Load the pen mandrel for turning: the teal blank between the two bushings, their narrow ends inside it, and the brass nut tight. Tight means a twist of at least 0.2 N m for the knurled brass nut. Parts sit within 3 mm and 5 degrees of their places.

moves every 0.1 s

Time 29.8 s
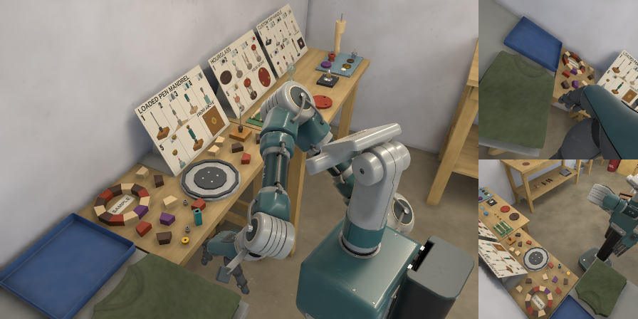C539 R486686382500600500425500566096t515488623i521606624m504606625r487607622l472604602e522618444

R501500499
Rm500498500
Ri498500500m500481499r500489501l500498501
Ri496500500m500456485r500458494l502476507
Ri495500500m502446462r502437467l506446496
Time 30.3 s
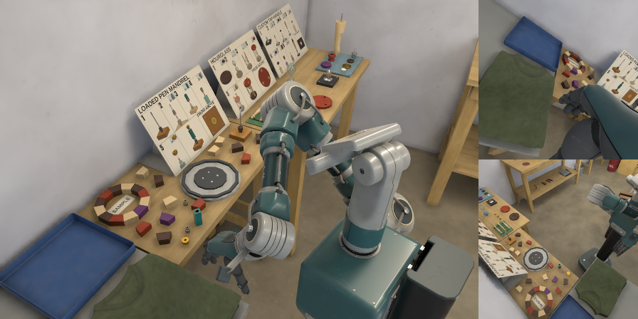C539 R486686382500600500425500566091t515488623i519605624m504583622r487589622l472597606e522618444

Rm502460457r503450448l507440468
Ri498500500m502483470l505463455
Rl501490465
R500500499m500499494l500500486
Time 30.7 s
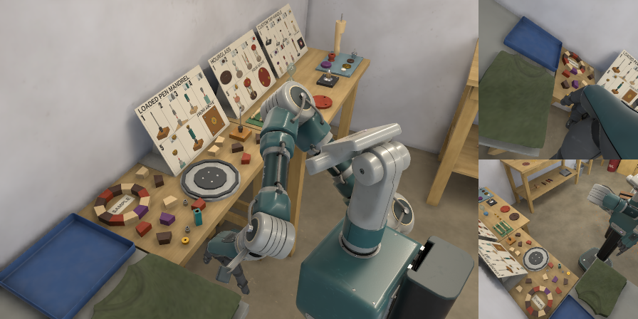C539 R486686382500600500425500567071t515488623i516605624m506544580r490539572l479538570e522618444

Rm500500495r500501495l500501494
B499497505
B498490516
B496479532
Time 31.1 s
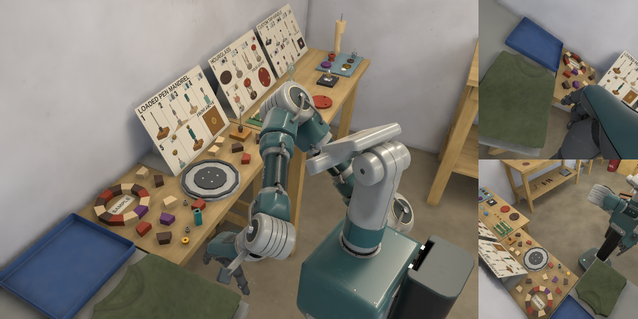C539 R486686382500600500425500566072t515488623i515606624m506543574r490540567l479539560e522618444

B495469547
B494461560
B493456568
B493453571
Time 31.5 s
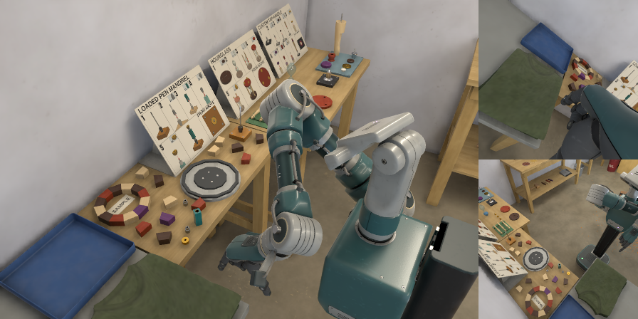C539 R496686379500600500416500554072t515488623i515606624m506543574r490540566l479539560e522618447

B493454570
B494457566
B495463557
B496471545
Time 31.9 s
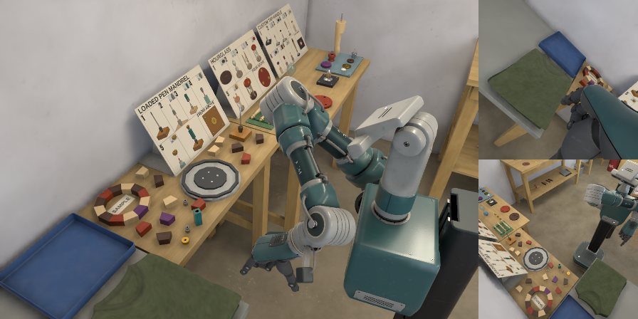C539 R511686379500600500406500534072t515488623i515606624m506543574r490540566l479539560e521619450

B497481530
B498492514
hold
hold
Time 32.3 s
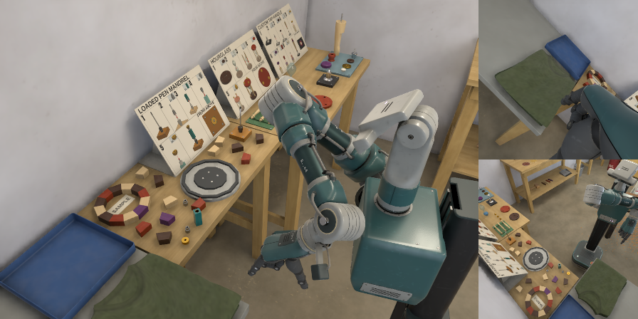C539 R514686379500600500404500529072t515488623i515606624m506543574r490540566l479539560e521619450

hold
hold
hold
hold
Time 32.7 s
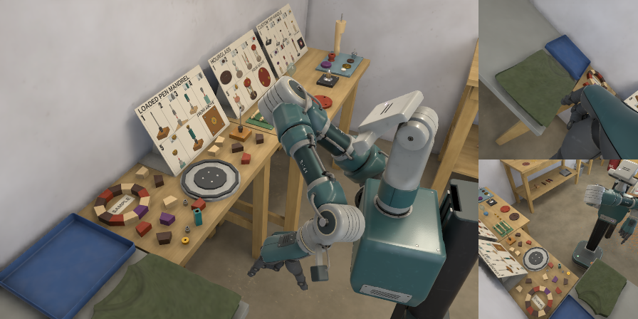C539 R514686379500600500404500529072t515488623i515606624m506543574r490540566l479539560e521618451

hold
hold
R499499500
R492497504498502501500
R481495510495505502500e495510519
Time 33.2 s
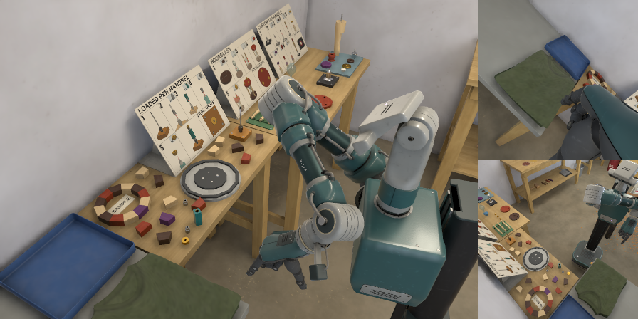C539 R513685379500600499405500530072t515488623i515606624m506543574r490540566l479539560e521619452

R470494517493509502500e492518530
R459494527491512503500e492524539
R451496538490515504500e494530547
R446502550491518504500e497536552
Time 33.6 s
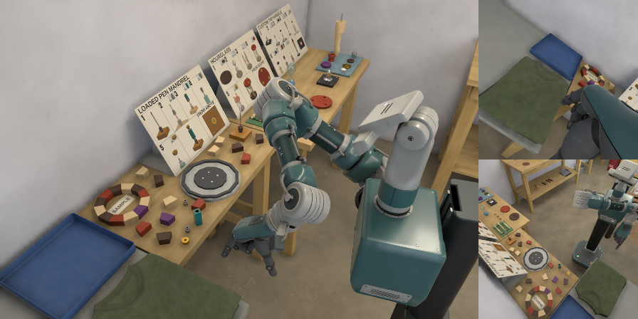C539 R496683390495599487411501545072t515488623i515606624m506543574r490540566l479539560e518628468

R446510563492521503500e502542555
R449519574494524503500e508546556
R455528583496525502500e514548553
R465537588499525501500e520548550
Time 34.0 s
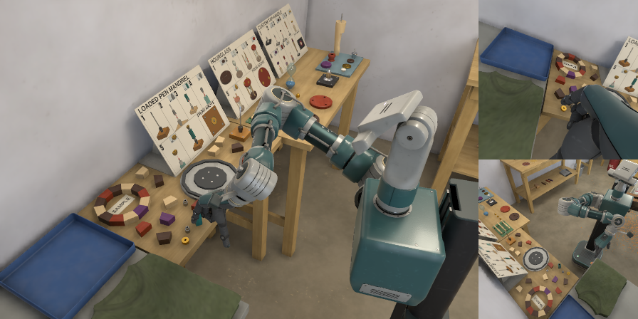C539 R473690420486597480430505572072t515488623i515606624m506543574r490540566l479539560e521647491

R477541588501525500500e524544544
R489542583503523499500e526540537
R498540574505520498500e526535531
R504534561505516498500e524527524
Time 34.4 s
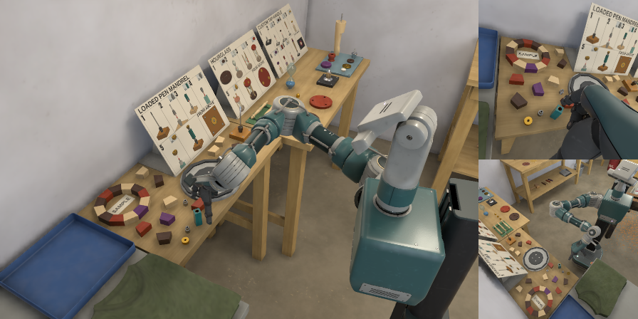C539 R466708457483598488458504591072t515488623i515606624m506543574r490540566l479539560e532664508

R506526545504512498500e519520517
R506516527503507499500
R503507511502503500500
hold
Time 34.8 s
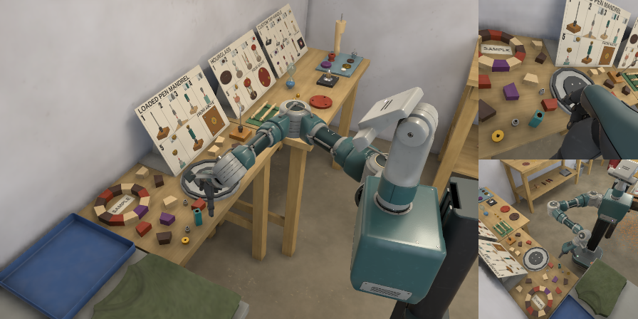C539 R467716471483598494469501595072t515488623i515606624m506543574r490540566l479539560e537670513

hold
R501499499
Rt500501500i500499500
R500500501t500502501i500498501
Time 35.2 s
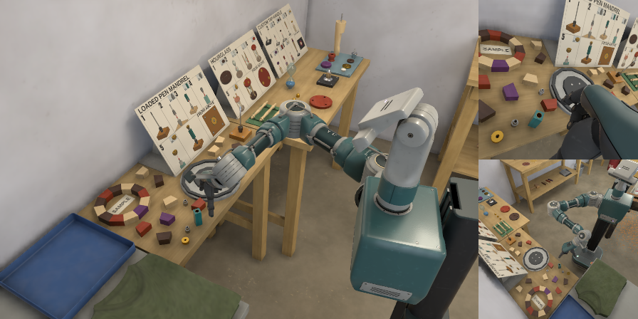C539 R467716471483598494469500595071t515488623i515605624m506543574r490540566l479539560e537670513

R498500504t500518504i500482504m500500498r500500498l500500498
R495502511t500507501i500492501m500500501r500500499l501500500
R492504517t500506500i500494500m500500501r500500501
R490506521t500505499i500496499r500500501l500500501
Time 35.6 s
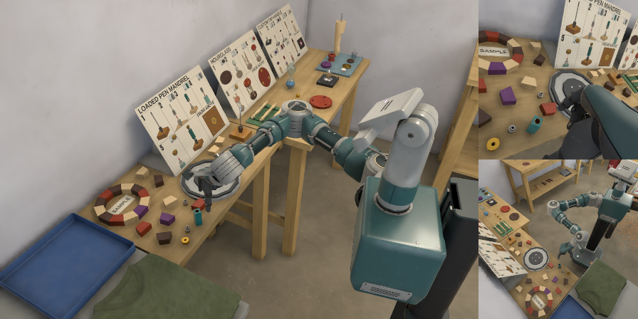C539 R465717475483598494469500595055t515499625i515594626m506543574r490540566l479539559e539671514

R488506525501500500500t500509499i500490499
R486507531t500510500i500489500
R483509536t500510500i500489500
R481511539t500511500i500488500e508502505
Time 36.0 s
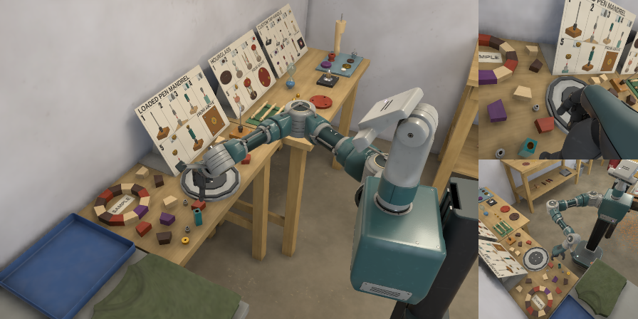C539 R460720487484599495469500595040t515508625i515583625m506543574r490540566l479539560e542672516

R481512539t500509500i500490500
R485510529t500509500i500495500
R490508518t500504499i500492499m500500499r500500499
R495505507t500499500i499499500m501500500r500501500
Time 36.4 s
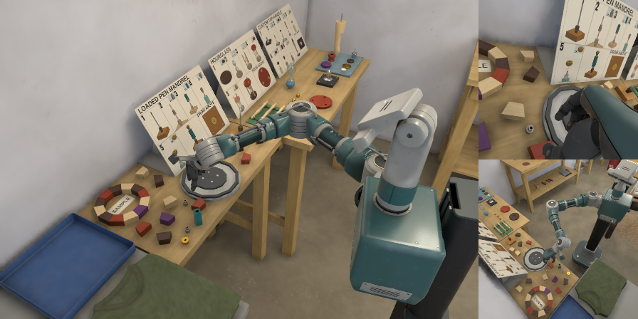C539 R452725502484599495469500595022t515521624i516571625m506543574r490540566l478539560e544673517

Rt500502500m500501500
Rt501514497i502488497m500500499r500500499l500500499
R501499499t500502500i500501500m500500499r500499500l501500500
Rt500498500m500500501
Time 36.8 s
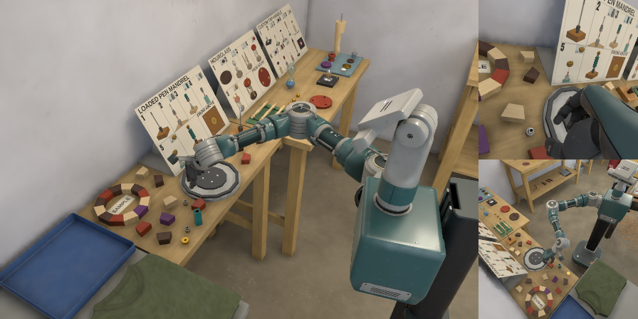C539 R451726503484598495469500595011t516528623i516564624m506544573r490540565l479539559e543674517

Rm500500501r500500501
R500499498
R501498497
hold
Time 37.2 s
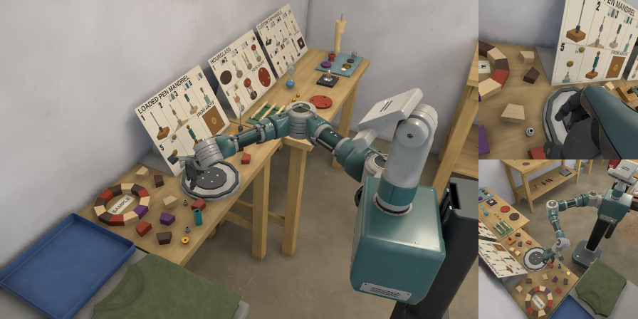C539 R451726503483598495469500595021t515522624i515572625m506544574r490540566l479539560e543674517

hold
hold
R498506499500499500500
R494514499500496500500i500499500
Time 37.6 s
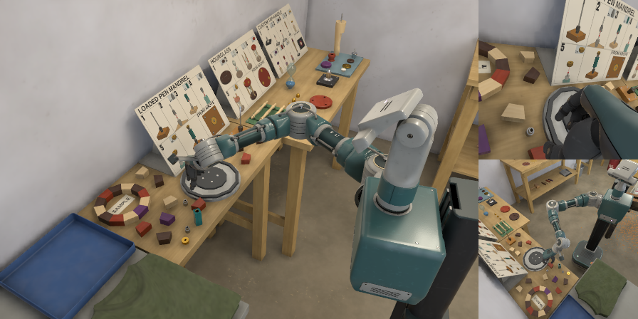C539 R451725502483598495469500595021t515522624i515572625m506544574r490540566l479539560e543674517

R490525499500492500500t500500501
R487532499500490500500
R488534500500490500500t500501500e496513496
R492531500501493500500e496510496
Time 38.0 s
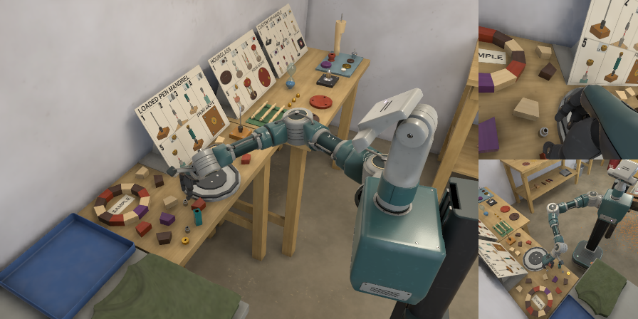C539 R446739502485599492456500590020t515522625i515571625m506544574r490540566l479539560e542679515

R497523500501496500500
R499515499
hold
R501501499
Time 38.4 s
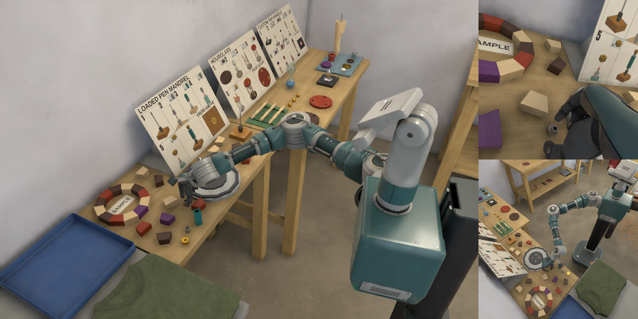C539 R445746503485599493453500588019t515523624i515571625m506544574r490540566l479539560e541682514

hold
hold
hold
R500500499
R500502500
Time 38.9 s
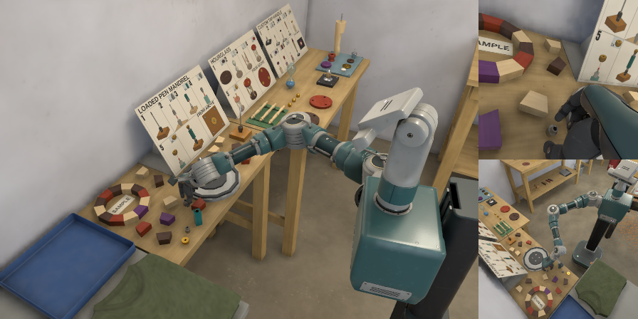C539 R444746503485599493453500588019t515523624i515571625m506544574r490540566l479539560e541682514

R501503500
R501503501
R501503501
R501503501
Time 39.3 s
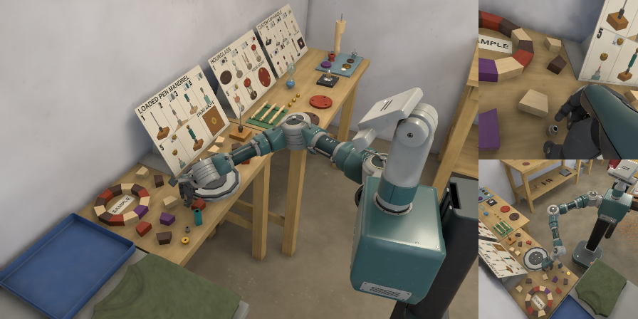C539 R444748504485599493453500588019t515523624i515571625m506544574r490540566l479539560e541683514

R501503500
R501503500
R500503500
R500503500
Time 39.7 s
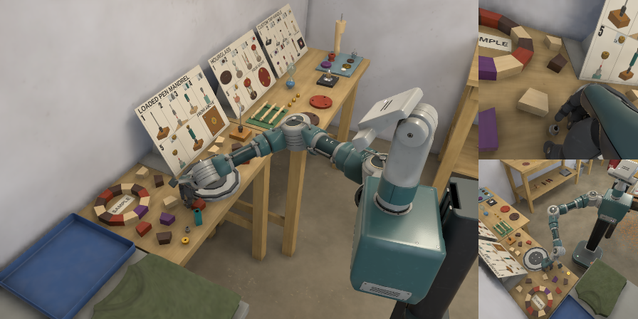C539 R444750504485599493453500588019t515523624i515571625m506544574r490540566l479539560e541684514

R501503500
R501503500
R501503501
R501503501
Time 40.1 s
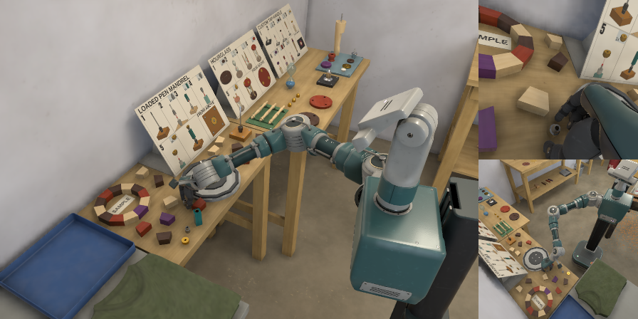C539 R444751505485599492453500588019t516523624i515571625m506544574r490540566l479539560e541684514

R501503501
R501499499
Rt499500500
hold
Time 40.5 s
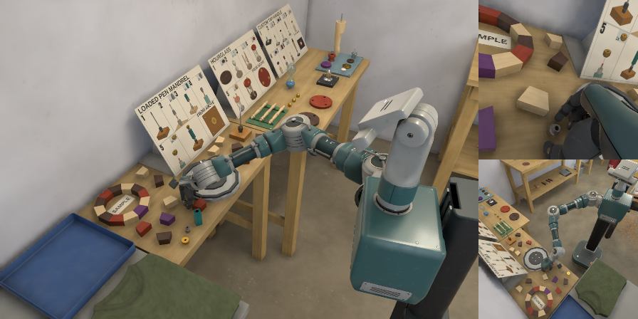C539 R444751505485599492453500588020t515523624i515571625m506544574r490540566l479539560e541685514

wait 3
R500499498500500501500i500499500
R499498498t500502500i500497500r500500499
R500498498t500507499i500493499m500500498r500500498l500500499
Rt501512498i501488497m500500497r500500497l500500497
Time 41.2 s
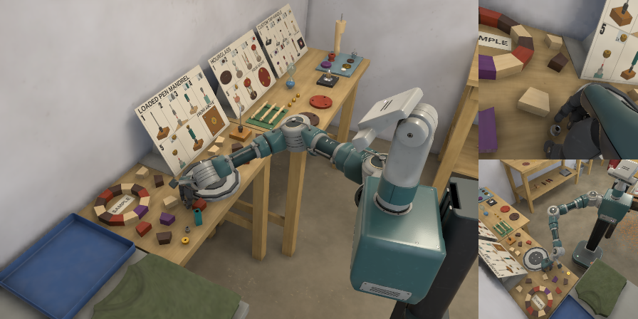C539 R444751505484598492453500588016t515525624i515568625m506543574r490540566l479539559e541685514

Rt501513498i502488497m500500497r500500497
Rt500499501i500499501m500500502r500500502l500500501
Ri499504501
Rt500501500i500499500m500500501r500501501l500500501
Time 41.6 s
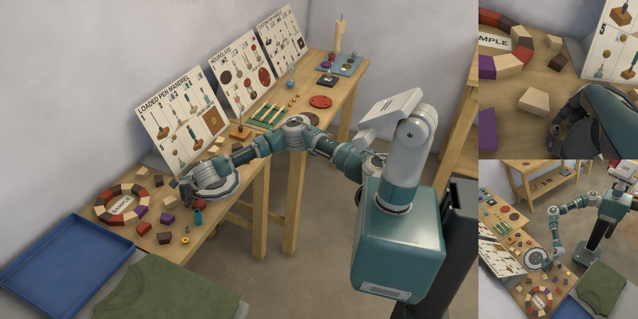C539 R444751505484598492453499588007t516531624i516562625m507543573r491540565l479539558e541685514

Rt501510497i501490497m500500497r500500497l500500497
Rt501512497i502489497l501500497
Rt499499501i499503501m500500502r500500501l500500502
Rt500503500i500499500m500500502r499500502l500500502
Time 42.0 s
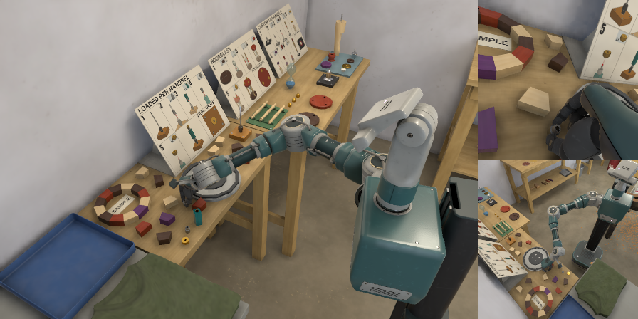C539 R444751505484598492453499588004t516533623i516560624m507543571r491540563l479539556e541685514

Rt500508498i500494498m500500498r499501498l500501499
Rt501511497i501491497r500500497
Rt501511497i502490497m500500497r500500497
Rm500500497r500500497l500500498
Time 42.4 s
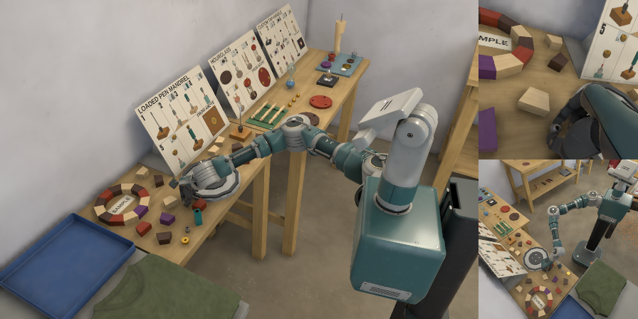C539 R444751505484598492453500588003t516534624i516561624m507543570r490540562l479540556e541685514

Rm500500497l500500498
Ri501490497m500500497r500500497l500501498
R500498499m500500497r500501497l501501498
R501494499
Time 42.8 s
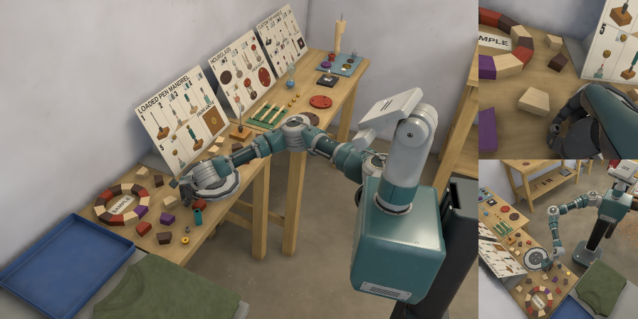C539 R444751505484598492453499588003t516534624i516561625m507544566r490540559l478541554e541685514

R502488501m500500497r500501498l500501498
R506480509500501500500
R512475519499503500500
R519475532499505500500m500502499r500501499l500500499
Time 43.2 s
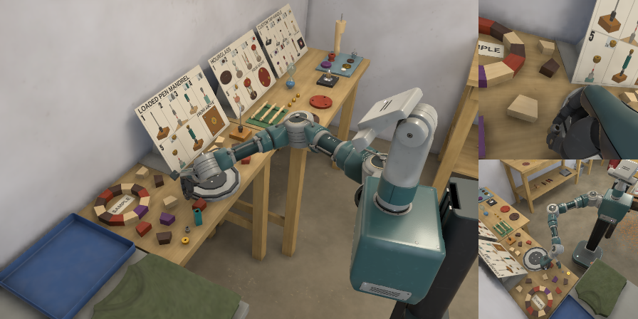C539 R446744509484598492455500589003t516534624i516561625m507544563r490541557l478542552e545682517

R524476542500506500500e526488515
R527477547500507500500e529487515
R528478548500507500500e528489513
R528478548500507500500e527490511
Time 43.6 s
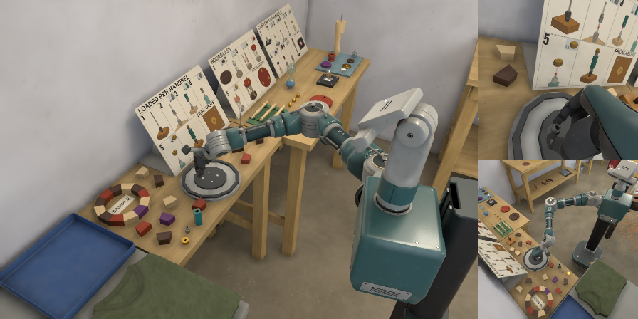C539 R456735526483598493463500593004t516534624i516561625m507545562r490542556l478542551e557677523

R528477548501508500500
R528478548501508499500
R528478548500507499500
R528477548500507500500
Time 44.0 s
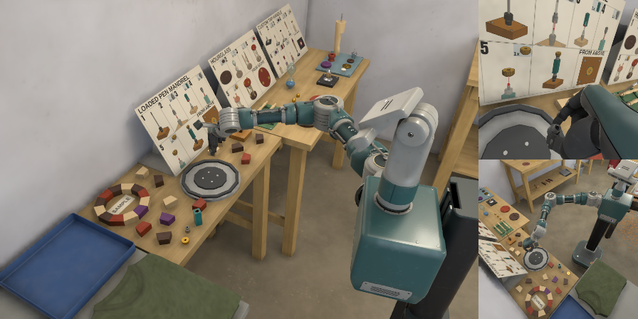C539 R468725550483599495474500597004t516534624i516561625m507545562r490542556l478542551e568673526

R528478548500508500500
R528478548501508500500
R528478548501507500500
R528480548501507500500
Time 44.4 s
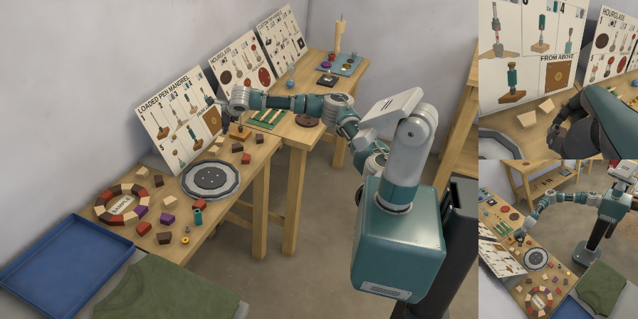C539 R478717569483598497484500599004t516534624i516561625m507545562r490542556l478542551e575671528

R528484548500507500500
R528488549500507500500
R529489550501508500500
R528490548501508500500
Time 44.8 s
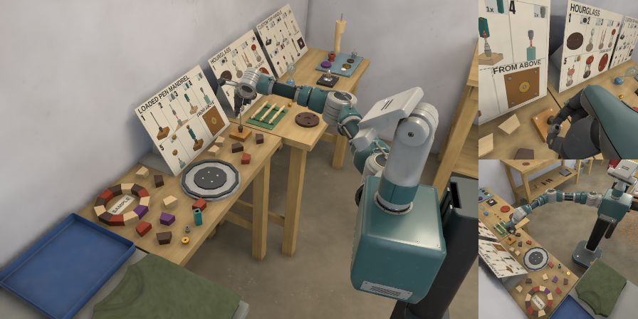C539 R492711593483599498496501600004t516534624i516561625m507545562r490542556l478542551e575670528

R525491543501506500500
R519493532501505500500
R513495519
R506496508
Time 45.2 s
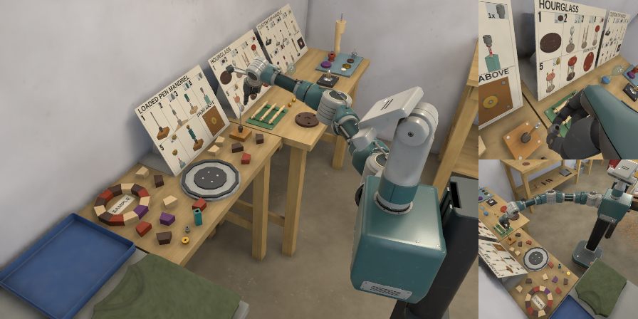C539 R500708608483599499503501600004t516534624i516561625m507545562r490542556l478542551e571670527

R502498501501501500500
Re498494499
R501499497501500500500e498494499
R501499498
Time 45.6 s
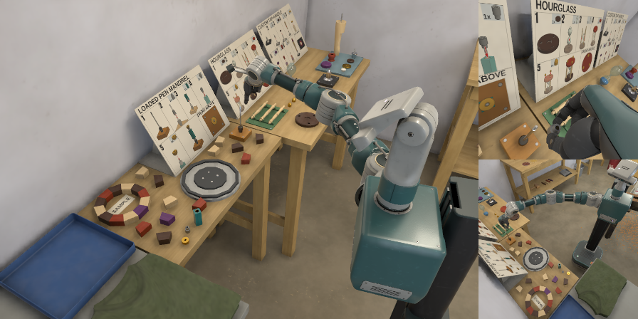C539 R500708609483599500504501600004t516534624i516561625m507545562r490542556l478542551e570668527

hold
hold
R497501499
R493504500
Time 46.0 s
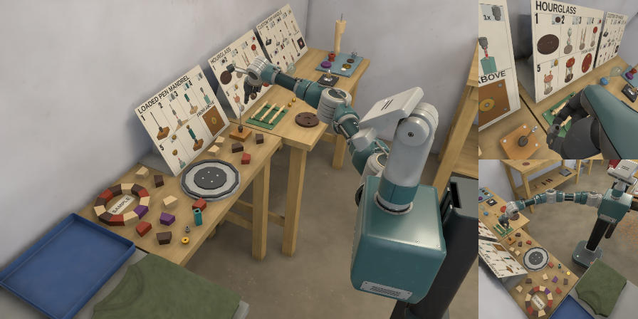C539 R500708609483598501503500600004t516534624i516561625m507545562r490542556l478542551e570668527

R489506500
R488507501
R491504500
R495502498
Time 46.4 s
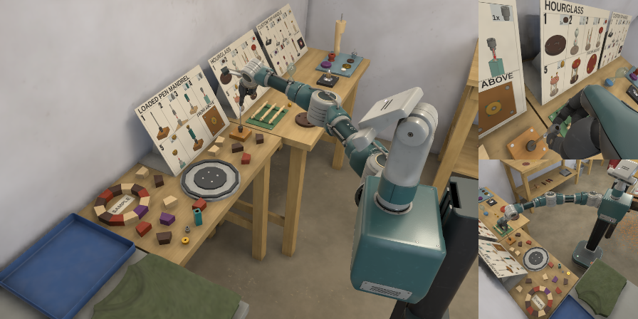C539 R494711610483599500503500600004t516534624i516561625m507545562r490542556l478542551e562669525

R499500498
hold
R501499497
hold
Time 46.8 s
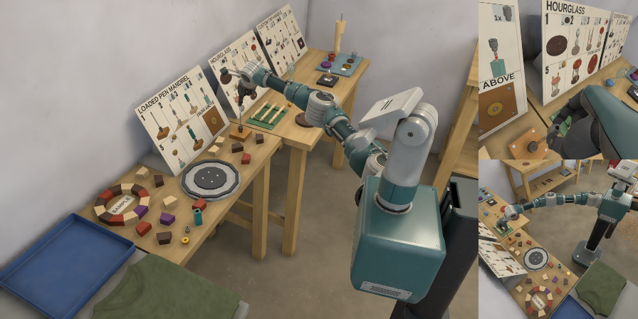C539 R494712610483599500503500600004t516534624i516561625m507545562r490542556l478542551e561669525

hold
hold
hold
R502498497
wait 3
R501500497
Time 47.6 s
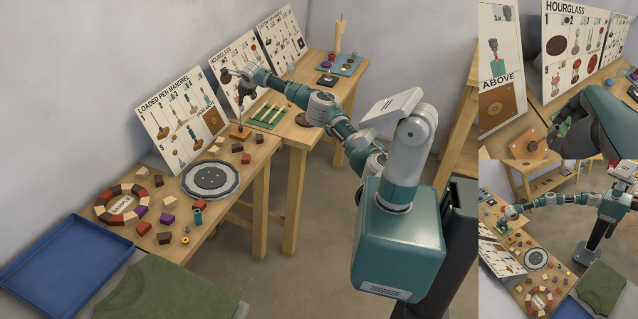C539 R494712610483599501503500600004t516534624i516561625m507545562r490542556l478542551e561669525

R501501497
R502503497
R502503497
R502504497
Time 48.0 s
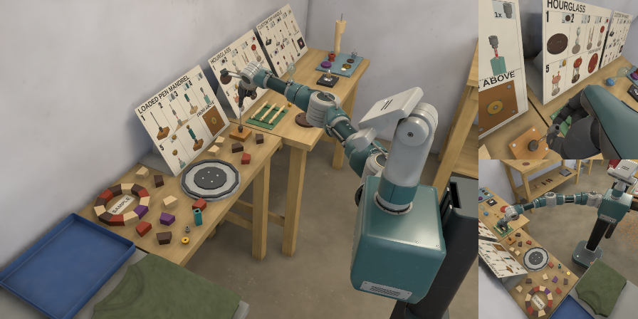C539 R494713610483599501503500600004t516534624i516561625m507545562r490542556l478542551e562669525

R501504497
R501503497
R501503497
R501502498501500500500
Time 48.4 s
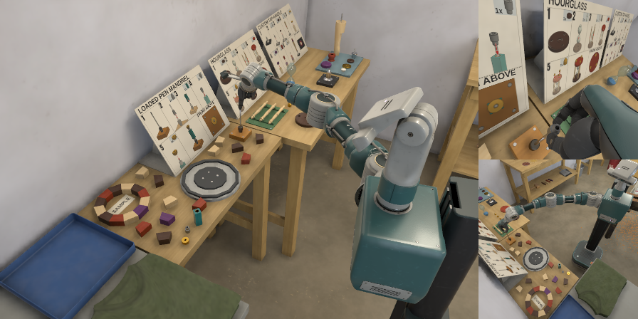C539 R494715610483599501503500600004t516534624i516561625m507545562r490542556l478542551e562670525

hold
hold
hold
R501503497500500501500
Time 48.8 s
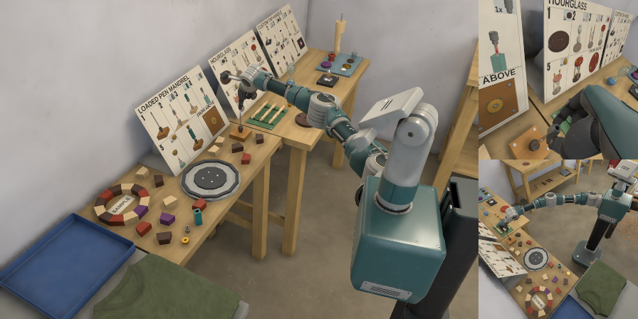C539 R494715610483599501503499600004t516534624i516560625m507545562r490542556l478542551e562671525

R502508497500500502500
R503515498500500506500
R503521498500500510500
R504525497501500515500
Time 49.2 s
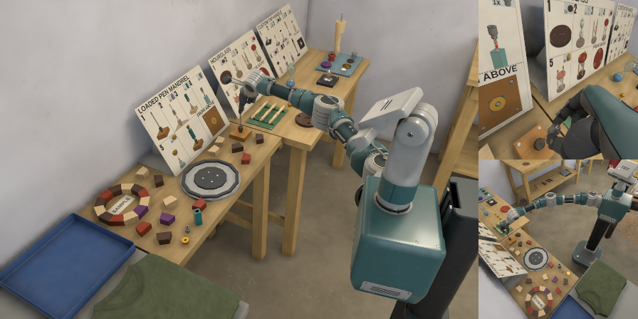C539 R494720610477597501504500600004t515534624i516561625m507545562r490542556l478542551e567674526

R505526497501500518500
R505526497501500516500
R503525497500500511500
R502521498500500506500
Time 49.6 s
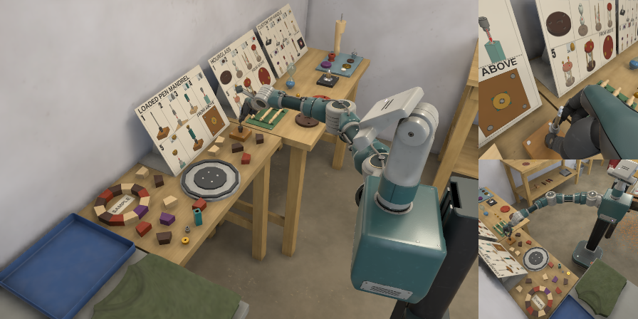C539 R494733610455589502504500600004t516535624i516561625m507545562r490542556l478542551e578679528

R501517498t500508497i502488496r499501500
R501511498
R501506498t500507498i501491497r500501500
Rt500503499i500497499r501500500
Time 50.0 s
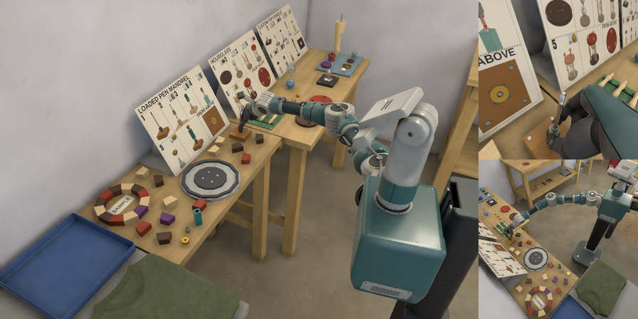C539 R494739610453588502504500600004t516534624i516560625m507545562r490543556l478542551e578682528

R501499497t501500500i500501500
Rt500499500i500502500r500499500
Rt500498500i500502500
Rt500498500i500502500
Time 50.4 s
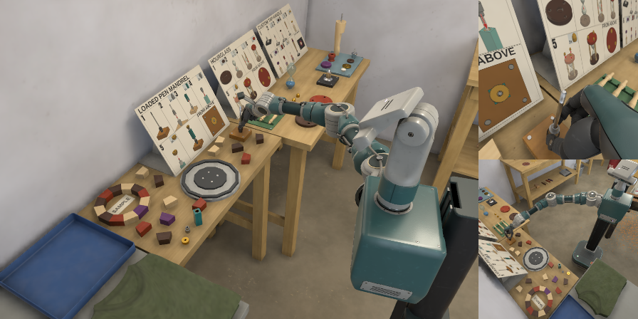C539 R495739610453588502504500600007t516532624i516563625m507546562r490542556l478542551e578682528

Rt500494500i500505500m500499502r500499501l500499501
Rt500493500m500498506r500500503
Ri499504500m500498507r500499504l501498505
Rm499499507r500499507l501499503
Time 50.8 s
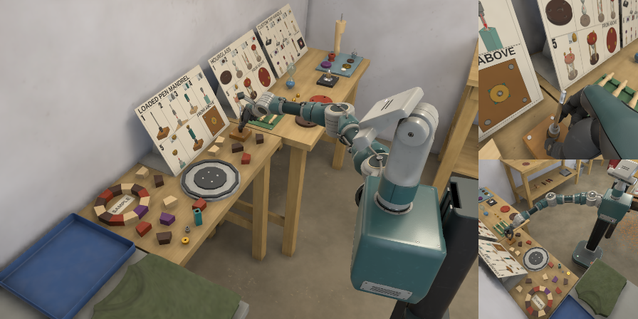C539 R495739610453588502504500600015t516526624i516568625m507543568r490541559l478540553e578682528

Rm499500506l501499505
Ri500500501m500500502r500500504l500499504
Rm500500502l500499504
Rr500500502l500500502
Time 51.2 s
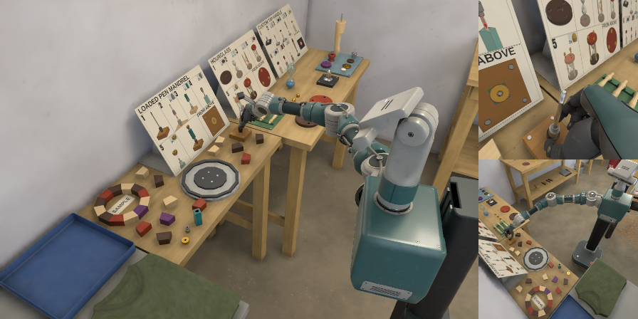C539 R494739610453588502504500600016t516525624i515569626m506543573r491541565l479539559e578682528

Rm500501502
R502498498t500499501
R504494498
R508488497i500500499
R515479493500499500500
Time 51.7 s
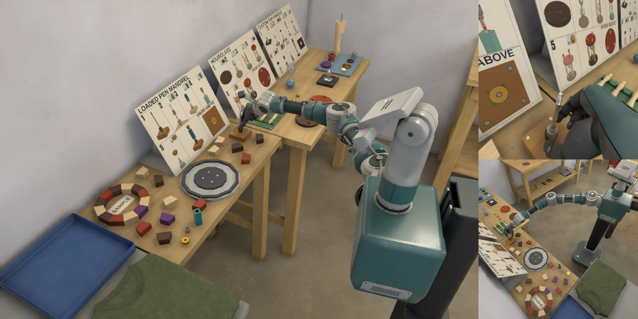C539 R496737610453588502504500600018t515524625i515569626m506544574r490540566l479539559e580681528

R520471489500498500500t500499500i500502500
R524463480500497500500
R524460471500497500500t500498500
R519462463500496499500
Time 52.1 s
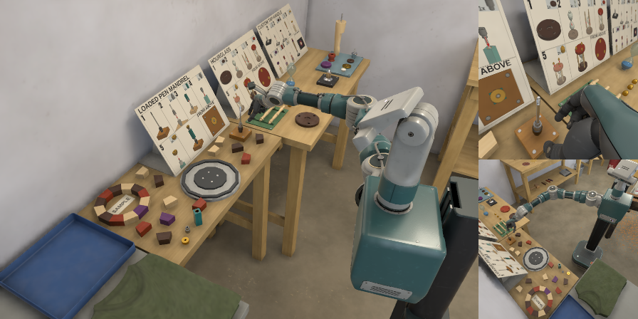C539 R505723603453588501501499600020t515523625i515571626m506544575r490540566l479539559e597674528

R512468457499495499500i500502500
R501480450499494499500t500499500
R492490444499494499500t500498500
R485497440499495499500
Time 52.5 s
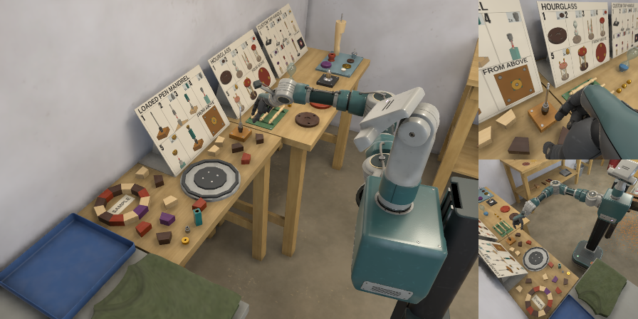C539 R507713583455589498493499600022t515521625i515572626m506544575r490540566l479539559e609670526

R483499439499495499500t500498500i500502500
R482500438500494499500
R482500438500494499500
R482500438499495499500t500499500
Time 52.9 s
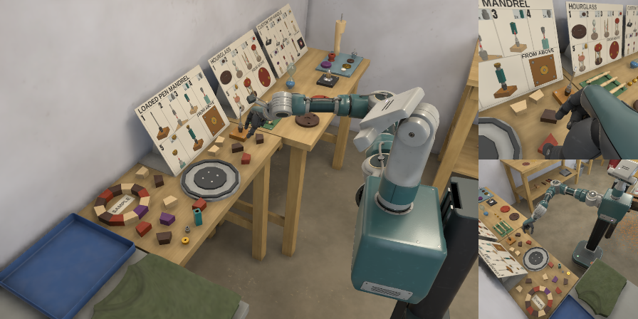C539 R500713557456590495486499599024t515520625i515574626m506544575r490540566l479539559e609670526

R482500439499495499500t500499500i500501500
R480503440500495499500t500499500
R479506442500495499500
R475511444499494499500
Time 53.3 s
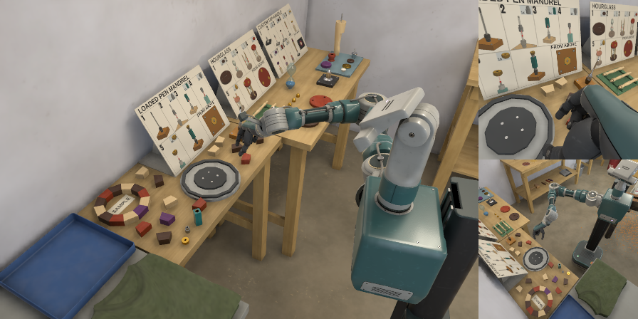C539 R492714532458590492480499598026t515519625i515575626m506544575r490540566l479539559e600673528

R472514447499494499500e461504504
R471517448500495499500e456502502
R471516448501495500500
R471518447500495499500
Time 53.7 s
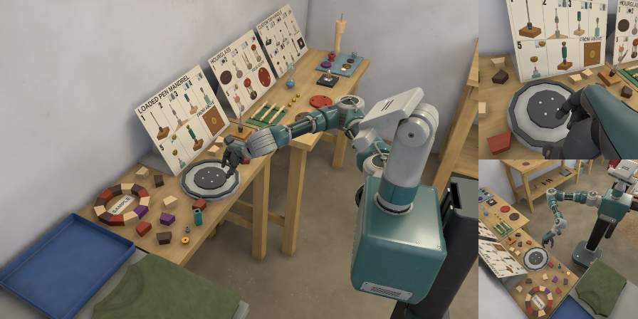C539 R480721510459591489472499596026t515519625i515575626m506544575r490540566l479539559e581676528

R471517448500495499500
R472517452500495500500
R475517457500496500500e459510488
R482513470500497499500e471508490
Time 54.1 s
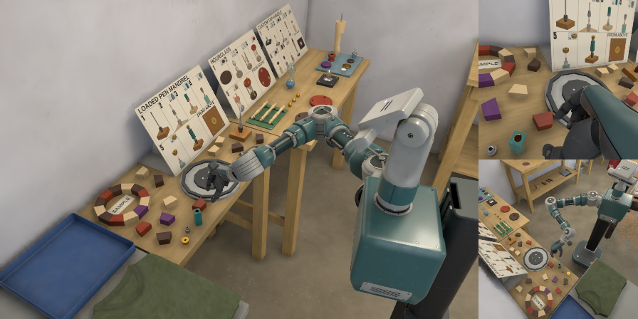C539 R468729489461591486466500594026t515519625i515575626m506544575r490540566l479539559e561682524

R488508482e482505493
R495505492
R499501497
hold
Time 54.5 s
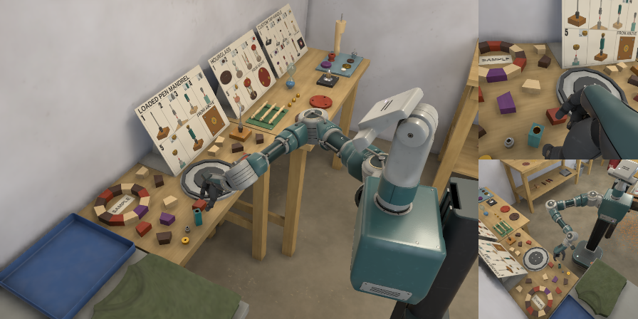C539 R465731485462591486464500593026t515519625i515575626m506544574r490540566l479539559e556683522

hold
hold
hold
R500500500
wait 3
R497505498500498500500
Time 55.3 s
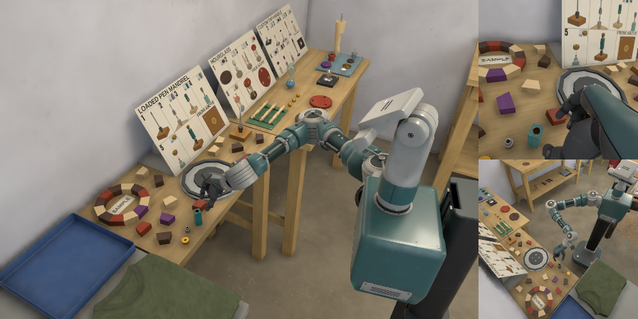C539 R464732485462591486464500593026t515519625i515575626m506544575r490540566l479539559e556683522

R492512497500497500500t500502500i500499500
R488520495500496500500t500501500
R486522495500496501500t500502500i499497500
R489518495500497501500t500505499i500496499m500500499r500500499
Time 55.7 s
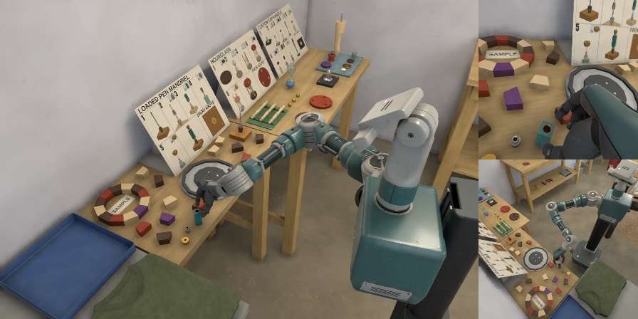C539 R460739484463591483459500591024t515520625i515574626m506544574r490540566l479539559e553687520

R493510496t500501500i500498500m500499500r499500500
R497504497
hold
hold
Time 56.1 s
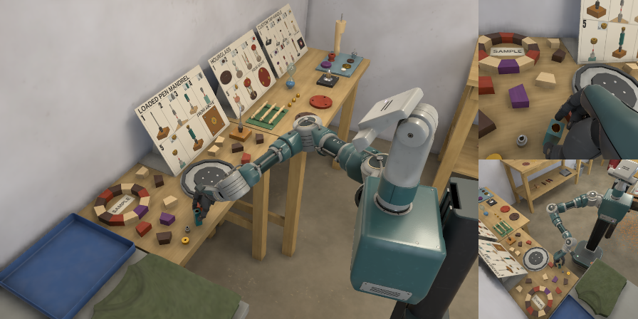C539 R458742483463591483458500591021t515521625i515572626m507543574r490540566l479539559e552688519

Rm500501500
Rt500501500i500499500
R501499499t500506499i500494499m500500499r500500499
R502499498t500503500i500497500m499500500r501500500
Rt500505500i500495500
Ri500496500
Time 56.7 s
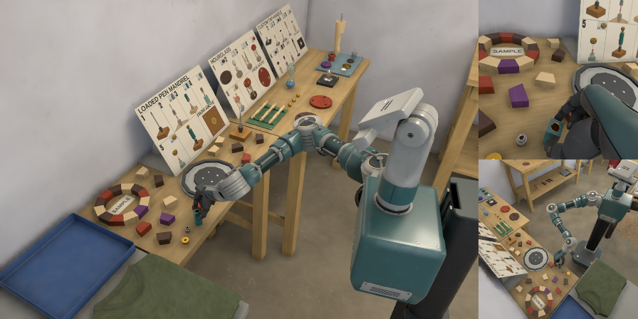C539 R458742483463591483458500591016t515525624i515569625m506543574r490540566l479539559e552689519

Rt500504500i500495500
Rt500504500i500495500
Rt500505500i500495500
Rt500500499i500499500
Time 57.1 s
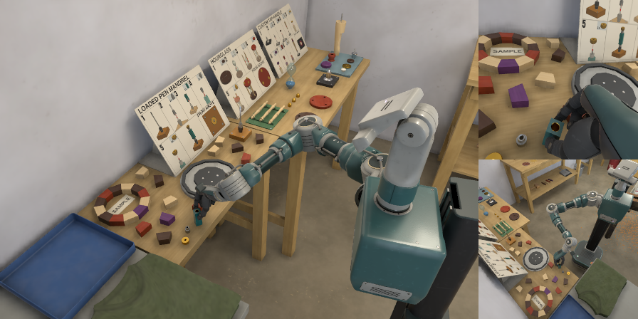C539 R458742483463591483458500591010t515529625i516564626m506543574r491540566l479539559e552689519

Rt501508497i501491497m501500499r499500499l500500499
Rt501517495i502483494m501500497r499500497l500500497
Rt502523492i503478491l501500497
Rt502522493m500500497r500500497
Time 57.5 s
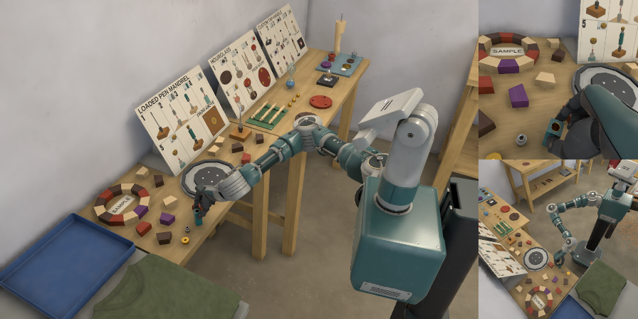C539 R458742483463591483458500591007t515531624i515562625m507544572r490540564l479539557e552689519

Rm500500497r500500497l501501498
Ri504479492m500500497l501501498
Rt502522492m500500497r500500497l500500498
Rm500500497l500500498
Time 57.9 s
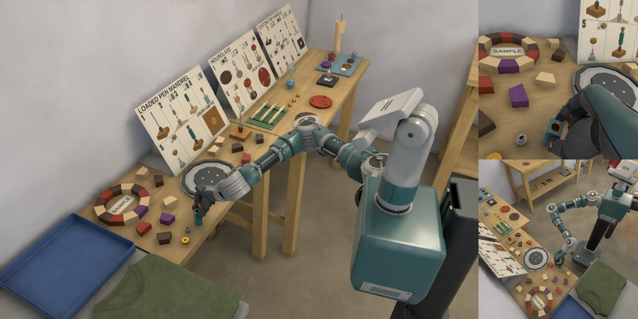C539 R458742483463591483458500591007t515531624i516562625m507544569r490540561l479540555e552689519

R500498499m500500497r500501497l500500498
R500493499
R501485499500501500500t503520493m500500497r500501498l500501498
R502473501500503500500e499487502
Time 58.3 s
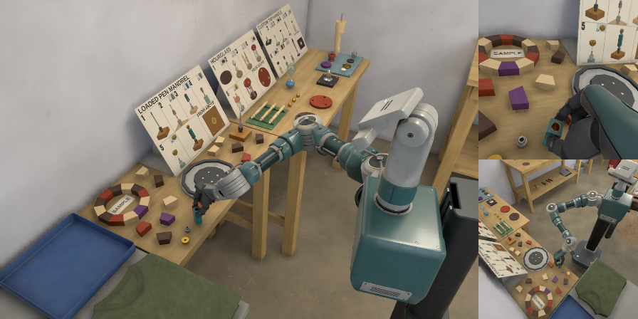C539 R458739483462591483459500591007t515531624i517562625m507544565r490541558l478540552e552688519

R503463504500505500500e499482503
R506461515501508499500i502479492m500501499r500501499l500501499
R511466528500510499500
R516475542500511500500
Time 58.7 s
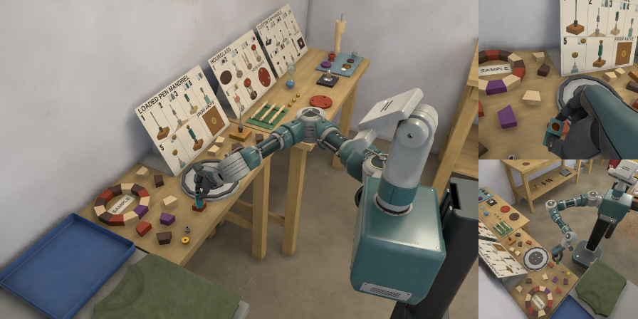C539 R460724490461591487469500595007t515531624i515562625m507545563r490542556l478542551e554681521

R520484552500512500500
R522488557500512500500e533490511
R522488557500512500500
R522488556501512500500
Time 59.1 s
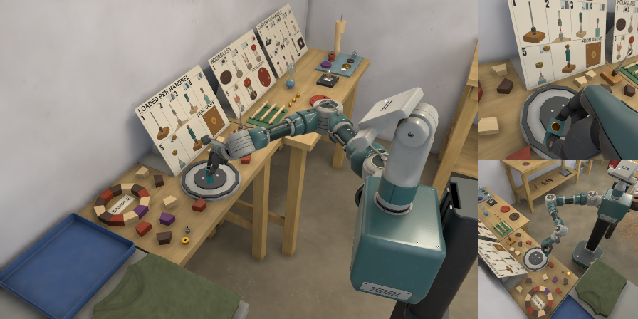C539 R468719511460591493484501599008t515531624i515562625m507545563r490542556l478542551e568677526

R522489556501512500500
R521488557501512500500
R521487557500512500500
R522488556500512500500e518494502
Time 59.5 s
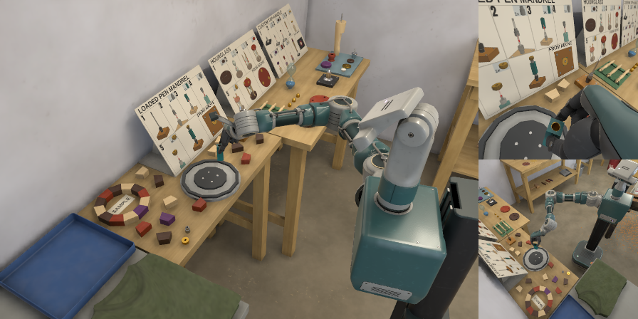C539 R477714539459591501503500600008t515531624i515562625m507545563r490542556l478542551e578675528

R522488556501512500500e515492502
R522487557501512500500
R522487557501512500500
R522488557501512500500
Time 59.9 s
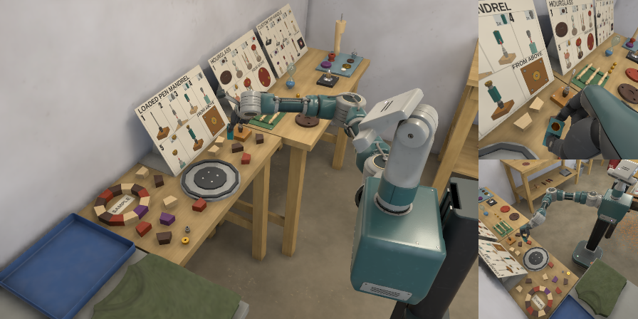C539 R486709564461592508521500598008t515531624i515562625m507545563r490542556l478542551e584673529

R521488556501512500500
R521488556501512500500
R521487556501512500500
R520488553501512500500e485496499
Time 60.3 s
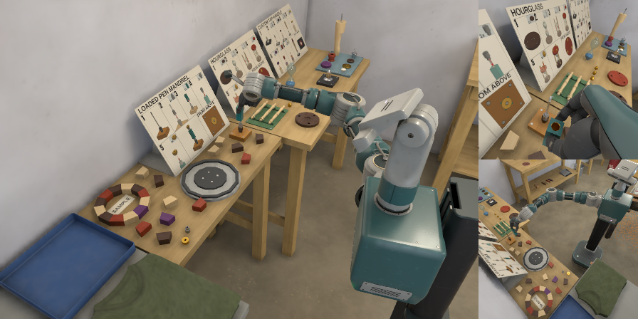C539 R494705586462592514535500594008t515531624i515562625m507545563r490542556l478542551e582672529

R518489547501511500500e481495499
R513491534501508500500e483496499
R508494521501505500500e487498497
R504496509
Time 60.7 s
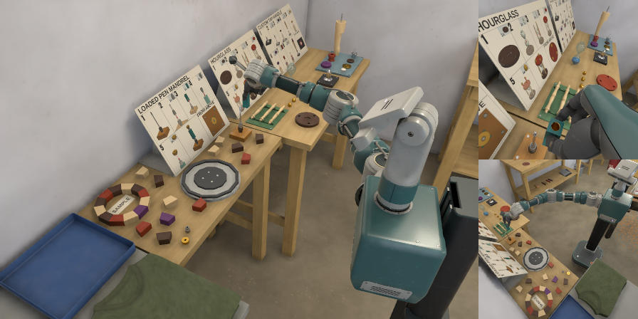C539 R501701606465592519548500588008t515531624i515562625m507545563r490542556l478542551e576670528

hold
hold
hold
hold
hold
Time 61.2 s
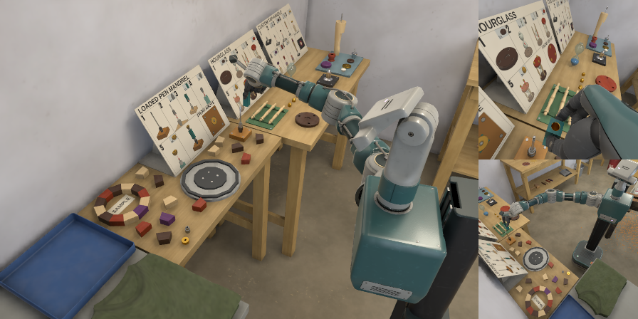C539 R501701607465592520549500587008t515531624i515562625m507545563r490542556l478542551e575670528

R496499500501499500500
R491500503502497501500
R487501505502497501500
R487502506501497500500
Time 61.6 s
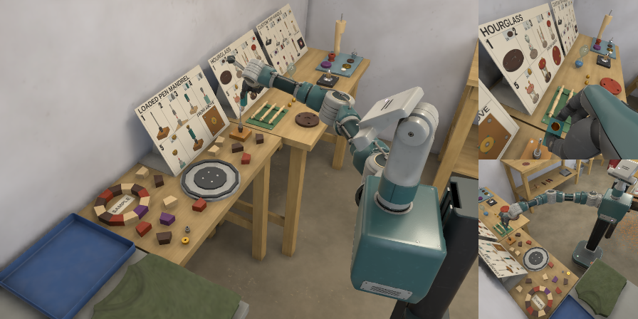C539 R497702608464591520546499589008t515531624i515562625m507545563r490542556l478542551e572670527

R490504504501498500500
R495506501
R500509499
R501512499
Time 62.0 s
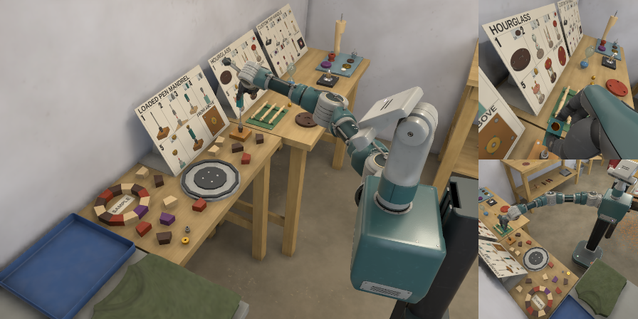C539 R494705610463591520545498590008t515531624i515562625m507545563r490542556l478542551e568671527

R501518498
R501524498
R501528498
R501528498
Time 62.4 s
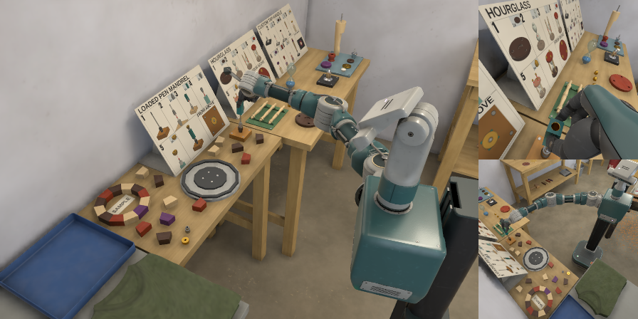C539 R494715610463591520545498589008t515531624i515562625m507545563r490542556l478542551e569675527

R501523498
R501516498
R501508498
hold
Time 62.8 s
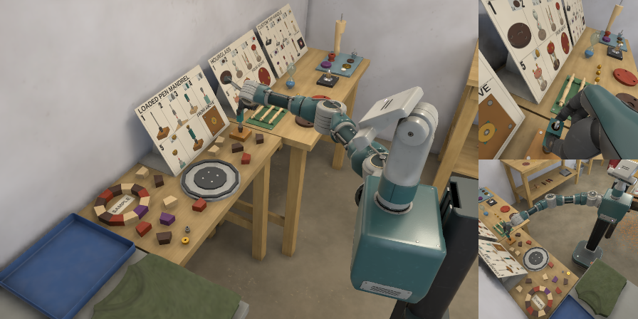C539 R494723610463591520545498589008t515531624i515562625m507545563r490542556l478542551e569678526

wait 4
R501498498
hold
hold
hold
R502499498
R502501498
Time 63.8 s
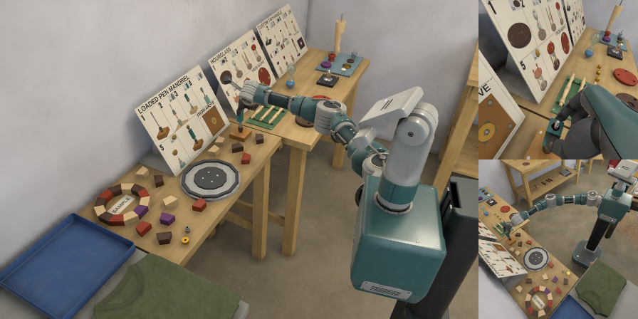C539 R494723610463591520545498589008t515531624i515562625m507545563r490542556l478542551e569678526

R501502498
R501503498
R501504498
R501504498
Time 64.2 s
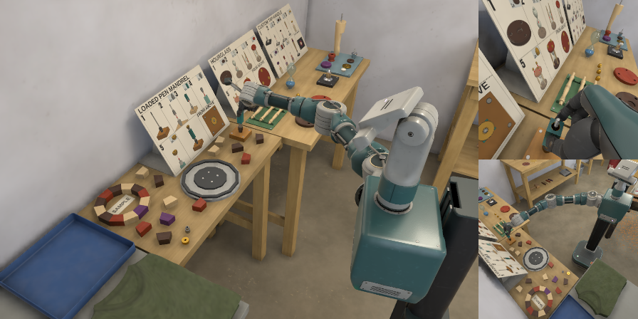C539 R494725610463591520545498589008t515531624i515562625m507545563r490542556l478542551e569679526

R501503498
R501503498e497499499
R501503498
R501503498
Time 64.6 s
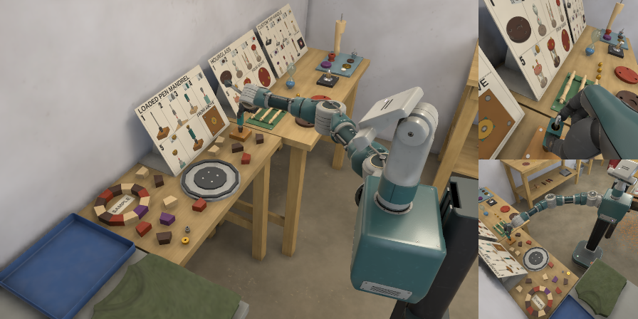C539 R494726610463591520545498589008t515531624i515562625m507545563r490542556l478542551e569678526

R501503498
R501504498
R500499498t502519494i504479492r499501499
hold
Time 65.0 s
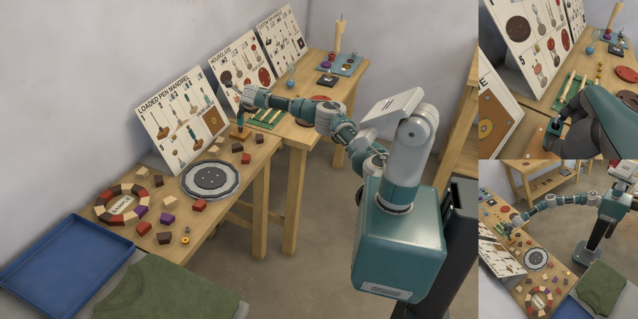C539 R495727610463591520545498589007t516531624i515562625m507545563r490542556l478542551e569679526

hold
R501499498
hold
hold
Rt501510497i501489496
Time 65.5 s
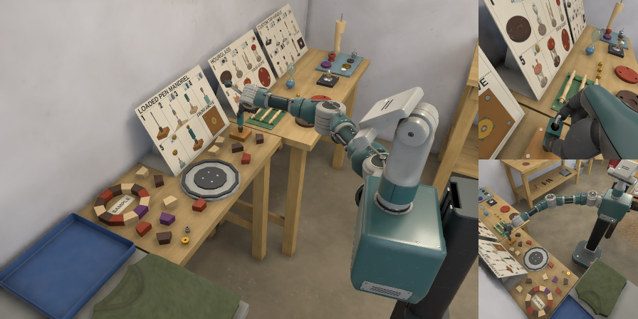C539 R494727610463591520545498589008t515531624i517562625m507545563r489543556l478542550e569679526

Rt500501500i500499500
Rt500499500i500501500
Rt500498500i500501500
Rt500498500i500502500
Rt500498500i500502500
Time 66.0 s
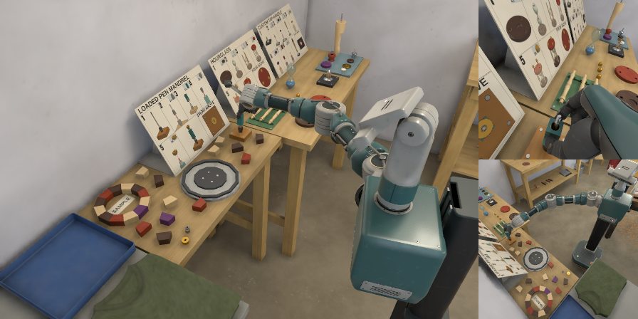C539 R494727610463591520545498589011t515528624i516564625m507545563r489543556l478542550e569679526

Rt500492500i500509500m500499504r500499504l501499503
Rt500492500i499509500m500499506l500499503
Rm500500506r500498507l501498506
Rm499500506l500499503
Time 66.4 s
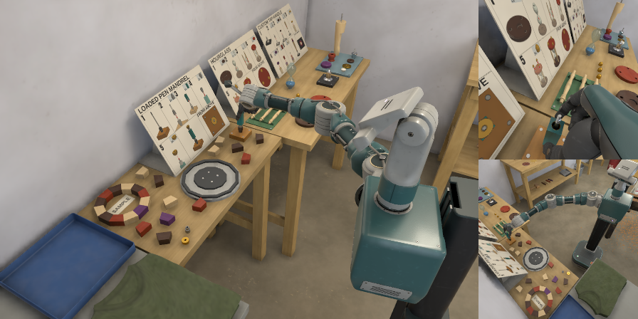C539 R494727610463591520545498589022t515521624i516573626m507544567r490542559l478541553e569679526

Rm499500505r500500503
Rm500500504r500500502l500500502
Rm500500502r500500502
hold
Rm500500501r500500502l501500501
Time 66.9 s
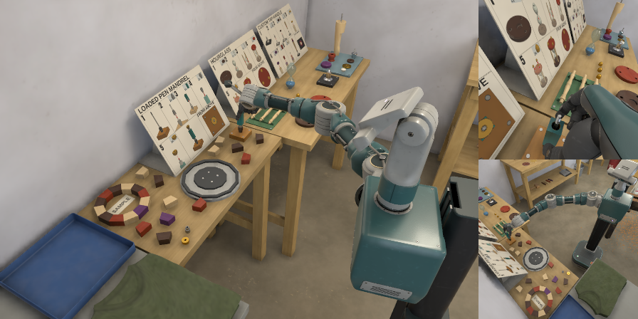C539 R494727610463591520545498589024t515520624i515574626m506544574r490541566l478540558e569679526

Rl501500501
hold
R502496497l500499501
R505492496
R510486492501499500500
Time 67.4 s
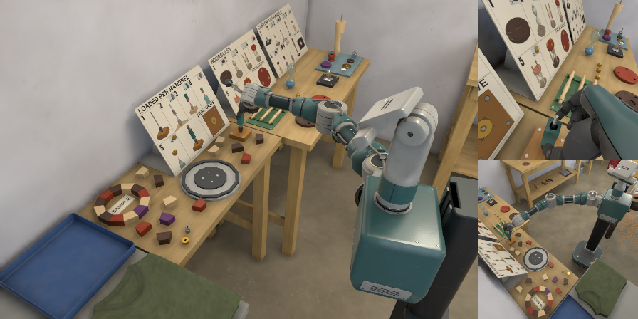C539 R495725609463591520545498589025t515520624i515574626m506544574r490541566l478539559e570678527

R516481486501497498500
R522482477503492496500t500501500i500499500
R526487466506486493500
R523495456508482490500t500502500i500497500
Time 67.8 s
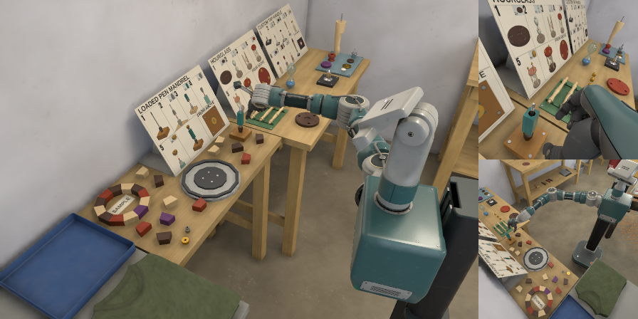C539 R505719599467592522531488594023t515520624i515574626m506544574r490541566l478539559e587675529

R512501449509479488500t501508499i501491499m500500498r500500498l501501499
R498505445509478487500t500501500i500498500m499500500r501500500l501500500
R486507443509478487500m500500501
R479507442509477487500t499498500m500500501r500500501
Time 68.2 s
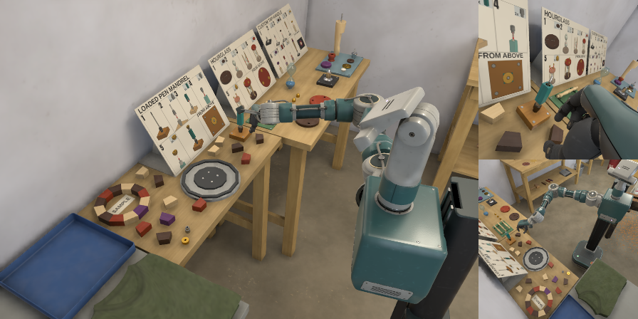C539 R504721576477593527497472596020t515523624i516571626m506544574r491541566l479539559e599674528

R478507441510477487500t499500500
R478507441510477488500t500501500i500497499
R479507442510478488500t501508499i501491498m500500498r500500498l500501499
R479507442510478487500t500501500i500499500m500499500r500499500l500501500e483503502
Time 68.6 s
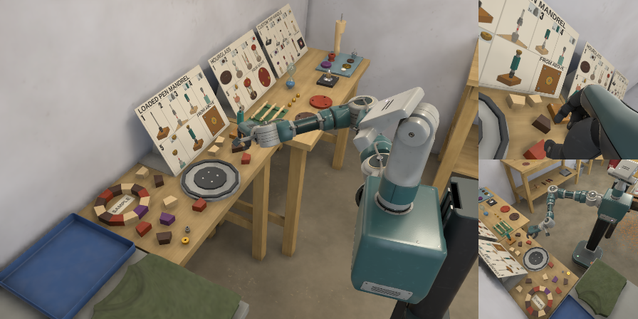C539 R495724552484592535460461583013t516526624i516566624m506544573r490541565l479539559e596676528

R479507442510478487500t500506499i500495499m500500499r500500499l500500499e479504501
R477506442509477488500t499498501i499503501m500500501r500500501l500500501e478505501
R477508443509477488500t500504499i500496499m500501500r500500499l500499500e474506500
R475507445510478488500t500497501i499503501m500500501r500500501l500500501
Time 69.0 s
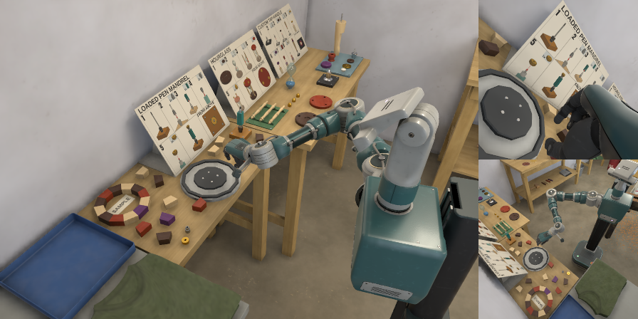C539 R485727528488589544429461559011t515528624i516565624m506544574r490540565l479539559e585678528

R472507446510478488500
R469508447510478487500t500497501
R468508449510478487500
R467507449510478488500e456503489
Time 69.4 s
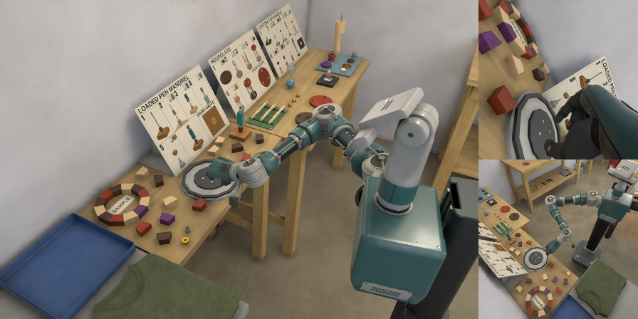C539 R472730506488584553408470527016t515525624i515568625m506543574r490540566l478539560e568682526

R468507449510478488500e455500486
R468507449510478488500e457501484
R468508449510478488500e457500481
R469508451509478489500e460497480
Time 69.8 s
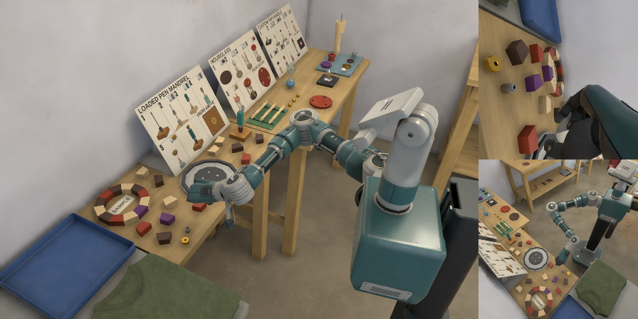C539 R458733485484577561401486492016t515525624i515568625m506543574r490540566l478539560e548682519

R472509455509479489500
R479508465507483491500
R487507478505489494500
R495505489502494497500
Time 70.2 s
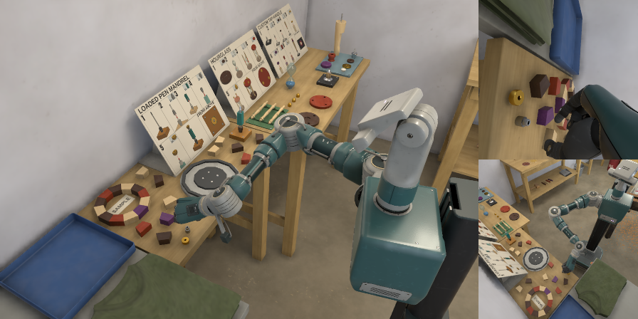C539 R449737473480573565405500470016t515525624i515568625m506543574r490540566l478539560e536681511

R499502496501497499500
R501500499500499500500
hold
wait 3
R500500499
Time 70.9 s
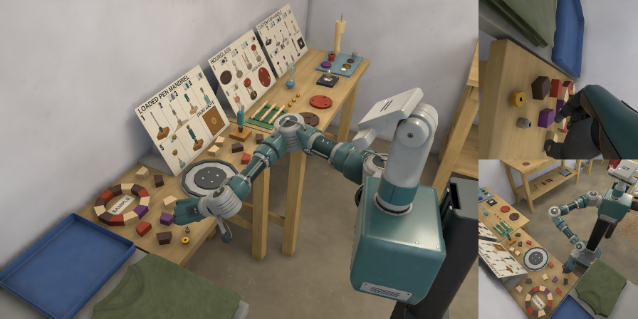C539 R449737472479573565405500469016t515525624i515568625m506543574r490540566l478539560e536681511

R500501499
hold
hold
R501499499
R501500499
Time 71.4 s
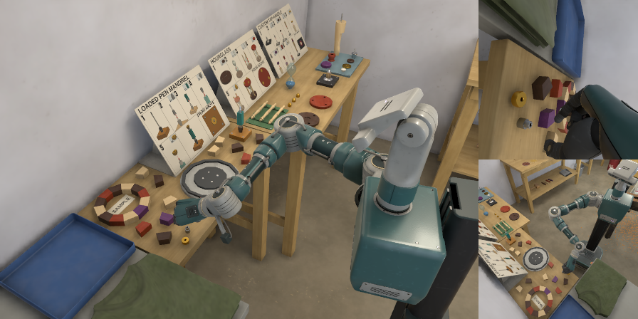C539 R449737472479573565405500469016t515525624i515568625m506543574r490540566l478539560e536682510

R501504499
R501511498
R500520497
R500525497
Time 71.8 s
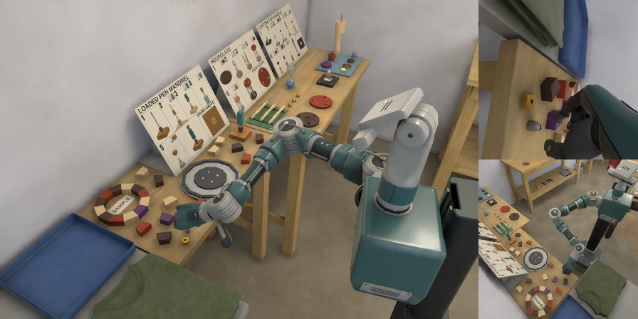C539 R449744472479573565405500469016t515525624i515568625m506543574r490540566l478539560e535684510

R501525498e498511496
R501520498
R501513499
R501507499
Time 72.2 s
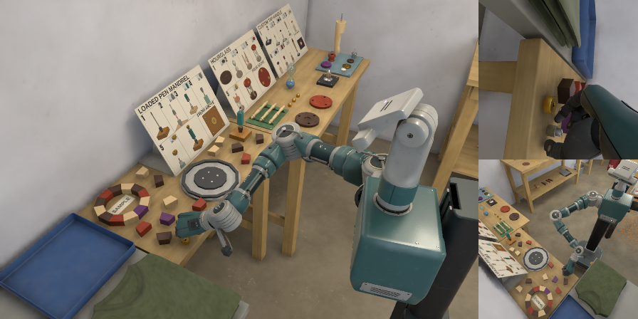C539 R449751472479573565405500469016t515525624i515568625m506543574r490540566l478539560e535688508

hold
hold
R499499500t500502500i500499500
R498498501t501506499i501494499m500500499r500500499l500500499
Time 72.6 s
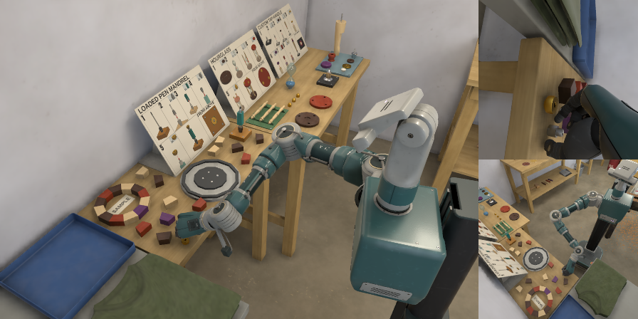C539 R449751472479573565405500469015t515526624i515568625m506543574r490540566l478539560e535689508

Rt501507499m500500497r500500497l501500497
Rt500507499i500494499m500500497
Rt499499501i499501501m500500501r500500501l500500501
Rt499501501i499498501m500500503
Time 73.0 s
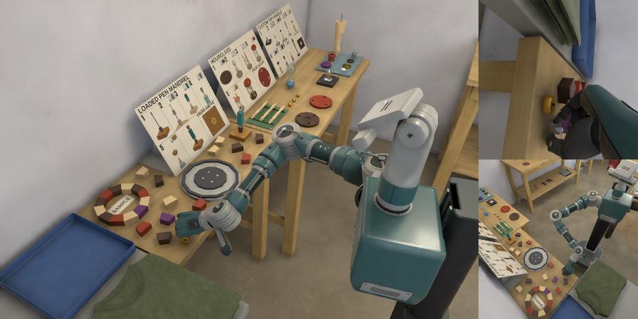C539 R449751472479573565405500469008t515531624i515564625m506543573r490540565l479539558e535688508

Rt499502501i500497501l500500502
Rt500505500i501494500
Rt500506500i501493500
Rt501504499i501495499
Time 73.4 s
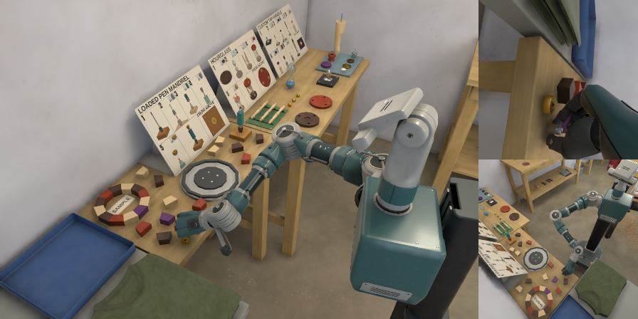C539 R449751472479573565405500469003t515533625i516560627m506543574r490540566l479539560e535688508

Rt501509497i501491497m500500498r500500498l500500498
Rt501513495i502487495m500500497r500500497
Rt501514495i502487495m500500497r500500497l501500497
Rt501514495i502487495m500500497r500500497
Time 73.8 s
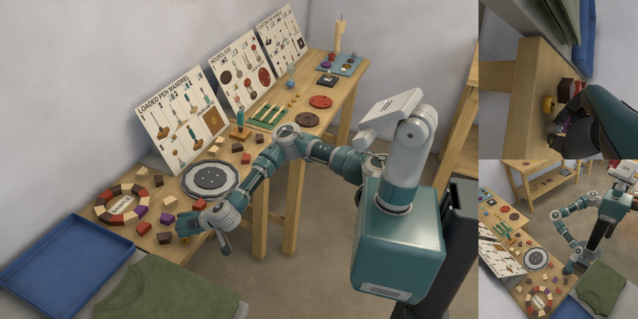C539 R449751472479573565405500469001t515535624i516558626m506543572r490540563l479539557e535688508

Rm500500497r500500497l501501498
Rt501513496m500500497r500500497l501501498
Ri502490496m500500497r500500497l500500498
Rm500500497r500500497l500500498
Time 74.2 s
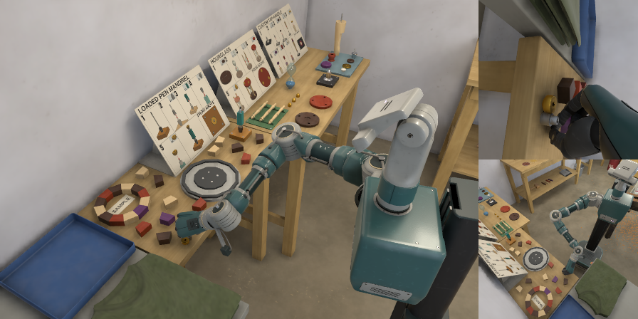C539 R449751472479573565405500469000t515541622i517552623m507544568r490540560l479540554e535688508

Rt500497502i499503502m500500506r500500506l500499505
Rt500499502i499502502
Rt500491501i498509501m500500503r500500504l500500503
Rt500486500i499513500m500500502r500500502l500500501
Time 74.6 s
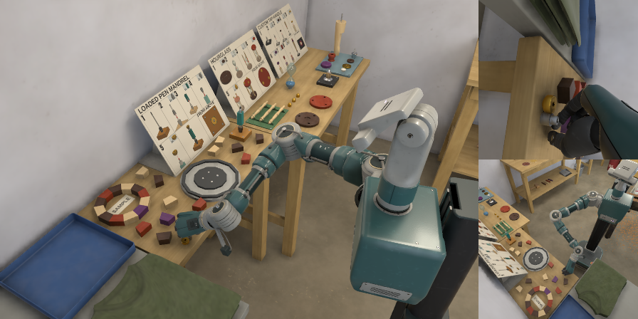C539 R449751472479573565405500469000t515536624i516558625m507543573r490540565l479539558e535688508

Rt500483500i499517500l500500501
R501500499501500500500
hold
hold
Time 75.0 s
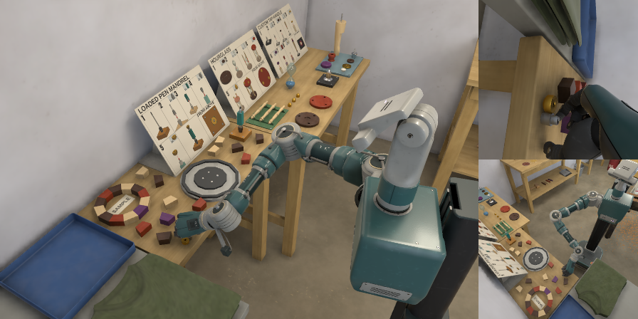C539 R449751472479573565405500469021t515522624i515572625m507543574r490540566l479539560e535689508

hold
R500492499i500499500
R500483499t500503500i500497500
R500472500t500504500m500500499r500501499
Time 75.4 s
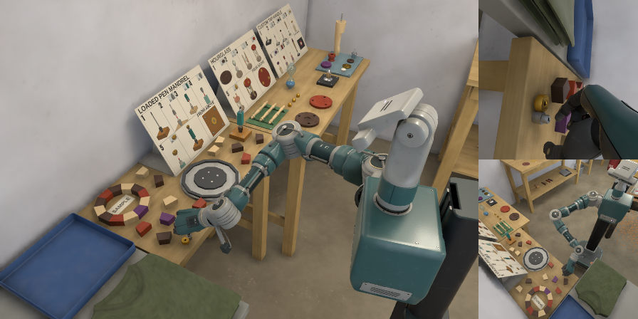C539 R448748472479573565405500469021t515522624i515571625m507543574r490540566l479539560e535687509

R501468500t501508499i501493499m500500497r500500498l500500498
R501474499t500499500i500499500m499500500r499500500l501500500
R501485498t500503499i500496499l501500500
R500494499t499498501i499501501r500500501l500500501
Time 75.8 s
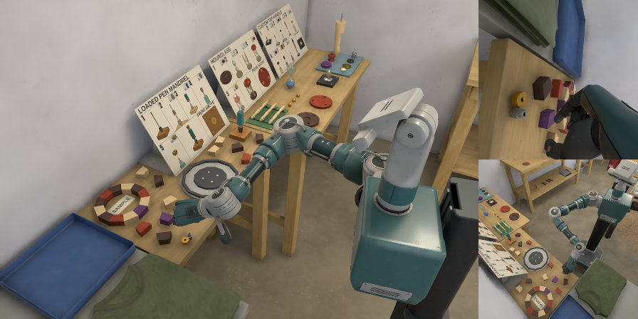C539 R449738472479573565405500469014t515526624i516567625m506543574r490540566l479539559e535683510

R500497499t500503500i500497500
Rt501508498i501492498m500500498r500500497l500500498
Rt500499500i500501500m500501500r500501500l501500500
R501500498500501500500r500500501l500500501
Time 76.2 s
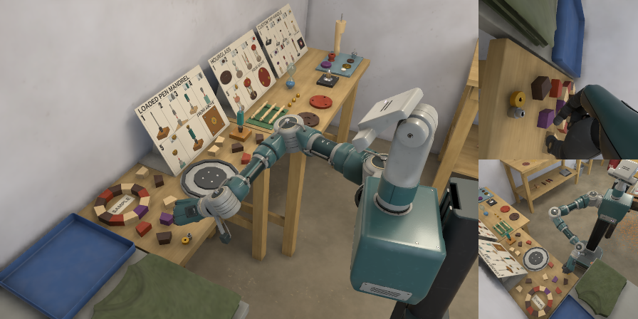C539 R449737473479573565405500469010t515529623i516565625m506543573r490540565l479539559e535682510

R501500496500504500500l500500501e494497496
R501499493500509500500m500500501e489498492
R501496488500516501500
R501495485500522501500
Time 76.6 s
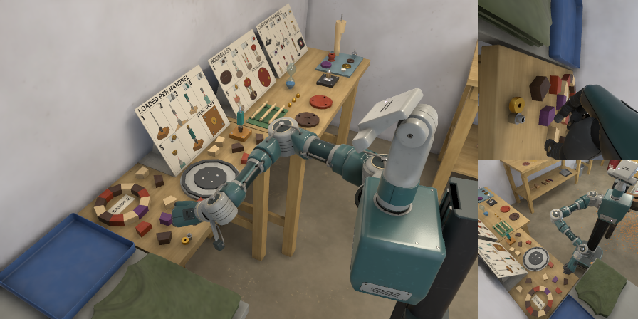C539 R449737469490573567401499486016t515525624i515568626m506544574r490540566l479539560e530682506

R501498484500525500500
R502500486500525500500
R501502490501520500500
R501502495501513500500
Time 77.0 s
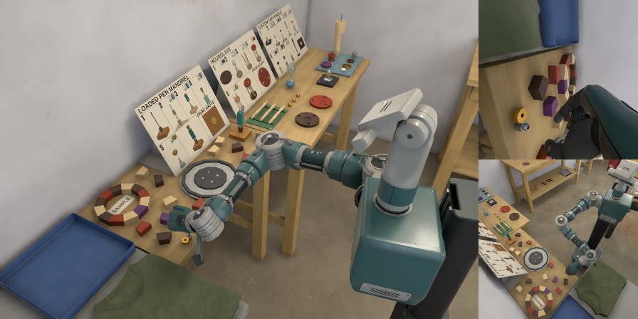C539 R450737465512573567402500518016t515525624i515568626m506544574r490540566l479539560e520686494

R501502498501506500500
R501500499500502500500
hold
hold
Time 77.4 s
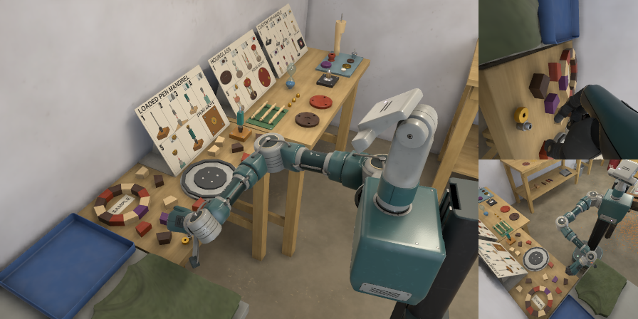C539 R451738465514573566402500521016t515525624i515568626m506544574r490540566l479539560e519687492

R500505499
R501511498
R501520498e499507496
R502525498
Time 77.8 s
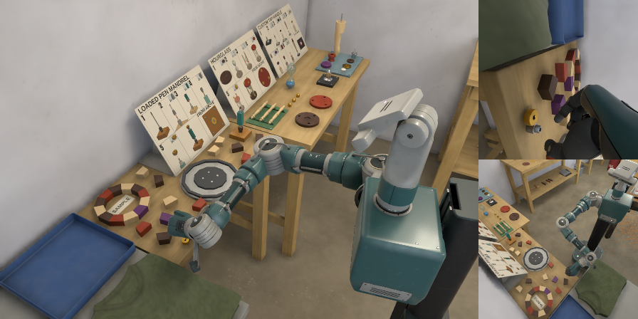C539 R451744464514573566402500521016t515525624i515568626m506544574r490540566l479539560e519689491

R502525498501500500500
R502521499
R501514499
R501506499
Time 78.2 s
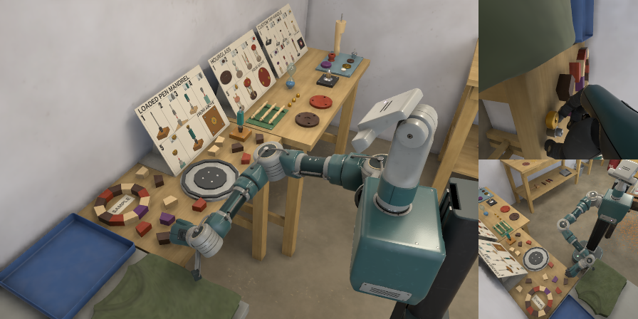C539 R451752464514573567402500521016t515525624i515568626m506544574r490540566l479539560e519694490

R500502499
hold
hold
R501499499i500499500
R501498499t501505499i501495499m500500499r500500499
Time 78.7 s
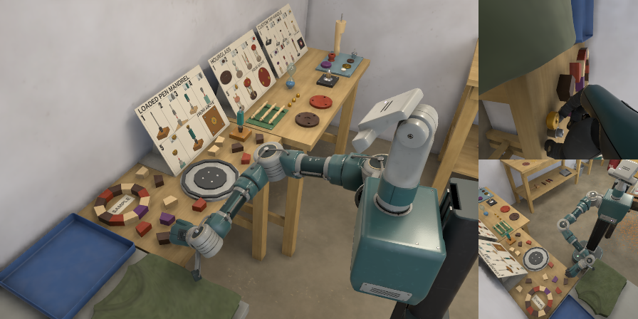C539 R451752464514573567402500521016t515525624i515568625m506544574r490540566l479539560e519694490

Rt501510498i501490498m500500497r500500497l500500498
Rt501513497i501488497l501500497
Rm500500497r500500497
Rt500506499m500500497r500500497l501501497
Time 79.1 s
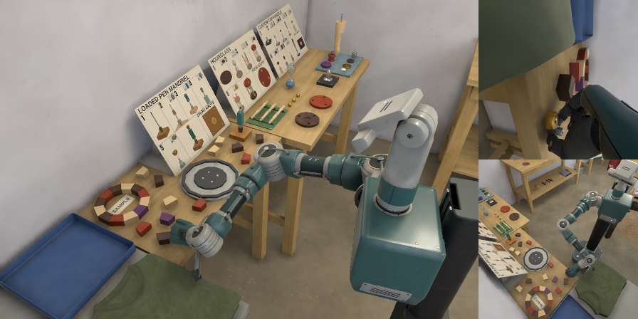C539 R451751464514573567402500521004t515533623i516560624m506544571r490540563l479539557e519694490

Rt500502500i500498500m500500497r500500497
Rt500501500i500499500m500500497r500500497l500500498
Rt500502500i500498500m500500497r500501498l500500498
Rl500501498
Ri500497499l500501499
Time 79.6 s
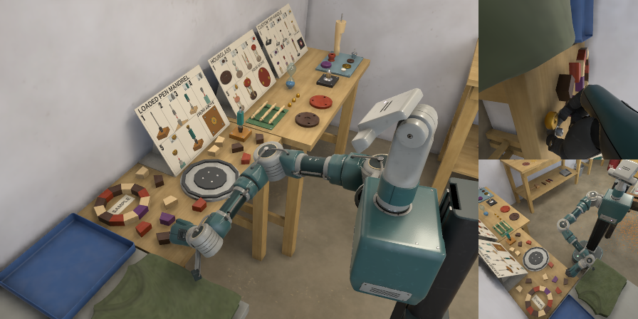C539 R451751464514573567402500521005t515532624i516561625m506544566r490541559l479540553e519694490

Rt500504499i500496499r499501499
hold
hold
R500499499
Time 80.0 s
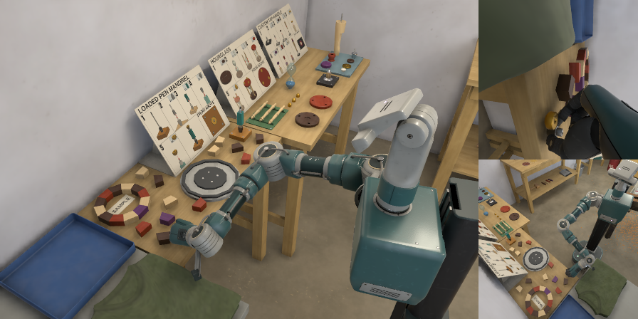C539 R451751464514573567402500521005t515532624i516560625m506544566r490541558l479541553e519694490

hold
hold
hold
R501493499499499500500t501507498i501494498m500501499
R501487499498500500500i501493498m500501498r500501499l500501499
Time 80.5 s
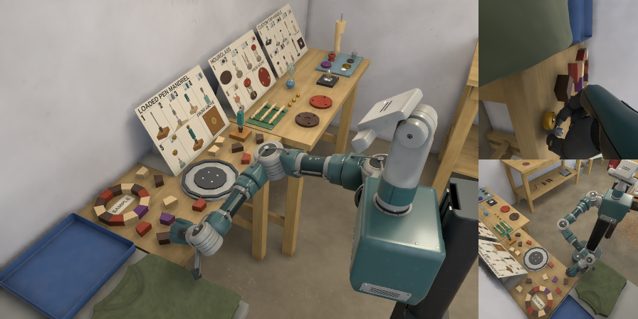C539 R451750464514574566402500520004t515533623i516560625m506544565r490541558l478541553e520693490

R501478501492500502500m500501498r500501498
R502474503485500503500m500500498l500501498
R503475508477500505500t500508498i501493498r500501498e524489532
R504482510470500506500e534495537
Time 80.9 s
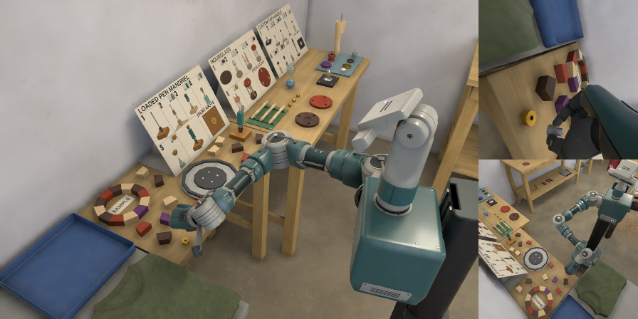C539 R451741466509589545402500520004t515533623i516560625m506545563r490543556l478542551e525689499

R505492514467500507500t501508498e542503538
R506504517466500508500t501510497i501490497e547509535
R506512519465501508500t502512497i502488496
R506517519465500507500t502514496i503486495
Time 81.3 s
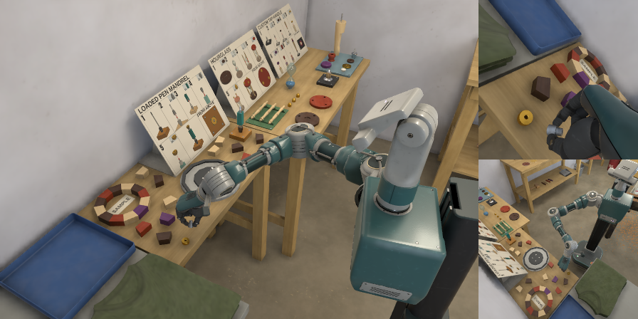C539 R453743472500600497402500521004t515534624i516560625m506545563r490543556l478542551e544692514

R506519517466500507500t502516495i503485494
R505519514469501507500t502517494i503483493
R503516509476501506500
R501512504484500504500
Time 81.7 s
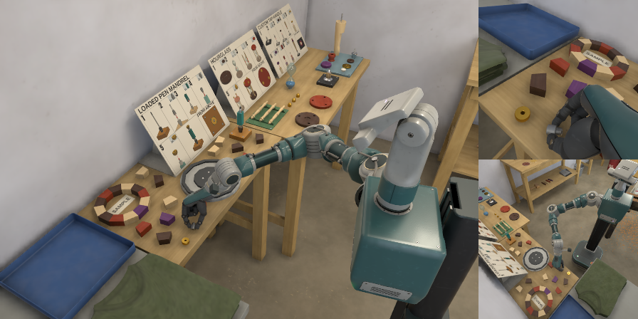C539 R454750476491590458402500520003t515534624i517559625m506545563r490543556l478542551e560697520

R501507500492500502500
R501505500t502511496i501489496m500501499
Rt501506498i499494498
R501502498500500500500
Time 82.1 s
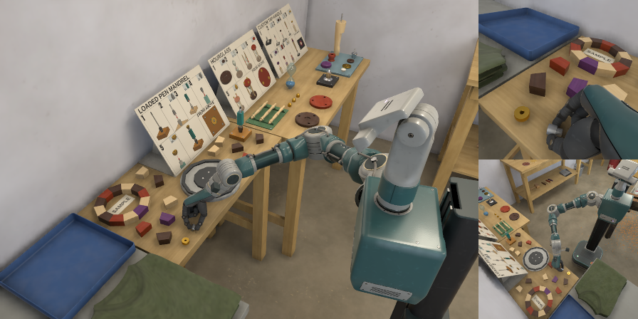C539 R454751476490588454402500520005t515533624i516560624m506546562r490543556l478542551e561699520

R501501498
Rt501508498i501493498
Rt502511497i502490497
Rt502513496i502488496
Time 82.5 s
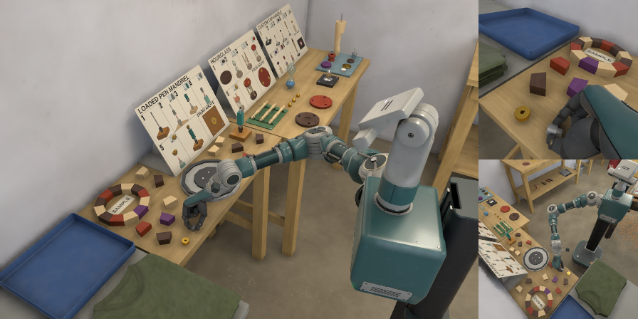C539 R454751476490588454402500520004t516534623i516560625m506546562r490543556l478542551e561699520

Rt501510497i501490497
Rt500503499i500497499
R501499498501500500500t500499500i500501500
R500497497507500499500t500498500i500501500
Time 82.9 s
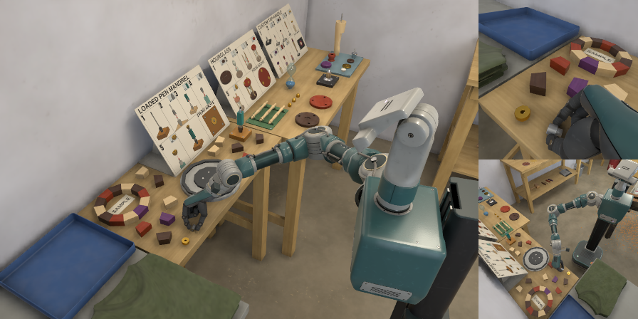C539 R454751476491589455402500521006t516533624i516562625m506546562r490543556l478542551e561699520

R500495495515500497500t500499500
R499492493523500495500
R498491492530500493500t500498500i500502500e471488492
R498490492533500493500t500491500i500509500m500500502r500499502l500499501
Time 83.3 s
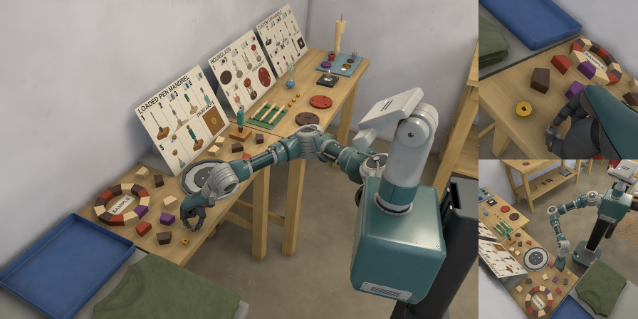C539 R454749475498599490402500521009t516531624i516563625m506546562r490543556l478542551e553696518

R498491492532500493500t499496500i499504500m500497505r500498506l501497503
R499493493526500495500t499492501i499507501m500498508r500499505l500499504
R500495495518500496500t500493501i500506501m500498508r500499503l500499503
R501498498510500498500i500506500m500499504r500500502l500500502
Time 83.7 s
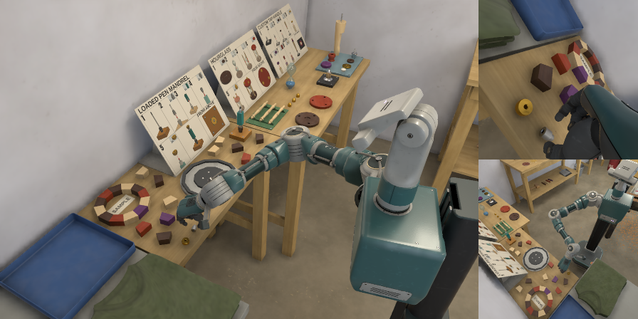C539 R453746474505597522402500521022t515521625i515572626m506543571r490541561l478540555e541693512

Rt500497500m500500502r500500502l500501503
Rm500501503r500500502l500501503
Rr500500502l501500502
Rr500500502
Rt500496501i500505501l501499501
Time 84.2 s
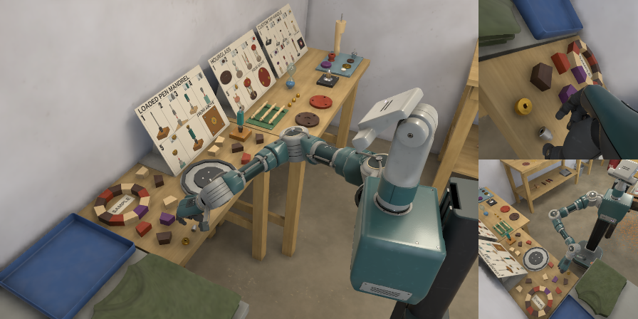C539 R453747474505597524402500521025t515519624i515575625m506543574r490541564l478540558e540693511

Rt500487502i500515502r500499501
Rt500477500i500523500r500499501
Rt500475498i500524497l500499501
Rt500481497r500500501
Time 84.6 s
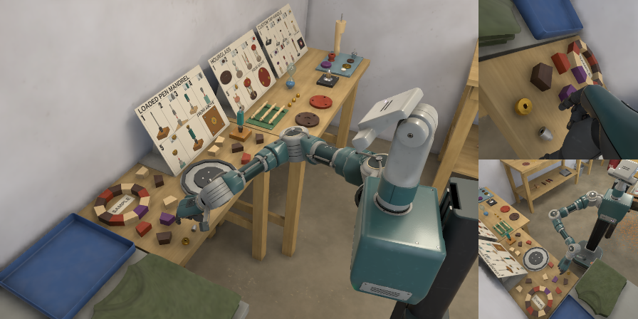C539 R453747474505597524402500521052t515502626i515594626m506543574r490540565l479539559e540693511

hold
hold
hold
hold
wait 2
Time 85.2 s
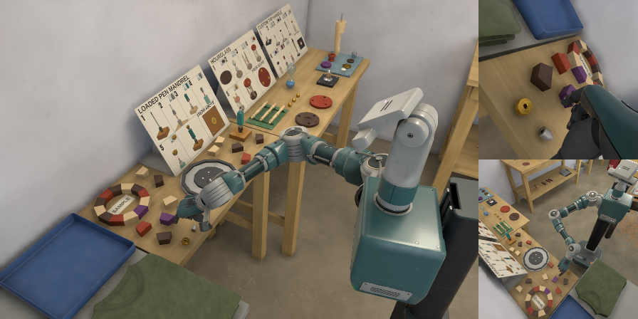C539 R453747474505597524402500521072t515488623i515605624m506543574r490540566l479539560e540693511

R501499499503500499500t500506502i500495502
R501500499506500498500t500507502i500492502
R500500499510500498500t500508501i500491501
R501500499513500497500t500507500i500493500
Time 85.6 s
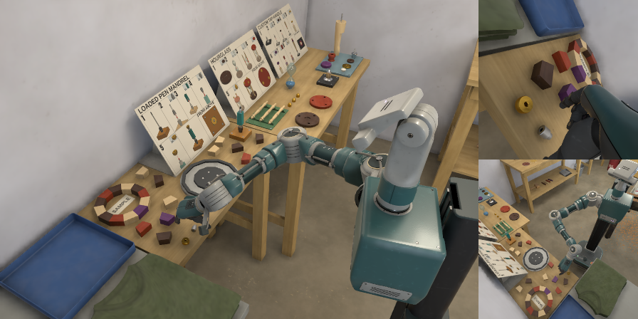C539 R454747475507595531402500521061t515495625i515597626m506543574r490540566l479539560e538693509

R501500500515500497500t500509499i500491496
R501501500516500497500t500509495i500488489
R502501500516500496500t500511489i501487483e484495488
R502502500515500496500t501512484i502490487
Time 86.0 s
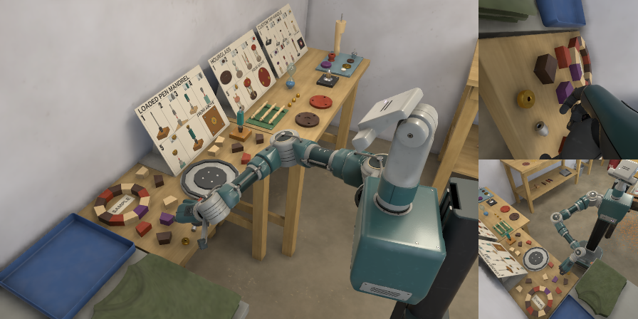C539 R454747476511585552402500521040t515508620i515581614m506543574r490540566l479539560e532692504

R501505500514500497500t501510487i502490493
R502511500512500497500t501512492i501491498
R501515500507500498500t500504498i500500499
R501517500503500500500t500506498i500497499m500500498r500500498l500501499
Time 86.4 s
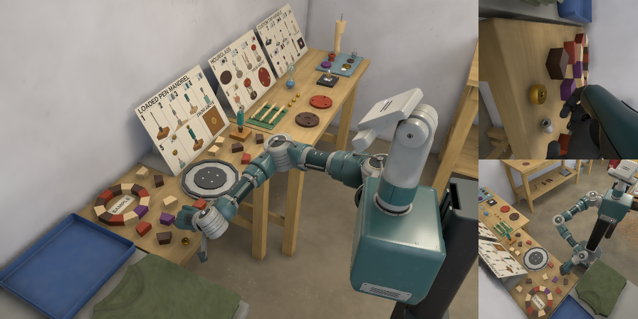C539 R454751477515575565402501521022t517521607i517571607m506543574r490540566l479539560e527694500

R501514499t500502499i500497500m499500500r500501500l500501500
R501508499t500502500m500500501r500500501
Rt500502501m500500501r500500501
Rt500502500i500497500
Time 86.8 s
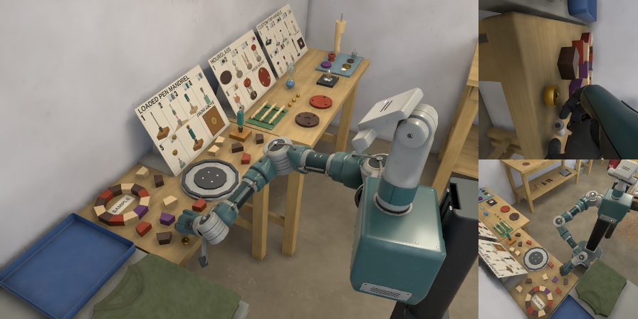C539 R454755477514575565402500521018t516523606i517569607m506543574r490540566l478540560e527696499

Rt501507498i501493498m500500497r500500497l501500498
Rt502511496i502489496
R501500499t501499501i500503501m500500501r500500501l500499500
R501500499t500495502r500500502l500500501
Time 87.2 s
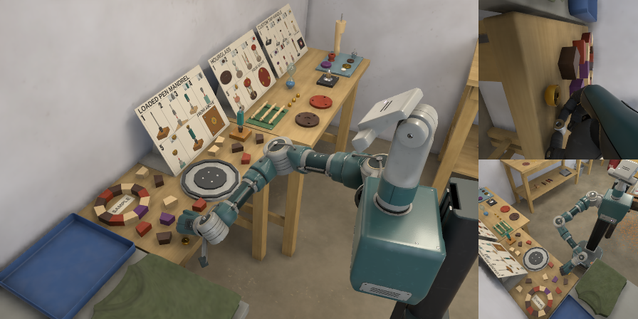C539 R455755477514575565402500521007t517531604i518562605m506543572r490540564l479539558e528696499

Rt499493502i498509503l500500502
Rt500495501i499506502
Rt500497501
Ri499503501
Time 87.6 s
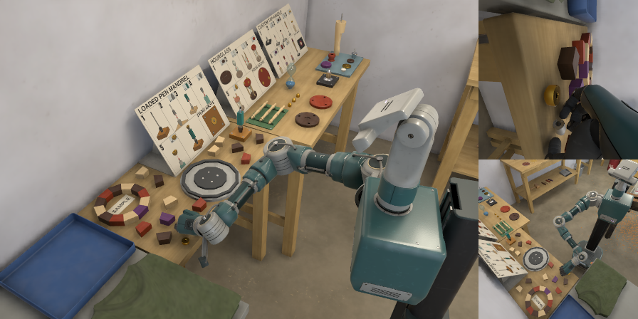C539 R455755477514575565402500521018t517524606i517570608m506543574r490540566l479539560e528696499

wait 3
R500502500i500501501
R500503500t501500501i500500501
R501500499
hold
R501500500i500500501
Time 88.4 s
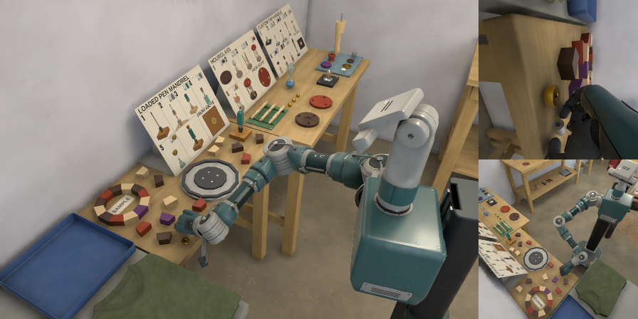C539 R454755477514575565402500521018t516524607i517570608m506543574r490540566l479539560e527696499

Rt502501500i500499501
hold
Ri500499500
Ri500498500
R500500500t500501499i501497498
R500498500t500504499i501495498m500500498r500500499l500500498
Rt500507498i501493497m500500497r500500497
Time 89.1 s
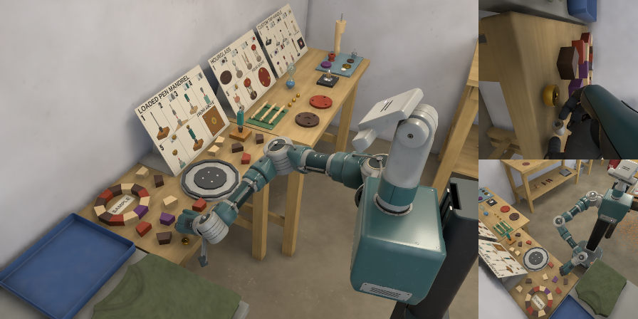C539 R454755477514575565402500521015t517525606i517567608m506543574r490540566l479539560e528696499

Rt500507498i501494498m500500497l501500497
Rt500497501i500501501m500500499r500500499l501500500
Rt500500501i500498502m500500503r500500502l500500502
Ri500497502
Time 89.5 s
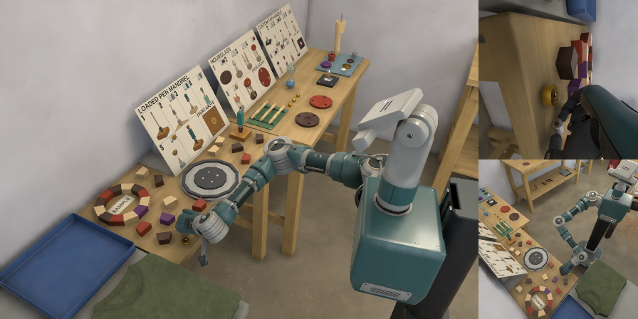C539 R454754477514575565402500521010t517528606i518563607m506543572r490540564l479539558e528696499

Rt500503500
Rt500504500i500495500r500500501
Rt500501500i500499499
Rt500502499i500497498m500500499r500500499l501500499
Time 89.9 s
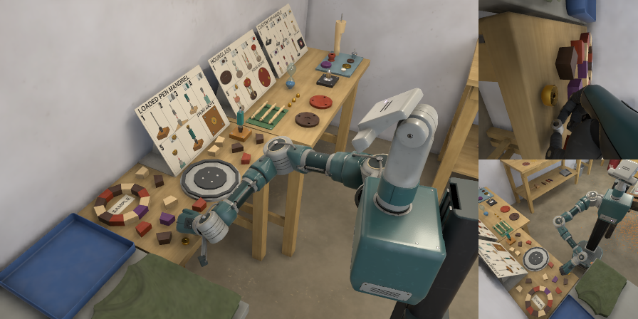C539 R454754477514575565402500521006t517531606i518560608m506543574r490540566l478539560e528695499

R500501499i501497498m500500497r500500497l501500497
Rt501503499i501496499
Rm500500497r500500497l500500497
Rt501503499m500500497r500500497
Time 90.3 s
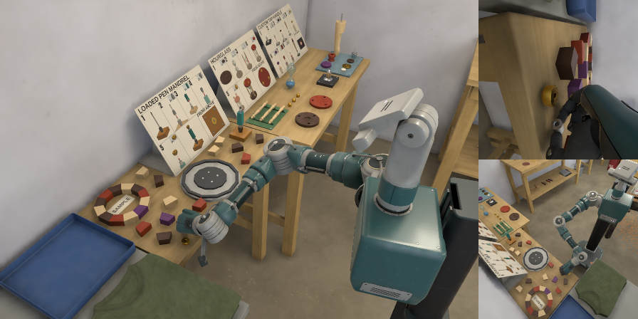C539 R454754477514575565402500521004t518532606i519559608m506543571r490540562l479539556e527696499

Rt500504498i500495497m500500497r500500497l500500498
Ri501494497m500500497r500500497l501501498
R501499499t501507497i502492496m500500497l501501498
R501496499t501510495i502489494m500500497r500501498l500501498
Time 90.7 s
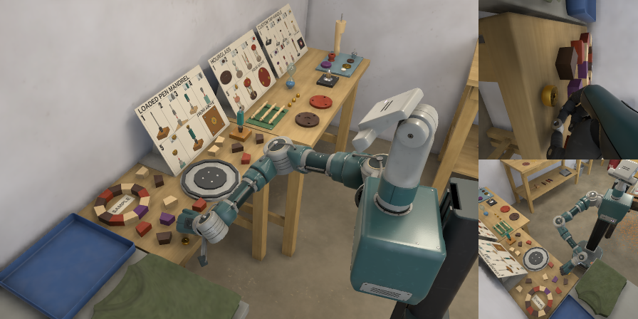C539 R454754477514575565402500521003t517533606i519559608m506543567r491540559l479540554e528696499

R501493499m500500497r500501498l500500498
R501489501500501501500t501508496i501492496l500501498
R504485508499503504500t501504498i501495498m500501498r499501498
R509480519497506508500l500501499
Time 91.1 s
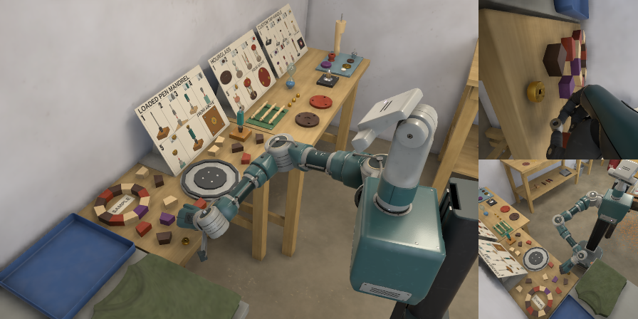C539 R455749479513576564403497524003t518533606i518559608m506544564r490541557l479541551e529694501

R514477532495511512500m500501499r499501499
R518477545493515516500m500501499r500502499e535492531
R521478552492517519500e541491532
R523478554492518521500e545492530
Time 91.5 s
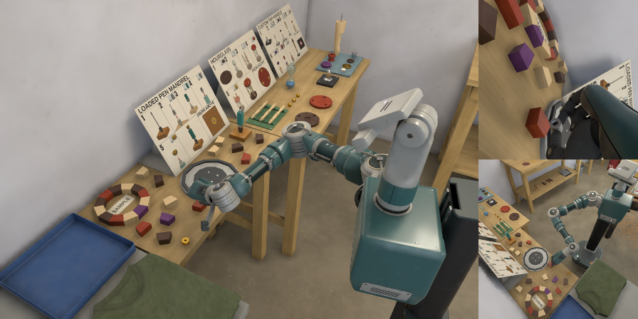C539 R462740499506585553414478546004t518533606i518559608m506545563r490543556l478542551e543691514

R523478553492519521500e545494525
R522479553492519520500e544493521
R522479554492518520500e544491518
R523479554492518520500e544492515
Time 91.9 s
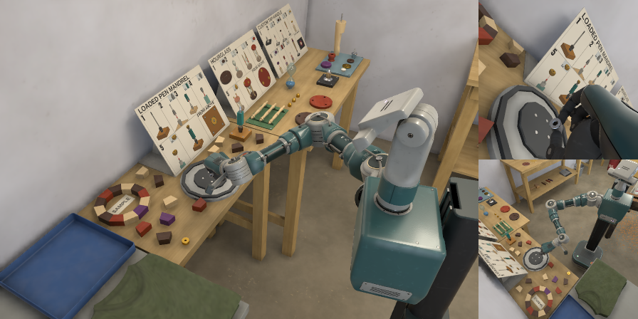C539 R471731522492591541439463570004t518533606i518559608m506545563r490543556l478542551e562687523

R524480553492518520500e542491512
R523481552492518520500e538489509
R522483553492518520500
R523486553492518520500
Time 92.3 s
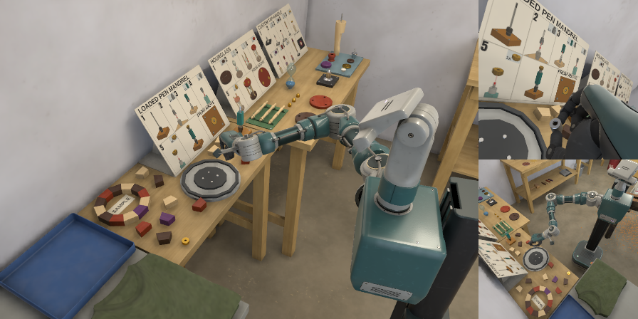C539 R480724545475591534472460587004t518533606i518559608m506545563r490543556l478542551e579683527

R524487554492518520500
R524488554492518520500
R524488555492519521500
R524489555492519521500
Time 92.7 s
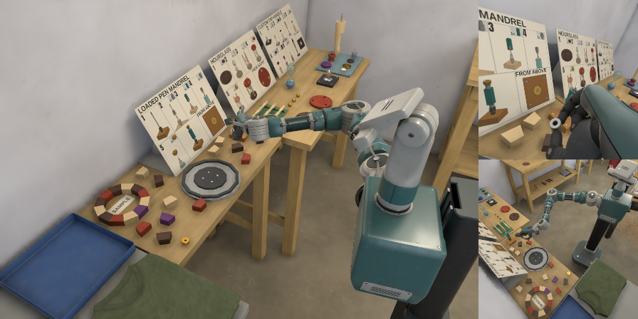C539 R489719569457585532509469595004t518533606i518559608m506545563r490543556l478542551e590680528

R524488555493518520500t500505497i501494497
R524489554493518520500
R523489552492518520500t500506497i501493497
R523490550492517519500t500507496i502492496
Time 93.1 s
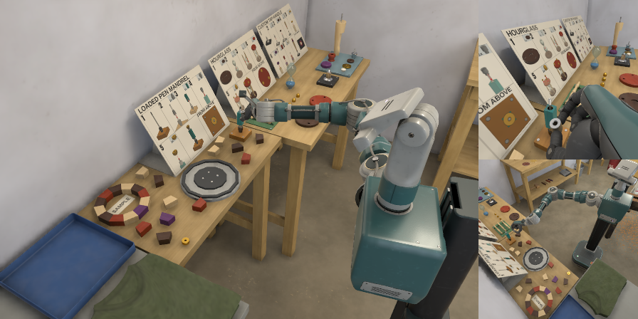C539 R498715593443574535540488591004t518533606i518559608m506545563r490543556l478542551e595678528

R519491542494515516500t500508495i502490495e500496500
R514493529496511512500t501510495
R507494515498506507500i502488494
R503498505t501509495i502490495
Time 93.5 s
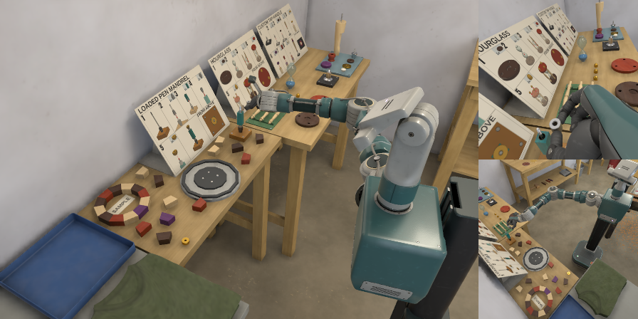C539 R502713605437567539553500585003t518533606i519558608m506545563r490543556l478542551e595677528

Rt500506497i501493497
R501499498t500504497i500495497
hold
R499499500
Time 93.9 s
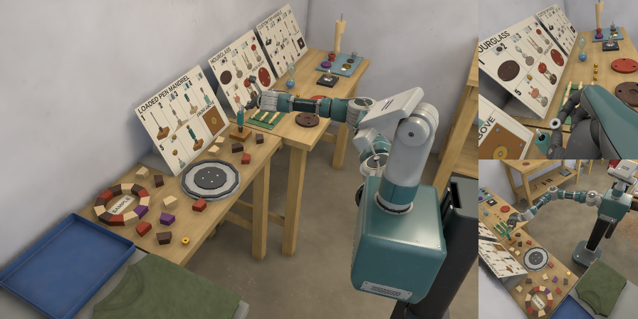C539 R502713605437567539553500585004t518533606i519559608m506545563r490543556l478542551e595677528

R493499504t500504498
R487500508
R482501511500500501500
R483502510
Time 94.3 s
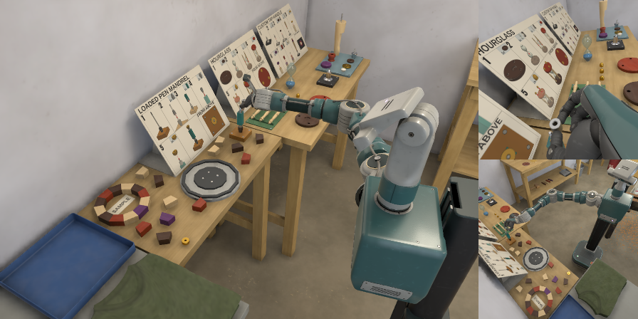C539 R496714609437567539553500585004t517533606i519559608m506545563r490543556l478542551e588679528

R489502506t501505497i501494497
R495501503t501504498
hold
hold
hold
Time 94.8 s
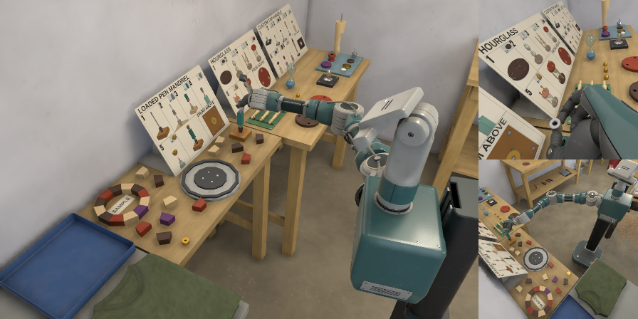C539 R494714611437567539553500585004t518533606i519559608m506545563r490543556l478542551e584681528

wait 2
R500500498
R500502498
R501503498
R501504499
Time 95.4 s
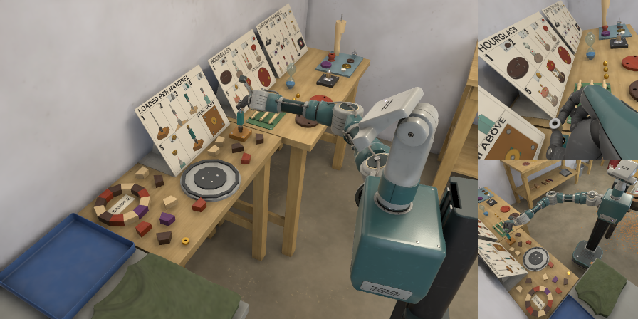C539 R494716611437567539553500585004t518533606i519559608m506545563r490543556l478542551e584681528

R501504499
R500504498
R500504498501500500500
R501503498
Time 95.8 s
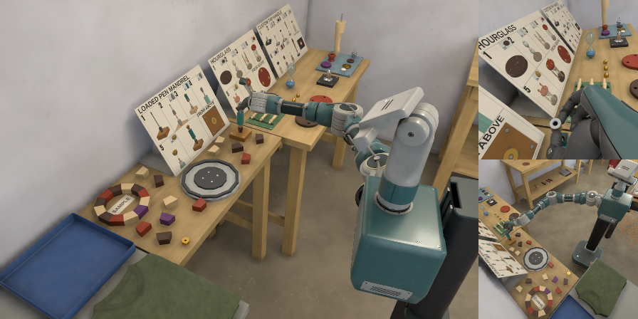C539 R494718611437567540553500585004t518533606i519559608m506545563r490543556l478542551e583682528

hold
hold
R500499498
hold
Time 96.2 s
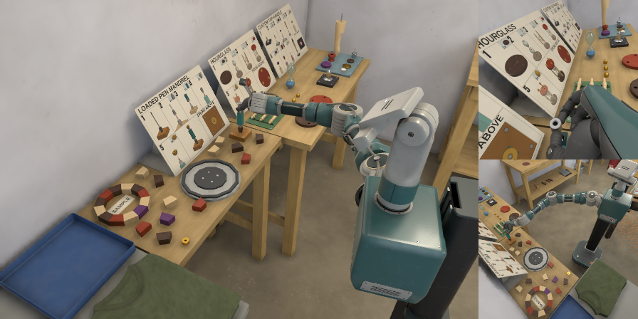C539 R494718611437566540553500585004t518533606i519559608m506545563r490543556l478542551e583682528

hold
R501501498
R501504498
R501508498
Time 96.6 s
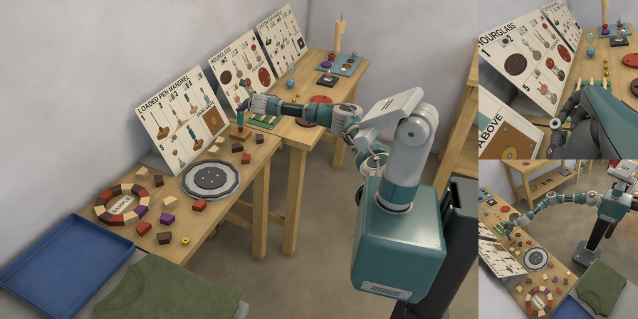C539 R494720611437566540553500585004t518533606i519559608m506545563r490543556l478542551e583682528

R500510498t500505497
R500510498t500506496i501493497
R501509498t500507496i501492496
R501506498t500508496i501491496
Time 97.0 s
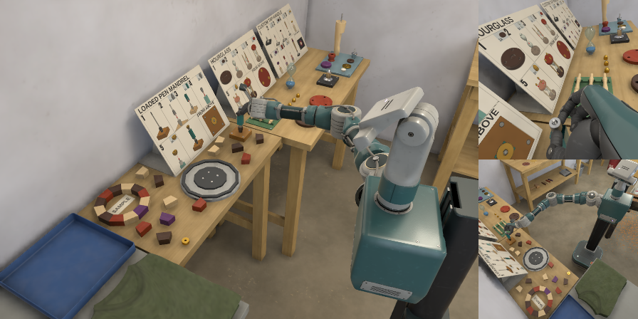C539 R494724611437566540553500585003t518534606i518559608m506545563r490543556l478542551e583684528

R501503498500500500500t500507496i501492496
R501501498t500503499i501497499
Rt500499500i501500500
Rt500498500i500501500
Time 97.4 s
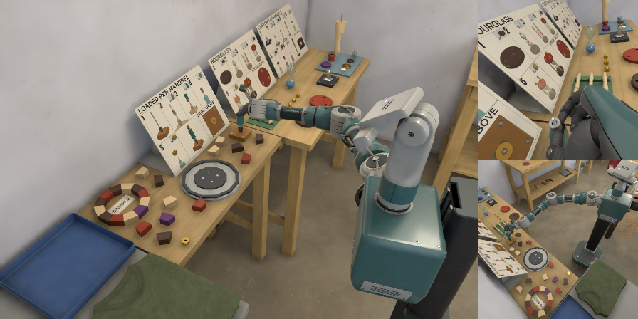C539 R494725611437566540553500585004t518533606i519560608m506545563r490543556l478542551e582684528

Rt500497500i500502500
Rt500497500i499502500
Rt500495500i499506500m500500501r500499501l500500501
Rt499493501i498509499m500499505r500498504l500500503
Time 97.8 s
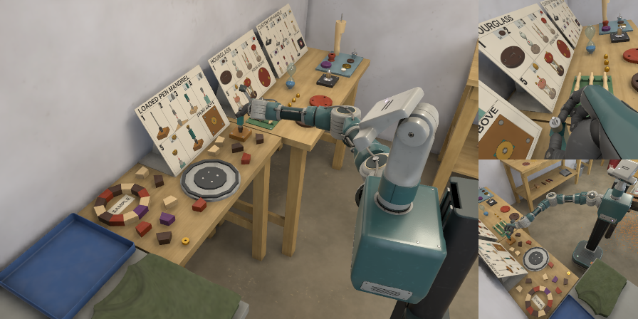C539 R493725611437567539553500585009t518529606i518562608m506545563r490543556l478542551e582684528

Rt499496501i498510500m500498507r500499503l500499503
Ri499508500m500498508r500499506l501498505
R502498498t500499500i500502500m500500506r500499505l500499503
R505494495i500499500m500501504r500500504l500500503
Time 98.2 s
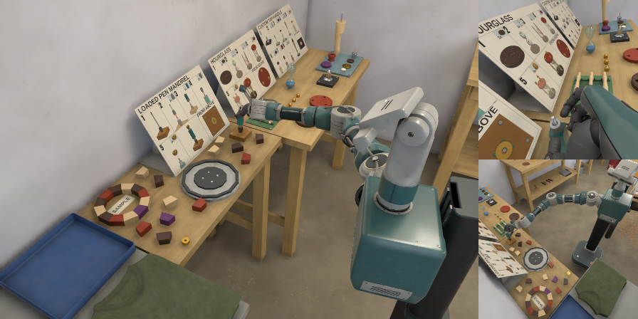C539 R494725610437567539553500585018t517525607i517572607m506543572r490541563l478540557e583684528

R510490492t500497499i500500501r500500502l500500502
R517485489i500501500m500500501r500500502
R521482486t500497500
R519483487i500502500l500500501
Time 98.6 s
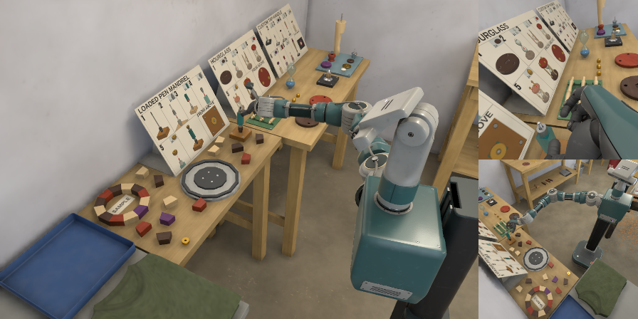C539 R501719606437566540553500585022t517521606i517572607m506544574r490541565l478540558e591680528

R514487490
R507493494
R503497497l501499501
hold
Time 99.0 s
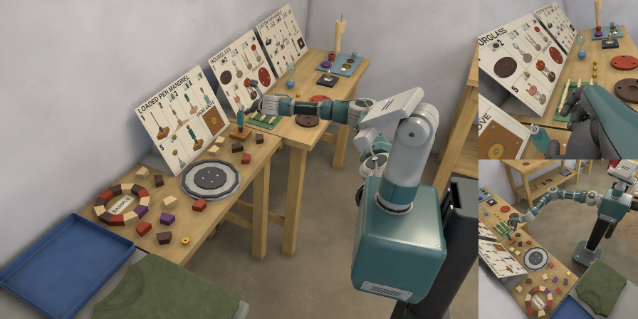C539 R503717604437566540553500585023t517521606i517574608m506544574r490541566l479539560e596678528

hold
Rt499499501i500501501m500500501
Rt500496507i500506509m499500510
Rt501486515i502518516m498511532
Rt500475515i502523514m499540546
Rt499473509i505520507m500553539
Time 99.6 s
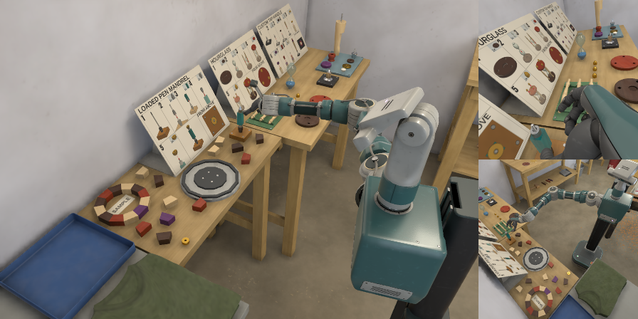C539 R503717604437567540553500585053t518506621i518593624m504556608r490541566l479539560e596678528

Rt499482502i506510502m502545517
Rt498492499i505506499m502526502
Rm501513499
hold
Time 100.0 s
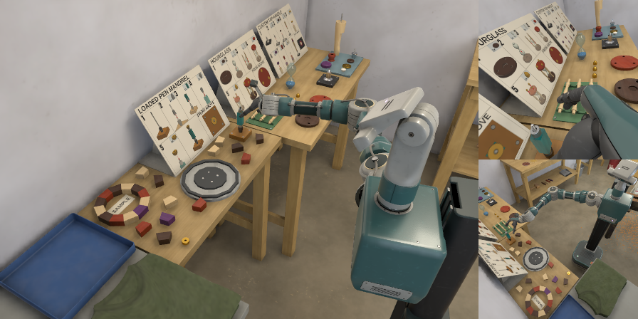C539 R503717604437566540553500585096t515489623i524605625m506604625r490541566l479539560e596678528

Rt500499500
hold
hold
hold
R498498491501496499500t500504501i500494501m500496500
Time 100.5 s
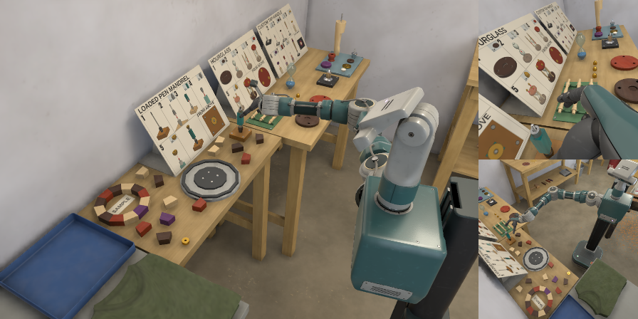C539 R503717604437567539552500585096t515488623i524605624m506606625r490541566l479539560e596678528

R494496481503491497500t500508501i500493501m500492500
R488494467506483495500t500508501i500493501m500495500
R482493455508477493500t500506500i500495500m500494500
R479496447509473492500t499506500i500495500m500495500
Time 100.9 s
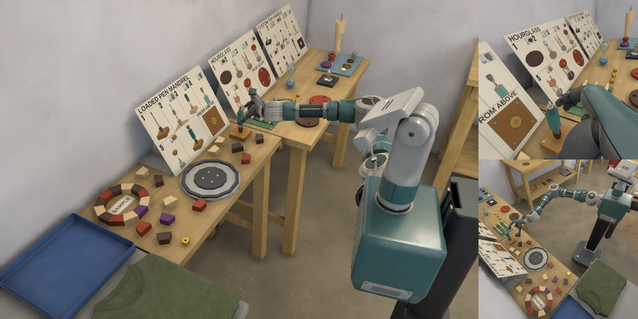C539 R497715589433569528528488595085t516497624i524596626m506598625r490541566l479539560e601675527

R478500444509470491500t499506500i500496500
R477505443509469491500t500505500i500496500m500495500
R476509443510469491500t500505500i500496500m500495500
R476511443510469491500t500504500i500496500m500495500
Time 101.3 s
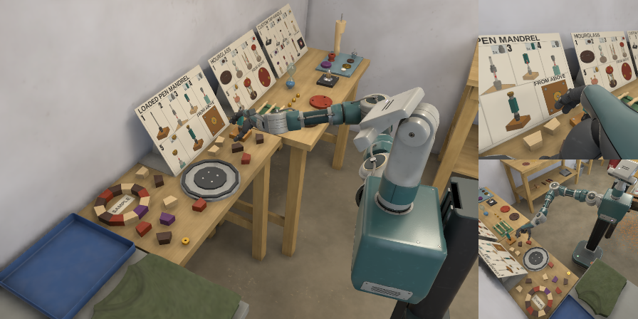C539 R487718564435575509481472594072t515504624i524590626m506591625r490541566l479539560e605673527

R476511442510469491500t500505500i500496500m500495500
R476511441510469491500i500496500m500495500
R475511442510469490500t500505500i500499500m500498500
R475511442510469491500t500502500i500499500m500498500e482506504
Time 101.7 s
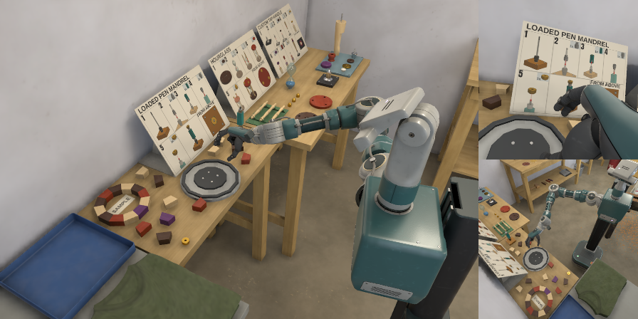C539 R477723539446584494438466571063t515509624i524587626m506587625r490541566l479539560e602676527

R475510441510469491500t500504500i500496500m500495500e478506503
R475509442510470491500
R475512441510470490500t500505500i500495500m500495500
R475511441510469491500t500501500i500499500m500499500
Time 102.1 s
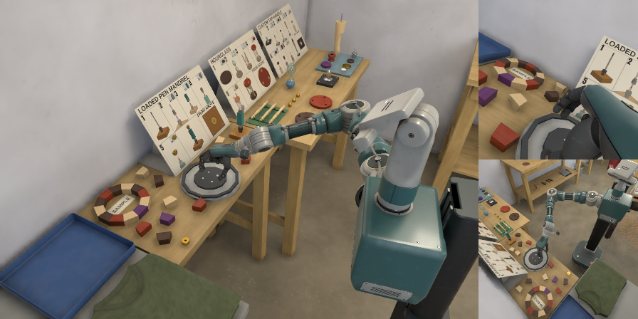C539 R467728514463592486410469531054t515513624i524582626m506581625r490541566l479539560e590679528

R475511441510469491500t500505500i500498500m500497500l500500499
R475511441510469491500t500501500i500498500l500500499
R475511440511469491500t500504500i500495500m500495500l500501500
R475511440511469491500t500503500i500495500m500495500l500500501e443503487
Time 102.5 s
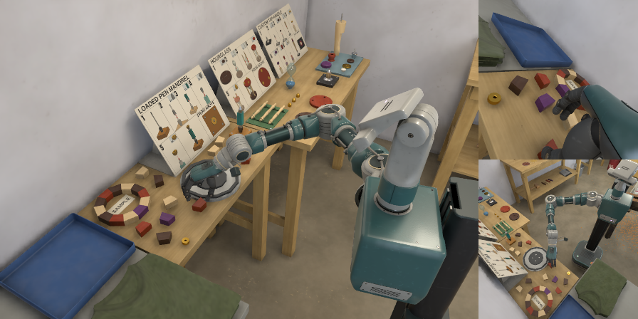C539 R457733489482598488403480484047t515516624i524578626m506577625r490541566l479539559e570682526

R475511440510469491500t500504500i500495500m500495500e440500482
R477511444510471491500t500501500i500499500m500499500
R481512450509474492500t500506499i500497499m500497499r500500499l500500499
R487511464507481494500t500501500i500497500m500499500r500500501l500500499
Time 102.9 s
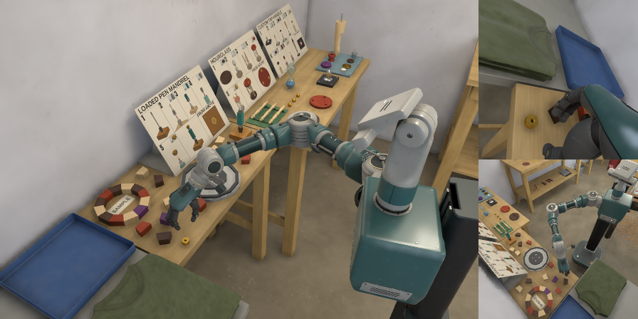C539 R448739467498600497417497445038t515521624i524574625m506573625r490541565l479539559e546683517

R493508479504488497500t500503500m500498500r500499500
R499504491502494499500t501510499i499494500m500494499r500500498l500500498
R501501497t500503500i500498500m500498500r499500500l501500500
Rt500497500i500501500m500502500r500500501
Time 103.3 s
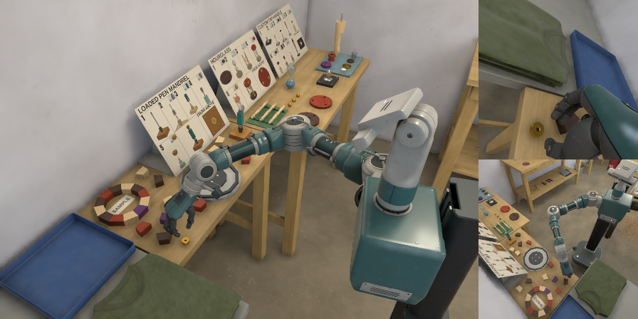C539 R447741464500600500421500438029t516526624i523570625m506570625r490540565l479539558e540684513

Rt499494501
Rm500502500l500500501
R501503497
R502509496
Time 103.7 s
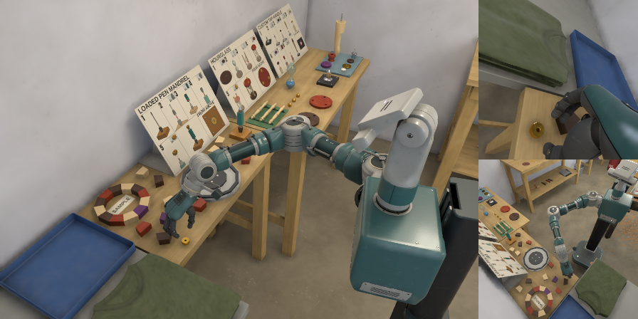C539 R447742463500600500421500439037t515521624i524573625m506573625r490540566l479539560e540684513

R503516494
R504520493
R503519493
R503515495
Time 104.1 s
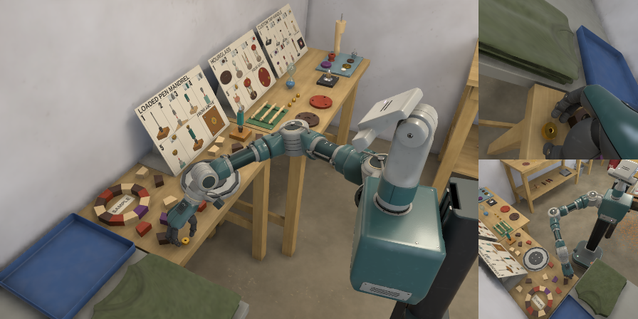C539 R448749461500600500421500439037t515521624i524573625m506573625r490540566l479539560e540688512

R502510497
R501505499
hold
Ri500501500
hold
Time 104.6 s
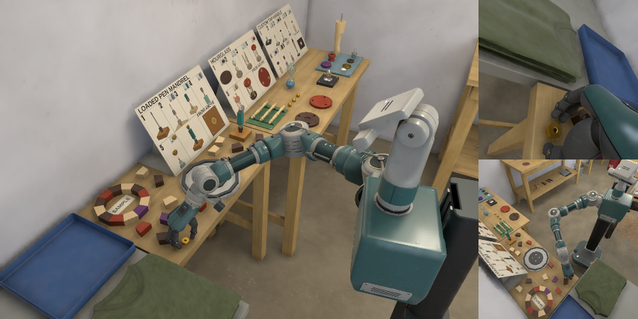C539 R448751461500600500421500439037t515520624i524572625m506573625r490540566l479539560e540689512

hold
R502500499t500504500i500499500m500499500
R502498499t501509498i500496499m500497499r500500498l500500499
R502497499t501514497i499493499m500494499r500500497l501500497
Rt501513497i499493499m500494499
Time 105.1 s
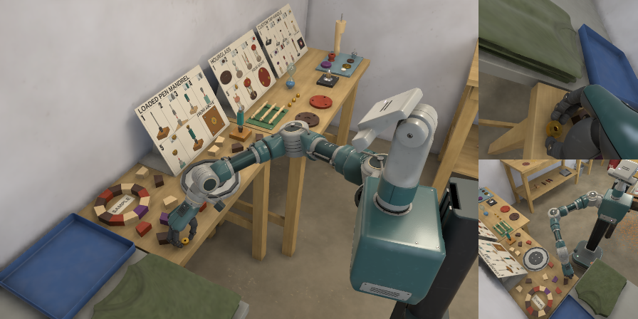C539 R449751461500600500421500439023t516531623i523567624m506569624r490540564l479539558e540689512

Rt501509498m500495499r500500497l501501497
Rt501507499i500494499m500496499r500500497
Rm500496499r500500497l500500498
Rt500508498i500494499m500496499r500500497l500500498
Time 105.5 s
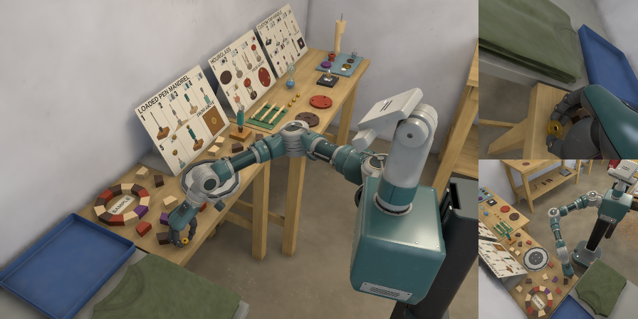C539 R449751461500600500421500439020t516532623i523566625m506567624r490540561l479540555e540689512

R501498498t501509498i499494499m500495499l500500498
R501494498t501510498i499494499r500501497l500501498e500495501
R501486499l500501498e498492501
R500473499t501511497i499493498m500495499e500486503
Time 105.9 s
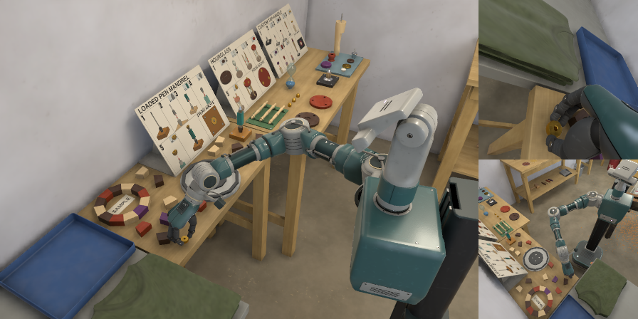C539 R449747461500600500421500439019t515532624i523566625m506566624r491541557l479541552e540687513

R500462499i499492498m500494498r499501499l500501499
R500454499
R501454499
R501463498t501508498i500495499m499496499r500501499l500501499
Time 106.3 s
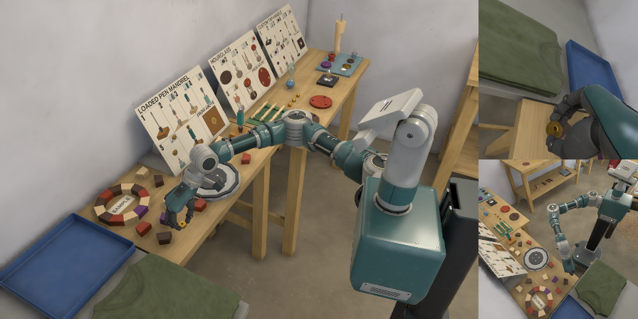C539 R449728461500600500421500439019t515531624i523565625m507566624r490542557l478542552e540679514

R501476498
R500488499r500502499
R500495499i499495499
hold
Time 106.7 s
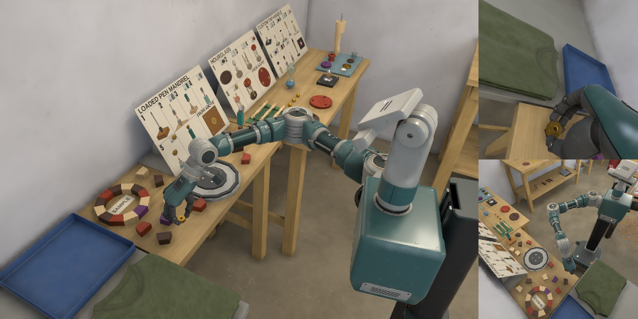C539 R449724461500600500421500439019t515531624i524565625m506566625r490543556l478542551e540677514

hold
B500498500
B500494500
B499487500
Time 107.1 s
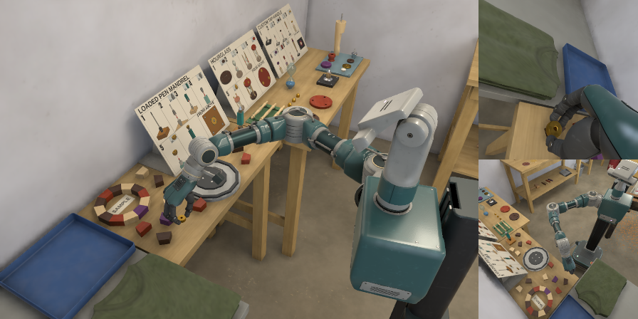C539 R449724461500600500421500439019t515531624i524565625m506566625r490543556l478542551e540677515

B498479500
B497472500
B497466500
B497461501
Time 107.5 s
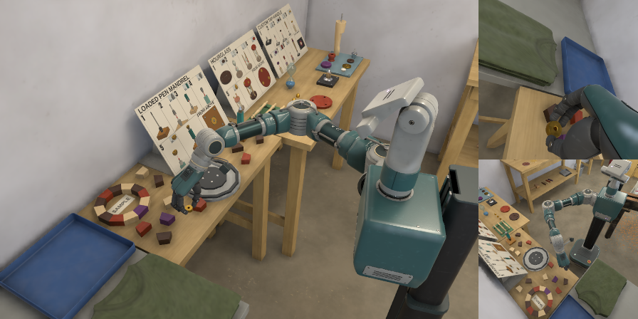C539 R454724474500600500421500439019t515531624i524565625m506566625r490543556l478542551e545677526

B497456501
B497453501
B496450500
B496447500
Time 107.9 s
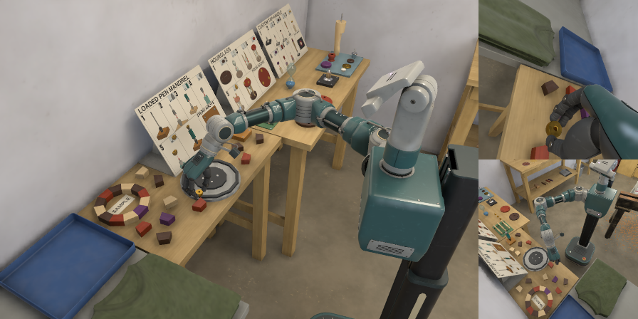C539 R461724493500600500421500438019t515531624i524565625m506566625r490543556l478542551e552677544

B495446501
B496446501
B496447501
B496449501
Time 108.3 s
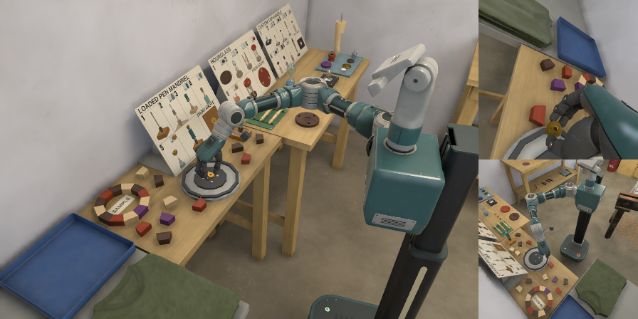C539 R469724511500600500421500438019t515531624i524565625m506566625r490543556l478542551e560677565

B496451501
Rt502508498m501497500 B496455500
B497459500
B497465500
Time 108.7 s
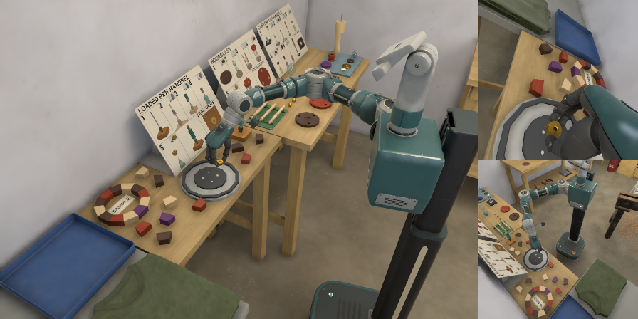C539 R476724531500600500421500438020t516531624i524565625m507566626r490543556l478542551e567677583

B498470501
B498477501
B499483500
B499491500
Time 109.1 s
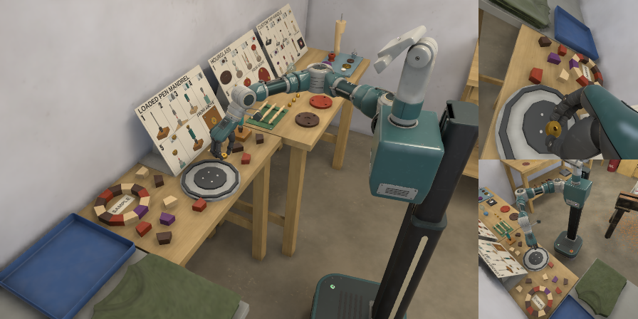C539 R479724539500600500422500438020t516531624i524565625m507566626r490543556l478542551e570677593

hold
hold
hold
hold
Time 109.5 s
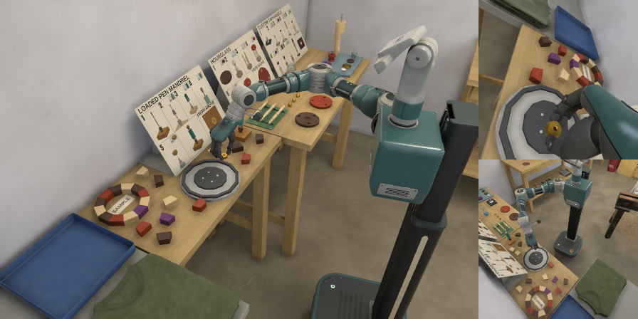C539 R480724539500600500422500438020t516531624i524565625m507566626r490543556l478542551e570677594

hold
R502496507500501500500
R504492515500502500500
R507487531500504500500
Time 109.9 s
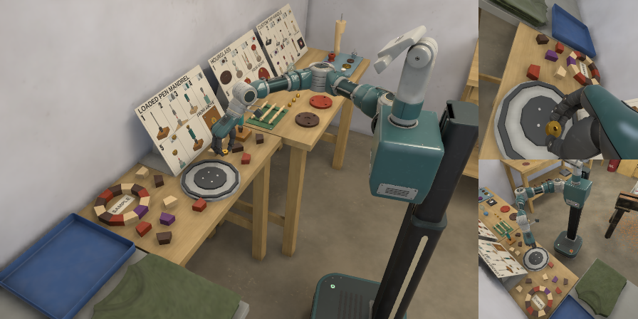C539 R481722544500600500420500439020t516531624i524565625m507566626r490543556l478542551e572676595

R509483544500506500500
R510479553500507500500
R511478555500507500500e523491512
R511477556501508500500e523489511
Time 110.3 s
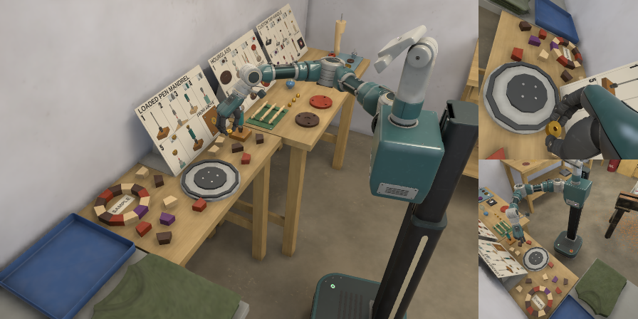C539 R484714568500600500415500448020t516531624i524565625m507566626r490543556l478542551e582674601

R511477556501508500500e519491508
R511478556500507500500e516494507
R511478556500507500500
R511483555501508500500
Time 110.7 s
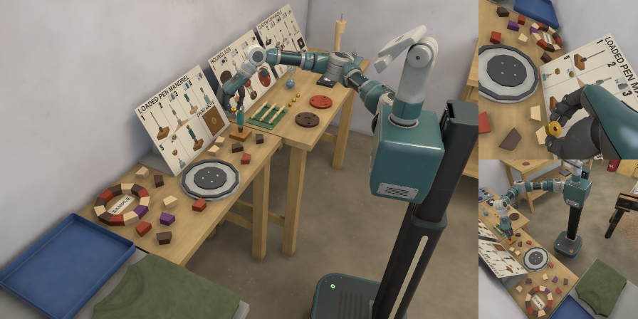C539 R489705592500600500409499458020t516531624i524565625m507566626r490543556l478542551e590671604

R511490553501508500500
R510504549500507500500
R509514544500506500500
R507516532501505500500
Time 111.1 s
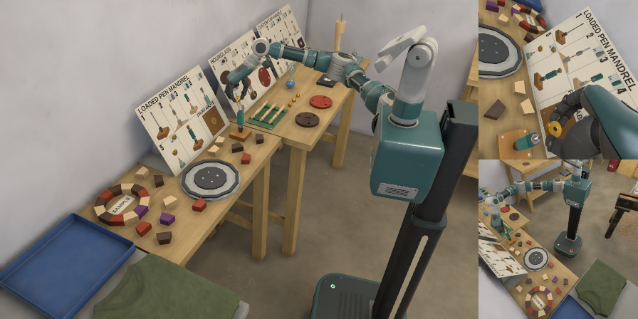C539 R492707613500600499406499467020t516531624i524565625m507566626r490543556l478542551e593672605

R505512519501503500500e501500501
R503505508m499496498e499498500
R501500502501501500500e498501499
Re499503499
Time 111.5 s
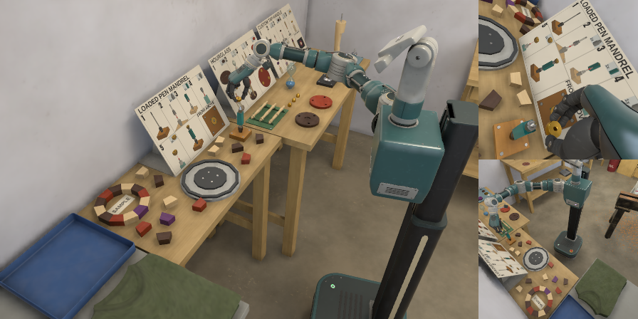C539 R493710616500600500405500469019t516531624i524565625m506565625r490543556l478542551e594672605

hold
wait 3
R501498498
hold
hold
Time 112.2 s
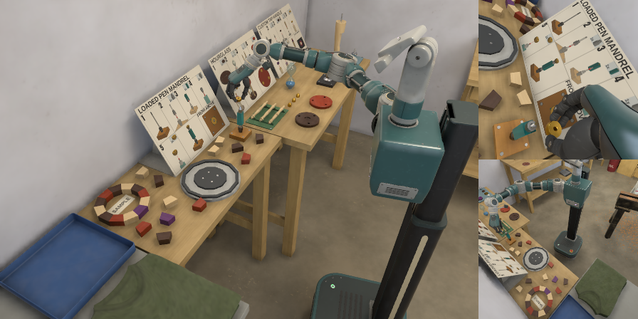C539 R493710616500600500405500469019t516531624i524565625m506565625r490543556l478542551e594672605

hold
R501500494
R502501489
R503502486
R504503486
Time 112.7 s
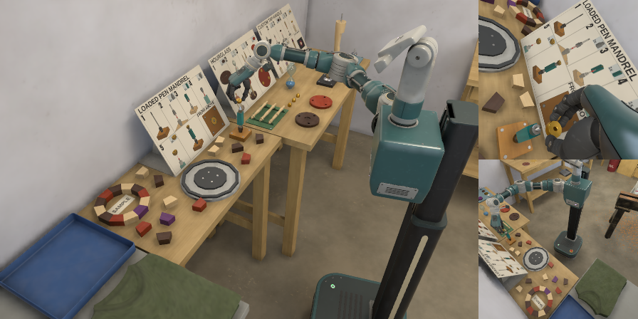C539 R493710613500600500405500469019t516531624i524565625m506565625r490543556l478542551e595672605

R503503489
R502502493
hold
hold
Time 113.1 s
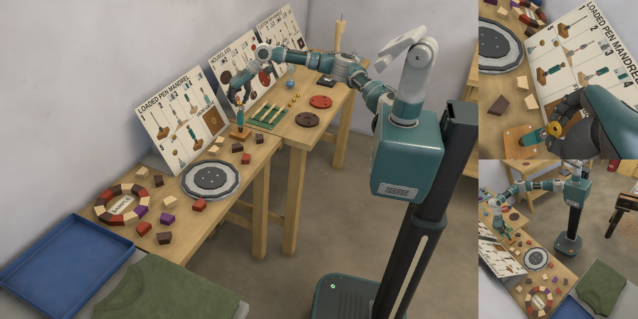C539 R494712610500600500405500469019t516531624i524565625m506565625r490543556l478542551e597673606

hold
R501500498
R501501498
R501503499t500507498m501498499
R501504499
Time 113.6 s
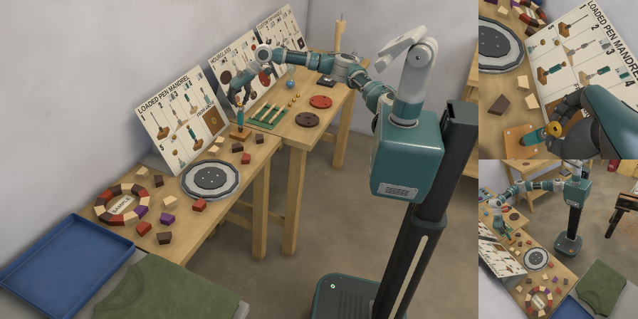C539 R494713610500600500405500469020t516531624i524565625m506566625r490543556l478542551e597673606

R501504498
R501505498t501509498m500497499
R500497499t501508498i499496499
hold
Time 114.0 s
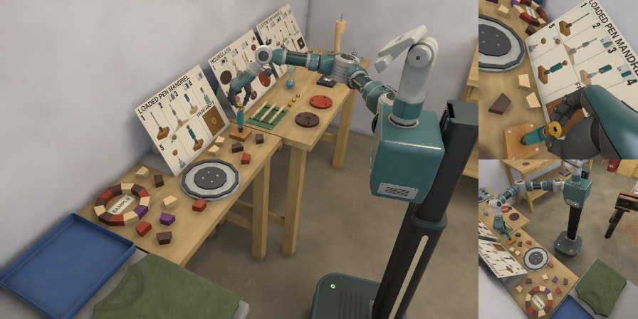C539 R494713610500600500405500469020t516531624i524565625m507566625r490543556l478542551e597674606

R500496498
hold
hold
hold
hold
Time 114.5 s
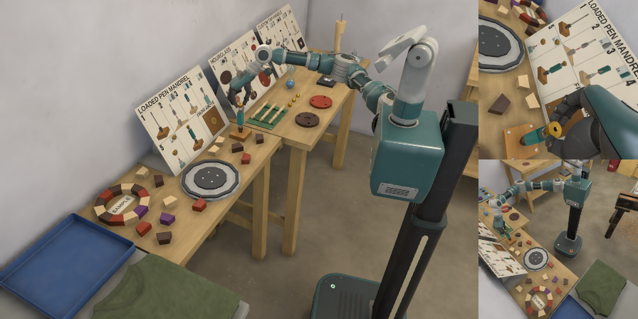C539 R494713610500600500405500469020t516531624i523565625m507566625r490543556l478542551e597673606

R500501498
R500503498
R501504498
R501504498t502511497i499495499
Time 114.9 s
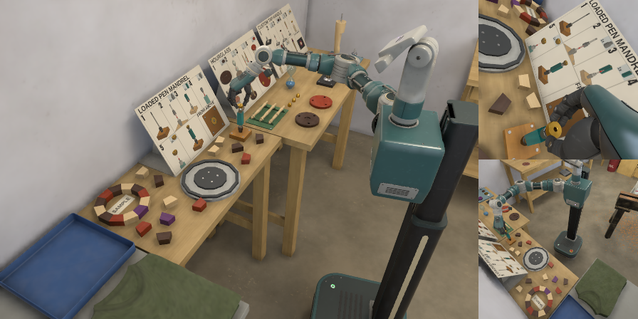C539 R494714610500600500405500469020t516530624i523565625m507565625r490543556l478542551e597674606

R501505499t502512497m500496499
R500504499t502513496
R500499499t501513496
hold
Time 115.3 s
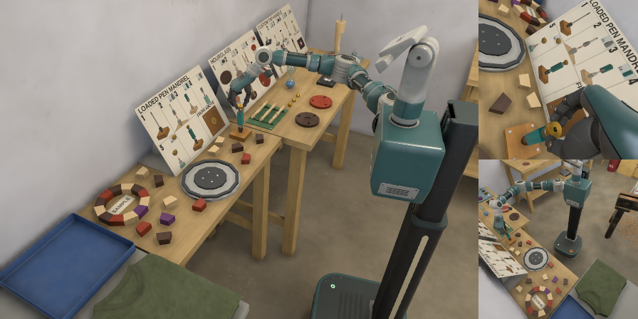C539 R494715610500600500405500469019t516531624i523564625m507565625r490543556l478542551e597674606

Ri499495498
hold
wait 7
R500499498500518500500t502523492i499490498m499492497r500499501l501499501
R500499498500536500500t504536483i498484494m499486493
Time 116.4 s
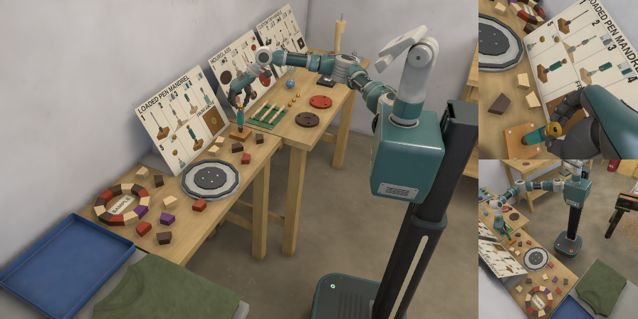C539 R494715610501600500402501478019t516531624i523564625m507564625r490543556l478542551e598674606

R500499497500543501500t505540479i498481493m499483492
R500499497500544501500t505541478i497480492m499482492
R499499497500544500500r500501499
R499499498500548500500t506538480i497481493l500500499
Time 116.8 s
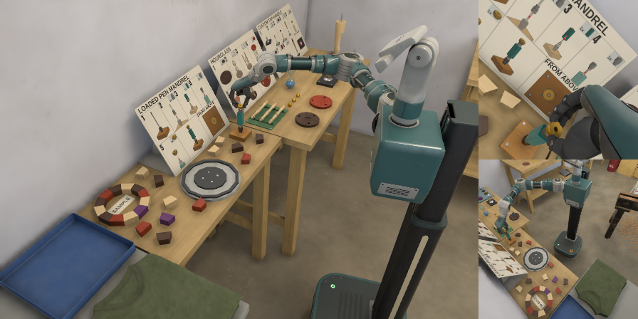C539 R494715610500600499408500540017t514532623i523563625m507565625r490543557l479541552e600672607

R499499498501554500500t507536482i498483494m498483493
R499499499501558500500t507533485i498485495m498485494
R499499499501558500500t506527489i497488496m499488495e454498484
R499499499501558500500t503512496i499495498m501495498
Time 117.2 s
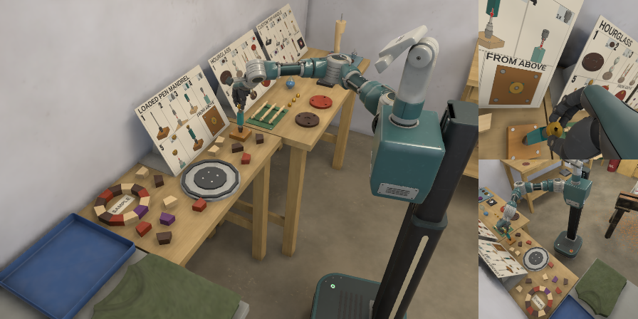C539 R494715610500600499466501594016t513532623i524563625m506564625r490543556l478541551e586672602

R499499500501555500500t500499500i501500500m501500500
R500500499501520499500i500501500m501501500
R501500499501476499500t501499500i500502500m500502500e519499510
R503500499500450500500t501499500i500503500m500501500
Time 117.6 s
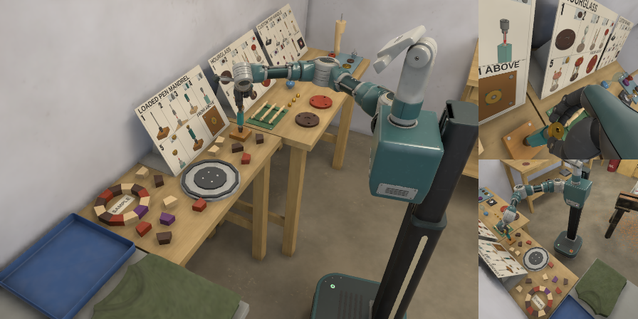C539 R493715610500600500492500600021t513530624i524564625m507567625r490543556l478541551e579672599

R503499499500443500500t501496500i500505500m500503500r500500501l500500501
R502500499500443500500t501491500i500508500m500507500r500499502l500499503e544500516
R501499499499444500500i499506500m500505500r500498506l501497504
R501498499499447501500t501495500m500502500r500499503l501498505
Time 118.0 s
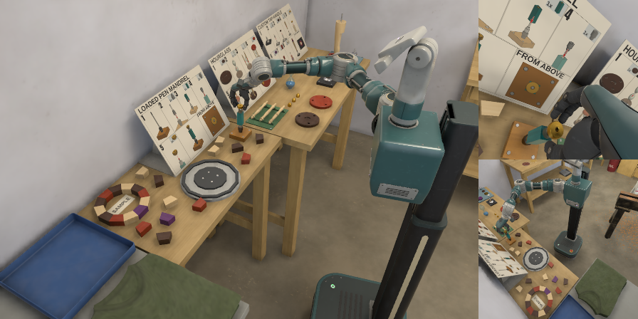C539 R494716610501600500421501562035t514522624i524571625m507573625r490542559l478540553e597672606

R501498499500452501500t501499500r500497504l500499503
R501499500500455501500r500498504l500500502
R500499500499456501500m499500500l500500502
R500499500499456501500
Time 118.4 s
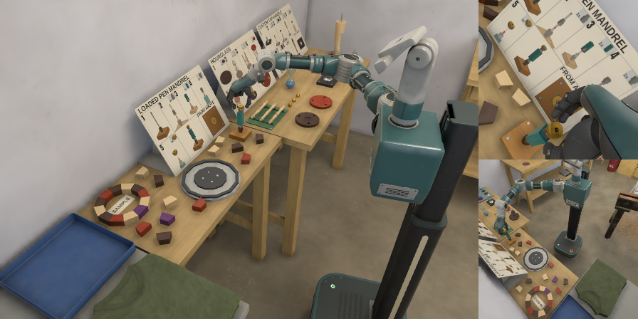C539 R494715610501600500400501498037t515521624i524572625m507573625r490539564l478539557e600674607

R500499499500454500500t500504500i500496500m500495500r500501502l501500502
R501499500500452500500m500495500e465502490
R501499499500452500500t500507500i500493500m500492500
R500498499500458500500t500509500i500496500m500495500l500500501
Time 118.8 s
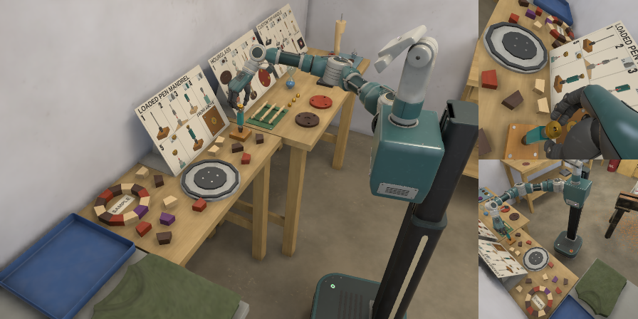C539 R494715610500600500424500435027t515525624i524568625m506567625r490540566l479539559e587675603

R500499498500463500500i500496500m500495500
R501499499500466500500t500499500i500496500m500496500
R502499498500477499500t500509498i499495499m500495498r500500499l500500499
R502499497501490499500t502525491i498487496m499489495r500500497l500500498
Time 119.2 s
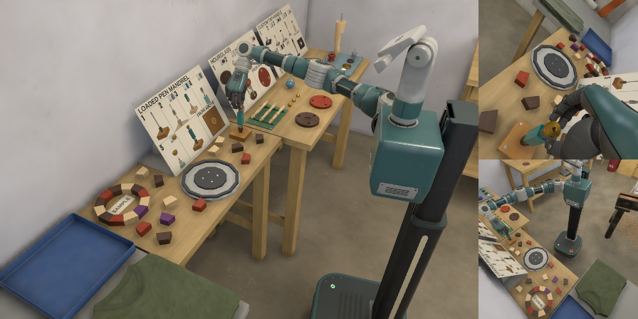C539 R493715610500600499461499408020t515528624i524564625m506561625r490540566l479539559e569673593

Rt504535485i498485494m499487493l501500497
Rt503528488i498487495m500490495r500500497
R502498498501502500500t505533485i497482493m500486493r500500497l501501497
R502498497501512500500t505536483i497479492m500484492
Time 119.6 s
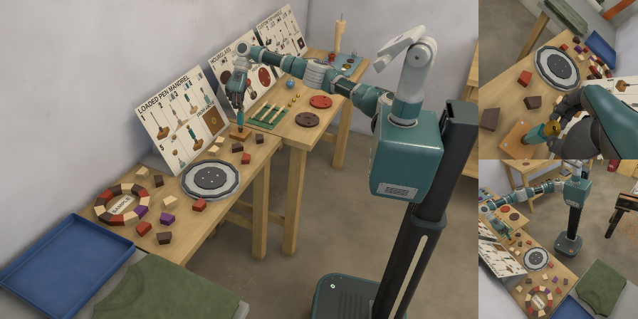C539 R493715611500600500462500407016t514532623i524564625m506560624r491540562l479539556e569673593

R503499497500524500500i497479492r500500497l500500498
R503498497500532500500t507534484i496481493m498486494l500500498e542507522
R503498498500538500500t509530488i496485495m498488495r499500497l500500498
R503499497500544500500t511525490i497487496m498490496l500501498
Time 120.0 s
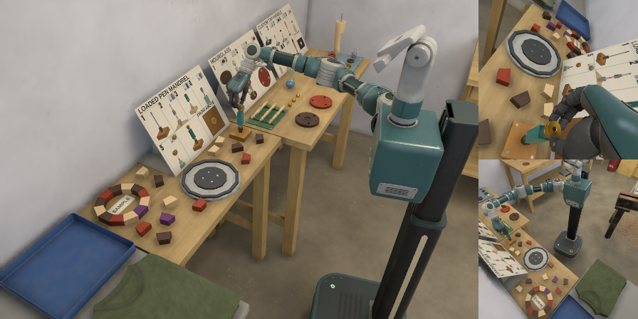C539 R494715611501600500427500431014t510533623i524563625m506559624r490540559l479540553e586676602

R502499497500548501500t511522492i498488496m500492497r500501498e543497514
R502499496500548501500t510519493i497489496m500493497l500501499
R502499495500546501500t509516495i497490497m500495498r500501499l500501499
R501499495500545501500t508514496i498490497m500496498r499501499
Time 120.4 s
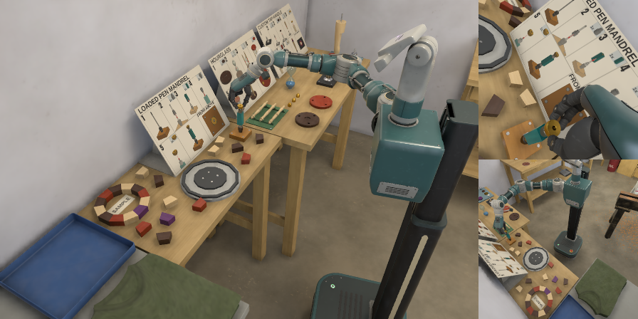C539 R495715611501600500400501493015t514532623i524565625m506560624r490541557l478541552e600674607

R500499494500544501500t507516495i498487496m500495498l500501499
R500499494500545500500t506520493i498486495m500493497r500502499
R499499494500548500500t506522492i498485495
R498499495501552500500t507524490i497483494m500491496
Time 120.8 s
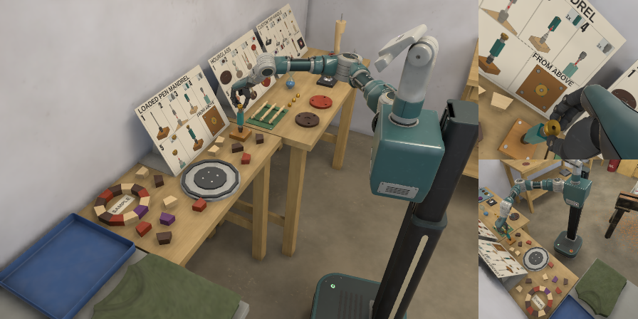C539 R495715611500600499418501557015t514532624i524565625m506559624r490543556l478542551e599673606

R497499495501556500500t507525490
R497499496501558501500t506521492i498486495m500493497e453498484
R496499497501558501500t503509498i500494499m500497499e449497479
R496498498501555500500t501500500i501501500m500501500e452499476
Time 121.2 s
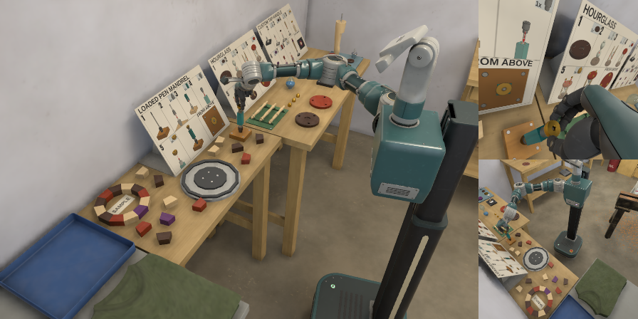C539 R495715610500600499486501599015t513531624i524564625m506559624r490543556l478542551e581672600

R497498498501520500500t501500500i500502500m500502500
R497499498501475500500t502499500i500503500m500502500
R500499499500449501500t502499500i500503500m500500499
R501499498500443501500t501496499i500505500m500502499e547499520
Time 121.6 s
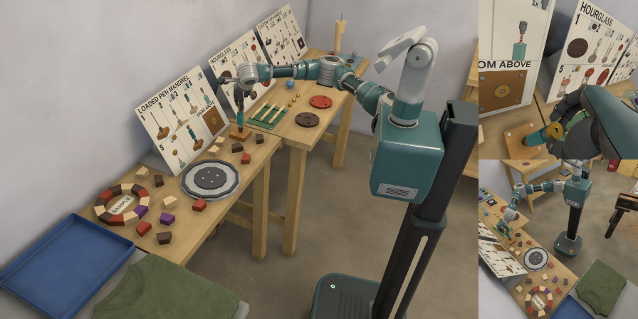C539 R494716610500600499471501596022t514528624i524567625m505564625r490543556l478542551e584673601

R501499497500443500500t501492500i500506500m501509500r500499502l500499501
R501499497500444500500t501492500i500503500m501510500r500498506l501498505
R501499499499448501500t501496500m501507500r500498505l500498504
R501498501499453501500t500499500m500501500r500498504l501499506
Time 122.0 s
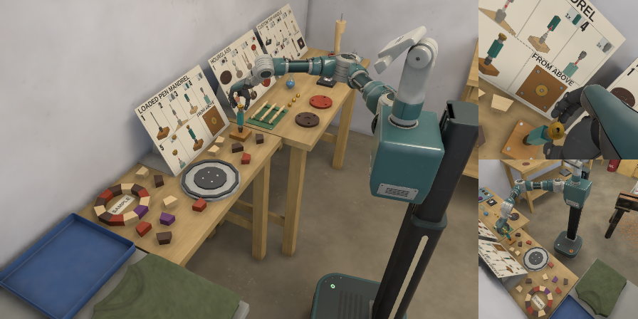C539 R494716609501600500411501545037t515521624i524572625m506573625r490541561l478540555e599673606

R501499501500455501500r500498503
R501499500500456501500r500499503l501500504
R500499499499456500500l500500502
R500499499499454500500t500504500i500495500m500496500r500501503e475503494
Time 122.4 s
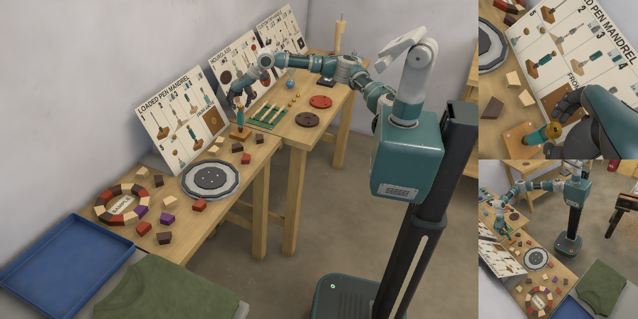C539 R494715610501600500402501482036t515521624i524572625m506572625r490539564l479539559e598675606

R500499499500452500500
R501499499500452500500t500507500i500493500m500493500
R501499498500457500500t500509500m500496500
R500499499500463500500t500503500i500495500m500496500
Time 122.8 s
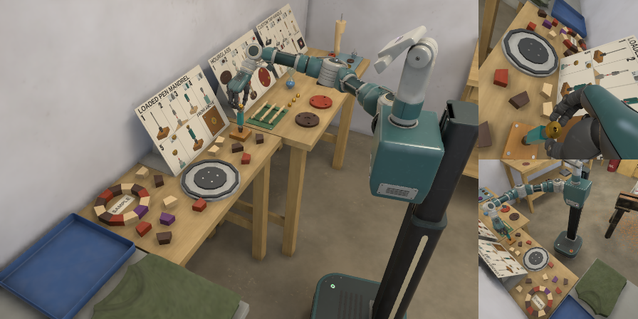C539 R494715610500600500434500425023t515528624i524565625m506566625r490540566l479539560e583676601

R501499499500467500500t500498500i500496500m500496500
R502499498500477499500i499499500
R502499498501490499500t501512497i498493498m500496498r500500499l500500499
R503499499t503527491i498487495m500491495r500500497l500500497
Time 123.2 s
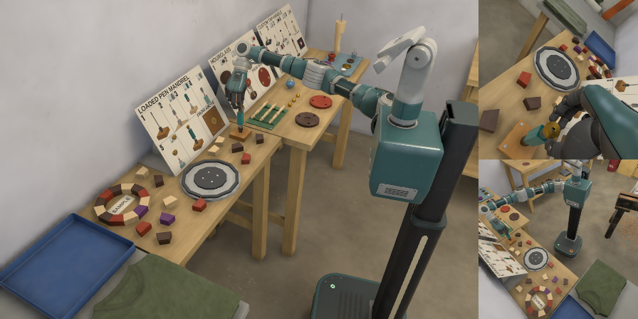C539 R493715610500600499463499407020t515528624i524564626m506561624r490540566l479539559e568673592

Rt502524492m500493496l501500497
R502499498500501500500t503526490i497483494m500491496r500500497
R502499498501511500500t504530488i496481493m499488495r500500497l501501498
R503499498501524500500t504531487i496480493l500500498e538508522
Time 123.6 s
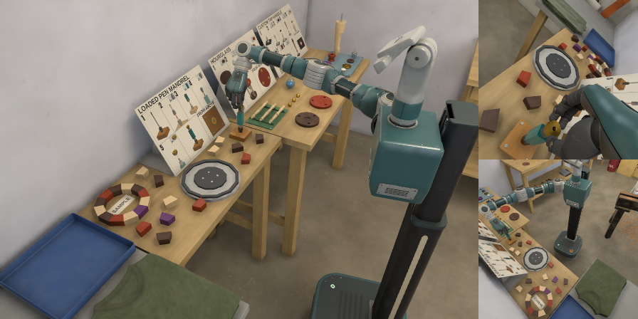C539 R494715610501600500457500410016t514531624i524564625m506561623r491540562l479540556e571674594

R503499498500531501500t505534485i497478492m499486494r500500497l500500498
R502499498500536501500t506536483i497477491m500485493r500500497l500500498
R502499498500543500500t507533485i497478492l500501498e543500518
R502499497500548500500t506531487i496481493m501487494r499501497l500501498
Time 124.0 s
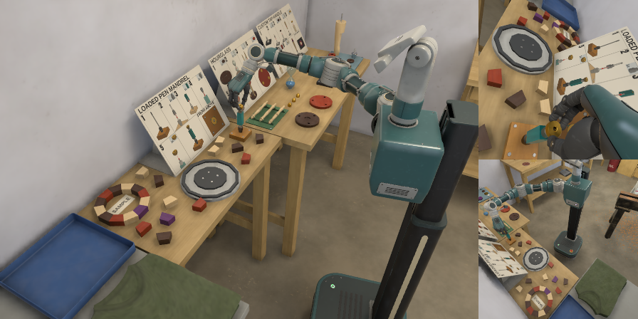C539 R494715611501600500418501443015t513532624i525563626m505561624r491540559l479540553e590676604

R501500497500548501500t506528489i497482494m501489495l500501498
R501500497500546501500t506525490i497484494m500490495
R501500497500545501500t505521492i497486495m500492497r500501499l500501499
R501500496501544501500t505519494
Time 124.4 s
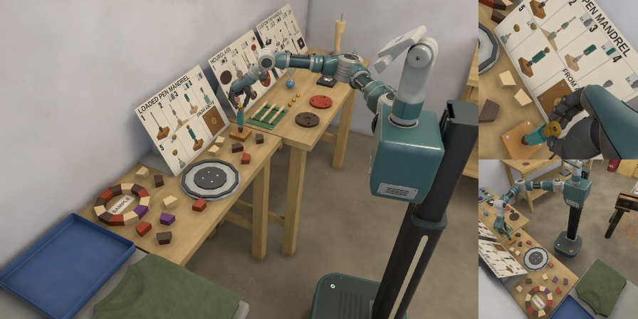C539 R494715611500600499400500508016t514531624i525563626m505561624r490541557l478541551e601674607

R500500496501544500500m500492497r500502499
R500500496500548500500t505521493m500491496
R500500497500553500500t506522492i498485495
R499500497501556500500t506523492i498484495m500490496
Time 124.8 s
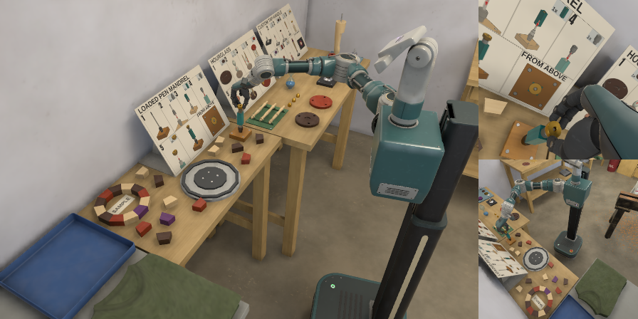C539 R495715610500600499429500570017t514531624i524564626m506561624r490543556l478542551e596673606

R499499497501557500500t505522492i498485495m500491496e455498485
R498499498501558500500t502510497i498494498m500496498
R498499498501557499500t499500500i499501500m500501500
R498499498501525499500t500499500i499502500
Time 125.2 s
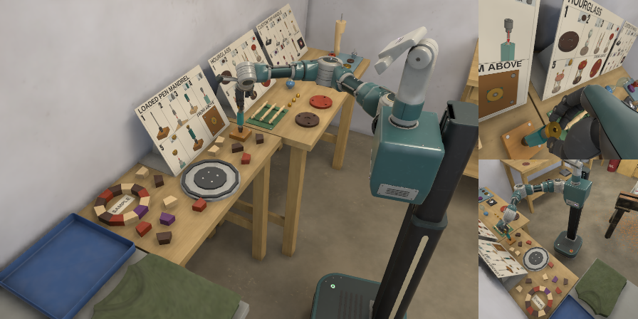C539 R494715610499600499504501600018t512530624i524564626m505562624r490543556l478542551e577673598

R499499498501479499500t502499500i500503500m500502500e516498508
R502499499500451500500t502498500i500503500m500500499
R503499498500443500500t501497500i500504500m500502499
R502500498500443500500t500493500i500506500m500508500r500498504l501498502
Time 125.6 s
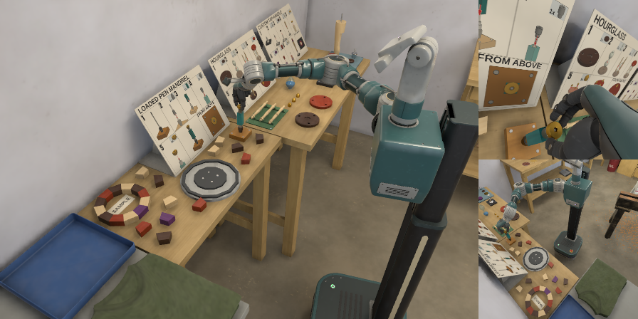C539 R494715610500600500454500589024t514527624i524568626m505565624r490543556l478542551e589673603

R500500498499444500500m501508501r500499504l500499503e536501511
R500499499499447501500t501496500m501505501r500498507l501498506
R500498500500452501500
R501498500500455501500r500499505l500500502
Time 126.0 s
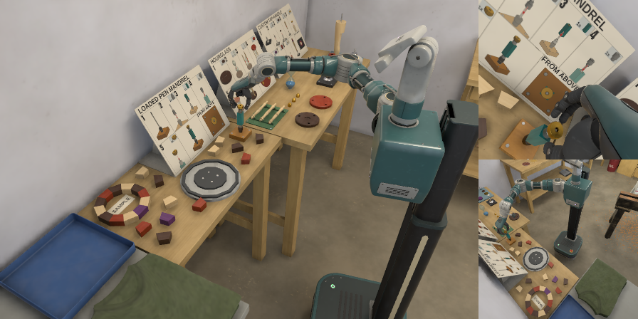C539 R494716610501600500405501532036t515521624i524572626m506573625r490540563l479539557e601674607

R500499500499456501500r500500502l500500502
R500499500499456500500r500500502
R500499500500455500500t500504500i500494499m500496500l500499502
R500499499500452500500
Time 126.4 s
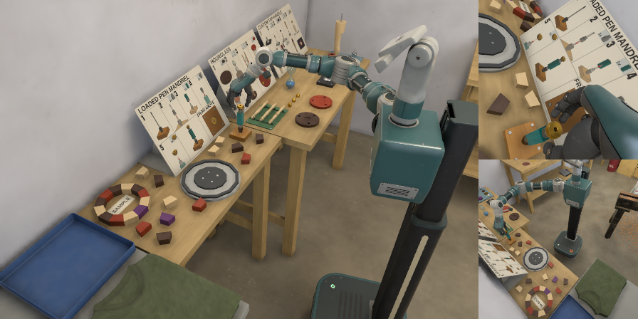C539 R494715610501600500405501468034t515522624i524571625m506572625r490540566l479539559e596676606

R501499499500452500500t500507500i500495500m500493500e456501486
R500499498499457500500t500509500i500496500
R500499499500462500500t500503500i500496500m500496500
R501499499501465500500i500495500m500495500
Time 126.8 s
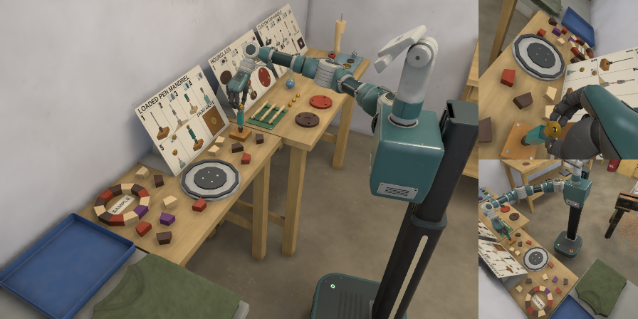C539 R494715611500600499443499418021t515529624i524566625m506565625r490540566l478539559e578676598

R502499498501476499500t501509498i499495499m500496499
R502499498501490499500t502525491i498488496m499490495r500500497l501501498
Rt504537483i497483493m499486492
Rt504535484m499487493r500500497l501501497
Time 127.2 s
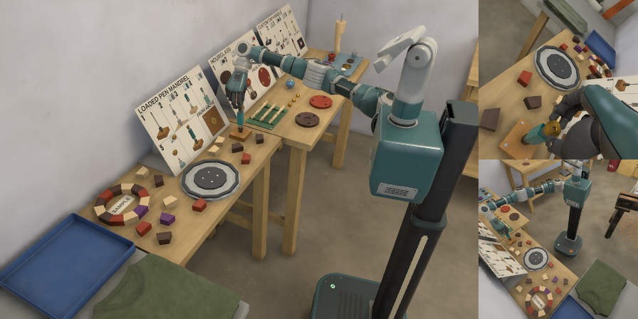C539 R494716611500600500462500407016t516532624i524565625m506561624r490540564l479540558e569673593

Rt504534484i496480493m500485493r500500497
Rt504534484r500500497l500500498
R502498497m500486494r500500497l500500498
R503498496t503532485i498481493r500500497l500500498
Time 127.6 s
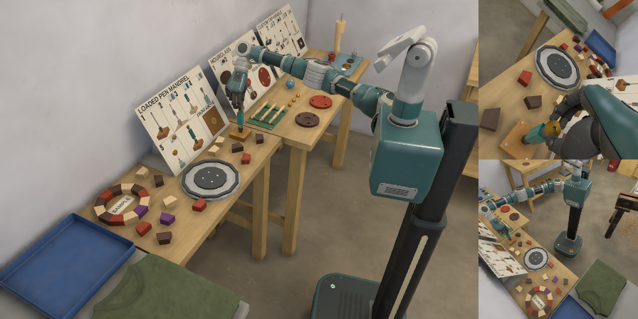C539 R494715611500600500462500407016t516532624i523565625m506561624r490540560l479540555e569673593

Rt503530487i498482494m499487495l500501498
Rt503529488i498483494m499488495r500501498l500501498
R503498497t503527489i497485495m500489495r500501498l500501498
Rt503525491i497487496m500491496
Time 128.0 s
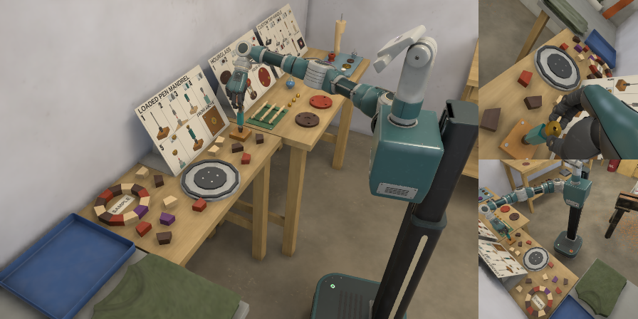C539 R494715610500600500462500407016t514532624i525564625m505561624r490541558l478541552e570674593

R503499497500504500500t503522492i497488496m500492496r500501499l500501499
R503499498500517500500t503521493i498489496m500492497
R503499498500530500500t503520493m501493497r499501499e540507522
R502499498500536500500t504522492r499501499
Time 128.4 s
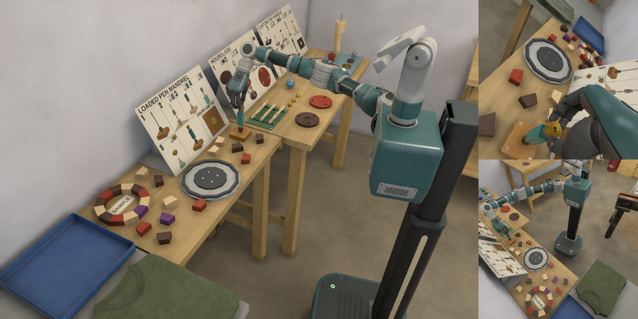C539 R494715610500600500448500415017t513531624i524563625m506562625r490541557l478542551e579675599

R502499498500542501500t505523492i497489496m500491496r499501499
R502499497500548501500t507527490i497486496m499488495
R502499497500549501500t507528489i497485495m499487495r500501500e537494512
R501499497500547501500
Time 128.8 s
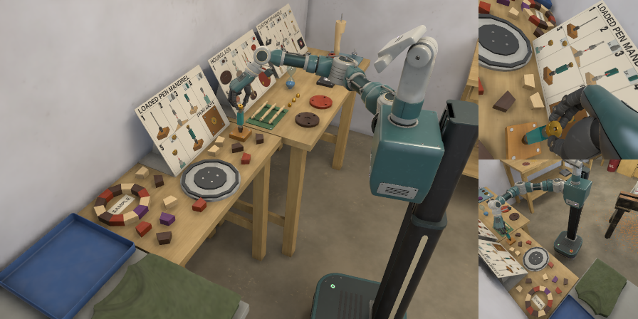C539 R495715610501600500405501470016t513532624i525564625m506562625r490542556l478542551e597675606

R501499496500545501500t507527489
R501499496500544501500t506526490i497485495m500488495
R501499496500544501500t506525491i497486495
R500500496500547500500t506523491m500489495
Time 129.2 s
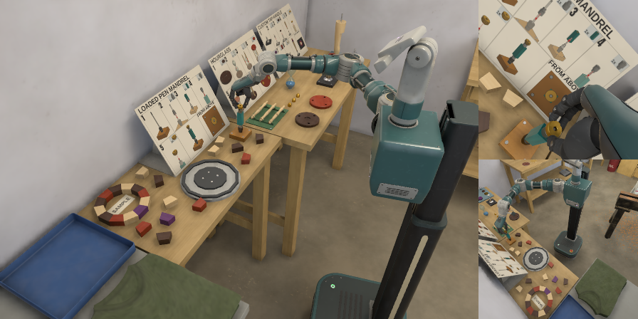C539 R495715610500600500404500526016t513532624i525564625m506562625r490543556l478542551e601673607

R500500496500552500500t506522491i497487495
R500499497501555500500t506521493m500490496
R499499497501557500500t506521492
R499499498501558500500t503512496i498492498m500495498
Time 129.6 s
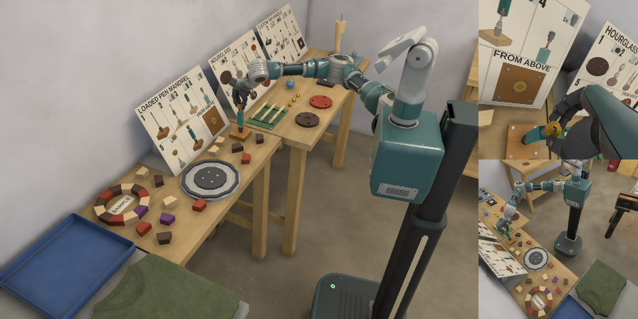C539 R495715610500600499457501590017t515531624i524564625m506562625r490543556l478542551e588673603

R499499498501558500500t500502500i500499500m500499500e448501476
R499499498501537500500t499500500i500501500m500501500
R500499498501493500500t500499500i500502500m500502500
R501499499500458500500i500502500m500501500
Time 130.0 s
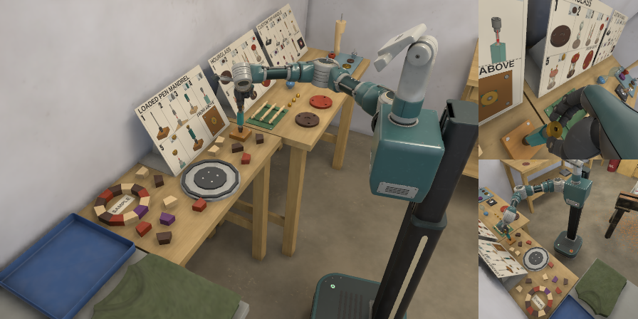C539 R494716610500600500499500600021t514530624i524565625m506565625r490543556l478542551e578673598

R502499499500444500500t500498500i500503500m500501500e547498521
R502500498500443500500t500492500i500507500m500507500r500498502l500499501
R501499498499444500500t501491500i500505500m500508500r500499504l501498505
R500498499499446500500t501494500m500505500r500497505l500499503
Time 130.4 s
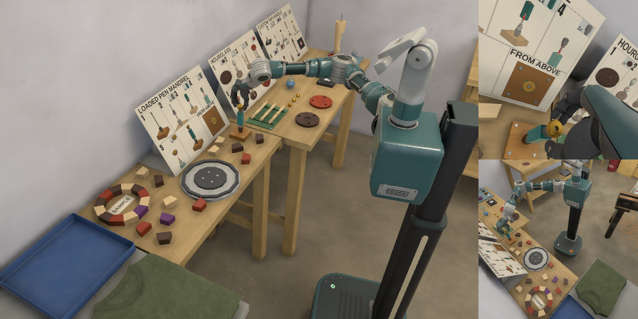C539 R495716610501600500426501568034t514523624i524572625m506571625r490541558l478541553e596673606

R501499500500450501500i499501500r500499506l501499505
R501499500500454501500l501499504e512502502
R501499500499456501500r500501503
R500499499499456501500r500500502l500500502
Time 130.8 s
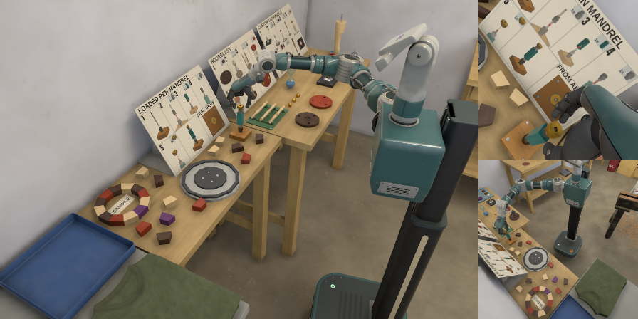C539 R495715610501600500400501504037t515521624i523572625m506573625r490540564l479539558e601674607

R500500500499455500500t500503500i500496500m500496500r500500502l500500501
R500499500500453500500t500505500i500495500m500495500
R500499499500451500500t500506500i500494500m500494500
R500499498500455500500t500510500i500495500m500495500
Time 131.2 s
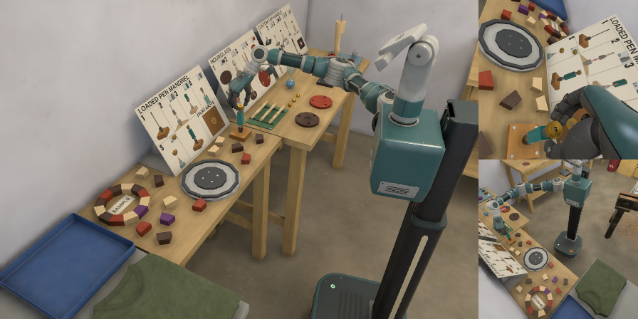C539 R495716610501600500420501440028t515525624i523568625m506568625r490540566l479539559e589677603

R500498498500460500500t500504500i500495500m500495500
R501498499500464500500t500504500i500495500m500495500
R502499499500473500500t501513496i499492498m500494497r500500499l500500499
R502499498501486499500t503529488i498485494m500488493r500500497l500500497
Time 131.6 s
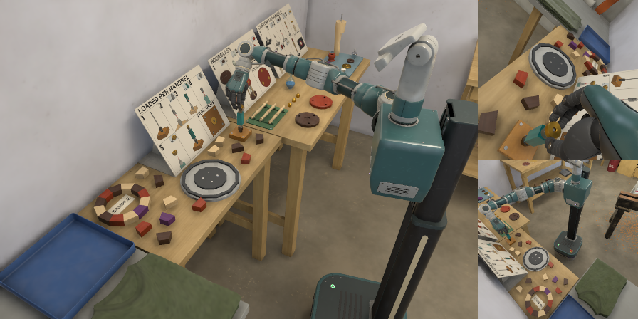C539 R494716610500600499459499409019t515529624i524564626m506562625r490540566l479539559e571674594

Rt504538481i497481492m499484491
Rt504535483i497482493m499485493r500500497l501501497
Rt504536482i497480492m500484492r500500497l501501498
R501498498500508500500t504535483l501501498
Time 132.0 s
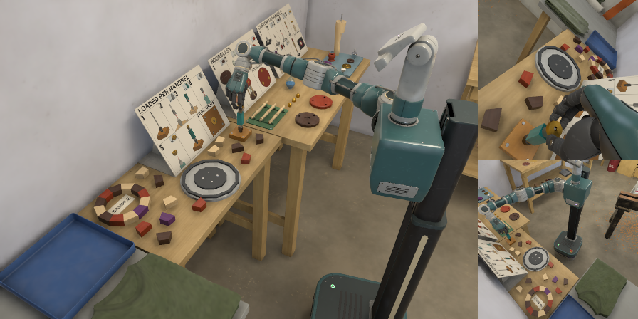C539 R494716611500600500463500407016t515532624i524564625m505562624r490540562l479540555e569674593

R502498498500522500500t504532484i497481492m500485493r500500497l500500498
R503498497501531501500t503530487i496484494m499487495l500500498
R503498497501536501500t503523491i497488496m499490496r500501497l500500498
R502499498500543501500t504519493i498490497m499492497r500501497l500501498
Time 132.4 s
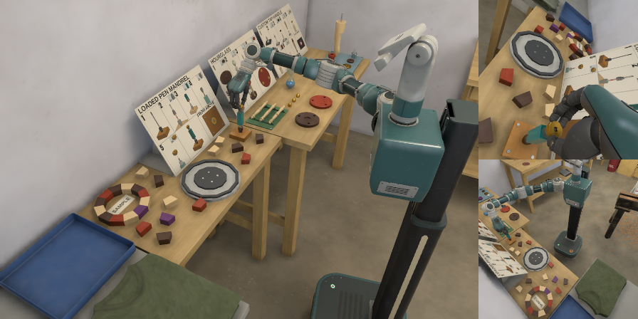C539 R494716610500600500430501429016t513532624i524563625m506563625r490540559l479541553e585678601

R501499498500548501500t505520493m499490496l500501498e542498515
R501499497500548501500t505521492i498489496r500501498
R501499497500546501500t504523491i498487495m500489495
R501499497500545500500t505526490i497486495m500488495r499502499
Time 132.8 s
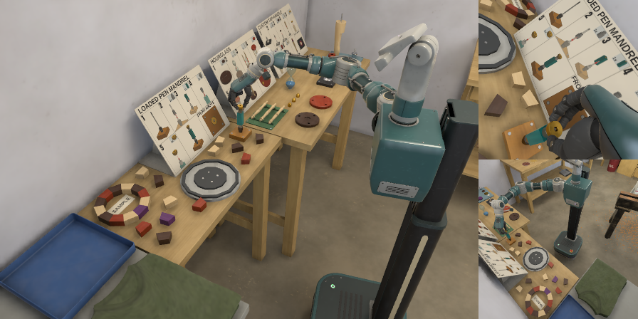C539 R495716610500600500401500490016t514532623i524563625m505563625r490542556l478542551e600676606

R501499497500544500500t505529487i497484494m500486493
R500499497501545500500t506530486i497483494m500485493
R500499497501548500500
R500499498501552500500t506531486
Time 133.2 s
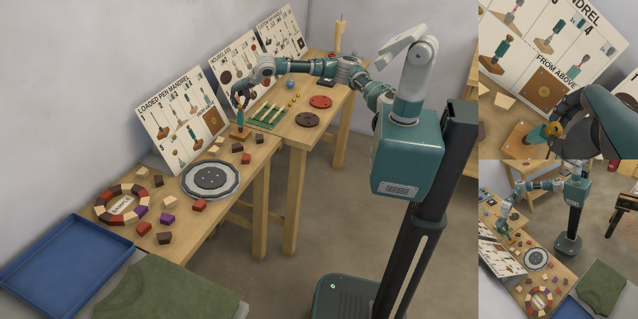C539 R495716610500600499416500554016t514533623i524564625m505563625r490543556l478542551e599676606

R500498498501555500500
R499498498501557500500t505528488i497484494m500486494
R499498499501558500500t502514495i498492497m500493497e451500480
R499498499501558500500t500500499i500501500m499500500
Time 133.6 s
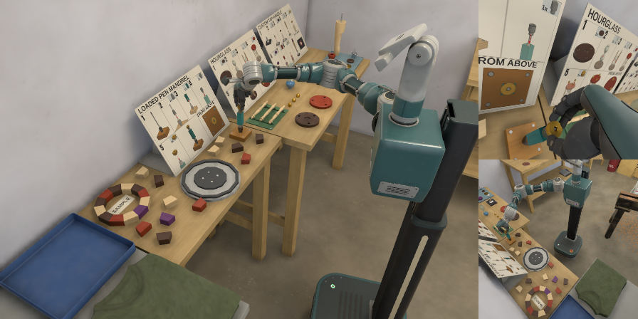C539 R495716610499600499471500596016t514532623i524563625m506563625r489543556l478542551e582677600

R500498499501530499500t500499500m500501500
R501498499501484499500t501499500i500502500m500502500
R502499499500453499500t501498500i500502500m501501500
R503499499500443499500t500498500i500503500m500502499e546497520
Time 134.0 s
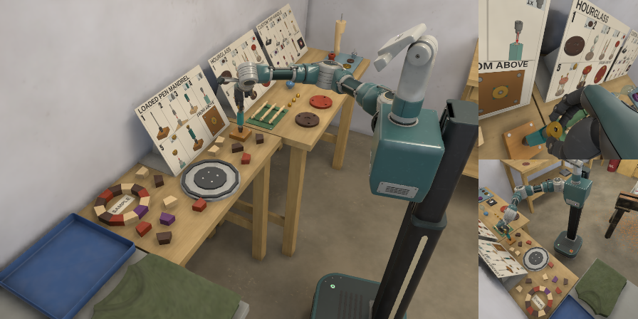C539 R494716610500600500476500597022t515529623i524566625m505566625r489543556l478542551e583677601

R501500499500443500500t500492500i500507500m500507500r500499502l500499501
R501499499500444500500t500493501m500506500r500498506l501498505
R501500499500446500500i499503500m501504501r500499504l500499504
R501499500499450501500r500499503l500499503
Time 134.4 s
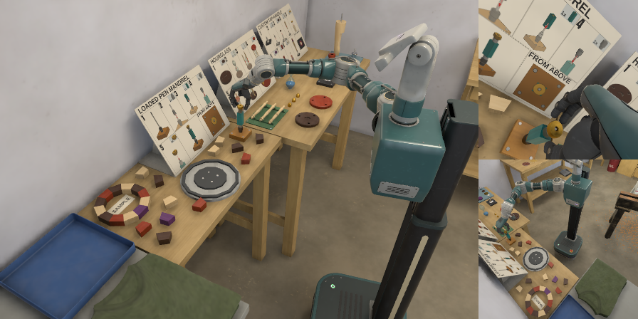C539 R495716609501600500413501549035t514522624i524572625m506572625r490541560l478540555e599676606

R500499501499453501500r501498504l500500502
R500499501500455500500
R500500500500456500500r500499503l501500502
R500499499499455500500t501505500i500496500m500494500r500501503l501499503
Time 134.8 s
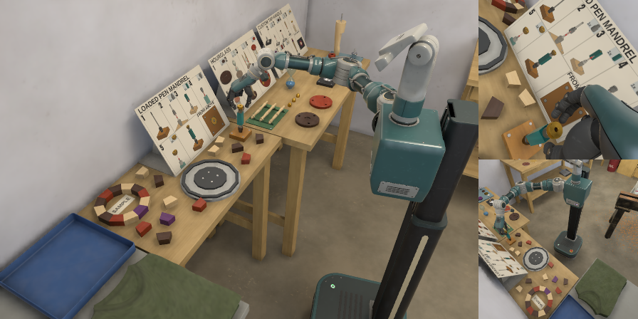C539 R495716610501600500401501484036t514522624i523572625m506572626r490539564l478540557e599678606

R500499500499452500500e465501490
R500499499500451500500t500507500i500493500m500494500r500501501
R500498499500456501500t500504500i500496500m500494500
R501499498500462500500t500504500i500496500m500494500
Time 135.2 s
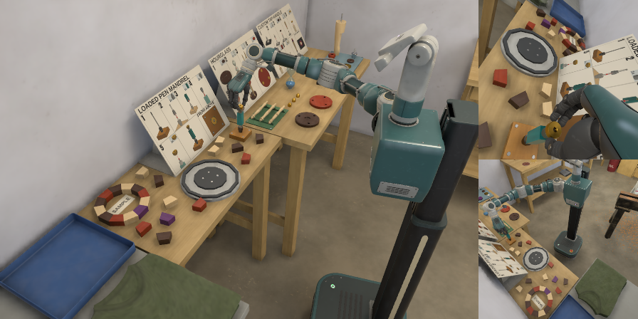C539 R494715610500600500428500430023t515528624i523566625m506566626r490540566l479539559e583678600

R502499499501466500500t500504500i501500500
R502499498501476499500t501511496i499494498m500495497r500500499
Rt502526489i498486495m499488493r500500497l500501498
Rt504538481i497480493m499482490l501500497
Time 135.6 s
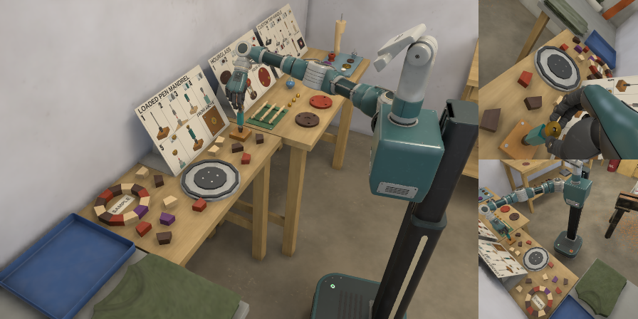C539 R494716610500600499462500407018t516530624i524564625m506562625r490540566l479539559e569674593

Rt503532486i498484495m499485493r500500497l501500497
R502498498500501500500t503529488i498485495m500486494r500500497l501500497
R502498498500511500500t504533484i497483493m500484492r500500497
R502499497501525500500t504535483i497482493m500483491r500500497l500500498
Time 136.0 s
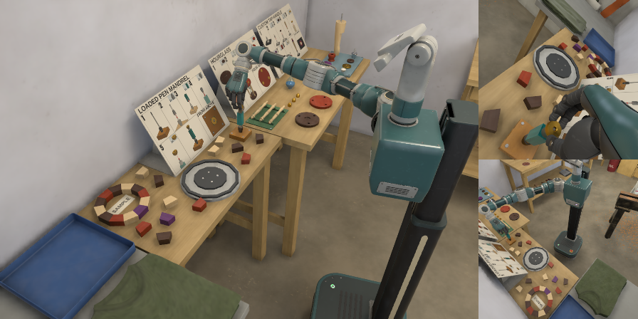C539 R494716610501600499457500410016t515531623i524563625m506562625r491540561l479539555e571675594

R503499497501533501500t503530487i497485495m499486493r500500497l500500498e546511524
R502499498500539501500t503525490i497488496m499488494l500500498
R502499498500545501500t505526489m499487494r499501497l500501498
R501499498500548501500t506527489i497487496m500486494
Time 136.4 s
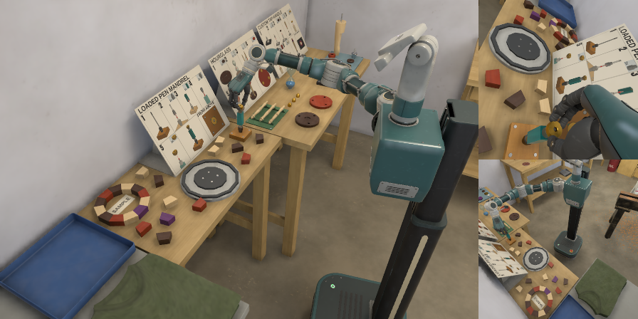C539 R494716610501600500421500439016t513532623i524563625m506562625r491540558l479539553e591679604

R501499497500548501500i498487495l500501499e531492510
R501499497500546501500i498486495r500502499l500501499
R501499497500545501500
R501499496500544500500
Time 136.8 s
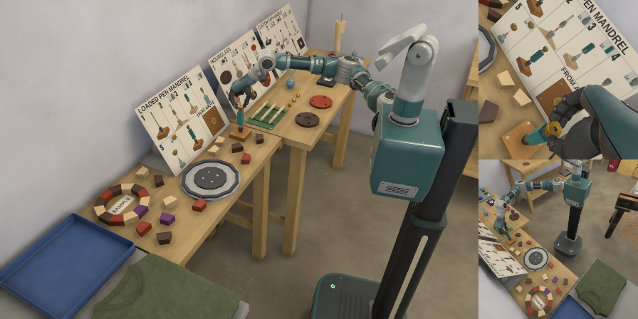C539 R495716610500600500400500503016t514532623i525563625m507563625r490542556l478541551e601676607

R500499496500545500500
R500499497501549500500t505525490l500501500
R500499497501553500500
R499499497501556500500
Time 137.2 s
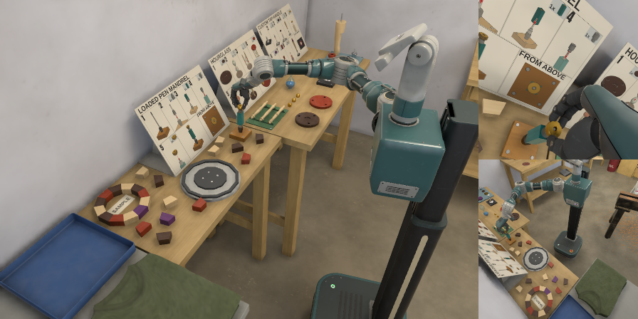C539 R495716610500600499432500573016t514532623i525563625m507563625r490543556l478542551e595676605

R499499497501558500500t504521493i497490497m499489496
R499499498501559500500t502508498i499496499m500496499
R499498498501553500500t500499500i500501500m500501500
R500499498501516499500
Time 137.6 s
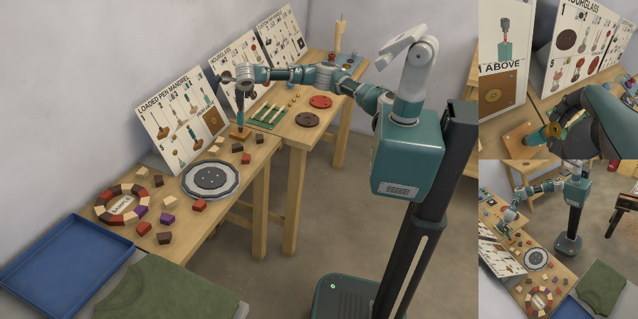C539 R494716610499600500506500600019t513530624i525564625m507564626r490543556l478542551e576678597

R500499498500472499500t501499500i500502500m500502500e523496512
R502499499500448500500t501498500i500502500m500501499
R502499499500443500500t500494500i500505500m500504499r500500501l500499501
R501500498500443500500t500491500i500507500m500507499r500499502
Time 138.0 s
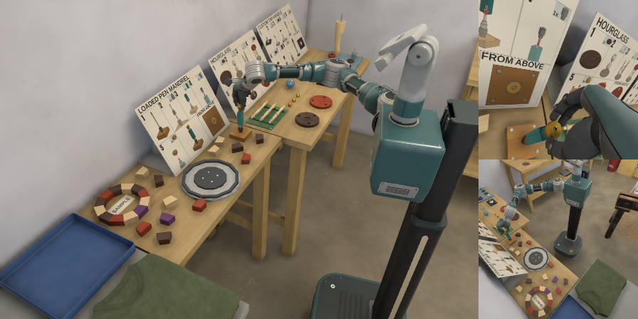C539 R495716610500600500451500587025t514527624i525567625m506567625r490543556l478542551e589677603

R500500498499444500500t500493500i499505500r500498506l500499503
R501499499499448501500t501497500m500503500r500499504l501498506
R501498500500451501500m500500501l501499504e517498504
R501498501500453501500r500500502
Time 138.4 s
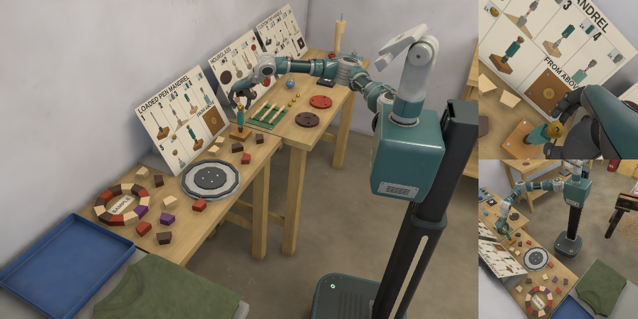C539 R495716610501600500404501527036t515521624i524572625m507573625r490541561l478540556e601677606

R500498501499455501500l500500502
R499500500499456500500t500500501m500499500r500499504l500499503
R500499499500454500500t500504501i500496501m500494500
R500499499500452500500
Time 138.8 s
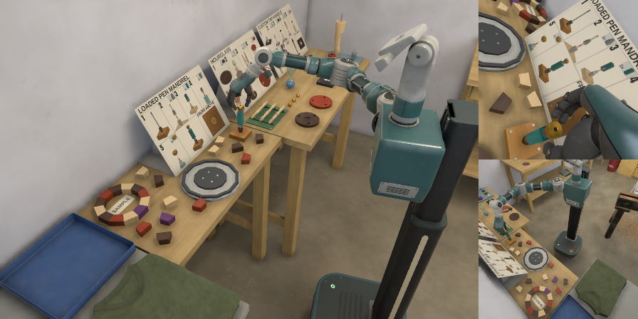C539 R495716610501600500407501462034t515522625i524571625m507570626r490540565l478539559e595678605

R500499499500453500500t500509500i500492500m500494500r500500501
R500499498499458500500t500506500i500493500m500494500
R501499499500463500500t500505500i500493500m500495500
R502499499501468500500t500501499i500498499m500499499
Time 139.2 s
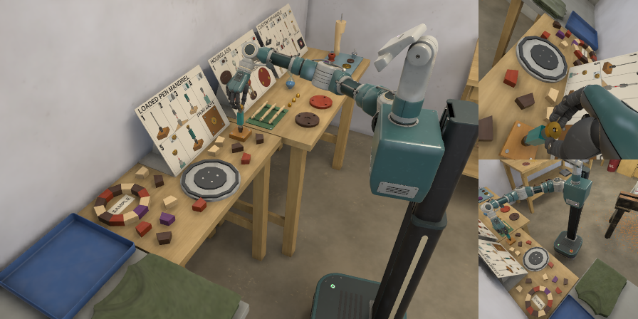C539 R494716610500600499447499415021t515528625i524565626m507563626r490540566l478539559e576677597

R502499498501480499500t501517494i498491496m499493496r500500499l501501499
Rt503530488i497484494m499487494r500500497l501501497
Rt504537483i497481493m499484492
Rt504538481i497480492m499483492r500500497l501500497
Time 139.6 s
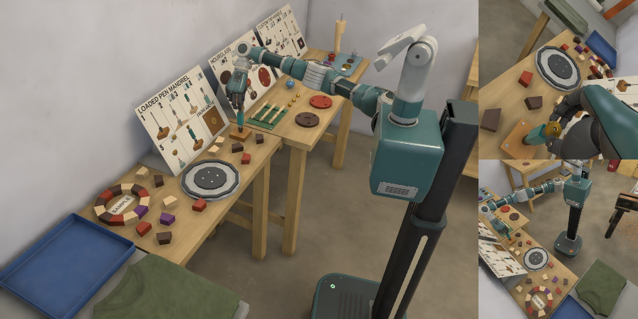C539 R494716610500600499463500407017t516531624i524564625m506562624r490540564l479540557e569675592

R502498498500503500500t504538481i497478491m500482491r500500497
R501498498501516500500t504536482m500483492r500500497l500500498e522506513
R502498497501528500500t503534484i497480492m500484493r500500497l500500498
R503498497500534501500t502529488i496484495m499487495r500500497l500500498
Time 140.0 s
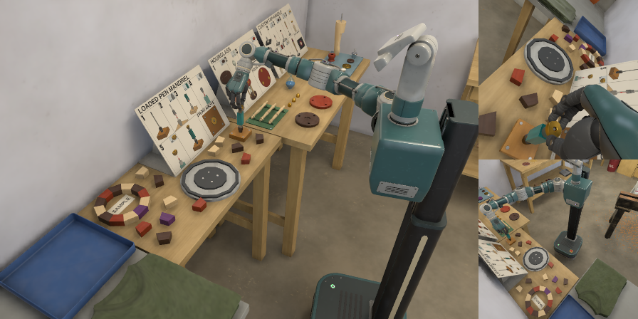C539 R494716610501600500444501417015t514532624i525562625m505561625r490540560l479540554e578677598

R502499498500540501500t503524491i496487496m501489496l500501498e544504520
R501499498500547501500t505521493i497489496m501490496r500501498l500501498
R501499498500549501500t504517495i498490497m500492497
R501499497500547501500t504515495i498492497m500493497l500501499
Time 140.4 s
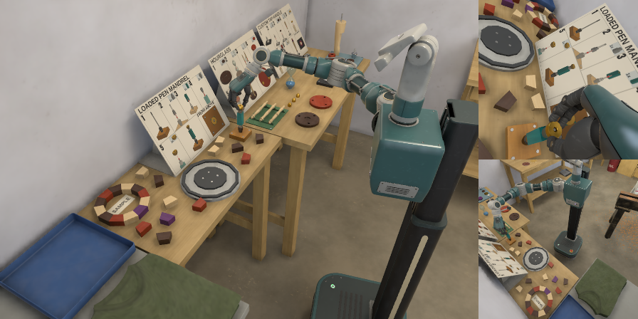C539 R494716610501600500406500467017t513531624i525563625m506562625r491541557l479541552e596678605

R501499497500545501500t504514496m500494498r499501499l500501499
R501499497500545500500t504515495m500493497
R501499497500546500500t505520493i498488496m499490495r499501499
R500499497501548500500t505525491i497485495m499487494r500502499
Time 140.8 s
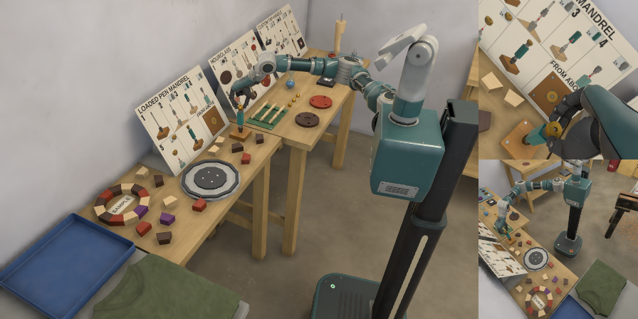C539 R495716610500600499405501532017t514531624i524563625m506563625r490541556l478542551e601676607

R500499497501553500500t505528488i497483494m499486493
R499499497501557500500t505530488m500485494
R499499498501558500500t505529488
R499498498501558500500t503517495i498490497m500492497
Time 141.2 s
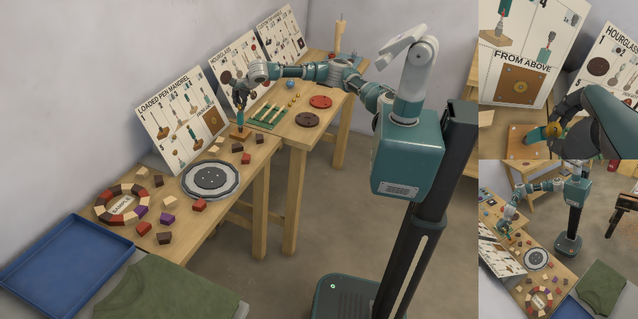C539 R495716610499600499448500585016t514532624i525563625m505562625r490543556l478542551e588677603

R499498499501559499500t501502500i499500500m499499500e447500475
R499498498501538499500t500499500i500501500m499501500
R500499498501493499500t501499499i500502500m500502499
R502499499500457500500t501499499i500502500m500501499
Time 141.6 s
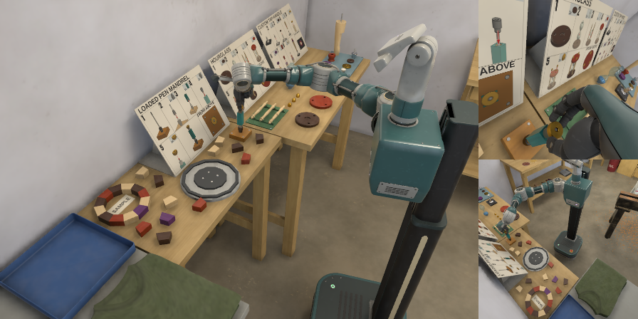C539 R494716610500600500507500600020t513530624i524564626m504565626r490543556l478542551e577677598

R503499499500444500500t501498500i500503500m500501499e547499521
R502499498500442500500t500492500i500507500m501507500r500499502l500499501
R501500498500442500500r500498506l501498505
R500500499500444500500i499504500r500499504l500499504
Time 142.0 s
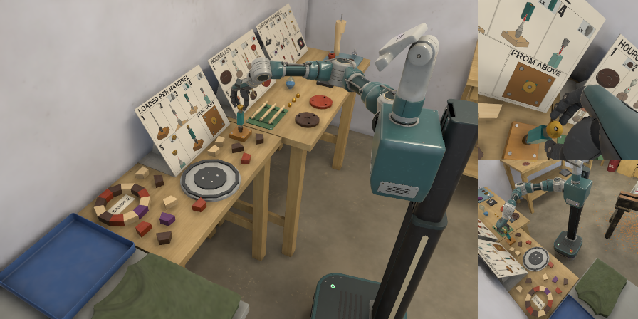C539 R495716610500600500433501574030t514525624i524570625m505569625r490542557l478541552e596677605

R500499500500449500500r500497504l500499503
R500499501499453501500t501500501r500498504l500500502e510500502
R501499500499454501500m501500500
R501498501500455501500l500500502
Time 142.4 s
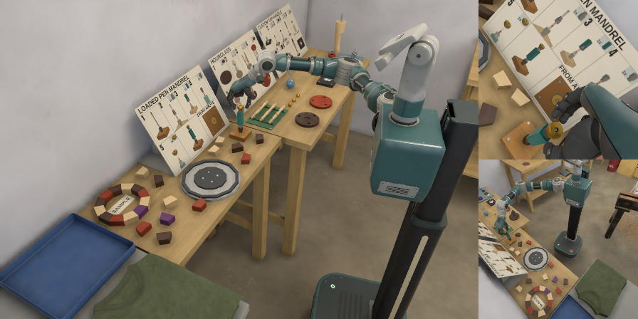C539 R495716610501600500400501501036t515521624i523572625m506572625r490539564l478540556e600677606

R500499500500455500500t500504500i500495500m500496500r500501502l501499503
R500500499499453500500t500506500r500501502
R500500499499452500500i500495500m500494500
R500499499500456500500t500505500i500495500
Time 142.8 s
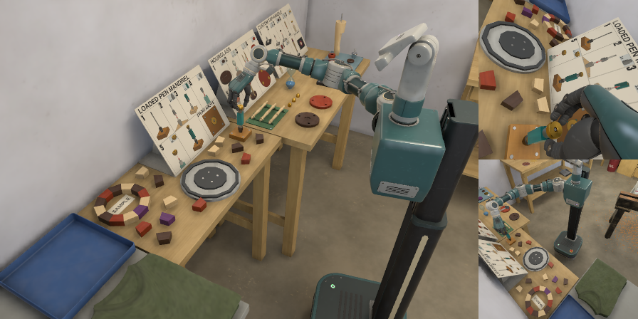C539 R494716610500600499422500438026t515526625i523567625m506568625r490540566l479539559e588679602

R500498498501461500500t500505500i500495500m500496500
R501499499501464500500t500505500i500499500m500496500
R502499499500475500500t500500499m500496500
R502499498500489499500t500511497i499492498m500496499r500500499
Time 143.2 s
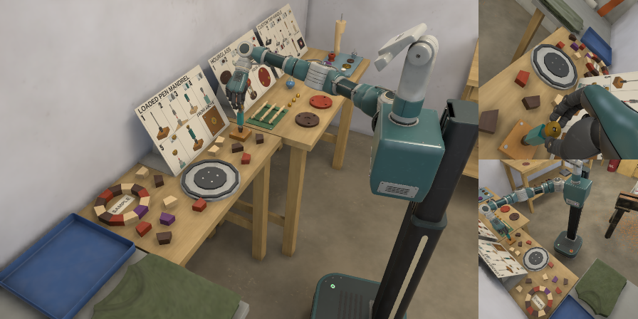C539 R494716610499600499458499409021t516529625i524565626m506564625r490540566l479539559e570675593

Rt502527490i498485495m499491495r500500497l500500498
Rt502530488i498485495m499489494l501500497
R502498498t502528489i498485495r500500497
R501498498501500500500m500489496r500500497l501501497
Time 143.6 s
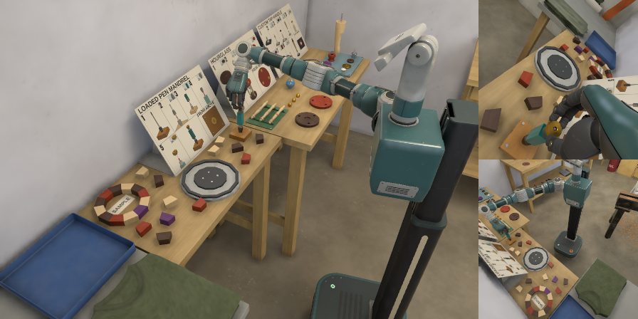C539 R494716611500600499462499407017t515532624i524564625m505562624r490540563l479539557e568675592

R501498498501504500500t502525490m500490496r500500497
R502499498501517500500t502524491i497486495m500491496r500500497l500500498e526506516
R502499497500529500500r500500497l500500498
R502499497500535501500l500500498
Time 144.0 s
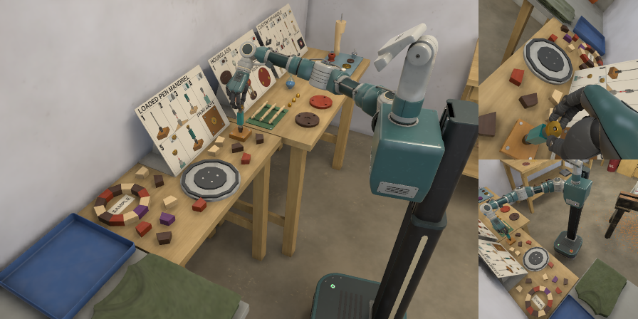C539 R494716610501600500443500418016t514532624i524563625m505562624r491540559l479539554e578677598

R501499498500541501500t504525490i498485495m501490496r500501498l500501498
R501499498501547501500t505528489i497484495m501489496
R501499497500548501500t505525490i497486495m500491496r499501498l500501499
R501499497500546501500t505527489i497485495m499489495r499501499l500501499e529494508
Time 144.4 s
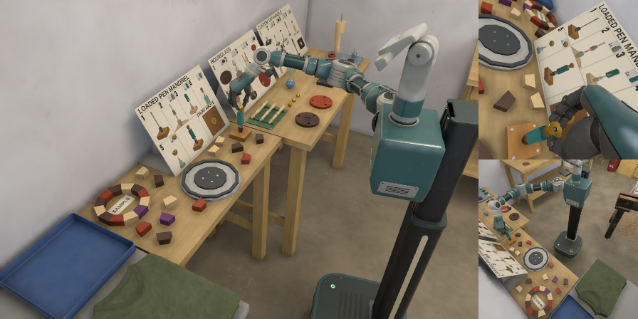C539 R494716610501600500408501461016t513532624i524563625m506562625r491541558l479540552e596679605

R501499497500545500500t505524491i498486495m500490496
R500499497500545500500r500502499l500501499
R500499497501546500500
R500499497501549500500t506523492i497487496m500491496
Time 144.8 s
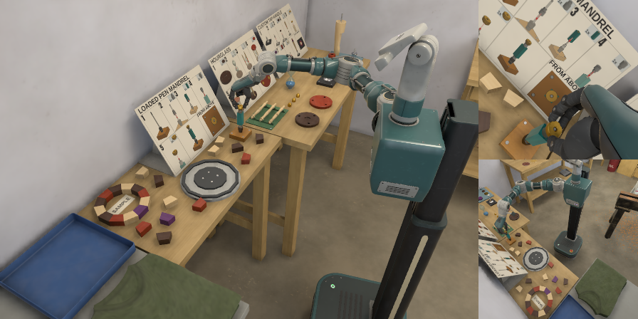C539 R495716610500600499406500534016t513532624i525563625m506563625r490543556l478542551e601676606

R500499497501553500500t506522492
R499499497501557500500t506521492i496488496
R499499498501558500500t506521493
R499499498501558500500t503511497i498494498m500496498
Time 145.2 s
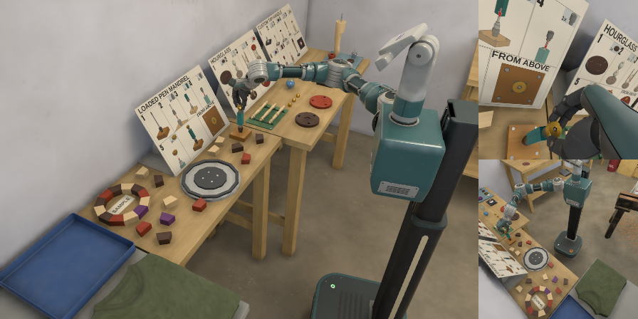C539 R495716610499600499450500587017t514532624i524563626m506563624r490543556l478542551e588678603

R499499499501558499500t500501500i501500500m500500501e447499475
R499499498t499500500i501501500m500501500
R500499498501488499500t501499500i501502500m500502500
R502499499500455499500t501498500i501502500m500501499
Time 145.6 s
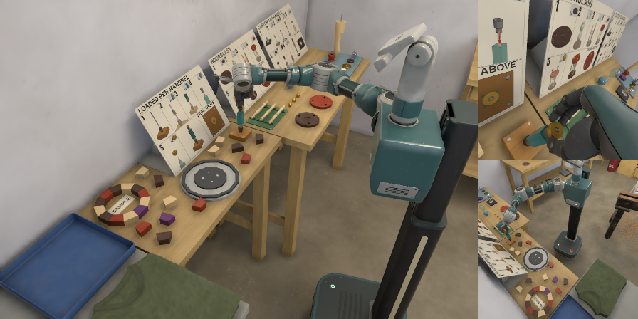C539 R494716610499600500497500600021t513530624i525564626m506566625r490543556l478542551e578678598

R503499499500444499500t501497499i500503500m500501499
R502499498500442499500t501491500i500508500m500508500r500499504l500499503
R501500498499442500500t501493500i499507500m500507501
R501499500499445500500i499504500m500504501r500497504l501498506e532496509
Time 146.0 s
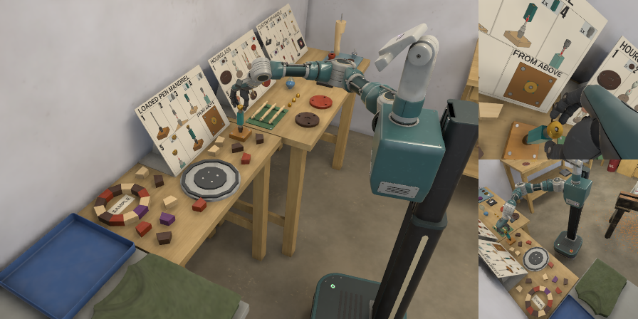C539 R494716609501600500424501565035t514522624i525571626m506572625r490542559l478541553e596678605

R501499501500449500500r500499505l500499503
R501498501500452501500i499500500r500499505l500500503
R500499500499454501500r500500504l500500502
R500499500499454500500
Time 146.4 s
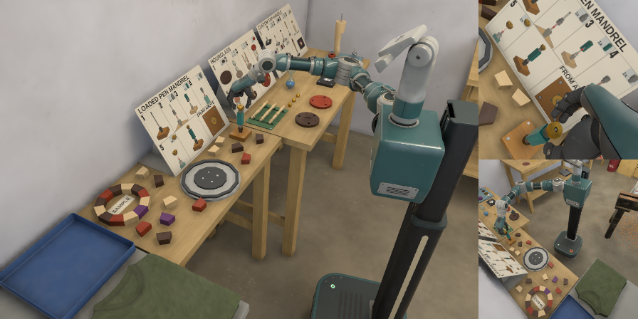C539 R495716610500600500400500499037t515521624i524572626m506573626r490540565l478540557e600678606

R500500500500453500500t500505500i500494500m500494500r500500501l501499502
R500500500500451500500r500500501
R500499499500452500500t500508500i500494500m500494500
R500498498500458500500t500504501i500494500m500494500
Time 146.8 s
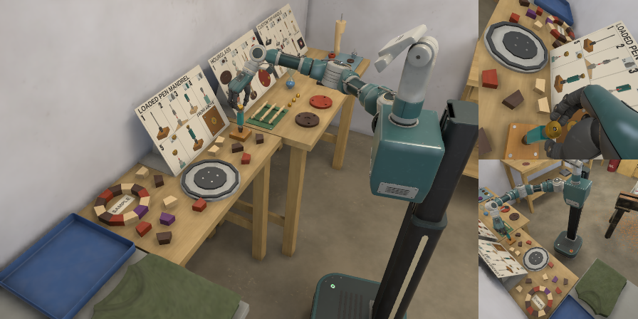C539 R494716611500600500424500435026t515526624i524567626m506567626r490540566l479539559e587679602

R501499498500463500500t500503500i500494500m500494500
R502499499500466499500t500504500i500498500
R502499499500477499500t501513496i499493497m500495497r500500499
Rt503526490i497485494m499489494r500500497l500500498
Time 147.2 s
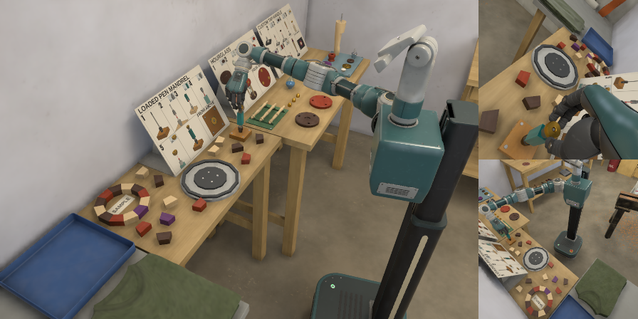C539 R494716610500600499461499408019t515529625i524564626m506562625r490540566l479539559e569675593

R503498498501498500500t504533485i497482493m499486492l501500497
R502498498t502523492i498486496m500491496r500500497
Rt502524491i498485495m500490495r500500497l501501497
Rr500500497
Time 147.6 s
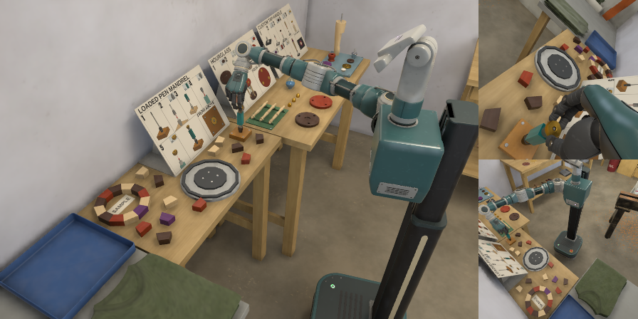C539 R494716610500600499463500407016t515531624i525564626m506561624r490540562l479539556e568675592

R502498498501501500500t501518494i497488496m500493497r500500497l500500498
R502499498501511500500t501517494i497489496r500500497l500500498e518503510
R502499498500525500500t501516495m501494498l500500498
R503499498500532501500t501518494i498488496m500493497r500501498l500501498
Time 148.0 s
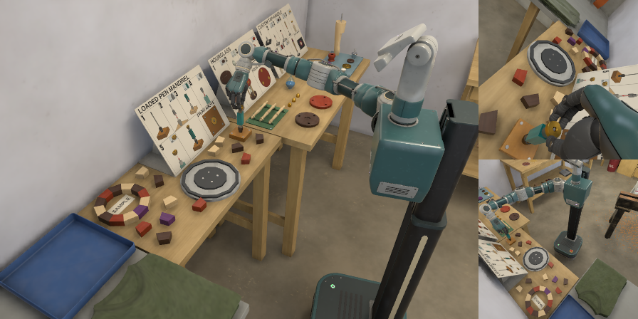C539 R494716610501600500448500415017t514531624i524564625m506562625r490540559l479540553e576677597

R502499498500537501500t503522492i498487496m500491496
R502499498500544501500t504525490i498485495m499488495r499501499l500501499
R502499497500548501500t505526490r499501499l500501499
R501499497500548501500i497485495e534495510
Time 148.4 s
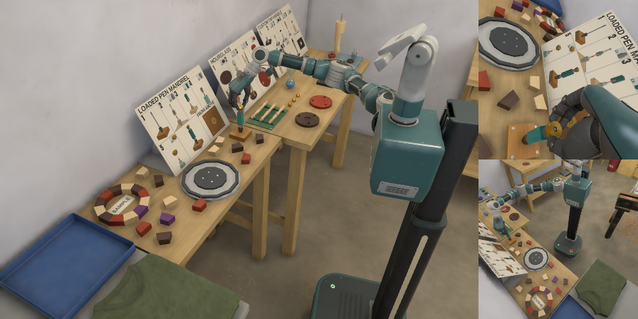C539 R494716610500600500408501460016t513532624i525563625m505562625r490541557l478541551e595679605

R501499497500546501500r500501499
R501499497500545501500r500501499
R501499497500546500500t505524491r500502499
R500499497500547500500
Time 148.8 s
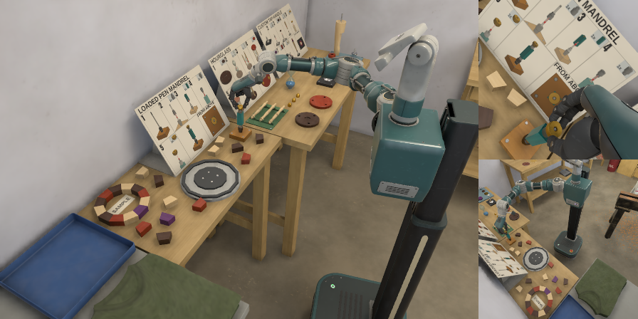C539 R495716610500600499403500526016t513532624i524563625m505562625r490542556l478542551e601677607

R500499497501551500500t505522492i497486495m501489495
R500499497501555500500
R499499497501558500500t504521492i498486495m500490495
R499499497501559500500t503516495i499490497m500492497
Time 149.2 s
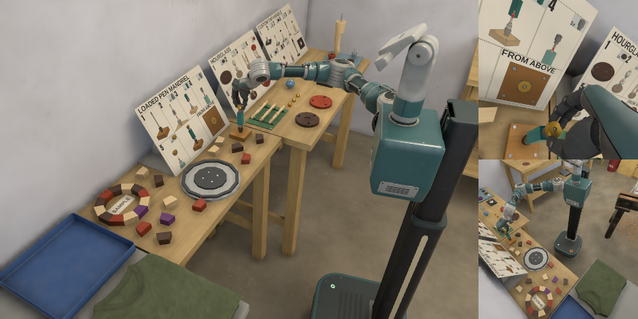C539 R495716610500600499450500586017t514531624i524563625m506562625r490543556l478542551e590678603

R499499498501559500500t501506498i499497499m500498499e448502477
R499498498501551500500t501500500i499501500m500501500
R500498498501511499500t501499500i499502500m500501500
R500499498500469499500t501499500i500502500m500501500
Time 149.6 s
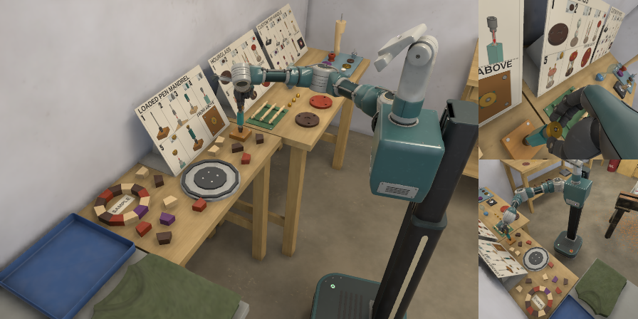C539 R494716610500600500505500600020t514530624i524565626m506565625r490543556l478542551e576679597

R502499499500447500500t500498500i500502500m500501500e543498521
R502499498500442500500t500494500i500505500m500505500r500499501l500499501
R501500498500442500500t500492500i500506500m500508500r500500503
R501500498499443500500m501506500r500498506l500498505
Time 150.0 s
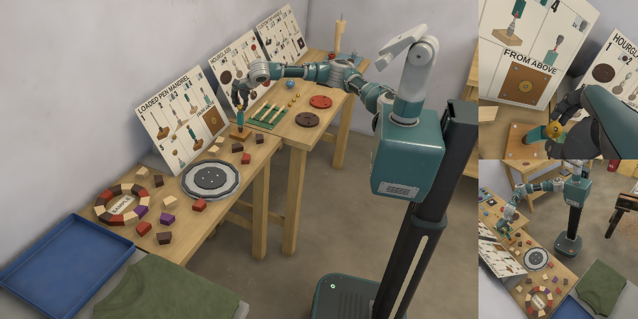C539 R495716610501600500439500580028t514525624i524569625m506568625r490543557l478541551e594678605

R501499499499447501500t501497500r500499503l501499504e527496507
R501499500499451501500r500497504l501498504
R500498500500454501500r500498504l501499503
R500500500500454500500
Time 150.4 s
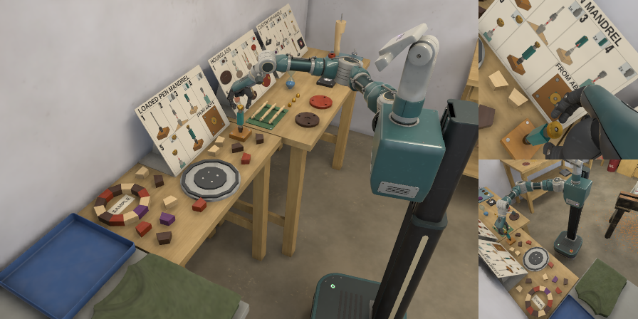C539 R495716610501600500401501516037t515521624i524572626m507573625r490540562l479539556e601677606

R499499500499454500500t500502501i500497500m500497500r500501503l500501503
R500499500499452500500t500504501i500494500m500495500r500501502
R500500499500451500500t500505500i500494500m500494500
R500499498500454500500t500506500i500494500m500494500
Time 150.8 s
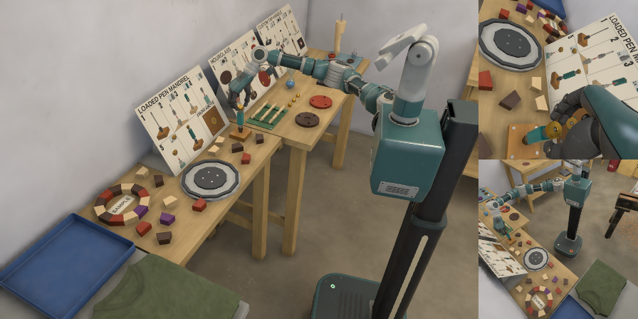C539 R494716610501600500419500442028t515524625i524567626m507568626r490540566l479539560e589679603

R501499498500460500500t500506500i500494500m500494500
R501499499500464500500t500505500m500495500
R502498499500471500500t500502500i500499500
R502498498501485499500t501513496i498491497m499494497r500500499l500500499
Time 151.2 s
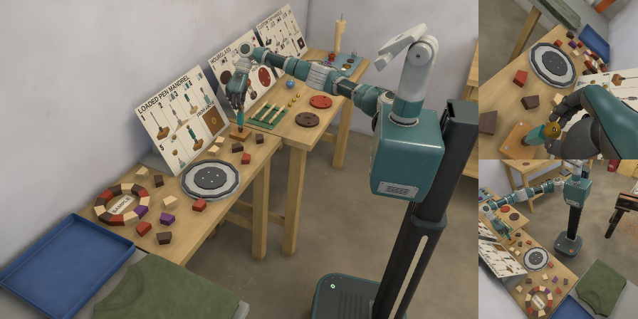C539 R494716610500600499455499411020t515528625i524564626m507563626r490540566l479539560e570676594

R502499499501496499500t502527489i497485494m499489494r500500497l500500497
Rt501522492i498488496m499491496l501500497
R502498498t501519493r500500497
R502498498501506500500t501519493i498487495m500491496r500500497l501501498
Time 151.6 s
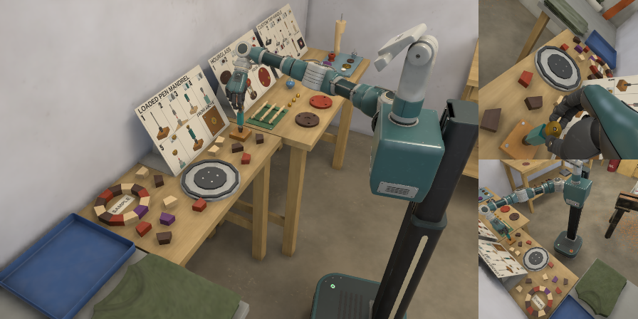C539 R494716610501600499462500407017t516531624i524563626m505562625r490540563l479539557e568675592

R502499498501520500500i498487496l501500498
R502499498500531501500t501521493r500500497l500500498e543510524
R502498498500536501500t502525491i498486495m500490495r500500497l500500498
R502499498500542501500t503527489i497484494m500488494l500500498
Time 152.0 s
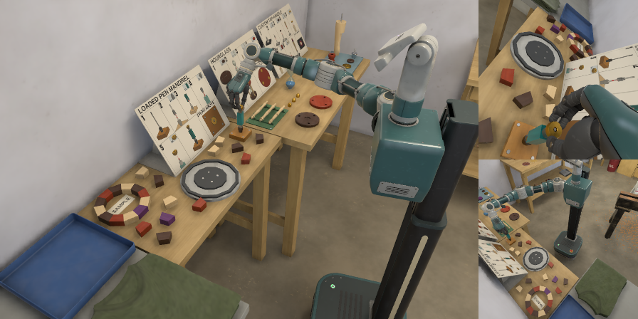C539 R494716610501600500431500428017t514531624i524563625m506562625r490540560l479540554e584678601

R502499498500548501500t504527489m500487494r500501497l500501498
R502499497500548501500l500501498
R501499497500546501500t505526490
R501499497500545500500
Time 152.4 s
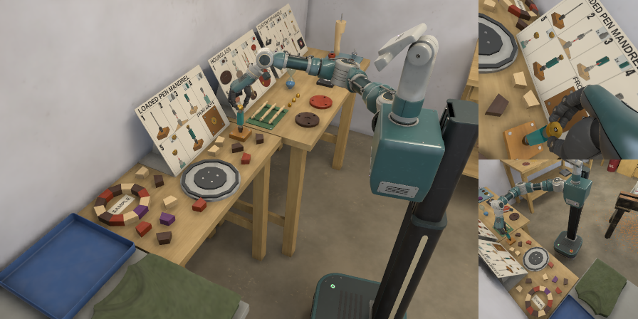C539 R494716610500600500401500488016t513531624i524562625m506562625r490541557l479541552e599678606

R501499497500546500500t505524491i498486495m499488495r499501499l500501499
R501499497501547500500t505523491
R501499497501550500500t505522492i497487495m500489495r500502499
R500499497501554500500t505521493
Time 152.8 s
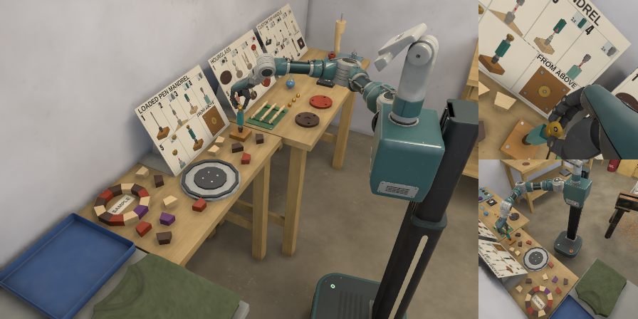C539 R495716610500600499411501545016t513531624i525562625m506562625r490542556l478542551e598678606

R500499497501557500500r500501500
R500499497501559500500t504519493i498488496m499490496
R499498498501559500500t502509498i499494499m500496499e450499479
R499498498501557500500t499500500i500501500m500501500
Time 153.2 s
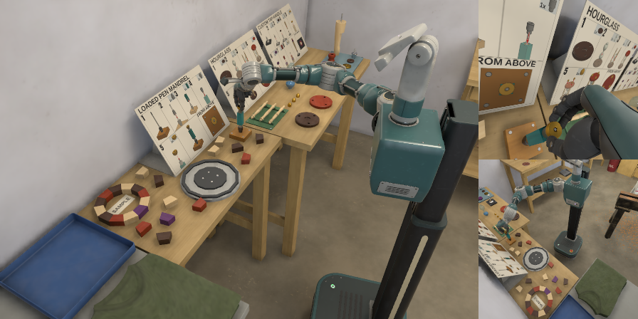C539 R494716610499600499484501599017t514530624i524563625m506562625r490543556l478542551e581679600

R500498498501525500500t500499500
R501499498501480499500t501499500i500502500m500502500
R502499499500451499500t501498500i500502500m500501500
R502499498500443500500t500497500i500504500m500503500
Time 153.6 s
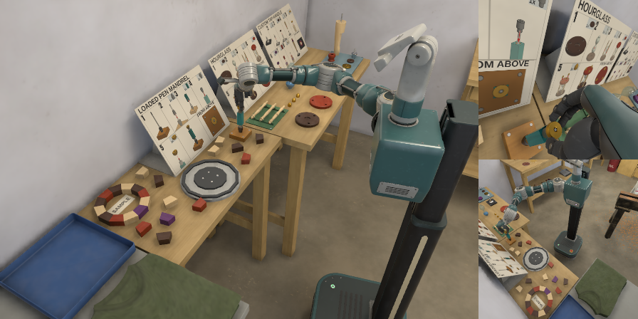C539 R494716610500600500474500597023t514528624i524565626m506566625r490543556l478542551e583679601

R501500498500442500500t500492500i500507500m500507500r500498503l500498504e546496517
R501500498499442500500t501493500r500499503l500499503
R501499499499445501500t501496500r500498506l501498506
R500499500499450501500r500499504l500500503e517498504
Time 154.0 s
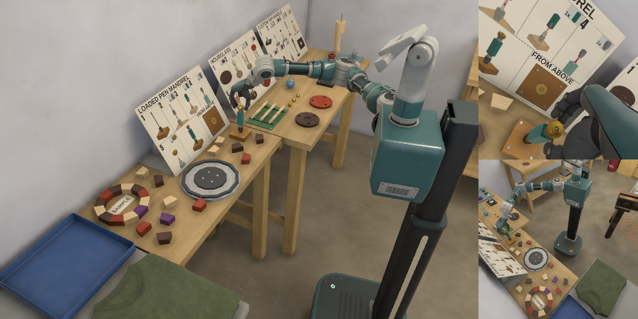C539 R495716610501600500411501545036t515521624i524572626m506572625r490541560l478540555e599678606

R500499500499453501500l500500503
R500499500499455501500r500500502l500500502
R501500500500456501500i499498500m500499500r500500504l501499503
R500499499500454500500t500505500i499494500m500495500
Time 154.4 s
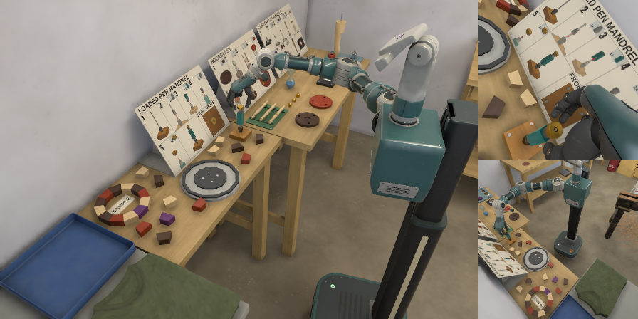C539 R495716610501600500401500488036t515521624i524572626m506573626r490540563l478540558e599678606

R500499499500452500500
R500499499499453500500t500508500i500494500m500495500
R500499499500458500500t500504500i500494500m500494500
R500498498500462500500t500503500i500494500m500495500
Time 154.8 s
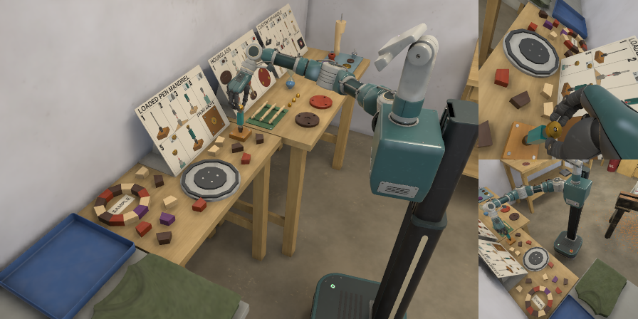C539 R494716610500600499435500424022t515528624i524565626m506566626r490540566l479539560e582679600

R501498498501467500500t500499500i500498499m500498499
R502499498501479500500t501515496i499491497m500494497r500500499l500500499
R502499499501492499500t503531488i498485494m499488494r500500497l500500497
Rt505541480i497480492m499483492l501500497
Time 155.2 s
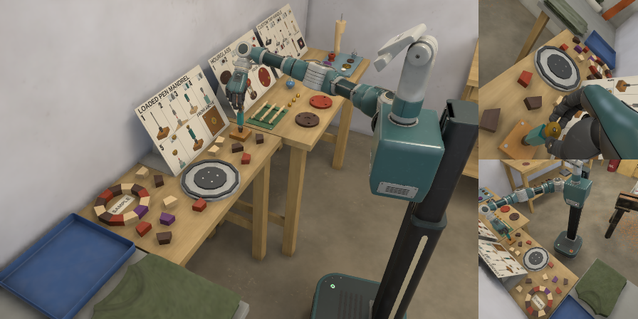C539 R494716610500600499462499407019t515529624i524563625m506562624r490540566l479539559e569675593

Rt503532486i497483494m500486494r500500497
R502499498500502500500t502526490i497485495m500490496r500500497l501501497
R502499498501514500500t502524491e522505513
R502499498501528500500t502522492i498487496m500491496r500500497l500500498
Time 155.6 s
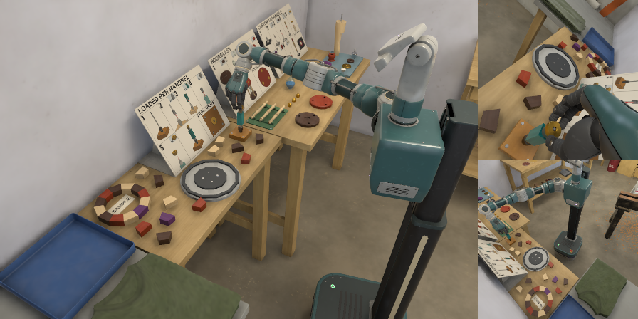C539 R494716610501600500455500411016t515531624i524563626m505561624r490540561l479540555e572676595

R503499497500534501500r500500497l500500498
R502500498500540501500l500500498
R502500498500546500500t504524491i497487495m500489495r500501497l500501498e544501517
R502500497500548500500t505523491m500490495
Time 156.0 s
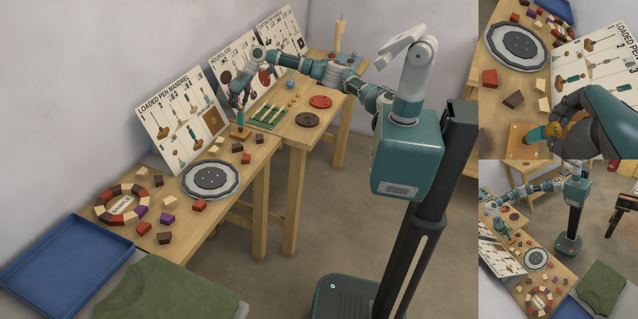C539 R494716610501600500419500442016t513531624i525563625m506562624r490540558l479540553e592679604

R501499497500547501500
R501499497500546501500t506524491m499489495r499501499l500501499
R501499497501545501500t507526489i497486495m499487495
R501499497501546501500t507527488i497485494m499486494r499502499
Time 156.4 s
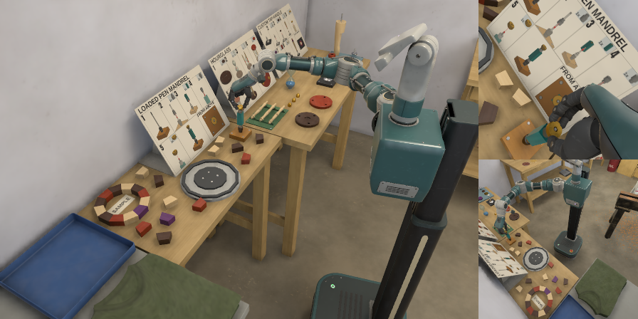C539 R495716610500600500401500514016t513532623i524563625m506563624r490542556l478541551e601677607

R500500497500548500500t507528488i497484494
R500499497500552500500i497483494
R499499497501556500500t506528488i496482494
R499499498501559500500
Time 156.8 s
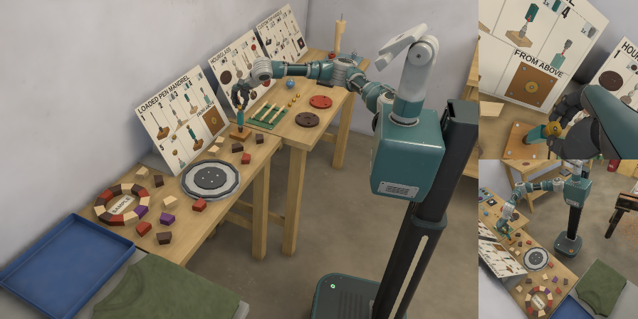C539 R495716610500600499437501578016t515532623i525563625m505562624r490543556l478542551e593677605

R499499498501559500500t503517494i498489497m500492497
R499499499501559499500t500503499i501498499m500499499e449500476
R500499499501541499500t500499500i501501500m500501500
R500499498501498499500i500502500m500502500
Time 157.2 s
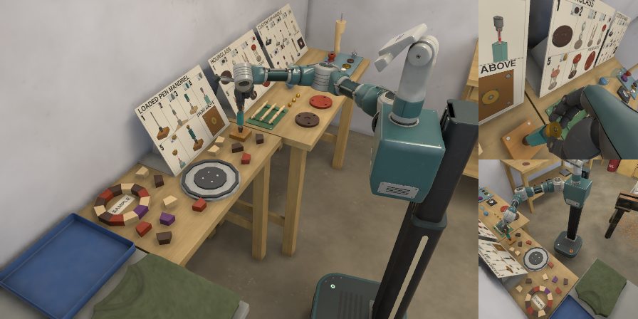C539 R494716610499600500508501600019t514530624i525564625m505564624r490543556l478542551e575678597

R501499498500460500500t501499500i500503500m500502500
R503499499500444500500t500498500i500503500m500501500
R502499499500442500500t500492500i500507500m501507500r500498502l500499501
R500499498500442500500t500492500i499506500m501507500r500499504l500499503e540497513
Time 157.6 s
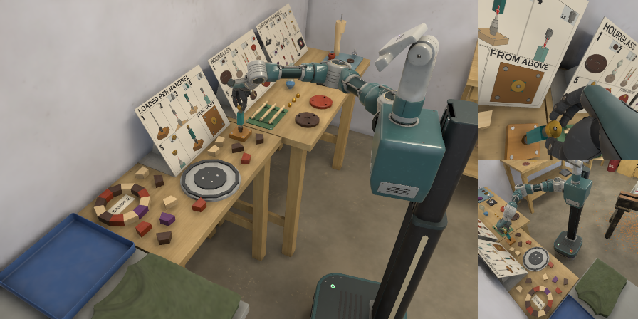C539 R495716610500600500443501582026t515527624i525568626m505567625r490542556l478541551e591678604

R500499498500444500500i499504500m501505501r501497504
R501499499500448501500t500498501r500499506l501499505
R501499501499452501500r500500504
R500499501499455501500r500500504l500500503
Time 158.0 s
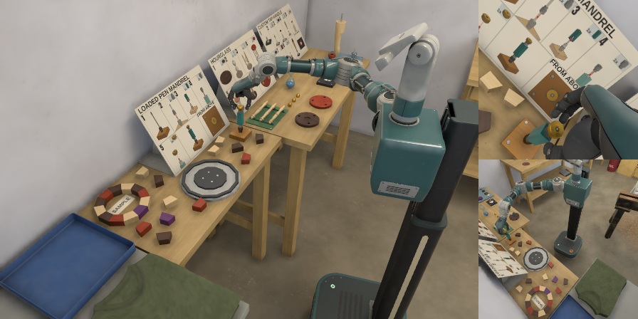C539 R495716610501600500402501519036t515521624i524572626m506573626r490540563l479540557e601678606

R500499500499456501500l500500502
R500499499500455500500t500505500i500495500m501496500r500500502l500499502
R500499500500453500500t500506500i500494500m501494500l501499502
R500499499500451500500t500506500i500494500m500493500r500500501
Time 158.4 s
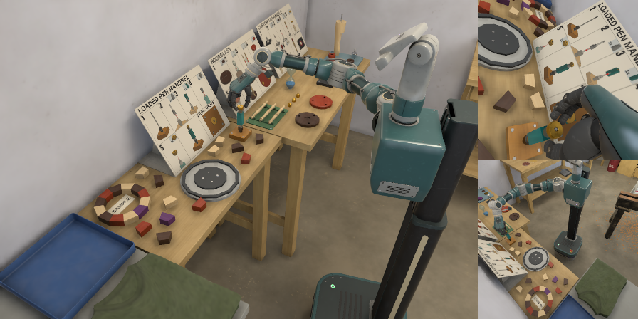C539 R495716610501600500407501462031t515524625i524570626m506570626r490540565l478539559e593680604

R500499499500455500500t500505500i500494500m500494500
R500498498500461500500t500505500i500494500m500494500
R501499499500464500500t500505500i500499500
R502499499500474500500t502516495i498492497m499493497r500500499l500500499
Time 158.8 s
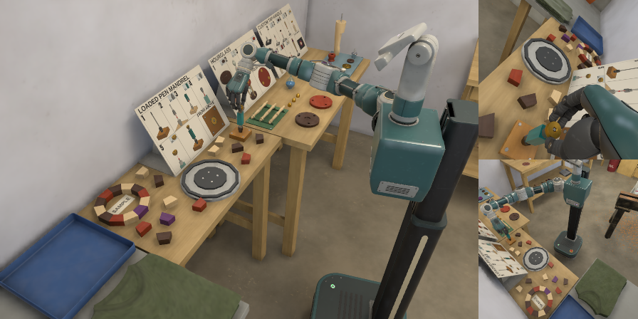C539 R494716610499600499453499412020t515529625i524564626m507563626r490540566l479539560e574677596

R502499498501488499500t503529488i497484494m499487493r500500497l500500497
Rt502529487l501500497
Rt501520492i498489496m500492496r500500497
Rt500516494i498490497m500493497r500500497l501501497
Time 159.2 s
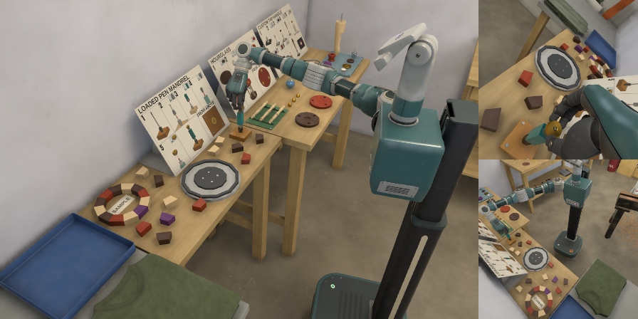C539 R494716610500600499462499407017t516531624i524564625m506562625r490540563l479539557e569675592

R502498498501509500500t500517494
R502498498501522500500t501519494i499489497r500500497l500500498e531508519
R502498498500532501500t501521493m500492496r500500497l500500498
R502498498500537501500t503525490i498487495m500489495l500500498
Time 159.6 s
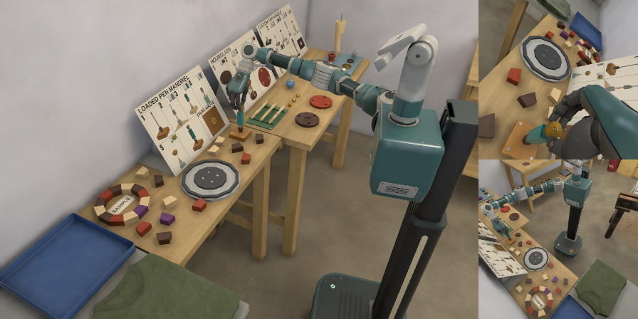C539 R494716610500600500439500421017t513531624i524563625m506562625r490540559l479539554e580678599

R502499498500544501500t504527489i497486495m500488494r500501498l500501498
R501499498500548501500t505527489m499487494e543498515
R501498497500548501500t506528489r500501499l500501499
R501498497500546501500i497486495m499486494r499501499l500501499
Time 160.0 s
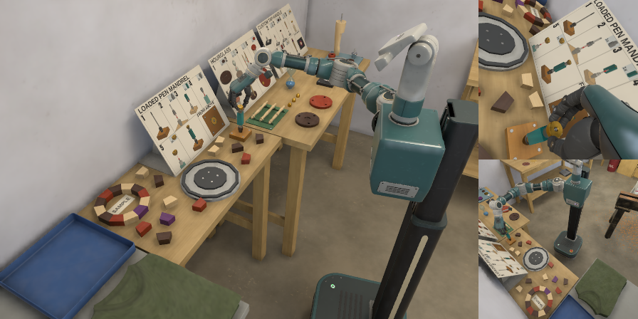C539 R495716610501600500403500475016t513532624i524563625m505563625r490541557l479541552e598678606

R501498497500545501500t506527489m500487494
R501498497500546500500
R500499497501547500500t506525490i498486495r500501499
R500499497501551500500
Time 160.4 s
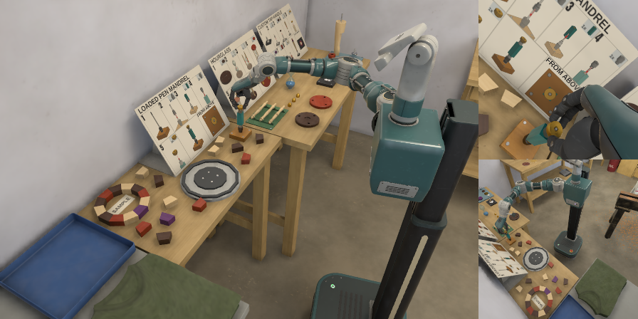C539 R495716610500600499409500540016t513532624i524563625m505563625r490542557l478541551e600677606

R500498497501555500500
R499498498501558500500
R499498498501558500500t504520493i498488496m500490496r500501500
R499498498501558500500t501508498i499496499m500496499
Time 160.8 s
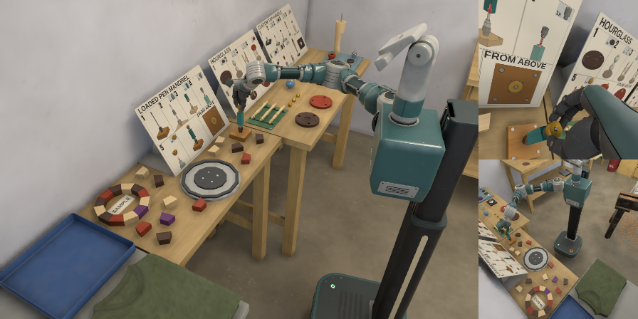C539 R494716610499600499467501594016t514532624i525563625m505563625r490542556l478541551e586679602

R499498499501553500500t500499500i500501500m500501500r500499500e452500476
R500498498501516499500i500502500m500501500r500499500
R501498498501473499500t501499500i500502500m500502500
R503499499500448500500t501498500i500502500m500501499
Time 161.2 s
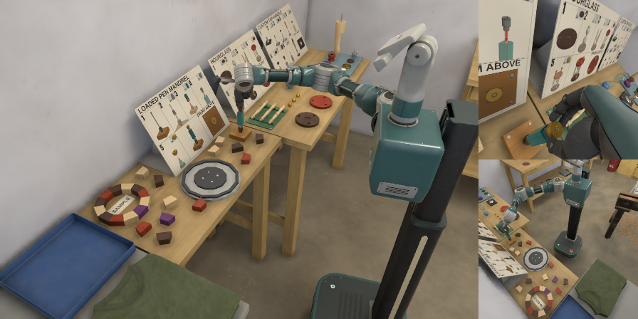C539 R494716610500600500490500599021t514530624i525565625m505566626r490542556l478541551e580679599

R502499499500443500500t500494500i500505500m500504499r500500501l500500501e548496520
R501500499500442500500t501491500i499507500m501507500r500500503l500499503
R500499498499442500500t501493500m501505500r500499503
R501499499499446500500t501497500i499502500r500499507l501498505
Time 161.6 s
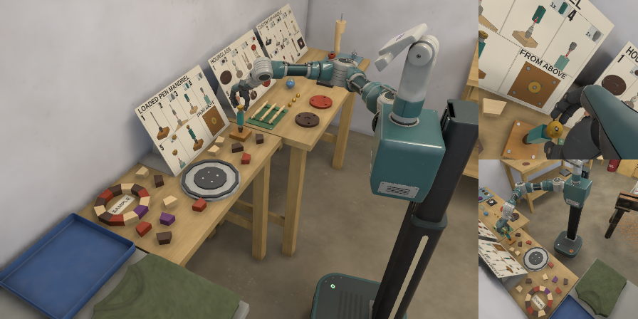C539 R495716609501600500419501558035t515522624i524572625m506572625r490541559l478540553e597677606

R501499500500451501500l500500503
R500499500500454501500l500500503
R500499501499454501500m500500501r500500502l500500502
R500500500499454500500t500501501i500498500m500499501r500500502l501499503
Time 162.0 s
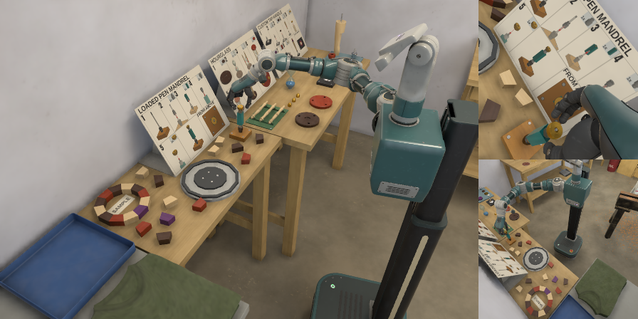C539 R495716610500600500400500492036t515521624i523572625m506572625r490541565l478540557e600679606

R500500500499453500500t500504500i500495500m500496500
R500499499500451500500t500505500i500495500m500494500
R500498499500453500500t500509500i500495500m500495500
R500498498500459500500t500504500i500495500m500495500
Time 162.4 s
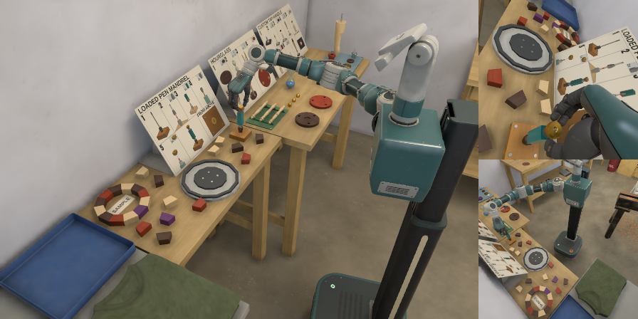C539 R494716610500600500428500430025t515527624i523567625m506567625r490541566l479539560e585680601

R501499498500464500500t500504500i500495500m500495500
R502499499501470500500t500504499i500498499m500498499
R502499499501483499500t502520493i499491497m500492496r500500498l500500498
R502499498t504535485i498484494m499485493r500500497
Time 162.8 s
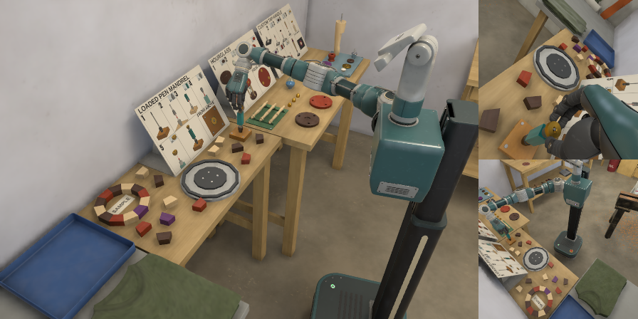C539 R494716610499600499461499408020t516529624i524564625m506563625r490541566l479539560e569675593

Rt504539480i497480492m499483491l501500497
Rt504538481r500500497
R502498498501505500500t503533485i497481493m500485493r500500497l501501497
R502499498501518500500t502526490i497485495m500488495r500500497e527506516
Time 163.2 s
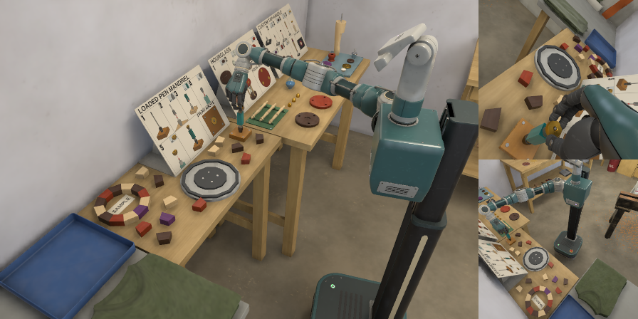C539 R494716611500600500460500408016t516532624i525563625m506562624r490540562l479539556e570676593

R502499497500530500500t502524491i497486496m500489496r500500497l500500498
R502499498500536501500i497487496m499490496r500500497l500500498
R502499498500542501500l500500498
R501499498500547501500m499489495r500501497l500501498
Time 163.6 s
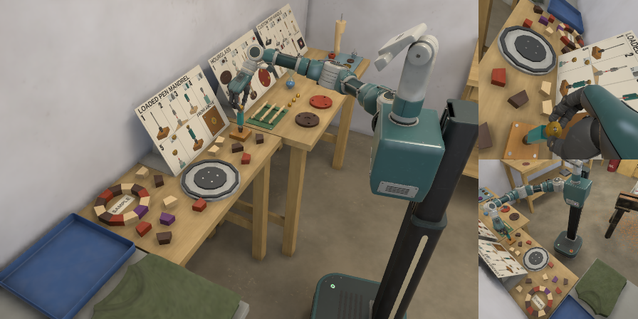C539 R494716610501600500426500433016t513531624i525563625m506562625r490540559l479540553e589679603

R501499498500548501500t505523492i497488496
R501499497500546501500
R501499497500545500500t506523492m500490496r499501499l500501499e517491505
R501499497501545500500
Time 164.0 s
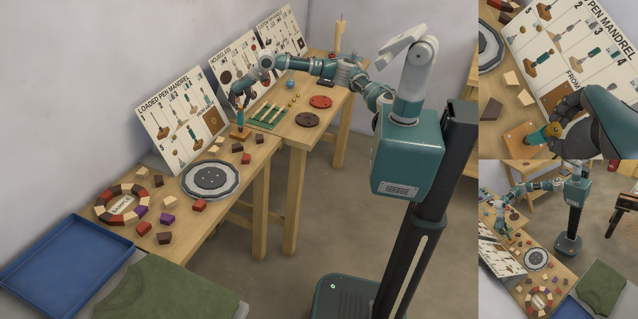C539 R495716610500600499400500503016t513531624i524563625m505563625r490541557l479541551e601678606

R500499498501546500500r499502499e497501499
R500499497501549500500m501489496
R500500497501554500500
R499499498501557500500
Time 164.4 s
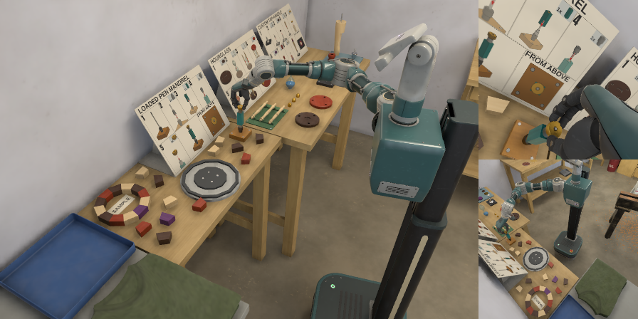C539 R495716610500600499427500568016t514532624i524563625m506563625r490543556l478541551e596678605

R499499498501558500500t505521493m500490496
R499499498501559500500t502510497i499494498m500495498e449501479
R499499499501558499500t500501500i500501500m499500500
R500499499501529499500t500499500m500501500
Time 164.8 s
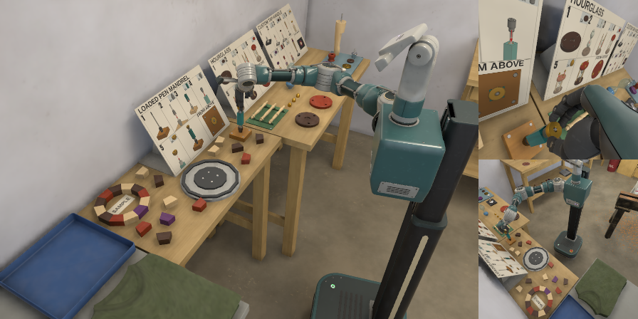C539 R494716610499600500502500600018t512530624i524563625m506563625r490543556l478541551e577679597

R501499498500484499500t502499500i500502500m500502500
R503499499500453499500t501498500i500503500m500501500e539496520
R503499499500443499500t501497499i500504500m500502499
R501499498500442500500t500491500i500507500m500507500r500499502l501498502
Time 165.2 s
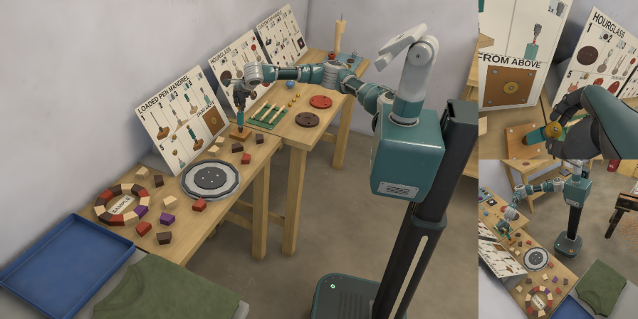C539 R494716610500600500466500594023t514528624i524566625m506566626r490543556l478541551e588678603

R500499498499442500500t501493500m500506500r500498506l500498505
R501499500500445500500i499503500r500499504l500499504e529497508
R501499501500450501500r501497504l500500503
R501498501499453501500r500498504
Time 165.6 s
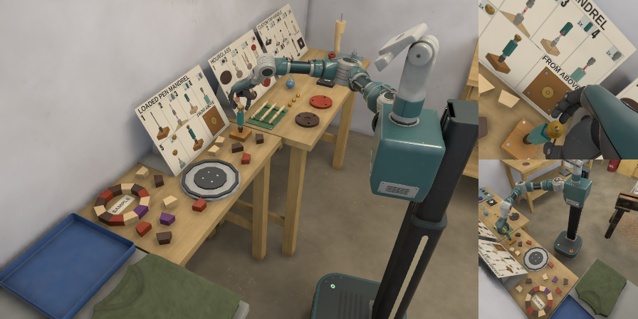C539 R495716610501600500405501531036t515521624i524572625m506572625r490541561l478540555e601677606

R500499500499455500500l501500502
R500499500500455500500r500500502
R500500500500454500500t500504500i500495500m500495500r500501502l501499503e475502494
R500499500499452500500r500501502
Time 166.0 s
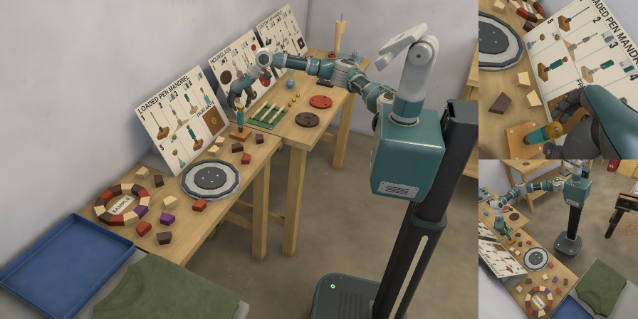C539 R495716610501600500404501473036t515521624i523572625m506572625r490539564l479540557e596679605

R500498499499453501500t500507500i500492500m500492500l500500502
R500499498500457501500t500509500
R501499499501462500500t500503500i500495500m500495500
R501499499501466499500i500499500m500496500
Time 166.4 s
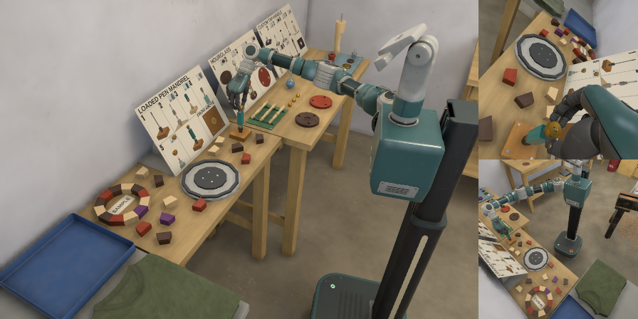C539 R494716610499600499445499417021t515529624i524565626m506564626r490540566l479539560e578678598

R502499498500478499500t501512496i499491497m500494497r500500499l500500499
R502499498t503528489i498484494m500488494r500500497l500500497
R503498499501498500500t505541480i497478491m499483491l501500497
Rt504539481r500500497
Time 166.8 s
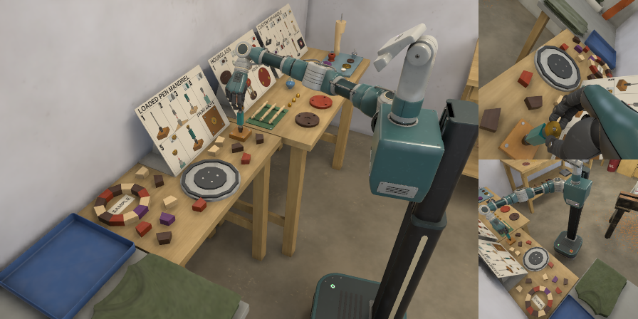C539 R494716610500600499463499407016t516531623i525563625m505561624r490540564l479539557e569675593

R502498498t504538481i496477491m500482491r500500497l501501498
Rt504535483i495478491m501484492l501501498
R502498497500502500500t503531486i495481493m501487494r500500497l500500498
R502499498500513500500t502526490i495485495m500489496r500500497l500500498
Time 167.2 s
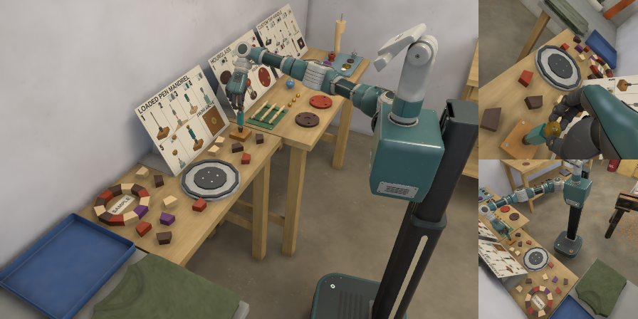C539 R494716610500600500462500408015t515532624i524563625m504560624r490540561l479540555e569675593

R502499498500526500500t503523491i497486495m501491496l500500498e535509521
R502499497500533500500t503520493i497487496m501492496r500501497l500501498
R502499497500531501500t503517495i498488497m501492497l500501498
R501499497500524501500t504516495i498488496m501492497
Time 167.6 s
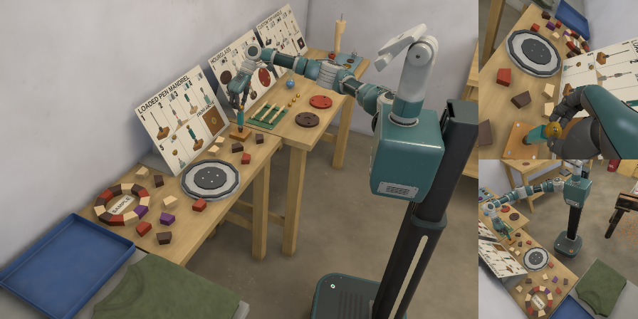C539 R494716610500600499428500430017t513531624i524563626m506562625r490541557l478541552e585678602

R501499497500519500500i498489496r500501499l500501499
R501499498500517500500
R501499498500517500500t506518495r499501499
R501499498500517500500t507521493i497489496m499490496r499501499
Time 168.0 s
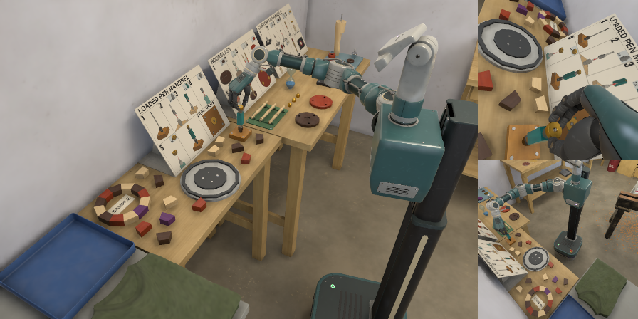C539 R494716610500600499414500449017t512530624i525562625m506562625r490542557l478542551e593679604

R501499498500517500500t508523492i497488496r500502499
R501499498501516500500
R501499498501515500500r500501500
R501499498500515501500t509522492
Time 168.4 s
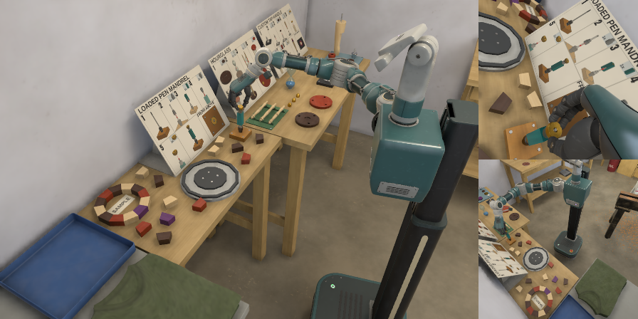C539 R494716610500600500404500473016t512531624i524562625m505562625r490543556l478542551e597679606

R501499498500515501500
R501499498500500500500
hold
hold
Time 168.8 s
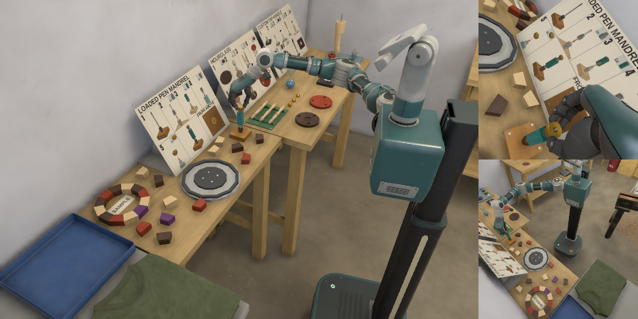C539 R494716610500600499402500479016t514531624i524562625m505561625r490543556l478542551e598679606

R501499498
hold
Rt508520493
Rt504510497i499494498m500496498
Rt499500500i500501500m500500501
Rt500499500m500501500
Rt500499500i500502500m500502500
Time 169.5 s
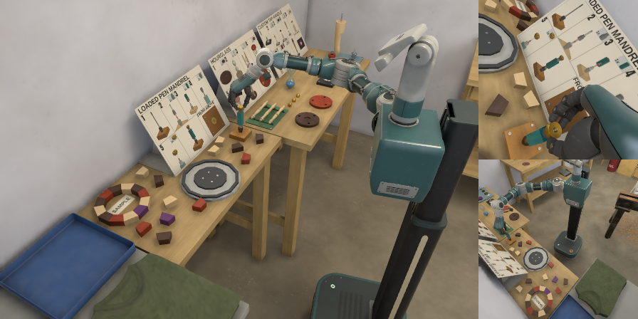C539 R494716610500600499402500478020t513529624i525564626m505563626r490543556l478542551e598679606

Rt501499500i500502500m500502499
Rt501497500i500503500m500503500
Rt502493500i500506500m500507500r500500503l500499501
Rt501495500i499505500m501506500r500498506l501498505
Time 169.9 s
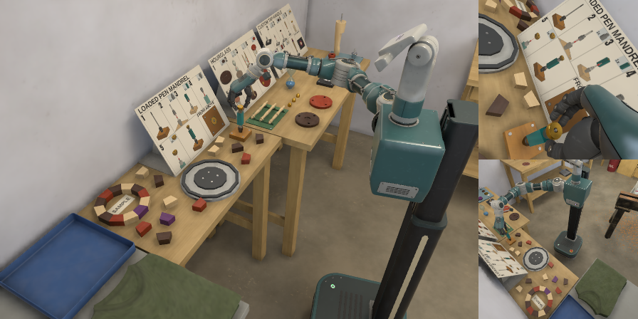C539 R494716610500600499402500478027t514525624i524568626m505567625r490543557l478542551e598679606

Rr500499504l500499504
Rt500501500i499498500m501500500r500498505l501499506
R500499499501491500500t501502500i500498500r500498505l501499505
R500500499501477500500t501510499i500495499m500496499r500499503l501499503
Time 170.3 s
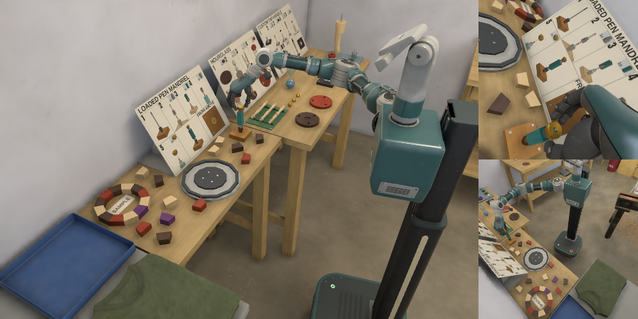C539 R494716610500600500405500469030t515524624i524568626m506570625r490540565l479539559e597679605

R500500499500467500500t500502500i500497500m500497500r500500502l500500501
R500499499500464500500t500503500i500495500m500495500
R500498499500473500500t500497500i500496500r500500501
R500499498500487500500i500494500m500495500
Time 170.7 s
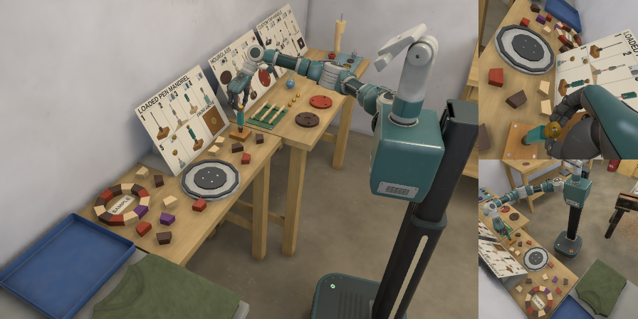C539 R494717610500600500426500433023t515526624i524564626m506565625r490540566l479539559e586680602

Rt500498500i500500499m500495500
Rm500495500
Rt500499501i500501500m500495500
Rt500507499i499495499m500497498
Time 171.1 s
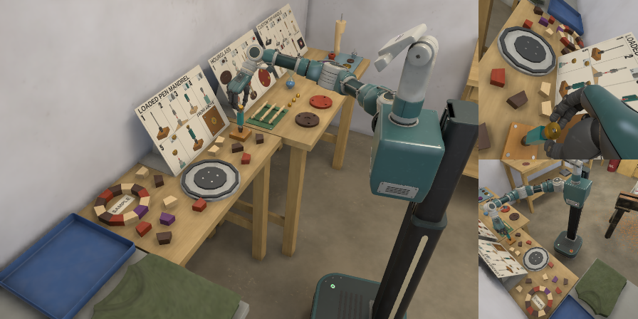C539 R494716610499600500427499432023t515525624i524564625m506561626r490540566l479539559e585680601

Rt502519495i499489497m499492495r500500497l500500498
R502499499t503529490i498485495m499487493
Rt502523492i498488496m499489495r500500497l501501497
Rt502517495i498489497m500491497r500500497
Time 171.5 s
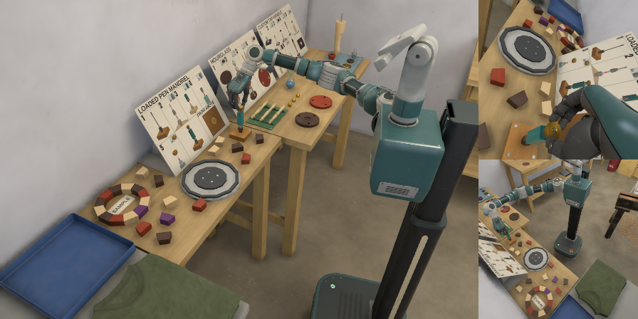C539 R494717610500600500427500432017t515529624i524563625m506560625r490540563l479540556e586680601

Rt503520493i498487496m500489495l501501498
Rt502517495i498489497m500490496r500500497l500500498
Rt503520493i498487496m499489495l500500498
Rt503523491i498486495m499488494r500501497l500500498
Rt503526490i498484494m499487493l500501498
Rr500501498l500501498
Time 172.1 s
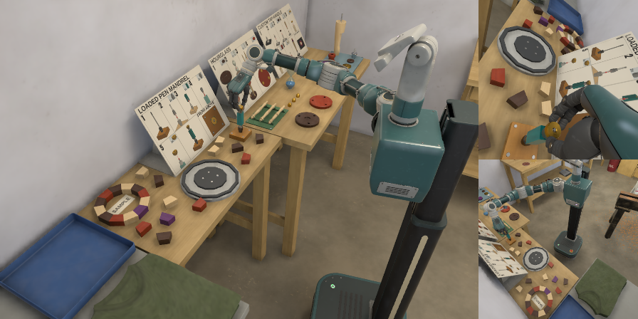C539 R494716610500600500427499432017t515530624i525562625m506560624r490541558l478541552e586680602

Rr500501498l500501498
R502499499500501500500m500487494
R502499499501507500500
R502499498501514500500r499501499
R502499498500517500500
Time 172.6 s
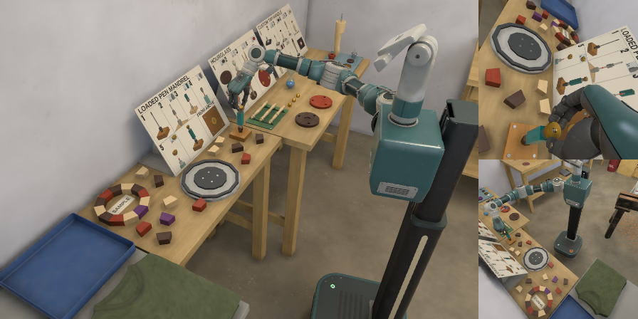C539 R494716610500600500420500440017t513530624i525562625m507560625r490542556l478542551e589680603

R502499498500517500500e514498505
R502499497500516500500t507525490r500501500
R502499497500517500500
R502499497500517500500t510525490m499485493
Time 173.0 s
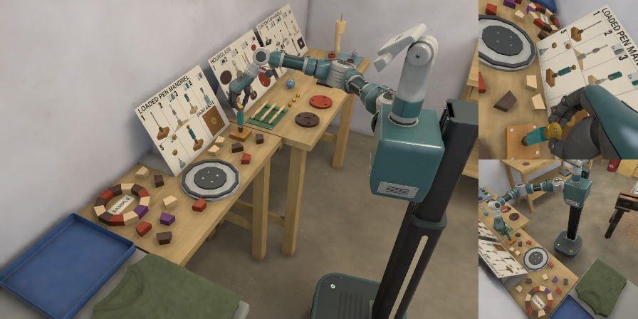C539 R494716610500600500408500461016t510530623i525561625m507561625r490543556l478542551e595679605

R502499496500517500500
R502499496500517500500t512525491i496486494
R502499496500516500500
R502499496500512500500t514525490
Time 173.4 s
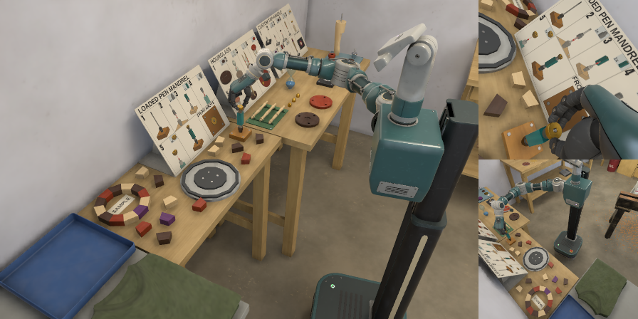C539 R494717610500600500401500483015t509530623i525560625m507561625r490543556l478542551e599679606

R502499496500508500500
R501499496500506500500
R501499496500506500500t516526490
R501498495500506499500
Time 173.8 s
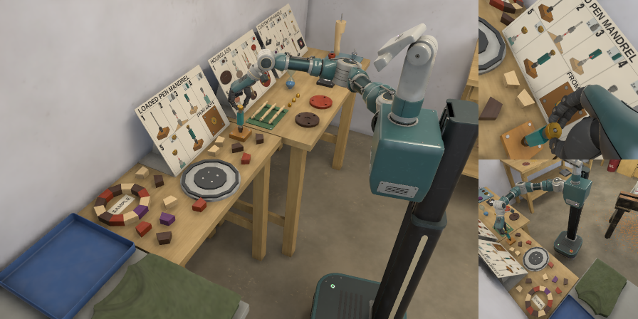C539 R494717610499600500400499492016t509530623i525560625m507561625r490543556l478542551e600679606

R501498495500506499500
R501499495500506500500
R501499495500506500500t517526489i496485494
R501499495500506500500
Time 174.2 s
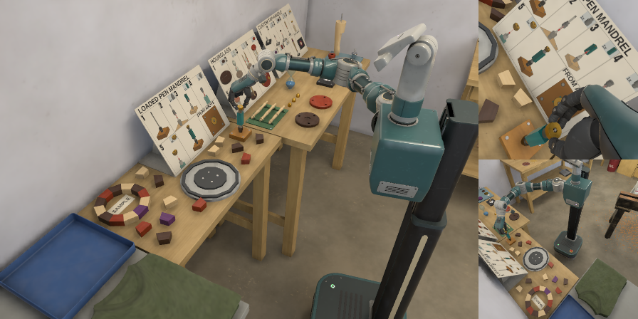C539 R494717610500600500400500500016t510530623i524561625m507561625r490543556l478542551e601678606

R501499495500506500500
R501499495500506500500
R501499495500506500500t517526489
R501499495500506500500e499498500
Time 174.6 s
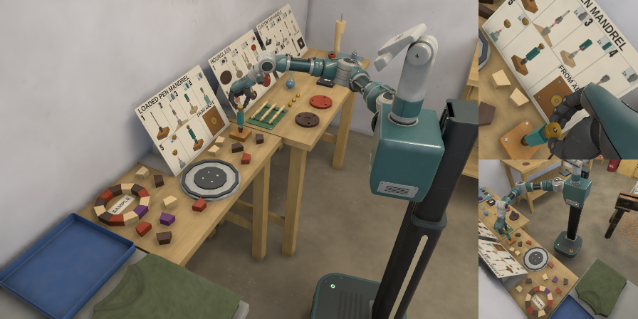C539 R494717611500600501400500509016t512530623i523562625m507561625r490543556l478542551e601678606

R501499495499506500500e499497500
R500499494499506500500
R500499494500506500500t518527489m498485493
R501499498500498500500
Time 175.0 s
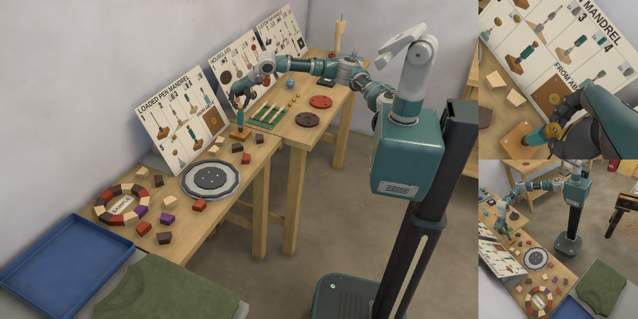C539 R494717611500600500402499517017t512530623i523562625m507561625r490543556l478542551e601677607

hold
hold
Ri497482493m499489494
hold
R501499498500500500500
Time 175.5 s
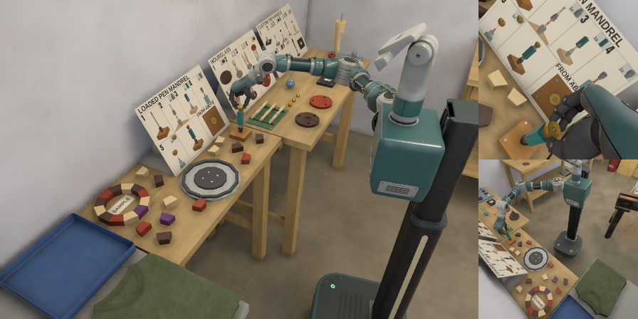C539 R494717611500600500401499513016t514530623i523563625m505558624r490543556l478542551e601677606

hold
Rm500491496
hold
R501499499500500500500
hold
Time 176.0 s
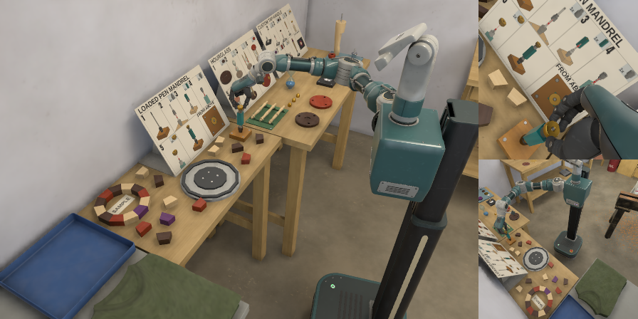C539 R494716611499600500401499512015t515530623i524563625m505557624r490543556l478542551e601677606

hold
Ri497480492m500493497
hold
Rt507514496i498490497m500497499
Rt499500500i499500500m500501500
Rt500499500i499501500
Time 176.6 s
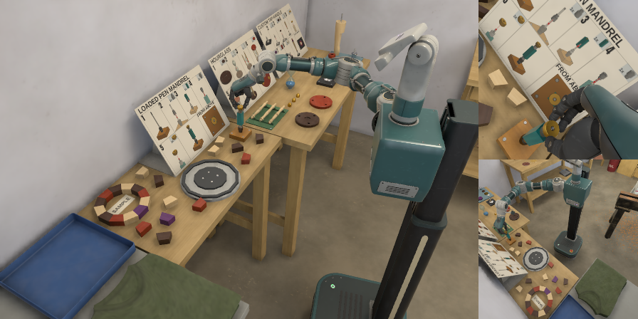C539 R494716612499600500401499511016t516529624i525564625m506557624r490543556l478542551e601677606

Rt501498500i499501500m500501500
Rt501498500i499501500m500502500
Rt501498500i500502500m500503500
Rt500494500i500506499m500511500r500498503l500499503
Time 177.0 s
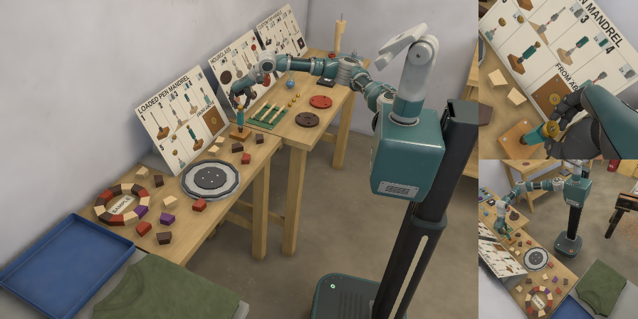C539 R494716611500600500401500512022t516527624i524567626m506560624r490543556l478542551e601677606

Rt500496501m500511501r500497504
Rt499497501i500503500r500498507l501498506
Rm501503501
R500498497t499499500i500501501m501503501r500500504l500500503
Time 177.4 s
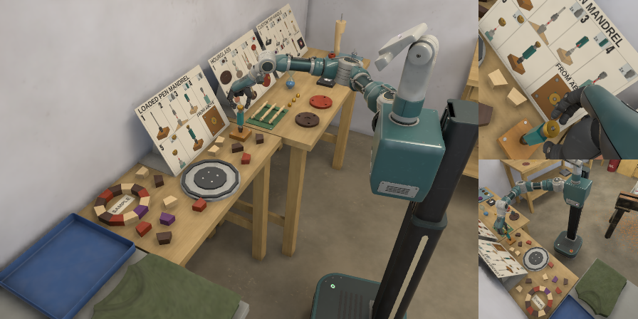C539 R494717611500600500401500512034t515522625i524571625m506570625r490540563l479539557e601677606

R500496496500501500500i500501500r500500502l500500502
R501491495t500496500i500504500m500505500r500500502
R502483496r500500502
R505473494t500496500i500504500m500504500l500500501
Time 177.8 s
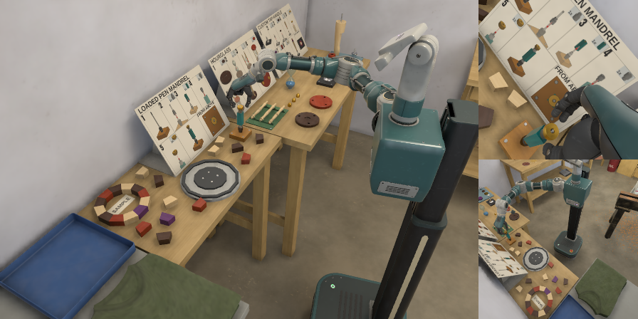C539 R494714610500600500401500513039t515520625i524574625m506574625r490540565l478539559e601676607

R510464489500501500500m500502500
R512464487t500498500
R512472488
R508483491
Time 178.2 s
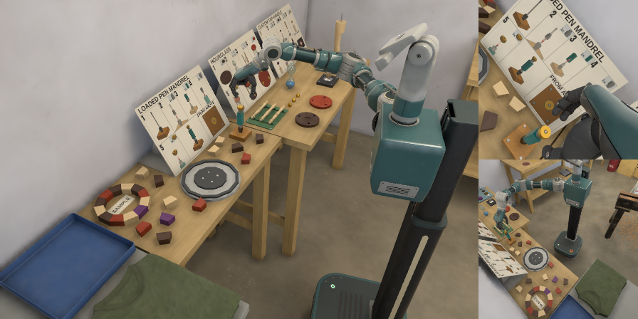C539 R499699606499600500401499514045t515517625i524577625m506577625r490540566l478539559e603673607

hold
hold
hold
hold
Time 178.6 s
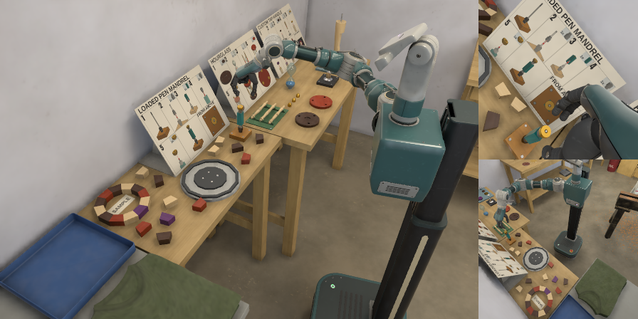C539 R499698605500600500401500514045t515517625i524577625m506577625r490540566l478539559e603672607

hold
R500499499
hold
hold
hold
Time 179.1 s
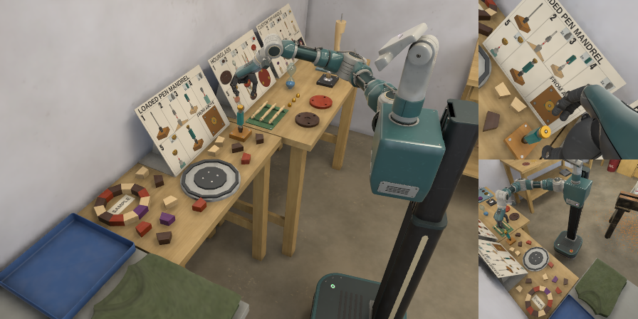C539 R499698605500600500401500514045t515517625i524577625m506577625r490540566l478539559e603673607

hold
hold
hold
hold
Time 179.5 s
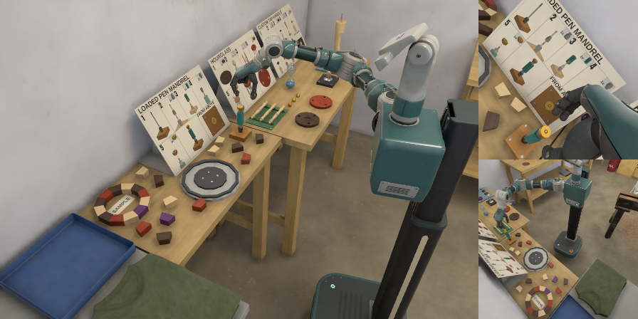C539 R499698605500600500401500514045t515517625i524577625m506577625r490540566l478539559e603673607

hold
hold
hold
hold
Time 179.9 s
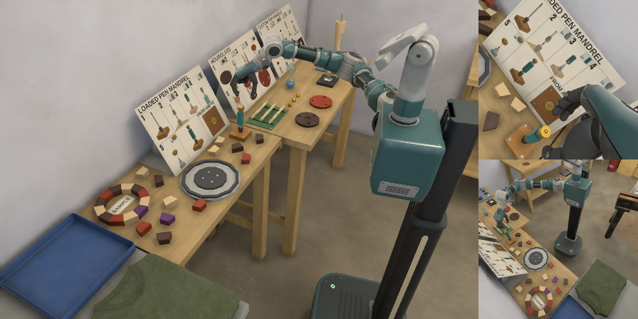C539 R499698605500600500401500514045t515517625i524577625m506577625r490540566l478539559e603673607

done
